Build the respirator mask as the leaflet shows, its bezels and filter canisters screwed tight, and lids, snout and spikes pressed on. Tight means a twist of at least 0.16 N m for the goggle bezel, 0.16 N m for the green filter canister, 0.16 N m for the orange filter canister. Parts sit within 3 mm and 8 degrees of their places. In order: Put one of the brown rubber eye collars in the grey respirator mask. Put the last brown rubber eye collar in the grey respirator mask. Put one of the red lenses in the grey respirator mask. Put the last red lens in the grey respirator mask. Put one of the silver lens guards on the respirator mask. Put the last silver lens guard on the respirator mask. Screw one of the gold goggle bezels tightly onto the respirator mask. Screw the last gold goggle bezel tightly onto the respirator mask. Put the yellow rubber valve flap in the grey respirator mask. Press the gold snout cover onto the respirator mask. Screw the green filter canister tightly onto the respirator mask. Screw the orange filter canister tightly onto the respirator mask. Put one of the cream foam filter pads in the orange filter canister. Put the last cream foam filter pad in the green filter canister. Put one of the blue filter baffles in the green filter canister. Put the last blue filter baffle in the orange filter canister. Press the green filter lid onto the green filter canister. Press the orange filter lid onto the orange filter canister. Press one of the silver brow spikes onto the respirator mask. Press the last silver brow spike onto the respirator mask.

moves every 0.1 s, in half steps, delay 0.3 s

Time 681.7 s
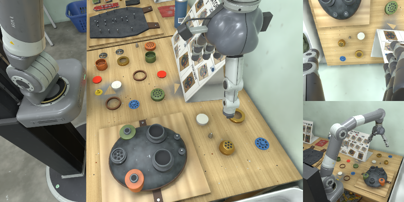C554 R533587330500600500491500600152t500408676i530590678m500590678r470590678e438521356

hold
B495500500
B483500500
B468500500
B456500500
B448500501
B446500501
B450500500
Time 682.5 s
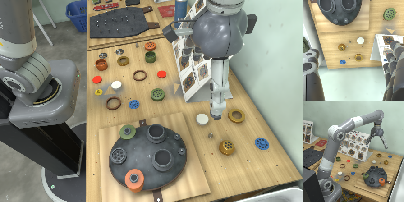C554 R521587329499600500491500600152t500408676i530590678m500590678r470590678e425521354

B460500500
B473500500
B488500500
hold
hold
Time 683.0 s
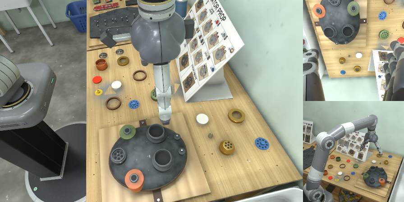C554 R496586327500600500491500600152t500408676i530590678m500590678r470590678e401520352

hold
hold
hold
hold
R489508505t500508500i500492500m500492500r500492500
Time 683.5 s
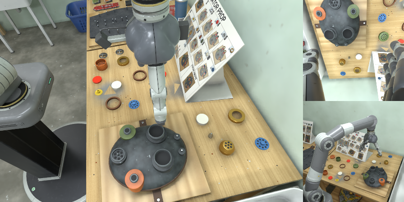C554 R496587327500600500491500600152t500408676i530590678m500590678r470590678e401521352

R477516513t500512500i500488500m500488500r500488500
R467524522i500489500m500489500r500489500
R458530528t500509499i500490499m500490499r500490499
R450538533t500507499i500489499m500489499r500489499
R442546536t500507500i500489500m500489500r500489500
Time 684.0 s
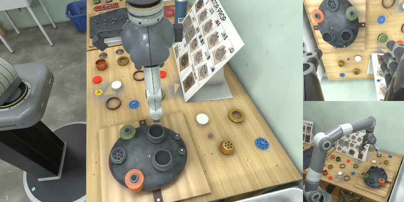C554 R492590330500600500491500600137t500418677i530579679m500579679r470579679e396518354

R439550538t500507500i500488500m500488500r500488500
R441550537t500507500i500488500m500488500r500488500
R443550538t500508500i500490500m500490500r500490500
R446548538t500509499i500495500m500495500r500495500
R453540531t500509499i500497500m500497500r500497500
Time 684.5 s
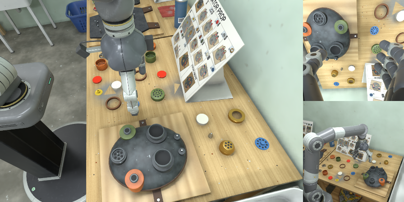C554 R477603340500600500491500600110t500428676i530561678m500561678r470561678e382513358

R462532523t500510500
R472524516t500503501i500496500m500496500r500496500
R480516513t500502500i500499500m500499500r500499500
R490508507t500503500i500498500m500498500r500498500
Rt500513499i500495500m500495500r500495500
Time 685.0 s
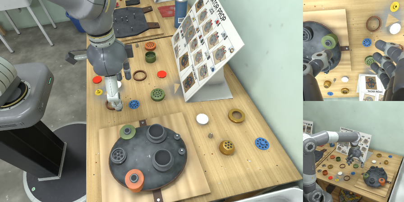C554 R465613347500600500491500600092t500440676i530555678m500555678r470555678e373511360

R500500500t500502500i500501500m500501500r500501500
hold
hold
R493510507i500502500m500502500r500502500
R485522517
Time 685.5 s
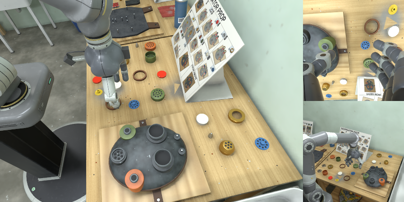C554 R464614348500600500491500600086t500444676i530554678m500554678r470554678e372511360

R477534527
R472544533
R465554542
R461558550
R461560550
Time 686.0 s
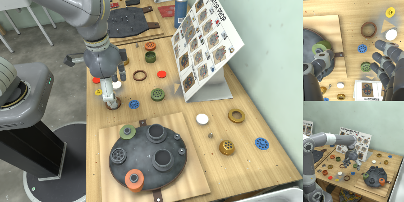C554 R459622354500600500491500600089t500443676i530555678m500555678r470555678e370511361

R465560542
R479558526
R492552513
R498542504
R500530500
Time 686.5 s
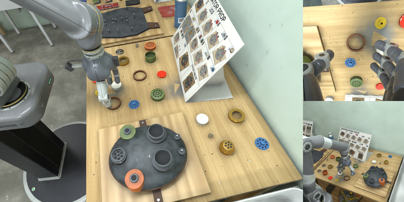C554 R450638365500600500491500600089t500442676i530555678m500555678r470555678e370511363

R499516498
hold
hold
hold
R502508499
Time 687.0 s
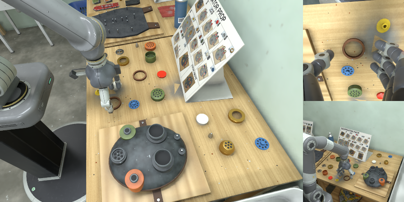C554 R450645365500600500491500600089t500442676i530555678m500555678r470555678e375511362

R502518499
R501524497
R501524497
R502520499
R501516502
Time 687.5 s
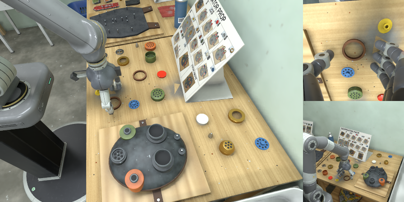C554 R450649365500600500491500600089t500442676i530555678m500555678r470555678e378512362

hold
R500502500
hold
hold
R500502500t500504500i500496500m500496500r500496500
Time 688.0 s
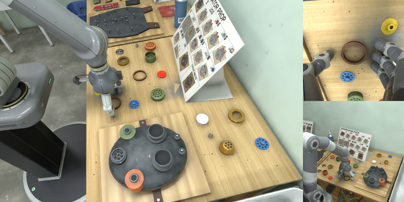C554 R450652365500600500491500600089t500442676i530555678m500555678r470555678e381513362

R499504498i500495500m500495500r500495500
Rt500504500i500495500m500495500r500495500
Rt500504500i500495500m500495500r500495500
Rt500504500i500495500m500495500r500495500
Rt500505500i500495500m500495500r500495500
Rt500505500i500495500m500495500r500495500
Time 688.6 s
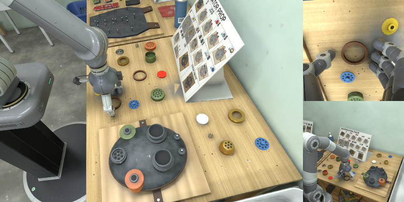C554 R450652365500600501490499600081t500446676i530551678m500551678r470551678e381513362

Rt500505500i500495500m500495500r500495500
Rt500505500i500495500m500495500r500495500
Rt500505500i500495500m500495500r500495500
Rt500505500i500495500m500495500r500495500
Rt500505500i500495500m500495500r500495500
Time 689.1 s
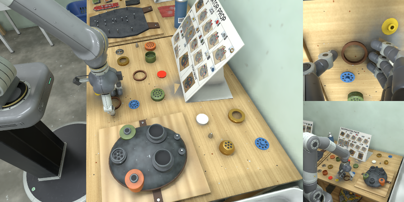C554 R450652365500600501491499600069t500453676i530545678m500545678r470545678e381513362

Rt500505500i500495500m500495500r500495500
Rt500505500i500495500m500495500r500495500
Rt500505500i500495500m500495500r500495500
Rt500500499i500495500m500501500r500495500
R500498500i500495500m500500499r500495500
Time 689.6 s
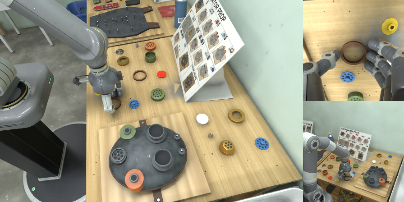C554 R450652365500600501491499600058t500459676i530539678m500540678r470539678e381513362

R498492501i500495500m500499500r500495500
R498486501i500495500m500499500r500495500
R500484500i500495500m500500501r500495500
R503480501i500495500m500501500r500495500
R502474503i500495500r500495500
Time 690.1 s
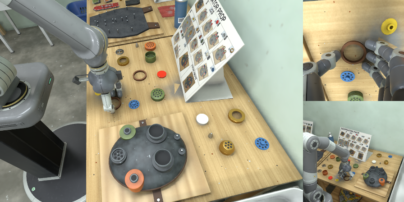C554 R450651365500600500491500600057t500459675i530532678m500540678r470531678e379512362

R502468503i500495500r500495500
R503464501i500495500r500495500
R502462499i500495500r500495500
R499460498i500495500r500495500
R498466497i500495500r500495500
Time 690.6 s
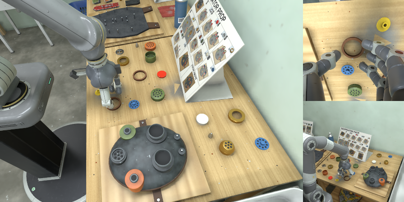C554 R451643365500600500490500600058t500459675i530525678m500541678r470524678e374511362

R498474497i500495500r500495500
R499486498i500495500r500495500
Ri500495500r500495500
Ri500495500r500495500
R500500500i500495500r500495500
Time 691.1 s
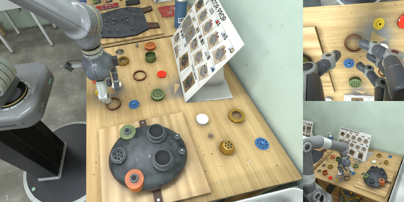C554 R450635365500600500491500600058t500459675i530517678m500541678r470517678e368510363

Ri500495500r500495500
Ri500495500r500495500
Ri500495500r500496500
Rt500503500i500499499m500498500r500499499
Rt500502501i500498500r500498500
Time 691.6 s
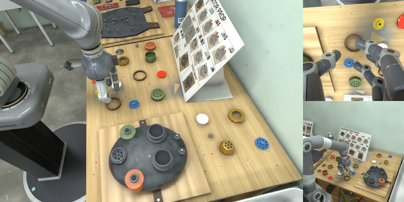C554 R450635365500600500491500600058t500459675i530510678m500541678r470509678e368510363

Rt500504500m500495500r500499500
Rt500504500m500495500
Rt500505500i500499500m500495500
Rt500505500m500495500
Rt500505500m500495500
Rt500505500m500495500
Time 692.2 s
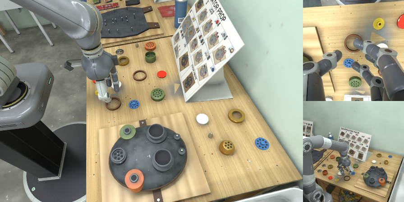C554 R450635365500600500491500600050t500463676i530507678m500536678r470507678e368510363

Rt500505500m500495500
Rt500505500m500495500
Rt500504500m500495500
Rt500504500m500495500
Rt500504500m500495500
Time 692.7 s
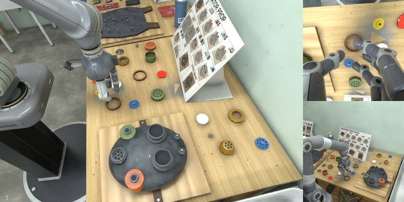C554 R450635365500600500491500600036t500470676i530507678m500529678r470507678e368510363

Rt500504500m500495500
Rt500504500m500495500
Rt500504500m500495500
Rt500504500m500495500
Rt500504500m500495500
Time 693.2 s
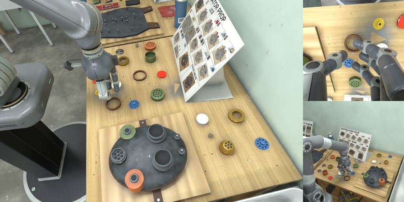C554 R450635365500600500491500600023t500475676i530507678m500522678r470507678e368510363

Rt500504500m500495500
Rt500504500m500495500
Rt500504500m500495500
Rt500504500m500495500
R500502500t500495500i500514500m500508500r500514500
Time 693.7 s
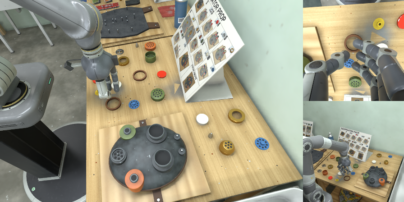C554 R450635365500600500491500600010t500481676i530507678m500514678r470507678e368510363

R500508500t500485500i500519500m500516500r500520500
R500516500t500477500i500525500m500519500r500527500
R499524498t500473500i500526500m500521500r500527500
R499526498t500475500i500522500m500526500r500522500
R499526498i500519500m500521500r500517500
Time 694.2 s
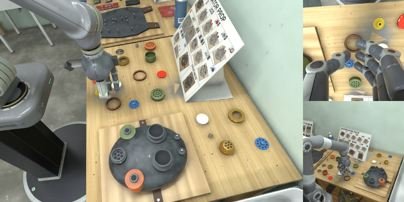C554 R450636365500600500491500600022t500476676i530520678m500521678r470521678e369511363

R498526501r500510500
R501526502
R501526502
R500528500
R499528498
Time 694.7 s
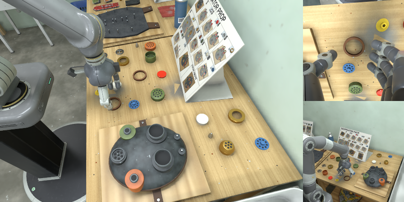C554 R450643365499600500491500600077t500448676i530549678m500549678r470549678e374511362

R501526497
R501522497
R499516498
R498510501
R500504500
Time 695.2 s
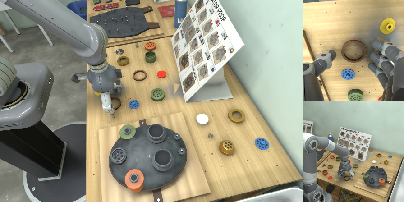C554 R450651365499600500490500600079t500448676i530550678m500550678r470550678e380512362

R500504500r500501500
Rm500501500
hold
Rt500505500i500495500m500495500r500495500
hold
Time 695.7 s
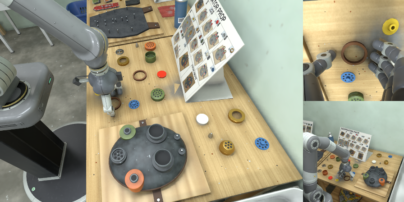C554 R450652365500600501491499600079t500447676i530550678m500550678r470550678e381513362

Rt500505500
Rt500505500i500495500m500495500r500495500
Rt500505500i500495500m500495500r500495500
Rt500505500i500495500m500495500r500495500
Rt500505500i500495500m500495500r500495500
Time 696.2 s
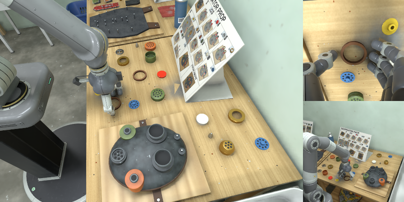C554 R450652365500600501491499600071t500452676i530547678m500546678r470546678e381513362

Rt500505500i500495500m500495500r500495500
Rt500505500i500495500m500495500r500495500
Rt500505500i500495500m500495500r500495500
Rt500505500i500495500m500495500r500495500
Rt500499500i500495500m500499500r500495500
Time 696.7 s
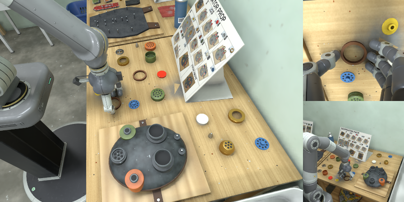C554 R450652365500600501491499600059t500459676i530542678m500541678r470541678e381513362

Rt500499500i500495500r500495500
Ri500495500r500495500
Ri500495500r500495500
Ri500495500r500495500
Ri500495500r500495500
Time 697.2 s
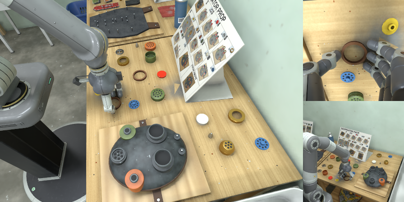C554 R450652365500600501491499600058t500460676i530537678m500541678r470534678e381513362

Ri500495500r500495500
Ri500495500r500495500
Ri500495500r500495500
Ri500495500r500495500
Ri500495500r500495500
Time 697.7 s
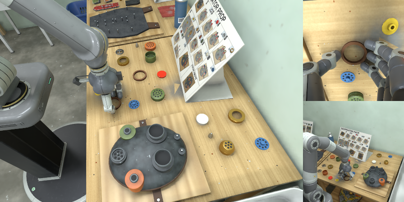C554 R450652365500600501491499600058t500459676i530531678m500541678r470528678e381513362

Ri500499500r500494500
hold
Ri500501500r500494500
Rr500493500
Rr500493499
R499504498r500492499
R498500497r500492499
R498496497
R499490498r500493499
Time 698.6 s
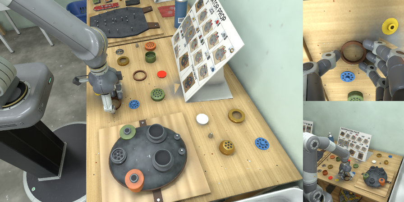C554 R450652365500600501490499600058t500459676i530529678m500541678r470524679e380513362

R499486498r500493500
R499482498m500501500r500494500
R500480500r500494500
R501478502r500494500
R501478502t500503499i500498499m500498499r500499499
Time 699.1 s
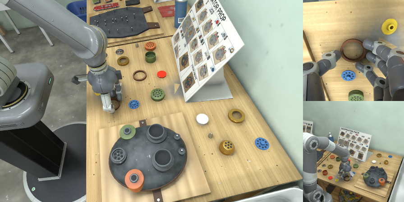C554 R450650364500600500491500600058t500459676i530529678m500541678r470514679e378512362

R502480499t500508498i500496499m500496499r500498498
R502486499t500505500i500495500m500495500r500498500
R500492500t500504501
Rt500503501i500496501m500496501r500498501
Rt500504500i500495500m500496500
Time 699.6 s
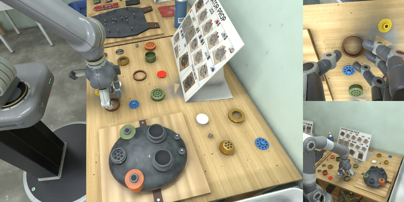C554 R450644364500600500491500600052t500463675i530527678m500539677r470509677e374511362

Rt500505500i500495500m500495500
Rt500505500i500494500m500495500
Rt500505500i500495500m500495500
Rt500505500i500494500m500495500
Rt500505500i500494500m500495500
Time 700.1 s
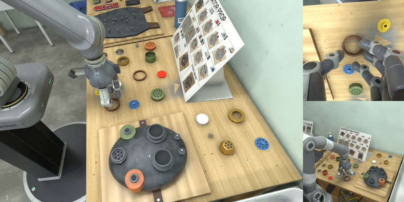C554 R450643364500600500491500600041t500468676i530520678m500532678r470507678e374511362

Rt500505500i500494500m500495500
Rt500505500i500494500m500495500
Rt500505500i500494500m500495500
Rt500505500m500495500
Rt500505500m500495500
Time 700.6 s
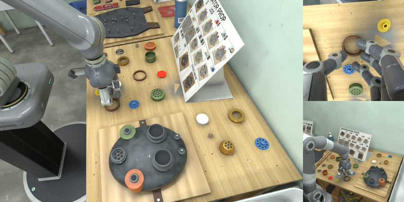C554 R450643364500600500491500600026t500475676i530512678m500525678r470507678e374511362

Rt500505500m500495500
Rt500505500m500495500
Rt500505500m500495500
Ri500502500r500501500
Rt500490504i500517506m500510504r500517506
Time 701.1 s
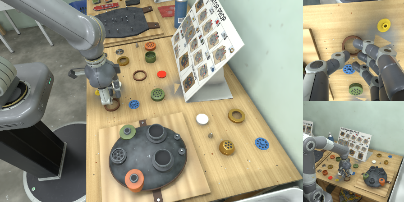C554 R450643364500600500491500600012t500482676i530507678m500518678r470507678e374511362

Rt500464509i500562506m500532506r500562506
Rt500443506i500587495m500556504r500588495
Rt500435497i500596473m500556500r500597473
Rt500454493m500544494
Rt500471492m500526493
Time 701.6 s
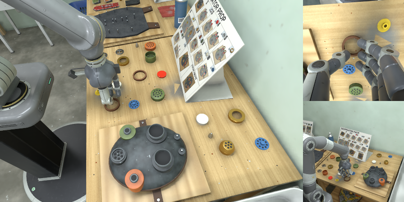C554 R450643364500600500491500600044t500467683i530543687m500534684r470543687e374511362

Rt500488495i500511491r500511491
Rt500493497
R500502500t500501498m500496499
R500504500t500509499i500501499m500488500
R499508498t500510499m500488500
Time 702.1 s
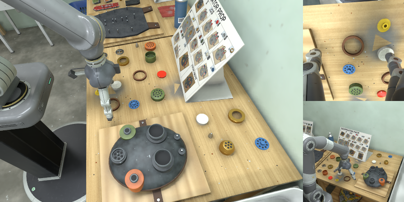C554 R450643364500600500491500600152t500411677i530623658m500590678r470624658e374511362

R498512497503500501500t500510499m500489499
R498516497t500508500m500489500
R498516497t500507500m500488500
R497512495502500499500t500506500m500488500
R497508495t500507499m500488500
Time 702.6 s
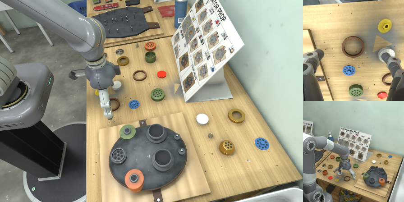C554 R450646364499600501491499600130t500421676i530625657m500574678r470625657e376512362

R498504497t500507499m500488500
Rt500508500m500488500
Rt500509500m500495500
Rt500509500m500495500
Rt500510500m500496500
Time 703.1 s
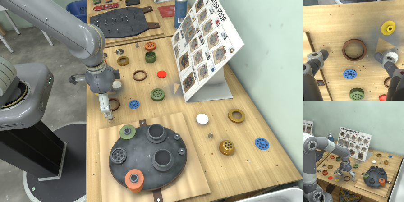C554 R449648363500600502490498600101t500431676i530625657m500556678r470625657e376512362

Rt500510500
Rt500510500m500498500
Rt500499500i500499501m500495500r500499501
Rt500500499i500501500m500499500
R500504500t500502500i500500501m500498500
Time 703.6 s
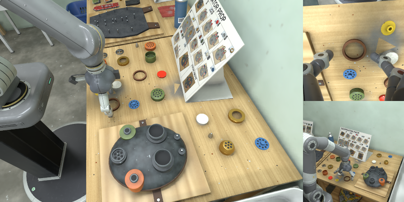C554 R449648363500600502490498600081t500444676i530625657m500549678r470625657e376512362

R500508500t500508500i500496503m500493499r500498502
R500510500t500504500i500499500m500502500r500500499
R500512500i500502499
R499514498r500502498
R499514498r500503497
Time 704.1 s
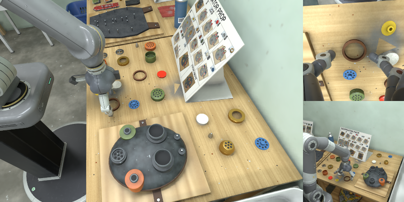C554 R449649363500600502490498600071t500449676i530622659m500544678r470624658e378512362

R500512500r500503497
R500508500r500505496
R500506500r500503497
R500506500503500501500
Rr500505496
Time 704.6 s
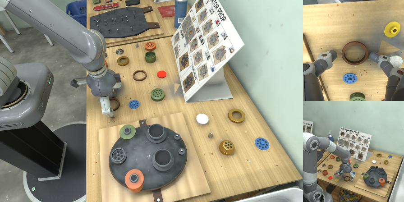C554 R449652363500600502491498600075t500450675i530625657m500548678r470620661e380512361

Rt500499501r500503497
Rt500501501m500499500r500505496
Rt500505501m500495500
hold
Rt500505500m500495500
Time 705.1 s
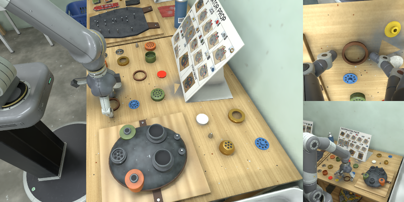C554 R449652363500600501491499600075t500450676i530625657m500548678r470620661e380512361

Rt500505500m500495500
Rm500495500
Rt500501500m500495500
Rm500495500
Rm500495500
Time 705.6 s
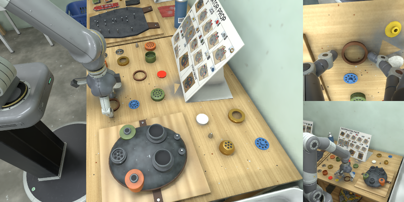C554 R449652362500600501491499600068t500451676i530625657m500542678r470623659e380512361

Rt500501500m500495500
Rm500495500
Rm500495500
Rt500501500m500495500
Rm500495500
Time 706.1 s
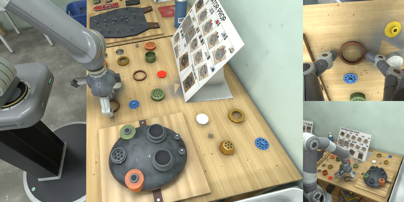C554 R449652363500600501491499600063t500450676i530625657m500537678r470623659e380512361

Rm500495500
Rt500501500m500495500
Rm500495500
Rm500495500
Rt500503500i500499501m500496499
R500504500t500507500i500494505m500491498r500499501
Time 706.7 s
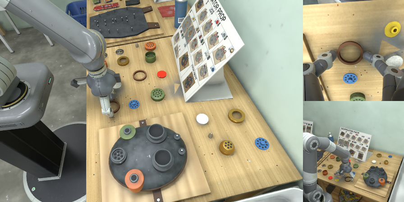C554 R449652363500600502491498600058t500449676i530625657m500531678r470623659e380512361

R501502502t500511499i500493506m500485496r500494505
R501500502t500508499i500492506m500491497r500492507
R501498502t500507500i500492506m500494499
R500494500i500492506r500497502
R500492500i500494505
R500492500m500493498r500503498
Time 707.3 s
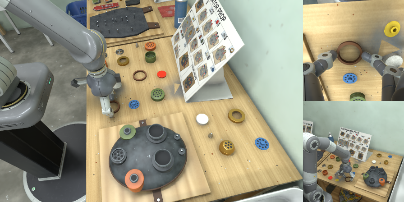C554 R449652363500600502491498600055t500451675i530616664m500529678r470615665e380512361

R500492500t500506499i500498501m500493498
R498492501t500505500i500501499m500494499r500505496
R498494501t500506499i500501499m500494499r500502498
Rt500506499i500497501m500494499r500500499
Rt500503500i500514489m500501502r500512490
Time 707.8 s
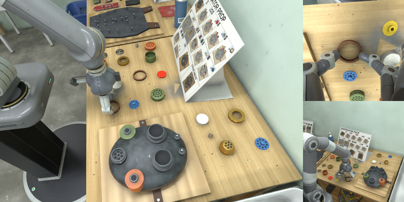C554 R449650363500600503491497600039t500458675i530610669m500521676r470614666e378512361

Rt500503501m500500503
Rt500503501m500500502
Rt500503501m500496501
Rt500504500m500495500
Rt500505500m500495500
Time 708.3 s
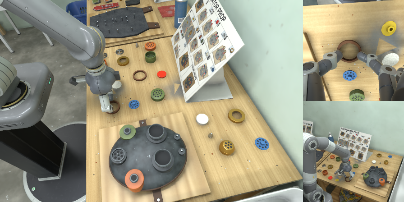C554 R449649363500600503491497600031t500464675i530623658m500518678r470622660e377512361

Rt500505500m500494500
Rt500505500m500495500
Rt500505500m500495500
Rt500505500m500496500
Rt500505500
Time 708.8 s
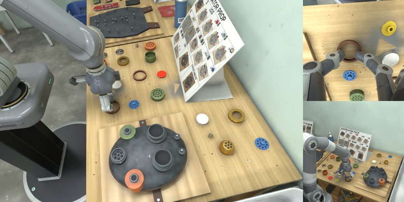C554 R449649363500600503491497600017t500470676i530624657m500511678r470623658e377512361

Rt500505500
Rt500505500
Rt500505500
Rt500505500
Rt500505500
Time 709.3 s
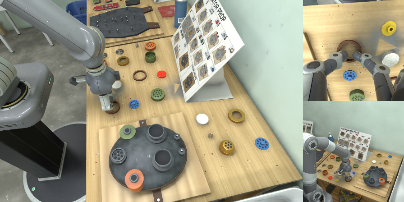C554 R449649363500600503491497600007t500477676i530624657m500507678r470623658e377512361

R501496497t500505500
R500488493498500501500t500505500
R501478490t500505500
R501474487497500499500t500505500
R501474487t500505500
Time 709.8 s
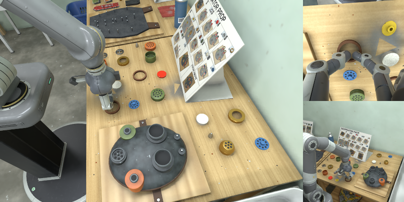C554 R449648362500600502491498600000t500484676i530624657m500507678r470623658e377512361

R501478490497500499500t500505500
R502486492t500502499m500495498r500501499
Rt500506497i500495504m500489495r500498501
Rt500509495i500493506m500484492r500494505
Ri500492506r500492507
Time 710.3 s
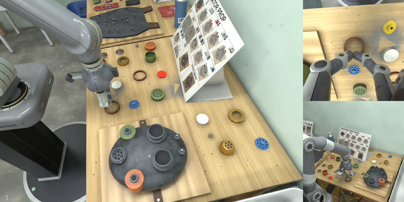C554 R449642359500600500490500600000t500488676i530624657m500508679r470623658e372511362

Rt500509496i500492506m500485493r500493505
Rt500505498i500495504m500489495r500496503
Rt500488506i500501500m500509504r500502499
Rt500456510i500506495m500532508r500508494
Rt500434505i500509493m500562506r500510491
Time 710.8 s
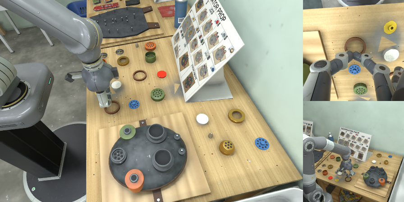C554 R449642359500600500490500600000t500489675i530614665m500507678r470612667e372511362

Rt500439499i500508493m500562500r500509492
Rt500455492m500544496r500508493
Rt500474492m500531492r500506494
Rt500485494i500503497r500505496
Rr500503497
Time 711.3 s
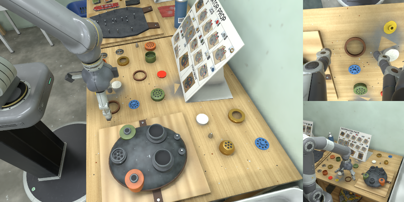C554 R449642359500600500491500600127t500422682i530623659m500572684r470620662e372511362

Rt500504498i500503497m500496498
R501502497t500510499m500490499
R501506494t500510499m500489499r500503497
R500508493t500510499m500489500
R500508493t500508499m500488500
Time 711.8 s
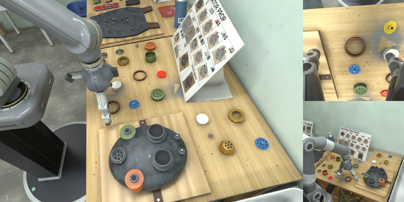C554 R449642359500600500490500600144t500415677i530621660m500582679r470622660e372511362

R500508493t500507500m500488500
R501508490t500506500m500488500
R502508489t500507500m500488500
R502508492t500507500m500488500
R502508492t500508500m500488500
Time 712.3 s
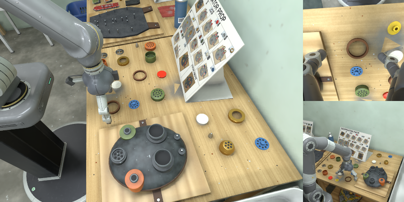C554 R449645357500600500490500600114t500427676i530621660m500565678r470621660e374511361

R502508492t500509499m500488498
R500508493t500509500m500488493
R500508493t500510500m500488488
R501508490t500510500m500487485
R502508492t500510500m500489489
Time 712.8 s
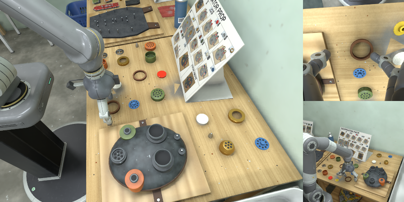C554 R450647355500600500491500600084t500438676i530621660m500545676r470621660e376512361

R501506494t500509498m500490494
R501502497t500511491m500491498
Rt500512486m500494499
Rt500512484m500495500
Rt500511489m500495500
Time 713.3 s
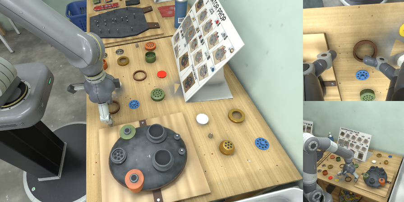C554 R450649353500600500490500600052t500452674i530621660m500528660r470621660e378512360

Rt500509494
Rt500507499
Rt500506501
Rt500505501
Rt500506500
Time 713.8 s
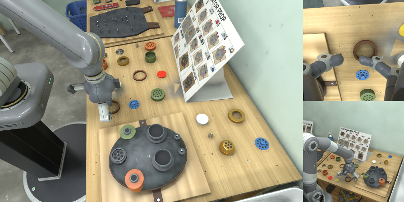C554 R450649353500600500490500600028t500469657i530621660m500521660r470621660e378512360

Rt500505500
Rt500501499i500503497m500496499r500503497
Rt500501500i500504496m500499500r500504496
Rt500501499i500504497m500497499r500503497
R500502500500502500500t500502500i500505496m500502500r500505496
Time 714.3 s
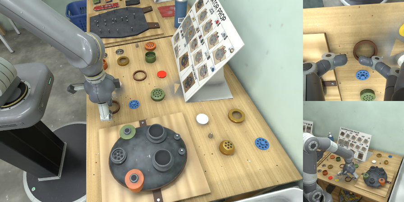C554 R450649353500600500490500600021t500476658i530621661m500520660r470621661e378512360

R500504500500508500500
R498504501500516500500
R494502502500524500500
R494502502500528500500
R494504502502530499500
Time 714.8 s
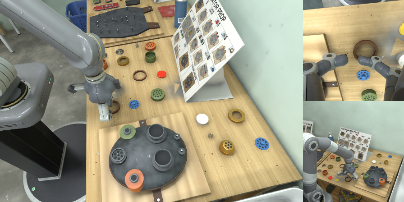C554 R450649353500600500497500600020t500477658i530624658m500520660r470623659e378512360

R492506503502530499500
R492506503501530502500
R492504503501530502500
R494504502502530499500
R494504502502530499500
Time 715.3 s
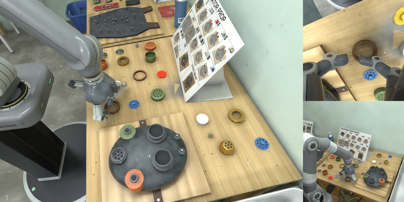C554 R448651354500600501525499597020t500477658i530623658m500521660r470623659e378512360

R495504503500530500500
R493504504500530500500
R492504503500526500500
R492504503500522500500
R497504502500518500500
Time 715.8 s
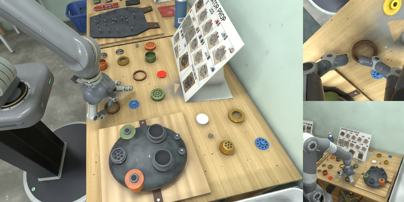C554 R447652354501600502552498585020t500477658i530623658m500521660r470623659e377512361

R497502502502512499500
R497500499
R499498498500500500500
hold
hold
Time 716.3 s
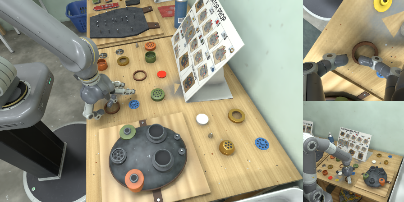C554 R445653355502600502564497577020t500477658i530623658m500521660r470623659e376512361

R500504500
R500508500
R498510501
R498510501
R498510501
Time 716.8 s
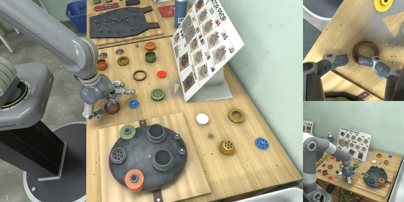C554 R445653355501600502564498577020t500477658i530623658m500521660r470623659e377512361

R500510500
R498508501
R498506501
hold
hold
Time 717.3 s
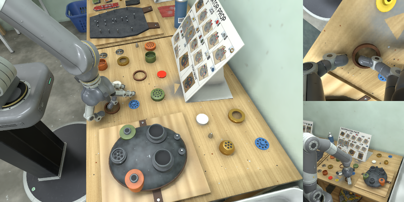C554 R445656355501600502564498577020t500477658i530623658m500521660r470623659e379512361

hold
R500500500t500505500m500495500
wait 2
Rt500504500m500495500
Rm500495500
Rt500503500m500495500
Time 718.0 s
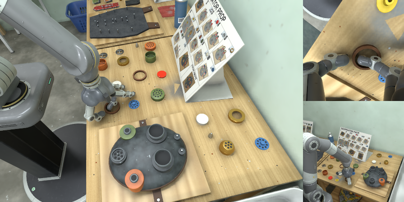C554 R445656355501600502564498577012t500481658i530623658m500517660r470623659e379512361

Rt500504500m500495500
Rt500504500m500495500
Rt500504500m500496500
Rt500500499m500499499
Rt500501498i500499501m500496497r500499500
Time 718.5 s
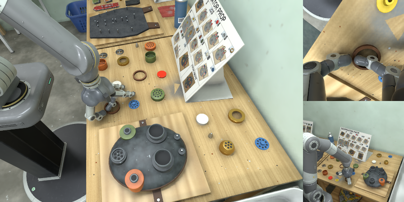C554 R445656355501600502564498577002t500485658i530623658m500510660r470623659e379512361

Rt500502498i500495504m500495497r500495504
Rt500503498i500492506r500493506
Rt500502499i500492506r500495504
Ri500493505m500497499r500499501
Ri500493505r500501499
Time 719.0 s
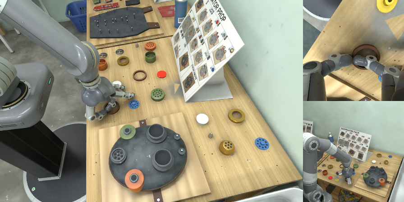C554 R445656355501600502564498577000t500486658i530618662m500509660r470616665e379512361

Ri500495503
Rt500501500m500497498
hold
hold
Rm500496498
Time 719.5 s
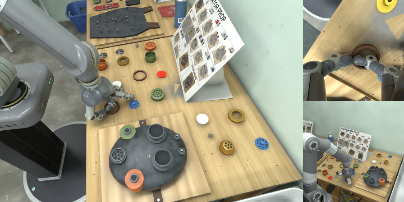C554 R445656355501600502564497577000t500486657i530611667m500509660r470613667e379512361

Rt500502499i500497502
Ri500496503m500495497r500502499
Rt500503499i500493504r500501500
Ri500492505r500499500
R500498500r500498501
R500494500i500492505
R499492498
R499490498t500502499i500496502
R500488500t500501500i500500499m500496498r500506496
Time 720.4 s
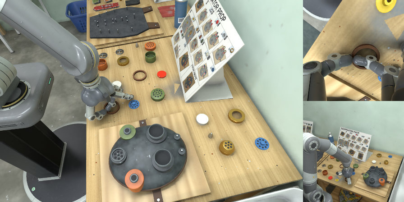C554 R445656355502600503564497577000t500486658i530606670m500509660r470608670e378512361

R501484502i500504498r500508495
R501486502i500506496r500508494
Ri500506497r500505496
Rr500502498
Ri500503498r500499501
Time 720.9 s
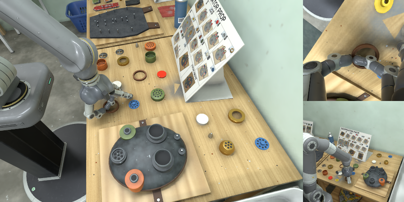C554 R445652355501600502564498577000t500486658i530604671m500509660r470611668e375512361

hold
R499492498
R502480496r500501499
R506464494r500503497
R509450492
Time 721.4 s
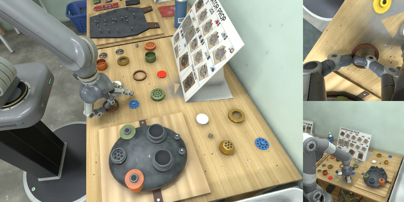C554 R445652355501600502564498577000t500486658i530609668m500509660r470614666e375511361

R511438488i500501500r500499501
R516428485r500495503
R525426476
R536434467t500502499i500498501m500496497r500498501
R545450459m500495497r500497502
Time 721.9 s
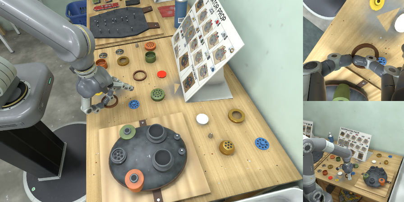C554 R447639353502600502564498577000t500486658i530611668m500509660r470615665e366510361

R553472450t500503499i500496502r500495503
R559490444i500494503m500494497r500493504
R564500441i500494503m500495497r500494503
R568500443t500502499i500498501r500498501
R567498446
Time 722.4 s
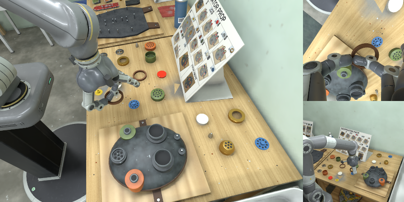C554 R459625342501600502564498577000t500486658i530607670m500509660r470607670e373511359

R566498447i500503499m500496497r500503499
R563496444i500504498r500504498
R561496443m500495497
R555496449m500496497r500502499
R547500459i500501499
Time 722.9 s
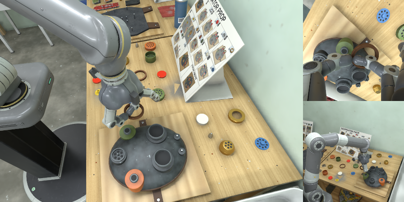C554 R477625327501600502564498577000t500486658i530606671m500509660r470606671e392517354

R538506470i500502499r500502499
R523514480
R509520492i500502499r500501499
R500516500
R499508503
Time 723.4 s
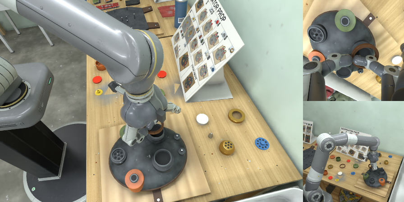C554 R490625315501600502564498577000t500486658i530609669m500509660r470609669e404522349

hold
R500500500
hold
R500500500
R503502501
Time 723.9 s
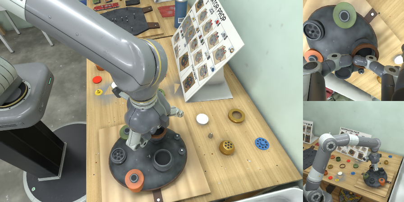C554 R490628315501600502564498577000t500486658i530610668m500509660r470610668e404523349

R503504501
R503506501
R501506502
R501506502
R500506500
R499506498
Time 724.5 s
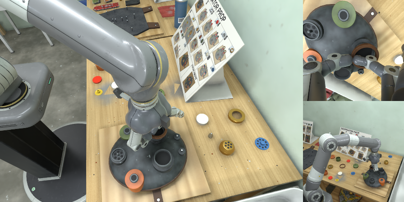C554 R491629315501600502564498577000t500486658i530610668m500509660r470610668e405523349

R499504498
hold
hold
hold
R497502499
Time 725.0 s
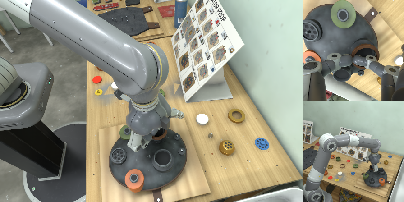C554 R491630315501600502564498577000t500486658i530610668m500509660r470610668e405523349

hold
R500502500
hold
hold
hold
hold
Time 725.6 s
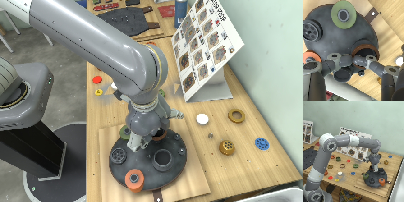C554 R491631315501600502564498577000t500486658i530610668m500509660r470610668e405523349

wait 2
Rt500501500m500498499
Rt500499500m500499500
Rt500498500m500502500
Rt500497500m500503500
Rt500495500i500502499m500507500r500502499
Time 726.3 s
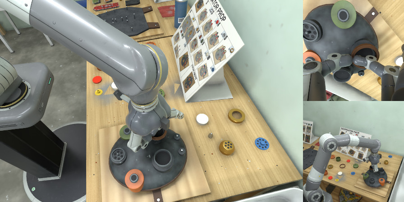C554 R491631315501600502564498577000t500486658i530610668m500509660r470610668e405523349

Ri500508494m500507500r500508494
Ri500511492r500511492
Ri500510492r500510492
Ri500507494r500507494
Ri500503497r500504496
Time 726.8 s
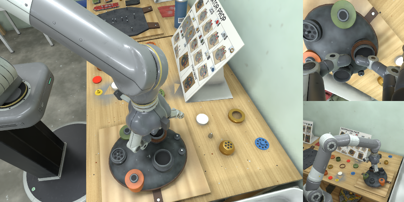C554 R491631315501600502564498577011t500481658i530614665m500516660r470614665e405523349

Ri500505496r500503498
hold
hold
Ri500501499
hold
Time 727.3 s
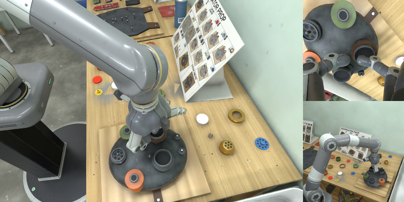C554 R491631315501600502564498577013t500480658i530622659m500517660r470625657e405523349

hold
R497486499500504500500t500497500m500503500
R496470501500508500500
R498456508500514500500m500503500
R499454520500520500500
R495470537500526500500
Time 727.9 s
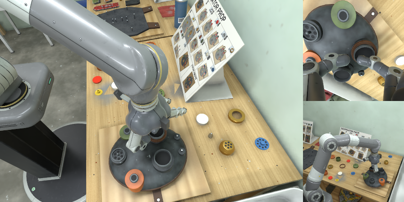C554 R490629315501600502565498576016t500479658i530624657m500518660r470624657e404523349

R490494550500530500500
R490506557500532500500
R489508563500534500500
R486506567500534500500
R485506568500532500500
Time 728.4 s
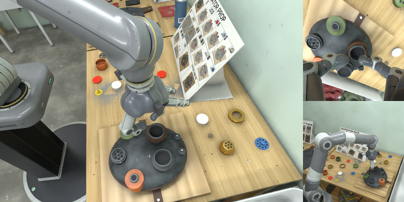C554 R489622324502600501581497559019t500478658i530624657m500520660r470624657e399519355

R486508567501532502500
R487510564503532501500
R487512564502532499500
R485510565500534500500
R484512566500534500500
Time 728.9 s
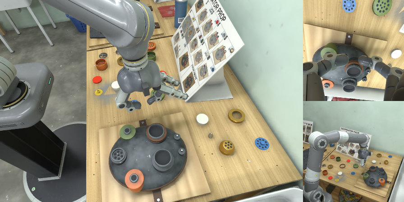C554 R485624342502600500595498530019t500478658i530624657m500521660r470624657e394517361

R485514565500532500500
R487510564500532500500
R489508563502534499500
R489510563502534499500
R487514564500532500500
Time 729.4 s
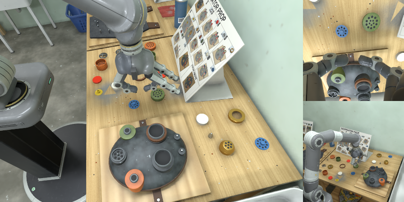C554 R481627360503600499600497498019t500478658i530624657m500521660r470624657e390515366

R488514565500532500500
R488514565500532500500
R485514565502532499500
R485514565502534499500
R487512564500534500500
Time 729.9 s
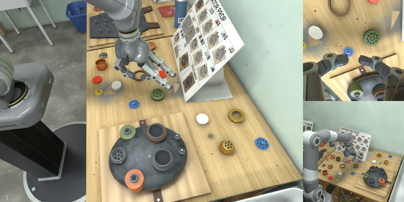C554 R478631377503600498594497466019t500478658i530624657m500521660r470624657e389515370

R489512563500532500500
R489514560502532499500
R490522554502532499500
R491540549500530500500
R495554544500524500500
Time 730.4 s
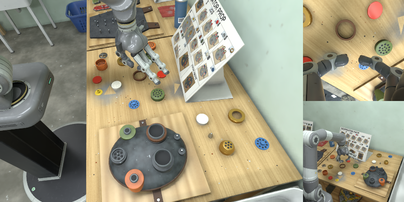C554 R474634395503600498579496438019t500478658i530624657m500521660r470624657e390516376

R495556532502518499500
R496550519502514499500
R496540512502510499500
R497530509502508499500
R498516504
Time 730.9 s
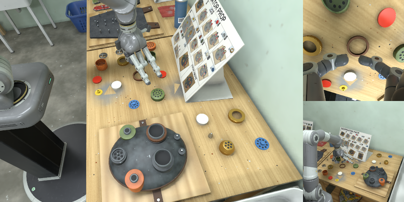C554 R473647406502600497562496421019t500478658i530624657m500521660r470624657e396520383

hold
hold
hold
R501502502
R501506502
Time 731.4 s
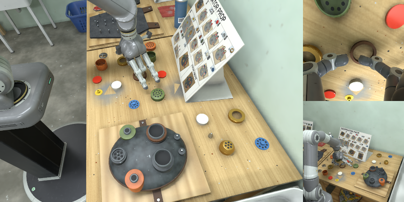C554 R472652408503600498558497418019t500478658i530624657m500521660r470624657e398521384

R501510502
R499512503
R499512503
R501512502
R501508502
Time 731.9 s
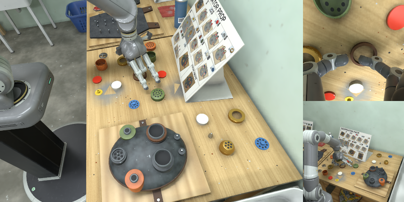C554 R472654408502600498558497419019t500478658i530624657m500521660r470624657e399522385

R501506502
hold
hold
hold
Rt500506500m500496500
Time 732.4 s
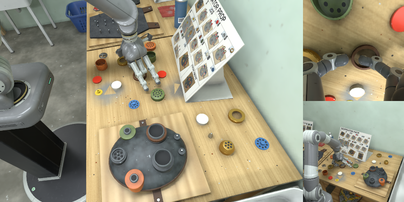C554 R473656409503600498558497419019t500478658i530624657m500521660r470624657e400523386

Rm500495500
Rt500506500m500495500
Rt500504500m500495500
Rt500503500m500495500
Rt500503500m500495500
Rt500504500m500495500
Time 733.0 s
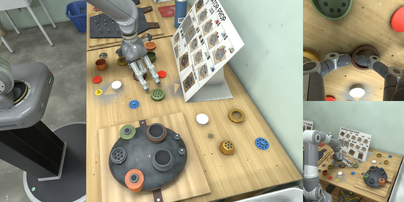C554 R473656409503600498558497419008t500484658i530624657m500515660r470624657e400523386

Rt500504499m500495500
Rt500505499m500496500
Rt500501498i500499501m500497498
Rt500502497i500495505m500495496r500496504
Ri500493506r500492507
Rt500503498i500491507m500494497r500491507
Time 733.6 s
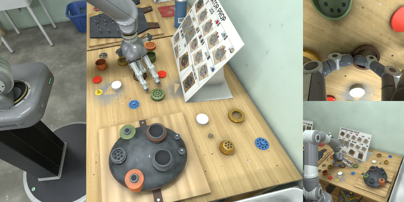C554 R472656409503600498558497419000t500487659i530624657m500510661r470624657e400523386

Ri500493505m500495498r500492506
Ri500496503r500494504
Rr500492505
Rr500492505
Rt500503499r500492505
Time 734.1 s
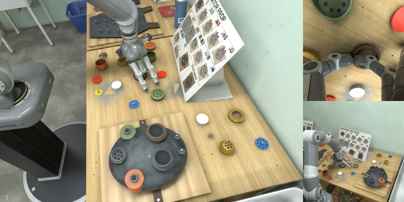C554 R473656409503600498558497419000t500487658i530610669m500509660r470614666e400523386

Ri500503498m500496498r500495503
Ri500504497r500497502
R498502501501500502500r500498501
Rt500502499r500499500
hold
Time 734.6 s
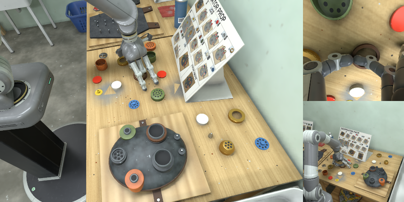C554 R473656409503600497558496419000t500487658i530611668m500509660r470607670e400523386

R498498501t500503499m500495497r500497502
R498494501i500501499m500494497r500495503
R500490500r500494503
R502486499i500501499m500495497
R503484501t500502499i500504497m500497498r500501500
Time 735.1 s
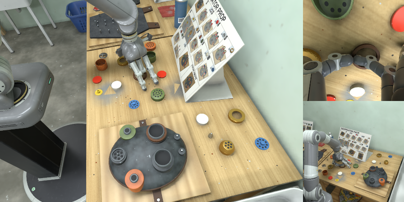C554 R472656409502600497558497419000t500487658i530611668m500509660r470606670e400522386

R501484502i500506495r500505498
R500490500i500507495r500506497
Ri500507495
hold
Ri500505496r500502498
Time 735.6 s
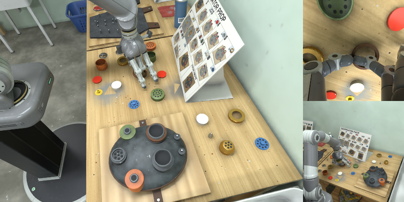C554 R472652409502600498558497419000t500487658i530609669m500509660r470607670e398521385

R499498498
R501488494
R502476489
R503460483500498500500
R506446479
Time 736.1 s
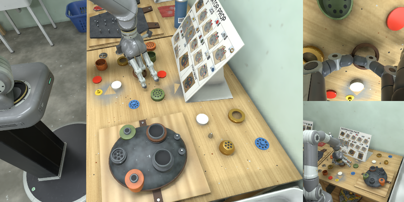C554 R473651409502600498558497419000t500487658i530613667m500509660r470609668e397521384

R507430474500498500500
R508422466498496501500
R514430452498494501500
R517446438501494502500m500496497
R519466423501494502500i500502498m500495497r500499501
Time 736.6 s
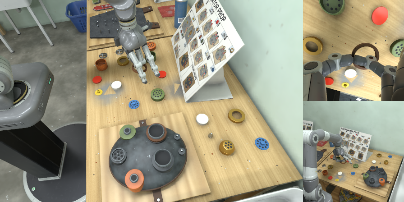C554 R474635402503600498560496420000t500487658i530613667m500509660r470610668e390517378

R521482409498492501500t500503499i500501499r500497503
R524488405498492501500i500501500m500494497r500495503
R525490404500492500500i500501499r500493504
R524490405500492500500i500501499
R521490409498494501500t500503498i500497502r500496502
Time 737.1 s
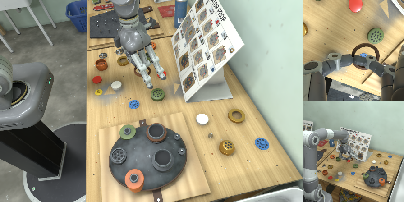C554 R480626380502600498565497424000t500487658i530611668m500509660r470607670e389515372

R521490412497494499500i500495503
R519490413499492498500
R518492411500492500500
R515494411500492500500i500497502r500499501
R517492410499492498500
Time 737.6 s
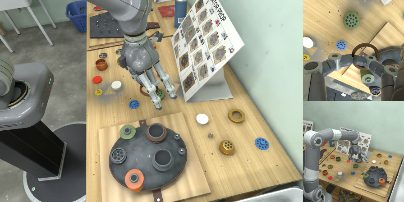C554 R486623355503600498571497429000t500487658i530607670m500509660r470601673e393517367

R518492411497494499500
R518494411498494501500
R515496411500494500500m500495497
R510498410499496498500i500501499r500501499
R506500412499498498500m500494496
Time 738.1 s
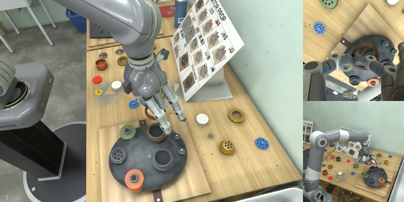C554 R491621331502600498576497435000t500487658i530604672m500509660r470600674e400520361

R506506419i500500499m500495497
R506512426i500498501m500495496
R507520445t500502499i500499500m500496497r500502499
R506524465i500502499r500505497
R504526485i500505497r500506497
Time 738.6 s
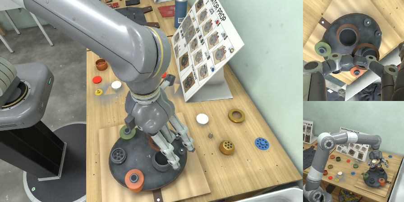C554 R493622308502600498577497436000t500487658i530604672m500509660r470601673e407524353

R504524495i500505497r500506497
R502516499
Ri500503498r500503498
hold
hold
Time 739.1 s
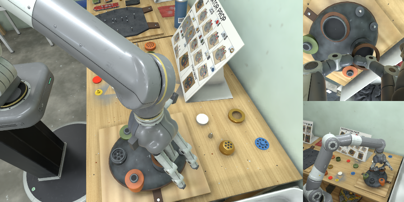C554 R494629303503600498577497436000t500487658i530608669m500509660r470608669e411527350

R500500500511500498500
R500500500520500494500
R501500497524502493500
R499500498523502495500
hold
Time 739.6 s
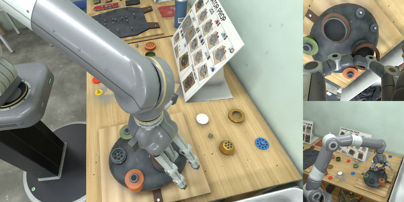C554 R494629303505600505577500436000t500487658i530610668m500509660r470610668e411527348

R499504498i500498501m500495497r500498501
R501506502502500499500i500497502m500496497r500497502
R500508500i500499501m500496498r500499501
R499508498i500501500
R498506501i500502499r500501499
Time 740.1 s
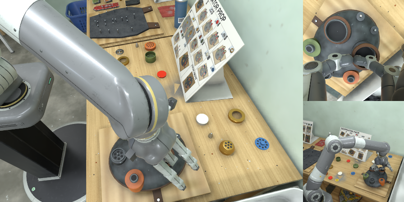C554 R494629303507599515577504436000t500487658i530608669m500509660r470609669e411528344

Rr500501499
hold
hold
hold
hold
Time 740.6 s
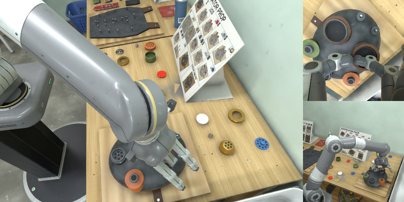C554 R494631303507598516577504436000t500487658i530610668m500509660r470609668e411528344

R499502498
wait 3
Rt500501500m500498499
Rt500501500m500499500
Rt500498500m500502500
Rt500497500m500503500
Rt500493500i500503498m500508500r500504498
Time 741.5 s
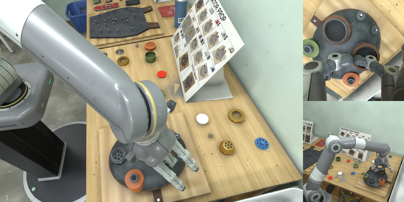C554 R494631303507598516577504436000t500487659i530610668m500509660r470609668e412528343

Ri500509494r500509494
Ri500511492r500511492
Ri500510492r500509493
Rt500499499i500506495r500506494
Ri500505496r500504497
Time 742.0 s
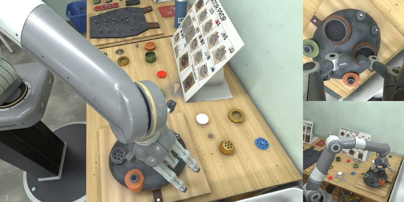C554 R494631303507598516577504436012t500481659i530618663m500516660r470617663e411528343

hold
hold
Ri500502498
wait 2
R499486503497496499500t500492500m500508499
R497472507493492500500t500484502i500503497m500517500
R498458511487486499500t500484501m500517501
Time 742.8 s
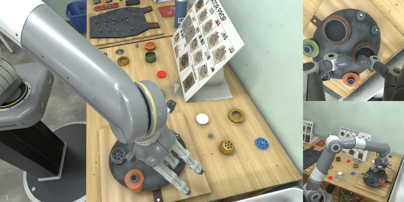C554 R494631303507598516577504436013t500480658i530623659m500517661r470624657e411528343

R500454514484482498500m500511501
R502462521487476499500r500500499
R503478529493472500500
R502496539496468501500r500501499
R500504548497468499500
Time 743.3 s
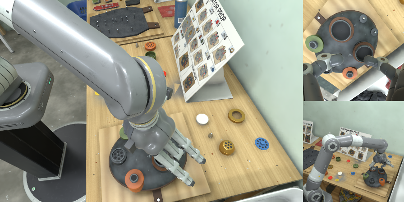C554 R494622305508599507584497446046t500465658i530622659m500534661r470624657e406524348

R500506550497468499500
R501504552498468501500
R500504550498468501500
R500504548500466500500
R499506546500466500500
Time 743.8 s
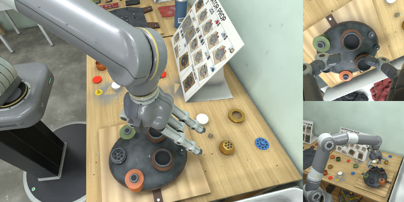C554 R494621317506600505596495473048t500463659i530622659m500535661r470625656e403522352

R499508549497468499500
R500506550497468499500
R498504552498468501500
R499506549498468501500
R499506549499468498500
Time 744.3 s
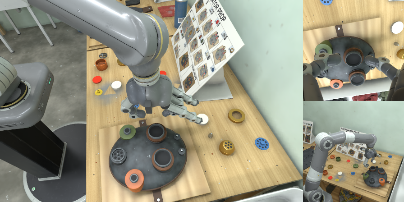C554 R494623331505600505600495505048t500463659i530622659m500535661r470625657e401520355

R496504548499468498500
R495504547498468501500
R499506549498468501500
R501506552500468500500
R501504549499468498500
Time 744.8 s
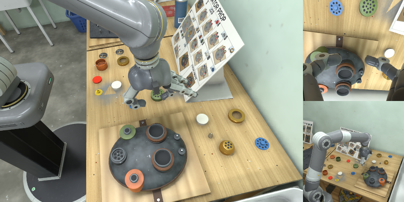C554 R493624344503600505593495536048t500463659i530622659m500535661r470625657e400519358

R502504547497468499500
R502504547497468499500
R503506548500468500500
R502508547500468500500
R505510547497468499500
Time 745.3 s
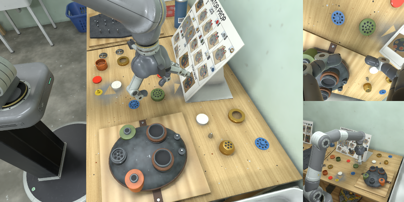C554 R493625358502600503578496563048t500463659i530622659m500535661r470625657e400519360

R505514559497468499500
R508520569500468500500
R514528575500470500500
R520532578500470500500
R518536582500470500500
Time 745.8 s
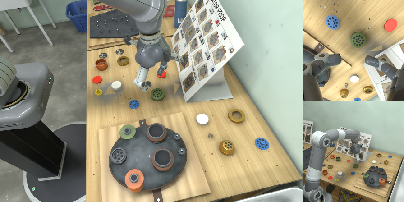C554 R494628373501600503554497584048t500463659i530622659m500535661r470625657e403521363

R514536582502472499500
R513538578502474499500
R510542570502476499500
R509550547502486499500
R507552522
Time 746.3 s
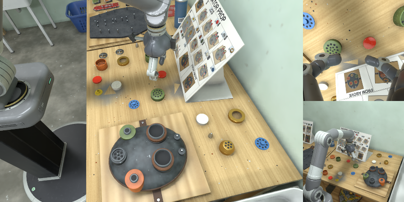C554 R499638395500600503529497596048t500463659i530622659m500535661r470625657e413527369

R507542507
R504530502
R502516499
hold
hold
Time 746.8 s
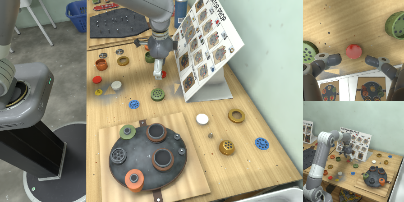C554 R501650403500600503520497598048t500463659i530622659m500535661r470625657e420533372

hold
R499502503
R501506504
R499510503
R498512501
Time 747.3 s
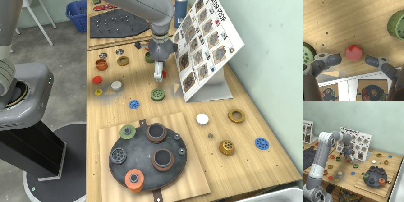C554 R501652403500600504521496598048t500463659i530622659m500535661r470625657e420533372

R500512500
R500510500
R500508500
hold
R500502500
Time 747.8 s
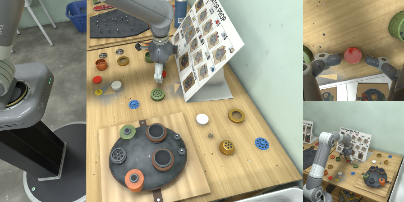C554 R501655404500600504521497598048t500463659i530622659m500535661r470625657e421534372

hold
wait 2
Rt500505499i500502498m500496499
hold
Rm500496499
Rt500504500m500495500
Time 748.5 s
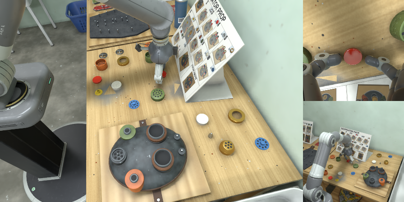C554 R501656404500600504521496598047t500463659i530622659m500534661r470625657e422534372

Rt500506500m500495500
Rm500495500
Rt500504500m500495500
Rt500499500m500497499r500499501
Rt500501498i500500499m500494497r500495505
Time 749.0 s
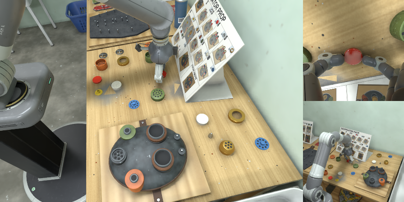C554 R501655404500600504521496598034t500470658i530621660m500528661r470625657e422534372

Ri500496503r500493506
Rt500504499i500494505m500494498r500493506
Rt500504499i500496503r500492506
Ri500498502r500492506
Ri500498501r500492506
Ri500498501r500492505
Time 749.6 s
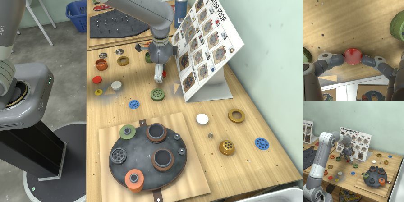C554 R501656404500600504521496598034t500469658i530614666m500527660r470618663e422534372

hold
hold
Ri500504497r500495503
hold
hold
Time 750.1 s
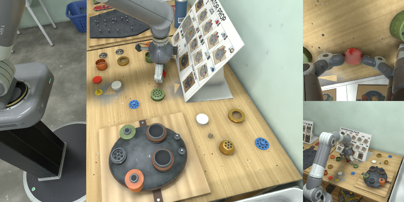C554 R501655404500600504521496598034t500470658i530607671m500527660r470605671e422534372

R499496498
R500492500
R498490501
R499488503
R501486502
R501486502
R500490500
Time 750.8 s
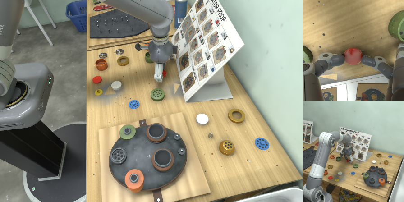C554 R501654404500600504521496598034t500470658i530606671m500527660r470602673e421534372

hold
hold
hold
R498488494
R497472488
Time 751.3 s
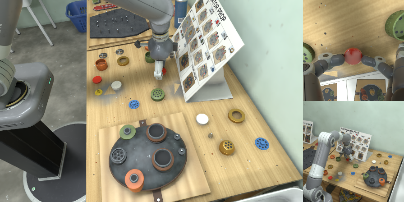C554 R501651404500600504521496598034t500470658i530606671m500527660r470602673e420533372

R496454483500502500500
R495444482500504500500
R495430474498504501500
R491422465498504501500
R491428451500506500500
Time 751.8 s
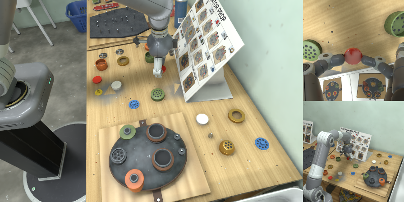C554 R500642401501600504522496598034t500470658i530606671m500527660r470602673e415529370

R491442436500508500500
R496462421501510502500
R499478412499510503500
R500488409498508501500
R498490410500508500500
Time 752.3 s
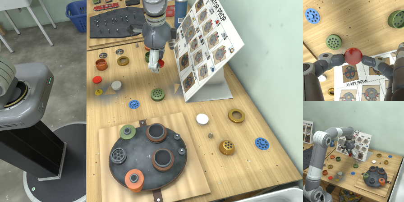C554 R498625386501600504528496596034t500470658i530606671m500527660r470602673e406523365

R498492410500510500500
R500496409498510501500
R499500412498508501500
R496500414498508501500
R496498411500508500500
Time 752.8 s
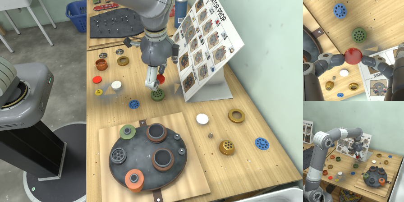C554 R498623361501600503536496593034t500470658i530606671m500527660r470602673e404521358

R499496412500508500500
R498494410500510500500
R498492413498510501500
R496492411498508501500
R498494410499508498500
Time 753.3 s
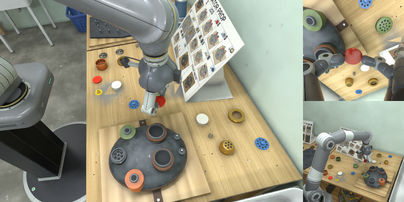C554 R497622337501600503544496590034t500470658i530606671m500527660r470602673e404522351

R500500409499506498500
R504504411500504500500
R507508416
R506510426
R505516446e521518484
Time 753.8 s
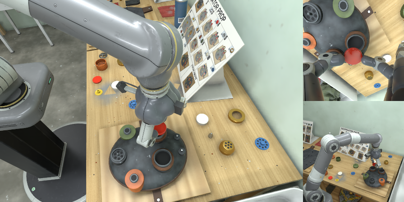C554 R497621312501600503549497587034t500470658i530606671m500527660r470602673e407526343

R505526468t500503499m500496499r500499500
R505530489t500503499m500497499
R502526499t500503501i500519485m500497502r500523484
R501512502t500504501m500497502
R501502502t500504501i500516487m500497502
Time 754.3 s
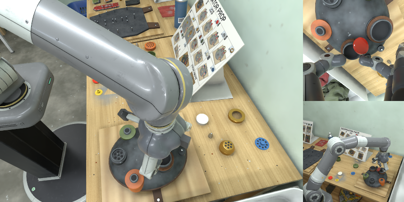C554 R499627299501600503549497587024t500473657i530606671m500521658r470601673e412530338

Rt500505500m500495500
Rt500504500m500495500r500502498
Rt500504500m500494500
Rt500504500m500495500
R500500500t500504500m500495500
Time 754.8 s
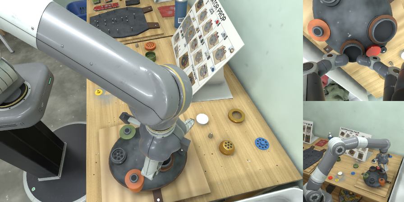C554 R499629299501600503549497587013t500479658i530622660m500515660r470623658e413531338

Rt500505500m500495500
Rt500505500
R501500502t500495499i500504496m500510499r500503497
R505496504499494503500t500486500m500520500
R509494506502488506500t500480501m500524500r500504497
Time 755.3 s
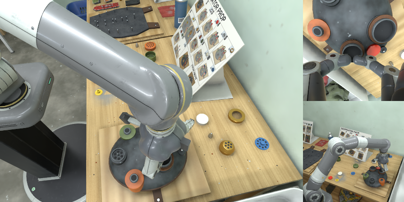C554 R499629299501600503549497587000t500484659i530622660m500508660r470622659e413531338

R511494509502484511500
R512492511503480512500r500502498
R514490514503478515500
R516490513503476515500t500498500
R516492513503474515500t500499499
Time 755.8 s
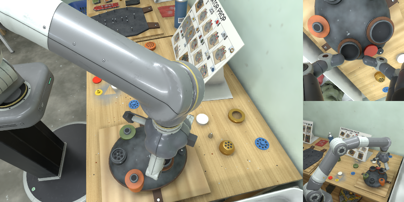C554 R501627302494600504538498592042t500466659i530622660m500532660r470625657e417534337

R514494514504474517500t500500499
R515498516501476516500
R517502518500474514500
R517506522498474516500
R517510522498474516500
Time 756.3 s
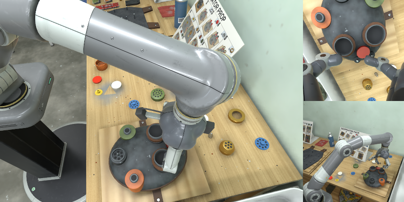C554 R505625305479598503515500599045t500465658i530622660m500533660r470625657e427544337

R517514522498474516500
R516514521497474514500
R516514521499474513500
R511516517498478511500
R501522509499488506500
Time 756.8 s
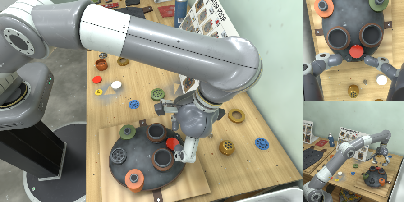C554 R509627311466594495490502599045t500465658i530622660m500533660r470625657e438556341

R494524502499496503500
R492520498
R496516498
hold
hold
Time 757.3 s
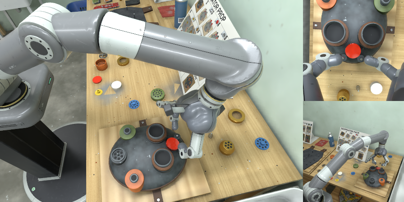C554 R510633313462592490479501598045t500465658i530622660m500533660r470625657e441560343

hold
R497502499
R494506499
R494510499
R496512498497500499500
R496514498
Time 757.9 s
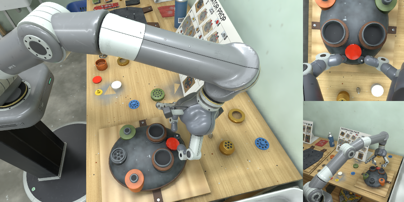C554 R509634313462592490479502598045t500465658i530622660m500533660r470625657e440559343

R494514499
R495512496
R495512496
R494510499
R496508501
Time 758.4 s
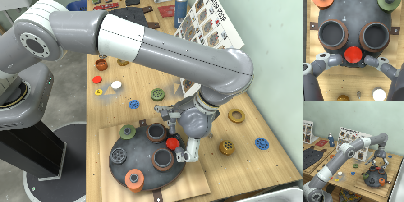C554 R508638312462592489479503598045t500465658i530622660m500533660r470625657e439558343

hold
hold
hold
R500496500
hold
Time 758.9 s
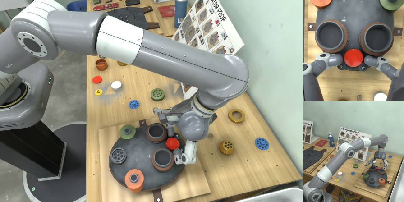C554 R507640312462592489479503598045t500465658i530622660m500533660r470625657e439557342

R501496502
hold
R500500500
hold
hold
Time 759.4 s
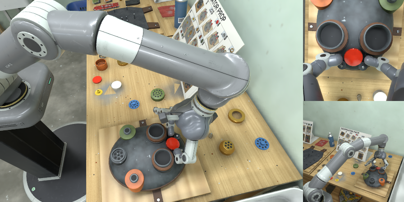C554 R507639312462592489479503598045t500465658i530622660m500533660r470625657e439557343

hold
Rt500503500i500503497m500495500
hold
Rt500505500m500495500
Rt500506500m500495500
Rm500495500
Rt500504500m500495500
Rt500500499i500503497m500497498r500499501
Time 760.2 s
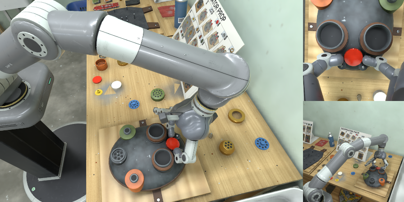C554 R507639312462592489479503598036t500468658i530621660m500528660r470625657e439557343

Rt500502498i500499500m500494497r500494505
Ri500496503r500493506
Rt500504498i500495504m500494498r500492506
Ri500497502r500492506
Ri500499501r500492506
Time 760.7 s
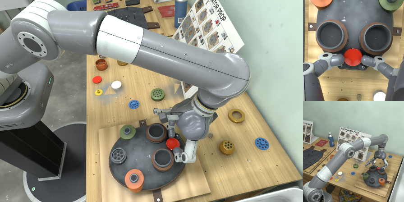C554 R507639312462592489479503598034t500469658i530616665m500526660r470620661e439557343

Rr500492505
Ri500501499r500492505
Rr500492505
Rr500492504
hold
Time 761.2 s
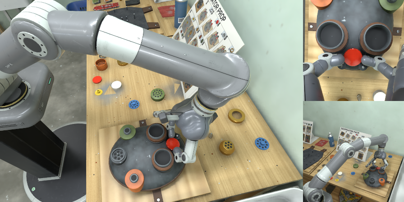C554 R507639312462592489479503598034t500469658i530611668m500527660r470608669e439557343

hold
R501496502
R503492501
R503488501
R504488502
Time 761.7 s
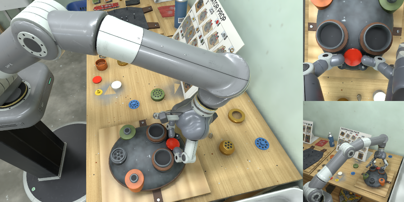C554 R507639312462592489479503598034t500469658i530606671m500527660r470600673e439557343

R507484503
R507482503
R507482503
R508480502
R509480503
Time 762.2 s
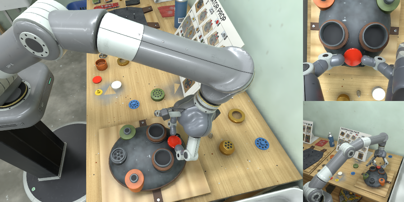C554 R509635313462592489479503598034t500469658i530606671m500527660r470600673e440558343

R509480503
R504488502
hold
hold
hold
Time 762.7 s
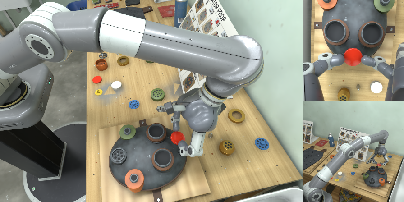C554 R511630313462592489479503598034t500469658i530606671m500527660r470600673e441560344

R497494499502500496500
R492488503504500492500
R483482504506500487500
R479482509506500484500
R473484510506500484500
R470490513506500487500
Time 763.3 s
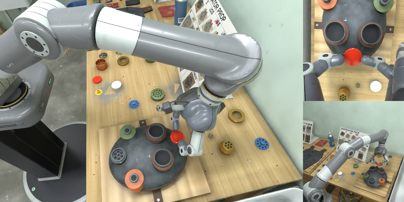C554 R510629314466594491479501598034t500469658i530606671m500526660r470600673e436553343

R467496515505500489500
R465500516503500491500
R465502516503500491500
R465502516504500492500
R472504512503500493500
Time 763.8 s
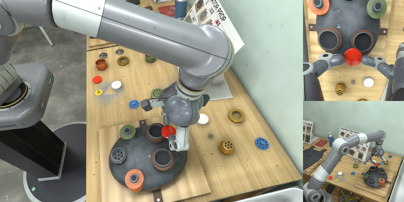C554 R502626317478597495479500598034t500469658i530606671m500526660r470600673e422537343

R478506507502500496500
R488510503
R496512501502500499500
R500510500
hold
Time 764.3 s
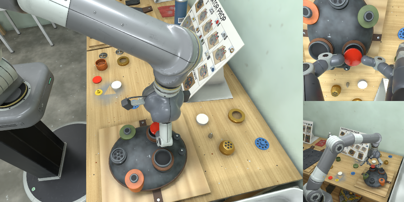C554 R494628320484599498479499598034t500469658i530606671m500526660r470600673e414530344

hold
R503502501
R503504501
R503506501
R501506502
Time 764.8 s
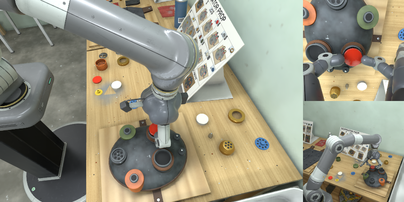C554 R494630320484599498479498598034t500469658i530606671m500526660r470600673e414530343

R500504500
R500504500
hold
hold
hold
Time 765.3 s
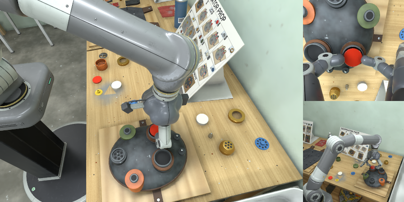C554 R495631320484599498479498598034t500469658i530606671m500526660r470600673e415531343

R497500499
hold
hold
hold
hold
Rt500502500i500502498m500497499
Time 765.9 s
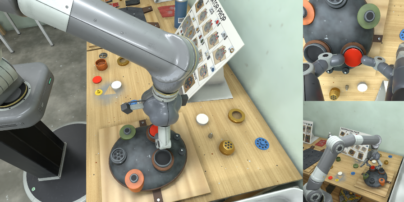C554 R494631320484599498479498598033t500469658i530606672m500526660r470600673e414530343

Rt500499500i500501500m500499500
Rt500498500m500502500
Rt500497500i500502499m500503500
Rt500494500i500504497m500507500r500505498
Rt500496500i500511492m500506500r500513493
Ri500511492r500515490
Ri500512491r500516489
Ri500509493r500512491
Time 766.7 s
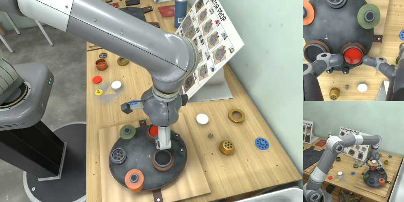C554 R494631320484599498479498598043t500465658i530610669m500532661r470605671e414530343

Ri500506494r500509493
hold
Ri500504496
Ri500505496
Rr500501499
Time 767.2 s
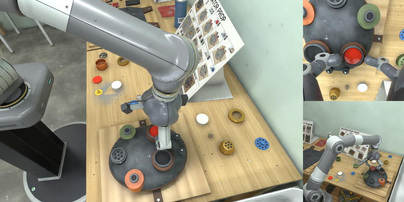C554 R494631320484599498479498598046t500464658i530620661m500533661r470623658e414530343

hold
R498492501
R495478503501498497500
R489460509500498493500
R484448515502496492500
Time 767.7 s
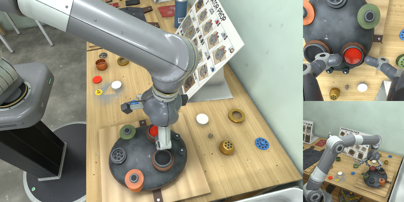C554 R494631320484599498479498598046t500464658i530625657m500533661r470624657e414530343

R472456533502494492500
R454482554501490494500
R443502569502486496500
R441510575502486499500
R440512573502488499500
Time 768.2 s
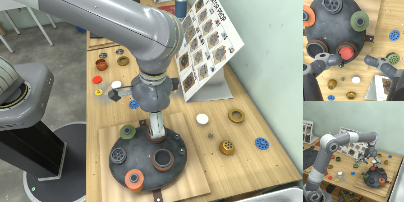C554 R488621328491600499473499596046t500464658i530625657m500533661r470625657e402522348

R438510572502488499500
R438512572502486499500
R442516572502486499500
R445518572503488498500
R443516574503488498500
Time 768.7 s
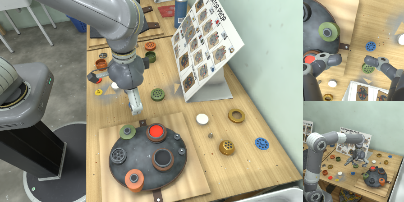C554 R471624348494600498461499592046t500464658i530625657m500533661r470625657e385514356

R440514573502486499500
R440516573502486499500
R438518570502488499500
R436520566504488499500
R439516564503486498500
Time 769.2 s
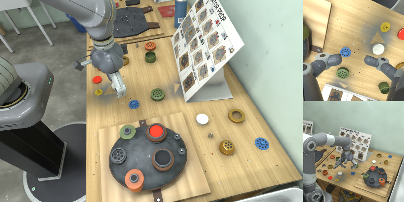C554 R455629368496600499450499586046t500464658i530625657m500533661r470625657e372511362

R446512567502486499500
R445512570502488499500
R443518566503488498500
R445532558503490498500
R454550550503494501500
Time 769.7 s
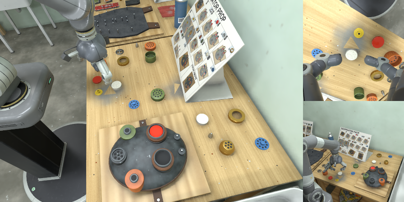C554 R439634387498600500439499580046t500464658i530625657m500533661r470625657e360510366

R467560536
R482558519
R492548506
R498538501
R500524500
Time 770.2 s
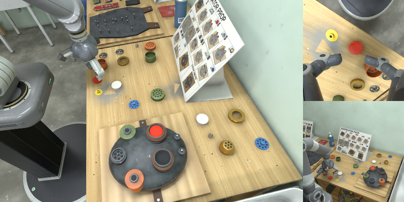C554 R428647399499600500436499576046t500464658i530625657m500533661r470625657e363510367

hold
hold
hold
hold
R500504500
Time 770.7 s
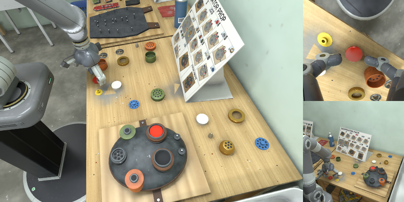C554 R427652399499600501436498576046t500464658i530625657m500533661r470625657e368511367

R499508503
R499510503
R499510503
R499510503
R501510502
R500508500
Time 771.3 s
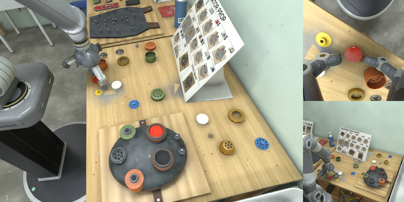C554 R427654399499600501436498576046t500464658i530625657m500533661r470625657e371511367

R497504499
hold
R500500500
hold
hold
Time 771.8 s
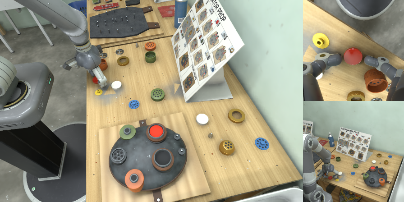C554 R427656400499600501436498576046t500464658i530625657m500533661r470625657e372511367

Rt500503500m500495500
Rt500504500
Rm500494500
Rt500506500m500494500
Rt500506500m500494500
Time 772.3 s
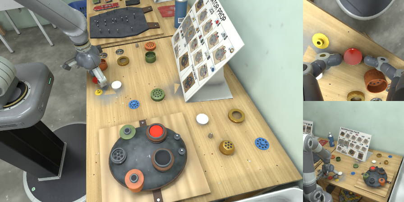C554 R427656400499600501436498576041t500466658i530625657m500530661r470625657e373511367

Rm500494500
Rt500500499m500497499
Rt500502498i500497502m500494497r500496504
Ri500493506r500493506
Rt500504498i500493506m500493497r500493506
Ri500492506r500492506
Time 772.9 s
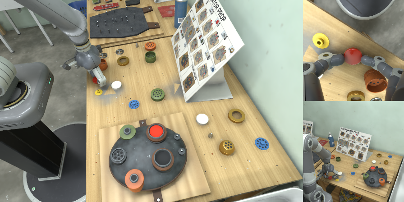C554 R427656400499600501436498576033t500469659i530625657m500526661r470625657e372511367

Ri500492506r500492506
Ri500492506r500492506
Ri500492505r500492505
Ri500493505r500493504
hold
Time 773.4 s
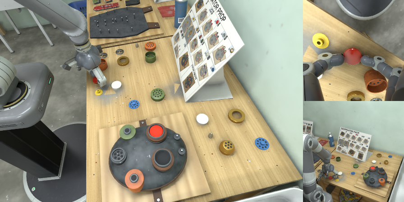C554 R427656400499600501436498576033t500469658i530613666m500525661r470613666e372511367

Ri500495502r500493504
Ri500499500r500492504
Ri500499500
Ri500497502r500493504
hold
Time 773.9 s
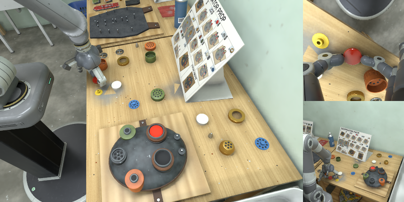C554 R427656400499600502435498576033t500469658i530603672m500525661r470608669e372511367

hold
R500498500
R500494500
R500490500
R499486503
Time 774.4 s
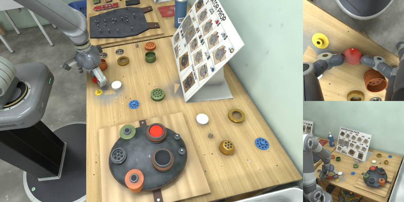C554 R427656400498600502435497576033t500469658i530601674m500525661r470606671e372511367

R499484503
R500484500
R500490500
hold
hold
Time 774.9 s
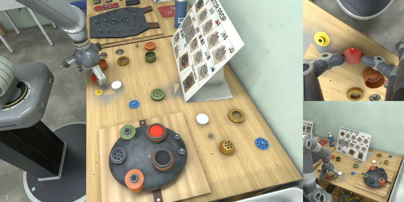C554 R427652400499600501435498576033t500469658i530600674m500525661r470601673e368511367

hold
R502492496
R504484492500502500500
R509476489500504500500
R514470486500506500500
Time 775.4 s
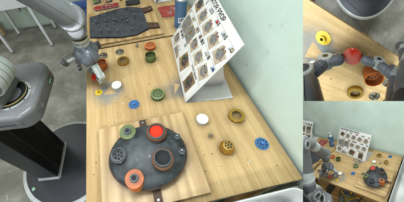C554 R427651400499600501435498576033t500469658i530600674m500525661r470601673e367510367

R516460480498508501500
R521452474498510501500
R529450464500514500500
R536452452500516500500
R539462443498520501500
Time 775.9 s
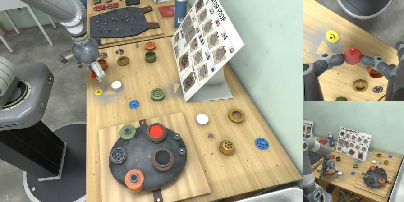C554 R431643396499600501440498580033t500469658i530600674m500525661r470601673e360510367

R540474437498524501500
R544486435500526500500
R545490434499524498500
R545492434497524499500
R544492435498524501500
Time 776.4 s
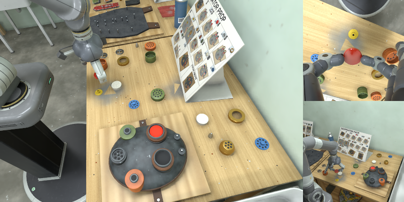C554 R441632382499600502456498590033t500469658i530600674m500525661r470601673e360510365

R542490434500524500500
R542486434499524498500
R546484436499524498500
R548484439499522498500
R546488436497522499500
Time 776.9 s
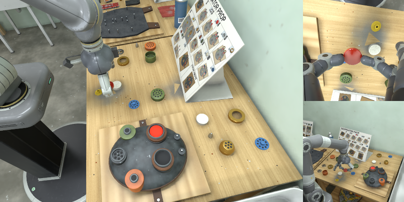C554 R453630363499600502478498597033t500469658i530600674m500525661r470601673e369511362

R544490432498524501500
R541490432500524500500
R541492432499524498500
R544492435499524498500
R546492436499522498500e541514471
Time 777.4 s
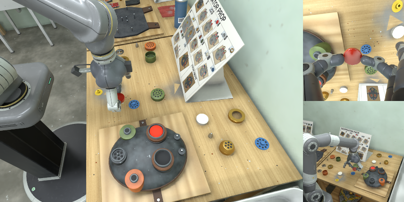C554 R466626345499600502500498600033t500469658i530600674m500525661r470601673e380513357

R546490436500522500500
R545488434500524500500
R548492435499522498500
R549498432499520498500
R549502432499518498500
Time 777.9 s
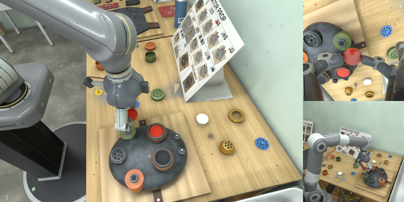C554 R478623327500600502522498597033t500469658i530600674m500525661r470601673e391517349

R547504437499516498500
R545504444500516500500
R542504448499516498500
R535504455499514498500
R527506465499510498500
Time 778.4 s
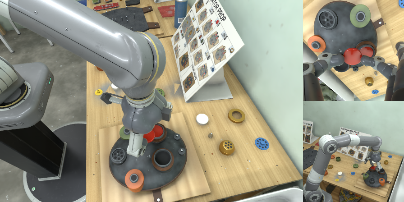C554 R491623309500600502540498592033t500469658i530600674m500525661r470601673e405525341

R518514476499506498500
R508524487500504500500
R504524495
R502518499
R501510502499500498500
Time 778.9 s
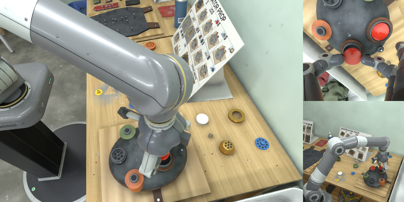C554 R499626299500600502549498587033t500469658i530600674m500525661r470601673e412531337

hold
hold
hold
R497502499
R497504502
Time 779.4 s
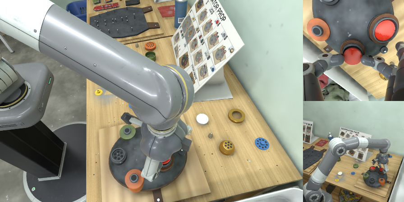C554 R500629299501600502549498587033t500469658i530600674m500525661r470601673e413531336

R499506503
R501504502
R500504500
R500502500
R500502500
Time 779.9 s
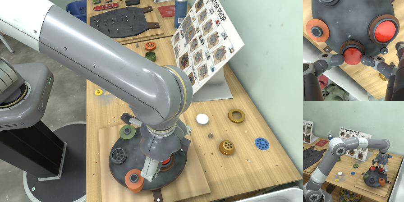C554 R499631300501600502549498587033t500469658i530600674m500525661r470601673e413531337

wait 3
Rt500502499m500497498
Rt500501500m500499500
Rt500498500m500502500
Rt500497500m500503500
Rt500495500i500502499m500506500r500502499
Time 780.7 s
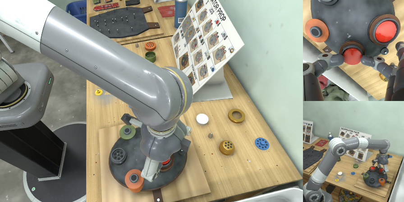C554 R499631300501600502549498587033t500469658i530600674m500525661r470601673e413531336

Ri500513492m500507500r500512493
Ri500515490r500516490
Rt500499500i500515490r500516489
Ri500513490r500513490
Ri500509492
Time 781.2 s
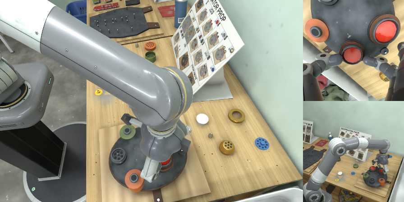C554 R499631300501600502549498587045t500464658i530610668m500533661r470610668e413531336

Rm500500499r500505495
Ri500505496r500503498
Ri500503497
hold
Ri500505496
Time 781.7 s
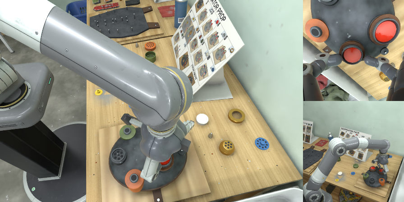C554 R499631300501600502549498587046t500464658i530620661m500533660r470624657e413531336

R498492501t500507500m500492500
R498478504t500511500m500488500
R495462511m500488500
R491448523t500502499i500502498m500499499
R485454543502500499500t500506497i500499500m500493496r500497503
R479476566502502499500t500502500i500502498m500498500r500500499
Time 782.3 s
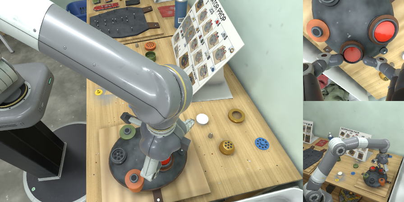C554 R499628300501600502549498587031t500471658i530623659m500525660r470625657e411530338

R473496583503502501500r500501499
R471506591503502501500t500503501r500502498
R470508589502502499500t500504498i500502498m500493497r500498502
R470508585502502499500t500502500i500503497m500500501r500500501
R469508583504502499500t500503498i500502498m500495498r500498502
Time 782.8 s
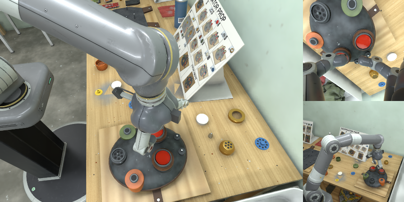C554 R494621316502600503550497586022t500475658i530621660m500520659r470624657e402522346

R468510586504502499500t500500501i500505496m500503502r500501499
R468510586503502501500
R469508588502502499500r500503497
R470508589502502499500
R470508592503502501500
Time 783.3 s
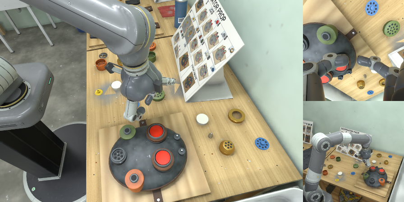C554 R485623340503600505552494585016t500478657i530622660m500518659r470622659e392516354

R471508591504502499500
R473508590
R472508593502502499500
R475508593502502499500
R474508591504502499500
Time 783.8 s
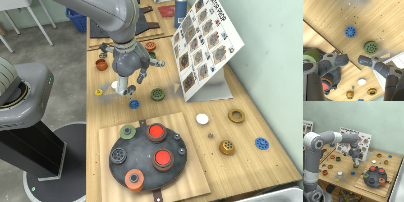C554 R477626365504600506554492584018t500478658i530625657m500520660r470622659e384514360

R471506591504502499500
R470506589
R469508588502502499500
R468510586503502498500
R465508585503502498500
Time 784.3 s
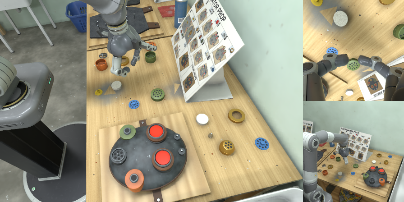C554 R469628391505600508556490582018t500478658i530625657m500520660r470622659e381513365

R465510585
R469512588503502498500
R469512588
R466510587504502499500
R468512586
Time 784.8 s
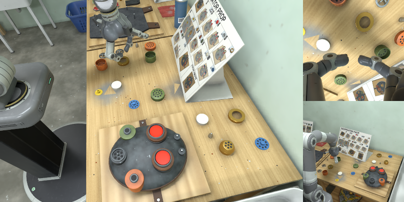C554 R460631415507599509557489581018t500478658i530625657m500520660r470622659e380513369

R473520583
R473534575502500499500
R471544569
R475548553
R485550529
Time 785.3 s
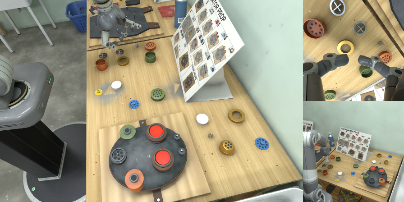C554 R452635438508599511559487580018t500478658i530625657m500520660r470622659e385515375

R497546509
R501538502
R502524499
R502510499
hold
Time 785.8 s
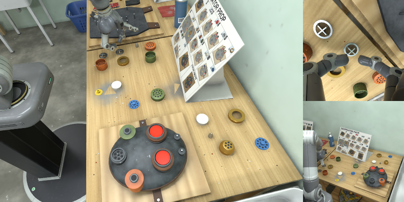C554 R448648448508599511559486580018t500478658i530625657m500520660r470622659e393518382

hold
R500502500
R499506498
R501510497
R502514499
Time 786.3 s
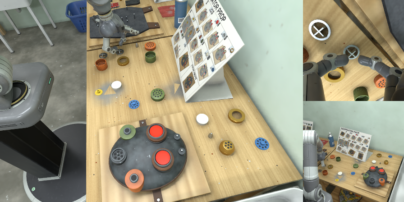C554 R448651448508599511558486580018t500478658i530625657m500520660r470622659e394519382

R501514502
R501512502
R500508500
R501506497
hold
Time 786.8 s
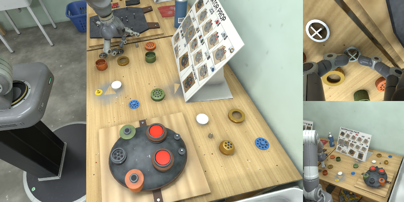C554 R448654448508599511558486580018t500478658i530625657m500520660r470622659e396520383

R500502500
hold
hold
Rt500505500m500496500r500503497
Rt500506500m500495500
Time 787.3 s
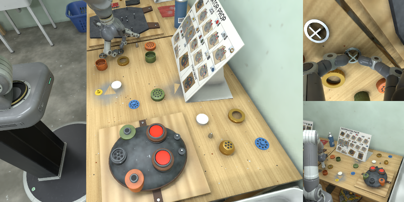C554 R448655448508599511558486580018t500478658i530625657m500520660r470622659e396520383

Rm500495500
Rt500504500m500495500r500503497
Rt500499500m500498499
Rt500501498i500497503m500495497r500501499
Ri500493506r500497503
Rt500503498i500493506m500494497r500494505
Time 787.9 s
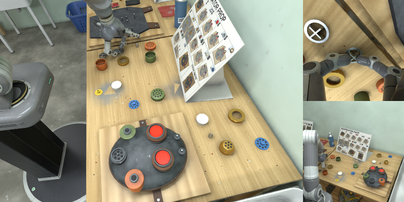C554 R448655448508599511558486580010t500482659i530625657m500516661r470621660e396520383

Ri500492506r500494505
Ri500492506r500494504
Ri500492506r500496503
Ri500492506r500497502
Ri500492505r500495503
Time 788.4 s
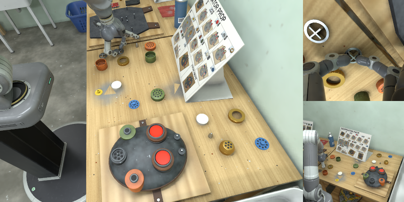C554 R448655448508599511558486580010t500481658i530616664m500515660r470614666e396520383

Ri500494504r500497502
Ri500494504r500497502
Ri500492505r500496502
Rr500497501
hold
Ri500492505r500496502
hold
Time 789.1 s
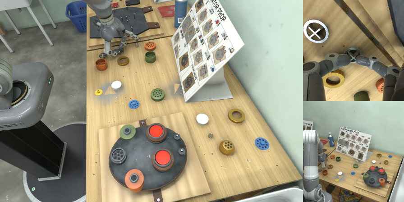C554 R449655448509599512558485580010t500481658i530613666m500515660r470605671e396520383

R499498498
R499494496
R499490496i500492505r500498501
R499488498i500492505
R498484501
R498482501i500495502
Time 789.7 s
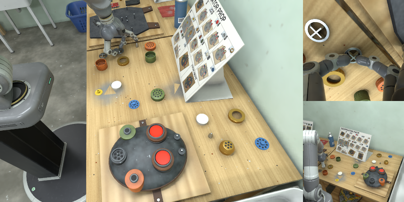C554 R448654447508599512558486580010t500481658i530607670m500515660r470601673e395519382

R498486501
hold
hold
hold
R502492496
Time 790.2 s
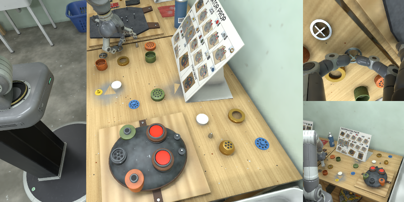C554 R448650448508599511558486580010t500481658i530600673m500515660r470600674e393518381

R503482491
R506472484500498500500
R508464480500496500500
R511454476500496500500
R512448468500496500500
R515450450
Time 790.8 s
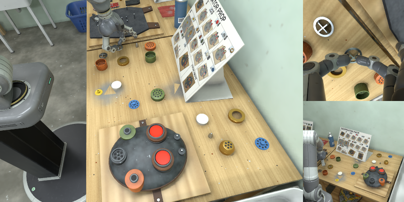C554 R449646445508599511557486581010t500481658i530600673m500515660r470600674e390517378

R518454433501498502500
R524468424
R526484420498498501500
R528492419
R525494419
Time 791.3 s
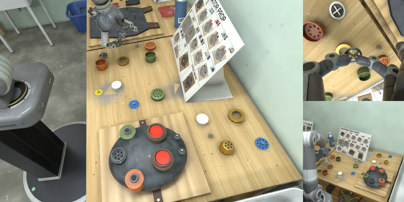C554 R453633432508599513555485582010t500481658i530600673m500515660r470600674e380513371

R525492419
R528492419
R528492419
R526490420
R528488419
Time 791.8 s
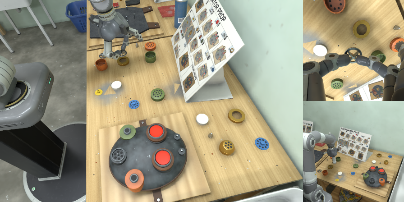C554 R461630409508599512554485583010t500481658i530600673m500515660r470600674e377512367

R529490416
R528494412
R529496409
R528492412
R527488417
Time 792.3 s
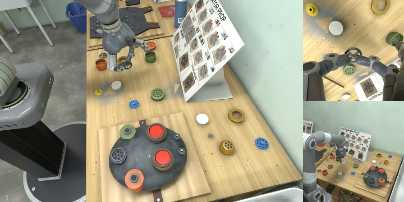C554 R468628387507599512554486583010t500481658i530600673m500515660r470600674e378512363

R525488419
R525490419
R529490416
R530486415
R530488418
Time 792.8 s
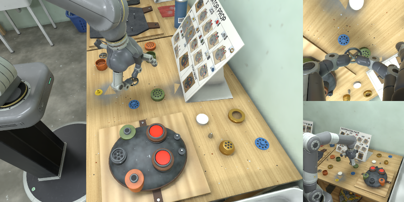C554 R476625363507599512554486583010t500481658i530600673m500515660r470600674e382513359

R529490421
R528494419
R526494416
R529498414
R534502413
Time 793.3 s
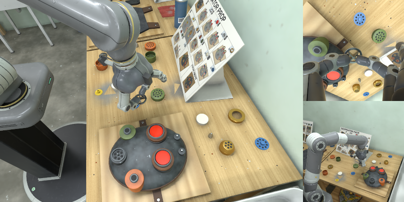C554 R484622340507599512554486583010t500481658i530600673m500515660r470600674e391516352

R535504415
R531502417
R527502425
R527504432
R524506441
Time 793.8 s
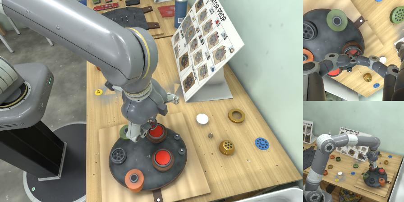C554 R492622317507599512554486583010t500481658i530600673m500515660r470600674e402523343

R520510451
R513516465
R507524481
R503524493
R498520501
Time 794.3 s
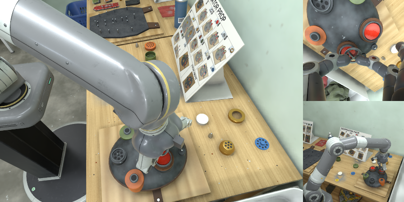C554 R499624300507599512554486583010t500481658i530600673m500515660r470600674e409529335

R498510501
hold
R500500500
hold
hold
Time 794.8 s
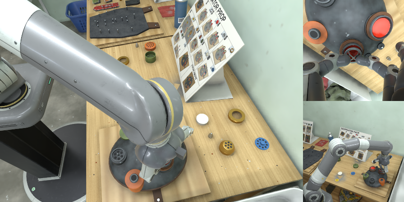C554 R499628299507599512554486583010t500481658i530600673m500515660r470600674e410530334

R498502501
R497504502
R498506501
R500506500
R500506500
R498504501
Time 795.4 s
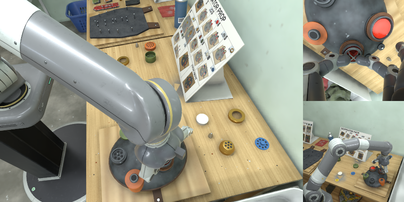C554 R499629299507599512554486583010t500481658i530600673m500515660r470600674e410530334

R498504501
hold
R500502500
R500502500
hold
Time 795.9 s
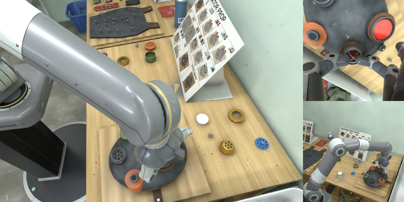C554 R499631299507599512554486583010t500482658i530600673m500515660r470600674e410530334

hold
Rt500502500m500497499
Rt500500501m500499500
Rt500498500m500502500
Rt500497500m500503500
Rt500496500m500504500
Ri500512493m500504500r500512493
hold
R500500500i500510494r500510494
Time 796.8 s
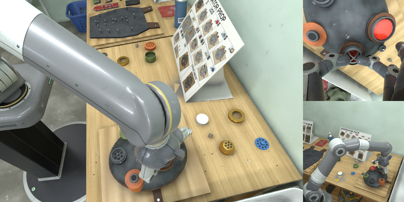C554 R499631299507599512554486583014t500480658i530600673m500517660r470600674e411530334

Rr500504497
Ri500502499
hold
hold
R501486502
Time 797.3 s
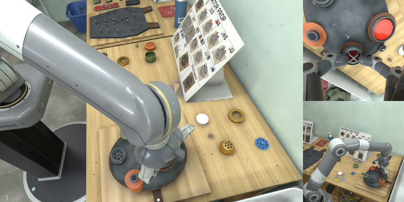C554 R499631299507599512554486583019t500478658i530613666m500520661r470612666e411530334

R499472506
R490462521i500505497r500505497
R479462538i500508494r500508494
R469464559i500508493r500509493
R460472574i500505495r500507494
R456484579500502500500i500506495
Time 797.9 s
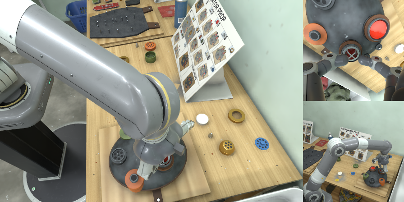C554 R497625302508599512554486583020t500477658i530616664m500520661r470616664e406527338

R456494579501504502500i500507494
R458502578501504502500i500503497
R458508578i500503497r500501499
R459508580501502502500i500503497
R461506583501504502500
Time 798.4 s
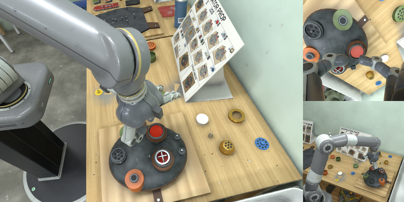C554 R486620322508599512556486582020t500477658i530622659m500520661r470624658e392517349

R461506583
R458506581500504500500i500505496
R458508581
R458510581501502502500i500503497
R460510577501504502500i500500499
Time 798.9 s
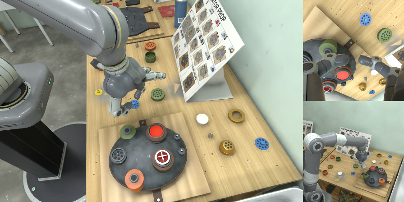C554 R475622345508599511558486580020t500477658i530622660m500520661r470624657e380512357

R459508575
R459506575500504500500
R463504578i500501500
R464504579503502501500
R465504581503504501500
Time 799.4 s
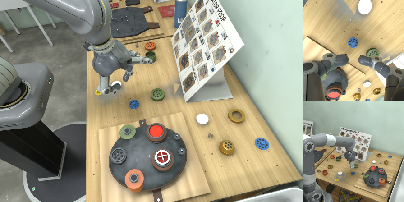C554 R463625366509599511561486578020t500477658i530624657m500520661r470624657e368510362

R464506579
R463506578500502500500
R463506578500504500500
R460504577
R462506580503502501500
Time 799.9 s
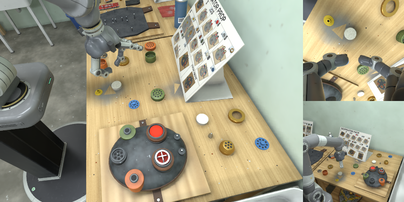C554 R453626388509599511564486576020t500477658i530625657m500520661r470624657e361510365

R464510584503504501500
R463512582
R459510580501502502500
R454510579500504500500
R452514580
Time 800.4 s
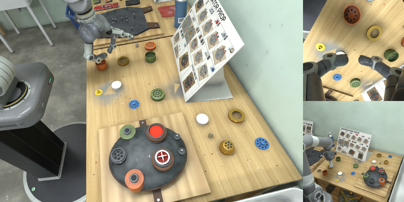C554 R443628411510599510567486573020t500477658i530625657m500520661r470624657e359510367

R456524575503502501500
R463532570
R471546565
R477556556
R490558535
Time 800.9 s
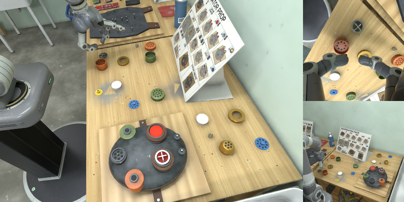C554 R431633432510599510569486571020t500477658i530625657m500520661r470624657e365510369

R500552514
R501542502e540510507
R499528498
R499514498
hold
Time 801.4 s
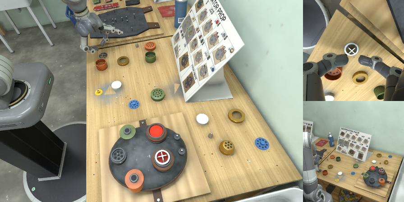C554 R427647442509599510569486571020t500477658i530625657m500520661r470624657e380513374

hold
hold
hold
R503504498
R506508498
R506512498
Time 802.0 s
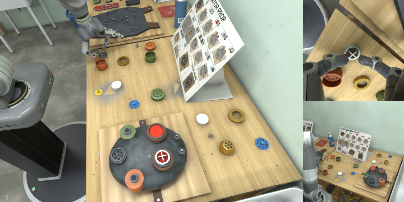C554 R427650442509599511569486571020t500477658i530625657m500520661r470624657e381514374

R504514499
R503516498
R502514499
R500510500
R500508500
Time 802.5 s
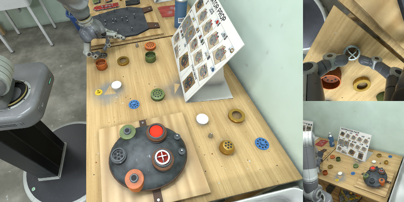C554 R428653442509599511569486571020t500477658i530625657m500520661r470624657e385515375

hold
R500502500
hold
hold
R497500499t500504500m500495500
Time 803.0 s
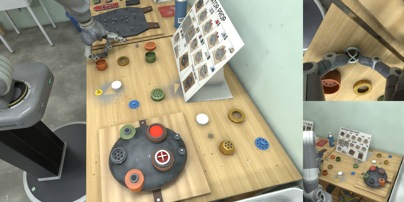C554 R428655442509599511569486571020t500477658i530625657m500520661r470624657e386515376

R496498501t500505500
Rm500494500
Rt500504500m500494500
Rt500503500m500494500
Rt500500499i500499501m500497498r500499501
Rt500501498i500495504m500495496r500494505
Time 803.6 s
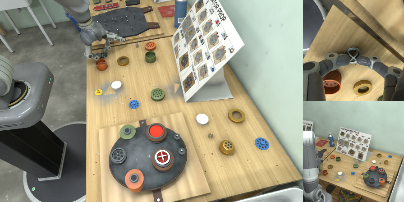C554 R428655442510599511569486571011t500481658i530625657m500516661r470624657e386515376

Ri500492507r500493506
Rt500504498i500492506m500493496r500492506
Ri500492506r500492506
Rt500504499i500493505r500492506
Ri500492505r500492505
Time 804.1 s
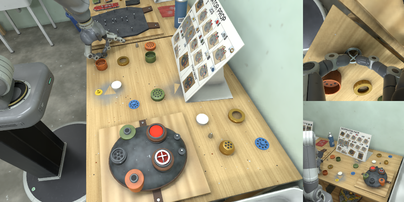C554 R428655442509599511569486571010t500481658i530619662m500515661r470619662e386515376

Ri500492505r500492505
Ri500493504r500492505
Ri500493504r500493504
hold
hold
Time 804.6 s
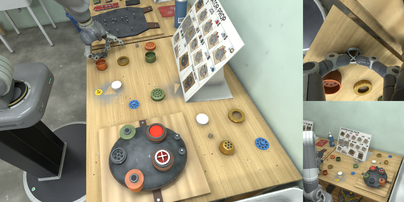C554 R428655442509599511569486571010t500481658i530607670m500515661r470607670e386515376

Ri500497502r500498501
hold
R499498498
R499494498
R501490497
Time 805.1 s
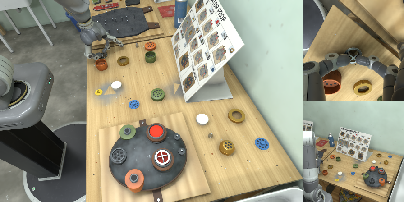C554 R428655442510599511569486571010t500481658i530602673m500515661r470601673e386515376

R502486499
R500484500
R500484500
R500490500
hold
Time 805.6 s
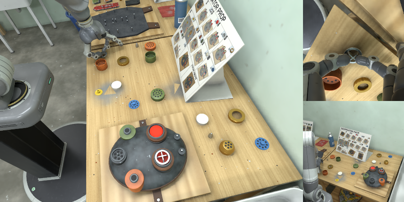C554 R428652442510599511569486571010t500481659i530601674m500514661r470600673e383514375

hold
R502490496
R504478492
R505468489
R507462488
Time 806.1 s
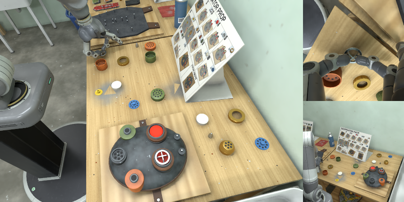C554 R428650441509599511569486571010t500481659i530601674m500514661r470600673e381514374

R512450482
R516442473
R523442456498498501500
R532450440
R537466430498496501500
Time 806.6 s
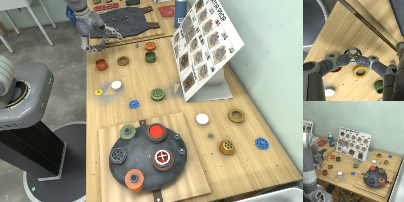C554 R431638437510599511569485571010t500481659i530601674m500514660r470600673e370511370

R540482423497494502500
R541490420497496502500
R544492421497496502500
R541494420497494502500
R539494421
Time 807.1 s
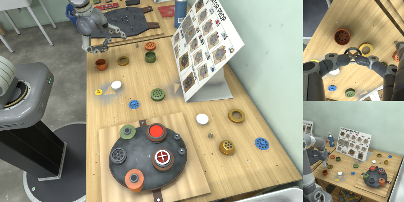C554 R441629418508599510566487574010t500481659i530601674m500514660r470600673e361510368

R539492421497496499500m500494498
R541490420496494501500
R542490422
R544488421498496501500
R542490422498494501500
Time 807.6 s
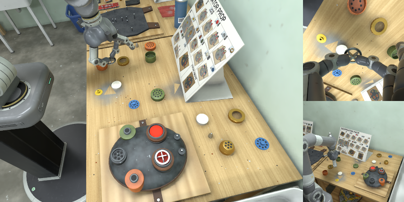C554 R452627396506599509562489578010t500481659i530601674m500514661r470600673e364510366

R544494421496494501500
R544494421496496501500
R541492418498496501500
R541492418498496501500
R542494419496496501500
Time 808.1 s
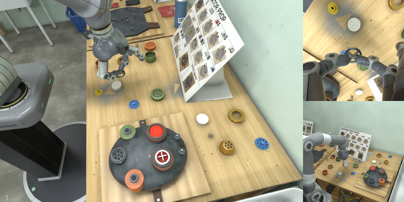C554 R464625374505600507558491581010t500481659i530601674m500514661r470600673e372511362

R544494421496494501500
R542494422498494501500
R545498420
R548502420497498499500
R547502423
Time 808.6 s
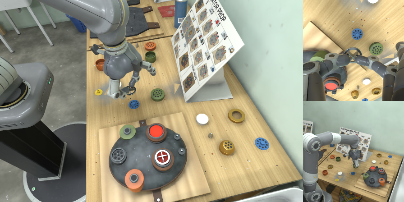C554 R475623351503600506554493584010t500481659i530601674m500514661r470600673e383513356

R546502429
R541504432
R539504436
R536502445
R531504456
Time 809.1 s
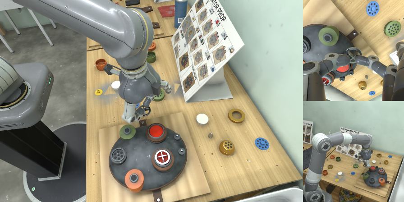C554 R488624331503600505553494585010t500481659i530601674m500514661r470600673e396519349

R520512472e519514478
R510522486
R504524495
R503522501
hold
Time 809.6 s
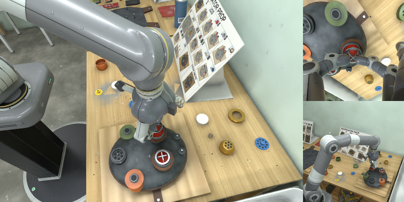C554 R495626320503600505553494585010t500481659i530601674m500514661r470600673e403524342

R500504500
hold
hold
R497500499
R496500501
hold
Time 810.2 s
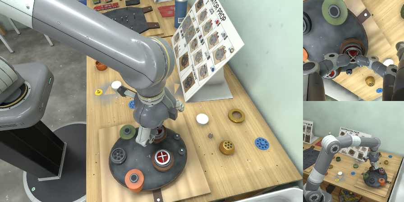C554 R495629320503600505553494584010t500481659i530601674m500514661r470600673e404524342

hold
R500502500
R500504500
hold
hold
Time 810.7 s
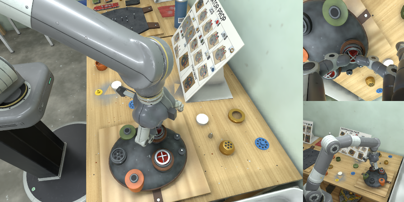C554 R495630320503600505553494584010t500481659i530601674m500514661r470600673e404524342

R498500501
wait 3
R502502499
R502504499
R502504499
hold
hold
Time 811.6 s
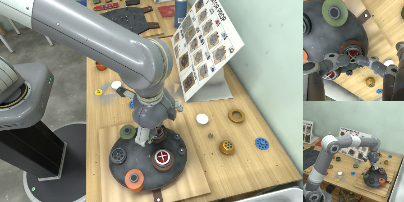C554 R495630320503600505553494584010t500481659i530601674m500514661r470600673e404524342

hold
Rt500502499m500497499
Rt500501500m500499500
Rt500498500m500502500
Rt500497500m500503500
Rt500495500m500505500
Rt500497500i500511493m500506500r500511494
Rt500499499i500516490m500504499r500517489
Ri500516489r500518488
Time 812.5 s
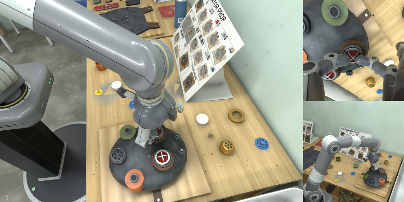C554 R495631320503600505553494584013t500479659i530601674m500516661r470600673e405524342

Ri500514490m500500499r500514490
Ri500509492r500509493
Ri500506495
Ri500503497r500502498
hold
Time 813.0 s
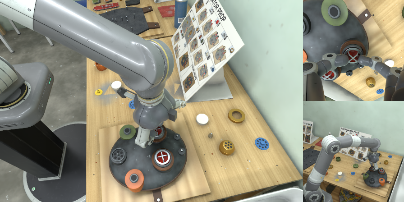C554 R495631320503600505553494584019t500477658i530620661m500520660r470621660e405524342

Ri500501499
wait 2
R500484500
R498470504
R491462518500492500500
R485462539498486501500
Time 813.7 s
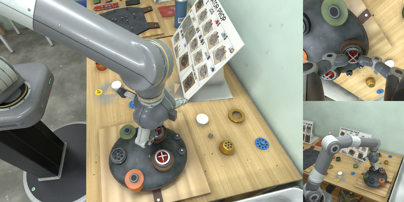C554 R495631320503600505553494584019t500477658i530624657m500520660r470624657e404524342

R479464559497480502500
R475466571497476502500
R478470565497476502500
R483476554497480502500
R486486540499486503500
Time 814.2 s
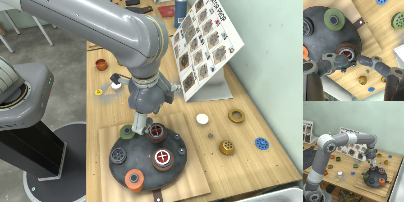C554 R491621330502600504542496590019t500477658i530625657m500520660r470624657e397519348

R490490528499490503500
R494494513
hold
hold
R500500500
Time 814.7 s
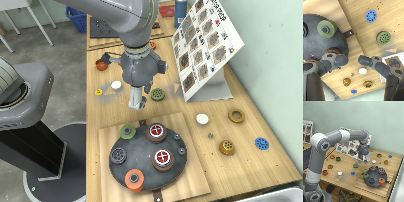C554 R487616342500600502528498596019t500477658i530625657m500520660r470624657e393517352

Rt500500501
Rt500492508i500495504m500507507r500496504
Rt500474518i500485511m500530518r500485511
Rt500447520i500475517m500548519r500474517
Rt500444512i500474516m500555511r500473516
Rt500454501i500479511r500480510
Rr500489505
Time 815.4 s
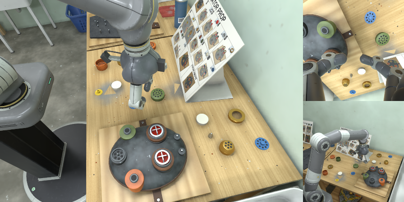C554 R487616342500600502529498596051t500463671i530615664m500538674r470615665e393517352

Rt500488496m500511497
Rt500495498
R499500503t500502499i500495501m500500499r500495501
R494502513500496500500t500511499i500487500m500489499r500487500
R489504527500492500500t500511500i500488500r500488500
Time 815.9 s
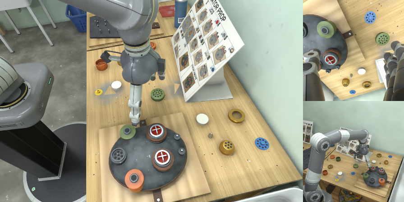C554 R487616342500600502529498596152t500409677i530591678m500587679r470591678e393517352

R481506544500490500500t500510499i500489499m500490499r500489499
R475510560500486500500t500508500i500489500m500489500r500489500
R472514566500482500500t500507500i500488500m500488500r500488500
R470516568500482500500t500506500i500488500m500488500r500488500
R473514568500482500500t500507500i500488500m500488500r500488500
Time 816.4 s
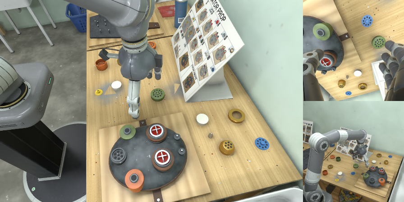C554 R484617350500600502522498597131t500421676i530575678m500575678r470575678e389515354

R474510570500482500500t500507499i500488500m500488500r500488500
R474510570500482500500t500508499i500489500m500488500r500488500
R473512571500484500500t500509499i500495500m500495500r500495500
R474510573500484500500t500510500i500496500m500496500r500496500
R475508574500482500500t500511500r500498500
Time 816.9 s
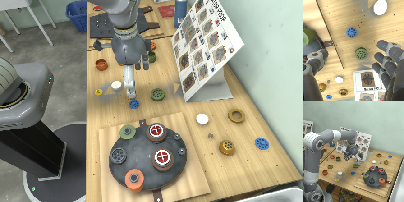C554 R476621368500600501505499600102t500431676i530556678m500556678r470557678e385514359

R475512571500482500500t500501500
R476516569500482500500t500508500i500493500m500494500r500494500
R476516569500482500500t500504500i500499500m500499500r500499500
R475514567500482500500t500505500
R475510567501482502500t500503500
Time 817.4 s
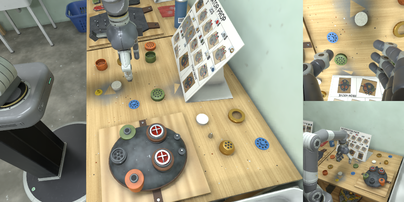C554 R469624388500600500488500599086t500441676i530551678m500551678r470551678e383513363

R473508568501482502500
R473510568500482500500
R470512568500482500500
R472516566502484499500
R476524566502486499500
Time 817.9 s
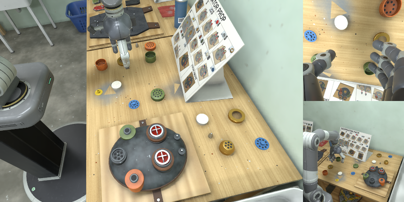C554 R462627407499600500472500596080t500447676i530550678m500550678r470550678e384514366

R483538562
R491550552
R497554531
R498552516
R499542506
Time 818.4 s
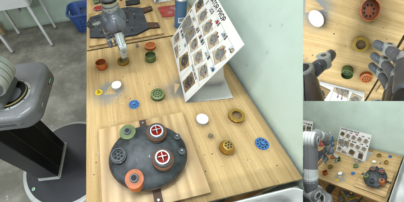C554 R456635425500600500461500592079t500447676i530550678m500550678r470550678e391516371

R498530501
R499516498
hold
hold
R500498500500498500500
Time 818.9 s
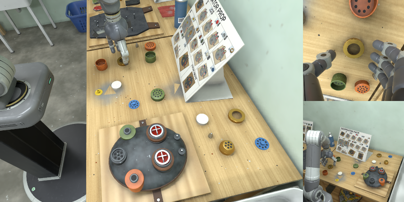C554 R455646428500600500461500592079t500447676i530550678m500550678r470550678e397519373

hold
hold
R500504500
R498510501
R498516501
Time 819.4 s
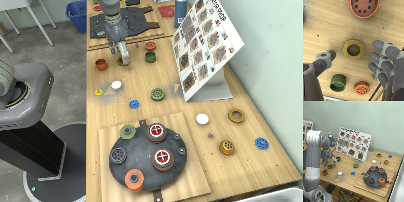C554 R455646428500600500460500592079t500447676i530550678m500550678r470550678e397519373

R498518501
R498518501
R497516499
R499512498
R500508500
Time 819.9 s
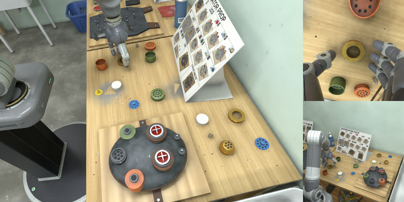C554 R455650429500600500460500592079t500447676i530550678m500550678r470550678e400520374

hold
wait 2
Rt500505500i500495500m500495500r500495500
hold
Rt500505500i500495500m500495500r500495500
Rt500505500i500495500m500495500r500495500
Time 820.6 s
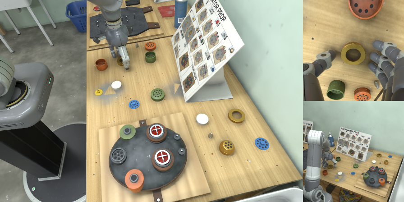C554 R455652429500600500460500592079t500447676i530550678m500550678r470550678e401521374

Rt500505500i500495500m500495500r500495500
Rt500505500i500495500m500495500r500495500
Rt500505500i500495500m500495500r500495500
Rt500505500i500495500m500495500r500495500
Rt500505500i500495500m500495500r500495500
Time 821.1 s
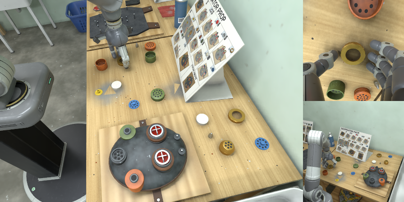C554 R455652429500600500460500592065t500454676i530543678m500542678r470543678e401521374

Rt500505500i500495500m500495500r500495500
Rt500505500i500495500m500495500r500495500
Rt500500499i500495500m500500499r500495500
Rt500499500i500495500m500500499r500495500
Ri500495500r500495500
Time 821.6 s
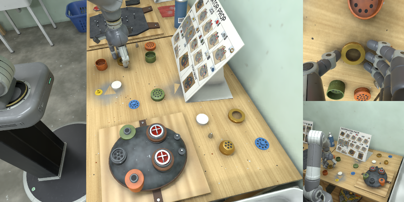C554 R455652429500600500460500592054t500460676i530536678m500537678r470536678e401521374

Ri500495500r500495500
Ri500495500m500501501r500495500
Ri500495500r500495500
Ri500495500r500495500
Ri500495500r500495500
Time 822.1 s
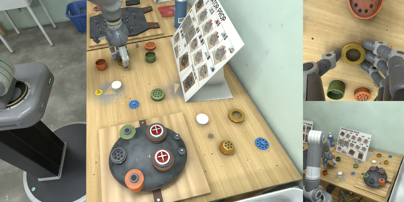C554 R455652429500600500460500592055t500459676i530529678m500538677r470529678e401521374

Ri500495500r500495500
Ri500499500r500495500
Ri500501500r500495500
Rr500495500
Rt500503499i500497499m500498499r500499499
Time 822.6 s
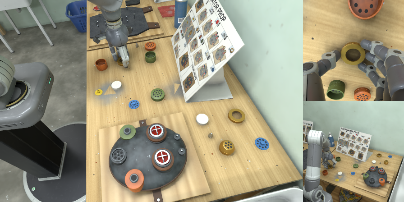C554 R455652429500600500460500592056t500459676i530523678m500538678r470521678e401521374

Rt500507499i500495499m500496499r500498499
Rt500511498i500493498m500494499r500497498
Ri500495499r500496499
Rt500511498i500494499r500495499
Rt500510498
Rm500495499r500495498
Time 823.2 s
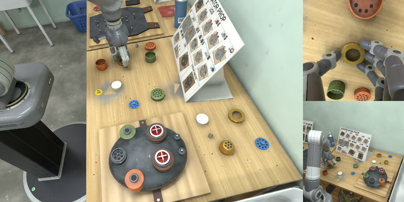C554 R455652429500600500460500592052t500461676i530522678m500536678r470519678e401521374

hold
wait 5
R500496500
R500492500
R498488501
R498486501
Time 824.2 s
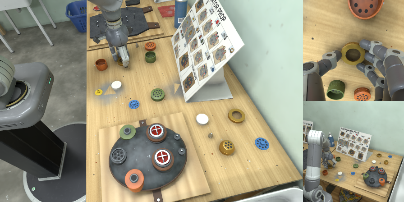C554 R455652429500600500460500592052t500461676i530522678m500536678r470519678e401521374

R500484500
R502486499
R502492499
hold
hold
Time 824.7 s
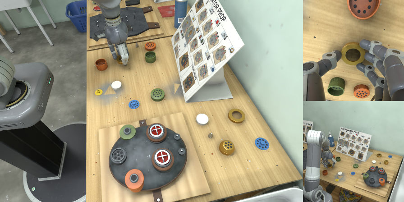C554 R455649429500600500460500592052t500461676i530522678m500536678r470519678e398519373

R499490496
R499480491
R504470488
R509462485
R509450482
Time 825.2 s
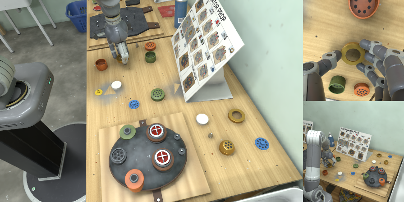C554 R455647428500600500460500592052t500461676i530522678m500536678r470519678e397518373

R511442476
R517442460
R522448442
R525462426
R525478419498498501500
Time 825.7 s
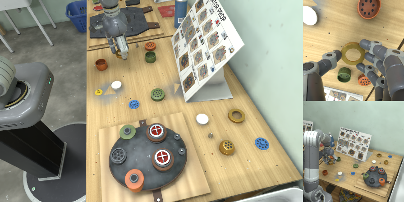C554 R457634423500600500460500592052t500461676i530522678m500536678r470519678e388515369

R527486417
R529488416500498500500
R529486416500498500500
R530484418
R532486419498498501500
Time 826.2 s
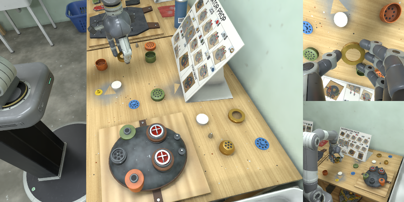C554 R464626402500600500459500591052t500461676i530522678m500536678r470519678e383513364

R532490419
R534490417499498498500
R532488421499498498500
R530484422500498500500
R530484422498498501500
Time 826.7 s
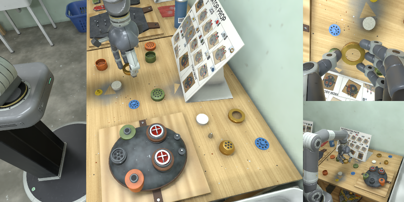C554 R473622379499600501457499590052t500461676i530521678m500536678r470519678e385514360

R530486418497498499500
R527488417499498498500
R528492415500498500500
R530496415
R531502417i500494497r500496499
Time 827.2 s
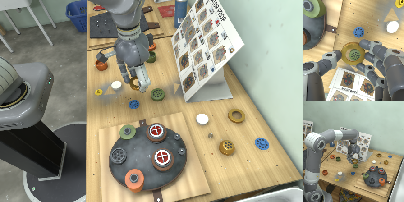C554 R481618357500600500455500589052t500461676i530521678m500536678r470519678e389515355

R530506418
R529506421
R529506428
R524508439
R517512453
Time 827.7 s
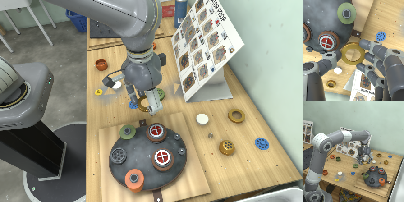C554 R489618334499600501454499589052t500461676i530521677m500536678r470519678e398520347

R511520469499500498500
R507528486
R502528496
R499520498e501502490
R497508499
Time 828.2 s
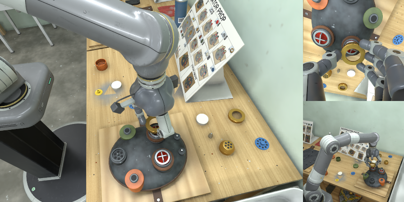C554 R495622321499600500454499589052t500461676i530521677m500536678r470519678e403524341

hold
hold
hold
R500500500i500495499
R500502500
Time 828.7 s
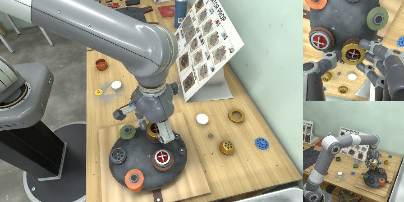C554 R495625320500600500454500589052t500461676i530521677m500536678r470519678e403524340

R499504503
R498506501
hold
R500504500
R500506500
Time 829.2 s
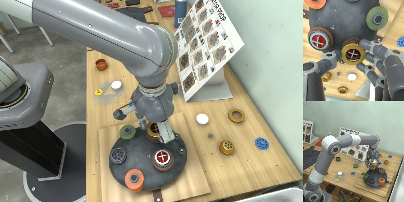C554 R495626320500600500454500589052t500461676i530521678m500536678r470519678e403524340

R500508500
R500506500
R499506503
R499508503
R499508503
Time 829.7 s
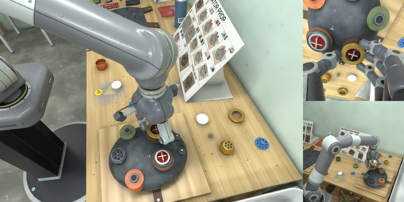C554 R495628320500600500454500589052t500461676i530521678m500536678r470519678e404524340

hold
R501508502
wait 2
R499508503500506500500t500513497i500494498m500493499r500495499
R499508503500514500500t500514497
R499508503501522502500
R499506503501528502500
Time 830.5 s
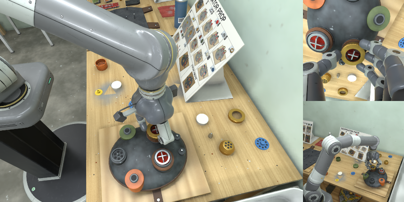C554 R494628320500600500456500590051t500461676i530521678m500536677r470518678e404524340

R501506502500532500500
R501506502500536500500
R499506503500536500500
R499508503501536502500
R501508502501536502500
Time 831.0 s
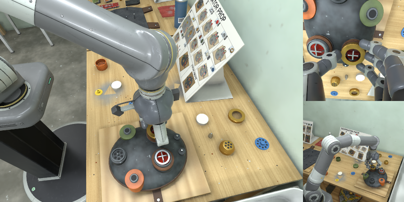C554 R495628320500600500481500598051t500461676i530520677m500535677r470518678e404524341

R501508502500536500500
R501508502500536500500
R501506502501536502500
R501506502501536502500
R499508503500536500500
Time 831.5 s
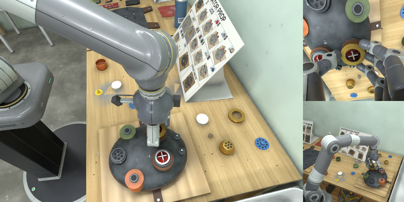C554 R495628320500600500515500599051t500461676i530520677m500535677r470518678e405524343

R501508502500536500500
R500508500501536502500
R500508500501536502500
R500506500500536500500
R500506500500536500500
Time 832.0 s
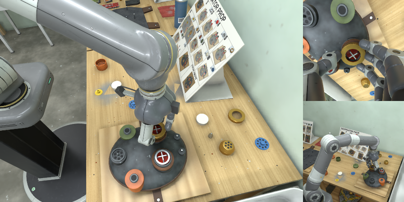C554 R495628320500600500547500588051t500461676i530520677m500536677r470518678e406524345

R500508500500536500500
R500508500501536502500
R500506500501536502500
R500508500500536500500
R498508501500536500500
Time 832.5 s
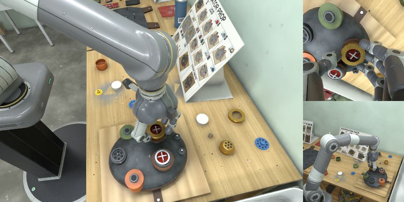C554 R495628320500600500574499567051t500461676i530520677m500536678r470518678e406524346

R498508501501536502500
R498508501501538502500
R498508501500538500500
R500508500500536500500
R500506500501536502500
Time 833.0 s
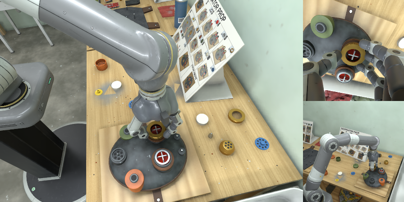C554 R495628320500600500592499538051t500461676i530520677m500536678r470518678e407524348

R500506500501536502500
R500506500500536500500
R500506500500536500500
R500506500501534502500
R500506500501530502500
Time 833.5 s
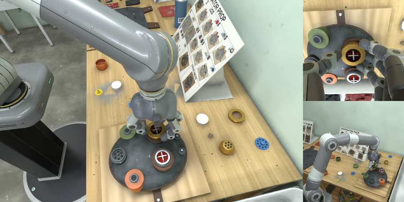C554 R495628320501600500600499505051t500461676i530520677m500536678r470518678e407524350

R500506500500524500500
R500506500500518500500
R500506500500510500500
hold
hold
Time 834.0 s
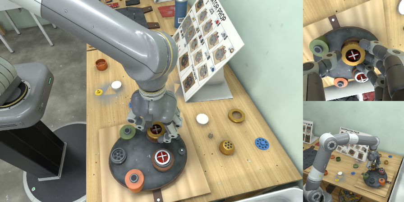C554 R495628320501600500598499480051t500461676i530520677m500536678r470518678e408524351

R500506500501508502500
R498508501501514502500
R498508501500522500500
R497506499500530500500
R497506499501534502500
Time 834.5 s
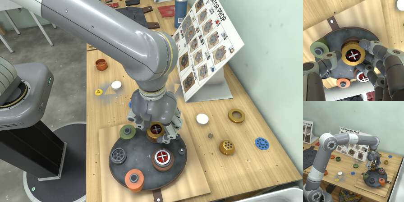C554 R495628320501600500596500473051t500461676i530520677m500536678r470518678e408524352

R498506501501536502500
R498506501500536500500
R498506501500536500500
R498506501501538502500
R497506499501538502500i500495499m500491498r500494498
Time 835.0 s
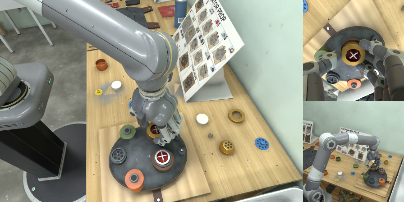C554 R495628320501600500584499445051t500462676i530521677m500536678r470519678e408524353

R497506499500538500500
R497506499500538500500
R498506501501536502500
R500506500501536502500
R500506500500538500500
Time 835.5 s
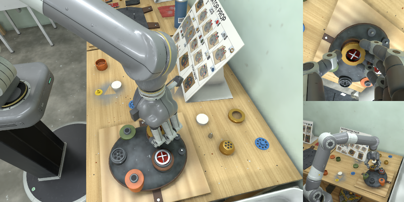C554 R495628320501600500559499419051t500462676i530521678m500536678r470518678e409524355

R498506501500538500500
R498506501500536500500
R500506500501536502500
R500504500501538502500
R500504500500538500500
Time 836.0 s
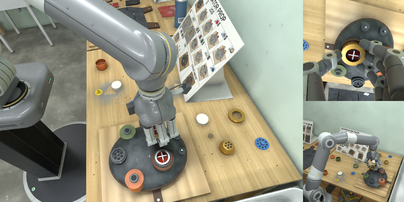C554 R494628320501600500529499404051t500462676i530521678m500536677r470518678e409525357

R498506501500538500500
R498506501500536500500
R498506501500536500500
R498504501501538502500
R498506501501538502500
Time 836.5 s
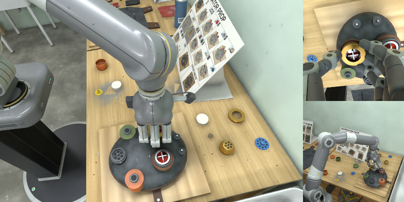C554 R494628320501600500494500400051t500462676i530521678m500536677r470518678e410525360

R498506501500536500500
R497506502500536500500
R497506502500538500500
R497506502501538502500
R497506502501536502500
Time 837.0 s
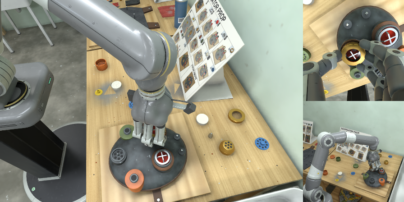C554 R494628320501600499460500408051t500462676i530521678m500536677r470518678e411526362

R497506502500536500500
R497506502500538500500
R497506502501538502500
R497506502501536502500
R497506502500536500500
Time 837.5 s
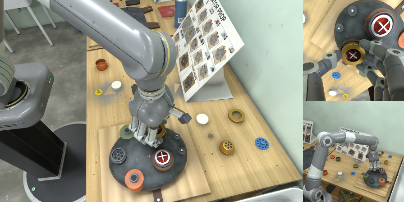C554 R494629320501600499431500428051t500462676i530521678m500536677r470518678e412526365

R497506502500538500500
R498506501501538502500
R498506501501538502500
R498506501500538500500
R498506501500536500500
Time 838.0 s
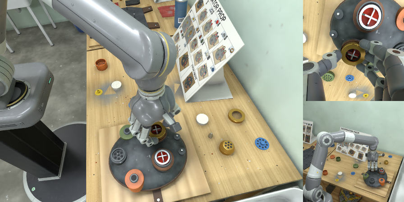C554 R494629320500600499410500456051t500461676i530521678m500536677r470518678e413527367

R498506501500534500500
R498506501500532500500
R499506503500526500500
R499506503501518502500
hold
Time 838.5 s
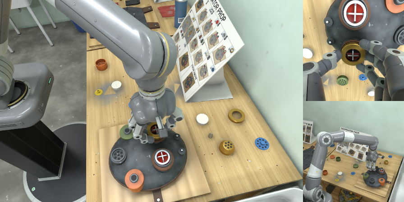C554 R494629320500600499401500487051t500461676i530521678m500536677r470518678e414528370

hold
R498506504500508500500
R498504504500516500500
R498504504500522500500
R499504503502526499500
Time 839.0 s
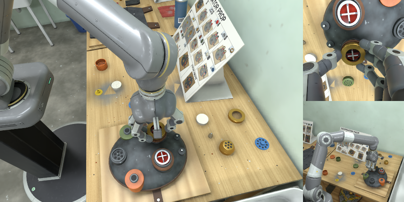C554 R494629320500600499400500498051t500461676i530521678m500536677r470518678e415529371

R499504503503530501500
R499504503501534502500
R499504503500536500500
R498504501500534500500
R500504500500534500500
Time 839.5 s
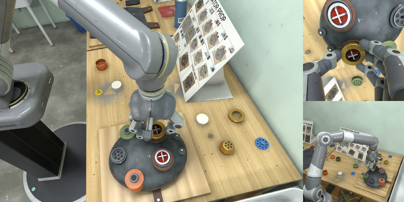C554 R494629320500600500403500523051t500461676i530521678m500536677r470518678e416530373

R500504500500536500500
R499504503500534500500
R499504503500534500500
R499504503500536500500
R499506503501536502500
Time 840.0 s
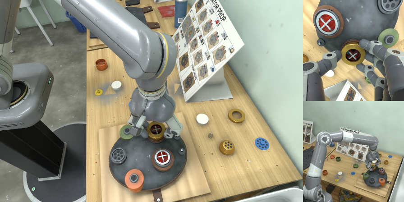C554 R494629320500600500415500553051t500461676i530521678m500536677r470518678e418532377

R498506501501534502500
R498504501500534500500e515520526
R498504501500534500500e520530537
R498504501500534500500e523534538
R498504501500536500500e524534537
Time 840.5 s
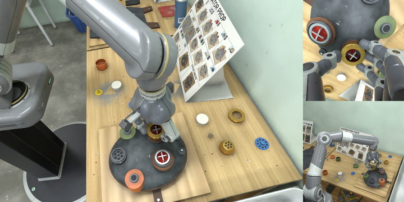C554 R494629320500600500437500578051t500461676i530521678m500536677r470518678e420535381

R500504500500536500500e526538536
R500504500501534502500e528544534
R498504501501534502500e533556538
R498506501500534500500e536566543
R498506501500530500500e535570539
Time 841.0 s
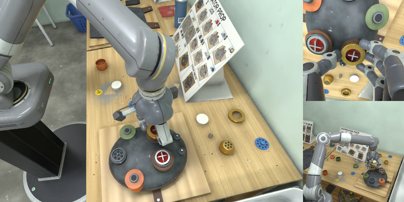C554 R495629320500600500465500594051t500461676i530520678m500535677r470518678e427545391

R500506500500524500500e529560526
R500506500500516500500e521546517
R500504500500508500500
hold
hold
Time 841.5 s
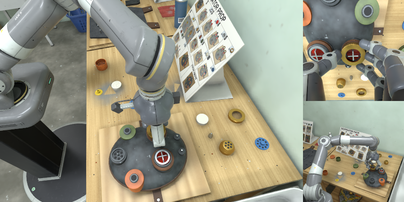C554 R495629320501600500489500599051t500461676i530520678m500536677r470518678e435560399

Rt500510498i500496499m500494499r500496499
Rt500503500i500499500m500498500r500499500
Rt500499500i500501500m500501500r500501500
Rt500498500i500502500m500502500r500502500
Rt500497500i500504500m500503500r500504500
Rt500496500i500505500m500504500r500505500
Rt500489500i500520500m500510500r500514500
Rt500492500i500524500m500507501r500524500
Rt500497500i500517500m500503500r500520500
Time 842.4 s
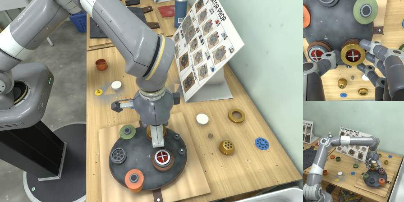C554 R495629320500600500490500600056t500458676i530523678m500538677r470521678e435561399

R500500500t500502500i500506500m500499500r500511500
Rt500503500m500498500
R498494501501496502500e503504501
R498488501500490500500
R500484500500478500500
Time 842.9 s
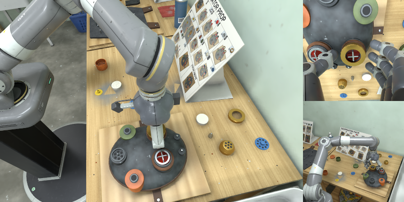C554 R495629320500600500490500600069t500452676i530544678m500545678r470543678e435561399

R498484501500466500500
R499490498500452500500
R498498501500438500500
R500500500500422500500
R500500500500410500500
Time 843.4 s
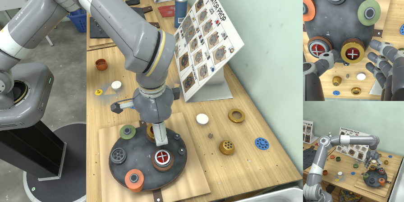C554 R494626320500600500470500595066t500454676i530544678m500544678r470543678e433556398

R500498500500402500500
R500498500500400500500
R501498502499400498500
R500500500499400498500
R498500501500400500500
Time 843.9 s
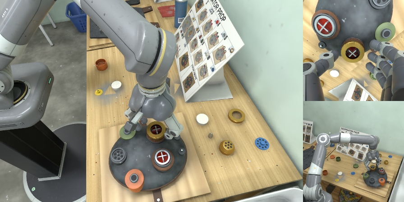C554 R494626320499600500409499542066t500454676i530544678m500544678r470543678e426543390

R500500500500400500500
R500500500500400500500
R499500498500400500500
R499500498500400500500
R500500500500400500500
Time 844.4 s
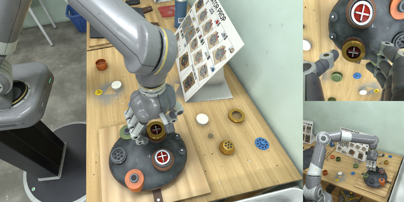C554 R494626320500600500414500449066t500454676i530544678m500544678r470543678e419533380

R501500502502400499500
R501498502502400499500e485488474
R500498500500400500500
R500500500500398500500
R500500500500400500500
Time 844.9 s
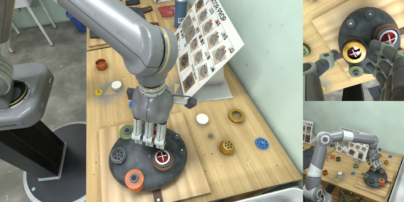C554 R494626320500600500493500400066t500454676i530544678m500544678r470543678e414528371

R500500500500400500500
R501500502500400500500
R500500500500400500500
R499500498500398500500
R499500498500398500500
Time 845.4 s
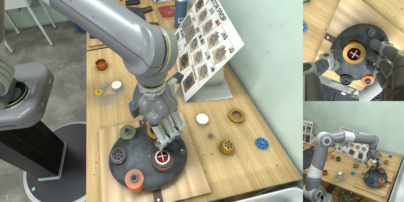C554 R495626321500600500579500438066t500454676i530544678m500544678r470543678e411526363

R501498497500400500500
R502500499500400500500
R500500500500400500500
R498500501500400500500
R498498501500400500500
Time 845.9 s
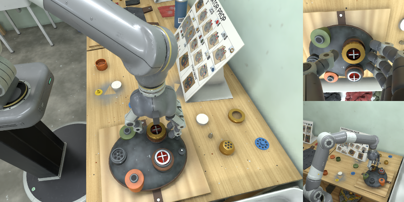C554 R495626320501600500595499530066t500454676i530544678m500544678r470543678e408524357

R501500502500398500500
R500500500500400500500
R500500500500406500500e499500491
R500500500500418500500
R500502500500430500500
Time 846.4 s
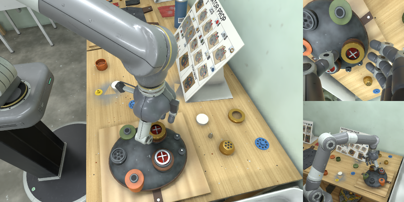C554 R495626321500600500529500596066t500454676i530544678m500544678r470543678e406524351

R499506498500446500500
R499508498500462500500
R500510500500476500500
R501510502500486500500
R500508500500494500500
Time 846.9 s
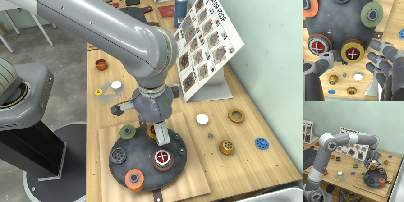C554 R494627320500600500463500593066t500454676i530544678m500544678r470543678e406524349

hold
hold
hold
Rt500505500i500495500m500495500r500495500
hold
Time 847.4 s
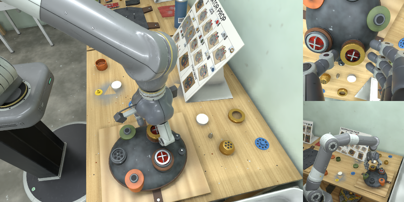C554 R494629320500600500454500589066t500454676i530544678m500544678r470543678e406524348

Rt500505500i500495500m500495500r500495500
Rt500505500i500495500m500495500r500495500
Rt500501500i500495500m500495500r500495500
Ri500495500m500495500r500495500
Rt500499500i500495500m500501500r500495500
Ri500495500m500501500r500495500
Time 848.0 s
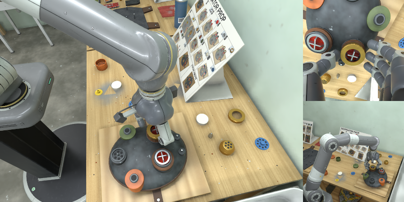C554 R494629320500600500454500589055t500458676i530537678m500537678r470536678e406524348

Ri500495500r500495500
Ri500495500r500495500
Ri500495500r500495500
Ri500495500r500495500
Ri500495500r500495500
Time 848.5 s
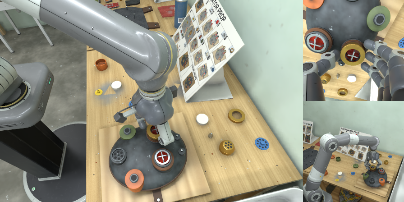C554 R494629320500600500454500589057t500457676i530529678m500538678r470529678e406524348

Ri500495500r500495500
Ri500495500r500495500
Ri500495500r500495500
Ri500495500r500495500
Rt500501500i500499500r500499500
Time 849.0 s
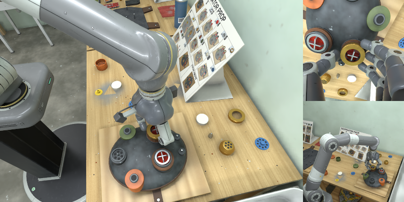C554 R494629320500600500454500589057t500457676i530522678m500538678r470522678e406524348

Rt500505499i500499499m500498499r500499499
Rt500509498i500497498m500496499r500498498
Rt500511498i500495498m500495499r500496498
hold
Ri500494498m500495499r500495499
R498498501500502500500
R498498501500510500500
R500498500500518500500
R500498500500526500500
R500498500500530500500
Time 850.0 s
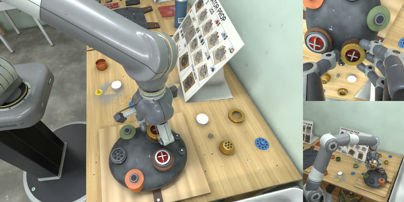C554 R494629320500600500456500590053t500459676i530521678m500536678r470519678e406524349

R500498500500534500500
R500498500498536501500
R500500500498536501500
R500498500500536500500
R499498498500536500500
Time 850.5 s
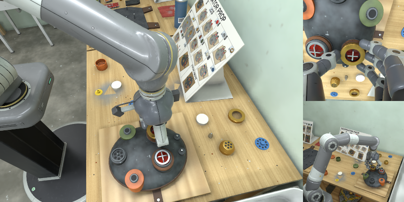C554 R495629320500600500482499598053t500459676i530521678m500536678r470519678e407524350

R499498498500536500500
R499498498500536500500
R499498498500536500500
R499498498500536500500
R499498498500536500500
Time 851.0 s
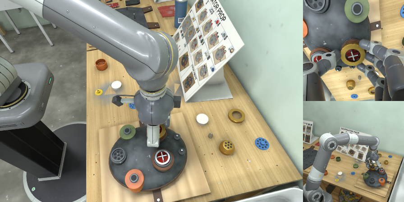C554 R495629320500600500516500599053t500459676i530521678m500536678r470519678e408524352

R499498498500536500500
R499498498500536500500
R500498500500536500500
R500498500500536500500
R499498498500536500500
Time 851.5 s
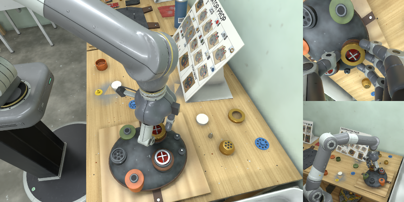C554 R495629320500600501549499587053t500460676i530521678m500536678r470519678e408525353

R499498498500536500500
R499498498500536500500
R499498498500536500500
R499498498500536500500
R499498498500536500500
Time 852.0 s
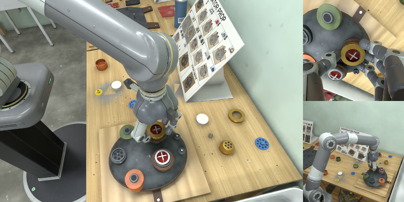C554 R495629320500600501576499565053t500460676i530521678m500536678r470519678e409525355

R499498498500534500500
R499498498500534500500
R499500498500536500500
R499500498500536500500
R499500498500536500500
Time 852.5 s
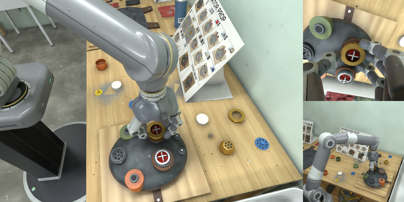C554 R495629320501600501593499536053t500460676i530521678m500536678r470519678e410525357

R499500498500536500500
R499500498500536500500
R499500498500536500500e507504514
R499500498501536502500
R499500498498536501500
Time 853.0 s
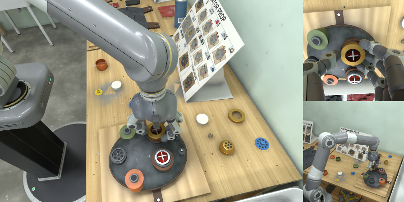C554 R495629320501600500600499501053t500460676i530521678m500536678r470519678e410525359

R498500497500536500500
R497498499500536500500
R499498498500536500500
R497498499500536500500
R497498499500536500500
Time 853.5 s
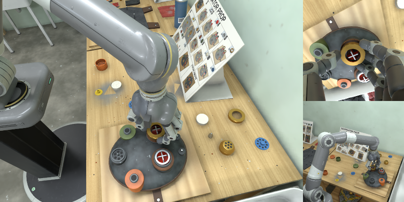C554 R495629320501600500594500467053t500460676i530521678m500536678r470519678e412526362

R497498499500536500500
R498498501500534500500
R498498501500534500500
R498498501500536500500
R498498501500536500500
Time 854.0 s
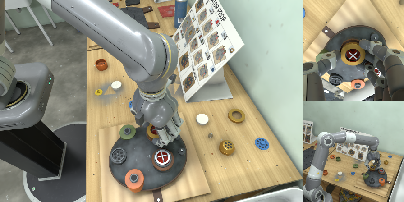C554 R495629319501600500577500437053t500460676i530521678m500536678r470519678e413527364

R498498501500532500500
R498498501500528500500
R498498501500520500500
R498498501500512500500
hold
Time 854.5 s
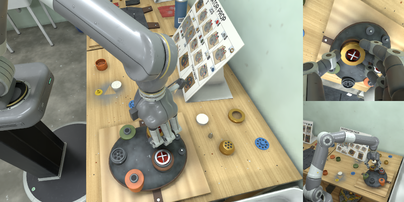C554 R495629319501600500553499415053t500460676i530521678m500536678r470519678e413527367

hold
R498498501500506500500
R498498501500514500500
R498498501500522500500
R498498501500528500500
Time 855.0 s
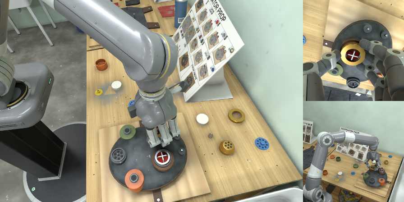C554 R495629319501600500546499411053t500460676i530521678m500536678r470519678e414528367

R497500499500532500500
R497500499500536500500
R496498501500536500500
R496498501500536500500
R496500501500536500500
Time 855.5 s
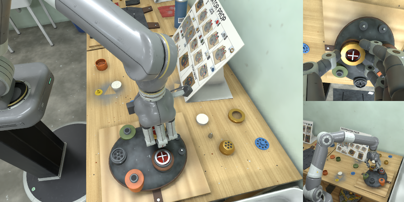C554 R494629319500600499522499402053t500460676i530521678m500536678r470519678e414528369

R496500501500536500500
R496498501501536502500
R497500499501536502500e508508516
R497500499500536500500
R496498501500536500500
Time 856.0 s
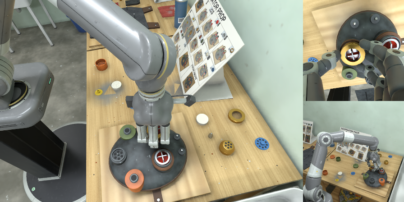C554 R494629320500600499487499401053t500460676i530521678m500536678r470519678e416530372

R496500501500536500500
R496500501500536500500
R496498501500536500500
R497498499500536500500
R497498499500536500500
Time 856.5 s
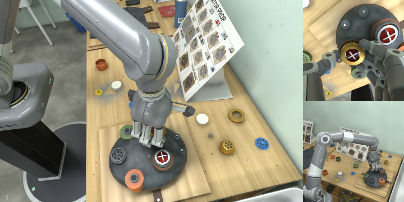C554 R494629320500600500454500411053t500459676i530521678m500536678r470518678e417531376

R497498499500536500500
R497498499500538500500
R497500499500538500500
R497500499500536500500
R497500499500536500500
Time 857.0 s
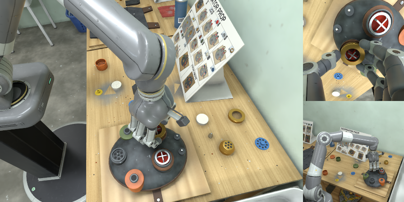C554 R494629320500600500427500432053t500459676i530521678m500536678r470518678e419534380

R498500501500536500500
R498498501500536500500
R497500499501536502500
R497500499501536502500
R497498499500536500500t500510498i500496499
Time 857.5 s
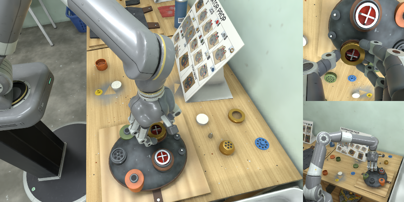C554 R494629320500600500408500462053t500459676i530520678m500536677r470518678e421536383

R497498499500536500500
R497498499498536501500e512520521
R498498501498536501500
R497498499500536500500
R499498498500536500500
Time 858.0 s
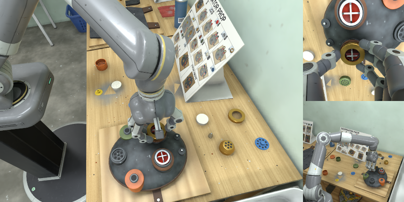C554 R494629320500600500400500495053t500459676i530520678m500535677r470518678e424541387

R498498501500536500500
R498498501500536500500
R500500500500536500500
R500500500500536500500
R500500500500536500500
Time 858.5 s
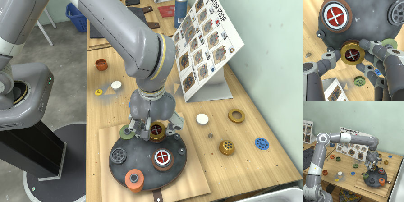C554 R494629320500600500404500530053t500459676i530520678m500535677r470518677e427545391

R500500500500536500500
R500500500500536500500
R500500500500536500500
R499498498500536500500
R499498498500534500500
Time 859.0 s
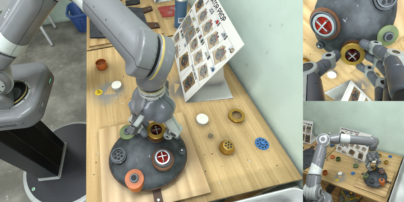C554 R494629321500600500420500561053t500459676i530521678m500535677r470518678e430550395

R499500498500534500500
R499500498500530500500
R500498500500524500500
R500498500500518500500
hold
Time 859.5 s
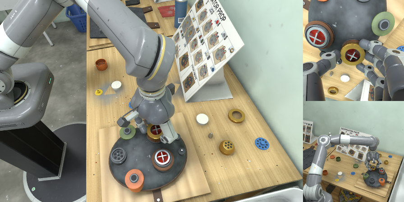C554 R494629321500600500445500583053t500459676i530521678m500535677r470518678e432555397

hold
hold
hold
hold
R497498499
hold
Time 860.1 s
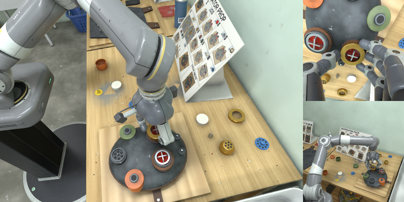C554 R494629321500600500454500589054t500458676i530521678m500536678r470518678e433557398

hold
Rt500505500i500498500m500498500r500498500
Rt500499500i500499500m500499500r500499500
Rt500498500i500501500m500501500r500501500
Rt500497500i500503500m500503500r500503500
R499498498t500497500i500504500m500504500r500504500
Rt500492500i500513500m500508500r500512500
Ri500520500m500508500r500520500
Rt500496500m500504501r500522500
Rt500501500r500514500
Rt500504500m500499500
R500498500500498500500
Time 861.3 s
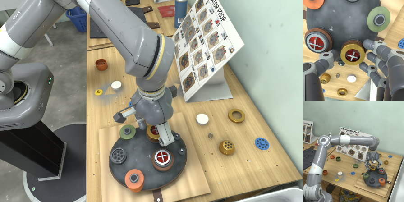C554 R494629320500600500454500589070t500451676i530537678m500544678r470534678e433556398

R500494500500494500500
R500490500500484500500
R500488500500474500500
R500490500500460500500
R500496500500444500500
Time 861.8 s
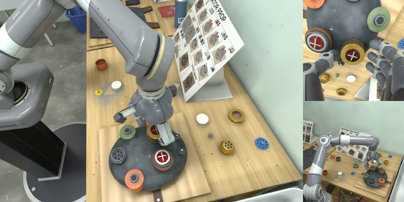C554 R494628320500600500450500587066t500454676i530543678m500543678r470543678e432555397

R499498498500428500500
R497498499500414500500
R498498501500406500500
R500500500500402500500
R500500500500400500500
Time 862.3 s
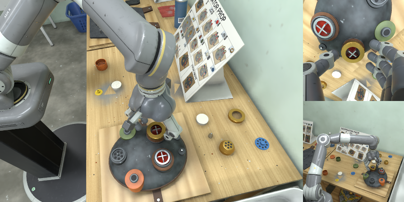C554 R494626320500600500413500550066t500454676i530543678m500543678r470543678e427545392

R500500500500400500500
R501498502499400498500
R501498502500400500500
R500500500500400500500
R500500500502400499500
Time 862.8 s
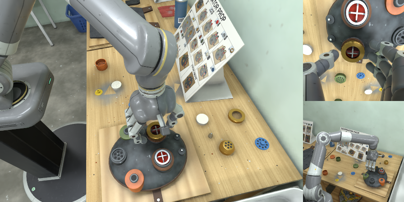C554 R494627320500600500409499458066t500454676i530543678m500544678r470544678e420535381

R500498500502400499500
R500498500500400500500
R500500500500400500500
R500498500500400500500
R500498500500400500500
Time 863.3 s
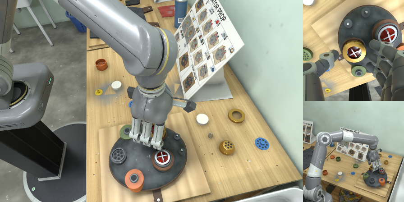C554 R494626320500600500483500401066t500454676i530543678m500544678r470544678e415529371

R500498500500398500500
R498500501500398500500e491494479
R499500498500400500500
R500500500500400500500
R500500500500398500500
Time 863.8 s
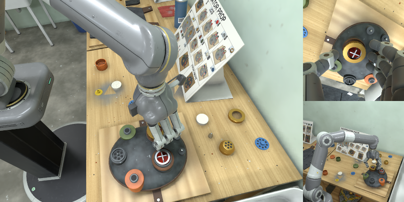C554 R494626320500600500572500431066t500454676i530543678m500544678r470544678e411526364

R500500500500398500500
R500500500500400500500
R500500500500400500500
R500500500501400502500
R501500502500400500500
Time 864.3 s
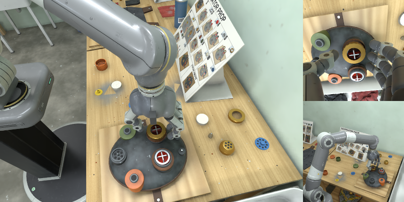C554 R494626321501600500598499521066t500454676i530543678m500544678r470544678e408524358

R500500500500400500500
R497500499500400500500
R500500500500402500500
R500500500500410500500
R500500500500422500500
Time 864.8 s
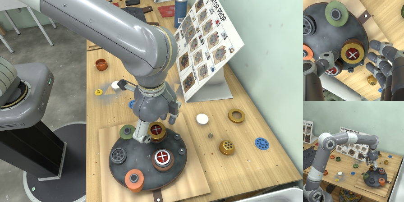C554 R494626321500600500538500592066t500454676i530543678m500544678r470544678e406524352

R499504498500438500500
R500508500500456500500
R500512500500470500500e504500502
R500512500500480500500
R500508500500490500500
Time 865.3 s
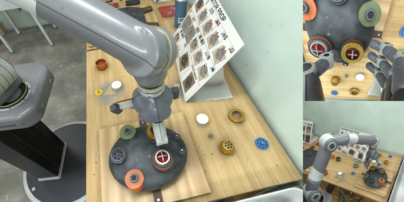C554 R494627321500600500466500594066t500454676i530543678m500544678r470544678e406524348

R500502500500496500500
hold
hold
hold
Rt500505500i500495500m500495500r500495500
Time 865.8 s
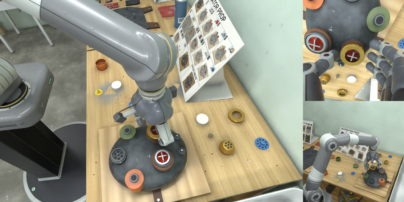C554 R494629321499600500454500589066t500454676i530543678m500544678r470544678e406524349

hold
Rt500505500i500495500m500495500r500495500
Rt500501500i500495500m500495500r500495500
Ri500495500m500495500r500495500
Rt500499500i500495500m500495500r500495500
Ri500495500m500495500r500495500
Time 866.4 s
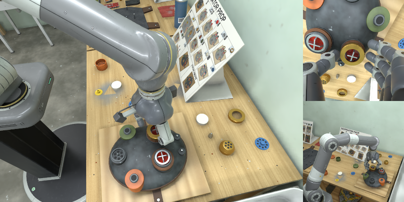C554 R494629320500600500454500589058t500457676i530539678m500539678r470539678e406524349

Ri500495500m500501500r500495500
Ri500495500m500501500r500495500
Ri500495500r500495500
Ri500495500r500495500
Ri500495500r500495500
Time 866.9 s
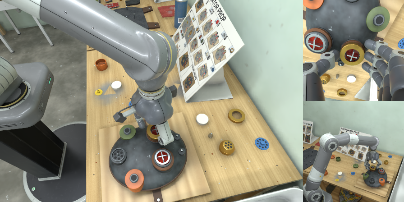C554 R494629321500600500454500589056t500456676i530531678m500536678r470531678e406524349

Ri500495500r500495500
Ri500495500r500495500
Ri500495500r500495500
Ri500495500r500495500
Ri500495500r500495500
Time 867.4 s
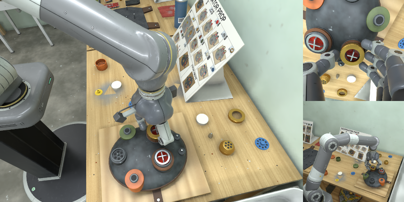C554 R494629321500600500454500589057t500456676i530524678m500536678r470524678e406524349

Ri500498500r500498500
Rt500505499i500498499m500498499r500499499
Rt500509498i500497498m500496499r500497498
Rt500511498i500495498m500494499r500496498
Rr500495498
hold
R500500500500504500500
R500500500500510500500r500495499
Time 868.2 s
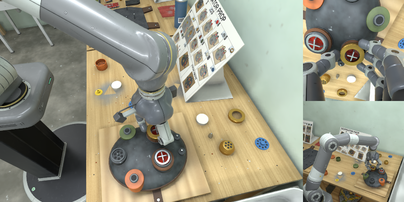C554 R494629321500600500454500589053t500458676i530519678m500535678r470519678e406524349

R500500500500518500500
R502500499500526500500
R502500499500532500500
R500500500500534500500
R500500500500536500500
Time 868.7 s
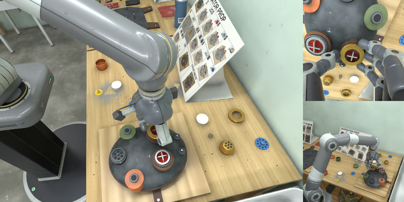C554 R494629321499600500466499594053t500458676i530519678m500535678r470519678e407524349

R502498499500536500500
R502498499500536500500
R502498499499536498500
R502500499497536499500
R502500499498536501500
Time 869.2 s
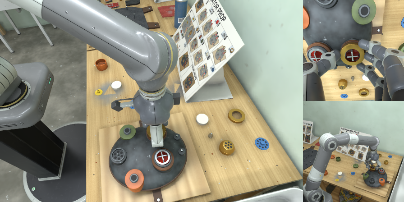C554 R494629321500600501499499600053t500458676i530519678m500535678r470519678e408524351

R502500499500536500500
R502500499500536500500
R502498499500536500500
R502498499500536500500
R502498499500534500500
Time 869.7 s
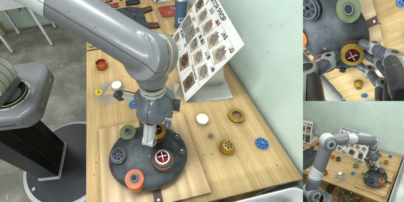C554 R495629321500600500534500594053t500458676i530519678m500535678r470519678e408524353

R502500499500534500500
R502500499500536500500
R503498498500536500500
R503498498500536500500
R502500499500536500500
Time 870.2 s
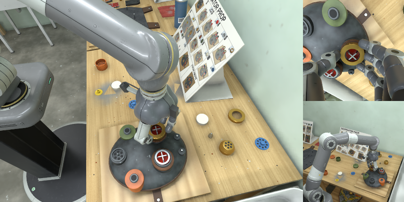C554 R495629321500600501563500577053t500458676i530519678m500535678r470519678e409525354

R502500499500536500500
R501500497500536500500
R501500497500536500500
R501498497500536500500
R501498497500536500500
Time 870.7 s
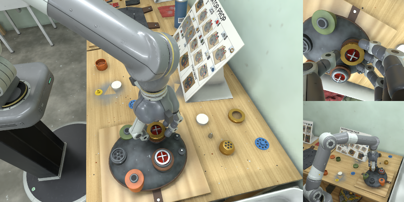C554 R495629320500600501586500551053t500458676i530519678m500535678r470518678e410525356

R501500497498536501500
R501500497498536501500
R501500497499536498500
R501500497499536498500
R501500497500534500500
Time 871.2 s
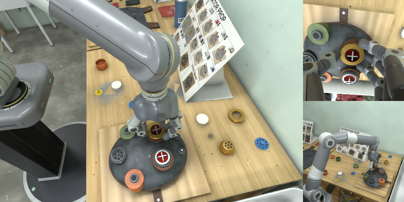C554 R495629320500600500598500518053t500458676i530519678m500535678r470518678e411526358

R502500496500536500500
R501498497500536500500
R501498497500536500500e507504514
R501498497500536500500
R501498497500536500500
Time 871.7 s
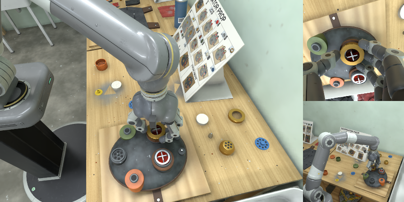C554 R495629320500600500599500484053t500458676i530519678m500534678r470518678e412526360

R501500497500536500500
R499500498500536500500
R499500498500536500500
R499500498500536500500
R499500498500536500500
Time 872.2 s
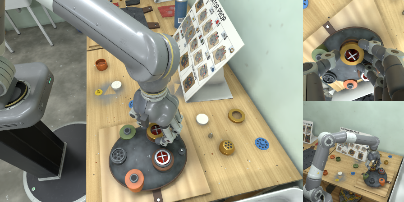C554 R495629319500600500587500451053t500458676i530519678m500534678r470518678e413527363

R499500498500536500500
R499500498500536500500
R499500498500534500500
R497500499500532500500
R497500499500526500500t500510498i500495498m500495499r500498499
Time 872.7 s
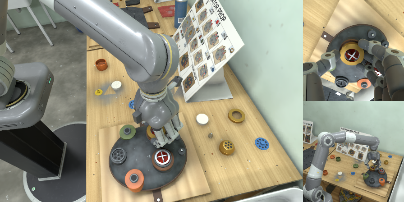C554 R495629319501600500565500424053t500458676i530519678m500534678r470518678e414528365

R499500498500520500500
R499500498500514500500
hold
hold
R499500498500506500500
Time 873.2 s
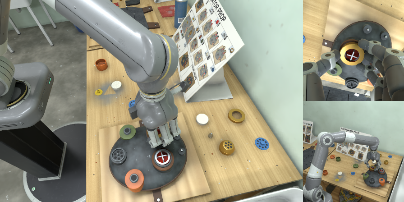C554 R495629319501600500546500411053t500458676i530519678m500534678r470518678e414528367

R499500498500514500500
R499500498500522500500
R499500498500528500500
R499500498500532500500
R499500498500536500500
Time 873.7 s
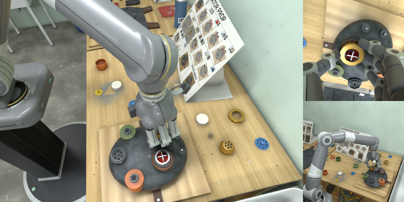C554 R495629319501600500537500407053t500458676i530519678m500534678r470518678e415528368

R499498498500536500500
R497498499500536500500
R499500498500536500500
R499500498500536500500
R500500500500536500500
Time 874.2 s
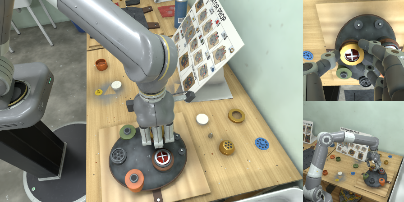C554 R495629319501600500505500400053t500458676i530519678m500534678r470518678e416529371

R500500500500538500500
R500500500500536500500e509512518
R499500498500536500500
R497500499500536500500
R497500499500536500500
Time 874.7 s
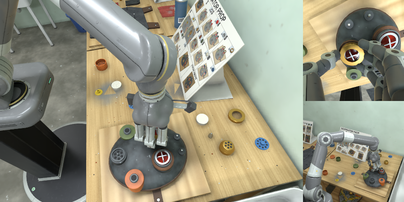C554 R494629319500600500470500405053t500458676i530518678m500534678r470518678e417531374

R498500501500536500500
R498500501500536500500
R498500501500536500500
R498500501500536500500
R498500501500536500500
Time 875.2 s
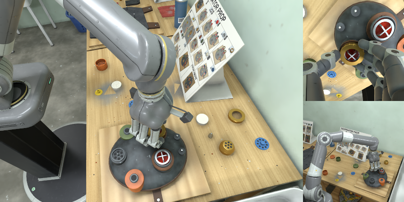C554 R494629319501600500439500421053t500458676i530519678m500534678r470518678e419533378

R498500501500536500500
R500500500501536502500
R500500500501536502500
R500500500500536500500
R500498500499534498500
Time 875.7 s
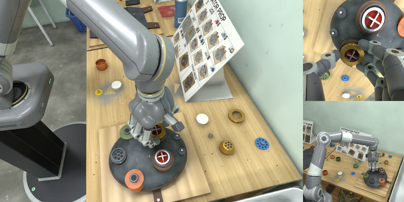C554 R494629319500600500416500446053t500458676i530519678m500534678r470518678e421536382

R500500500500534500500
R500500500500536500500
R502500499500536500500
R500500500500536500500
R500500500500536500500
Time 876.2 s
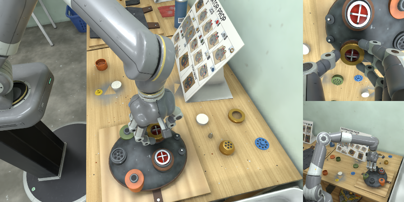C554 R494629320500600500402500478053t500458675i530519678m500534678r470518678e423539386

R500500500500536500500
R500500500500536500500
R501500502500536500500
R502498499500536500500
R502500499500536500500
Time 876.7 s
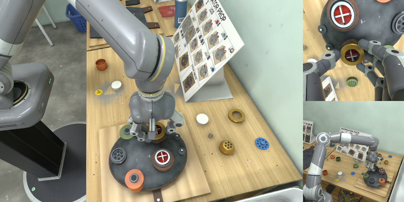C554 R494629320500600500401500513053t500458675i530519678m500534678r470519678e426543389

R500500500500536500500t500509499m500493498
R500500500500536500500
R501500502500536500500
R501498502500536500500
R501500502500536500500
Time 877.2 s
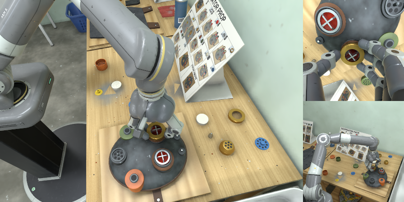C554 R494629320500600500411500546053t500458676i530518678m500535678r470519678e428548393

R501500502500536500500
R500498500500538500500
R500498500500538500500
R501500502500536500500i500498499r500493498
R501500502500532500500i500500501r500492498
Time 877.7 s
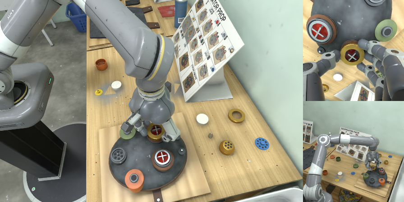C554 R494629320500600500431500573053t500459676i530517677m500535678r470521678e431553396

R501500502500526500500
R501500502500518500500
R501500502501510502500
hold
hold
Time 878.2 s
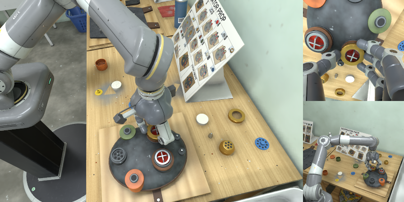C554 R494629320500600499452501588051t500459676i530515677m500534677r470520678e433557398

Rt500507499m500494499r500494498
Rt500502500i500501500m500498500r500498500
Rt500499500m500501500r500501500
Rt500498500i500503500m500502500r500502500
Rt500497500i500504500m500504500r500503500
Rt500496500i500506501m500504500r500504500
Rt500487499i500524500m500512500r500520499
Rt500484500i500538500m500516501r500521500
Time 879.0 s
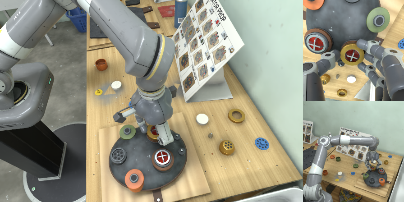C554 R494629320499600500454500589056t500457676i530516677m500536678r470523679e433557398

Rt500489500i500530499m500511500r500521499
Rt500497500i500515500m500504500r500513500
Rt500503500i500503500
Rt500504500
R500498500i500499500
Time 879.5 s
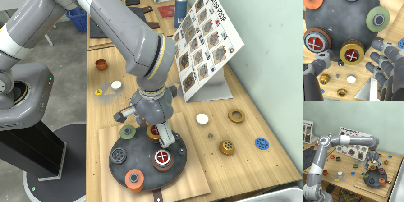C554 R494629321499600500454500589084t500443676i530551678m500551678r470547678e433557398

R500486500500496500500
R499470498500490500500
R502454499500484500500
R504446499500474500500
R511460502500448500500
R517480503500424500500
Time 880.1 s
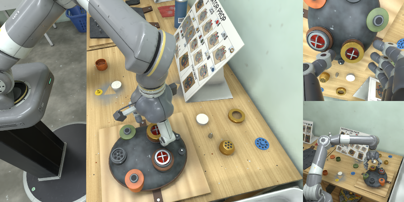C554 R494625320499600500449500586080t500447676i530551678m500551678r470550679e431553396

R521494503500414500500
R524498503500412500500
R526498502502412499500
R527498504502410499500
R526498502499410498500
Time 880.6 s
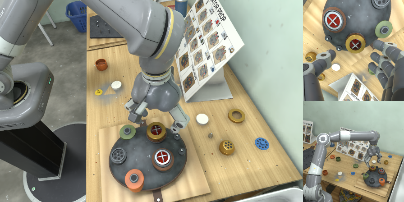C554 R498617321499600500409499541080t500447676i530551678m500551678r470550679e426543388

R525498505499412498500
R525500505500412500500
R524500503500412500500
R524498503502412499500
R522496505502412499500
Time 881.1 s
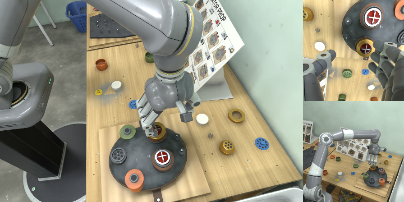C554 R505617322500600499410499457080t500447676i530551678m500551678r470550679e425539378

R524496503502412499500e503500476
R525498505500412500500
R525500505500412500500
R524502503502412499500
R524502503501412497500
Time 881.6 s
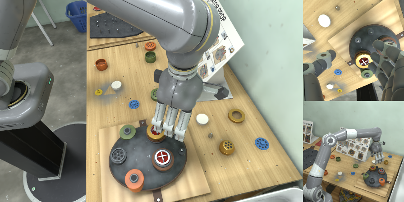C554 R512616323500600500473500404080t500447676i530551678m500551678r470550679e426538370

R525502505499412498500
R524500508500412500500
R525500505500412500500
R525500505500412500500
R523500506500412500500
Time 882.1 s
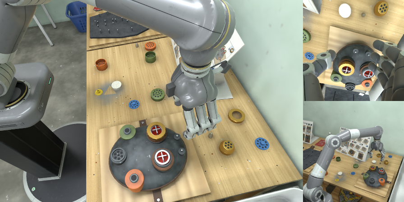C554 R519617325500600500555500417080t500447676i530551678m500551678r470550679e429540362

R523500506500412500500
R522500505502410499500
R523500506502410499500
R525502505500412500500
R525500505500412500500
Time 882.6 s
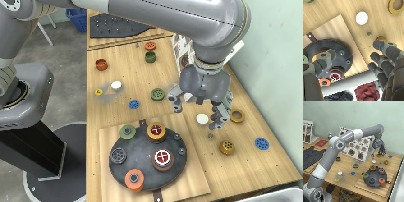C554 R526617326500600500599500487080t500447676i530551678m500551678r470550679e432544356

R524500503500412500500
R524498501500412500500
R524500501500412500500
R524500503500414500500
R519500504500420500500
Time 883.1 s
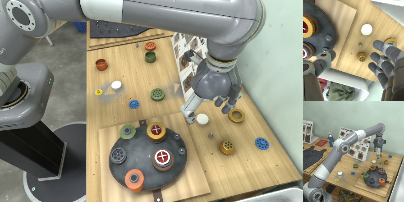C554 R532617328500600500575500566080t500447676i530551678m500551678r470550679e437552350

R518500505500430500500
R517500503500442500500
R513500501500458500500
R507500500500470500500
R504500499499484498500
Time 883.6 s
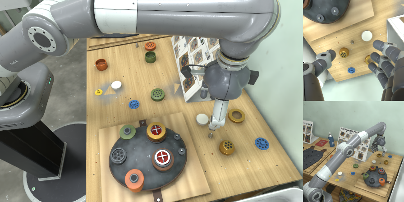C554 R538617329499600500510500600080t500447676i530551678m500551678r470550679e443562347

R501500502
hold
hold
hold
hold
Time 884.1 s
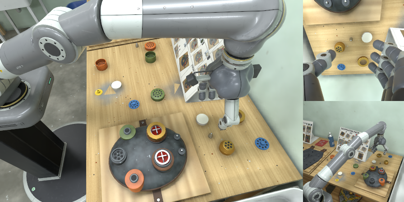C554 R539617329500600500490500600080t500447676i530551678m500551678r470550679e444564347

B504500500
B516500500
B532500500
R506504501501500502500 B544500500
B549500500
R499500498 B547500500
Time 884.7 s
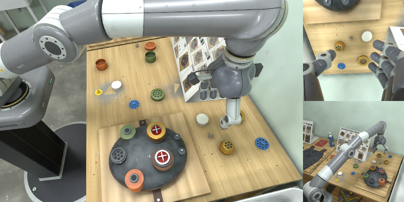C554 R544616329500600500491500600080t500447676i530551678m500551678r470550679e451564348

B538500499
B522500499
hold
hold
hold
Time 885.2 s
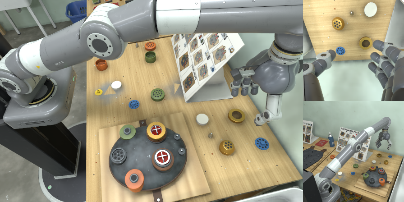C554 R568617331499600500491500600080t500447676i530551678m500551678r470550679e473565349

hold
hold
hold
hold
hold
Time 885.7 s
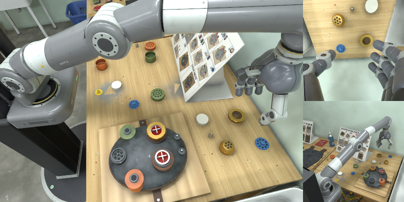C554 R568617331500600500491500600080t500447676i530551678m500551678r470550679e472565349

R501510509
R500520519
R502532528
R502540535
R502550542
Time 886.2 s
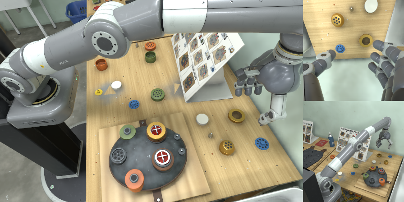C554 R568619333499600500491500600080t500447676i530551678m500551678r470550679e472563350

R504558545
R504562538
R502564528
R500556514
R501544504
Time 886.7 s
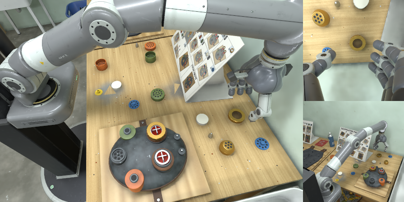C554 R569633344499600500491500600080t500447676i530551678m500551678r470550679e471560355

R501532502
R499522503
R498512501
hold
hold
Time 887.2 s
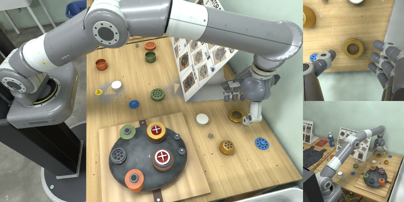C554 R569645346499600500491500600080t500447676i530551678m500551678r470550679e471561356

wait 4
R503500501
hold
R500502500
hold
hold
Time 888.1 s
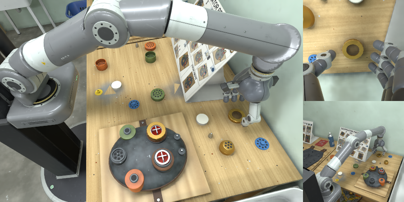C554 R569645346500600500491500600080t500447676i530551678m500551678r470550679e472562356

R500502500
R500506500
R502512499
R501516497
R499516498
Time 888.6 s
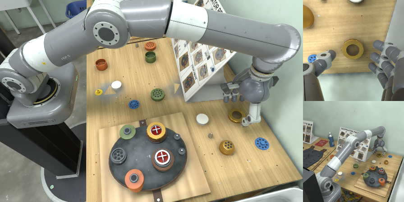C554 R569646346500600500491500600080t500447676i530551678m500551678r470550679e472562356

R499514498
R500514500
R500514500
R498510501
R497506499
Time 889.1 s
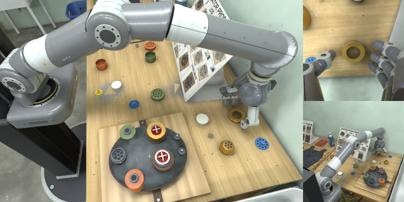C554 R569650345500600500491500600080t500447676i530551678m500551678r470550679e472563355

hold
hold
hold
R500500500t500504500i500496500m500496500r500496499
Rt500505500i500495500m500495500r500495499
Rt500505500i500495500m500495500r500495500
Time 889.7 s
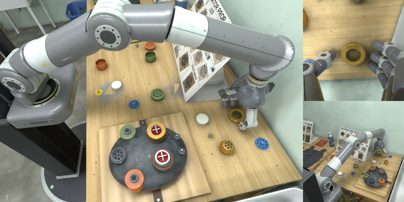C554 R569652345500600500491500600080t500447676i530551678m500550678r470550679e472563355

Rt500505500i500495500m500495500r500495500
Rt500505500i500495500m500495500r500495500
Rt500505500i500495500m500495500r500495500
Rt500505500i500495500m500495500r500495500
Rt500505500i500495500m500495500r500495500
Rt500505500i500495500m500495500r500495500
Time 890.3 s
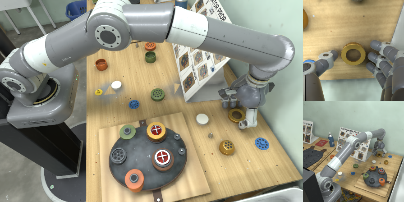C554 R569652345500600500491500600066t500454676i530543678m500543678r470542678e472563355

Rt500505500i500495500m500495500r500495500
Rt500505500i500495500m500495500r500495500
Rt500501500i500495500m500499500r500495500
Ri500495500r500495500
Ri500495500r500495500
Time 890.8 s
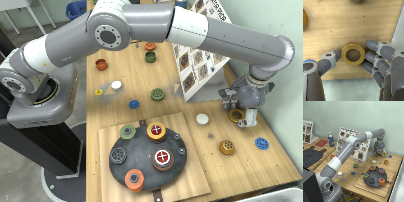C554 R569652345500600500491500600054t500460676i530536678m500537678r470535678e472563355

Ri500495500r500495500
Ri500495500r500495500
Ri500495500r500495500
Ri500495500r500495500
Ri500495500r500495500
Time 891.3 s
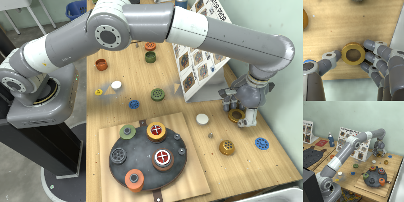C554 R569652345500600500491500600054t500460676i530529678m500537678r470528678e472563355

Ri500495500r500495500
Ri500495500r500495500
Ri500495500r500495500
Ri500501500r500494500
Rt500501500i500501500r500494500
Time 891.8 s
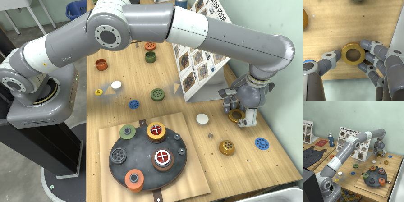C554 R569652345500600500491500600054t500460676i530522678m500537678r470522678e472563355

Rr500493500
Rr500492499
Rr500491499
Rr500490498
Rt500501499
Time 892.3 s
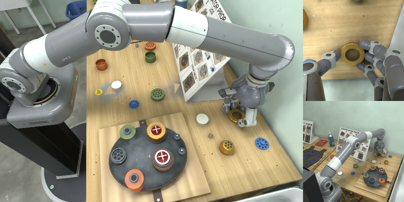C554 R569652346500600500491500600054t500459676i530522678m500537678r470519680e472563355

Rr500490498
Rt500506498i500498499m500498499r500494497
Rt500510498i500496499m500496499r500493497
Rt500513498i500495498m500494499r500492496
hold
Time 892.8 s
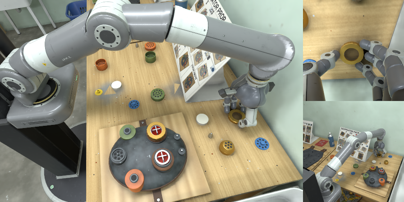C554 R569652346500600500491500600057t500456676i530522678m500536678r470514680e472563355

Ri500495499m500497500r500492497
hold
R501498502
R501494502
R500490500
R500488500
R500484500
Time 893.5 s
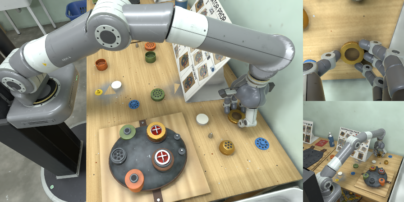C554 R569652346500600500491500600052t500459676i530520678m500534678r470514679e472563355

R500480500
R499476498
R497478499
R498486501
hold
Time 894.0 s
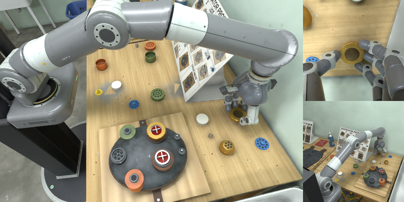C554 R569647346500600500491500600052t500459676i530520678m500534678r470514679e472562355

hold
hold
R495490496
R490480492
R485470488500498500500
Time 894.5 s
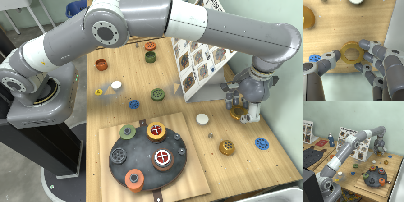C554 R568645346500600500491500600052t500459676i530520678m500534678r470514679e471561355

R478466485
R474456479500498500500
R469448475
R462446472500496500500
R457448471
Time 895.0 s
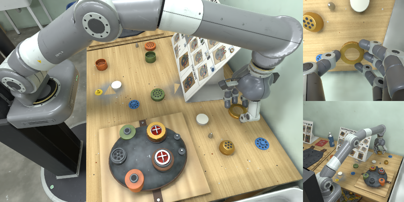C554 R564637342500600500490500599052t500459676i530520678m500534678r470514679e466553354

R447454468499496503500
R439464461499494503500
R432478456501494502500
R430486455501494502500
R432490456500494500500
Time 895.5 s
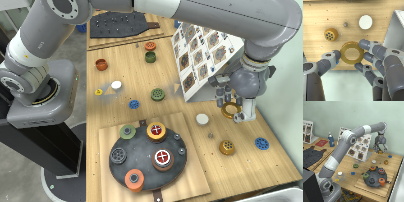C554 R551624333500600500485500599051t500459676i530520678m500534678r470514679e454539351

R435490456498494501500
R432492456499492503500i500495498m500496499r500493498
R431494457501492502500
R431494457501494502500
R432492459498494501500
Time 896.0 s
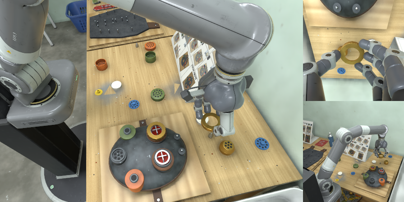C554 R532621321500600500479500598051t500459676i530520678m500534678r470514679e440528348

R435492459498494501500
R436492461501494502500
R439494459501494502500
R443496461501494502500
R446504466
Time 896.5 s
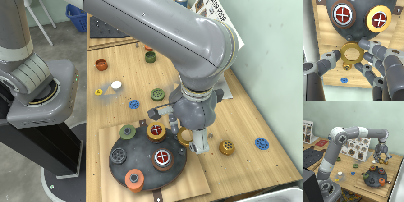C554 R513619309500600500473500596051t500459676i530520678m500534678r470514679e426521346

R454514470
R470522479498500501500
R483526489
R492524496
R497518499
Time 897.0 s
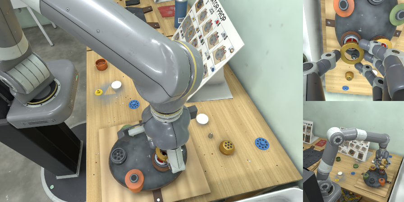C554 R500622301500600500470500595051t500459676i530520678m500534678r470514679e420518346

hold
R501502502
R500500500
hold
hold
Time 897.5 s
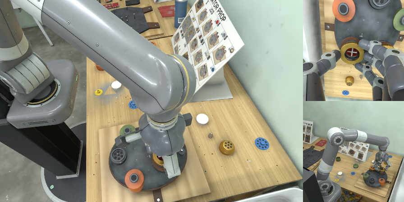C554 R499626300499600500470500596051t500459676i530520678m500534678r470514679e420518345

R499500498
R497500499
R496502498
hold
R499504498
R500506500
R500506500
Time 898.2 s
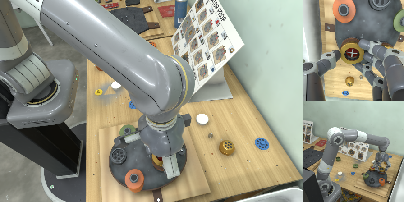C554 R499626300500600500470500596051t500459676i530520678m500534678r470514679e420518345

R498506501
R498506501
R500506500
hold
hold
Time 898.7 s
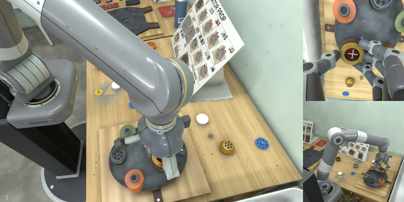C554 R499627300500600500470500596051t500459676i530520677m500533678r470514679e420518345

R500504500
R498502501
R499500503
hold
R501502502
hold
R501504502
hold
R500506500
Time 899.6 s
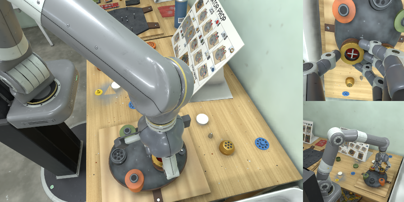C554 R499627300500600500470500596051t500459676i530520678m500533678r470514679e420518345

Ri500497499m500496499
R499502498
hold
hold
R500500500500506500500
R500500500500514500500
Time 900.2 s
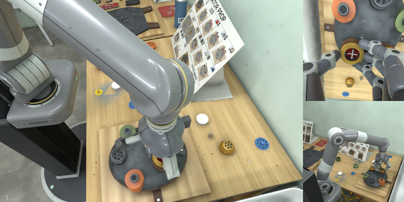C554 R499628300500600500470500595051t500459676i530520678m500533678r470514679e421518345

R500500500500522500500
R500500500500528500500
R500500500500532500500
R500500500500534500500
R500500500500534500500
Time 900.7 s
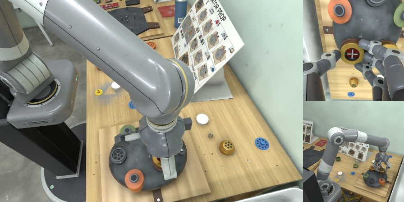C554 R499627300500600500485500599051t500459676i530520678m500533678r470514679e421518345

R500500500500534500500
R500500500500536500500
R502500499500536500500
R502500499500534500500
R502500499500534500500
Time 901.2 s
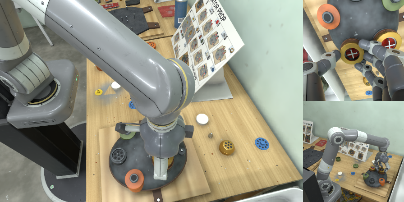C554 R499627300500600500519500598051t500459676i530520678m500533678r470514679e422518346

R502500499500536500500
R500500500500536500500
R500500500500534500500
R499500498502534499500
R501500497502534499500
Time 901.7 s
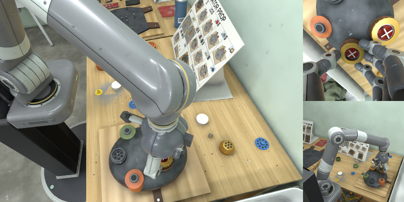C554 R500627299500600500550500586051t500459676i530520678m500534678r470514679e423519347

R502500499500534500500
R502500499500534500500
R501500497500536500500
R501500497500536500500
R499500498500534500500
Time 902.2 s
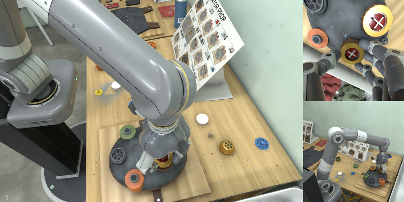C554 R500627299500600500576500565051t500459676i530520678m500534678r470514679e423519348

R499500498500534500500
R501500497500534500500
R501500497500534500500
R499502498500536500500
R499500498500536500500
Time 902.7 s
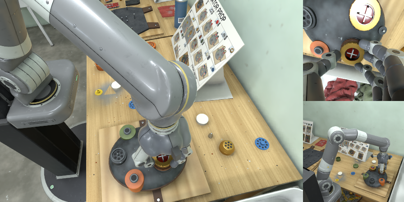C554 R500628299500600500593500537051t500459676i530520678m500534678r470514679e424519349

R499500498500534500500
R499500498500534500500
R499500498500534500500
R499500498500536500500
R499500498500536500500
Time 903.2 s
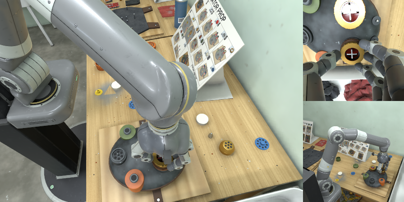C554 R500628298500600500600500504051t500459676i530520678m500534678r470514679e425519350

R499502498500534500500
R499500498500534500500
R499500498500534500500
R499500498500534500500
R499500498499536498500
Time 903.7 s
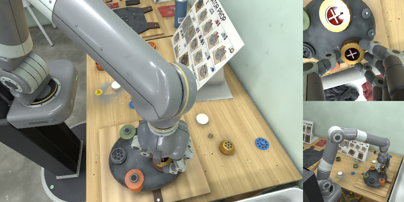C554 R500628298500600500595500470051t500459676i530520678m500534678r470514679e426519351

R497502499499536498500
R497502499500534500500
R499502498500534500500e509502511
R497500499500534500500
R497500499500534500500
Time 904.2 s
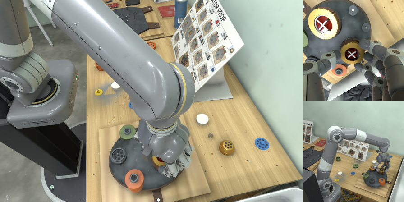C554 R499628298500600500580500440051t500459676i530520678m500534678r470514679e426519353

R499502498500536500500
R499500498500536500500
R497500499500534500500
R497500499500534500500
R497500499500534500500
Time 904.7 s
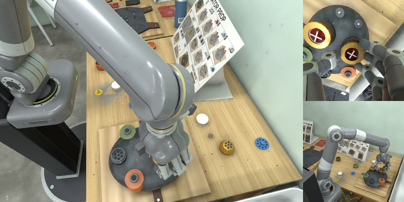C554 R499628298500600500556500417051t500459676i530520678m500534678r470514679e428520355

R497500499498534501500
R497500499498532501500
R497500499500530500500
R497500499500524500500
R497500499500516500500
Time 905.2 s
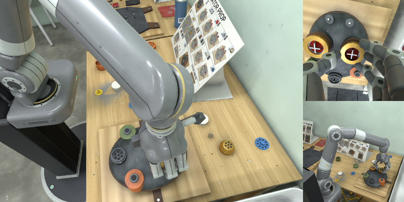C554 R499628298500600500526500403051t500459676i530520678m500534678r470514679e429520356

R497500499500508500500
hold
hold
R497500499500506500500
R496500498500514500500
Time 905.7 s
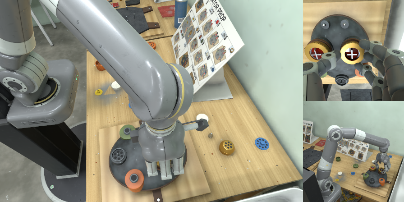C554 R499628298500600500513500401051t500459676i530520678m500534678r470514679e429520357

R496500498500522500500
R497500499498528501500
R497500499498532501500
R497500499500534500500
R497500499500536500500
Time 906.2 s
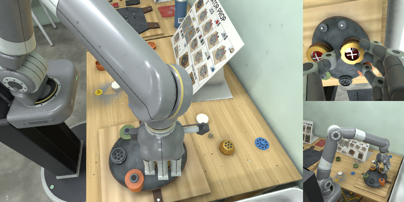C554 R498628298500600500496500400051t500459676i530520678m500534678r470514679e429520358

R496500501500536500500
R498500501500536500500
R498500501500536500500m500495498r500495498
R498500501498536501500
R498500501498536501500
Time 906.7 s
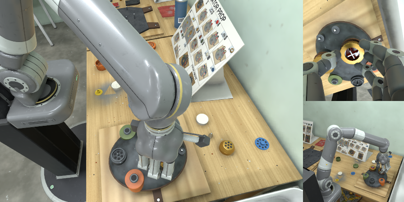C554 R498628298501600500463500407051t500459676i530520678m500534678r470514679e430521360

R498500501500536500500
R498500501500536500500
R498500501500536500500
R498500501500536500500
R498500501500536500500
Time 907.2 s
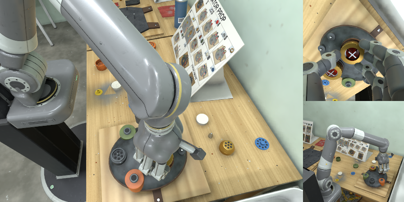C554 R498628299500600500434500425051t500459676i530520678m500534677r470514679e432521362

R497500502500534500500
R498500501499534503500
R498500501499536503500
R498500501500536500500
R498500501500536500500
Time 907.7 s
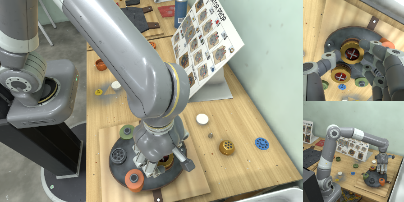C554 R498628299500600500412500452051t500459676i530520678m500533677r470514679e433522364

R498500501500536500500
R499500503500536500500
R498500501500536500500
R501500502499536503500
R501500502499536503500
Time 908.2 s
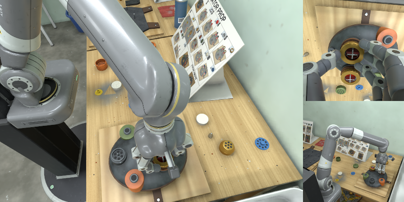C554 R498628299501600500401501485051t500459676i530520678m500533677r470514679e435523367

R498500501500536500500
R498500501500536500500
R498500501500536500500
R498502501500536500500
R498502501501536502500
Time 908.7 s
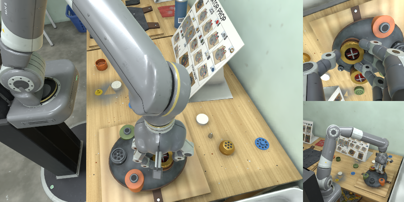C554 R498628300500600500402500520051t500459676i530520678m500533677r470514679e438525370

R498502501501536502500
R500500500500534500500
R501500502500536500500
R501502502501536502500
R501500502501536502500
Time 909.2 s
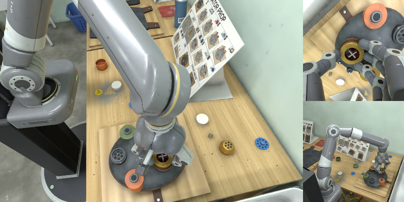C554 R498628300500600500414500552051t500459676i530520678m500533677r470514679e441527374

R500500500500536500500
R500502500500536500500
R500502500500536500500
R500502500501536502500
R498500501501536502500e523526521
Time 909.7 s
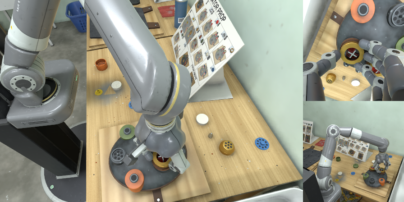C554 R499628300500600500438500578051t500459676i530520678m500533677r470514679e445530378

R500502500500536500500m500496500e532536530
R498502501500534500500e537542531
R498500501501532502500e539544530
R498500501501530502500e537544526
R498500501500526500500
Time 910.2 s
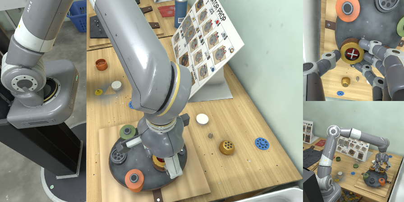C554 R499628300500600500467500595051t500459676i530520678m500533677r470514679e452538385

R500502500500518500500e519528511
hold
R498500501501502502500
hold
hold
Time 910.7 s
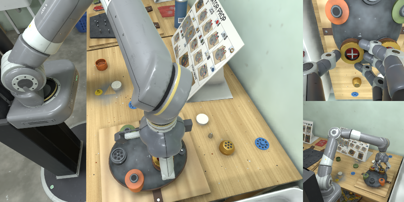C554 R499628300500600500487500599051t500459676i530520678m500533677r470514679e458547389

Rt500508499i500498500m500497500r500496499
R497502499t500503500i500499500m500499500r500499500e507508503
Rt500499500i500501500m500501500r500501500
Rt500498500i500502500m500502500r500502500e507508503
R497500499t500497500i500504500m500503500r500503500
Rt500496500i500505500m500505500r500505500
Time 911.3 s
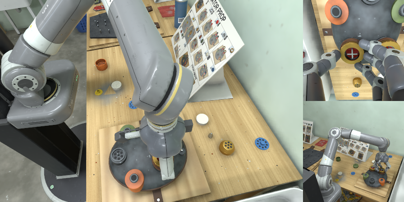C554 R499628300499600500487500599052t500458676i530520678m500534677r470514680e459548390

Rt500491500i500519500m500508500r500511498
R499500498t500493500i500518500m500505500r500520498
Rt500498500i500513500m500502501r500528498
Rt500503500r500518500
Rt500506500r500507500
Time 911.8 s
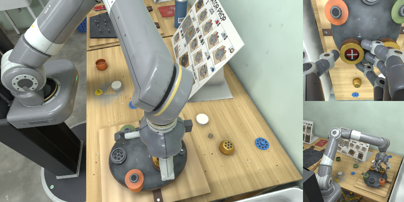C554 R499628300499600500487500599065t500452676i530532678m500540677r470522678e460548390

R500496500500496500500t500506500m500499500e501502502
R500490500500490500500t500505500e501502502
R500488500500478500500
R502488499500466500500
R502492499500450500500
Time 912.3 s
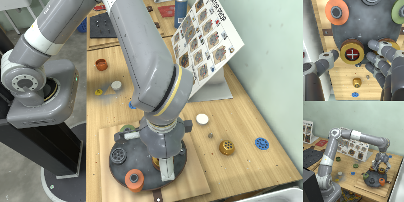C554 R499627300499600500485500599062t500455676i530540678m500541678r470542678e460548390

R500498500500436500500e466454477
R497500499500420500500
R499498498500406500500
R500498500500400500500
R500498500500398500500
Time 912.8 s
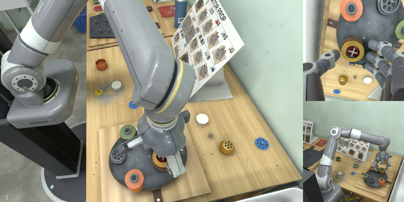C554 R499625300499600500442499582060t500457676i530540678m500541678r470541678e452538385

R498498501502396499500
R500498500502396499500
R501498502499396498500
R501500502499396498500
R500500500500396500500
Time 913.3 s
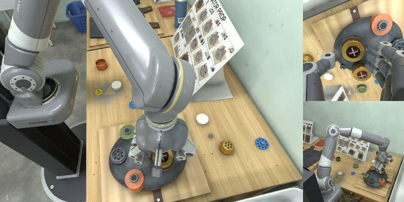C554 R499625300499600500400499498060t500457676i530540678m500541678r470541678e441527374

R501500497500398500500
R500498500500398500500
R498498501500396500500
R500498500500396500500
R500500500500396500500
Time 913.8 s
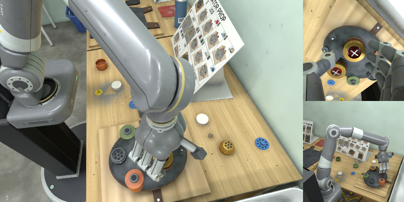C554 R499625299500600499447500415060t500457676i530540678m500541678r470541678e433522365

R500500500500396500500
R497502499501396502500
R500500500501396502500
R500500500500398500500
R500500500500398500500
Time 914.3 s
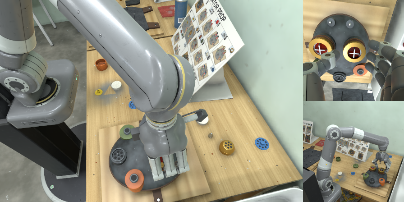C554 R499625299500600499544499410060t500457676i530540678m500541678r470541678e428520359

R500500500502396499500
R500498500500398500500
R500498500500400500500
R500500500500400500500
R500502500500402500500
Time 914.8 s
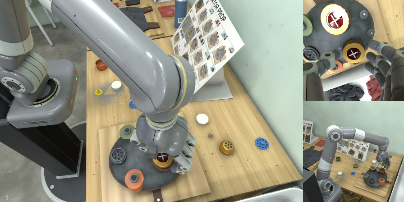C554 R499625299500600500599500488060t500457676i530540678m500541678r470541678e425519354

R498502501500402500500
R500500500500402500500
R500500500500402500500
R500500500500402500500
R500500500500410500500
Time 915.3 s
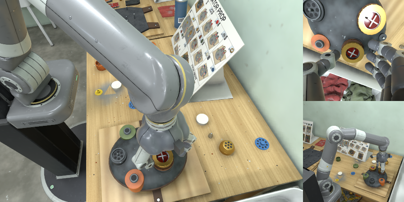C554 R499625300500600500567500574060t500457676i530540678m500541678r470541678e423518351

R502500499500422500500
R502506499500440500500
R502512499500458500500
R500514500500472500500
R498512501500482500500
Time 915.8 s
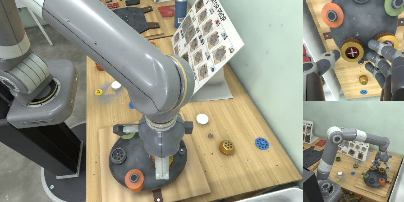C554 R499625300500600500490500600060t500457676i530540678m500541678r470541678e422518348

R498508501500492500500
R500504500500498500500
hold
hold
Rt500502500i500498500m500498500r500499501
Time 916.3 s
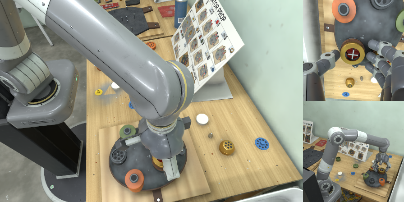C554 R499628300500600500470500596060t500457676i530540678m500541678r470541678e422519347

Rt500505500i500495500m500495500r500496501
Rt500501500m500495500r500495500
Ri500495500m500495500r500495500
Ri500495500m500495500r500494500
Ri500495500m500499500r500495500
Ri500495500r500495500
Ri500495500r500495500
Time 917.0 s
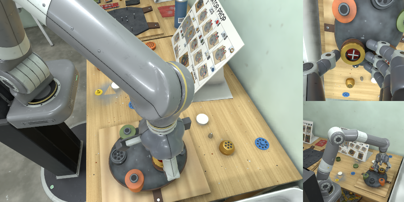C554 R499628300500600500470500596055t500458676i530535678m500536678r470536678e422519347

Ri500495500r500495500
Ri500495500r500495500
Ri500495500r500495500
Ri500495500r500495500
Ri500495500r500495500
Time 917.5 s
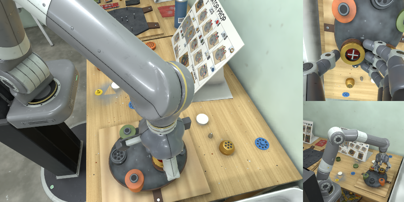C554 R499628300500600500470500596055t500457676i530527678m500536679r470529678e422519347

Ri500495500r500495500
Ri500495500r500495500
Ri500501500r500495500
Ri500501500r500495500
R500500500t500503499i500497499m500498499r500499499
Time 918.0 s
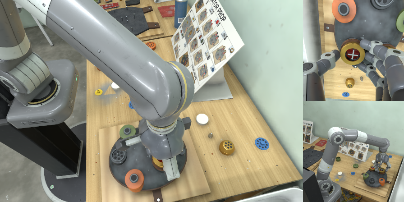C554 R499628300500600500471500596055t500457676i530521678m500536679r470521678e422519347

Rt500507499i500494499m500496499r500498499
Rt500511498i500493498m500494499r500496498
R500498500500506500500
R500498500500516500500t500511498i500494498r500495498
R502498499500530500500
R502498499500540500500m500494499
R501498497500550500500
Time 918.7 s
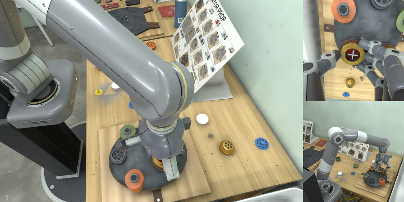C554 R499628300500600500474500597052t500459676i530520678m500535678r470519678e422519347

R501498497500560500500e509502513
R502498499500564500500
R502498499498564501500
R501498497500564500500
R501498497500564500500
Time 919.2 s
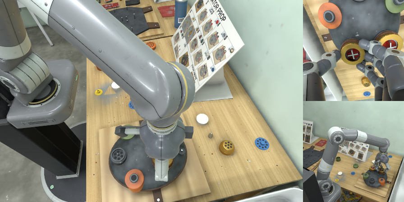C554 R499628299500600501520499598052t500459676i530520678m500535678r470519678e424519349

R498498497500564500500
R498498497500564500500
R499498496500564500500
R499498496498564501500
R499498496498564501500
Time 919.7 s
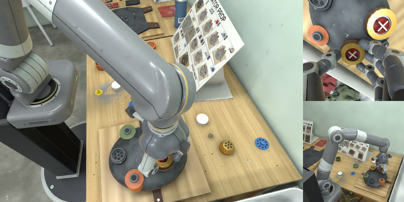C554 R499628299500600501573500568052t500460676i530520678m500535678r470519678e426519351

R499498496500564500500
R498498497499566498500
R498498497499564498500
R498498497500564500500
R498500497501564502500
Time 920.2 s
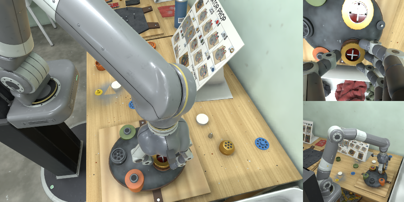C554 R499628299500600501599500513052t500460676i530520678m500535678r470518678e427520354

R495500496500564500500
R496500498498564501500
R496500498498564501500
R495500496500564500500
R495500496500564500500
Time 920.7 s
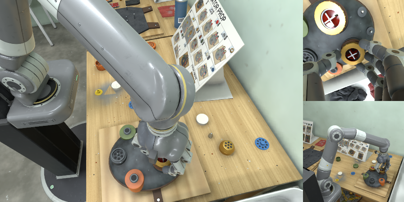C554 R499628298501600500588500453052t500460676i530520678m500535678r470518677e429520356

R495500496500566500500
R493500497500566500500e511504517
R493500497500564500500
R494500499498564501500
R494500499500564500500
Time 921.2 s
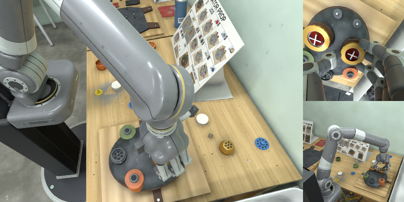C554 R499628298501600500544500410052t500460676i530520678m500535678r470518677e431521360

R494500499500564500500i500493498r500498500
R496500498501564502500
R494500499501564502500
R494500499500564500500
R496500501498566501500
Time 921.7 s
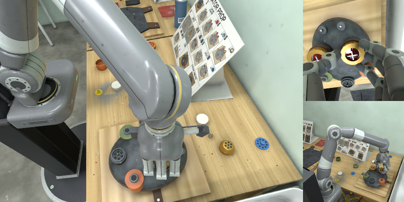C554 R498628298501600500484500401052t500459676i530520678m500535678r470518678e434522364

R496500501498566501500
R496500501500564500500
R496500501500564500500
R496500501501564502500
R497500502500564500500e523518528
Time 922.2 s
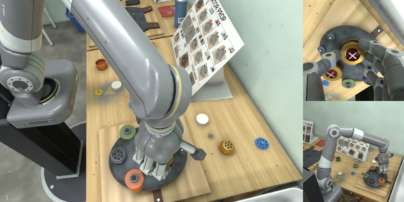C554 R498628299500600499430500429052t500459676i530519678m500534678r470518678e437524369

R497500502500564500500
R498500501500564500500
R498500501501564502500
R498500501499564503500
R499500503498566501500
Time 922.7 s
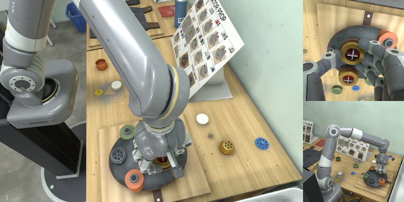C554 R498628299500600500402500483052t500459676i530519678m500534678r470518678e443529376

R499500503500564500500
R501500502500564500500
R501500502500564500500
R501500502500564500500
R500502500500564500500
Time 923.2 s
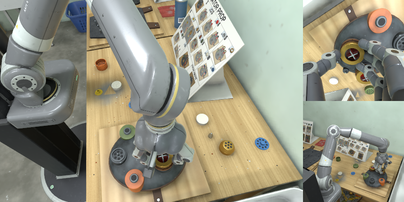C554 R498628299500600500410500543052t500459676i530519678m500534678r470518678e450536383

R500500500500564500500
R500500500501564502500
R502500499501558502500
R500502500500550500500i500496499
R500502500500540500500
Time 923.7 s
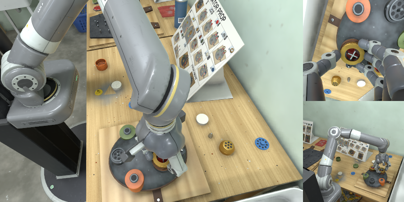C554 R499628300500600500452500588052t500459676i530519678m500534678r470518678e458546389

R500500500500530500500e524538511
R500500500500516500500
R500502500500506500500e509516503
R500500500
hold
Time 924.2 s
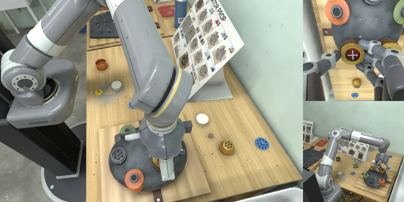C554 R499629300500600500490500599052t500459676i530519678m500534678r470518678e464555392

Rt500509498
Rt500504499i500498499m500498499r500499499
Rt500499500i500501500m500501500r500501500
Rt500498500i500502500m500502500r500502500
Rt500497500i500503500m500503500r500503500
Rt500496500i500504500m500504500r500504500
Rt500492500i500513500m500507500r500513500
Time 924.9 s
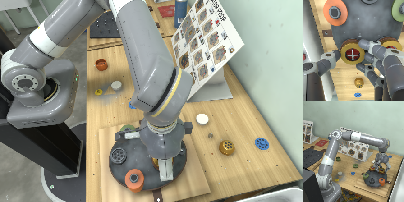C554 R499629300500600500491500600055t500457676i530520678m500536678r470519678e464556392

Rt500494500i500521499m500504500r500523500
Rt500498500i500517500m500502500r500518500
Rt500503500
Rt500505500i500503500r500503500
R500496500500496500500t500505500
R498492501500492500500
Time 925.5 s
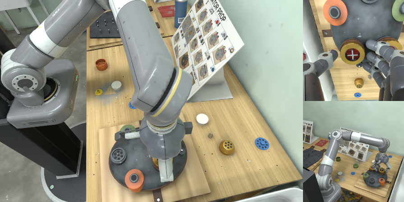C554 R499629300500600500491500600066t500452676i530540678m500542678r470540678e464556392

R497488499500482500500
R497486499500470500500
R500490500500456500500
R500496500500440500500
R499500498500424500500
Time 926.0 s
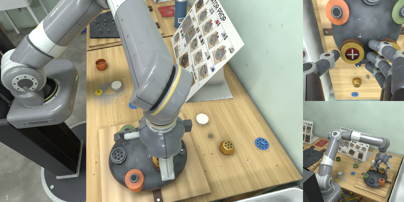C554 R499627300500600500481500598062t500456676i530541678m500542678r470541678e462552391

R499500498500410500500
R500500500500400500500
R501498502500396500500
R500498500500396500500
R500498500500396500500
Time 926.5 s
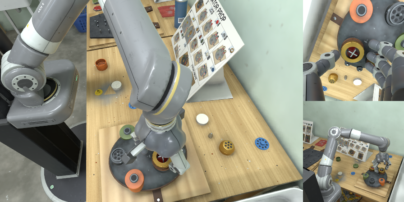C554 R499626299500600500422500562061t500457676i530542678m500542678r470540678e453539385

R501498502500396500500
R502498499499396498500
R502500499499396498500
R500500500500396500500
R499498503500396500500
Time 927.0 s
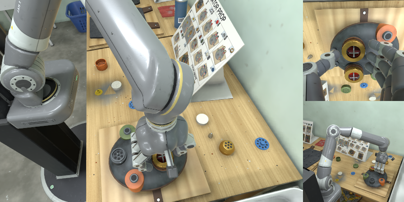C554 R499626300499600500406499467061t500457676i530542678m500542678r470541678e441527374

R498496501500396500500
R498498501500396500500
R500500500500396500500
R500502500501396502500
R500502500501396502500
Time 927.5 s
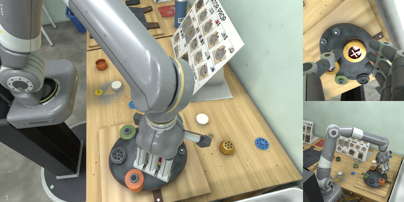C554 R499626299500600499478499403061t500457676i530542678m500542678r470541678e433522365

R500500500502396499500
R498498501502396499500
R500500500500396500500
R502502499500396500500
R500500500500398500500
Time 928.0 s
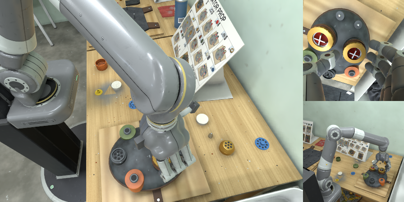C554 R499626300500600500570500429061t500457676i530542678m500542678r470541678e428520358

R499500498500400500500
R498500501500400500500
R500498500500400500500
R500498500500400500500
R500500500500400500500
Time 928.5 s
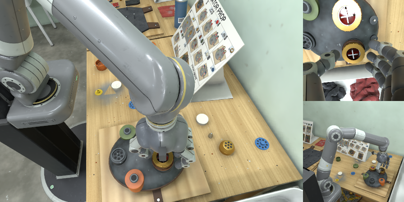C554 R499626300500600500598500519061t500457676i530542678m500542678r470541678e425519354

R500500500500402500500e497500495
R500500500500402500500
R501500502500406500500
R502500499500418500500
R500502500500434500500
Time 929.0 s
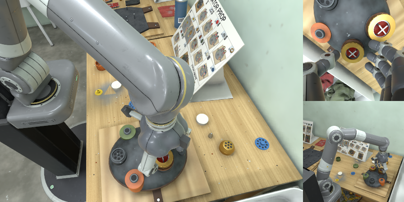C554 R499626300500600500541500591061t500457676i530541678m500542678r470541678e423518351

R500506500500452500500
R500510500500468500500
R500514500500480500500
R500512500500488500500
hold
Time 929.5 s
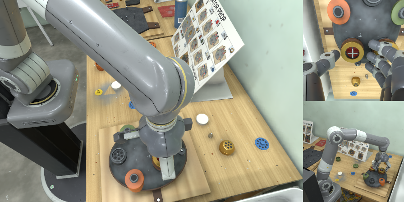C554 R499627300500600500478500597061t500457676i530541678m500542678r470541678e423519349

hold
hold
Rt500505500i500495500m500495500r500495500
hold
Rt500501500i500495500m500495500r500495500
Rt500499500i500495500m500495500r500495500
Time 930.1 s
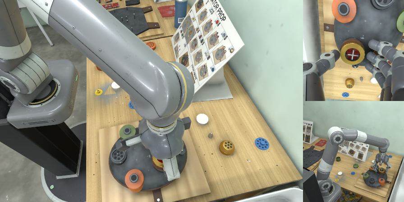C554 R499629300500600500470500595061t500457676i530541678m500541678r470541678e423519348

Ri500495500m500495500r500495500
Ri500495500m500500499r500495500
Ri500495500m500501500r500495500
Ri500495500r500495500
Ri500495500r500495500
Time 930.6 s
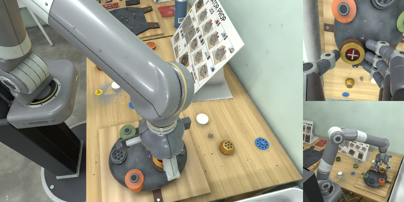C554 R499629300500600500470500595055t500457676i530533678m500536678r470533678e423519348

Ri500495500r500495500
Ri500495500r500495500
Ri500495500r500495500
Ri500495500r500495500
Ri500495500r500495500
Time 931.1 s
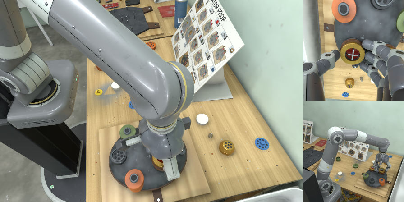C554 R499629300500600500470500595056t500457676i530526678m500537678r470526678e423519348

Ri500495500r500495500
Ri500501500r500495500
Ri500501500r500495500
Rt500501500i500498500m500499500r500499500
Rt500505499i500495499m500497499r500499499
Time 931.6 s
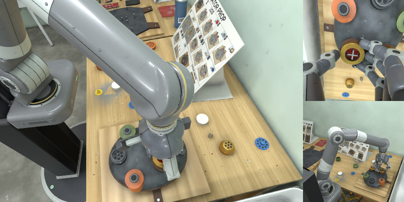C554 R499629300500600500470500595056t500457676i530521679m500537678r470519678e423519348

Rt500509498i500493498m500495499r500497498
Rt500511498i500493498m500495499r500495498
R500500500500504500500
R500500500500510500500i500493498m500495499
R502500499500520500500
R500502500500530500500
R500502500500538500500
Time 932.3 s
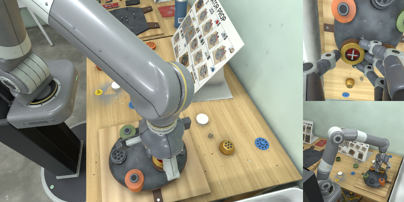C554 R499629300500600500472500596053t500459676i530520678m500535678r470517678e423519349

R502500499500546500500
R502502499500554500500
R502502499500560500500
R503500498500564500500
R502500496500564500500
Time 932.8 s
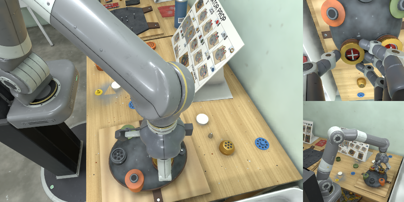C554 R499629300500600500507500600053t500459676i530520678m500535678r470517678e424519350

R501500497500564500500
R499500496500564500500
R501500494500564500500
R499500496500564500500
R499500496500564500500
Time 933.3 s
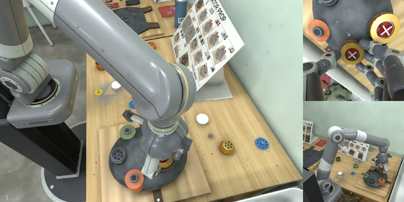C554 R500629299500600501563500578053t500459676i530520678m500535678r470517678e426520352

R499500496500564500500
R499500496498564501500
R498500497498564501500
R498500497499564498500e508502516
R497500495499564498500
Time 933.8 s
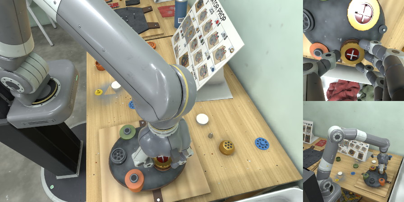C554 R500629299500600501596500527053t500459676i530521678m500535678r470517678e428520354

R497500495500564500500
R497500495500564500500
R497500495500564500500
R495500496500564500500
R496500498498564501500
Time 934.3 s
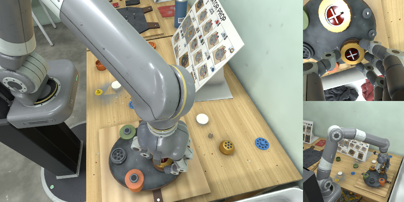C554 R499629298500600501594500466053t500459676i530521678m500535678r470517678e430521357

R495500496498564501500
R495500496500564500500
R496500498500564500500
R496500498500564500500
R494500499500564500500
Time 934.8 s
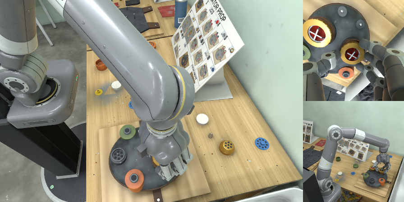C554 R499629298500600500557500418053t500459676i530521678m500535678r470516678e432522360

R494500499500564500500
R494500499498566501500e515508523
R494500499498564501500
R496500501500564500500
R494500499500564500500
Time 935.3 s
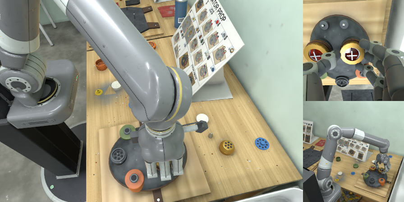C554 R498629298501600500498500400053t500459676i530520678m500535678r470516678e435523365

R496502501500564500500
R496502501498564501500
R496500501501564502500
R497500499501564502500
R497500499500564500500
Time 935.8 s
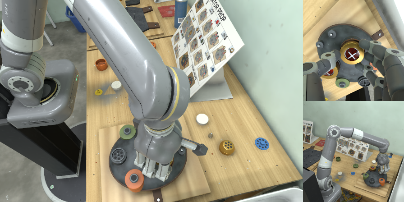C554 R498629298501600500441500420053t500458676i530520678m500534678r470516677e439526371

R498500501498564501500
R498500501498564501500
R500500500500564500500
R500500500500566500500e532532530
R501500502501564502500
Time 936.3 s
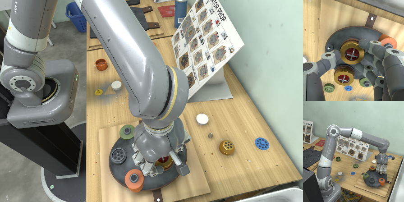C554 R498629299500600500405500469053t500458676i530520678m500534678r470516677e445530377

R501500502501564502500
R502500499500564500500
R502500499498564501500
R500500500500564500500
R501502497500564500500
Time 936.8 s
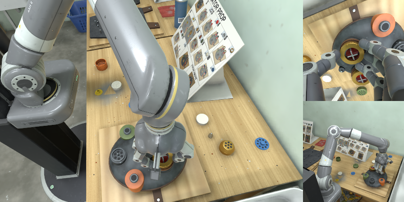C554 R498629300500600500405500530053t500458676i530520678m500534678r470516678e452539385

R501502497501562502500
R501502497501558502500
R501502497500552500500
R500502500500544500500
R502502499500536500500
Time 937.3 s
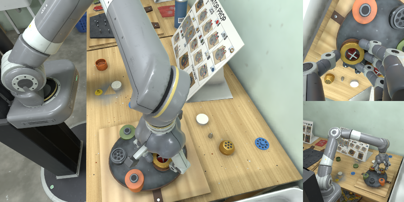C554 R499629300500600500438500579053t500459676i530520678m500535678r470517678e460549390

R503502501501526502500i500497499r500493498
R503500501501518502500
Rr500491497
hold
hold
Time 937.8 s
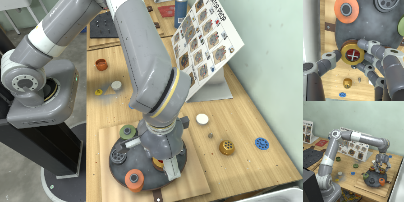C554 R499629299499600500468500595051t500460675i530517678m500535678r470519678e463555392

Rt500504500i500499500m500497500r500495499
Rt500501500i500499500m500499500r500499500
Rt500499500i500501500m500501500r500502500
Rt500497500i500503500m500503500r500503500
Rt500496500i500504500m500504500r500504500
Rt500492500i500512500m500507500r500510500
Rt500494500i500524500r500518499
Rt500497500i500524499m500502500r500517499
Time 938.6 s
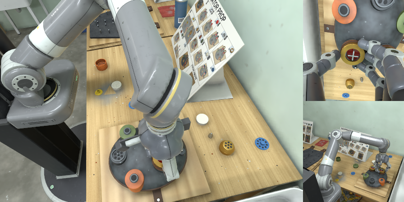C554 R499629299499600500470500596057t500457676i530519678m500538678r470523679e464555391

Rt500502500i500514500m500499500r500511499
Rt500504500i500503500
Rt500504500r500501500
hold
R498494501500498500500
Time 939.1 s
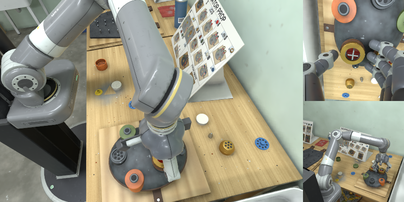C554 R499629300499600500470500595064t500454676i530543678m500541678r470541678e464555391

R497480499500494500500
R494464502500486500500
R493454507500476500500
R488454515500460500500
R484466523500438500500
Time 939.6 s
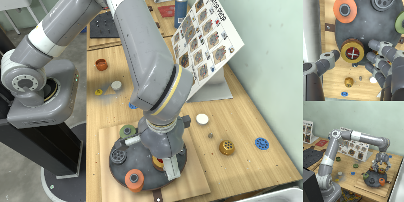C554 R498625300499600500465500594061t500456676i530541678m500541678r470541678e462552391

R480480528500424500500
R477484530500420500500
R475486531500420500500
R475486531501424502500
R478486529501432502500
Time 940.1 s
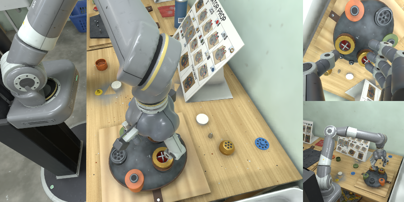C554 R494616306500600500419500558061t500456676i530541678m500541678r470541678e446536392

R482490524500442500500
R484494520500454500500e450466485
R490496514501466502500
R494498509501478502500
hold
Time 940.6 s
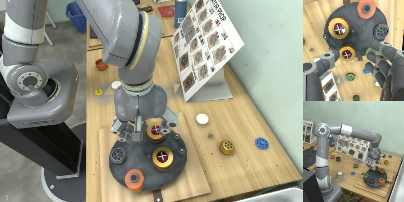C554 R488613313500600500400500501061t500456676i530541678m500541678r470541678e429523390

hold
hold
hold
Rt500494503i500510502m500506502r500510502
Rt500479505i500531503m500521504r500529502
Rt500464503i500561493m500535502r500557494
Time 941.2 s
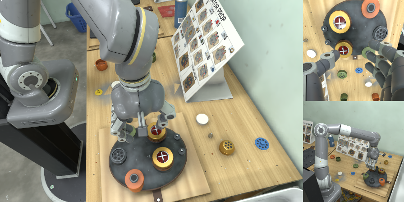C554 R487613314500600500400500491061t500456676i530541678m500541678r470541678e426522388

Rt500462499i500563484m500536499r500561486
Rt500469496i500550478m500530496r500546483
Rt500482496r500525486
Rt500491497i500513490r500515489
Rt500496498r500510492
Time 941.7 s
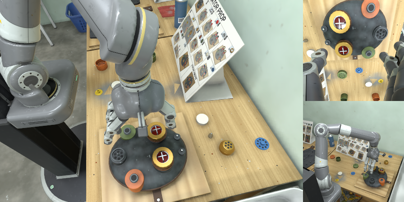C554 R487613314500600500400500491143t500416679i530612667m500583680r470608669e426522388

hold
B492500500
B477500500
B462500500
B454500500
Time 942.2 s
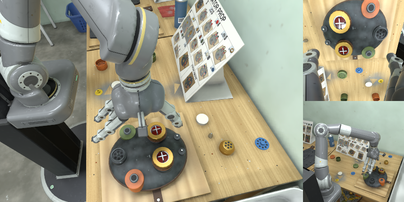C554 R487614314499600500400499491152t500408676i530624658m500590678r470624658e425522388

B454500500
B463500500
B479500500
hold
hold
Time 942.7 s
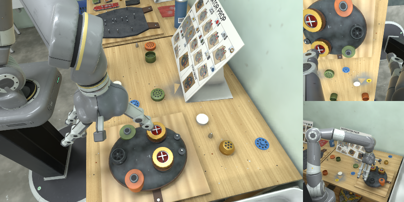C554 R463613312500600500400500491152t500407676i530624658m500590678r470624657e403522386

hold
hold
hold
hold
R494504513t500509500m500492500
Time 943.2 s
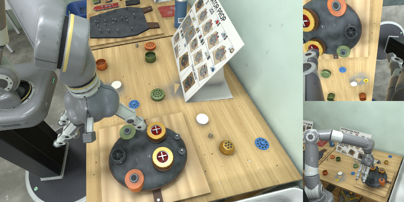C554 R462613312500600500400500491152t500407676i530624658m500590678r470624657e402522386

R485508529t500512500m500488500
R479510545t500512500m500489500
R474512555t500509499m500490499
R471516569499500503500t500508500m500489500
R467516577t500507500m500489500
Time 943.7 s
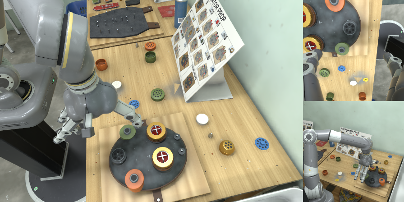C554 R460615317500600500400500491137t500418676i530624658m500579679r470624657e398521390

R465518581t500506500m500488500
R461520579t500507500m500489500
R465518578502500503500t500507500m500489500e454518557
R468516579t500508500m500488500
R468518579t500508500m500488500
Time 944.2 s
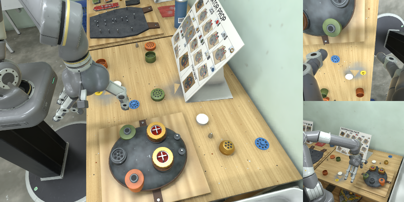C554 R451620338500600499400499491110t500429676i530624658m500562678r470624657e385524407

R466520580501500504500t500509499m500488495e452526554
R465526578t500509499m500488489
R468532574t500509499m500487483
R470542570t500510500m500489487e457532540
R472554566t500510499m500489492
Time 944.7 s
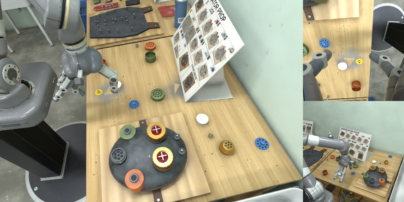C554 R441625360498600499400497491079t500440676i530624658m500543673r470624657e371532423

R474562555t500512492m500490498
R477564549t500512488m500488500
R480554539t500513484m500495500e483524521
R485544529t500512489m500495500
R490532521t500509493m500496499
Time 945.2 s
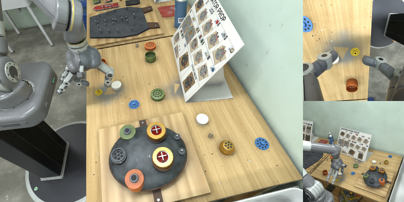C554 R434640377497600499400497491045t500457669i530624658m500525660r470624657e361542435

R494524516t500506498m500497500
R498512508t500505500m500498500
Rt500505501
Rt500506501
Rt500506500
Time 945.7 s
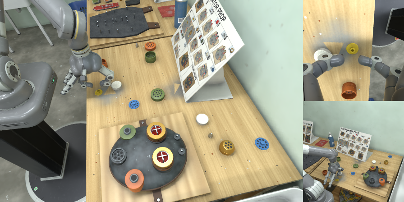C554 R431648382497600499400497491026t500470657i530624658m500519660r470624657e359546439

R500500500t500505500
R500504500t500501499m500498499
R501506497t500502499i500498501m500495498r500496503
R502510496t500500499i500501499m500499500r500501500
R502514496t500502501i500503497m500502501
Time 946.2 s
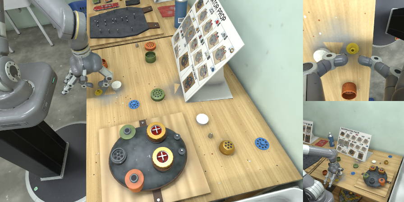C554 R431649382497600500400497491018t500477658i530624658m500519660r470624657e359546439

R502516496i500505496
R502516496t500501500i500504496
R501516497i500502498
R501514497
R502510499
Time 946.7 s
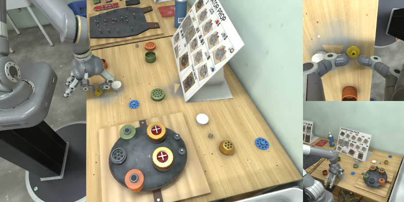C554 R432652381497600500400497491017t500478658i530624658m500519660r470624657e363547439

R500508500
hold
hold
hold
Rt500505500m500495500
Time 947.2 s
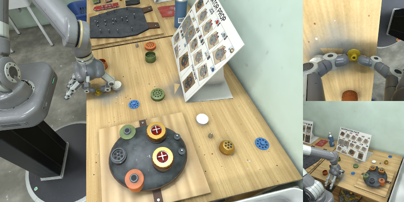C554 R432655381497600500400497491017t500479658i530625657m500519660r470624657e364548440

hold
Rm500495500
Rt500504500m500495500
Rm500495500
Rt500503500m500495500
Rt500500499i500499501m500498498r500499501
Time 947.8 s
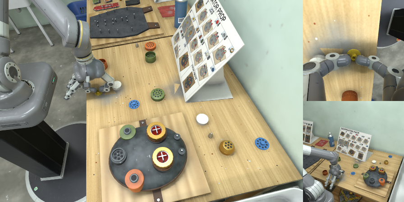C554 R432655381497600500400497491007t500483658i530625657m500513660r470624657e364548440

Rt500502498i500494505m500495497r500494505
Ri500493506r500493506
Rt500504498i500492506m500494497r500492506
Ri500492506r500492506
Ri500492506r500492506
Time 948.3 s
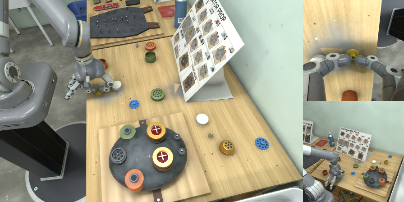C554 R432655381497600500400497491005t500483658i530620661m500512660r470620661e364548440

Ri500492505r500492505
Ri500492505r500492505
Ri500492505r500492505
Ri500492504r500492504
hold
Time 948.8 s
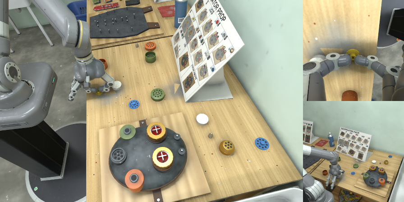C554 R432655381497600500400497491005t500483658i530608669m500512660r470608669e364548440

hold
R499496498
R499492498
R500490500
R501488502
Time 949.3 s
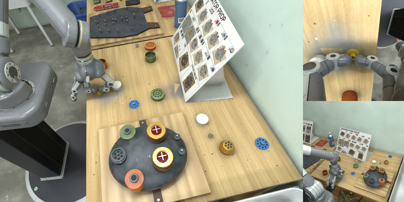C554 R432655381497600500400497491005t500483658i530600673m500512660r470600673e364548440

R501484502e492488491
R500482500
R497480499
R498482501
R500488500
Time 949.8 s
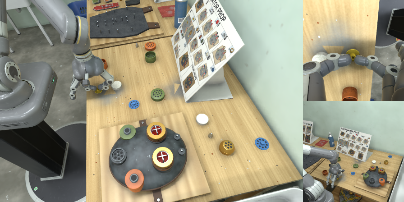C554 R432651381497600500400497491005t500483658i530600673m500512660r470600673e362546438

hold
hold
hold
R503492493
R506482487
R509472482
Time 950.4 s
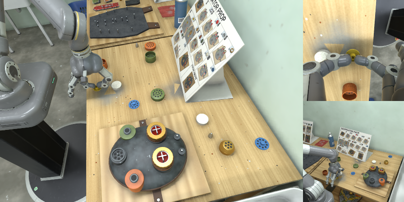C554 R432648381497600500400497491005t500483658i530600673m500512660r470600673e360545438

R512462478
R515454471
R517450467
R521450460e522470468
R525452450
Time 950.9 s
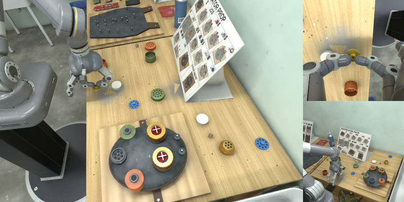C554 R434641377497600500400497491005t500483658i530600673m500512660r470600673e362541434

R526462437
R524474431e548468456
R529484428
R532490426
R535490426e557476445
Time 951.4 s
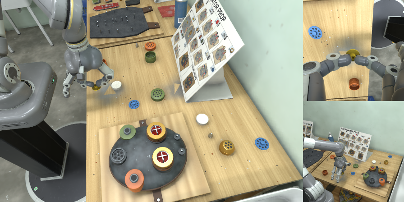C554 R440629363497600500400497491005t500483658i530600673m500512660r470600673e372532424

R534490425
R533492423
R532494426
R532494429e547488445
R532494429
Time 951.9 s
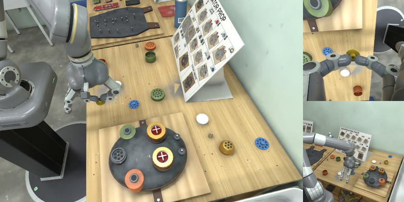C554 R449626343496600500400496491005t500483658i530600673m500512660r470600673e388525408

R531492427
R529490428
R529496431
R527506432
R524514441
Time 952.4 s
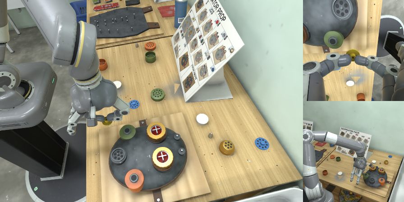C554 R458624322496600500400496491005t500483658i530600673m500512660r470600673e402524393

R518520452
R513522465
R507522478
R502520489
R502516496
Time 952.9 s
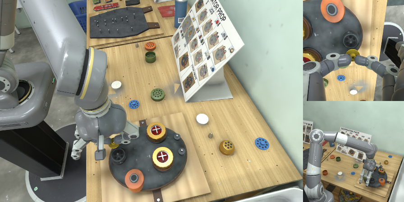C554 R464627306496600500400496491005t500483658i530600673m500512660r470600673e415528384

R502510499
hold
hold
Rm500495498
hold
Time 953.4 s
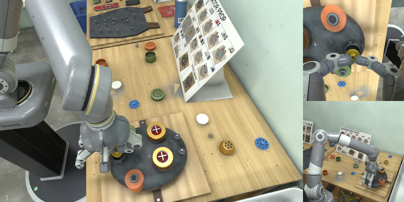C554 R465631304497600500400497491005t500483658i530600673m500512660r470600673e417530383

R501500497
R501500494
R501500494
R501502497
R499504498
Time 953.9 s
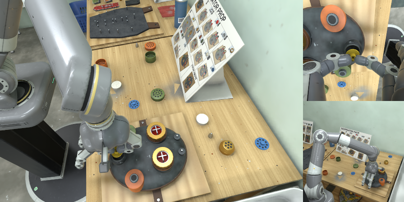C554 R465631303497600500400497491005t500484658i530600673m500512661r470600673e418530382

R499506498
R500506500
R500504500
R500502500
hold
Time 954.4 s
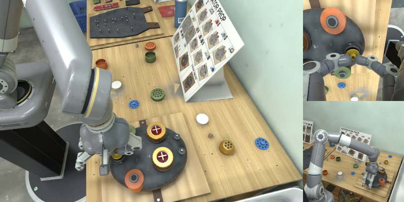C554 R465632303497600500400497491005t500484658i530600673m500512661r470600673e418530382

hold
R500502500
R500504500
R500506500
R498506501
R501508502
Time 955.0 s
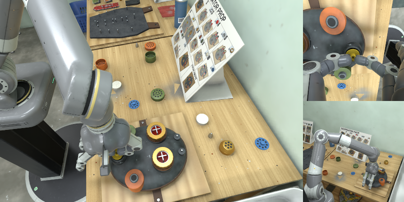C554 R465633303497600500400497491005t500484658i530600673m500512661r470600673e419531382

R501508502
R500506500
R500504500
R500504500
hold
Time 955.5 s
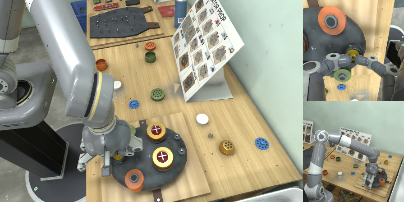C554 R465635303497600500400497491005t500484658i530600673m500512661r470600673e419531382

hold
Rt500503498m500496498
Rt500501499m500499499
Rt500499500m500501500
Rt500498500m500502500
Rt500496500m500504500
Ri500508496m500505500r500508496
Rt500498500i500516491r500516491
Ri500518488r500518489
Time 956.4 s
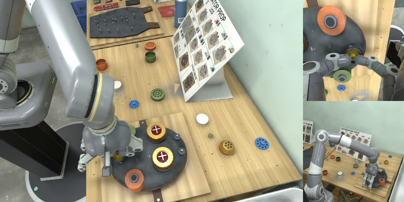C554 R465635303497600500400497491008t500482658i530600673m500514661r470600673e420531382

Ri500514490r500514490
Ri500510492r500510492
hold
Ri500504497
Rr500502498
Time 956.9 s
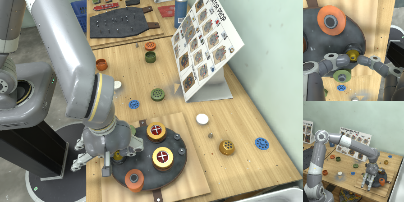C554 R465635303497600500400497491014t500480658i530621660m500518661r470620661e420531382

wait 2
R500484500
R499466498
R500448500
R507438500500498500500
R518446502500488500500
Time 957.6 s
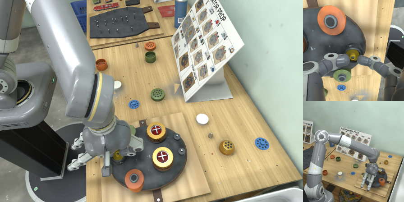C554 R466633303497600500400497491014t500480658i530625657m500518661r470624657e418530382

R531464503501478502500
R539482505501472502500
R542494506502468499500
R546498508502468499500
R549498506502468499500
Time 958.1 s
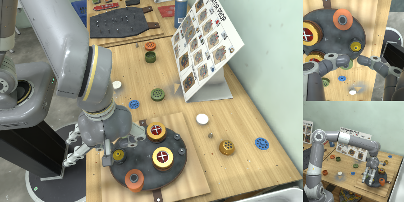C554 R470620303497600499402497480014t500480658i530625657m500518661r470625657e415528380

R550500507502466499500
R548498507501468497500
R546496508501468497500
R549498509499468498500
R549500509499468498500
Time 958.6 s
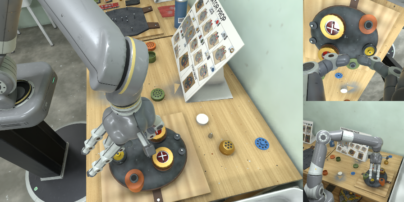C554 R483619305497600500413497450014t500480658i530625657m500518661r470625657e420530376

R549498509502466499500
R549498506502466499500
R550498503501468497500
R549498509501468497500
R545498511502468499500
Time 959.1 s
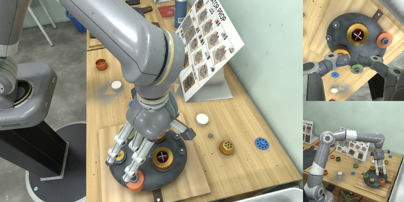C554 R497619307498600499433498425014t500480658i530625657m500518661r470625657e426534371

R545498506502468499500
R547498502501468497500
R547498505501468497500
R548498507501468497500
R549496509502468499500
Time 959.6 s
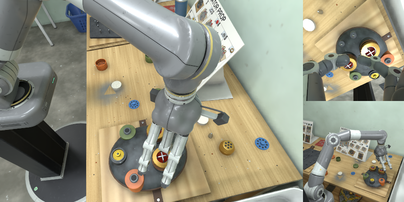C554 R510618309498600499460499408014t500480658i530625657m500518661r470625657e432540366

R549494509502466499500
R548496507501468497500
R542498506501472497500
R538500503500474500500
R534500504500478500500
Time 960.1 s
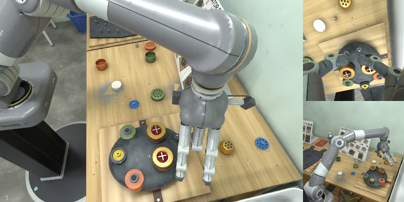C554 R524617311499600500491500400014t500480658i530625657m500518661r470625657e439548359

R524500503502484499500
R514496503502490499500
hold
R503500501
hold
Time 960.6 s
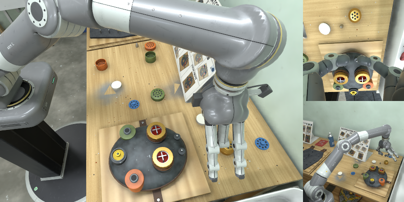C554 R532617313500600500511500401014t500480658i530625657m500518661r470625657e444555353

hold
hold
Rt500492508i500495504m500508507r500495504
Rt500472519i500487510m500531518r500485512
Rt500444520i500475516m500550519r500474517
Rt500441511i500474515m500557510r500472516
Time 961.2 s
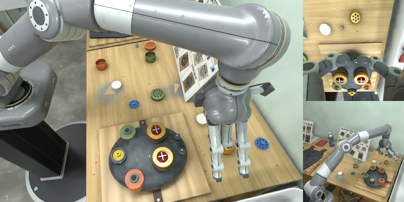C554 R533617313500600500512500401017t500479660i530623658m500519662r470624658e444556353

Rt500454501i500479511r500479511
Rt500474496
Rt500488496m500511497r500496502
Rt500495498
B501500500
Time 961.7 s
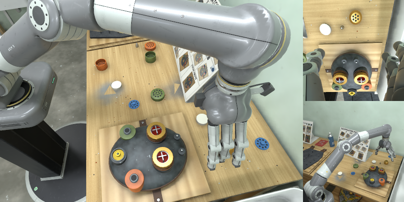C554 R533617313500600500512500401148t500412678i530593677m500583680r470592677e444556353

B510500500
Rm500501500 B524500500
B535500500
B538500499
B530500499
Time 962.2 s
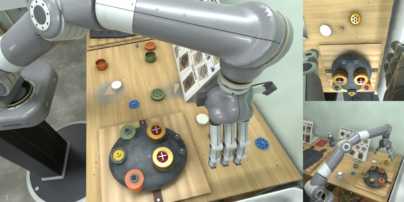C554 R537616313500600500512500401152t500407676i530591678m500590678r470591678e448555354

B515500500
hold
hold
hold
hold
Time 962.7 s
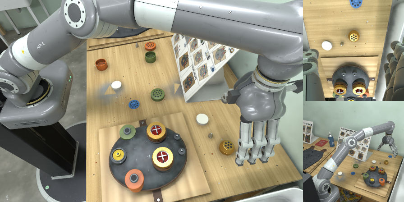C554 R550617314500600500512500401152t500407676i530591678m500591678r470591678e461556355

hold
hold
hold
R500508500t500504500i500496500m500496500r500497500
R502516499t500512500i500487500m500488500r500488500
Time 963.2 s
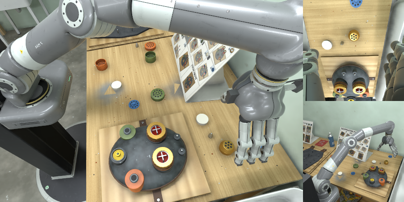C554 R550617314500600500512500401152t500407676i530591678m500591678r470591678e461556355

R503526498t500512500i500488500m500488500r500488500
R504536499t500510500i500488500m500489500r500489500
R507544500t500508500i500488500m500489500r500489500
R510550501t500506500i500488500m500489500r500489500
R507556500t500506499i500488500m500489500r500489500
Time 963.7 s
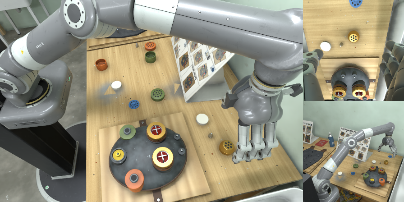C554 R551622314500600500512500401134t500420676i530577678m500577678r470577678e462557355

R506554501t500507499i500488500m500489500r500489500
R504548502t500508499i500488500m500489500r500489500
R501546502t500509500i500488500m500489500r500489500
R500538500t500509500i500488500m500489500r500489500
R499528498t500510500i500495500m500489500r500489500
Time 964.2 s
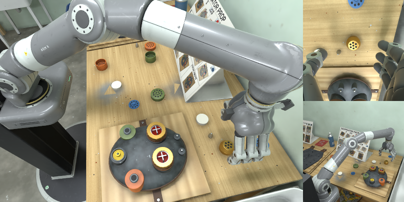C554 R552637314499600500512500401107t500429676i530558678m500560678r470560678e464561356

R499520498t500511500i500495500m500495500r500495500
R498518501t500511500i500497500m500495500r500495500
Rt500511500i500497500
R500502500t500498500i500499500m500499500r500499500
Rt500502500i500497500m500497500r500497500
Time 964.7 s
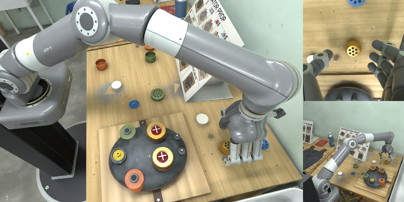C554 R552645314500600500512500401081t500443676i530547678m500548678r470548678e465562357

Rt500503500i500499500m500499500r500499500
hold
Rt500505500
R500500500t500501500i500499500
R500504500t500503500i500501500
R502508499
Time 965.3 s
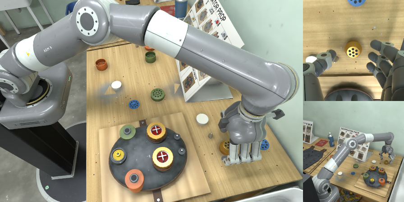C554 R552645314500600500512500401073t500449676i530545678m500545678r470545678e465562357

R502512499
R503516501
R503518501
R502518499
R502516499
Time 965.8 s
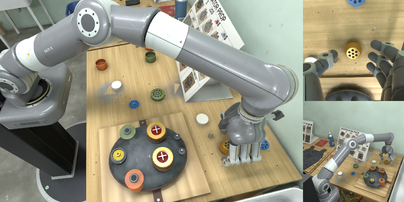C554 R553647314500600500512500401070t500452676i530546678m500545678r470545678e465564357

R500514500
R500512500
R500510500
hold
Rm500501500
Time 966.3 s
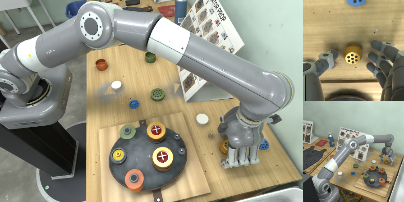C554 R553651314500600500512500401070t500452676i530546678m500545678r470545678e466565357

hold
Ri500499500
Rt500504500i500496500m500496500r500496500
Rt500505500i500495500m500495500r500495500
Rt500505500i500495500m500495500r500495500
Rt500505500i500495500m500495500r500495500
Rt500505500i500495500m500495500r500495500
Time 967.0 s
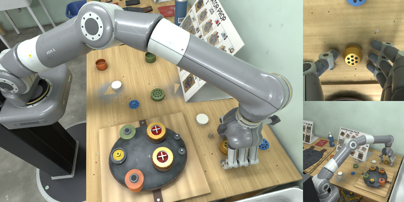C554 R553652314500600500512500401067t500453676i530544678m500544678r470544678e466565357

Rt500505500i500495500m500495500r500494500
Rt500506500i500495500m500495500r500494500
Rt500506500i500495500m500494500r500494500
Rt500506500i500495500m500494500r500494500
Rt500506500i500495500m500494500r500494500
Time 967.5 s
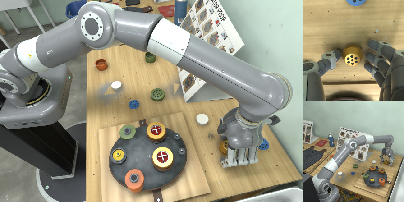C554 R553652314500600500512500401054t500460676i530538678m500538678r470537678e466565357

Rt500502500i500495500m500499500r500494500
Ri500495500r500494500
Ri500495500r500494500
Ri500495500r500494500
Ri500495500r500494500
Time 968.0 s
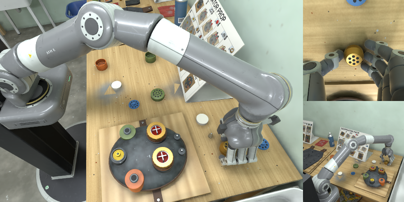C554 R553652314500600500512500401045t500466677i530531678m500534679r470528678e466565357

Ri500495500r500494500
Ri500495500r500494500
Ri500495500r500494500
Ri500495500r500494500
Ri500495500r500493500
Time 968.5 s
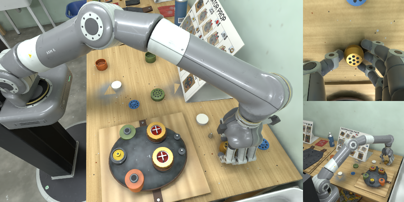C554 R553652314500600500512500401045t500465677i530524678m500534678r470520679e466565357

Ri500495500r500493499
Ri500495500r500492499
Ri500495500r500492499
Rt500501499i500495500
Ri500495500
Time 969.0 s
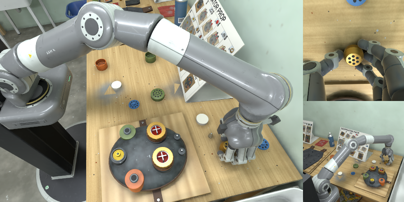C554 R553652314500600500512500401045t500465677i530516678m500534678r470514679e466566357

Ri500494500
Rt500504499i500499499m500498499r500496498
Rt500508498i500498498m500496499r500494497
Rt500512497i500497498m500495499r500492497
Rt500512497m500495499r500492497
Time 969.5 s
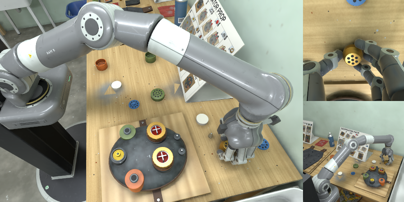C554 R553652314500600500512500401046t500463676i530510679m500533678r470511679e466566357

hold
hold
R500500500r500491497
R500496500
R500490500
R499486498
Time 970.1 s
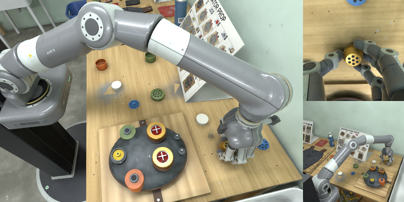C554 R553652314500600500512500401042t500466676i530509677m500532678r470511679e466566357

R499480498
R500476500
R501474502
R501476502
R500484500
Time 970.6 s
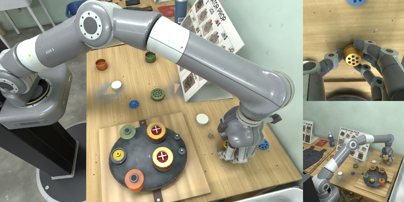C554 R553649314500600500512500401042t500466676i530508677m500532678r470510679e465564357

hold
hold
hold
hold
R497490499
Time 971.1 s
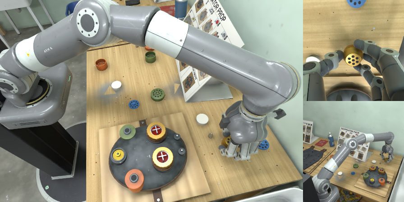C554 R553645314500600500512500401042t500466676i530508677m500532678r470510679e465563356

R493480500500498500500
R489468498500496500500
R485458496500494500500
R481446493500494500500
R475438495500492500500
R467434498500492500500
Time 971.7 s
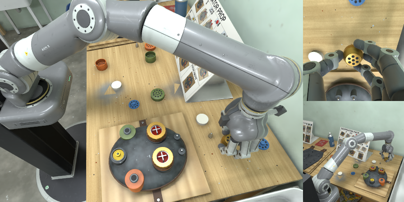C554 R551638313500600500515500401042t500466676i530508677m500532678r470510679e463559357

R457438497501490502500
R443450497499486503500
R433466496498482501500
R425480495498480501500
R421490490498480501500e447446518
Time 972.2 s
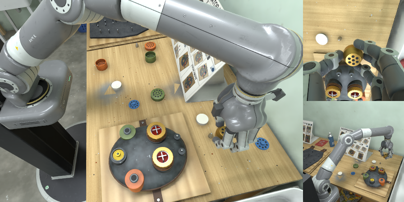C554 R540622312500600500524500403042t500466676i530508677m500532678r470510679e454545359

R421496490499482503500t500510498i500499500m500494499r500491496
R420496491499482503500
R417498487498482501500
R417500487498482501500
R420500491499480503500
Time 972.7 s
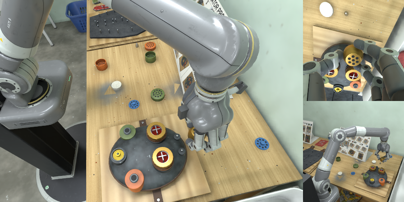C554 R519619310500600499542499409042t500466676i530509677m500531678r470510679e437529363

R421502490499480503500
R418500489498482501500
R417498490498482501500
R420498491498482501500
R422502491498482501500
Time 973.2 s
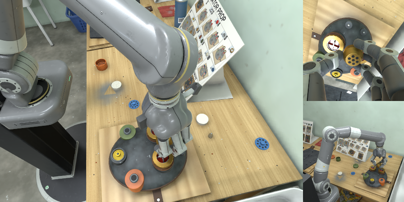C554 R496620307501600498558498418042t500466676i530509678m500531678r470510679e419519362

R426504494499484503500
R428508497499486503500
R437516496
R447524496
R463530495
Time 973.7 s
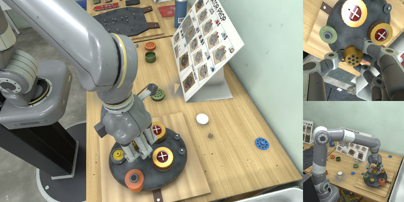C554 R475620305501600497570497429042t500466676i530509678m500531678r470510679e401512360

R479534497
R492530498
R499522498
R500510500
hold
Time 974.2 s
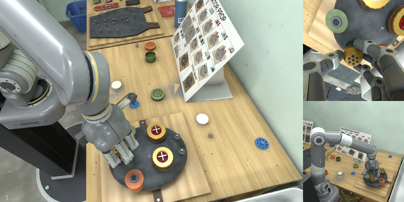C554 R466628304501600497570497429042t500466676i530509678m500531678r470510679e398512359

hold
R500500500
hold
R499500498499500498500
R501500497499500496500
R501502497
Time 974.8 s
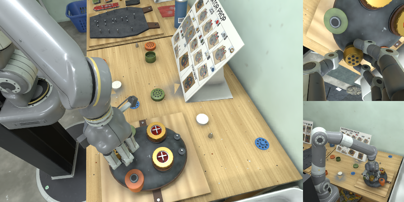C554 R466630304501600497570497429042t500466676i530509678m500531678r470510679e399512359

hold
R499504498
R499504498
R499504498
R500504500
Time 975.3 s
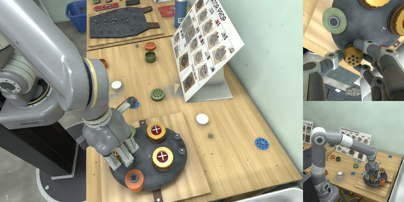C554 R466630303502600497570496429042t500466676i530509678m500531678r470510679e398512359

hold
R500504500
hold
hold
Rt500512497i500498499m500493498r500491496
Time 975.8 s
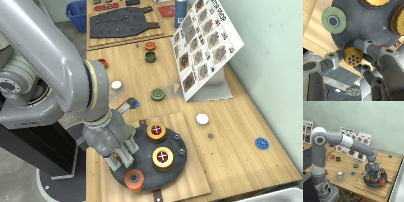C554 R466631303502600497570496429042t500466676i530509678m500531678r470510679e399512359

Rt500518495i500495498m500489497r500487495
R498504501t500521494i500493497m500488496r500486494
R498506501m500487496
R500508500i500495498r500485494
R500510500
hold
R500510500
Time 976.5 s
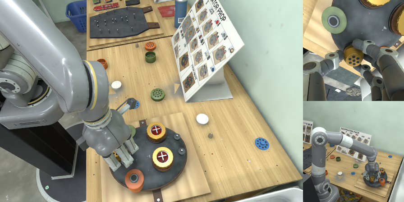C554 R466631303502600497570496429041t500467675i530506677m500532678r470510679e399512359

R501512502
R501512502
hold
hold
R503510501
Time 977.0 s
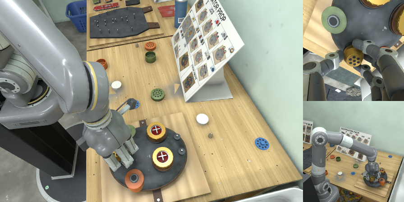C554 R466632303502600497570496429041t500468675i530506676m500532678r470510679e399512359

R503506501497500499500
R502504503494500499500
R502504503492498498500
R502502503492498498500i500497499m500485496r500485493
R501498502493500497500t500517495i500499499m500487496r500486493
R501500502t500519494i500498499m500486496r500485493
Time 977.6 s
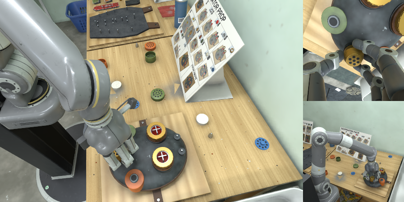C554 R466632303502600494571494430041t500467675i530506676m500532678r470510679e398512360

R501502502
hold
R500504500
hold
hold
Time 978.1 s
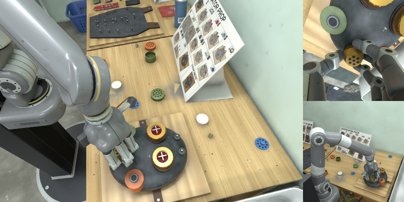C554 R466632304503600491571491430041t500467675i530506676m500532677r470509678e396511360

hold
R501502502501500502500
R503504501504500502500
hold
R500506500
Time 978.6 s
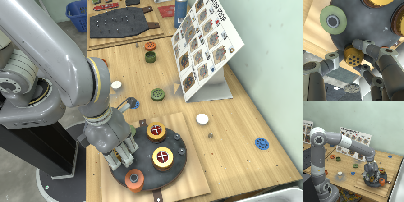C554 R466633303502600492571492430041t500468675i530506676m500532677r470509679e397512360

R498508501500500500500
R499510503
R499512503
R499514503
hold
Rt500520494i500494497m500488498r500487495
hold
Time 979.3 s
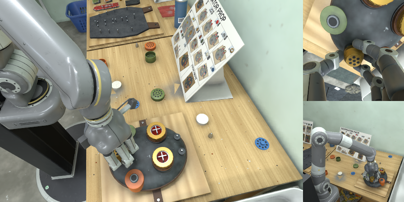C554 R466633303502600493570494429041t500468675i530506676m500532677r470510679e399512360

hold
R499510503
R499506503
R499504503
R498502501
R498498501
R500496500
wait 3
R501496502
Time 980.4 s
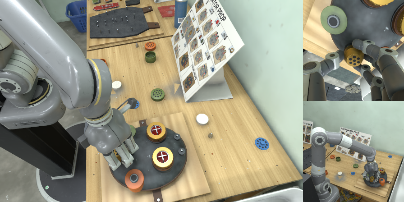C554 R466632304502600493570494429041t500468675i530506676m500533678r470510679e398512360

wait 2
Rt500510498i500497499m500494499r500493497
R501498502t500500499i500499500m500499500r500499500
Rt500499500i500502500m500501500r500501500
Rt500498500i500503500m500503500r500503500
R501494502t500497500i500504500m500504500r500504500
R501490502t500492500i500514501m500508500r500510499
R503490501t500483501i500527501m500515500r500531499
Rt500482501i500538500m500516500r500540496
R500500500t500488500i500525500m500510499r500529497
Rt500496500i500516500m500502500r500511499
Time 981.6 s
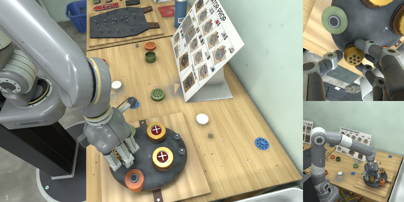C554 R466631304502600493571494429059t500459675i530520677m500542678r470523679e397511360

Rt500502500i500505501m500496500r500499501
Rm500495500
R499492498503498501500r500497501
R498476497504496502500
R501458497506494501500
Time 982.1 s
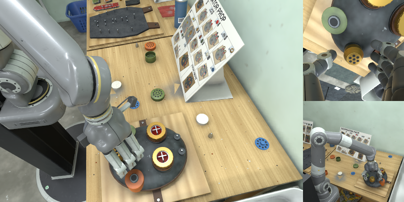C554 R466631304502600493571494429075t500450676i530547678m500549678r470548678e397511360

R504444502508492502500
R503446512509486503500
R504464528507476503500
R506482542501470502500
R509494549501466502500
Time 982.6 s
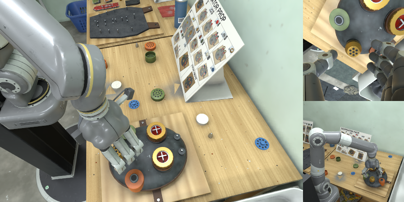C554 R466620305501600499576499435073t500451676i530547678m500547678r470546678e393511359

R510500551501466502500
R510502551500468500500
R509502554500468500500
R511504553500466500500
R511506550502466499500
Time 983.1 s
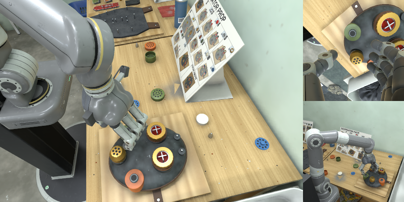C554 R469618318500600500592500461073t500451676i530547678m500547678r470546678e388510360

R509504549503468501500
R507502551501468502500
R508502552500468500500
R508502552502468499500
R509504554502466499500
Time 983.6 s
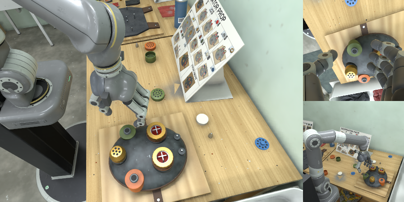C554 R471619332499600500600501492073t500451676i530547678m500547678r470546678e386510361

R510504551500466500500
R510504551500468500500
R510504548502468499500
R511504550502468499500
R511502550500468500500
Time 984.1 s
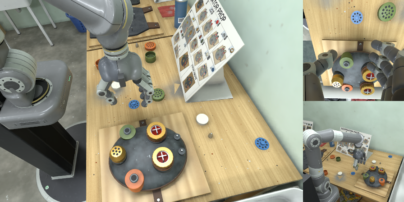C554 R474619346500600500597500524073t500451676i530547678m500547678r470546678e385510362

R513502552500466500500
R511502553500466500500
R510504551503468501500
R508504552503468501500
R509504554500468500500
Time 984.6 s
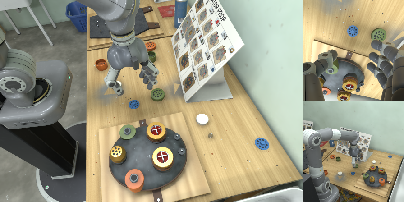C554 R477620360500600500585500553073t500451676i530547678m500547678r470546678e387510364

R509502554500468500500
R509504549502468499500
R508504548502466499500
R509502549500466500500
R511502553500468500500
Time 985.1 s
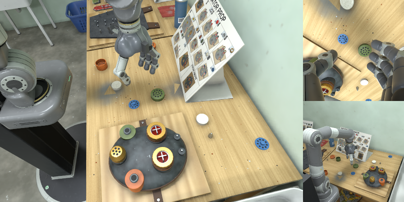C554 R479621375499600501564500577073t500451676i530547678m500547678r470546678e391510366

R513504552502468499500
R511504550502468499500
R509504549502468499500
R510504551500466500500
R511504553500466500500
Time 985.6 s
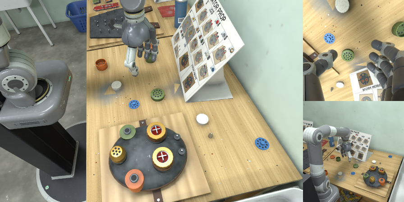C554 R482622389499600500537500593073t500451676i530547678m500547678r470546678e395511370

R511504553502468499500
R510504551502468499500
R509504549500468500500
R508508548500468500500e517508525
R507514551502468499500
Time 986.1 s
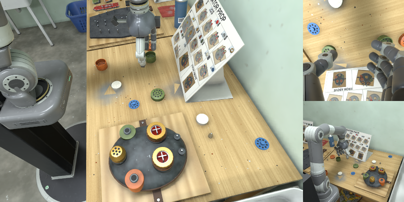C554 R485623403499600500506500600073t500451676i530547678m500547678r470546678e400513374

R508520555502468499500
R510528558500472500500
R510538565500478500500
R508544562502484499500
R504542550502488499500
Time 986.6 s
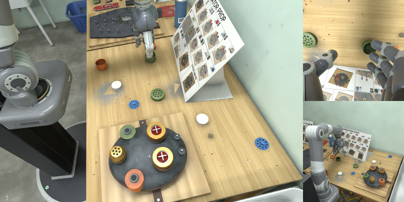C554 R487628418499600500476500597073t500451676i530547678m500547678r470546678e407515382

R504534536502492499500
R503526527502494499500
R504516517502496499500
R502506506
hold
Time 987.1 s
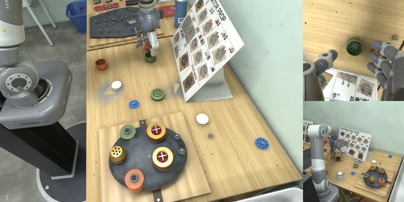C554 R489638431499600500465500594073t500451676i530547678m500547678r470546678e414520389

hold
R499506496
R498512494500498500500
R496518493
R496520493
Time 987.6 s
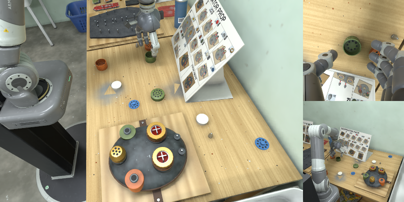C554 R489640431499600501465499594073t500451676i530547678m500547678r470546678e415520389

R498522497
R500522500
R500522500
R500520500
R500516500
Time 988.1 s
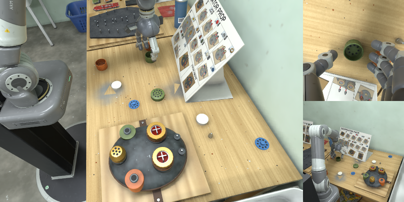C554 R488645430499600500464499593073t500451676i530547678m500547678r470546678e417521390

R503510501
hold
hold
hold
Rt500505500i500495500m500495500r500495500
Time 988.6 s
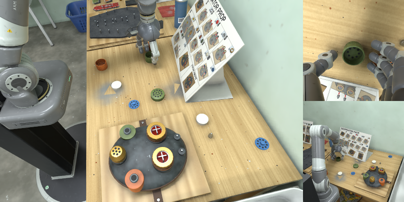C554 R489649430499600501464499593073t500451676i530547678m500547678r470546678e418522391

hold
Rt500505500i500495500m500495500r500495500
Rt500505500i500495500m500495500r500495500
Rt500505500i500494500m500495500r500495500
Rt500505500i500494500m500495500r500495500
Rt500506500i500494500m500495500r500495500
Rt500506500i500494500m500495500r500494500
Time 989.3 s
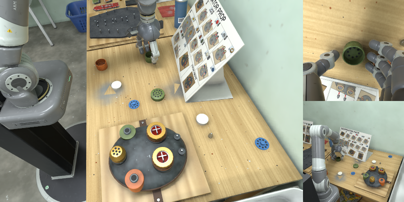C554 R489649430499600501464499593061t500456676i530541679m500541678r470540678e418522391

Rt500506500i500494500m500495500r500494500
Rt500506500i500494500m500495500r500494500
Rt500501500i500494500m500500499r500494500
Ri500494500m500500499r500494500
Ri500494500r500494500
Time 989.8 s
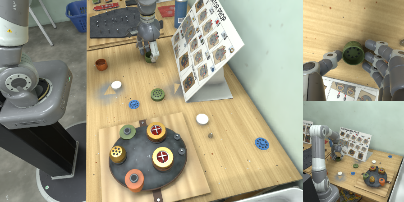C554 R489649430499600501464499593048t500463676i530532679m500535678r470532678e418522391

Rt500500499i500494499m500500501r500494499
Ri500494499r500494499
Ri500494500r500495500
Ri500495500m500500499r500496500
Ri500501500r500496500
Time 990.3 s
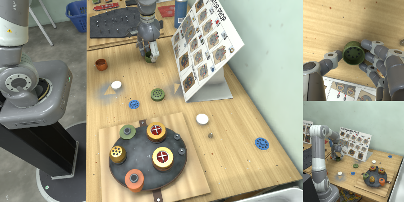C554 R489649430499600501464499593050t500463676i530523678m500536678r470523678e418522391

Rr500495500
hold
Ri500499500r500501500
Rt500503499i500497499m500499500r500500499
Rt500505499m500498500r500499499
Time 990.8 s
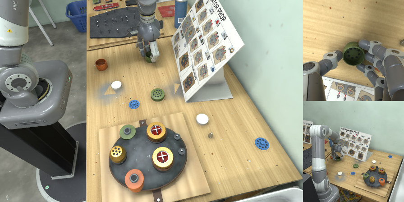C554 R489649430499600501464499593050t500463676i530521678m500536678r470517678e418522391

hold
Ri500498500
Rm500498500r500497500
Rt500505499i500497499m500497499r500497499
hold
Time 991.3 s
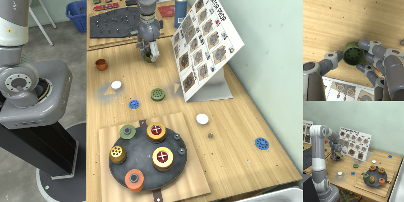C554 R489649430499600501464499593047t500465675i530519678m500536678r470518678e418522391

Rt500506499m500496500r500496499
Ri500498500
hold
R500496500
R497486499
R497474499
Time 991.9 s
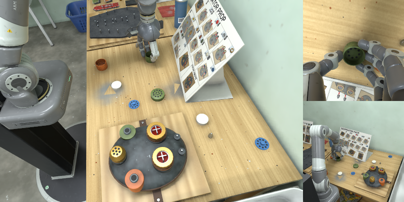C554 R489649430499600501464499593046t500465675i530518678m500535678r470517678e418522391

R497464499
R498452494
R498442487
R494444466
R490458437t500507499i500497499m500495499
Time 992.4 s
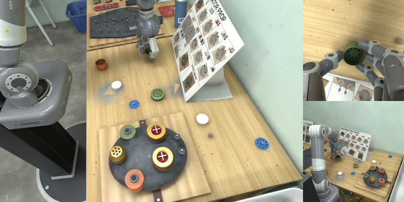C554 R488641430499600501464499593046t500465675i530518678m500535678r470517678e415520389

R488472417r500495499
R489480411t500509498i500496498r500495498
R486486413i500496499m500494499
R483490413i500496499m500493499r500494498
R483490408t500509498
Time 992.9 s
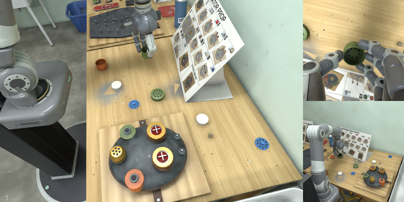C554 R486630413500600501464499593046t500466676i530518678m500535678r470516678e405514378

R486490406
R485488409
R483486413
R481484414
R481484410
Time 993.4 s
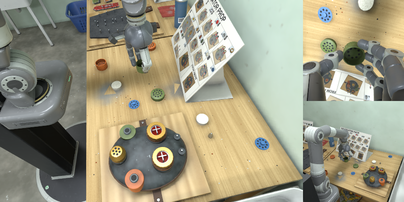C554 R481627388500600501464499593045t500466676i530517678m500535678r470516678e396511370

R483484408
R484484407
R485484409
R486484413
R487486415
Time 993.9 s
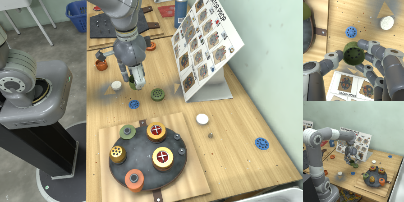C554 R476623363500600501464499593045t500466676i530517678m500535678r470516678e388510364

R486490411
R486494413
R487500422
R492508433
R496514440
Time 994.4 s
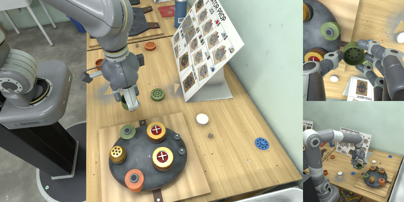C554 R472620339499600501464499593045t500466676i530517677m500535678r470516678e386510361

R499518451
R500522467
R502522482
R502520492
R502514499
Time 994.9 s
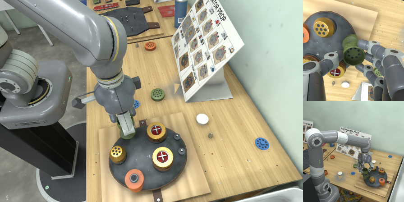C554 R471624324499600501464499593045t500466676i530517677m500535678r470516678e391511360

hold
hold
R498500501
hold
hold
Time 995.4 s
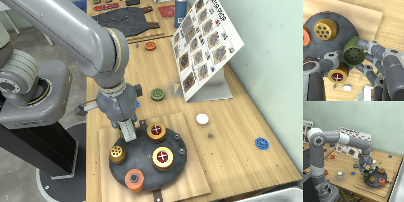C554 R472627323499600501464499593045t500466676i530517677m500535678r470516678e394511360

R498502501
hold
R498504501
R498506501
R498506501
R500504500
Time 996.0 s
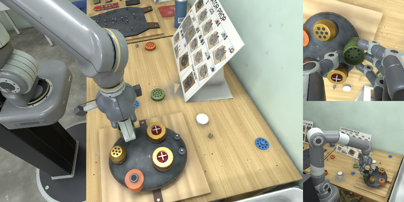C554 R471628323499600501464499593045t500466676i530517677m500535678r470516678e393511360

R499504498
R499504498
hold
R499504498
hold
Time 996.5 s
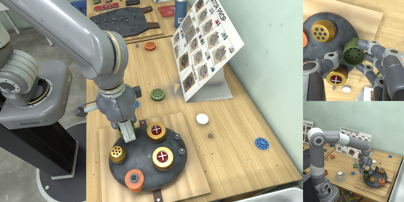C554 R471629323499600501464499593045t500465676i530517677m500534678r470516678e394511360

hold
R499504498500506500500
R500504500499516498500
R500504500498526501500
R500504500498534501500
R500504500500542500500
R499504498500548500500
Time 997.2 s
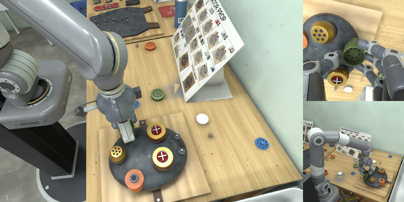C554 R471629323500600501471499596045t500465676i530516677m500534678r470516678e394511360

R499504498500550500500
R500504500500550500500
R499504498498552501500
R499504498498552501500
R499504498500552500500
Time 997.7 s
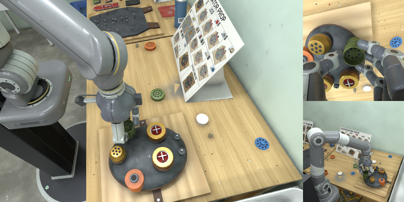C554 R471629323500600501513499599045t500466676i530516677m500534678r470516678e394511361

R499502498500552500500i500498500m500493498r500496499
R499504498500552500500
R499504498500550500500
R499504498498550501500
R499504498498552501500
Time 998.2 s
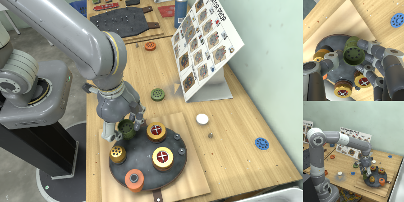C554 R471629323500600501558499581045t500466676i530517678m500534678r470516678e394511361

R499502498500552500500
R499502498500552500500
R499504498500552500500
R499504498500550500500
R499504498501550502500
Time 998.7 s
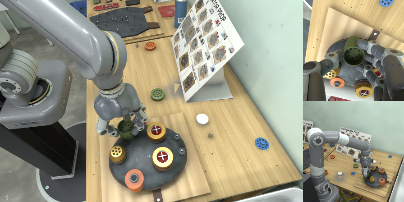C554 R471629323500600501589499545045t500466676i530517678m500535678r470516678e393511361

R499504498501552502500
R499504498500552500500
R499504498498552501500
R499504498498552501500
R499504498500552500500
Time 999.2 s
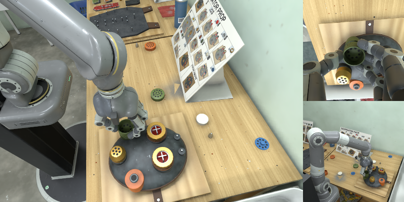C554 R471629323500600501600500499045t500466676i530517678m500534678r470516678e394511361

R499504498500550500500
R499502498501550502500
R499502498500552500500e506500508
R497504499500552500500
R497504499500554500500
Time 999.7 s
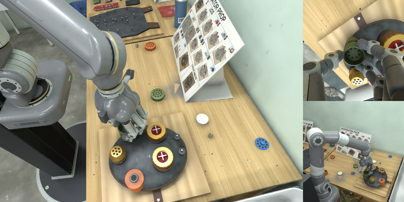C554 R471629323500600500588500452045t500466676i530517678m500534678r470516678e394511361

R499504498500552500500
R497504499500552500500
R497504499501550502500
R497504499501544502500
R497502499498538501500
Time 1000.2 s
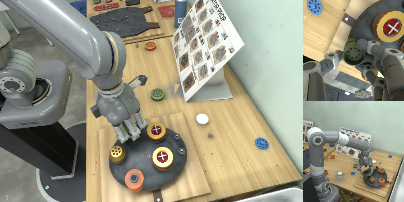C554 R471629323501600500555500417045t500466676i530517678m500534678r470516678e394511362

R497502499498530501500
R497502499501520502500
R496502498501510502500
R496502498500504500500
hold
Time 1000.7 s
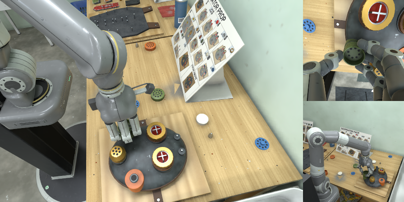C554 R471629323500600500523500403045t500466676i530517678m500534678r470516678e394511362

hold
R496504498500508500500
R496504498500516500500
R496504498501526502500
R497504499501534502500
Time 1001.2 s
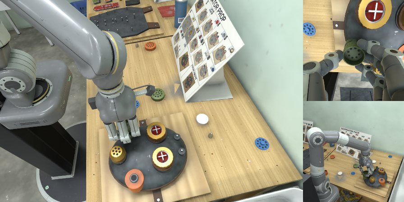C554 R471629323501600500519500402045t500466676i530516678m500534677r470515678e394511362

R497504499500542500500
R496504498500548500500
R497504499501552502500
R497504499499552503500
R497504499498552501500
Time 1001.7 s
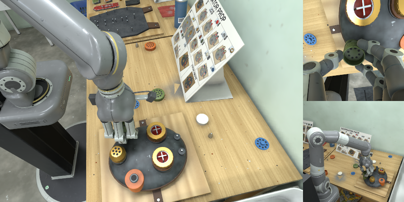C554 R471629323501600500489500401045t500466676i530516678m500534677r470515678e394511362

R497504499500552500500
R497504499500550500500
R497504499501550502500
R497504499501552502500
R497504499500552500500
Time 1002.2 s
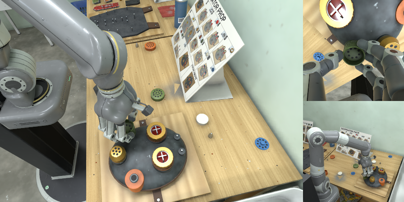C554 R471629323500600500443500418045t500465676i530516678m500534677r470515678e394511363

R498504501500552500500
R498504501500552500500
R498504501500552500500
R498504501500552500500i500497499m500494499r500497499
R498504501501552502500
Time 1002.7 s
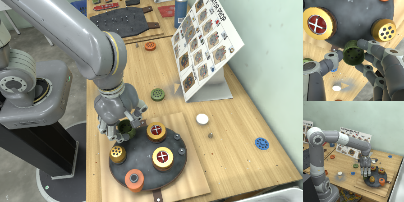C554 R471630323500600500411500454045t500465676i530516678m500534677r470515678e395511363

R498504501501550502500
R498504501500550500500
R498504501500552500500
R498504501501552502500
R500504500501552502500
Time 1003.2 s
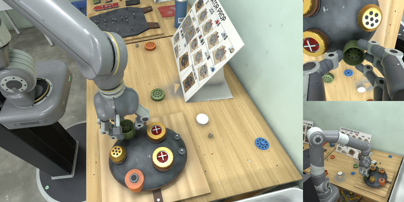C554 R471630323500600500400500500045t500465676i530516678m500534677r470515678e395511363

R498504501500552500500
R498504501500550500500
R498504501500538500500
R500504500500524500500
R500502500500520500500e509502513
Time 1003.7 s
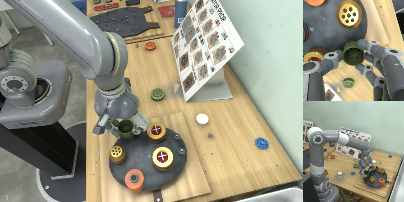C554 R471630323500600500412500547045t500465676i530516678m500534677r470515678e396511364

R500504500501520502500e517504525
R500504500501518502500e524506537
R498504501500526500500e533510557
R498504501498538501500e550520587
R498504501498548501500e564534604
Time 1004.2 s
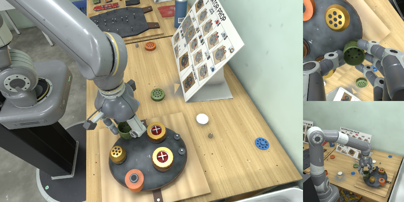C554 R471630323500600501425499567045t500466676i530516678m500534677r470515678e398512368

R497504499500552500500e571546607
R497502499500548500500e570552595
R500502500500542500500e565554580
R500502500500534500500e554550560
R500502500500524500500e543542543
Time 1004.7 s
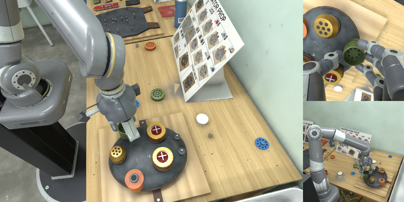C554 R471630323500600500457500590045t500466676i530516678m500534677r470515678e414521393

R500502500500516500500
hold
hold
Rt500507498i500498499m500495499
Rt500502500i500499500m500498500r500499500e510510508
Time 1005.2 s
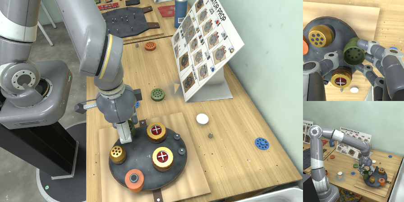C554 R471630323500600500480500598045t500466676i530516678m500534678r470515678e423529403

Rt500499500i500501500m500501500r500501500
Rt500498500i500502500m500502500r500502500e510510508
Rt500497500i500504500m500503500r500504500
Rt500496500i500505500m500504500r500505500
R500502500t500490500i500514500m500509500r500513500
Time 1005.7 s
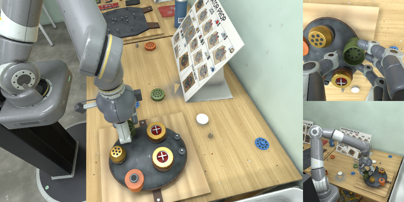C554 R471630323500600500480500598048t500464676i530517678m500536678r470516678e424531405

Rt500493500i500523500m500506500r500521500
Rt500497500i500518500m500502500
Rt500502500i500509500m500497500r500511500
Rm500496500
R500496500500496500500
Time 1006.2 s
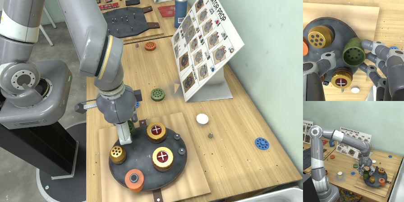C554 R471630323500600500480500598063t500456676i530534678m500543678r470532678e425531405

R498494501500490500500e502506506
R499492503500478500500e504508509
R501492502500466500500e504506507
R500494500500450500500e504504502
R502498499500436500500
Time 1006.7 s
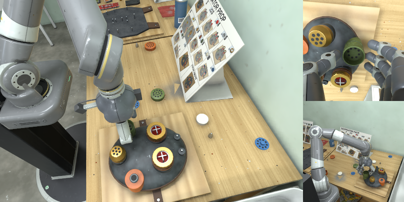C554 R471629323500600500474500597058t500458676i530539678m500540678r470539678e425532406

R500500500500420500500
R497500499500406500500
R500500500500400500500e443446435
R501500502500398500500
R500500500500398500500
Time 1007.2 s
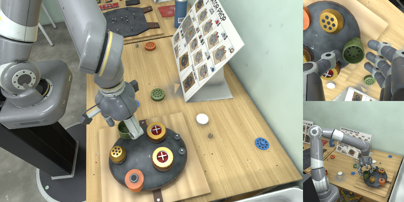C554 R471628323500600500424500565058t500459676i530539678m500540678r470539678e418525399

R499500498500396500500e445464424
R500498500500396500500
R500498500499398498500
R501500502499398498500
R500500500500396500500
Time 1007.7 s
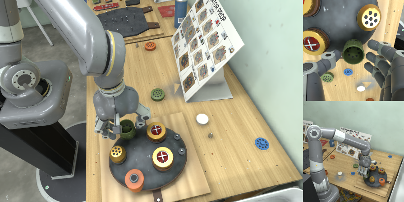C554 R471628323499600500404499471057t500459676i530539678m500540678r470539678e403514379

R500500500501396502500
R500500500502398499500
R498500501502400499500
R498500501500400500500
R500500500500400500500
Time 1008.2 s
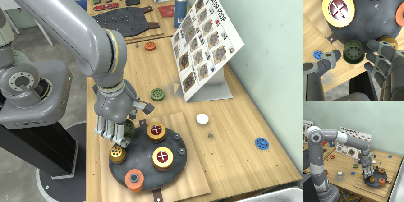C554 R471628323500600500473500404057t500459676i530539678m500540678r470539678e397512368

R502500499500402500500
R501500497500402500500
R499500498500400500500
R500500500500400500500
R500500500500402500500
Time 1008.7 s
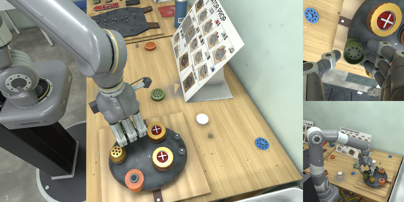C554 R471628323500600500563500422057t500459676i530539678m500540678r470539678e395511365

R500500500500402500500
R498500501500402500500
R498500501500402500500
R500500500500404500500
R500500500500404500500
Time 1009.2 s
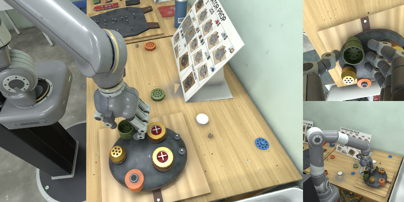C554 R471628323500600500600500507057t500459676i530539678m500540678r470539678e394511363

R500500500500402500500
R500500500500402500500
R500500500500404500500
R502500499500408500500
R502500499500418500500
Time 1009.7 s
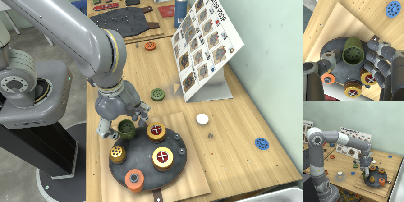C554 R471628324500600501554499584057t500459676i530539678m500540678r470539678e394511363

R500500500500430500500
R500502500500448500500
R499506498500464500500
R499508498500476500500
R500506500500486500500
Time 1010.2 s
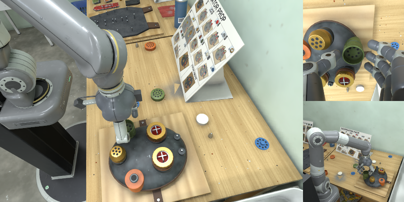C554 R471628324500600501479499598057t500459676i530539678m500540678r470539678e394511362

R500502500500494500500
hold
hold
Rt500505500i500496500m500496500r500495500
hold
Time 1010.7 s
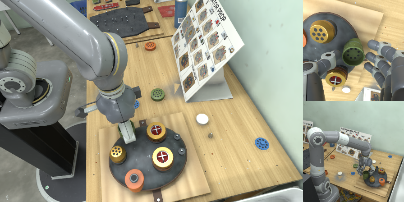C554 R471630323500600501463499593057t500459676i530539678m500540678r470539678e395511362

Rt500505500i500496500m500496500r500495500
Rt500505500i500496500m500496500r500495500
Rt500505500i500496500m500496500r500495500
Rt500500499i500496500m500501500r500495500
Rt500499500i500496500m500501500r500495500
Ri500496501r500495500
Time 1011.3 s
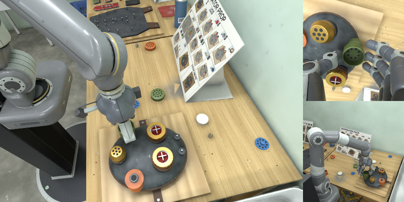C554 R471630323500600501464499593048t500463676i530534678m500535678r470533678e395511362

Ri500496500r500495500
Ri500495500r500495500
Ri500495500r500495500
Ri500495500r500495500
Ri500495500r500495500
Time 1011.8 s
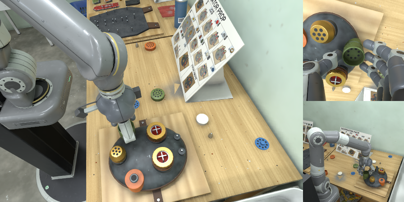C554 R471630323500600501464499593050t500462676i530528678m500536678r470525678e395511362

Ri500495500r500495500
Ri500495500r500495500
Ri500495500r500495500
Ri500495500r500494500
R500500500i500495500r500494500
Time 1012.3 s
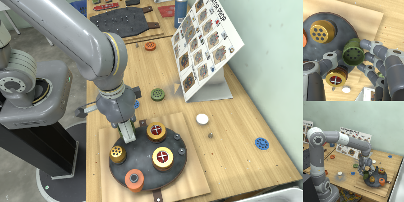C554 R471630323500600501464499593050t500462676i530521678m500536678r470519678e395511362

Ri500495500r500493499
Ri500500499r500492499
Rr500492499
R502500499500502500500t500504499i500497499m500499500r500496498
R502502499500510500500t500508498i500494499m500497499r500495497
R500502500498522501500t500512497i500493498m500495499r500494496
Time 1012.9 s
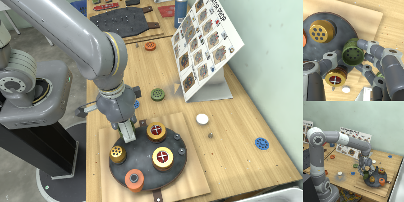C554 R471630324500600501464499593051t500462676i530516678m500536678r470513680e395511362

R500500500498534501500t500507499i500495499m500497500r500495498
R500500500500544500500t500507499
R499500498500554500500r500495498
R499500498500562500500t500509498r500494498
R499500498500564500500i500494498m500497499
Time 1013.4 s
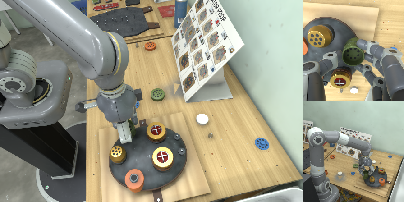C554 R471630324499600500488500599047t500463676i530515678m500534678r470513679e395511363

R499502498500564500500t500510498
R499502498500564500500i500493498m500496499r500492497
R499500498499564498500e502498506
R499500498499564498500
R499502498500564500500
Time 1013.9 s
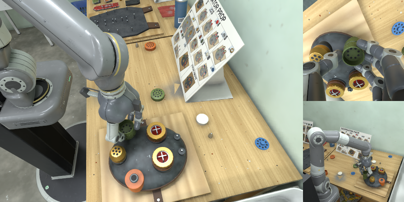C554 R471630323499600501546500589046t500464676i530515678m500534678r470513679e396511363

R499502498500564500500
R499502498498564501500
R499500498498564501500
R499500498500564500500
R499500498500564500500
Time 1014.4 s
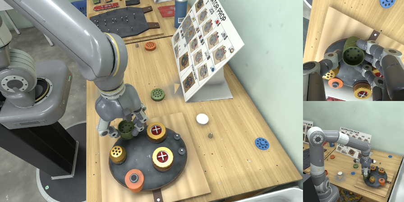C554 R471630323500600501589500545046t500464676i530515678m500534678r470513679e396511364

R499500498500564500500
R499500498500564500500
R499500498500564500500
R499500498498564501500
R499500498498564501500
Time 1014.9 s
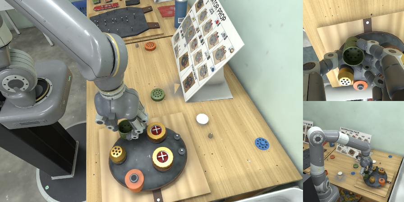C554 R471630323500600501599500485046t500464676i530515678m500534678r470513679e396511365

R499500498500564500500
R499500498500564500500
R499500498500562500500r500494498e505502511
R497500499498564501500
R497500499498564501500
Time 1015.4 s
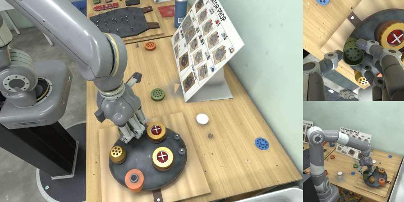C554 R471630323500600501572500431046t500464676i530515678m500533678r470512679e397511365

R497500499500564500500
R497500499500564500500
R497500499501564502500
R497500499501564502500
R497500499500564500500
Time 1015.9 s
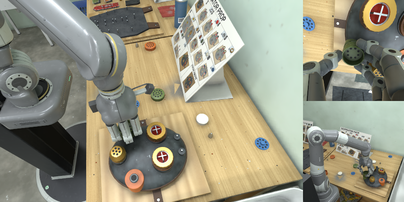C554 R471630323501600500519500402046t500464676i530514678m500533678r470512679e397511367

R498500501500564500500e508502519
R498500501500564500500
R498500501498564501500
R498500501501564502500
R500500500501564502500
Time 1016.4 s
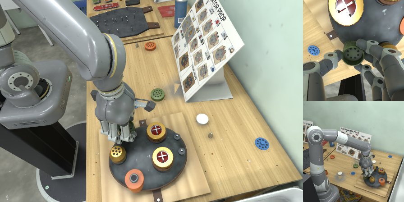C554 R471630323500600500459500409046t500464676i530514678m500533678r470512679e399512371

R498500501500564500500
R498500501500562500500
R500500500500562500500
R498500501500564500500
R498500501500564500500
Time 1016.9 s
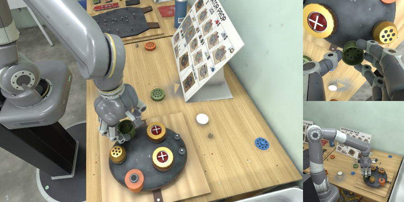C554 R470630323500600500414500449046t500463676i530514678m500533678r470512679e404514379

R500500500501564502500
R500500500501564502500
R500500500500564500500
R500502500500564500500
R500502500500564500500
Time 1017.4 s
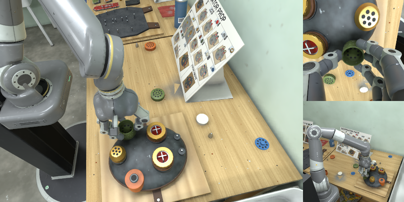C554 R471630323500600500400500509046t500463676i530514678m500533678r470512679e413520392

R500502500500564500500
R502502499500562500500e536538536
R502502499501562502500
R502502499501564502500
R502502499500562500500e534542530
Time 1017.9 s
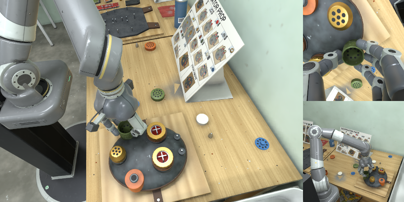C554 R471630324500600500424500565046t500464676i530514678m500533678r470512679e423530404

R500502500500554500500
R500502500500546500500e537548526
R500502500500536500500e542556527
R500502500500524500500e538550521
R499502498501512502500
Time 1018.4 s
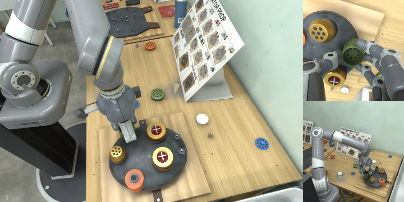C554 R471630324500600500469500595046t500464676i530514678m500533678r470512679e433542413

Ri500495498r500496498
Rt500511497m500496499
hold
R500500500t500507498i500496499m500497499r500497499
Rt500502500i500499500m500499500r500499500
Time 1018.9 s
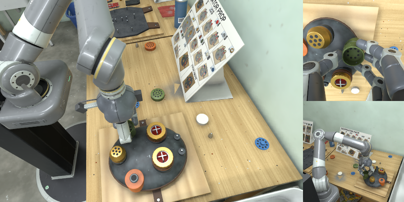C554 R471630324499600501480499598046t500464676i530515678m500533678r470513678e438549415

Rt500499500i500501500m500501500r500501500
Rt500498500i500502500m500502500r500502500
Rt500496500i500504500m500504500r500504500
Rt500495500i500506500m500505500r500506500
Rt500490500i500516499m500510500r500520499
Rt500494500i500522499m500506500r500530498
Rt500498500i500518500m500502501r500521500
Rt500503500i500510500m500497500r500509500
Rt500504500m500496500
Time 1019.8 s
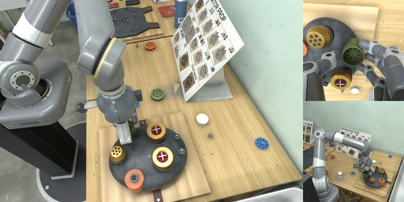C554 R471630324499600501480499598062t500456676i530525678m500541678r470525678e438549415

R500498500500496500500
R500496500500488500500
R500494500499476498500
R500494500500464500500
R500496500500450500500
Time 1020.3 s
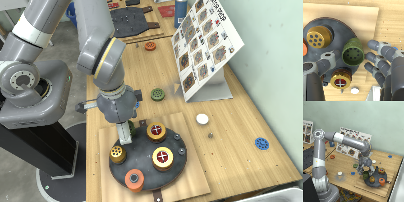C554 R471630324499600501478499597058t500458676i530539678m500540678r470540678e437548415

R500498500500434500500
R498498501500418500500
R500498500500406500500e443434454
R502498499500400500500
R499498498500398500500
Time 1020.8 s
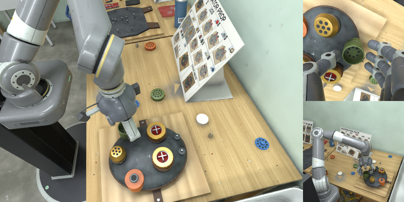C554 R471629324499600500435499576058t500458676i530539678m500539678r470540678e428536409

R500498500500396500500e439440433
R500498500499396498500
R500498500501396497500
R500500500500398500500
R500500500500398500500
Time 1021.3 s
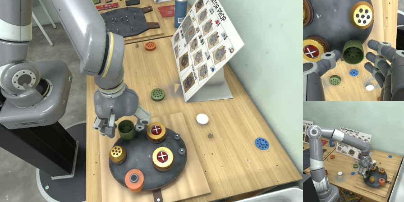C554 R471629323499600500401499488058t500458676i530539678m500539678r470540678e412519391

R500500500500396500500
R499500498500398500500
R500500500500398500500
R500498500500396500500
R500498500500396500500
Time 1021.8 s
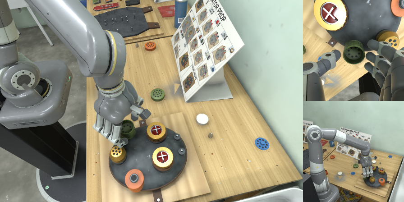C554 R471629323500600500456500410057t500458676i530539678m500539678r470540678e400512373

R500500500500400500500
R500500500500402500500
R500500500500402500500
R501500502501400502500
R501500502501400502500
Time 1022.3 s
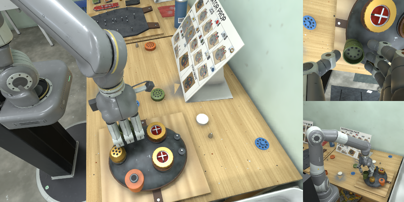C554 R471629323500600500551500414057t500458676i530539678m500539678r470540678e396511366

R498500501500402500500
R497500499502402499500
R499500498500404500500
R502500499500406500500
R501500502500404500500
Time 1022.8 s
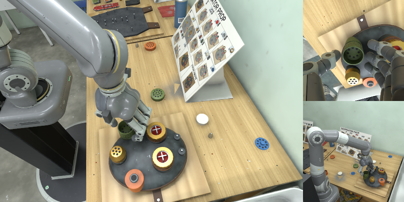C554 R471629324500600500600500491057t500458676i530539678m500539678r470540678e395511364

R500500500500402500500
R502500499500404500500
R502500499500406500500
R500500500500406500500
R500500500500408500500
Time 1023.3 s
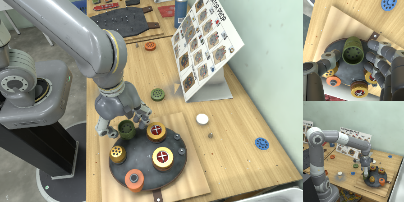C554 R471629323500600500567500575057t500458676i530539678m500539678r470540678e395511363

R500500500500418500500
R500500500500432500500
R500502500500450500500
R499506503500464500500
R498508501500476500500
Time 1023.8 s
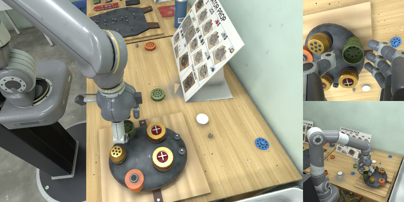C554 R471629324500600501489499599057t500458676i530539678m500539678r470540678e395511362

R500506500500486500500
hold
R500500500
hold
hold
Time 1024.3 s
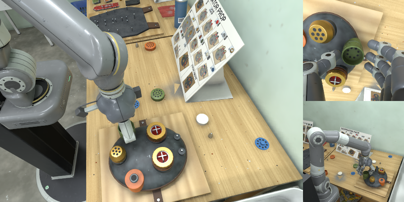C554 R471630324499600500463499593057t500458676i530539678m500539678r470540678e395511363

Rt500505500i500495500m500495500r500495500
hold
Rt500505500m500495500
Rt500501500i500495500m500495500r500495500
Ri500495500m500495500
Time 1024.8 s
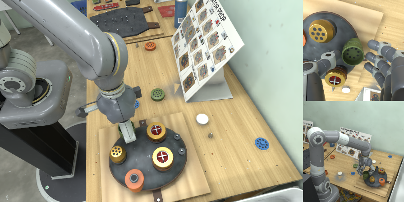C554 R471630324500600500463499593054t500460676i530537678m500537678r470538678e395511363

Rm500501500r500495500
Ri500496500m500501500r500496500
Ri500496500r500496500
Ri500496500r500496500
Ri500496501r500496501
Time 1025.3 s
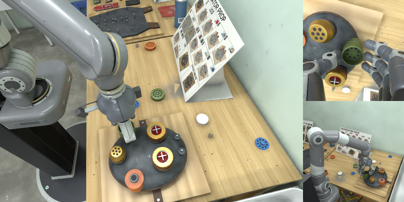C554 R471630324500600500463499593050t500461676i530531678m500534678r470531678e395511363

Ri500496501r500496501
Ri500495500r500495500
Ri500494500r500494500
Ri500494500r500494500
Ri500494500r500494500
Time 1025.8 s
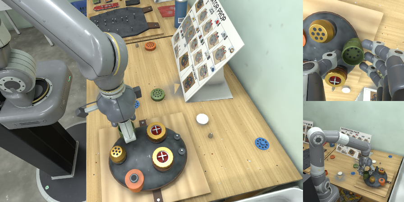C554 R471630324500600500463499593050t500461676i530525679m500535678r470525679e395511363

Ri500494500r500494500
Ri500494500r500494500
Ri500499500r500494500
Ri500500499r500493500
Rr500493499
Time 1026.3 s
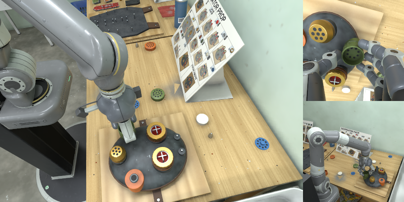C554 R471630324500600500463499593050t500461676i530517679m500535678r470517679e395511363

Ri500497499m500499500r500497499
R500502500500502500500t500506499i500495499m500497500r500497498
R499502498500508500500t500509498i500493498m500496499r500496497
R499500498500518500500i500494498
R499502498500528500500m500497499r500495498
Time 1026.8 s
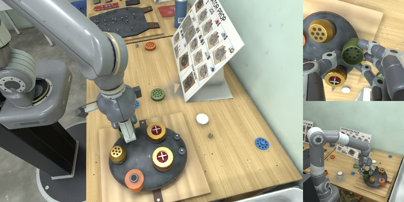C554 R471630324500600501464499593050t500461676i530517679m500535678r470513679e395511363

R499502498500536500500t500509498i500494498m500496499
R501500497500544500500t500510498r500494498e506502508
R501500497500552500500i500493498m500495499
R501500497498558501500
R501500497500562500500
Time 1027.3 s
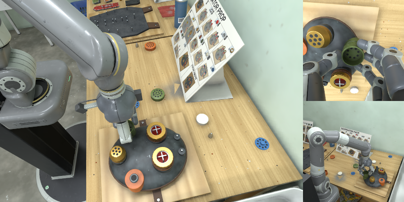C554 R471630324500600501487499599047t500462676i530516678m500533678r470513678e396511363

R501500497500562500500
R501500497500562500500
R501500497500562500500
R501500497500562500500
R501502497498564501500
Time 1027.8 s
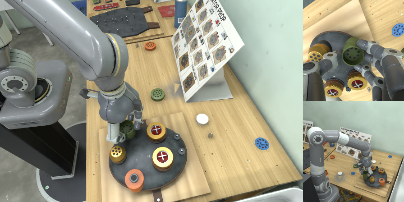C554 R471630323500600501542499591047t500463676i530516679m500533678r470512678e397511364

R499502496498564501500
R499500496500562500500
R499500496500562500500
R499500496498562501500
R499500496497564499500e505500511
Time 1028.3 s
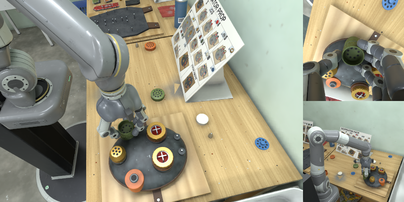C554 R471630323500600501586500550047t500463676i530516679m500533678r470512678e397511365

R499500496499564498500
R501500494500562500500
R501500494500562500500
R499500496498562501500t500510498r500497499
R498500497498562501500
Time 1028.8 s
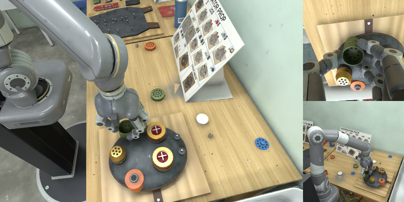C554 R471630323500600501600500492047t500463676i530516679m500533678r470511678e399511367

R498500497498564501500
R497500495500564500500
R497502495500562500500
R498502497500562500500e507504517
R498502497498562501500
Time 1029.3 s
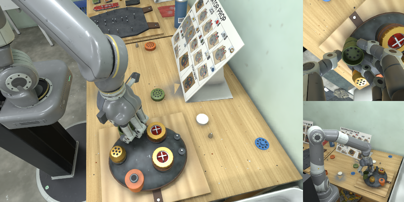C554 R471630323500600500578500437047t500462676i530516678m500533678r470511678e399512369

R496502498498562501500
R495502496500564500500
R497500495500564500500e517506529
R498500497498562501500
R498500497498562501500
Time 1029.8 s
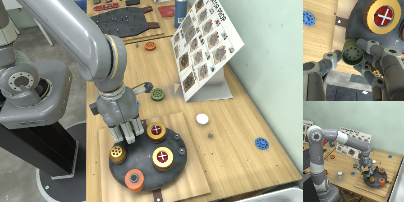C554 R471631323500600500529500404047t500462676i530515678m500533678r470511678e401513373

R496500498500564500500
R496500498500564500500
R497500499500562500500
R497500499498562501500
R497500499499562503500
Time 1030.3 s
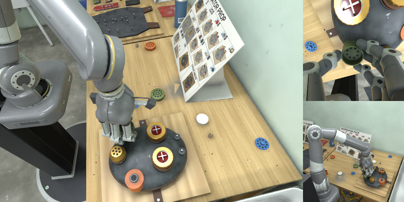C554 R470631323500600500469500405047t500462676i530515678m500532678r470510678e407516383

R497502499501562502500i500495498r500499500
R497502499500564500500
R497502499500564500500
R500502500500562500500
R500500500500562500500
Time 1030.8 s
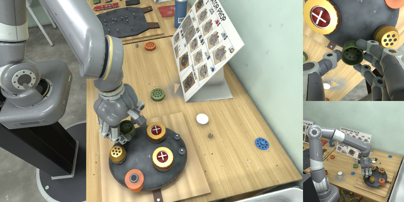C554 R470631323500600500421500439047t500462676i530515678m500532678r470511678e416523396

R500500500498564501500
R500502500499564503500
R500502500501562502500
R499502498500562500500
R499502498500562500500
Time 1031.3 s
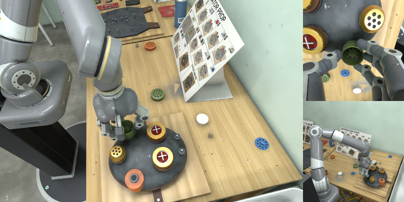C554 R470631323500600500400500496047t500462676i530515678m500532678r470511678e426534407

R501502497500564500500
R501502497500564500500
R502500499500562500500
R502500499500562500500r500496499e529544515
R500502500500558500500
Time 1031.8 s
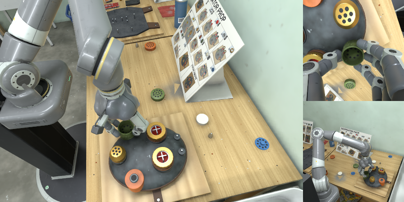C554 R471631324500600500415500553047t500463676i530515678m500533678r470512679e436547415

R500502500500552500500
R502502499501544502500i500497499m500495499r500493498
R503500501501536502500
R502500499500528500500
R502500499500520500500
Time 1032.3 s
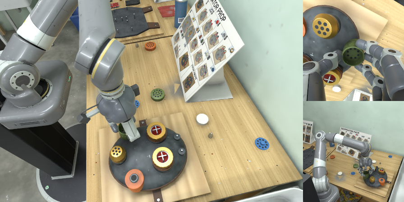C554 R471631323500600500454500589046t500464676i530513678m500533678r470514679e443558418

Ri500501500m500494499r500490496
R503500501500504500500
hold
hold
Rt500506498m500496499r500493497
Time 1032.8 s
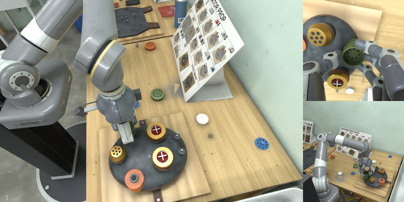C554 R471631323500600501470499596046t500464676i530511677m500533678r470516680e445561418

Rt500501500i500501500m500499500r500498500
Rt500499500m500501500r500501500
Rt500498500i500503500m500502500r500502500
Rt500496500i500504500m500504500r500503500
Rt500494500i500509500m500505500r500506499
Rt500488500i500527501m500511500r500520498
R503500501t500492500i500528501m500508500r500520498
Rt500497500i500526500m500503500r500518499
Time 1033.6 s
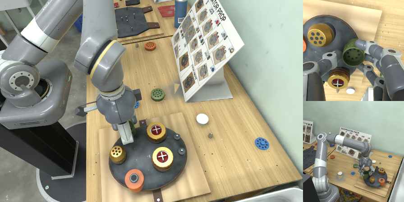C554 R471631323500600500472499596054t500460676i530514677m500537678r470520680e445561418

Rt500503500i500510500m500497500r500509500
Rt500504500i500501500r500503500
R500496500
R500494500
hold
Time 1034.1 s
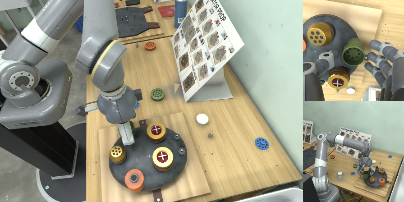C554 R471631323500600500472499596063t500455676i530543678m500542678r470541678e446562418

hold
R500486500500496500500t500499500i500502500m500502500r500502500
R501470502500490500500t500495500i500506500m500505500r500506500
R501454504500484500500m500505500
R500448507500474500500
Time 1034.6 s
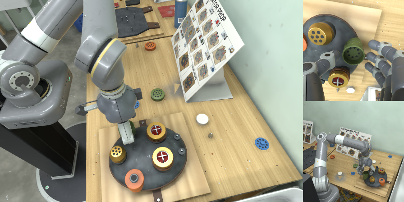C554 R471629323500600500470500596061t500456676i530541678m500541678r470541678e445560418

R497458514500450500500
R496476519500426500500
R499492524500416500500e431434493
R499498527500416500500
R497500528500416500500
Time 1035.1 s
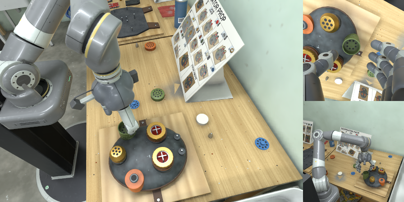C554 R471618326500600500436500577070t500452676i530546678m500546678r470546678e433547418

R496500527500416500500
R495502529500416500500e431446476
R497502531500416500500
R497500531500416500500
R497502531500416500500e434456462
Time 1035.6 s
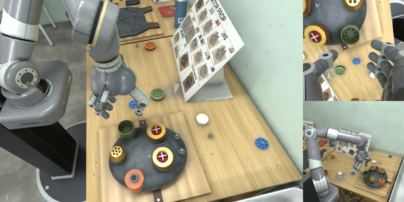C554 R470618334500600500400500505070t500452676i530546678m500546678r470546678e414531413

R495502529500416500500
R495502529500416500500
R495502529500416500500e447468453
R495504529500416500500
R495504529500416500500
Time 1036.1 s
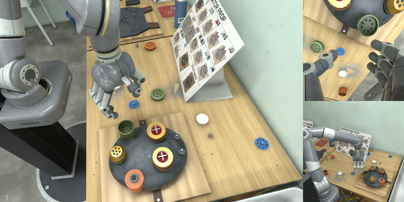C554 R469619342500600500428500431071t500452676i530546678m500546678r470546678e397520403

R498504530500416500500e462482453
R499502532501416502500
R497500531501416502500
R497498531502416499500e478496493
R495498532502416499500e487504516
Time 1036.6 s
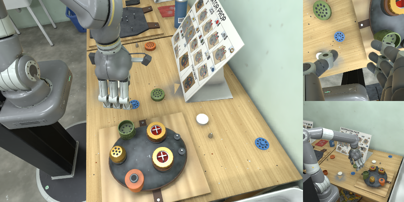C554 R468620351500600500502500400071t500452676i530546678m500546678r470546678e386514391

R495498529500416500500e493506526
R495500529500416500500e493506522
R498502530501416502500e495508522
R498502530501416502500e497508521
R499502532500416500500e494508523
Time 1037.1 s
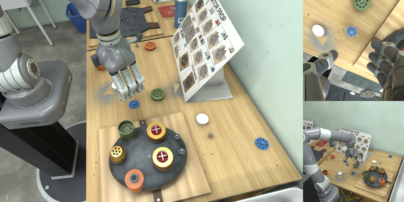C554 R467620359501600500574500433071t500452676i530546678m500546678r470546678e382514394

R497500531500416500500e492506520
R498500530500416500500e494508521
R500502529502414499500e494506516
R499502527501416502500e494508516
R498502526500416500500e494506513
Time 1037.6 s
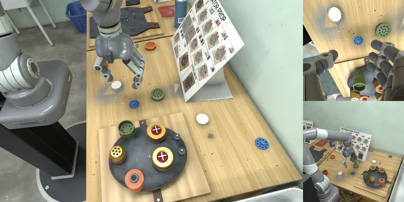C554 R467620368500600500600500507071t500452676i530546678m500546678r470546678e380516400

R499502527500416500500e492508517
R497502528500416500500e492506513
R496500527500420500500e491506515
R495500525501428502500e493510522
R495500522501440502500e495512525
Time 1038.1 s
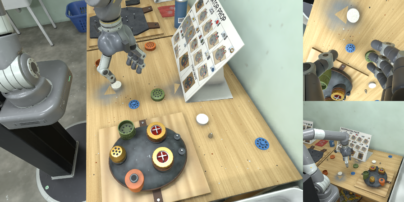C554 R466621376500600500563500578071t500452676i530546678m500546678r470546678e377518404

R498502518502450499500e496510519
R499502513502462499500e496504508
R499502510500474500500e499504506
R499500506
R499500503500498500500
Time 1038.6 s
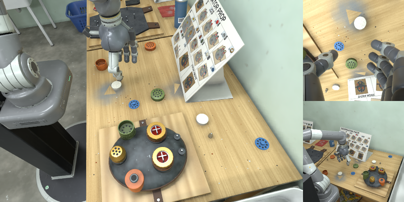C554 R465621381500600500513500599071t500452676i530546678m500546678r470546678e376520409

hold
hold
hold
R497502499501500502500
R494508499501500504500
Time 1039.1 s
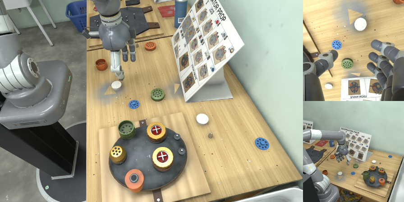C554 R465621382500600500508500600071t500452676i530546678m500546678r470546678e375521410

R493512500500502507500
R489516502500504507500e513494487
R487520502501504509500
R481524500501502512500e518488476
R479526502500504514500e521486470
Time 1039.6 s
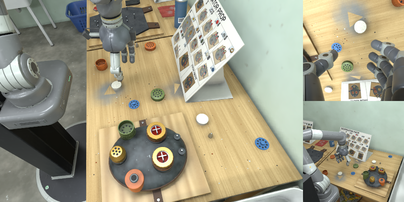C554 R463624382495600501510500600071t500452676i530546678m500546678r470546678e378520408

R476526504500504514500e524486467
R473526506501504516500e525486465
R471524507501504516500e523486458
R472522509500504514500e522486454
R469518511500502514500e520486451
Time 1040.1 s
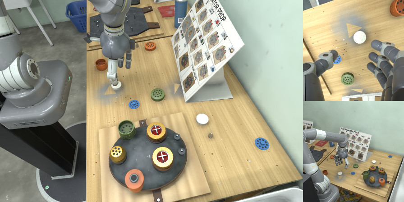C554 R457631383482598501513501599071t500452676i530546678m500546678r470546678e383516400

R469514511500500514500e519486445
R470510513501500512500e516486441
R471506514499500510500e511488440
R473502518500498507500e506490441
R476500525499494503500e501492447
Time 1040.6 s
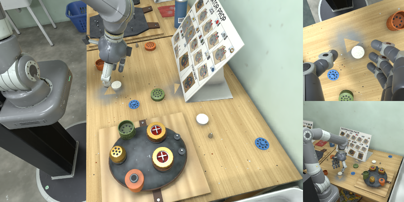C554 R448635386469595502514503599071t500452676i530546678m500546678r470546678e389512386

R478498536500490500500e496494455
R480498542501488497500
R483496543501488494500
R481492544502486492500
R481488544501486490500e490496459
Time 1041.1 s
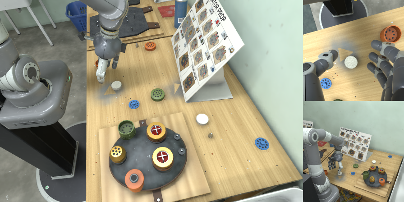C554 R442635394467594499508504600071t500452676i530546678m500546678r470546678e389511373

R483486540502488489500
R485486539502488489500e483498468
R482484538504488488500
R485482536503490486500e482500469
R485480532504490488500
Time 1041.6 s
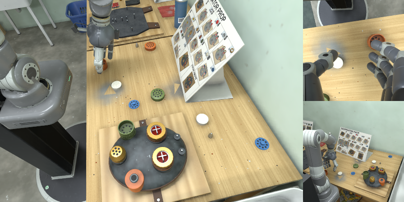C554 R437632406477597496495503600071t500452676i530546678m500546678r470546678e385510362

R485482529504492488500
R487482528504492488500e482502476
R488482525504494488500
R490484521502494489500
R491486518503494491500e486500486
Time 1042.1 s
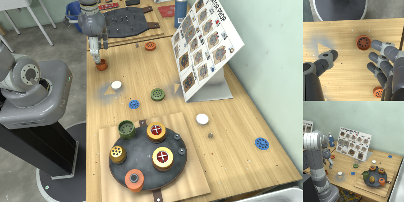C554 R434627415490599497487501599071t500452676i530546678m500546678r470546678e381510354

R491488515503496493500
R493490512503498493500
R497492509502498496500
R498494504501498497500
R499498503
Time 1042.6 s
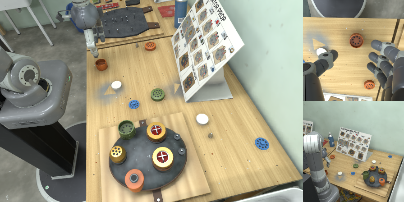C554 R431624419499600499483500599071t500452676i530546678m500546678r470546678e377511350

hold
hold
R498508501
R498516501
R497524499
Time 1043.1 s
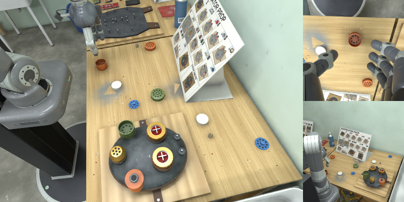C554 R431623420500600500482500598071t500452676i530546678m500546678r470546678e377511350

R499530498
R498540501
R499548503
R498552504
R496550505
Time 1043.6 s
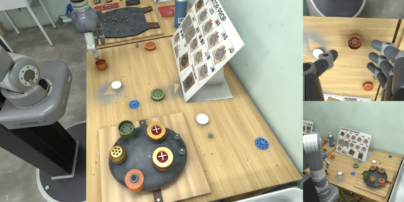C554 R431631420500600500482500598071t500452676i530546678m500546678r470546678e379510354

R497546502
R498542501
R498536501
R498528501
R502520499
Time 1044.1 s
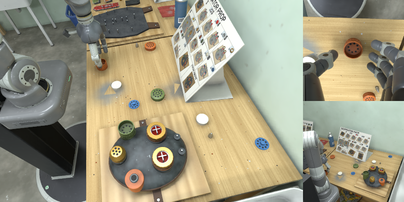C554 R430644421500600499482501598071t500452676i530546678m500546678r470546678e383510365

R502514499
R502508499
hold
hold
hold
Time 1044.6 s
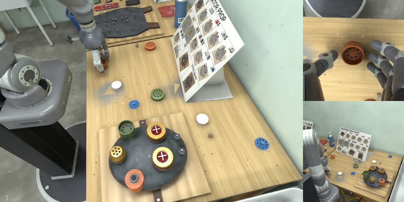C554 R430650421500600500482500598071t500452676i530546678m500546678r470546678e384510370

Rt500505500i500495500m500495500r500495500
hold
Rt500505500i500495500m500495500r500495500
Rt500505500i500495500m500495500r500495500
Rt500505500i500495500m500495500r500495500
Rt500505500i500495500m500495500r500495500
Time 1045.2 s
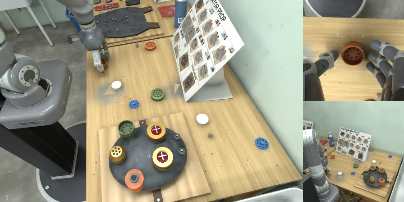C554 R430650421500600500482500598063t500455676i530543678m500542678r470543678e384510369

Rt500505500i500495500m500495500r500495500
Rt500505500i500495500m500495500r500495500
Rt500505500i500495500m500495500r500494500
Rt500501500i500495500m500499500r500495500
Ri500495500r500495500
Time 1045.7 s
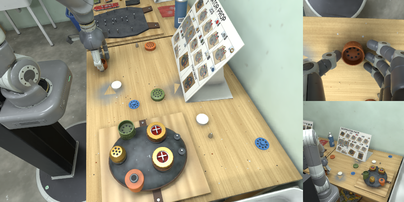C554 R430649421500600500482500598051t500461676i530536678m500536678r470536678e384510369

Ri500495500r500495500
Ri500495500r500495500
Ri500495500r500495500
Ri500495500r500495500
Ri500495500r500495500
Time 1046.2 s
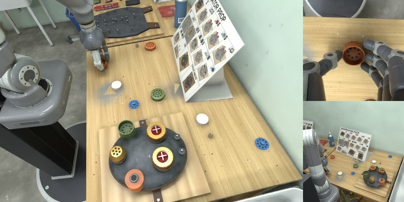C554 R430649421500600500482500598049t500462676i530529678m500535678r470528678e384510369

Ri500495500r500495500
Ri500495500r500495500
Ri500495500r500495500
Ri500495500r500494500
Ri500501500r500494500
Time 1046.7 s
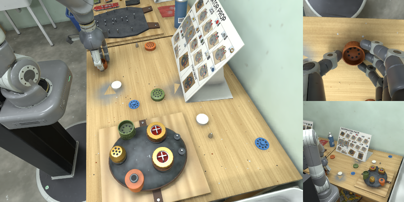C554 R430649421500600500482500598049t500462676i530521678m500535678r470521678e384510369

Ri500501500r500494500
Rr500494500
Rr500494500
Ri500499500r500499500
Rt500505499i500497499m500497499r500498498
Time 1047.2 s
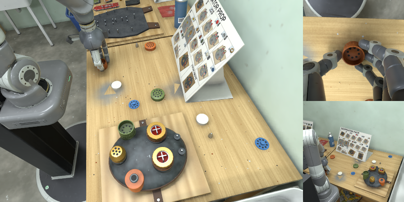C554 R430649421500600500482500598049t500462676i530520678m500535678r470513679e384510369

Rt500509498i500495499m500495499r500497498
Rt500511497i500494498m500494499r500495498
Rt500509498i500496498m500496499r500496498
R500494500t500507499i500496499r500497499
R502484499
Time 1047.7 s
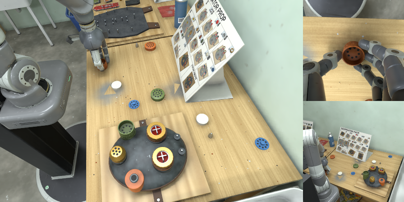C554 R430650421500600500482500598047t500463676i530519678m500534678r470511678e384510369

R502470499
R502458499
R506450494
R513444487
R526446471500502500500t500509498m500495499r500496499
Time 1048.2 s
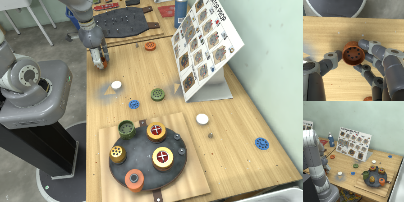C554 R430645421500600500482500598047t500464676i530519678m500534678r470511678e382510364

R542456448500504500500i500495498
R552466434498504501500t500510497m500494499r500496498
R555466430498504501500
R558468428500504500500t500510498
R561470426499506498500
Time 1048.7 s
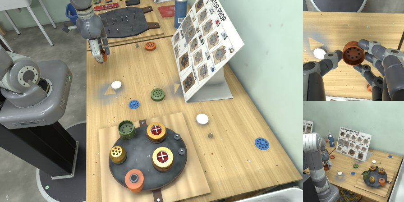C554 R438631413500600501484499599046t500464676i530519678m500534678r470511678e377510352

R563472425497506499500
R561472426497504499500e506500498
R559474423497504499500
R556480415497504499500
R547486409
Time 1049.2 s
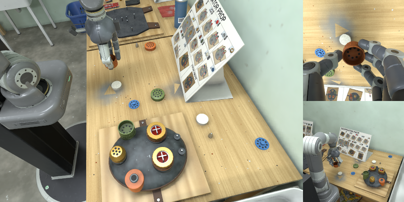C554 R454623392499600501488499599046t500464676i530519678m500534678r470511678e376511348

R534490403
R522494399
R516500398
R515504399e504502499
R518504400
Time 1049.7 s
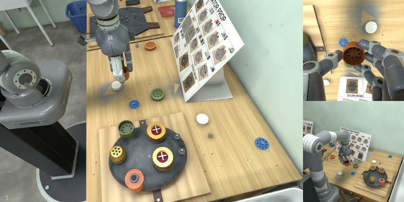C554 R466618368499600501490499600046t500464676i530519678m500534678r470511678e377511350

R519502401
R517502402
R517500402
R516498401
R515496404
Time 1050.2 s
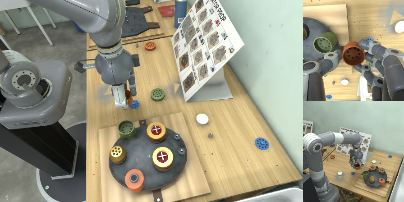C554 R471619340500600501490499599046t500464676i530519678m500534678r470511678e382510355

R516494408
R517494410
R519496409e590526513
R519498409t500507498m500495499r500497499
R515500418e557520470
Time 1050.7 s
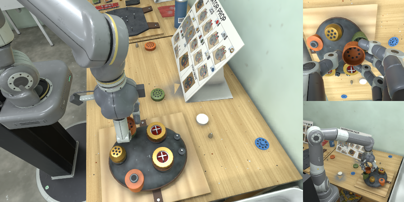C554 R475618314499600500490499600046t500464676i530519678m500534678r470511678e405513370

R510504428t500508498m500494499e533514456
R507518445t500509498e523510458
R505532463i500495498e517508467
R502536482e508504476
R500532493e500502481
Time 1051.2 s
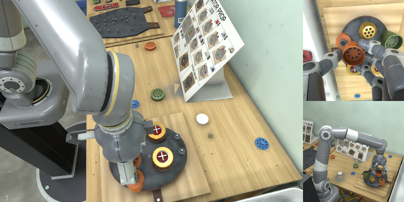C554 R479618291499600501490499600046t500464676i530518678m500534678r470511678e421519363

R499526498
R498518501e494498492
R499508503t500507498i500496499m500495499
Rt500506499i500497499r500498500
hold
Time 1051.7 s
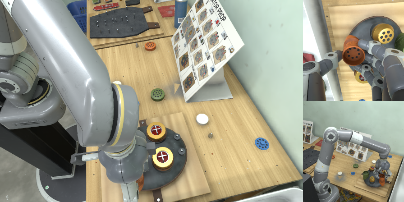C554 R479627287499600500490500600046t500464676i530518678m500534678r470511678e422520358

hold
R498500497m500496499r500498499
R498502494e498498489
hold
R499502496e495500489
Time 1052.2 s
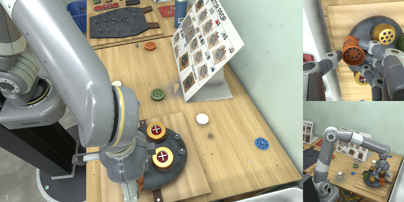C554 R479628288500600500490500600046t500464676i530518678m500534678r470511678e422520358

R499504498
R499504498
R500504500
R498504501
R497504499
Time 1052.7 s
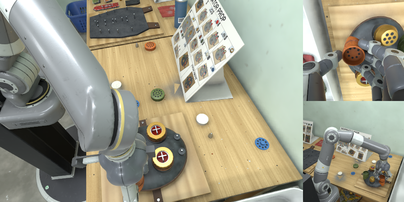C554 R479629286500600500490500600046t500464676i530518678m500534678r470511678e421520356

hold
Rt500508498i500496499m500495499r500497499
Rt500509498m500494499
Rt500510498i500495499r500496499
hold
R500500500500502500500m500493499
R499500498500510500500
R499502498500518500500t500508498m500494499r500497499
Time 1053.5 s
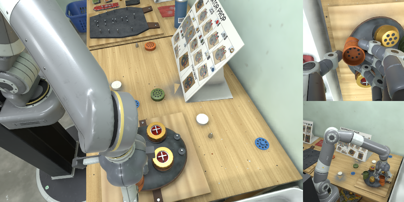C554 R479630287500600500490500600046t500464676i530518678m500534678r470511678e421520356

R499502498500530500500t500507499i500496499
R499500498500540500500t500508498
R499500498500550500500t500509498i500495498m500493499r500496498
R499502498500560500500
R499502498500564500500
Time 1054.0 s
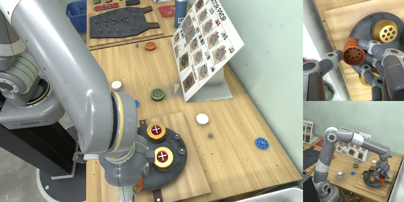C554 R479630286500600500512500599046t500464676i530518678m500534678r470511678e422520357

R499500498500564500500e519508518
R498502497500564500500
R498502497500566500500
R498502497500566500500
R498500497498564501500
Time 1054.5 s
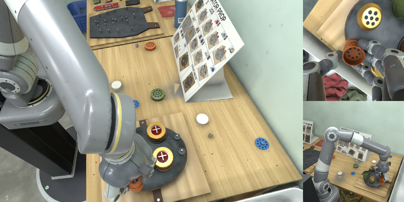C554 R479630286500600501566499575046t500465676i530518678m500534678r470511678e426522361

R498500497498564501500e526516521
R496502498500566500500
R496502498500566500500
R498502497500566500500e529520522
R498502497500564500500
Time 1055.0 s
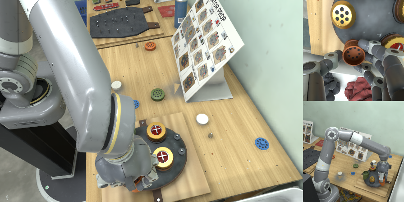C554 R479630286500600500597500523046t500465676i530518678m500534678r470511678e431525366

R498502497500564500500
R496502498501564502500e533528524
R497500499501566502500
R497500499498566501500
R496500498500564500500
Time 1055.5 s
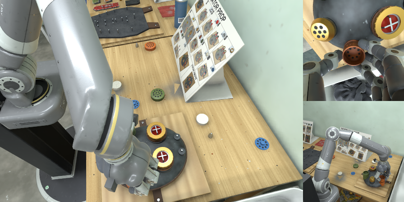C554 R478630286501600500592500462046t500465676i530518678m500534678r470511678e439531372

R496500498500564500500e535534520
R496502498500566500500
R497502499500566500500
R497502499501566502500
R497502499501564502500e533544517
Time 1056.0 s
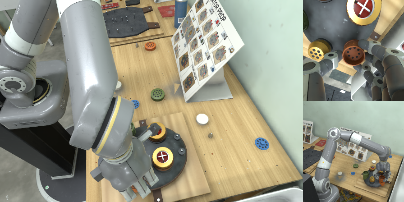C554 R478630286501600500552499415046t500465676i530518678m500534678r470511678e447539378

R497500499500564500500
R497500499500566500500
R497502499500566500500
R498502501501564502500e531548511
R498502501501564502500
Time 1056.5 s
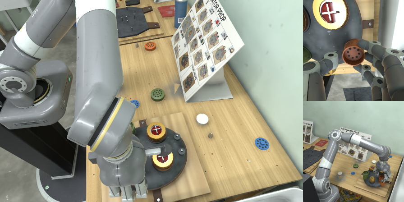C554 R478630286501600500492500400046t500464676i530518678m500534678r470510678e455550382

R498502501500566500500
R497502499500566500500
R497502499500564500500
R500502500500564500500e523550499
R500502500500566500500
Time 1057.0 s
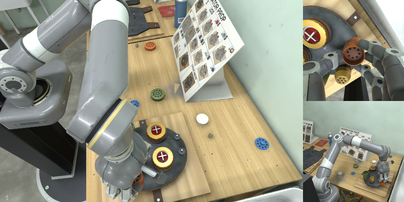C554 R478630287500600499435500424046t500464676i530518678m500534678r470510678e463563385

R500502500502566499500
R500502500502564499500e521546491
R500502500501564502500
R500502500501564502500
R500502500500564500500
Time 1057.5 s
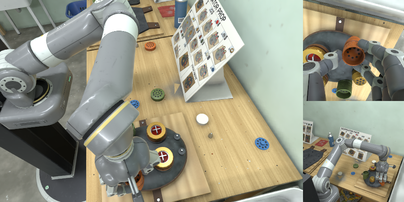C554 R478630287500600499403500476046t500464676i530518678m500533678r470510678e468576384

R500502500500566500500
R502502499502566499500
R502502499502564499500e512546485
R502502499500564500500
R502502499500564500500i500497499m500493498r500498499
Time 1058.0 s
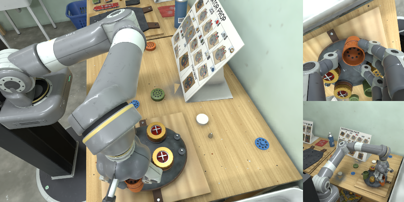C554 R479630287500600500407500538046t500464676i530518678m500534678r470510678e472587382

R502502499502564499500e503516491
R502502499502564499500e501502494
R501502497500564500500e501502497
R501502497500564500500e501500497
R501500497500562500500e501498497
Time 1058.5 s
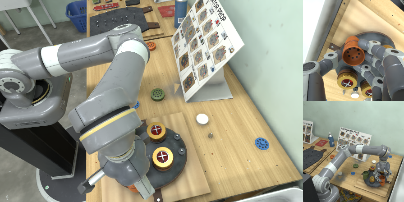C554 R479630287500600500446500584046t500464676i530518678m500534678r470510678e474595379

R501502497500552500500e501500497
R502502499500542500500
R502500499500532500500e501502497
R502500499500524500500e498492501
R500500500500512500500
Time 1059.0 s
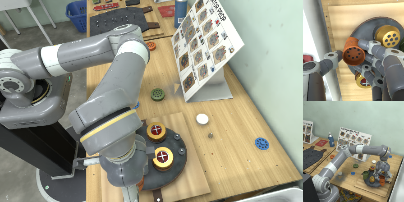C554 R479630286500600500497500600046t500465676i530518678m500534678r470511678e474596379

hold
Rt500508498r500497500
Rt500507498m500493498r500498500
Rt500505499i500498500m500495499r500499500
Rt500502500i500499500m500498500
R498502501t500499500i500501500m500501500r500501500
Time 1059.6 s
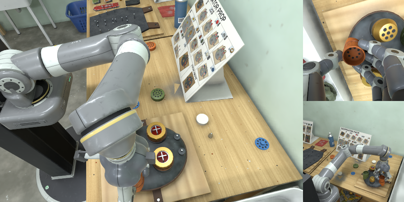C554 R479630286500600500508500600047t500464676i530519678m500535678r470511678e474595379

Rt500498500i500502500m500502500r500503500
Rt500497500i500504500m500504500r500504500
Rt500496500i500505500m500505500r500506500
R500500500t500491500i500514500m500508500r500517500
Rt500494500i500517500m500504500r500527499
Rt500498500i500513500m500499500r500522500
Rt500503500m500496500r500513500
Rr500503501
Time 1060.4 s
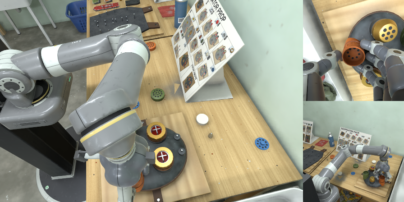C554 R479630287500600500508500600060t500458676i530528678m500541678r470522678e474595379

R499494503500496500500
R499488503500490500500
R498484501500478500500
R496486498500466500500
R499490498500450500500
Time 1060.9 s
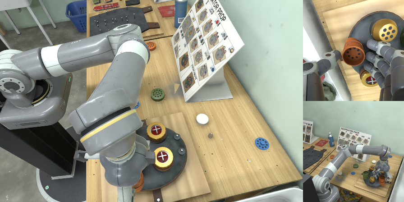C554 R479629287500600500506500600056t500459676i530538678m500538678r470538678e474593380

R500496500500434500500
R500500500500418500500
R500500500500406500500
R500498500500400500500
R500498500497396499500
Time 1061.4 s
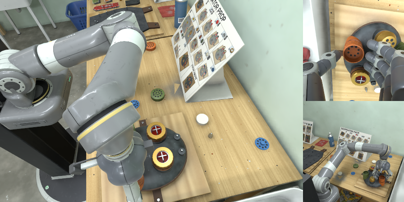C554 R479627287500600500460499591056t500459676i530538678m500538678r470538678e470581382

R500498500497394499500
R500498500500394500500e468432502
R500498500500396500500
R501500502500396500500
R499500503499394498500
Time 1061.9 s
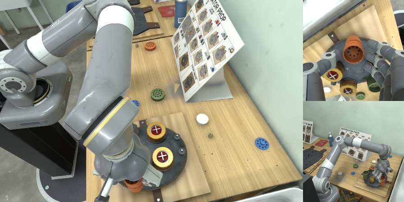C554 R478627287500600500401500516056t500459676i530538678m500538678r470538678e462561383

R500498500499394498500
R500498500498396501500e453440480
R502498499498396501500
R502500499500394500500
R500500500500394500500e449450469
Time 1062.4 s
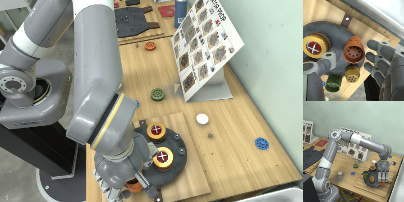C554 R479627286500600500434500425056t500459676i530538678m500538678r470538678e449542379

R498498501499396498500
R499500503500396500500
R497500499500394500500e458466465
R501500497500394500500
R501500502500396500500
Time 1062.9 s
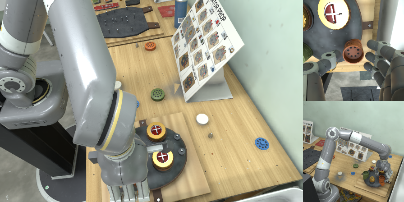C554 R479627287500600500529500404056t500459676i530538678m500538678r470538678e435528370

R498498501500396500500
R498500501500394500500e471484474
R500500500500394500500
R501500502500394500500
R500498500500396500500
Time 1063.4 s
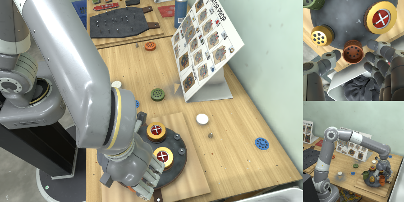C554 R479627287500600500597500475056t500459676i530538678m500538678r470538678e425521361

R500498500500396500500
R500500500500394500500e485496484
R500500500500396500500
R501500502500402500500
R500498500500414500500
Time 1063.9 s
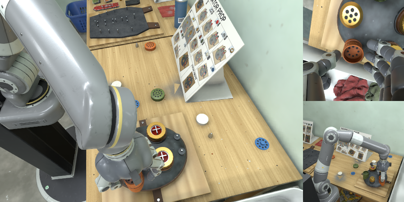C554 R479627287500600500572500569056t500459676i530538678m500538678r470538678e419519355

R499500498500426500500
R499504498500444500500
R500510500500462500500
R500512500500476500500
R500510500500486500500
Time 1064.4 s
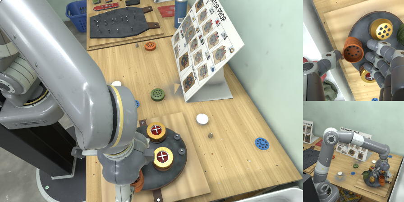C554 R479627287500600500498500600056t500459676i530538678m500538678r470538678e416518351

R498506501500492500500
R498502501500498500500
hold
hold
Rt500505500i500495500m500495500r500494500
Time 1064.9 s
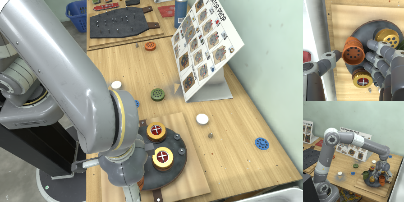C554 R479629287500600500480500598056t500459676i530538678m500538678r470538678e416518351

hold
Rt500505500i500495500m500495500r500494500
Rt500506500i500495500m500495500r500494500
Rt500500499i500495500m500499500r500494500
Rr500494500
Ri500495500m500500499r500494499
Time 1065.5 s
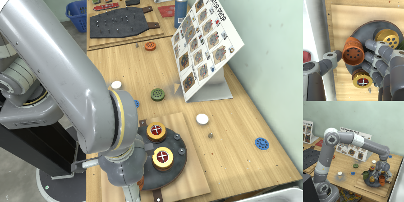C554 R479629287500600500480500598048t500463676i530533678m500534678r470532678e416518351

Ri500495500r500494500
Rr500495500
Rt500499500i500495500r500495500
Ri500496500r500495500
Ri500495500r500495500
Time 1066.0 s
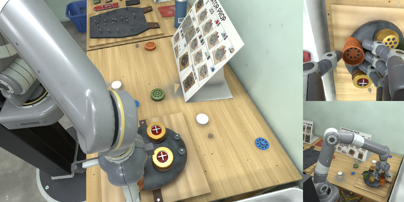C554 R478629287500600500480500598049t500462675i530526678m500535678r470523678e416518351

Ri500495500r500495500
Rr500495500
Ri500495500r500494499
Ri500495500r500500499
Ri500495500
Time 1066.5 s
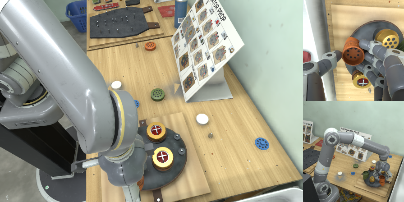C554 R478629287500600500480500598050t500461675i530519678m500535678r470517678e416518351

Ri500494500m500501501
Ri500494499
R502500499500504500500i500493499
R502500499500514500500i500493499
R502500499500524500500i500493499
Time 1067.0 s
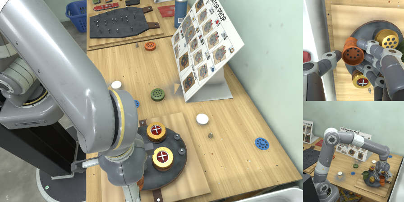C554 R478629287500600500480500598051t500461675i530515679m500536678r470517678e416518351

R502500499500534500500t500502500i500497498m500498499
R503500498500544500500t500506499i500497498m500496499r500497499e511502509
R503500498500554500500t500509498i500496497m500494498r500494498
R503500498500562500500t500509498i500494497m500495499
R502500496499566498500m500495499r500494498
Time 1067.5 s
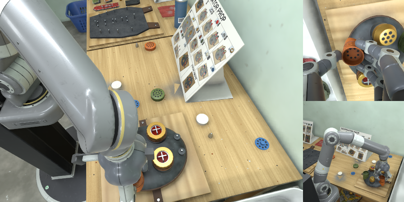C554 R478629287499600500506500600049t500462675i530513679m500535678r470518678e417519352

R504498495499566498500i500493498
R504498495500564500500
R504500495500566500500e517508515
R504500495498566501500
R501500494498566501500
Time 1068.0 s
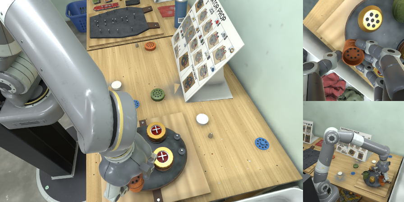C554 R479630287500600501562499579048t500463675i530513679m500534678r470517678e420519354

R501500494499566498500
R501500494499566498500
R500500493500566500500
R500500493500566500500
R501500494498564501500e522510519
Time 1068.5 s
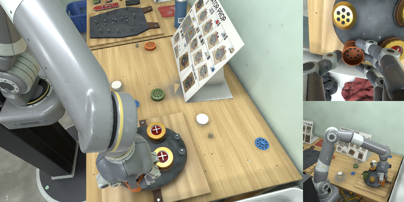C554 R479630287500600500596500528047t500463675i530512679m500534678r470516678e423521358

R499500496498566501500
R499500496500566500500
R498500494500566500500
R498500494498566501500e524514522
R497500495498566501500
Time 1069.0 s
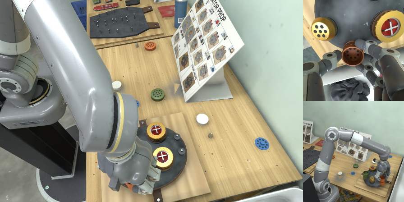C554 R479630286500600501594500467047t500462675i530512678m500533678r470516677e428523362

R497500495499566498500t500510498i500495498
R497500495500566500500e527520523
R497500495500566500500
R497500495498566501500
R495500496498566501500
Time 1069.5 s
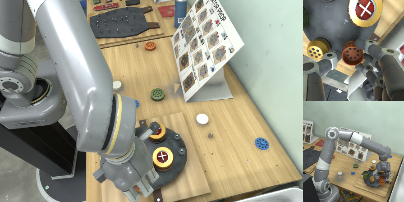C554 R479630286501600500557500418047t500462675i530512678m500533678r470516677e435527368

R496500498500566500500
R496500498500566500500e533530524
R494500499500566500500
R496500501498566501500
R496500501500566500500
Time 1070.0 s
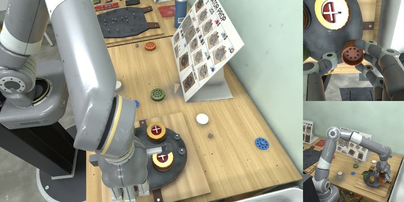C554 R479630286501600500499500400047t500462675i530511678m500533678r470516677e442534374

R496500501500566500500
R496500501501566502500e534542518
R496500501501566502500
R497500502500566500500
R497500502500566500500
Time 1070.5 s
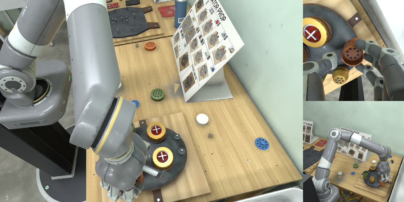C554 R478630286500600500441500420047t500462675i530512678m500533678r470516677e451544380

R497500502500566500500
R497500499500566500500e530548509
R498500501500564500500
R498500501501566502500
R498500501503566501500
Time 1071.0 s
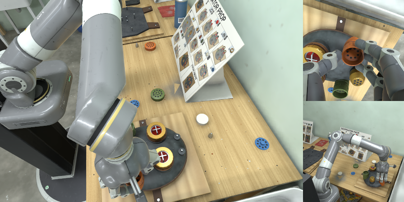C554 R478630286500600499405500469047t500462675i530511678m500533678r470516677e459555383

R499500503500564500500
R499500503500564500500
R499500503500564500500i500496499
R501500502500564500500e522550497
R501500502500564500500
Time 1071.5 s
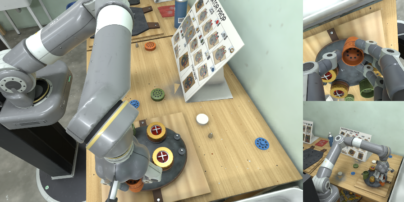C554 R478630287500600500405500530047t500462675i530511678m500533678r470516677e465567384

R501502502502564499500
R501502502502564499500
R502500499500564500500
R503500501500562500500
R503502501502558499500
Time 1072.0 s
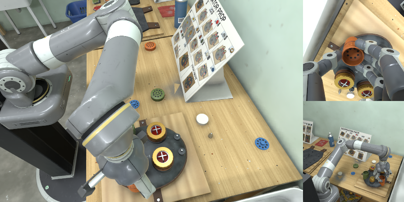C554 R478630287500600500440500580047t500462675i530511679m500533678r470516677e470580383

R503502501502548499500
R503500501500538500500
R503500501500528500500
R503500501500516500500
hold
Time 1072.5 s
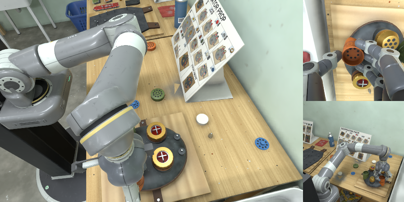C554 R478630287500600500487500599047t500463675i530512679m500533678r470516677e473589381

hold
Rt500507499i500497499m500497500r500497499
Rt500502500i500499500m500499500r500499500
Rt500499500i500501500m500501500r500501500
Rt500498500i500502500m500502500r500502500
Rt500497500i500504500m500503500r500504500
Rt500496500i500505500m500504500r500505500
Rt500492500i500511499m500507500r500517500
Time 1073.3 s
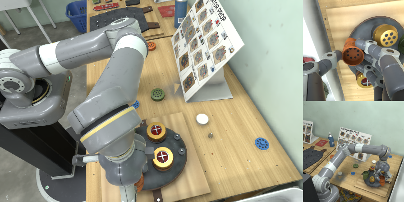C554 R478630287499600500495500600050t500461676i530512679m500534678r470517678e473591381

Rt500495500i500521498m500504500r500518500
Rt500499500i500522498m500500501
Rt500503500i500519499m500498500
Rt500505500i500508501r500503500
R499496498500496500500i500501501
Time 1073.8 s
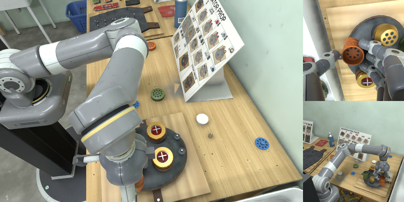C554 R479630287500600500494500600062t500455676i530528677m500540678r470533678e473591381

R500492500500490500500
R500488500500478500500
R500486500500466500500
R500490500500450500500e492466506
R500496500500436500500
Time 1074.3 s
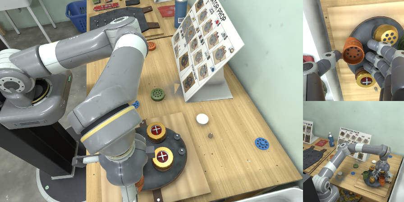C554 R479629287500600500488500599056t500459676i530538678m500538678r470538678e472588381

R500500500500420500500
R500500500500406500500
R498500501500400500500
R498500501499398498500
R499498498499398498500e466434503
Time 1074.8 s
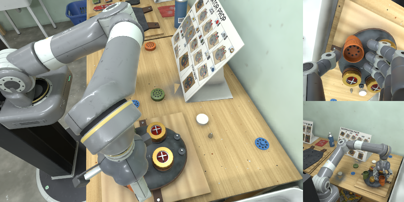C554 R479627287500600500433499575055t500460676i530538678m500538678r470538678e468574383

R500498500498396501500
R502500499498396501500
R500498500500396500500
R499498498500398500500e457436485
R500498500499398498500
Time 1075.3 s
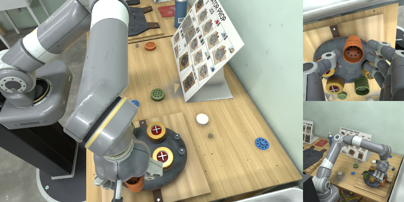C554 R479628287500600500401500485055t500460676i530538678m500538678r470538678e458554383

R499500503499396498500
R498498501500396500500
R500498500500396500500e452450472
R500500500500396500500
R498500501500398500500
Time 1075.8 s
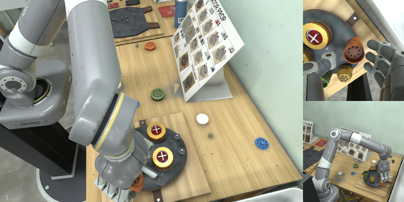C554 R478628287500600500459500409055t500460676i530538678m500538678r470538678e444536376

R500498500499398498500
R502498499499396498500e459470470
R500500500500396500500
R500500500500396500500
R499498498500398500500
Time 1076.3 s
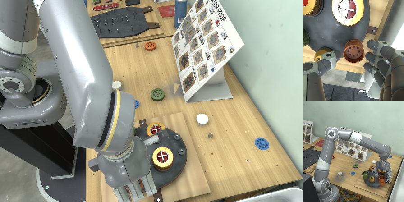C554 R479627287501600500555500416055t500460676i530538678m500538678r470538678e432525367

R500498500500398500500
R501500502500396500500e477488479
R500500500500396500500
R498498501500396500500
R500498500500396500500
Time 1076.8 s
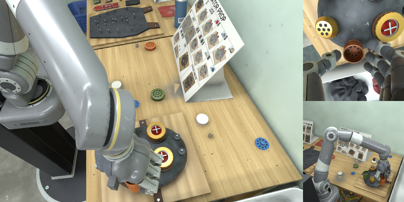C554 R479627287500600501600500501055t500460676i530538678m500538678r470538678e423520359

R502498499500398500500
R501500497500400500500
R497500499500402500500e489496491
R498500501500414500500
R501502502500428500500
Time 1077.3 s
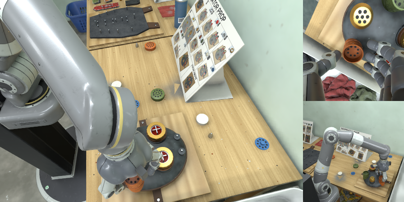C554 R479627287500600500553500585055t500460676i530538678m500538678r470538678e418518353

R500506500500446500500
R500510500500462500500
R501512502500474500500
R500512500500484500500
hold
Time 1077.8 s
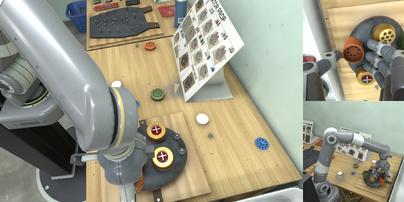C554 R478628287499600500487500599055t500460676i530538678m500538678r470538678e416518351

hold
R501500502
hold
hold
hold
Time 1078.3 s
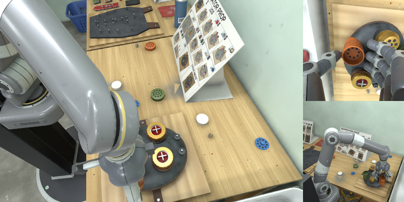C554 R479630287499600500477500597055t500460676i530538678m500538678r470538678e416518351

Rt500505500i500496500m500495500r500496500
hold
Ri500496500m500495500r500496500
Rt500499500i500496500m500495500r500496500
Rt500499500i500496500m500499500r500496500
Ri500496500m500501500r500496500
Ri500496500m500501500r500496500
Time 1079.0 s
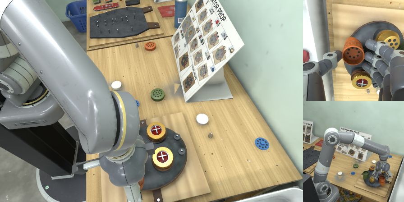C554 R479630287499600500477500597048t500462676i530534678m500534678r470533678e416518351

Ri500496500r500496500
Ri500496500r500496500
Ri500496500r500496500
Ri500496500r500496500
Ri500496500r500496500
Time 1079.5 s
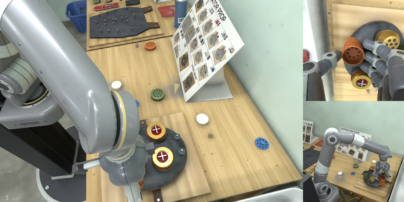C554 R479630287499600500477500597050t500462676i530528678m500535678r470527678e416518351

Ri500496500r500496500
Ri500496500r500496500
Ri500496500r500496500
Ri500496500r500496500
Ri500496500r500496500
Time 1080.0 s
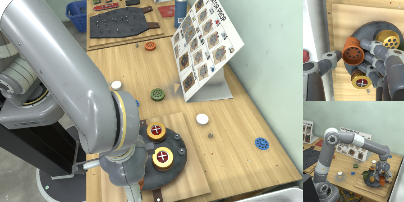C554 R479630287499600500477500597050t500462676i530522678m500535678r470522678e416518351

Ri500496500r500496500
Ri500496500r500496500
Ri500501500r500496500
Rr500496500
R500500500500504500500r500496500
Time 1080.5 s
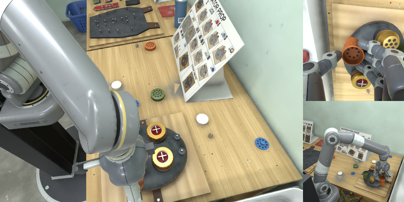C554 R479630287499600500477500597050t500462676i530517678m500535678r470516678e416518351

R500500500500510500500r500495500
R500500500500520500500r500495500
R499498498500530500500r500495500
R499498498500540500500t500502500i500499500m500499500r500499499
R499500498500548500500t500506499i500497499m500497499r500497498
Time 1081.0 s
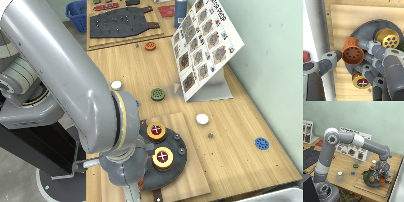C554 R479630287499600500485500599050t500461676i530519678m500535678r470512679e417518351

R499502498500556500500t500509498i500496499m500495499r500495497
R501500497500562500500t500510498i500496499m500495499
R501500497500566500500i500495499m500494499r500493498e514504514
R499500498500568500500
R499498498500568500500
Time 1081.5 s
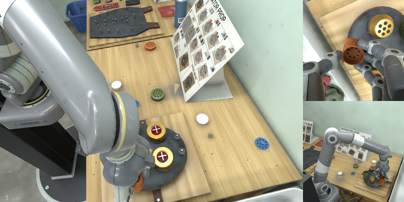C554 R479630287500600500533500594046t500464675i530518678m500533678r470512678e418519352

R499500498500566500500t500509498
R499500498500566500500
R499500498498568501500
R499500498498568501500
R499500498500566500500e517508518
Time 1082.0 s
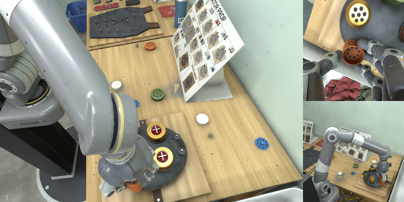C554 R479630286500600501583499555046t500464676i530517678m500533678r470512679e422520356

R498500497500566500500
R498500497500568500500
R498500497500568500500
R496500498500566500500
R497500499498566501500e523512523
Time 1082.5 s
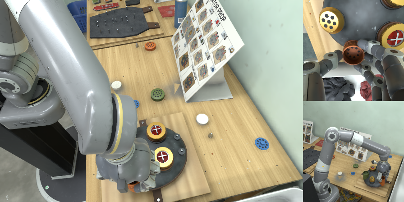C554 R479630286500600501600500493046t500464676i530517678m500533678r470511679e426522360

R497500499498568501500
R496500498500568500500
R496500498500566500500
R496500498500566500500e530522523
R498500497500568500500
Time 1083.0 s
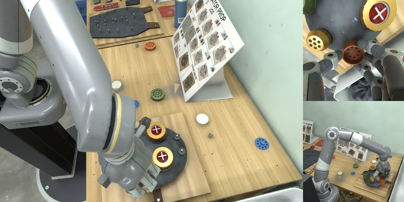C554 R478630286501600500575500434046t500464676i530517678m500533678r470511679e431525365

R496500498500568500500
R496498498500566500500
R497498499501566502500
R497500499501568502500
R497500499500568500500e537536526
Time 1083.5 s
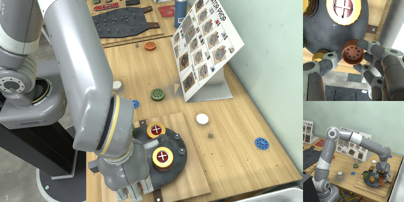C554 R478630286501600500521500402046t500464676i530517678m500533678r470511678e439531372

R496500501500568500500
R497500502500568500500
R498500501500566500500
R498500501501566502500
R497500499501568502500
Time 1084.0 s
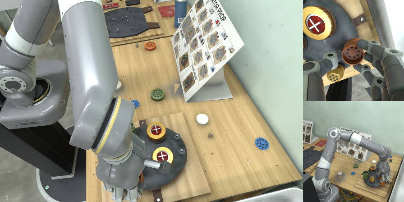C554 R478630286501600500457500410046t500463676i530516678m500532678r470510678e448540378

R497500499500568500500
R498500501500566500500e534550516
R500500500500566500500
R500500500501568502500
R500500500501568502500
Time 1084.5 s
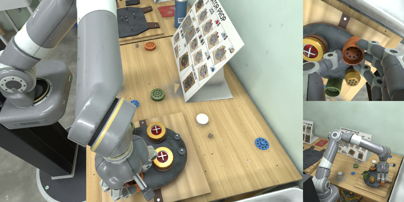C554 R478630287500600499412500453046t500463676i530516678m500532678r470510678e456552383

R500500500500568500500
R500500500500568500500
R500500500500566500500
R500500500500566500500
R500500500502568499500e523552495
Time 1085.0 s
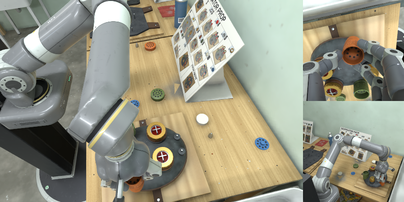C554 R478630287500600499401500517046t500463676i530516678m500532678r470510678e464565385

R500500500502568499500
R499500498500566500500
R499500498500566500500
R501500497500568500500r500496498
R501500497500566500500t500510498r500495498
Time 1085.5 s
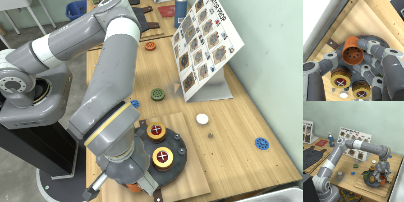C554 R478630287500600500431500573046t500463676i530516678m500532678r470510678e469578384

R499500498502560499500r500494498
R499500498502552499500m500494499r500491497
R500502500501544502500i500501500r500489496
R503500501501536502500i500504501r500489496
R503500501500528500500t500510498m500492499r500487496
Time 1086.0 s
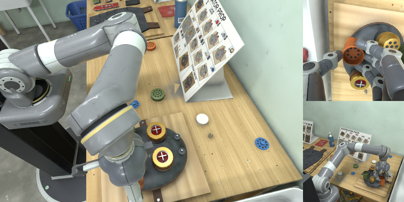C554 R478630287500600500482500598047t500464676i530512677m500534678r470515680e472588381

R503500501500518500500
hold
Ri500507502m500492498r500483494
hold
hold
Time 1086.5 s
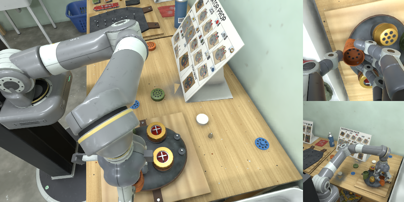C554 R478630287500600500502500600045t500465676i530509676m500534678r470517681e473592380

Rt500505499i500501500m500496499r500493497
Rt500501500i500495499m500500501r500502501
Rt500499500i500497499m500502501r500504501
Rt500498500i500499499m500503500r500505500
Rt500497500i500501499m500504500r500505500
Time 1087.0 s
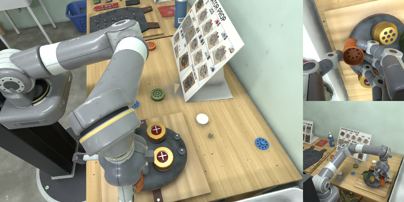C554 R478630287500600500503500600047t500463676i530514677m500534679r470516681e473592380

Rt500492499i500511499m500508499r500510498
Rt500490500i500518500r500516498
Rt500494500i500520500m500503499r500516498
R500500500t500500501i500517501m500498500r500513499
Rt500504500i500509501m500496500r500506499
Rt500505500
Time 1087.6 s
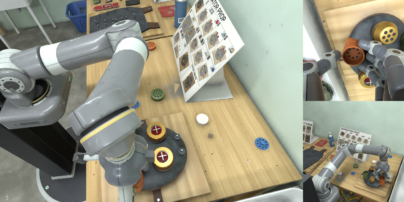C554 R479630287500600500503500600063t500455676i530526677m500542678r470529679e473592380

hold
R500492500500498500500
R500478500500494500500
R501460502500488500500
R503446505500480500500
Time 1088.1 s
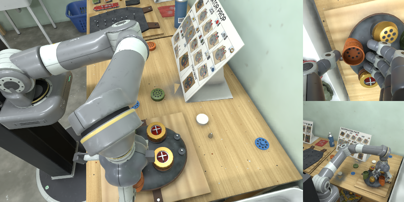C554 R479630287500600500502500600056t500459676i530538678m500538678r470538678e473591380

R512448514500464500500
R522466522500440500500
R532484530500426500500
R537496531500422500500
R537500531500420500500e478464529
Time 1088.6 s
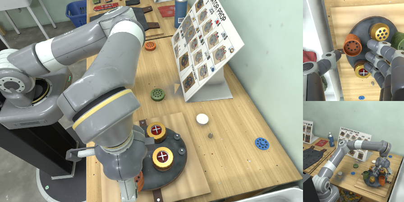C554 R480619289500600500479500598056t500459676i530538678m500538678r470538678e469577383

R534500530500420500500
R535498532499422498500
R536498533499422498500
R538498535500422500500
R538500535500422500500
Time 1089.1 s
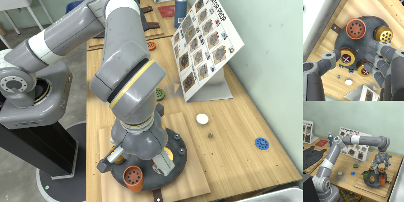C554 R490618297499600500417499556056t500459676i530538678m500538678r470538678e462565391

R535500535500422500500
R533500536500422500500e472464509
R534498533499422498500
R535500532499422498500
R535500532500420500500
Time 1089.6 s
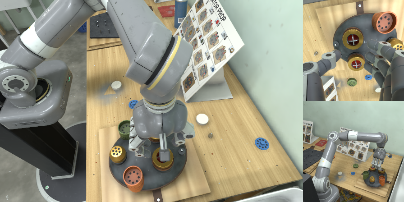C554 R500618307499600500401499483056t500459676i530538678m500538678r470538678e454554394

R535500532502422499500
R535498532502422499500e481472489
R534498533500422500500
R535500535500422500500
R535498535502422499500
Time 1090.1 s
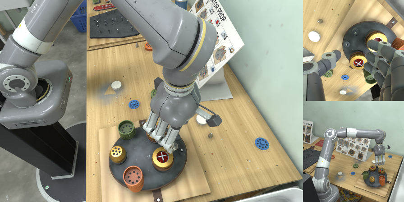C554 R510618315500600500440500420056t500459676i530538678m500538678r470538678e448544392

R534496533501422497500
R535496535499422498500e491486487
R537498538500420500500
R539498534500420500500
R537498531500424500500
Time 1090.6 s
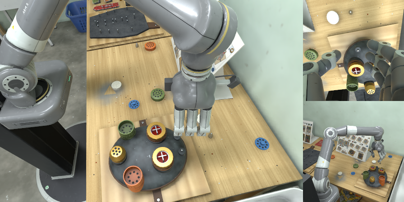C554 R519617325500600500512500401056t500459676i530538678m500538678r470538678e444539388

R533500528500430500500
R529500526502440499500
R524498522502450499500
R517498515500460500500e507504496
R513498513500470500500
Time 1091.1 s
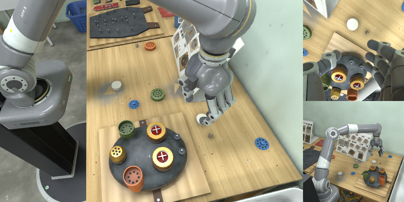C554 R530617334500600500575500434056t500459676i530538678m500538678r470538678e444537382

R510498508502482499500
hold
hold
R500500500500500500500
hold
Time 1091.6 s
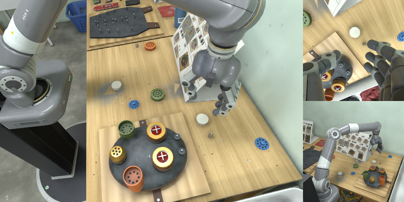C554 R534617337500600500591500458056t500459676i530538678m500538678r470538678e445538381

Rt500498501i500504501m500502501r500505501
Rt500487504i500522503m500515504r500522503
Rt500466505i500554498m500530504r500554498
Rt500454500i500570485m500543500r500570485
Rt500461496i500561477m500538496r500561477
Rt500477495i500530485r500529485
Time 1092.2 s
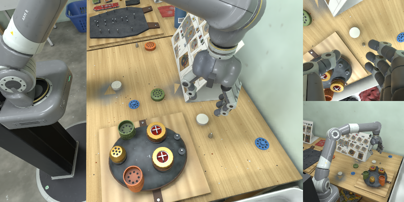C554 R534617337500600501591500458071t500452679i530551681m500547681r470552681e445538380

Rt500489496i500513491r500513490
Ri500507494r500507494
hold
R501504502t500507500m500492500r500504497
R502510503499500498500t500511500m500488500
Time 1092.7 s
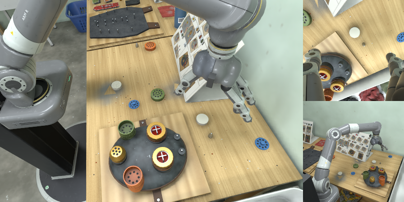C554 R534617337500600501591500458152t500409677i530620661m500590678r470619661e445538381

R503516508t500511499m500489499
R504520509t500509499m500490499
R506526508499500498500t500507499m500489499
R506530508t500507500m500488500
R505530511499500498500t500507500m500488500
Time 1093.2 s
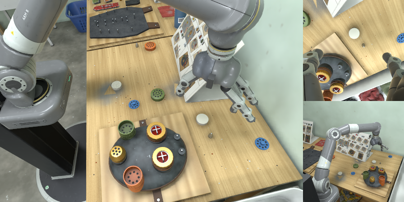C554 R534619338501600500591499458135t500419676i530624657m500578678r470625657e446539382

R505530511499500498500t500507500m500487501
R506528508499500498500t500507499m500487500
R506526506t500508500m500488500
R505528504501500497500t500508499m500488498
R504530502t500509500m500488492
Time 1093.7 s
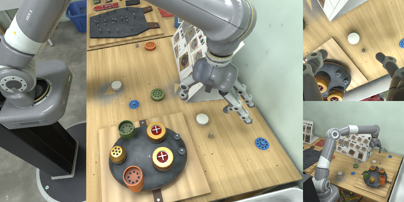C554 R536627341502600499591498458106t500430676i530624657m500559678r470625657e447541384

R502530503499500498500t500510500m500488487
R501530504t500510500m500488485
R501528504t500510500m500496492
R501526502t500510498m500497494e508512509
R503528501t500512491m500499498
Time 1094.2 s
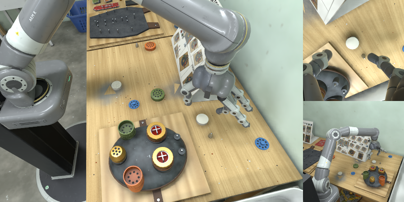C554 R537635342503600499591497458074t500441676i530624657m500539668r470625657e449543385

R503530501t500512487
R502528499t500512485
R501526497t500507497i500499501m500496499r500498502
R499522498t500498502i500501500m500499500r500500501
R499516498t500499499
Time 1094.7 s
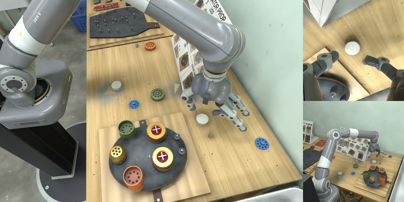C554 R537643342503600499591497458051t500459666i530624657m500534660r470625657e451546386

R498510501t500501495
Rt500501499i500498502m500497499r500499501
Rt500499500i500499501m500501500r500501499
Rt500501498
hold
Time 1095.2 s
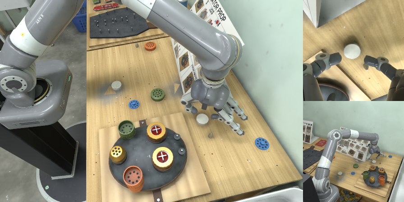C554 R537648342503600499591496458045t500463660i530625656m500532660r470624658e452547387

R500502500
R500506500r500502498
R499512498
R499514498
R500516500
R500516500
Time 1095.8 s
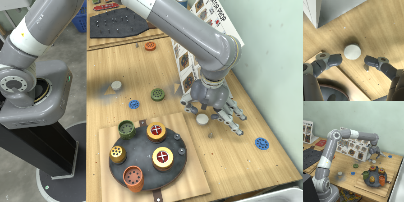C554 R537649342503600499591496458045t500464658i530624657m500533660r470623658e452547387

R499518498
R500518500
R501514502
R500510500
R500508500
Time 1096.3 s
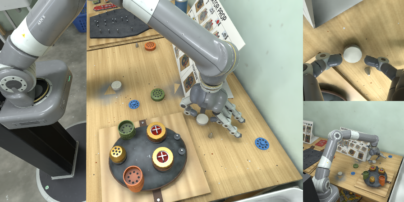C554 R537653342504600499591496459045t500464658i530624657m500533660r470623659e453549386

hold
R500502500
hold
hold
R500498500
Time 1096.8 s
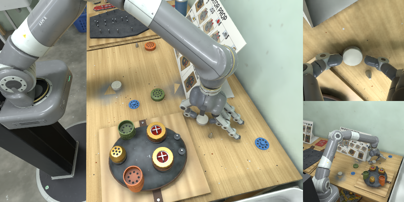C554 R537655342504600499591496458045t500464658i530624657m500533660r470623659e454549386

R498496501
R499496503
R500498500
hold
hold
Rt500502500m500496500r500502498
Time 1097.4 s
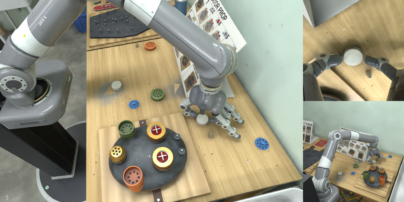C554 R537655342504600499591496458045t500464658i530624657m500533660r470623659e454549387

Rt500503500m500495500
Rm500495500
Rt500506500m500495500
Rm500495500
Rt500505500m500495500
Rt500500499m500498499
Rt500502498i500497503m500495497r500499501
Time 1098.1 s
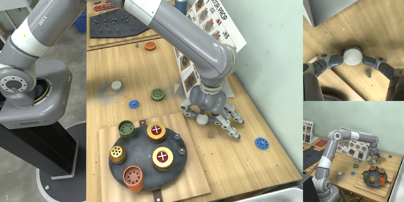C554 R537655342503600499591496458035t500469658i530624657m500527660r470622659e454549387

Ri500493506r500495504
R500500500t500504499i500493506m500494498r500493506
Ri500492506r500493505
Ri500492506r500493505
Ri500493505
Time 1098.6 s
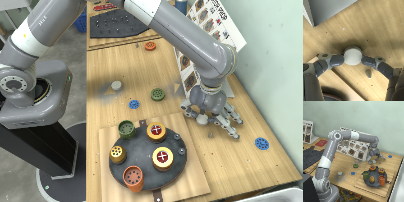C554 R537655342503600499591496458034t500469658i530619662m500527660r470618663e454549387

Ri500493505r500493504
hold
Ri500496502r500494503
Rr500494503
Ri500498501r500494503
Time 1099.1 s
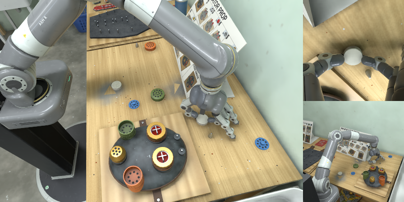C554 R537655342503600499591496458034t500469658i530609670m500527660r470607670e454549387

Ri500496502
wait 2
R500496500i500497502
R500492500
R499486498
R499484498
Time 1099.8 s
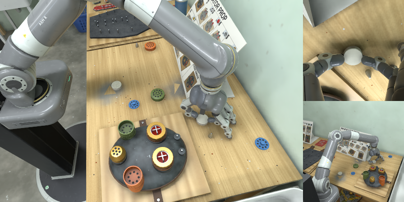C554 R537654342503600499591496458034t500469658i530603673m500527660r470600673e454549387

R500484500
R501484502
R501482502
R501480502
hold
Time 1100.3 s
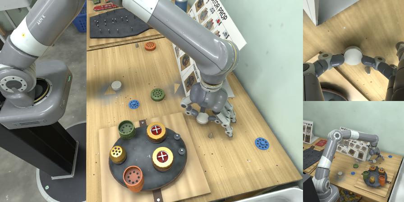C554 R537651342503600499591496458034t500469658i530600674m500527660r470600674e452547386

R500496500
hold
hold
R499494498
R496486498
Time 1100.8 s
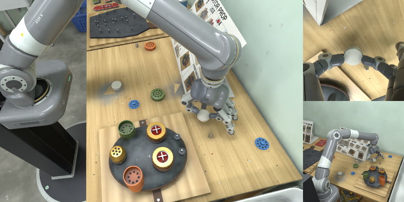C554 R537648342503600499591496458034t500469658i530600674m500527660r470600674e452546386

R494476494e492492503
R494468494
R494460494
R493452490
R488446486
R485440484
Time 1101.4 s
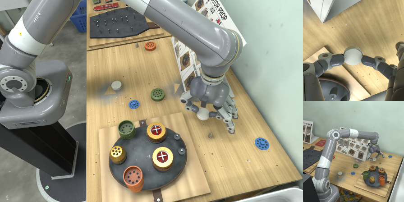C554 R536642341504600499591496458034t500469658i530600674m500527660r470600674e449543386

R476442478
R467448469
R460464462
R455478458
R452488453e478480488
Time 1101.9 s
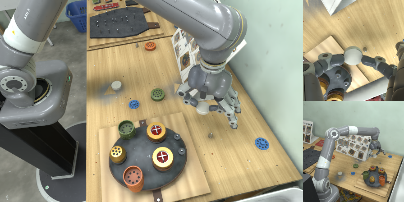C554 R531627336504600499591496458034t500469658i530600674m500527660r470600674e443536383

R450492449
R451496451
R452498450
R452498453
R450500454
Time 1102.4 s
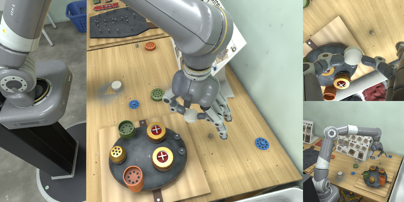C554 R519622324504600499591496458034t500469658i530600674m500527660r470600674e436529378

R450498454
R453496454
R453496454
R450496454e484490487
R449494452
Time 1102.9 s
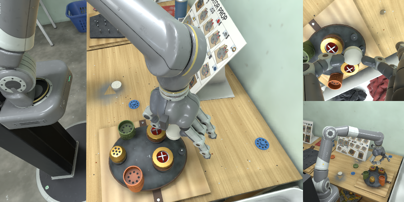C554 R505621311504600499591496458034t500469658i530600674m500527660r470600674e430525373

R450494454
R449492452
R449494455
R455500460
R464510467
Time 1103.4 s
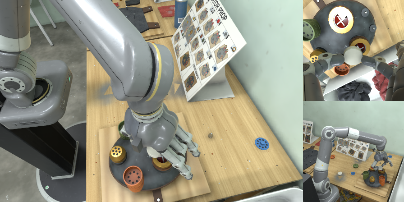C554 R491620298504600499591496458034t500469658i530600674m500527660r470600674e424521368

R471514471
R477518477
R482522483
R489522491
R494520494
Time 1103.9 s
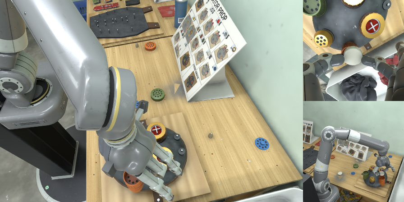C554 R481622288504600499591496458034t500469658i530600674m500527660r470600674e423520364

R499516498
R500508500
hold
hold
hold
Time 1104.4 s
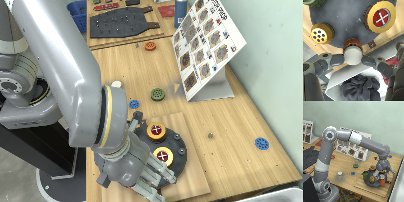C554 R479627286503600499591496458034t500469658i530600674m500527660r470600674e424521363

R501502502
R501504502
R501504502
R501504502
R502504499
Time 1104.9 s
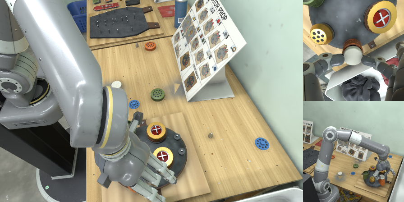C554 R479627286503600499591496458034t500469658i530600674m500527660r470600674e424521363

R502504499
R502504499
R501506502
hold
R498504501
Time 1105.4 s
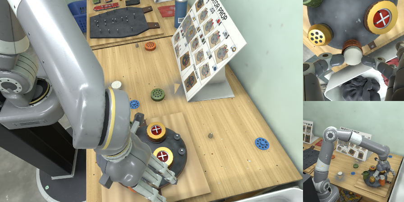C554 R479629286503600499591496458034t500469658i530600674m500526660r470600674e425522363

hold
R498502501
R500502500
hold
hold
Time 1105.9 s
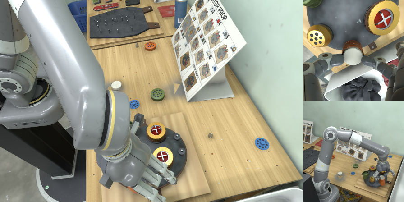C554 R479630286503600499591496458034t500469659i530600674m500526660r470600674e425522363

hold
Rt500502499m500498499
Rt500501500m500499500
Rt500498500m500502500
Rt500497500m500503500
Rt500495500i500502499m500505500r500502499
Ri500513492m500506500r500513493
Ri500515490r500518489
Ri500518487r500517488
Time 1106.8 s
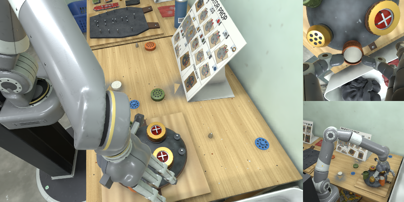C554 R479630286503600499591496458038t500467658i530600674m500528660r470600674e426522363

Ri500513490r500512491
Ri500509493r500508494
hold
Ri500502498r500502498
hold
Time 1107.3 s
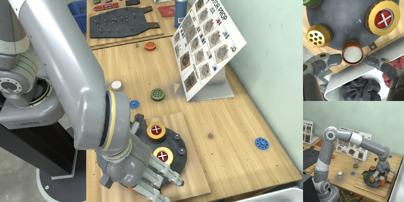C554 R479630286503600499591496458046t500464658i530621660m500534660r470622660e426522363

hold
R500484500500498500500r500503497
R500466500500496500500e489494505
R501450504500494500500
R501446512500490500500
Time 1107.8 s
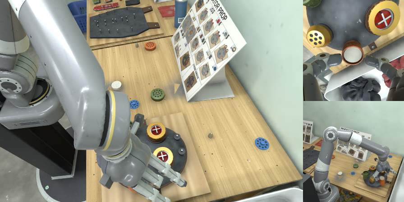C554 R479629286503600499591496459046t500464658i530624657m500534660r470622659e425521363

R497460521500480500500
R494480530501470502500
R492494539501468502500
R492502546500468500500
R489504548500468500500
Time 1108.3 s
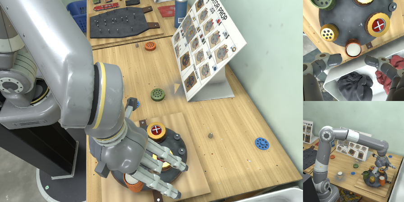C554 R478618291504600499596496474046t500464658i530624657m500534660r470622659e416517364

R487504549501468502500
R489504548501468502500
R488504547500468500500
R488504547500468500500
R490502547500468500500
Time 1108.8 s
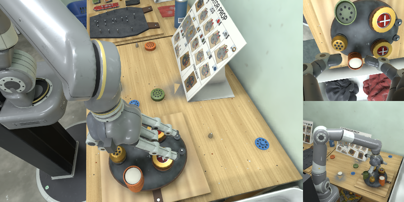C554 R475618304504600500600496505046t500464658i530624657m500534660r470622659e403513364

R491500549501468502500
R491500549501468502500
R490502547500468500500
R489502548500468500500
R489502548501468502500
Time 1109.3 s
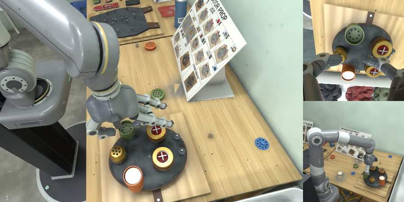C554 R473619317503600501594496535046t500464658i530624657m500534660r470622659e391511361

R490502547501468502500
R492500546500468500500
R491500544502468499500
R491502544503468501500
R491504544501468502500
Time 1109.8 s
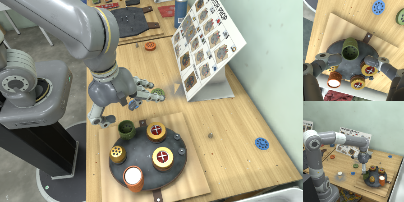C554 R470620330503600502578497562046t500464658i530624657m500534660r470622659e382510358

R490504547500468500500
R489504548500468500500
R490504547500468500500
R491502549501468502500e487502484
R490502547501468502500
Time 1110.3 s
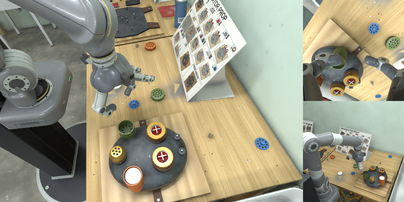C554 R467620343502600503555497583046t500464658i530624657m500534660r470622659e377510355

R489504548502468499500
R485512558502470499500
R479520569500470500500
R471530576501472502500
R462538580501472502500
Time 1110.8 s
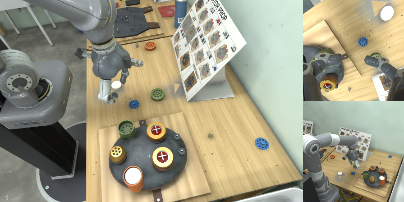C554 R464622357501600503527496596046t500464658i530624657m500534660r470622659e373511352

R458542585500472500500
R462542587502474499500
R468546579503476501500
R474550565503480501500
R486552540502488499500
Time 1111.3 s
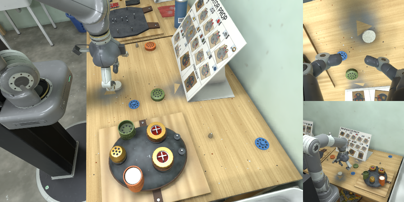C554 R454632380500600503500497600046t500464658i530624657m500534660r470622659e374511353

R495550518
R499542503
R503530498
R502516499
hold
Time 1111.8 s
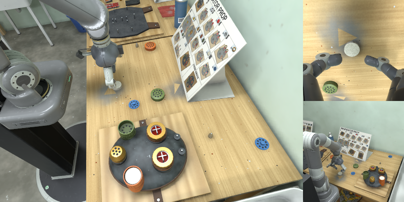C554 R451646390499600503490497599046t500464658i530624657m500534660r470622659e382510361

hold
hold
R502504499
R502508499
R502512499
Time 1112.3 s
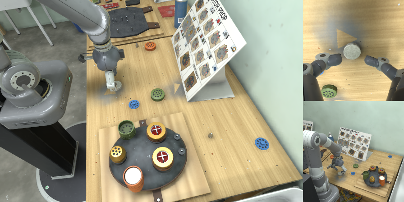C554 R451648390500600503490497599046t500464658i530624657m500534660r470622659e384510363

R503514498
R502516496
R501516497
R502514499
R500514500
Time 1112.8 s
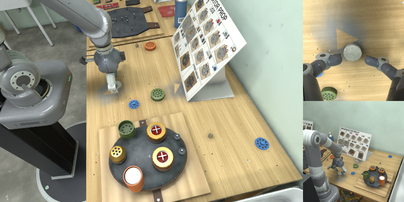C554 R451651389500600503490497599046t500464658i530624657m500534660r470622659e387510366

R500512500
hold
R500502500
hold
hold
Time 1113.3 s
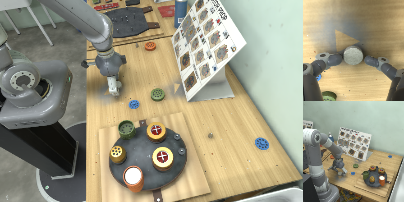C554 R451654389500600503490497599046t500464658i530624657m500534660r470622659e389510369

hold
Rt500504500m500495500r500502498
hold
Rm500495500
Rt500506500m500495500r500503497
Rm500495500
Rt500505499m500495500
Rt500500499m500498499
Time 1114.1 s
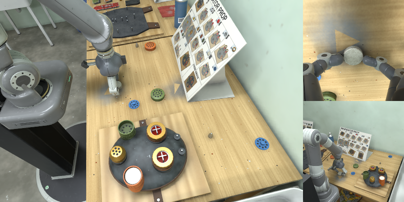C554 R451655389500600503490497599038t500467658i530624657m500529660r470621660e389510369

Rt500502498i500494505m500495497r500501499
Ri500493506r500497503
Rt500503498i500492506m500494498r500494504
Ri500492506r500494504
Ri500492506r500494504
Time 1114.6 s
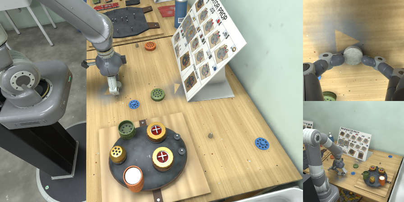C554 R451655389500600503490497599034t500469658i530620661m500527660r470619662e389510369

Ri500492505r500492505
Ri500492505r500492505
Ri500492505r500492505
Ri500493504r500493504
hold
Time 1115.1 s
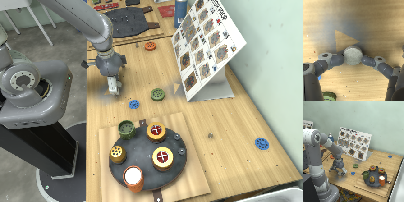C554 R451655389500600503490497599034t500469658i530608669m500526660r470608670e389510369

hold
Ri500498501r500498501
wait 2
R499498498
R499494498
R502490499
R503488501
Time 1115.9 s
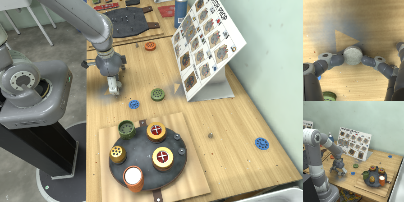C554 R451654389500600503490496599034t500469658i530601673m500526660r470600674e389510368

R501486502
R500484500
R500480500
R500480500
R500486500
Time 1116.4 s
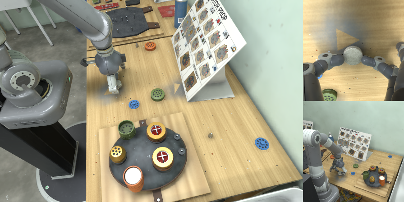C554 R452651389500600504490497599034t500469658i530600673m500526660r470600674e386510366

hold
hold
hold
hold
R501492497
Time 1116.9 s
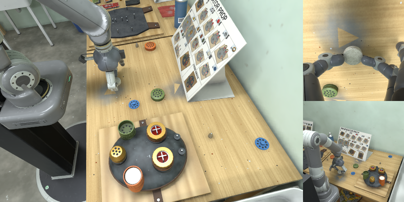C554 R452648389500600504490496599034t500469658i530600673m500526660r470600674e384510363

R502484496
R504474492
R508468490
R509458485
R510450479
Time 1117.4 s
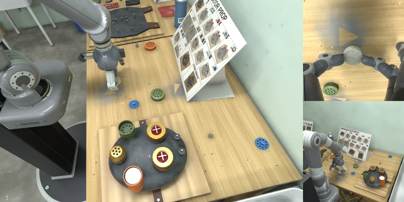C554 R452645388500600504490496599034t500469658i530600673m500526660r470600674e382510361

R512444471
R515444461e477502469
R517458450
R518474440
R519484435
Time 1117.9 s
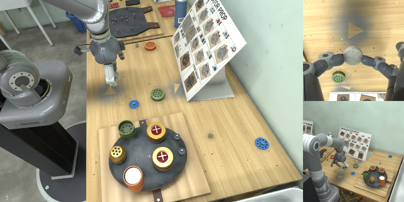C554 R455631381500600504490496599034t500469658i530600673m500526660r470600674e374510352

R520488432
R519488430
R519488430
R516490434
R517494436
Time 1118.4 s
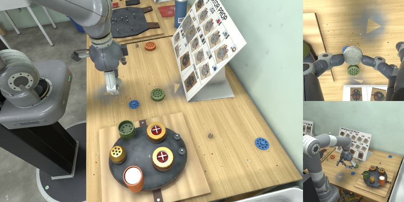C554 R460626363500600504490496599034t500469658i530600673m500526660r470600674e373511351

R518492433
R519490430
R519488430
R521488431
R520492436
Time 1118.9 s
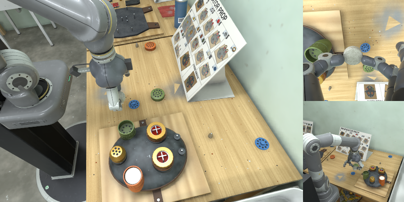C554 R465623344500600504490496599034t500469658i530600673m500526660r470600674e377510354

R516500441
R513508451
R512514461
R511518473
R508520483
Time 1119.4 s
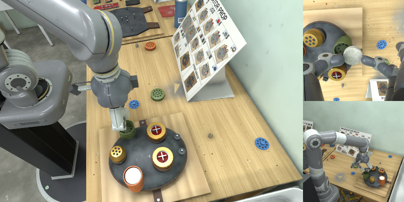C554 R470622328499600504490496599034t500469658i530600673m500526660r470600674e388510361

R502518492
R499516498
hold
hold
hold
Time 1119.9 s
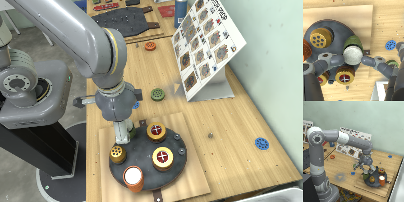C554 R471627323500600504490496599034t500469658i530600673m500526660r470600674e396511365

hold
R498502501
hold
R497502499
hold
R500504500
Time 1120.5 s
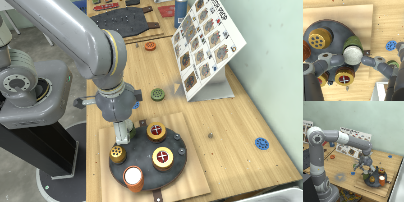C554 R471627324500600503490497599034t500469658i530600673m500526660r470600674e396511365

R500506500e512504511
R500506500
R501506502
hold
R500504500
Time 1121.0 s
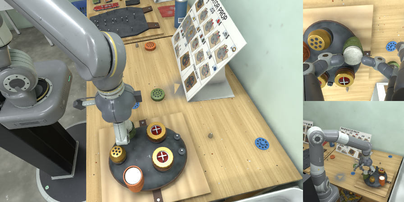C554 R471628324500600503490497599034t500469658i530600673m500526660r470600674e397511366

Rt500503500m500494497
R500502500
hold
hold
hold
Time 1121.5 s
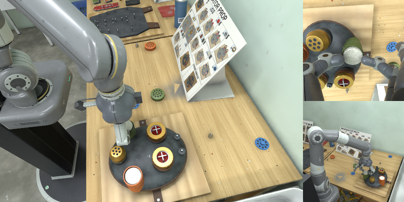C554 R471630324500600503490497599034t500469658i530600673m500526660r470600674e398512367

Rt500502499m500497499
Rt500500499m500500501
Rt500498500m500502500
Rt500497500m500503500
Rt500494500i500506497m500507500r500506497
Rt500496500i500514492r500515491
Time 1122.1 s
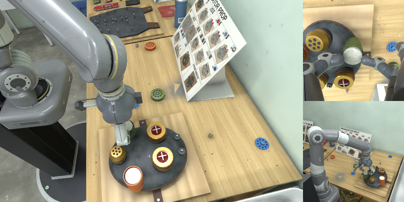C554 R471630324500600503490497599034t500469659i530600673m500526660r470600674e398512367

Ri500518488r500516490
Ri500516489r500515489
Ri500511492r500511491
Ri500506495
Rt500501499i500503498r500504496
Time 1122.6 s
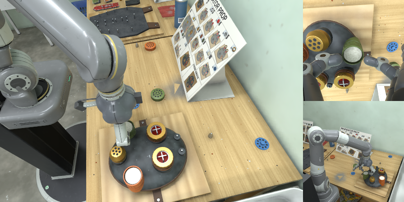C554 R471630324500600503490497599045t500464658i530615665m500533660r470615665e398512367

Ri500503497r500502498
Ri500503497
Rr500501499
hold
hold
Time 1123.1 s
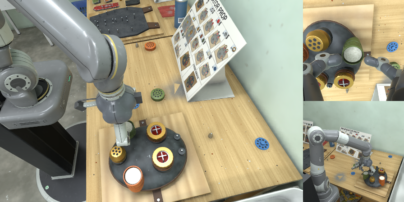C554 R471630324500600503490497599045t500464658i530624658m500533660r470624657e398512367

R498492501t500507500m500492500
R498480501t500510500m500488500
R498470504t500513500m500488500
R499466510501500502500t500501500i500499501m500499499r500500501
R500474529t500502499i500494505m500497498r500497503
R503486548t500501500i500500501m500496500r500500501
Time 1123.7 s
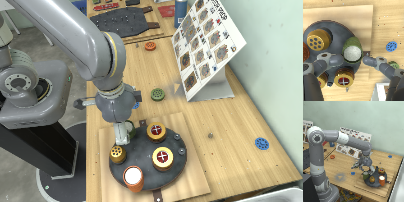C554 R471627324500600503490497599031t500471658i530625657m500525660r470624657e394511365

R503498563i500501499m500496501
R504508572t500504500m500497501
R503512570t500501500m500499500r500501499
R500512569t500502499i500498502m500497498r500498502
R500512569t500503500i500501500m500499500r500501499
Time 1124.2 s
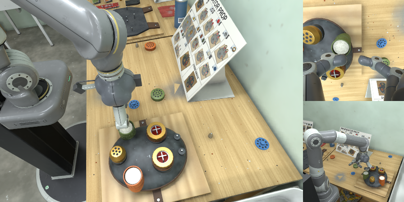C554 R471623335499600504490496599021t500475658i530623658m500519660r470624658e387510360

R502516568t500501499i500500501m500498499r500499500
R501528559t500502499i500496504m500496499r500496503
R500540548t500502500i500500499m500501501r500501499
R500554533502500499500i500502498
R500562522t500501501
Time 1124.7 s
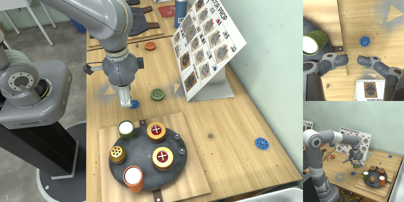C554 R472627355499600503490497599016t500478657i530624658m500517659r470623658e387510362

R500558514
R499550510
R497542507
R497532507
R499524506
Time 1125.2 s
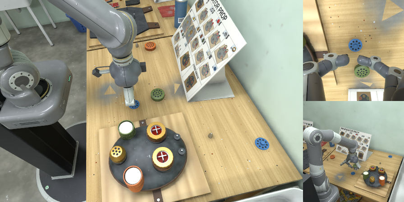C554 R472642362499600504491496599015t500479658i530625657m500518660r470624657e397511371

R501518504
R499510503
hold
hold
hold
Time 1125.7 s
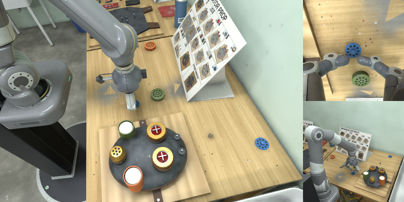C554 R472649364499600504491496599015t500479658i530625657m500518660r470624657e401513375

R502504499
R502508499
R503512501
R501514502e513506516
R501516502
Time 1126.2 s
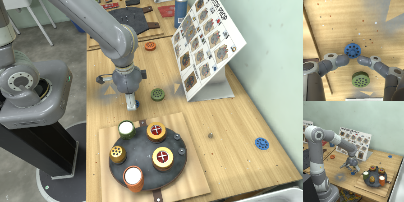C554 R472650364499600504490496599015t500479658i530625657m500518660r470624657e402513375

R501514502
R500512500
R499508498
R499504498
hold
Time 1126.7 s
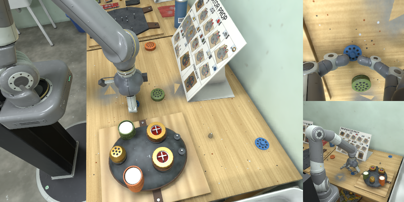C554 R472654364499600504490496599015t500479658i530625657m500518660r470624657e405514379

R500500500
hold
hold
R500502500
R498504501
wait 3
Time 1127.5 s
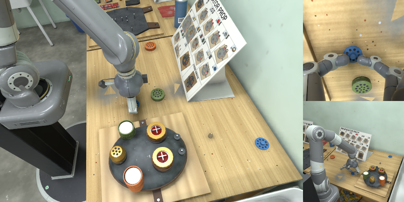C554 R472655364499600504491496599015t500479658i530625657m500518660r470624657e406515379

Rt500505500m500495500
hold
Rt500505500m500495500
Rt500504500m500495500
Rt500504500m500495500
Rt500499499m500498499
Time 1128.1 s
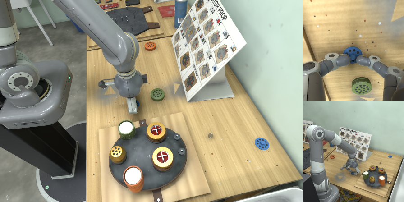C554 R472655364499600504490496599008t500483658i530625657m500514660r470624657e406515379

Rt500501498i500495504m500496497r500496504
Ri500493506m500495496r500493506
Rt500504498i500493506m500495497
Ri500492506m500495498r500492506
Ri500492506r500492506
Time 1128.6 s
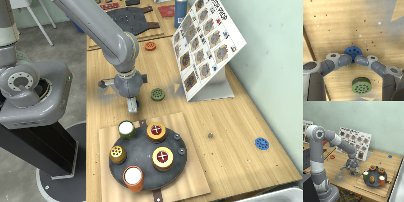C554 R472655364499600504490496599005t500483658i530623659m500512660r470623658e406515379

Ri500492506r500492506
Ri500492505r500492505
Ri500492505r500494504
Ri500493504r500495503
Ri500493504r500495503
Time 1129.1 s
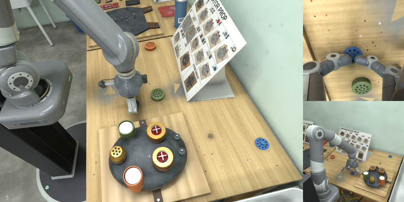C554 R472655364499600504490496599005t500484658i530611668m500512660r470611668e406515379

hold
hold
R499496498
R499492498
R499490498
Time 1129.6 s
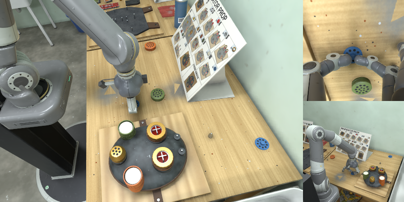C554 R472655364499600504490496599005t500484658i530602673m500512660r470603672e406515379

R499488498
R500484500
R501480502
R500480500
R500482500
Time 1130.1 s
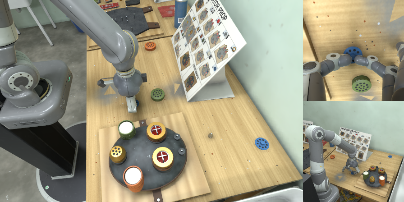C554 R471653364499600504490496599005t500484658i530600674m500512660r470603673e403513377

R500488500
hold
hold
R500494500
R499484498
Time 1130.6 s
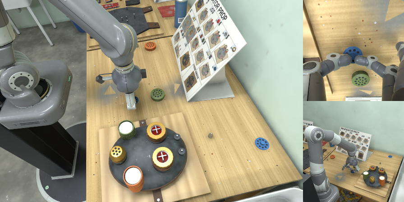C554 R471648364500600504490496599005t500484658i530600674m500512660r470603673e400512374

R501476497
R501470494
R500460493
R501452490
R501444487
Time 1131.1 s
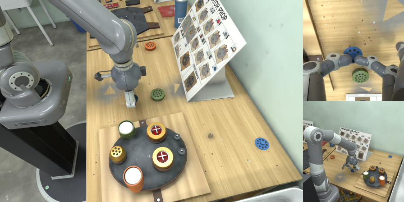C554 R472644363500600504490496599005t500484658i530600674m500512660r470603673e396511371

R501442483
R498448472
R497458459
R500472450
R501484444
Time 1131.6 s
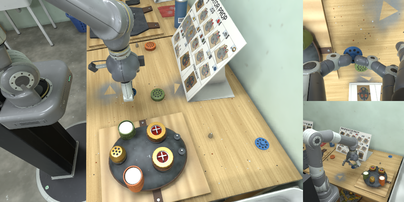C554 R471629358500600504490496599005t500484658i530600674m500512660r470603673e386510361

R499490441
R495490438
R495488438
R500488442
R501494447
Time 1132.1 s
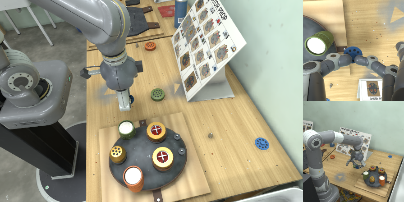C554 R471624343500600504490496599005t500484658i530600674m500512660r470603673e385510359

R496500450
R495506456
R499512462
R503516472
R504518481e533504524
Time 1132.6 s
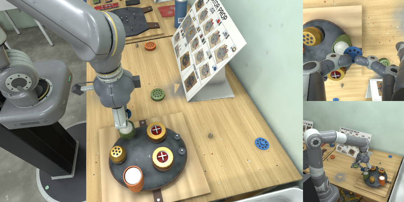C554 R470623328499600504490496599005t500484658i530600674m500512660r470603673e389510361

R502516489
R502514499
hold
R500502500
R500500500
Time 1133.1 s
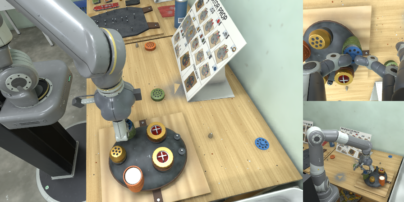C554 R471627324499600504491496599005t500484658i530600674m500512660r470603673e397511366

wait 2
R502500499
R504502499
R503504501
R500504500
R499504498
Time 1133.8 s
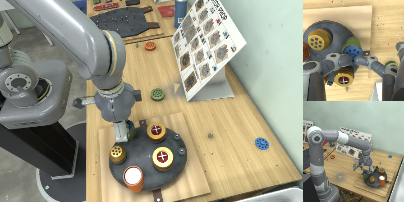C554 R471627324499600504490496599005t500484658i530600674m500512660r470603673e397511367

R501506497
R500506500
R500506500
hold
R500502500
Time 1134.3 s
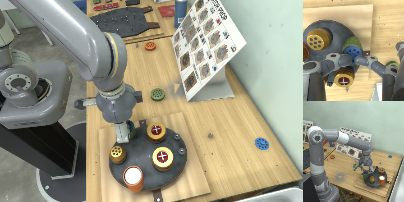C554 R471629324499600504490496599005t500484658i530600674m500512660r470603673e399512367

hold
hold
hold
hold
Rt500502499m500498499
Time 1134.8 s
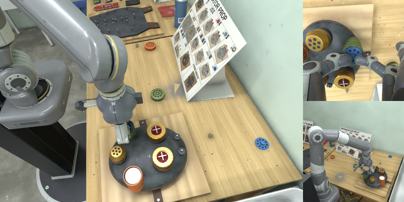C554 R471630324499600504491496599005t500484658i530600674m500512660r470603673e399512368

Rt500500501m500499500
Rt500498500m500502500
Rt500497500m500503500
Rt500495500i500502499m500506500r500501499
Ri500513492m500505500r500511493
Ri500516490m500504500r500516490
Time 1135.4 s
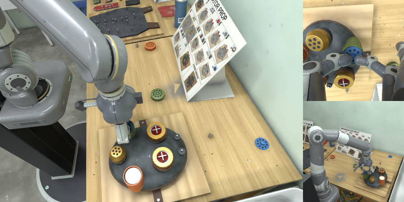C554 R471630324499600504490496599006t500483658i530600674m500513660r470603673e399512368

Ri500516489r500516489
Ri500513491r500511491
Ri500509493r500507494
hold
Rr500503498
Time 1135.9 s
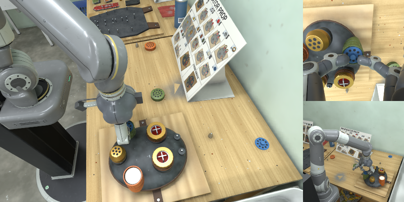C554 R471630324499600504490496599016t500479658i530617663m500518660r470618662e399512368

Ri500501499
hold
Rr500501499
hold
Ri500502498
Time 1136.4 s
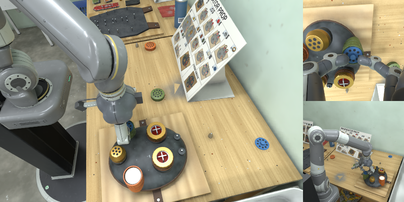C554 R471630324499600504490496599016t500479658i530624658m500519660r470624658e399512368

R500492500
R503478501
R510462501
R517448501
R538452496
R565470490502500499500
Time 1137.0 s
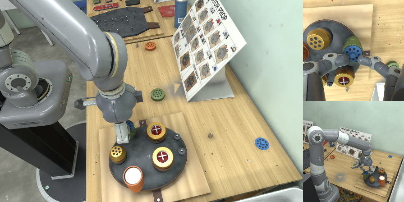C554 R472626324500600504490496599017t500479658i530623659m500519660r470623658e396511366

R589490486501500497500
R597502484
R594506483501500497500e602544524
R594508486
R593508489501500494500
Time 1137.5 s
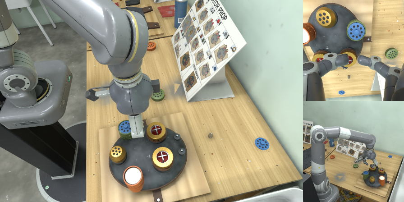C554 R488618322501600504491496599017t500479658i530623659m500519660r470623658e414517373

R590508488
R589510489501500494500e559536477
R592514494498500494500
R594518493498500494500
R593524491501500494500
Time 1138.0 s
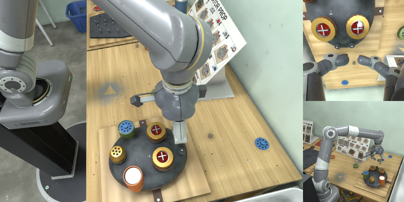C554 R513619318502600505490495599017t500479658i530623659m500519660r470623658e436529371

R589530489501500494500
R584534493500500493500
R581536499e550564481
R578534501
R571530499499500496500
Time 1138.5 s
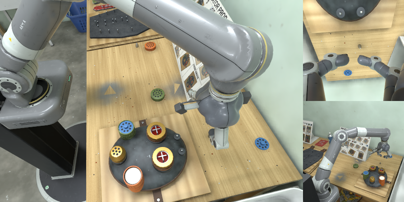C554 R538626316505600506490495599017t500479658i530623659m500519660r470623658e453544364

R561524498500500493500
R547518498
R533514500
R520510501
R510504501
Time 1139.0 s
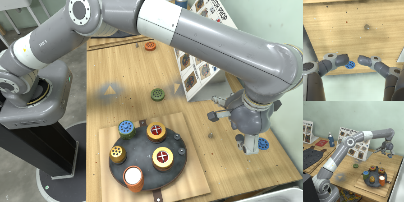C554 R557634316508600506490495599017t500479658i530623659m500519660r470623658e464561357

hold
hold
hold
B504500500
B515500500
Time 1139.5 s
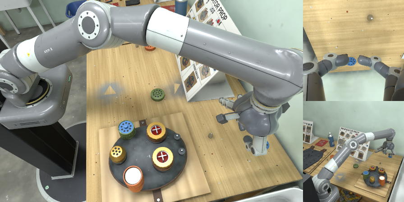C554 R561636316509599506490495599017t500479658i530623659m500519660r470623658e466564355

B529500500
B537500501
B534500501
B521500500
hold
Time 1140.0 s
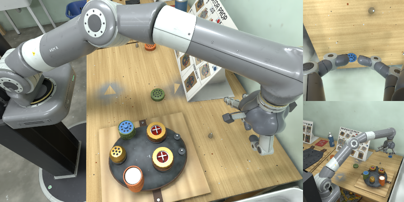C554 R570635317509599506490495599017t500479658i530623659m500519660r470623658e476564356

R494496499
hold
hold
hold
hold
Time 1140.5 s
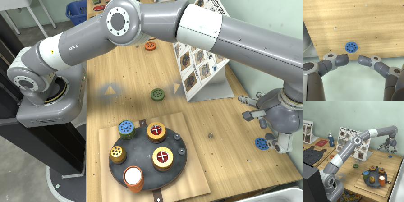C554 R577635318509599506490495599017t500479658i530623659m500519660r470623658e481564357

R506506501
R510514501
R514524500
R517530501
R519536500
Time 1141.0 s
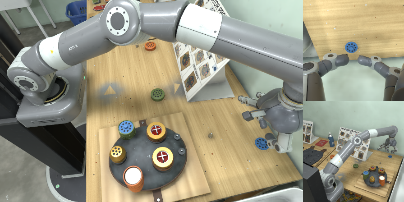C554 R578636318509599506490495599017t500479658i530623659m500519660r470623658e482566356

R516538499
R511534498
R506530501
R503522501
R503516501
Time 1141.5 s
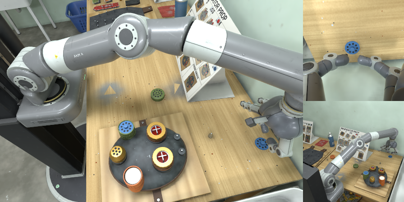C554 R582645318509599506490495599017t500479658i530623659m500519660r470623658e485574353

hold
hold
hold
hold
R501504502
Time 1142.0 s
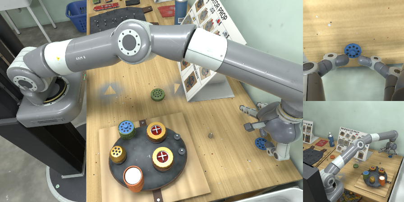C554 R583650318509599506490495599017t500479658i530623659m500519660r470623658e486575353

R501508502
R503512501
R503516501
R500516500
R497516502
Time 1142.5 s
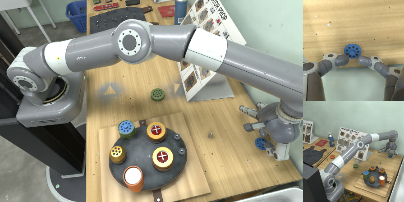C554 R583651318509599506490495599017t500479658i530623659m500519660r470623658e486576353

R498512501
R500508500
hold
R500502500
hold
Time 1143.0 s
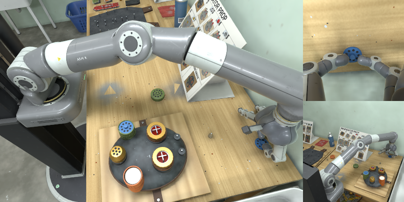C554 R583655318509599506490495599017t500479658i530623659m500519660r470623658e486577354

hold
Rt500505500i500502498m500495500r500501499
hold
Rt500505500m500495500
Rt500504499m500494499r500502498
Rt500504500m500495500
Rt500499499m500499499
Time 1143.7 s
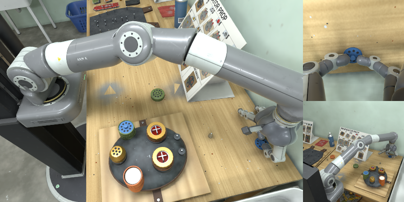C554 R583655318509599506490495599009t500482658i530622659m500515660r470623659e486577354

Rt500501498i500501499m500497498r500501499
Rt500502498i500497503m500496497r500496503
Rt500503498i500494505m500495498r500493505
Ri500493505r500493505
Ri500494505r500497502
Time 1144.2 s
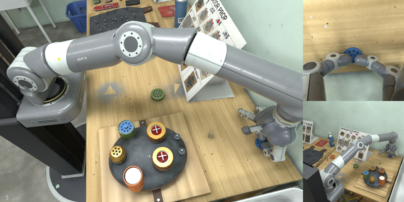C554 R583655318509599506490495599005t500483658i530621660m500512660r470621660e486577354

Ri500494504
Ri500493504r500503498
hold
Ri500494503r500503498
Ri500493504
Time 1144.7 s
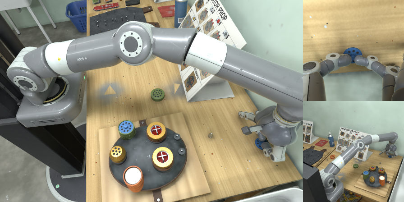C554 R583655318509599506490495599005t500483658i530612667m500512660r470608670e486577354

hold
hold
R499496498
R501492497
R500488500
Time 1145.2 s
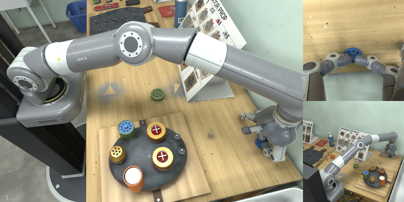C554 R583655318509599506490495599005t500483658i530604672m500512660r470610669e486577353

R501486502
R498482501
R494480499
R494478499
R494478499
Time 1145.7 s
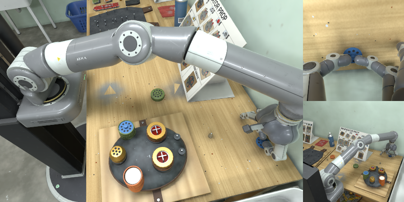C554 R583652318509599506490495599005t500483658i530601673m500512660r470610669e486576353

R497488499
hold
hold
hold
R492494498500502500500
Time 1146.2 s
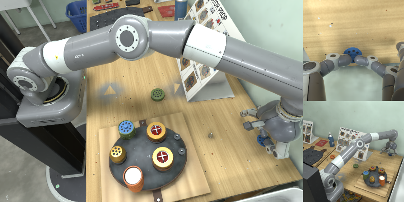C554 R582648318509599506490495599005t500483658i530601673m500512660r470610669e485573354

R486488497
R479482497500504500500
R472480494500506500500e487466523
R464472493500508500500
R456464491500510500500
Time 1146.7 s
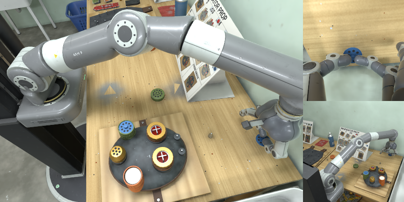C554 R579646317509599506492495600005t500483658i530601673m500512660r470610669e483569356

R449458488498510501500
R442454488499512503500
R440454489501512502500
R440456485501514502500
R447464485499520503500e470458520
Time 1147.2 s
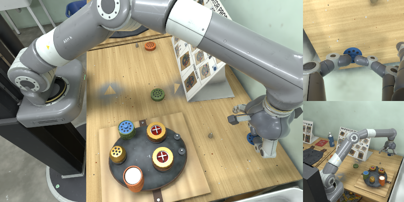C554 R566636315510599504501495600005t500483658i530601673m500512660r470610669e476553362

R455476489499526503500
R460484490499530503500
R462486489499530503500
R463486491500532500500
R463486491500532500500e483484521
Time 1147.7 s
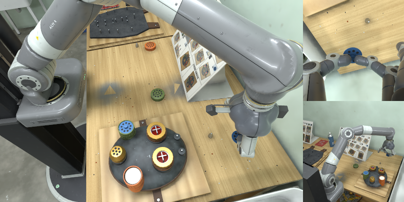C554 R552628311511599502522495597005t500483658i530601673m500512660r470610669e467541368

R462486489499532503500
R463486488499532503500
R463486488500532500500
R461488488500532500500
R462490487500532500500
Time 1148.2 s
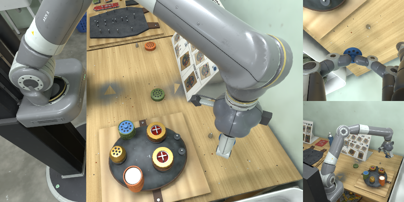C554 R542624308511599499551495586005t500483658i530601673m500512660r470610669e461537373

R465492487499530503500e492496517
R465492487499530503500
R465492487500532500500
R462492487500532500500
R461494488501532502500
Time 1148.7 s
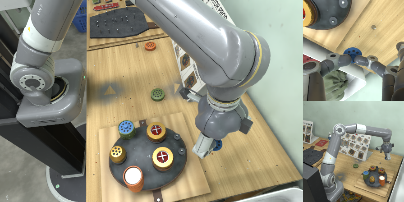C554 R532621305510599496574495567005t500483658i530601673m500512660r470610669e457533377

R461496488499532503500e495498518
R457496485498532501500
R454496485500532500500
R453498483501532502500e494500513
R453500480501532502500
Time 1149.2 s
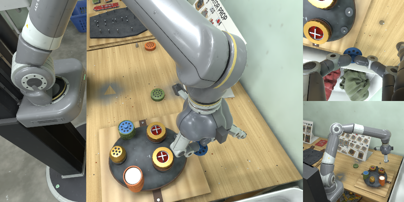C554 R521620301508599493591495541005t500483658i530601673m500512660r470610669e454531381

R455500482499532503500
R453500483498532501500
R455502487500532500500e500504514
R457502485500530500500
R455502482501530502500
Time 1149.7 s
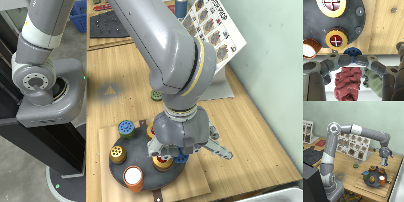C554 R508619296506599491599495510005t500483658i530601673m500512660r470610669e452531384

R453502483501532502500
R453502483498532501500e509510513
R455500487498532501500
R455500487501532502500
R458504484501528502500
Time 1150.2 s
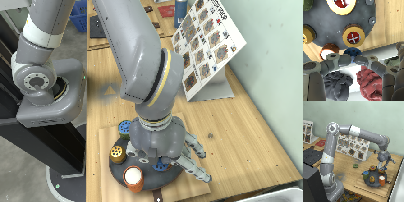C554 R495620291503599489598495480005t500483658i530601673m500512660r470610669e453532387

R461508485500520500500
R462514489500510500500e504504499
R459518489
R469522489
R480524492
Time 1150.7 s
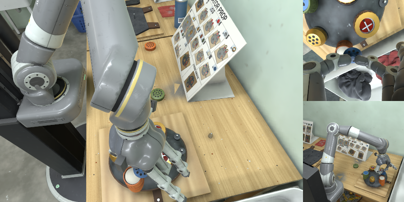C554 R484622288500599490591495459005t500483658i530601673m500512660r470610669e455534388

R491522497
R497516499
R497508499498500501500
hold
hold
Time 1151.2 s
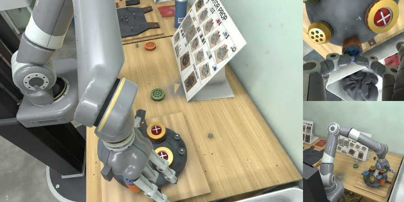C554 R479627286500599490591496459005t500483658i530601673m500512660r470610669e455534386

hold
R502500503
R503500505
hold
R501502502
hold
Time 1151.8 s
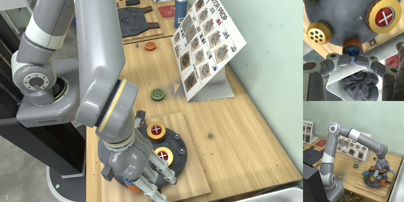C554 R479628286500599489591496459005t500483658i530601673m500512660r470610669e455534387

hold
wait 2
R500502500
R500504500
R500506500
hold
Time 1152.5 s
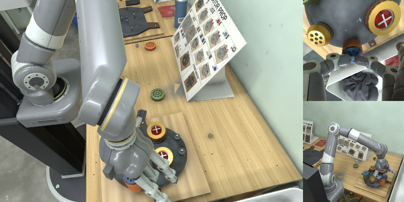C554 R479628287500599489591496459005t500483658i530601673m500512660r470610669e456534387

R500504500t500503499i500499500m500495497
R498504501
hold
hold
hold
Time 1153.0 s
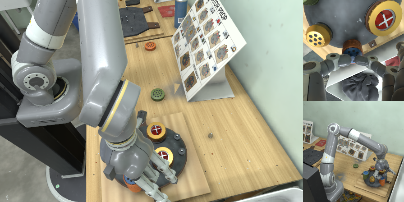C554 R479629287500599489591496459005t500483658i530600674m500512660r470610669e456534387

Rt500501499m500497498
Rt500500499m500499500
Rt500498500m500502500
Rt500497500m500503500
Rt500495500m500505500
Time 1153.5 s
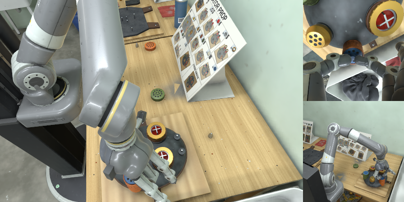C554 R479630287500599489591496459005t500483658i530600673m500512660r470610669e456534387

Rt500497500i500512493m500505500r500507495
Ri500518489m500504500r500510492
Ri500519488r500510492
Ri500512491r500509492
Ri500507494r500509492
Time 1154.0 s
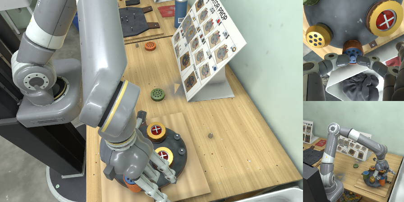C554 R479630287500599489591496459014t500479658i530606670m500517660r470613667e456534387

Ri500503497r500505496
Ri500503497r500505496
Ri500503497r500505496
Ri500503497r500503497
Ri500503497
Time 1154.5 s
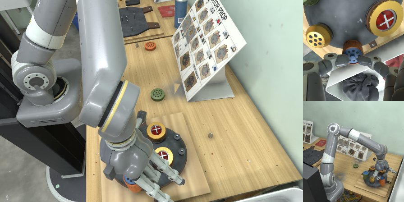C554 R479630287500599489591496459016t500479658i530619662m500518660r470621660e456534387

Ri500503497
Ri500504497
R500492500i500505496
R500478500
R502460503i500505496
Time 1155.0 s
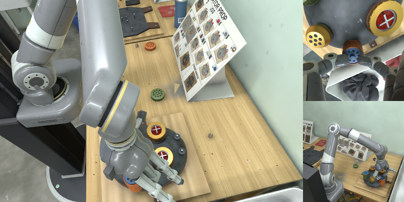C554 R479630287500599489591496459016t500479658i530616664m500518660r470625657e456534387

R506446508i500505496e483490511
R507450514500494500500
R508470519503480501500
R505486523504470502500i500502498
R506496527502468503500
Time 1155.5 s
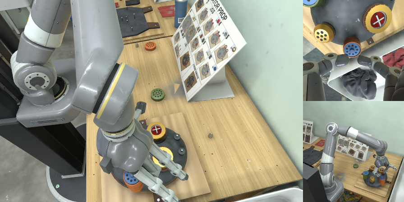C554 R480619289500599489592495461016t500479658i530623658m500518660r470625657e451532389

R508498533502468503500e472484512
R507498536501468502500
R506498534503470501500
R505498533504470502500
R507500532502468503500i500503497
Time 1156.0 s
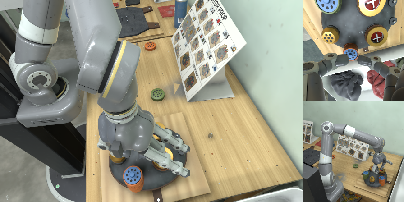C554 R482617297501600491599498490016t500479658i530623659m500518660r470625657e442526391

R507500536501468502500
R507500539503468501500e468488507
R507500536504468502500
R508500538502470503500
R507500539501470502500
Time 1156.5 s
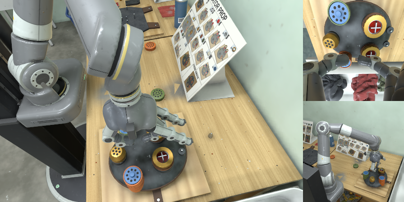C554 R484617307503600493598499521016t500479658i530622659m500518660r470625657e432521393

R505500537503468501500
R506500534504468502500
R508498533502468503500
R509496535501468502500
R509496535503470501500
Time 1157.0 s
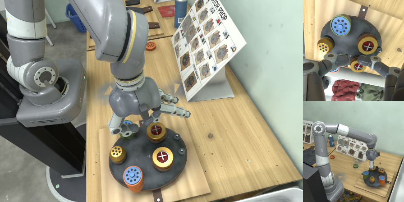C554 R485617317502600496587500549016t500479658i530622659m500518660r470625657e424518392

R508498533504470502500
R508500533502468503500e484494494
R509500535501468502500
R507500536503470501500
R505502533504468502500
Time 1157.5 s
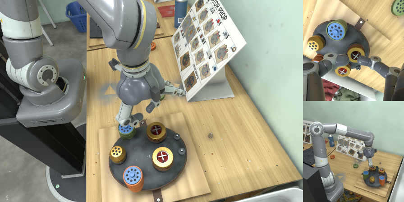C554 R488616326501600498568501573016t500479658i530622659m500518660r470625657e417515390

R506504534502468503500
R509504542501470502500
R510504551501468502500
R510506558502468499500
R512508562502468499500
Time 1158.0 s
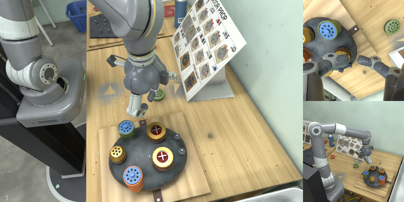C554 R490617337500600500543500590016t500479658i530622659m500518660r470625657e412514388

R513510563500468500500e490500507
R513510563500470500500
R511508564500470500500
R509506561503470501500
R506504556503470501500
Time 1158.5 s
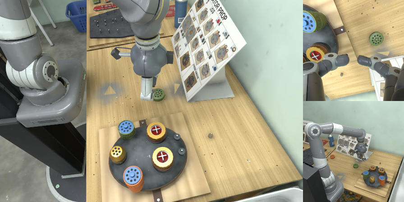C554 R493619354500600500514500599016t500479658i530622659m500518660r470625657e408513389

R508504548500474500500
R509504542500480500500e501500504
R509504532502484499500
R505504523502488499500
R501502516502494499500
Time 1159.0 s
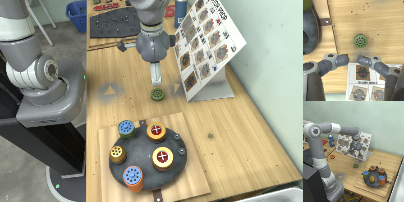C554 R495620368499600500488500599016t500479658i530622659m500518660r470625657e407513388

R501500509500498500500
hold
R499500498
hold
hold
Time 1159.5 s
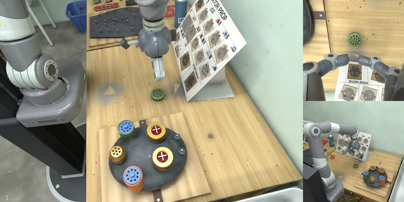C554 R496621372499600500482500598016t500479658i530622659m500518660r470625657e407513388

Rt500498503i500502499m500503503r500498502
Rt500483514i500495504m500518513r500490508
Rt500459521i500483512m500544520r500479515
Rt500441516i500472517m500559515r500474517
Rt500448506i500474515m500552505r500475514
Rt500464498m500530498r500484508
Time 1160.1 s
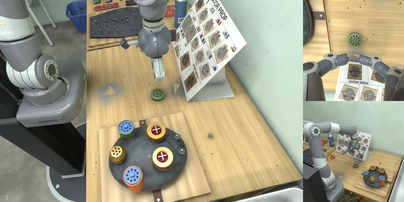C554 R496621372499600500482500598034t500471667i530620661m500529669r470619662e406513388

Rt500481495m500513497
Rt500492497i500497501
hold
R500504500t500506499i500491500m500493500r500491500
R500510500t500511500i500488500m500489500r500488500
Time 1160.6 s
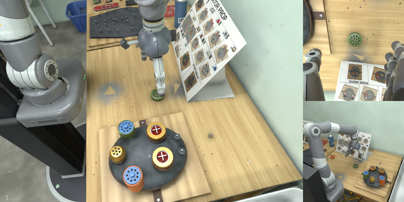C554 R496621372499600500482500598152t500410677i530592678m500589679r470591678e406513388

R499518503t500511500i500489500m500489500r500489500
R501524504t500509499i500490499m500490499r500490499
R501528504t500507499i500490499m500490499r500489499
R501528504t500507500i500489500m500489500r500489500
R501528504t500506500i500488500m500488500r500488500e512508518
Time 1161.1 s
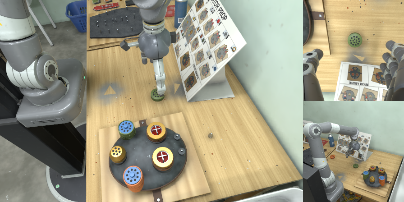C554 R496624373499600500482500598135t500420677i530578679m500578679r470578678e408513390

R498526504t500507500i500488500m500488500r500487500
R499526503t500508500i500488500m500488500r500488500
R499526503t500509500i500489500m500489500r500489500
R500526500t500509499i500495500m500495500r500495500
R498526501t500510500i500496500m500496500r500496500
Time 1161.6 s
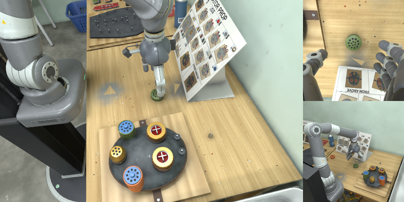C554 R496632374499600500482500598107t500429676i530560678m500560678r470559678e412515394

R498526501t500510500
R500528500t500500501e515508516
R500528500t500502500i500496500m500496500r500497500
R500526500t500504500i500499500m500499500r500499500
R500520500t500504499
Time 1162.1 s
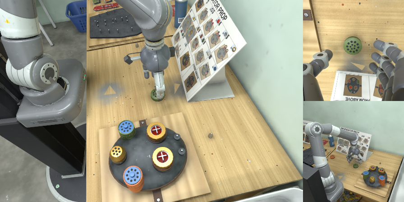C554 R496639374499600500482500598086t500442676i530552678m500552678r470551678e416517397

R500512500t500504499
R500508500t500500499
Rt500503500i500498500m500498500r500498500
Rt500502500i500501500m500501500r500501500
hold
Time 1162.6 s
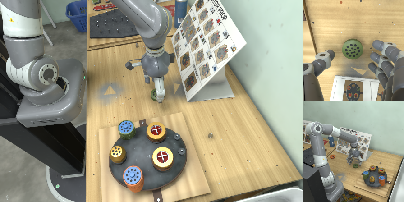C554 R496645374499600500482500598081t500445676i530550678m500550678r470550678e419519399

Ri500501500m500501500r500501500
R500502500
R500506500
R500510500
R500514500
R500516500
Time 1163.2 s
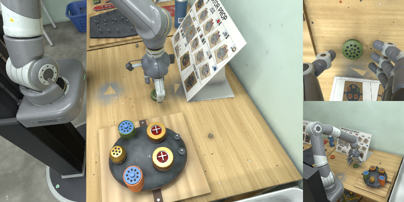C554 R496646374499600500482500598080t500447676i530550678m500550678r470550678e419519399

R500516500
R502516499e511508509
R500516500
R500512500
R500508500
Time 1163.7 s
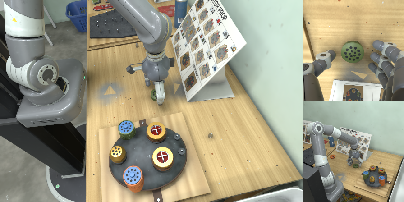C554 R496650374499600500482500598080t500447676i530550678m500550678r470550678e422521401

R500506500
hold
hold
Rt500504500i500496500m500496500r500496500
Rt500505500i500495500m500495500r500495500
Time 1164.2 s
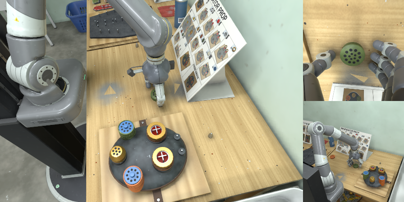C554 R496652374499600500482500598080t500447676i530550678m500550678r470550678e424521402

Rt500505500i500495500r500495500
Rt500505500i500495500m500495500r500495500
Rt500505500i500495500m500495500r500495500
Rt500505500i500495500m500495500r500495500
Rt500505500i500495500m500495500r500495500
Rt500505500i500495500m500495500r500495500
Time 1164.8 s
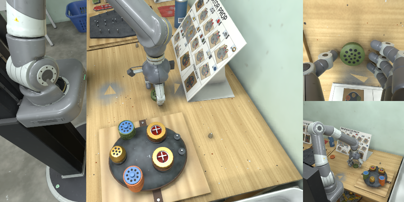C554 R496652374499600500482500598068t500453676i530544678m500545678r470544678e424521402

Rt500505500i500495500m500495500r500495500
Rt500505500i500495500m500495500r500495500
Rt500505500i500495500m500495500r500495500
Rt500499500i500495500m500499500r500495500
Rt500499500i500495500r500495500
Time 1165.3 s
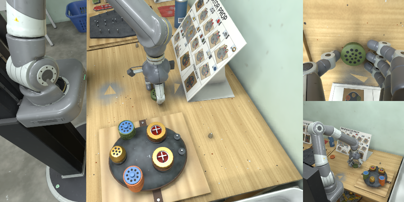C554 R496652374499600500482500598056t500459676i530537678m500539678r470537678e424521402

Ri500495500r500495500
Ri500495500r500495500
Ri500495500r500495500
Ri500495500r500495500
Ri500495500r500495500
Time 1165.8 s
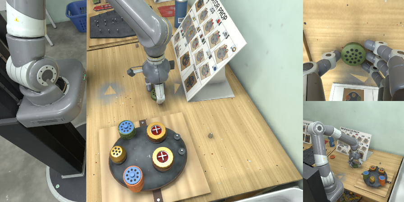C554 R496652374499600500482500598056t500459676i530529678m500538678r470530678e424521402

Ri500495500r500495500
Ri500495500r500495500
Ri500499500r500495500
Rr500495500
Rt500503499i500498499m500498499r500500499
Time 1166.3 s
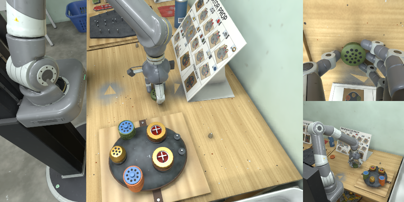C554 R496652374499600500482500598056t500459676i530523678m500538678r470523678e424521402

Rt500507499i500496499m500496499r500499499
Rt500511498i500494498m500495499r500497498
Rr500495498
Rt500510498m500495499
Rr500495499
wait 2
R500496500
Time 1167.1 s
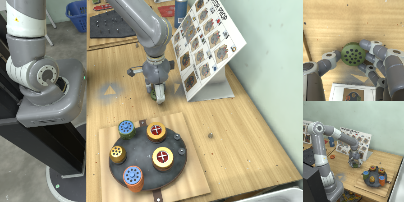C554 R496652374499600500482500598053t500460676i530521678m500537678r470521678e424522402

R499494498
R499490498
R500486500
R500480500
R499478498e488494496
R499476498
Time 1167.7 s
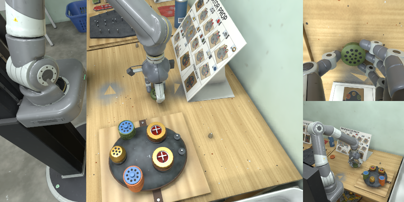C554 R496650374500600500482500598053t500460676i530521678m500537678r470521678e422521401

R501478497
R500486500
hold
R500500500
hold
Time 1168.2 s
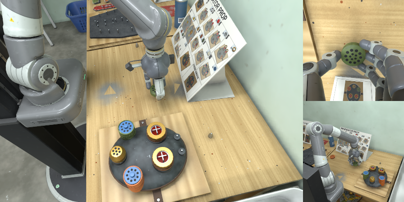C554 R496645374500600500482500598053t500460676i530521678m500537678r470521678e419519399

R499498498
R499492498
R498484497
R494474492
R493464486e475486476
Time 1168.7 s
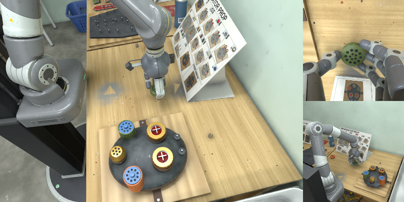C554 R496644373500600500482500598053t500460676i530521678m500537678r470521678e418518398

R490456481
R487448477500500500500e460480457
R483446471e456482459
R480448466500500500500e462492489
R476456456e468498509
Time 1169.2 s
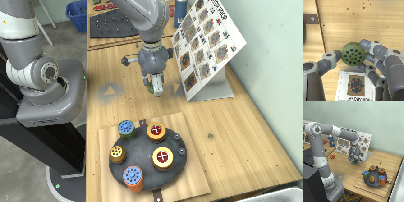C554 R493633369500600500482500598053t500460676i530521678m500537678r470521678e410514390

R472464447
R468476437
R469482434
R470486436
R470488436
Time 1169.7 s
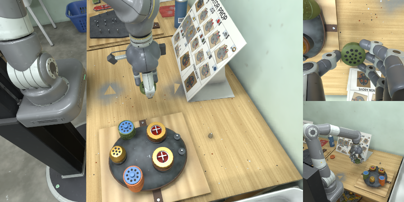C554 R486622356501600501482500598053t500460676i530521678m500537678r470521678e402513389

R470490436
R470492436
R471494438
R472498444
R475504452
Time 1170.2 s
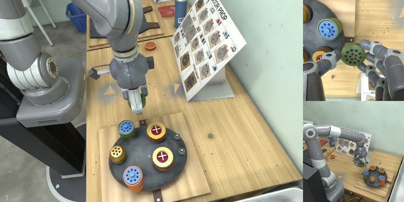C554 R478619338501600501482499598053t500460676i530521678m500537678r470521678e401512388

R479510457
R483518468
R488522479
R494520487
R497516492
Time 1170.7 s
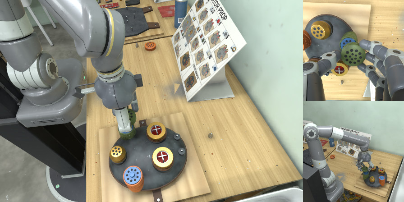C554 R472621325500600501482499598053t500460676i530521678m500537678r470521678e402511383

hold
R500502500
hold
hold
R500502500
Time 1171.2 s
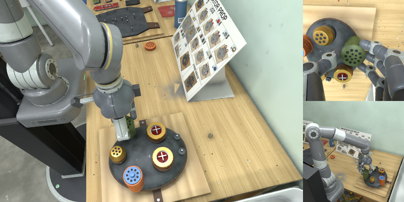C554 R471625323500600500482500598053t500460676i530521678m500537678r470521678e403511380

R500504500
R500504500i500496499m500494499r500494498
R500506500
hold
R500504500
hold
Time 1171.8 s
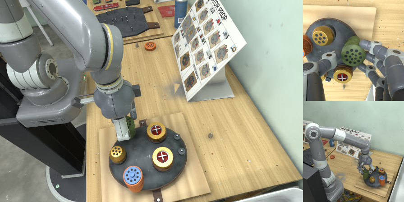C554 R471625323500600500482500598053t500460676i530521678m500537678r470521678e403511379

R500502500
hold
hold
hold
Rt500515497i500494499m500492499r500492498
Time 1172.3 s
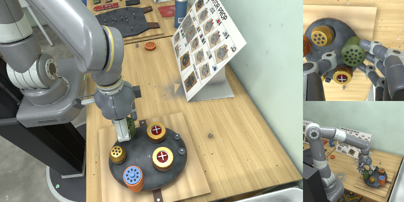C554 R471626324500600500482500598053t500460676i530521678m500537678r470521678e403511378

R498502501t500521495i500491498m500489498r500489496
Rm500488498
R500504500t500522494i500490497r500488496
R500506500
R500508500m500487497
R500508500
R500510500
R500510500
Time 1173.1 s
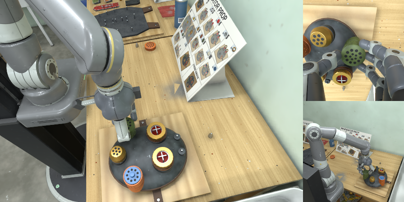C554 R471627324500600500482500598052t500461675i530520678m500537678r470521678e403511378

R498512501
R499514503
Ri500490497m500489499r500489497
R500514500
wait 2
R498512501
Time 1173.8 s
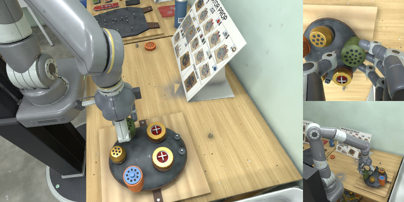C554 R471628323501600500482500598051t500462675i530520678m500536677r470521677e403511377

R498508501
R499506503
R501502502e496498493
R499500503
R499500503
R499498503
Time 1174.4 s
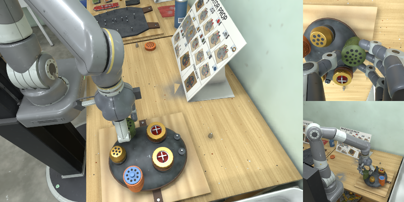C554 R471627323500600500482500598051t500462675i530520678m500537678r470521678e403511377

hold
R501498502
hold
hold
R501496502
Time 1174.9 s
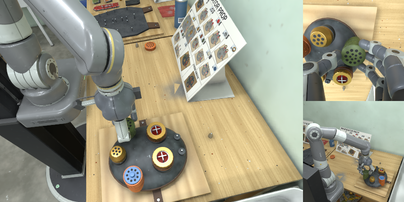C554 R471627323500600500482500598052t500461675i530520678m500536678r470521678e402511377

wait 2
Rt500511498i500494498m500494499r500494498
R498498501t500499500i500499500m500499500r500499500
Rt500499500i500502500m500502500r500502500
Rt500498500i500503500m500503500r500503500
R500492500t500498500i500504500m500504500r500504500
R500486500t500493500i500513500m500508500r500513500
R500490500t500484500i500525500m500514500r500527500
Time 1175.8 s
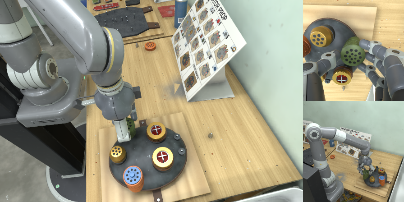C554 R471627324500600500482500598056t500459676i530522678m500538678r470523678e402511377

Rt500488500m500510500r500522500
Rt500495500i500516500m500503500
Rt500502500i500506500
R500498500
R502486499
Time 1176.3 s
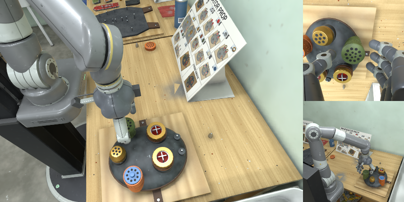C554 R471625323500600500482500598080t500446676i530546679m500550678r470547678e402511379

R504472502500502500500
R508458512501506502500
R509454525501512502500
R514472553498520501500
R518494582498526501500e492514560
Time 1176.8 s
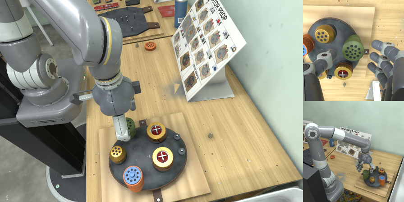C554 R472619325500600500484500599076t500449676i530548679m500549678r470548678e402511383

R519504593501530502500
R519504593503530501500
R520504595502530499500
R523506600500530500500
R525508599500530500500
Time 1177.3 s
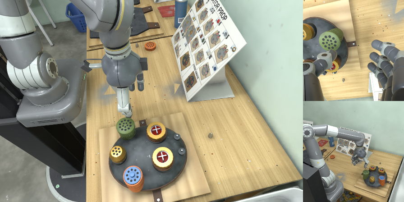C554 R476616345499600500509500600076t500449676i530548679m500549678r470548678e400516400

R524508594502530499500
R521506594502530499500
R519504593503530501500
R517510594503530501500
R513516597502530499500e489548560
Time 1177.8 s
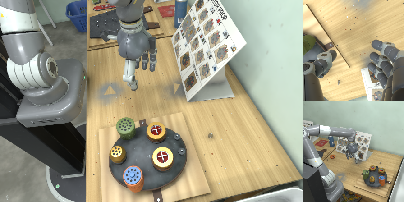C554 R482618372500600499537501593076t500449676i530548679m500549678r470548678e399526419

R508518600502530499500
R506518599502530499500e483554557
R505518595502528499500
R506518592503528501500e486556548
R506516592503530501500
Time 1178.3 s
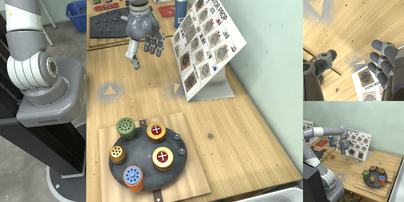C554 R486622399500600499563501578076t500449676i530548679m500549678r470548678e395539436

R507516594502530499500
R505518595502528499500e488556539
R504518596502528499500
R505518595502530499500e493558533
R506520592503528501500
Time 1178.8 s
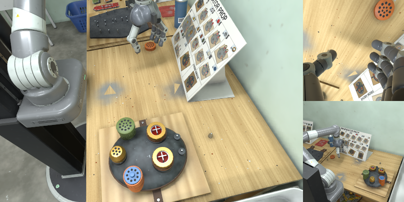C554 R487627425500600499582501558076t500449676i530548679m500549678r470548678e391555448

R505532580503524501500e500558526
R506544563502518499500
R503550544502510499500
R500548526
R502538513
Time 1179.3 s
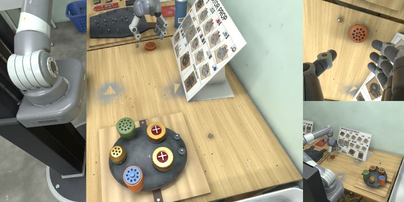C554 R488635448500600499593501536076t500449676i530548679m500549678r470548678e390572456

R501528509e501524509
R501514504
hold
hold
R501508502
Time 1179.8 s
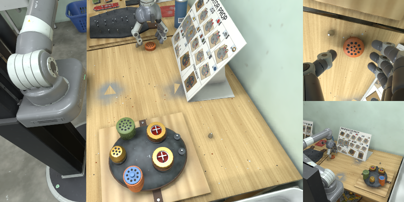C554 R488645453500600500594500535076t500449676i530548679m500549678r470548678e390579459

R501518504
R498524504
R497524502
R497522502
R498518501
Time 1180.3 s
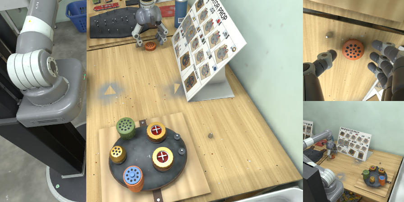C554 R488648453500600500594500535076t500449676i530548679m500549678r470548678e390581460

hold
hold
hold
R500500500t500505500i500495500m500495500r500495500
hold
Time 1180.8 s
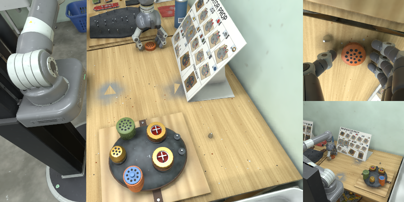C554 R488652454500600500594500535076t500449676i530548679m500549678r470548678e389584460

Rt500505500i500495500m500495500r500495500
Rt500505500i500495500m500495500r500495500
Rt500505500i500494500m500495500r500495500
Rt500505500i500494500m500495500r500495500
Rt500505500i500494500m500494500r500495500
Rt500505500i500494500m500494500r500495500
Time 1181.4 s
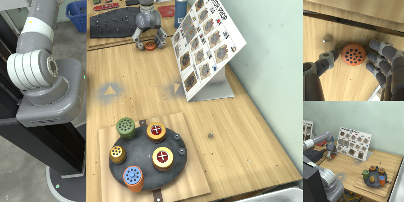C554 R488652454500600500594500535064t500455676i530542679m500542679r470542678e389584460

Rt500505500i500494500m500494500r500494500
Rt500500499i500494500m500499500r500494500
Ri500494499m500500499r500494499
Ri500494500r500494500
Ri500494499r500495500
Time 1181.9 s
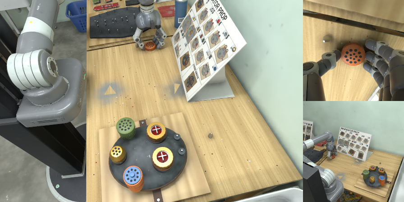C554 R488652454500600500594500535054t500460676i530533679m500537679r470534678e389584460

Ri500495500r500495500
Rt500500501i500495500r500495500
Ri500495500r500495500
Ri500495500r500495500
Ri500495500r500495500
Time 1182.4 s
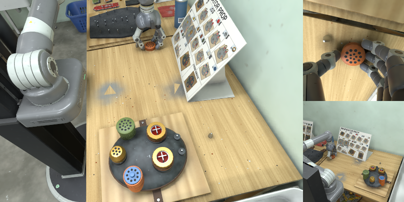C554 R488652454500600500594500535056t500458675i530525678m500538678r470526678e389584460

Ri500495500r500499500
Rt500505499i500499499m500498500r500499499
Rt500509498i500498498m500496499r500497498
Rt500512497i500497498m500495499r500495498
Ri500495498
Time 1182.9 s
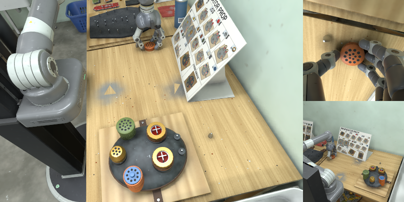C554 R488652454500600500594500535057t500457676i530520679m500538678r470522678e389584460

Rt500510498r500495499
Rm500495500
Ri500494499
Rm500495499
hold
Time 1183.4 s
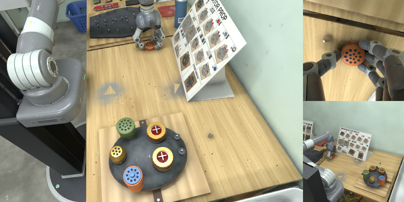C554 R488652454500600500594500535053t500460675i530520678m500536678r470522678e389584460

hold
R500498500
R501494502
R501488502e500500500
R500486500
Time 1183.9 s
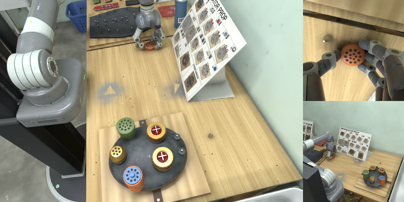C554 R488652454500600500594500535053t500460675i530520678m500536678r470522678e389584460

R500484500
R500480500
R502476499
R499474498
R499484498
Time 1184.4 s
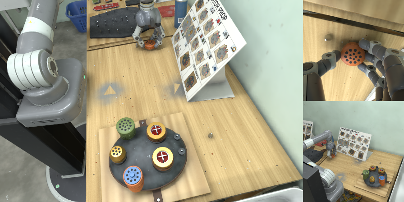C554 R488648454500600500594500535053t500460675i530520678m500536678r470522678e389582460

hold
hold
R501488490500502500500
R498474482
R495460470500504500500e496474491
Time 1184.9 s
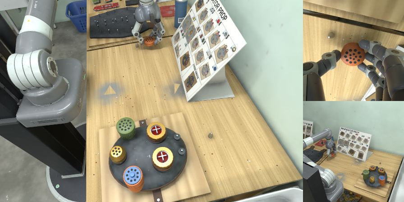C554 R488644454500600500594500535053t500460675i530520678m500536678r470522678e389579459

R491452461500506500500
R492446448500510500500
R494446437500510500500
R496456426501512502500e509462485
R498470417499512503500
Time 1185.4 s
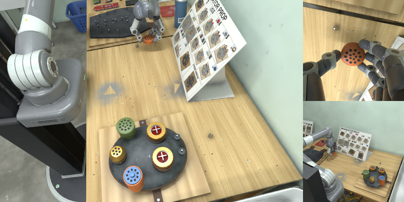C554 R487635446500600500595500531053t500460675i530520678m500536678r470522678e388570456

R500480409498512501500
R498486406498512501500e519478490
R499486407498514501500
R503484410498514501500
R501482411497512499500
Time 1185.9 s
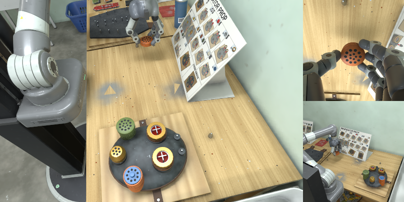C554 R486625424500600501598500520053t500460675i530520678m500536678r470522678e392561452

R498482410497512499500e532478486
R499482412498512501500
R502482412498512501500
R501482411500512500500e542476480
R498482410499514498500
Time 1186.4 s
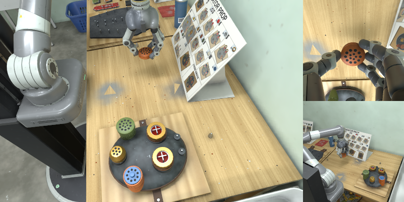C554 R485621399500600501600500508053t500460675i530520678m500536678r470522678e401553447

R496484411497514499500
R492486412498512501500
R492492412500512500500e547478469
R495498410500512500500
R494500408497512499500
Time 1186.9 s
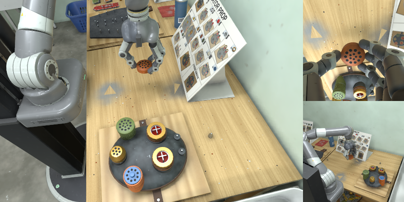C554 R485616374500600501600500496053t500460675i530520678m500536678r470522678e413545439

R490500406497512499500
R489500407498512501500e554482455
R490500408500512500500
R491498410499512498500
R491498410497512499500e548484449
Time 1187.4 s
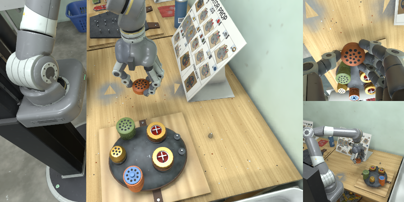C554 R483616349500600501599500484053t500460675i530520678m500536678r470522678e427539427

R492498412497512499500t500509499i500494497
R495498412497514499500
R494498408499514498500e547490433
R498498406500512500500
R499498405500512500500
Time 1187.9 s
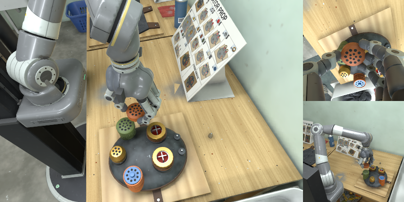C554 R480616324500600501596500473053t500460676i530519678m500536678r470522678e440533410

R499498407497512499500e541500427
R500506413497510499500
R503514424499508498500
R501526440e533514452
R500536460
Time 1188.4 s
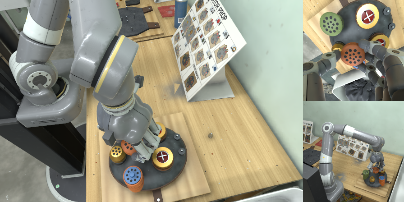C554 R479615299499600502592501461053t500459676i530519677m500536678r470522678e452532389

R501536480497500499500
R500528493
R498516501
R499504503
hold
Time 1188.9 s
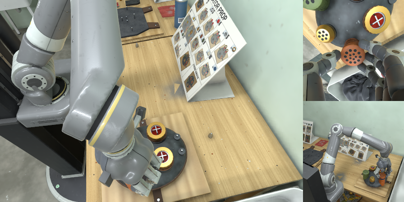C554 R480623286500600502591501459053t500459676i530519677m500536678r470522678e459535380

hold
hold
hold
R498504501497500502500
R498506501496500505500
R498504501
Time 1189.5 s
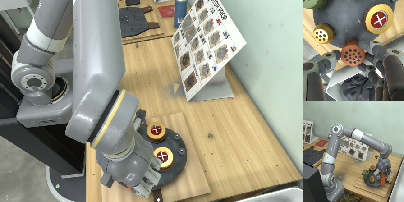C554 R479624286500600501591500459053t500459676i530519677m500536678r470522678e459535380

hold
hold
R500498500i500496499
hold
R500502500
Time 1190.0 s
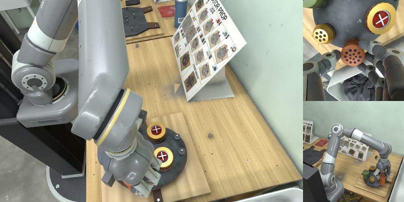C554 R479625286498600500591502459053t500459676i530519677m500536678r470522678e460536382

hold
R500504500
R498504501
hold
hold
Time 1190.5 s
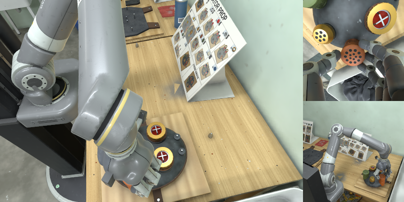C554 R479626286498600500591502459053t500460676i530520678m500536678r470522678e460537381

hold
Rt500515497i500492498m500492499r500492498
R498502501t500521495i500489497m500489498r500490497
R498504501
R500504500t500522494i500488496m500488497r500489496
R500506500
R500506500
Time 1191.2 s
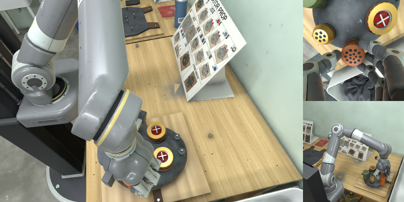C554 R479626287498600500591501459052t500461676i530519678m500536678r470521678e460537382

R500506500
R498508501
R498508501
R500510500
R500512500
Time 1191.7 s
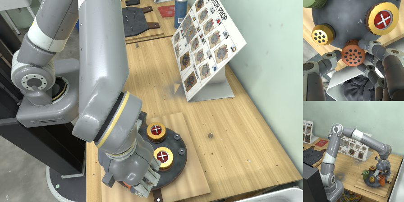C554 R479627287498600500591502459051t500461676i530519678m500536677r470521678e460537381

hold
R498512501
hold
hold
R500508500
R500504500
R500502500
R500498500
R500496500
R500492500e505504504
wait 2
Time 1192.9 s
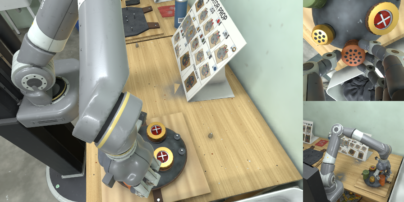C554 R479627287498600500591502459051t500461675i530519678m500536677r470520678e460537381

hold
R500496500
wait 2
R500498500t500511498i500494498m500494499r500494498
Rt500501500i500499500m500499500r500499500
Rt500499500i500502500m500502500r500502500
Rt500498500i500503500m500503500r500503500
Rt500497500i500504500m500504500r500504500
Rt500492500i500512500m500507500r500512500
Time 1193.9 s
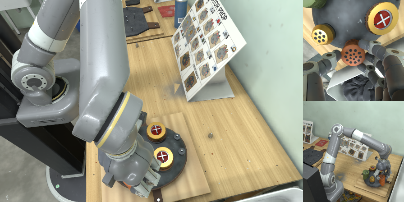C554 R479627287498600500591502459055t500459676i530520678m500538678r470523678e461537382

Rt500484500i500525500m500514501r500525500
Rt500489500m500511501
Rt500495500i500517500m500504500
Rt500502500i500507500
Rr500501500
hold
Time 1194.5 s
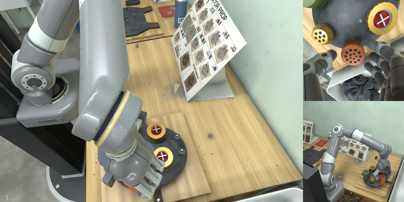C554 R479627287498600500591502459081t500446676i530544678m500550679r470546678e461537382

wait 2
R498486501
R498470501
R506456506
R520452513500502500500
R545468525500504500500
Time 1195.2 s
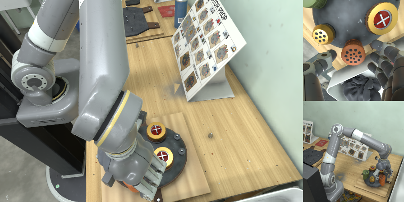C554 R479625287498600499591502459077t500449676i530548678m500549678r470548678e459536382

R568488537502506499500e514520524
R578500542501508497500
R577504545499508498500
R574504547499506498500e520528530
R575506549499506496500
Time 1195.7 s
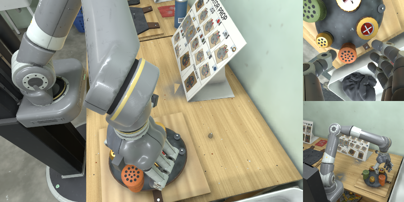C554 R490616293499600499589501455077t500449676i530548678m500549678r470548678e459538387

R576506546499508496500
R574504542501508497500e519530518
R573504541501506497500
R572504544499506496500
R571506546499508496500e517530518
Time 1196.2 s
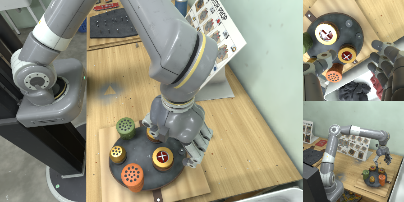C554 R511618306501600498586498449077t500449676i530548678m500549678r470548678e465546395

R571514546499508496500
R566530542501506497500
R557542539501504497500e523544516
R550552536501504497500
R544558533
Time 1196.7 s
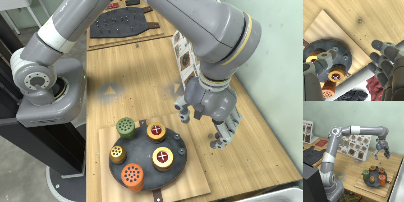C554 R531620318503600497582496443077t500449676i530548678m500549678r470548678e470555399

R525556520499502498500
R510552508
R502540503e506526513
R498530501
R498514501
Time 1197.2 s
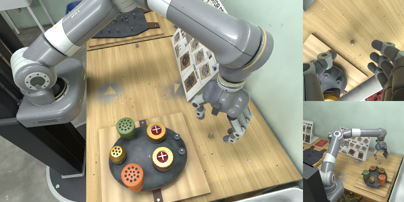C554 R542635326503600497580496441077t500449676i530548678m500549678r470548678e475566402

hold
hold
Ri500501500r500501500
Rt500494502i500512501m500506502r500511501
Rt500482504i500531500m500519503r500531500
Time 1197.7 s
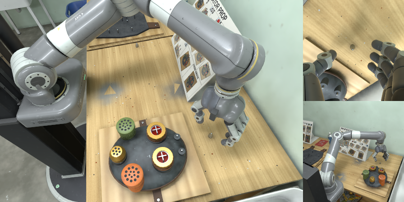C554 R542640327504600497580495441077t500449676i530548678m500549678r470548678e475568404

Rt500467502i500551494m500530502r500551494
Rt500465498i500555484m500529499r500555484
Ri500541482m500523497r500540484
Rt500488497m500513497r500524486
Rt500494498i500512491r500514489
Rt500497499i500508494r500507494
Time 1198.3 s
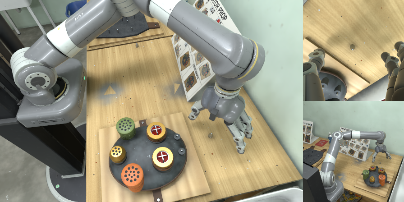C554 R542640326504600497580495441148t500412678i530611667m500584680r470611667e475568404

Rt500503500m500496500
R500504500t500512500m500488500
R500508500
R500512500t500510499m500490499
R500514500t500508499m500489499
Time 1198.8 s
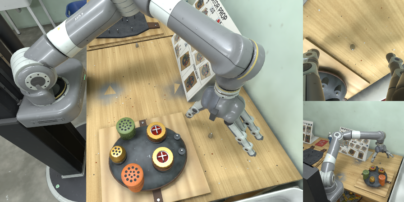C554 R542641326504600497580495441148t500412677i530625657m500584679r470625657e475568404

R500516500t500507500m500489500
R499520498501500502500t500506500m500488500
R497522499t500507499m500487500
R497522499t500507499m500488500
R500522500501500502500t500508499m500488500
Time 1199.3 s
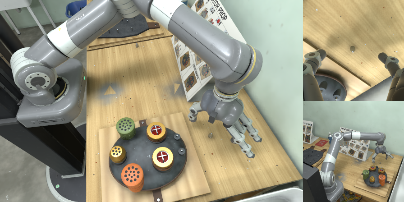C554 R542645326503600497580496441117t500426676i530625657m500566678r470625657e476570404

R502520499t500509500m500488500
R501516497t500509500m500488500e507514500
R499512498t500510500m500488500
R500508500t500510500m500488500
R502506499t500510500m500488500
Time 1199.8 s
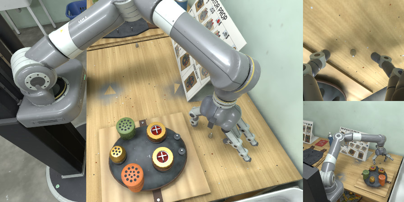C554 R542651326502600498580497441087t500437676i530625657m500548678r470625657e478573403

Rt500510500m500488500
Rt500512500m500489500
Rt500512500m500495500
Rt500512500m500497500
Rt500512500
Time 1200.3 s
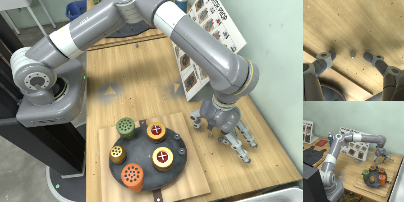C554 R542652326502600498580497441056t500451676i530625657m500530678r470625657e478574403

Rt500512500
Rt500501500m500498500
Rt500502499i500498502m500493498r500497503
Rt500501500i500498501m500499500r500498502
Rt500505500i500500499m500496500r500500499
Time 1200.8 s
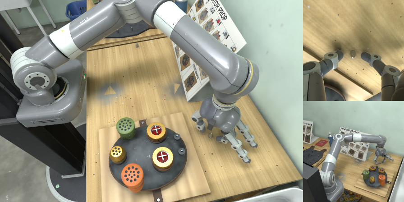C554 R542652326502600498580497441037t500466676i530625657m500527678r470625657e478574403

R498498501
Rt500505500m500496500
Rt500505500m500496500
Rt500505500m500496500
Rt500505500m500496500
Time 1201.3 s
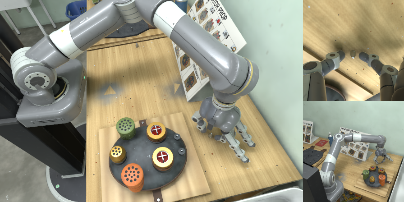C554 R542652326502600498580497441028t500470676i530619662m500522678r470620661e478574404

Rt500505500m500496500
Rt500505500m500496500
Rt500505500m500496500
Rt500504500m500496500
Rt500504500m500496500
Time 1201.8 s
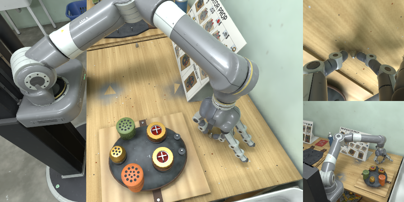C554 R542652326502600498580497441016t500477676i530619662m500516678r470619662e478574404

Rt500504500m500496500
Rt500501500m500499500
Rt500503499i500504497m500495498r500504497
Rt500506497i500499500m500490495r500499500
Rt500507497i500495504m500489495r500495504
Rt500508497i500492506m500489495r500492506
Ri500492506m500489496r500492506
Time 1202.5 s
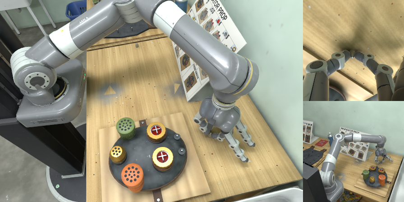C554 R542651326502600498580497441008t500481676i530621661m500512678r470620661e478574404

Ri500492506r500492506
Ri500492505r500492505
Ri500493505r500493504
hold
Ri500497502r500495503
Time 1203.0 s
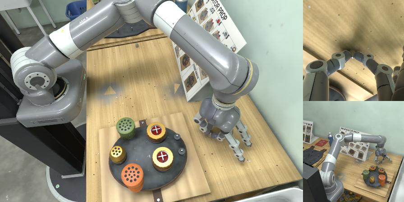C554 R542652326502600498580497441006t500481675i530610669m500511678r470610669e478574404

Ri500502499r500494503
hold
Ri500502499
Ri500501499r500497501
R500498500
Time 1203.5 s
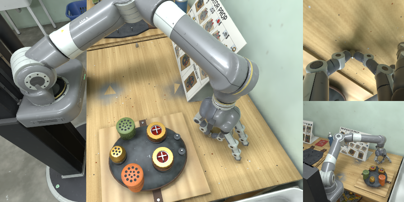C554 R542652326502600498580497441006t500481675i530605672m500511678r470600674e478574404

R500496500r500497501
R500494500
R499494498
R499496498
hold
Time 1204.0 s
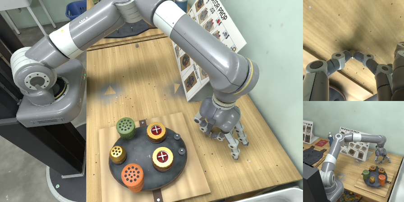C554 R542651326502600498580497441006t500481675i530602674m500511678r470595676e478573403

hold
R497490499
R497480499
R497470499
R496462498
R493454493e492476491
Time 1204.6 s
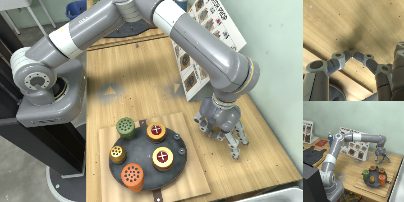C554 R541649326502600498580497441006t500481675i530602674m500511678r470595676e477572403

R488450489
R479454483501504502500
R470460477
R462466472500504500500e493478493
R460470472500506500500
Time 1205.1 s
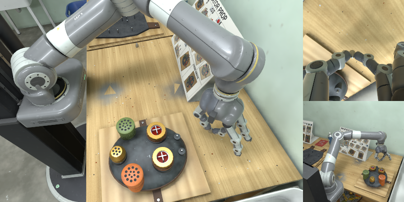C554 R539637324502600498580497440006t500481675i530602674m500511678r470595676e474564401

R460472472500506500500
R459472470501506502500
R456478469501504502500
R456484469500504500500
R459494470500506500500e497492492
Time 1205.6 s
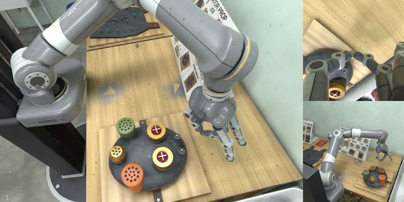C554 R529629316502600498577497436006t500481675i530602674m500511678r470595676e471557399

R461500470
R469506475499502503500
R475508480
R482512488500502500500
R489512495
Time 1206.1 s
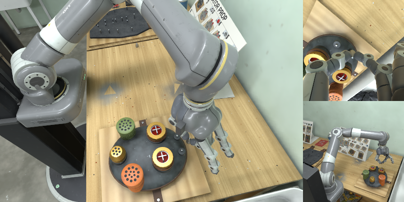C554 R517626308502600499574497433006t500481675i530602674m500511678r470595676e470554396

R496508498
R500504500498500501500
hold
hold
R500502500499500498500
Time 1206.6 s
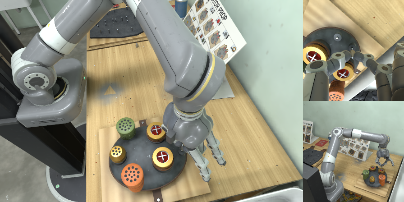C554 R514629306502600499574498432006t500481675i530602674m500511678r470595676e470554396

R501508502496500498500
R499512503
R499512503
R500510500
R498508501
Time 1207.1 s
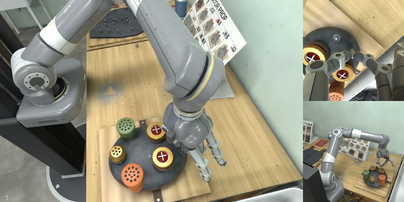C554 R514630306503600497574496432006t500481675i530602674m500511678r470595676e471555398

hold
R500502500
hold
hold
hold
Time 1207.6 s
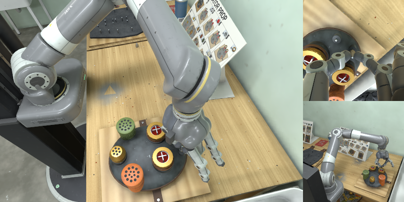C554 R514632306503600497574496432006t500481675i530602674m500511678r470595676e471556398

R500502500
R501504502e504508502
R501504502
R499504503
hold
R499502498
R499504498
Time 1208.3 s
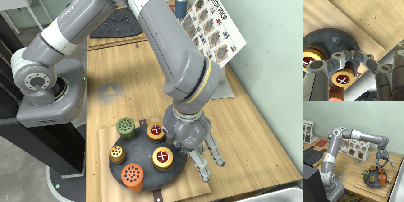C554 R514633307503600496574496432006t500481675i530602674m500511678r470595676e471557399

R502506499
hold
R500500500
hold
hold
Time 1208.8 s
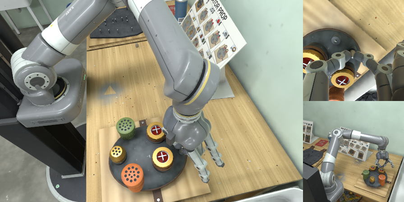C554 R514634306503600497574496432006t500482675i530602674m500511678r470595676e472558399

R500502500t500508497i500506496m500487494
R498504501t500512495m500481491r500501500
R498504501
R500504500r500499500
R500506500m500481491
R500506500
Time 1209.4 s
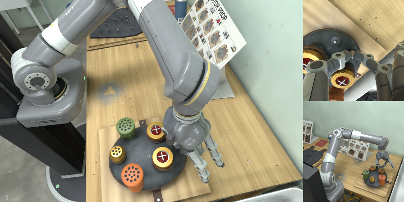C554 R514634306503600496574496432005t500482675i530603673m500511677r470596676e472558399

R498506501
R500508500
R500510500
R498510501
R500512500
hold
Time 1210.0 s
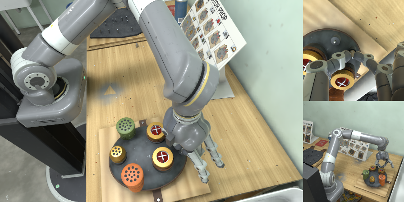C554 R514635306503600496574495432005t500482675i530603673m500511677r470594676e472558399

R500512500
hold
hold
R500510500
R500506500
R500502500
R500500500
R500498500
R500496500
R500496500
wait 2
Rt500506498i500502499m500490496
R499498503t500501500i500501500m500500501
R499500503t500499500m500501500
Rt500497499m500502499
Rt500496500i500499501m500503499
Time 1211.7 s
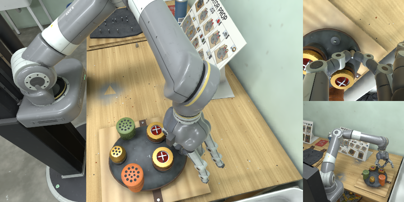C554 R514635306503600496574496432007t500481675i530604673m500511678r470594676e472558399

Rt500491500i500506496m500511499r500509496
Rt500493500i500513491m500511500r500516491
Rt500496501i500511492m500508501r500517491
R499498498t500497501i500511492m500506501r500516490
R499484498i500510492r500513491
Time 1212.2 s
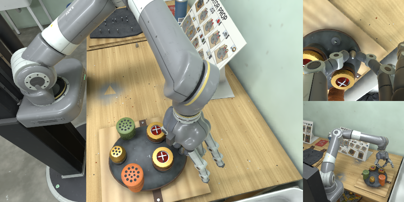C554 R514635307503600497574496432023t500474675i530609670m500521677r470602673e472558399

R500468500i500509493m500502500r500511491e494488499
R501450502t500499500r500508494
R498442508500498500500r500505496
R483446533502494499500i500503497e465468523
R466460561501490502500
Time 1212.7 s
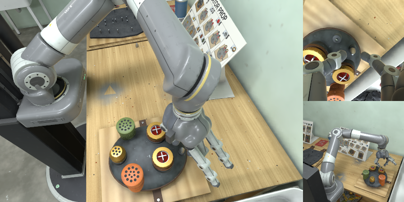C554 R514628307503600496574495432031t500472676i530622659m500526678r470622659e470555398

R456476579501488502500
R451490585501488502500e435480569
R450498584502486503500
R451502585502486503500
R451502585502486503500e431494562
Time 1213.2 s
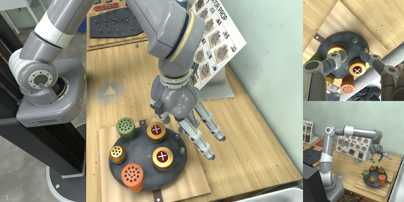C554 R505619323504600497579495439031t500471676i530622659m500526678r470624657e456547412

R452500587502486503500
R457502591502486503500
R460506591502486503500e423512558
R468512593501486502500
R476516598501488502500
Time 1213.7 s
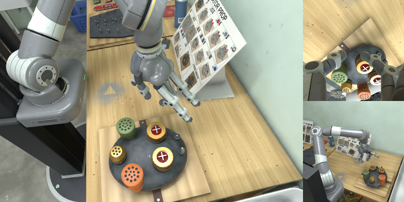C554 R492619346503600498587496451031t500471676i530622659m500526678r470624657e435545430

R481516599502488503500e431526548
R486516598501486502500
R486516595501486502500
R484512595503486501500e433526530
R482510596503488501500
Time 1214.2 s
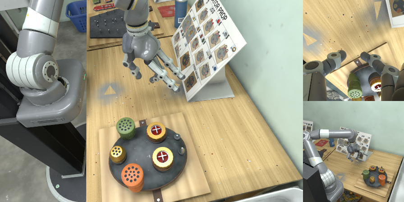C554 R486622373503600498592497462031t500471676i530622659m500526678r470624657e414553445

R482510596503488501500
R481514599501486502500
R482516600501486502500e437534518
R484514602503486501500
R485510601503488501500
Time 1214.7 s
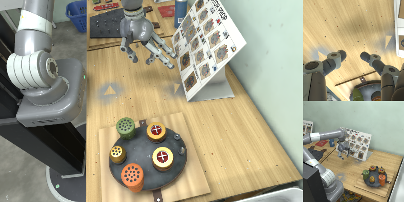C554 R481626400503600499597497474031t500471676i530622659m500526678r470624657e394561452

R484508595503488501500e451526506
R482510596502486499500
R485512596500486500500
R486514595501486502500e470526505
R486524595503488501500
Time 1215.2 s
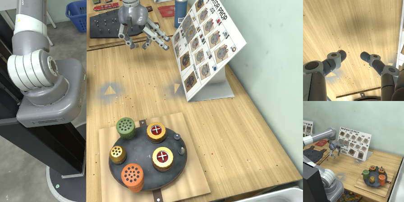C554 R476629427503600499599497486031t500471676i530622659m500526678r470624657e379570454

R484534592503488501500
R487546578503488501500
R492556560502490499500e489552512
R494556535
R496552515
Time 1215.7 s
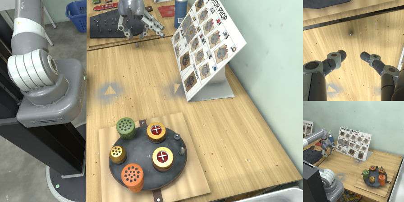C554 R472637452502600500600498499031t500471676i530622659m500526678r470624657e372579456

R498540504
R498528501
R499514498
hold
hold
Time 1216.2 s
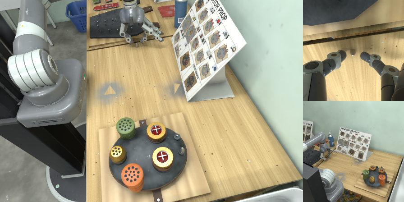C554 R471649458503600500600497501031t500471676i530622659m500526678r470624657e370589458

hold
R501504497
R501506494
R501508494e504510502
R499506496
R501504497
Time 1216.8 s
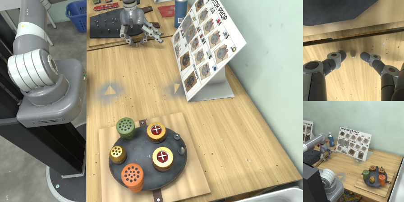C554 R471651457503600500600497501031t500471676i530622659m500526678r470624657e370590458

hold
hold
hold
Rt500505500i500503498m500496500
Rm500495500
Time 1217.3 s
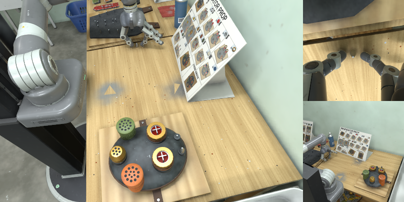C554 R471652456503600500600497501031t500471676i530622659m500526678r470624657e371592459

Rt500505500
Rt500505500m500495500
Rt500505500m500495500
Rt500505500m500495500
Rt500505500m500495500
Rt500505500m500495500
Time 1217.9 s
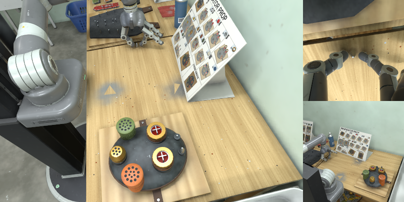C554 R471652456503600500600497501019t500477676i530624657m500520678r470624657e371592459

Rt500505500m500495500
Rt500501499m500498499
Rt500504498i500497502m500494497r500498502
R501500502t500506497i500493506m500490495r500493506
Rt500508497i500492506m500489495
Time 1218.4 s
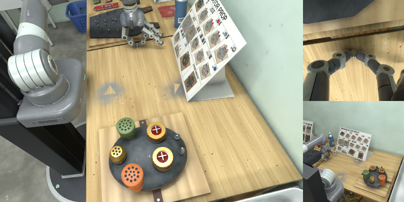C554 R471652456503600500600497501009t500483676i530625657m500515679r470624657e371591459

Ri500492506m500489496r500492506
Ri500492506r500492506
Ri500492505r500492506
Ri500492505r500492505
Ri500492505r500492505
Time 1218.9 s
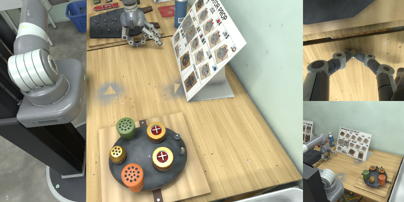C554 R471652457503600500600497501007t500483676i530615664m500514677r470616664e371592459

Ri500493504r500492505
Ri500493504r500492505
Ri500493504r500494503
R499498498
R501490497i500494503
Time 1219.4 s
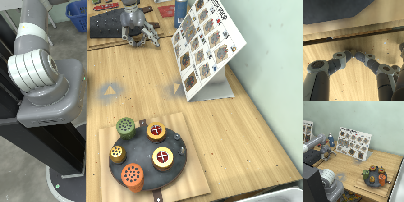C554 R471652457503600500600497501007t500483676i530604671m500514678r470604672e371592459

R501482497r500497501
R501470497
R501462494r500496501
R506458479500496500500e510462493
R511456462500492500500
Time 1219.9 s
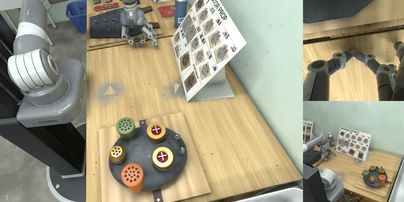C554 R471649456503600500600497501007t500483676i530596676m500514678r470598675e371588458

R516462441500486500500
R516470427498482501500e524446489
R518474419498480501500
R519476416500480500500
R517478417500480500500e531450482
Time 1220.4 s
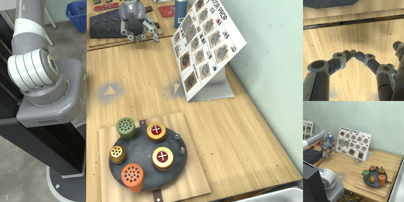C554 R474638446503600501600497509007t500483676i530595676m500514678r470594676e375575455

R516480420498480501500
R516480420497480499500
R516480415499482498500e533450478
R516480415500482500500
R518482419498480501500
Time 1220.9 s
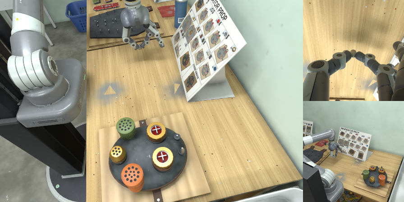C554 R478632424502600502596498528007t500483676i530595676m500514678r470594676e383559450

R523484418497480499500e544454469
R524486417497480499500
R525490419497480499500
R525490419499480498500e548460461
R525492421499480498500
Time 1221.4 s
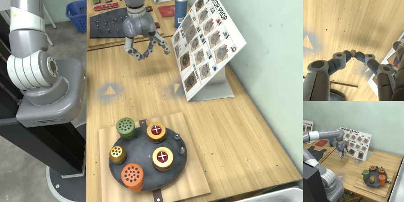C554 R484627401502600502589497546007t500483676i530595676m500514678r470594676e396545441

R526492423499480498500
R526492420499480498500e549464451
R525492419500480500500
R527492417498480501500
R529492416497480499500e548472442
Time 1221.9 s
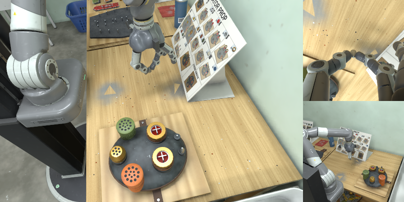C554 R491625378502600503578497562007t500483676i530595676m500514678r470594676e410533427

R526492420499480498500
R525492421499480498500e541480442
R525492419499480498500
R525492419499480498500
R527492417499480498500e545492444
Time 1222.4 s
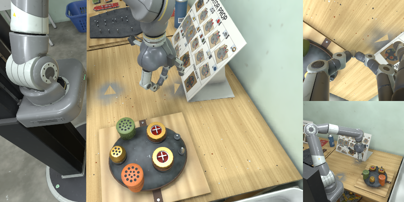C554 R498623356501600503564497576007t500483676i530595676m500514678r470594676e423525409

R530492418499482498500
R528500426499484498500
R525508436499486498500e545512463
R522514442499490498500
R520518451499492498500
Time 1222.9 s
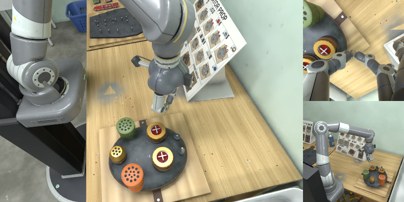C554 R506621333500600503549497587007t500483676i530595676m500514678r470594676e436523393

R513520462
R508520476499498498500
R505520489
R502516496e512508504
R501508497
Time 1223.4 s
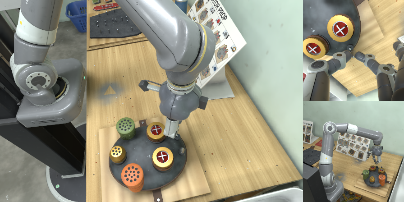C554 R511625320500600503542497591007t500483676i530595676m500514678r470594676e446527387

R500502500
hold
hold
R498506501499500498500
R497510499499500496500
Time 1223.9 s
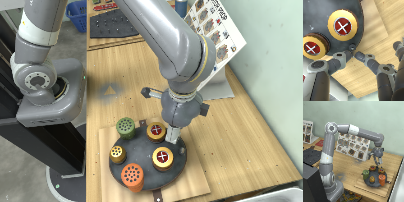C554 R511628319501600503542497591007t500483676i530595676m500514678r470594676e448528387

R499512498
R499514498
R499514498
R497510499
R500506500
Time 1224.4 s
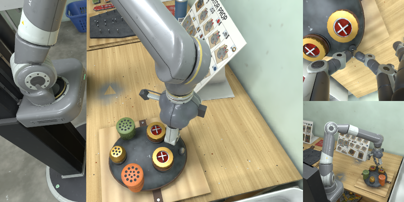C554 R511630319503600503542497591007t500483676i530595676m500514678r470594676e448528387

hold
hold
R500500500
hold
hold
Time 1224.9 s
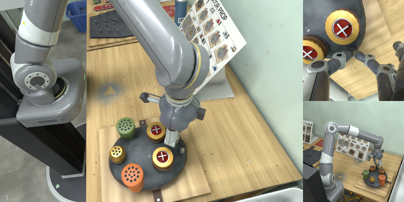C554 R511633319503600502542497591007t500483676i530595676m500514678r470594676e448528387

hold
R500502500
R500504500
hold
R500502500
R500504500
R500506500
R499504503
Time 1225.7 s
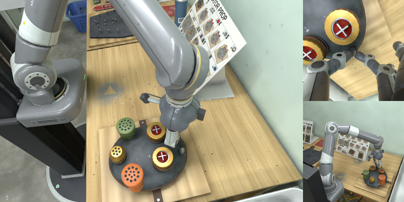C554 R511633319503600502542497591007t500483676i530595676m500514678r470594676e448529387

R499502503
hold
hold
hold
hold
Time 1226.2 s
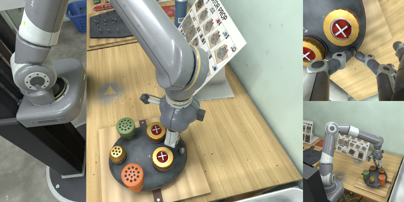C554 R511634319503600502542497591007t500483676i530595676m500514677r470594676e449529387

hold
hold
R498502501t500511496i500501500m500485494r500501500
Rt500513494m500482492
R500502500i500499500
R500504500t500513494m500482492
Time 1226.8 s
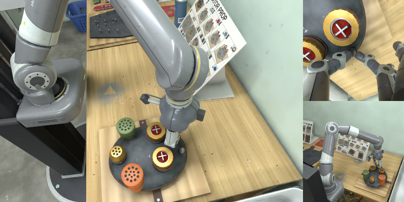C554 R511634319503600502542497591007t500483676i530595676m500514677r470594676e449529387

R500504500r500499501
R500504500m500481492
R500506500
R500508500
R498508501
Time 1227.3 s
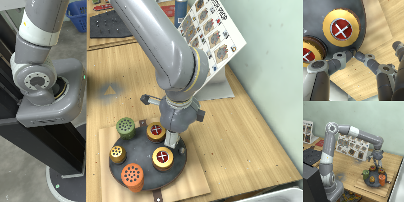C554 R511635319503600502542497591006t500484675i530594676m500513677r470595676e449529387

R498510501
R497512499
hold
R497512499
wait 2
R498510501
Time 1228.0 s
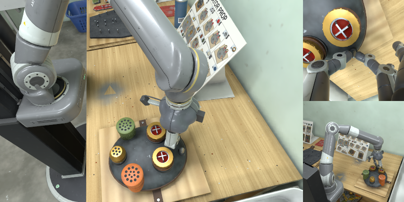C554 R511635319503600502542496591006t500484675i530594676m500514677r470595677e449529387

R498506501
R498504501
R498502501e503504508
R497500502
R497498502
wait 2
Rt500506498m500490496
Rt500501500m500500501
Rt500499500m500502500
Rt500497500m500503500
Rt500496499m500503499
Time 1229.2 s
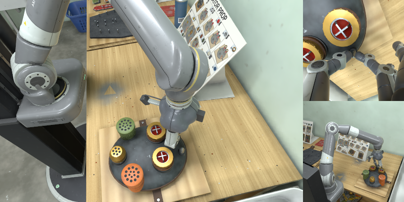C554 R511635319503600502541497591007t500483676i530594676m500514678r470595677e449529387

R500500500t500492500i500509496m500508500r500509496
Rt500492500i500519490m500508500r500517491
Ri500518490r500517490
Ri500516489r500514491
Ri500513491r500512491
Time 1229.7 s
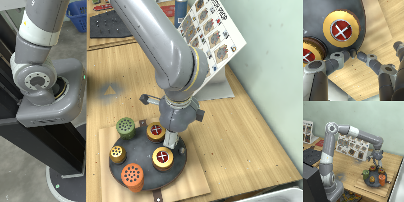C554 R511635319503600502542497591022t500476675i530603672m500522678r470603673e449529388

Ri500510493r500511491
Ri500506495r500506495
Rr500505496
Ri500502498r500505496
hold
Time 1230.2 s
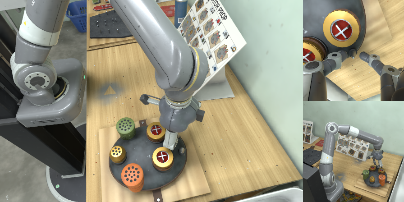C554 R511635319503600502542497591027t500473675i530623659m500524678r470620661e449529387

hold
Rt500504500m500496500
hold
Rm500496500
Rt500504500m500496500
Rt500504500m500496500
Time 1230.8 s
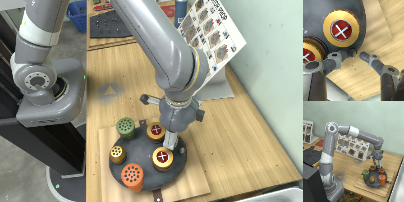C554 R511635319503600502542497591024t500475675i530624657m500523678r470624657e449529387

Rt500504500m500496500
Rt500504500m500496500
Rt500504500m500496500
Rt500504500m500496500
Rt500504500m500499500
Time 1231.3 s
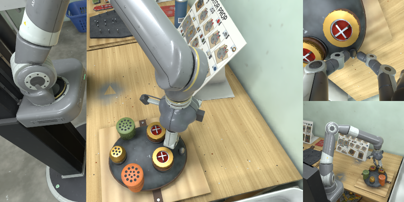C554 R511635319503600502542497591011t500481675i530624657m500516678r470625657e449529387

Rt500503499i500498501m500493498r500498501
Rt500508497i500493506m500486494r500495505
Rt500512494i500493506m500479490r500493506
Ri500492506m500481491r500492506
Rt500513495i500492506m500480491r500492506
Ri500492506r500492506
R502502499t500512495i500492505r500492505
R502504499i500492505r500492505
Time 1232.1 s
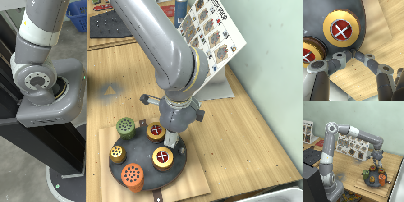C554 R511635319503600502542497591005t500484675i530616664m500513677r470616664e449529387

R502506499i500492505r500492505
R503508498i500492505r500492505
R503510498i500492504r500492504
R503512498
R503514498
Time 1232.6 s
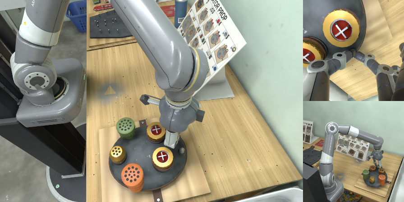C554 R511635319503600502542497591005t500484675i530604672m500513677r470604672e450529387

Ri500497501r500496501
hold
R504514499
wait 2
R503510498
R503506498
R503502498
R506500498
R505498497
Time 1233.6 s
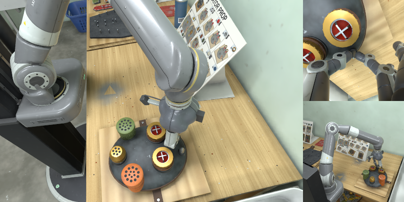C554 R511635319503600503542496591005t500485675i530595676m500513677r470594676e449529387

R503496498
R503494498
hold
hold
R503496498t500509497m500485494
R503498498t500503499m500495498
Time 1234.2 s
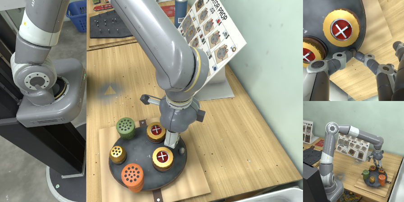C554 R511635319502600503542497591006t500484675i530595676m500513678r470594676e449529387

Rt500499500m500501500
Rt500498500m500502500
Rt500497500m500503500
Rt500496500m500504500
Rt500492500i500514493m500509500r500514493
Ri500520489r500517491
Ri500520488r500521488
Rt500497500i500516489r500514490
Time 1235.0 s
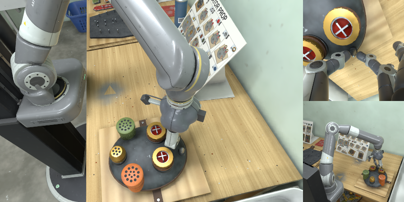C554 R511634319503600502542497591016t500479675i530598675m500519678r470597675e449529387

R500498500i500511491r500512491
R498490501i500507494r500509493
R496478501r500506496
R497464499i500502498r500503498e485492503
R500452500
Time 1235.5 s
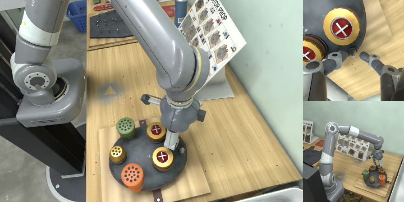C554 R511634319503600502542497591027t500474676i530622659m500524678r470622659e449529387

R495442503
R492438506
R494460502
hold
hold
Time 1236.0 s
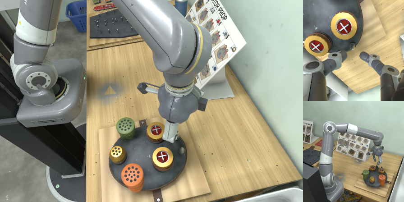C554 R510620319503600502542497591027t500474676i530624657m500524678r470625657e441524386

R500500500
R497494502t500495500m500504500e500500507
R484476515t500487500m500513500
R469458533498500501500t500479500m500520500
R457454543t500474500m500525500
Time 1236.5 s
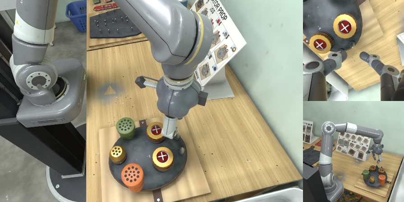C554 R509618320503600502542497591029t500473676i530624657m500525678r470625657e441524387

R453460545499500503500t500474500m500525500
R455468541
R458470538501500504500e451492523
R460470538e467504544
R463472539499500506500
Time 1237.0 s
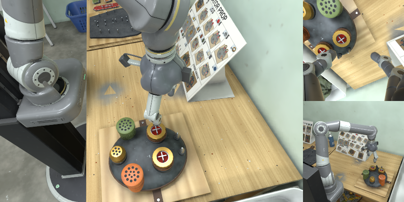C554 R499607330503600501542498591092t500442676i530624657m500557679r470625657e421516389

R465474535
R470476527
R478480522
R484486515
R489492509
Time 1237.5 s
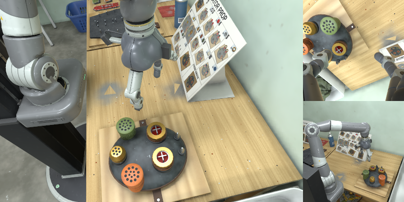C554 R489600339501600500542499591099t500438676i530624657m500560678r470625657e412517400

hold
hold
hold
hold
hold
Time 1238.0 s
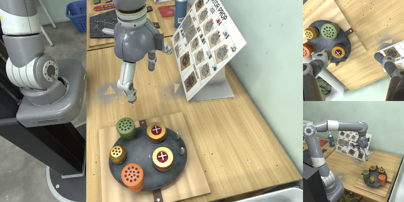C554 R487597341500600501542499591099t500438676i530624657m500560678r470625657e410518402

hold
hold
hold
hold
hold
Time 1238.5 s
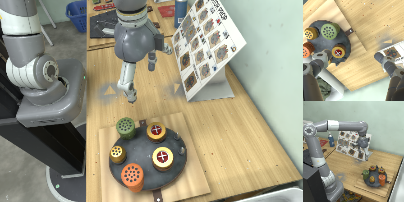C554 R487597341500600501542499591099t500438676i530624657m500560678r470625657e410518402

hold
hold
hold
hold
hold
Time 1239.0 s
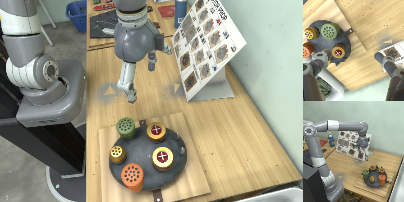C554 R487597341500600501542499591099t500438676i530624657m500560678r470625657e410518402

done
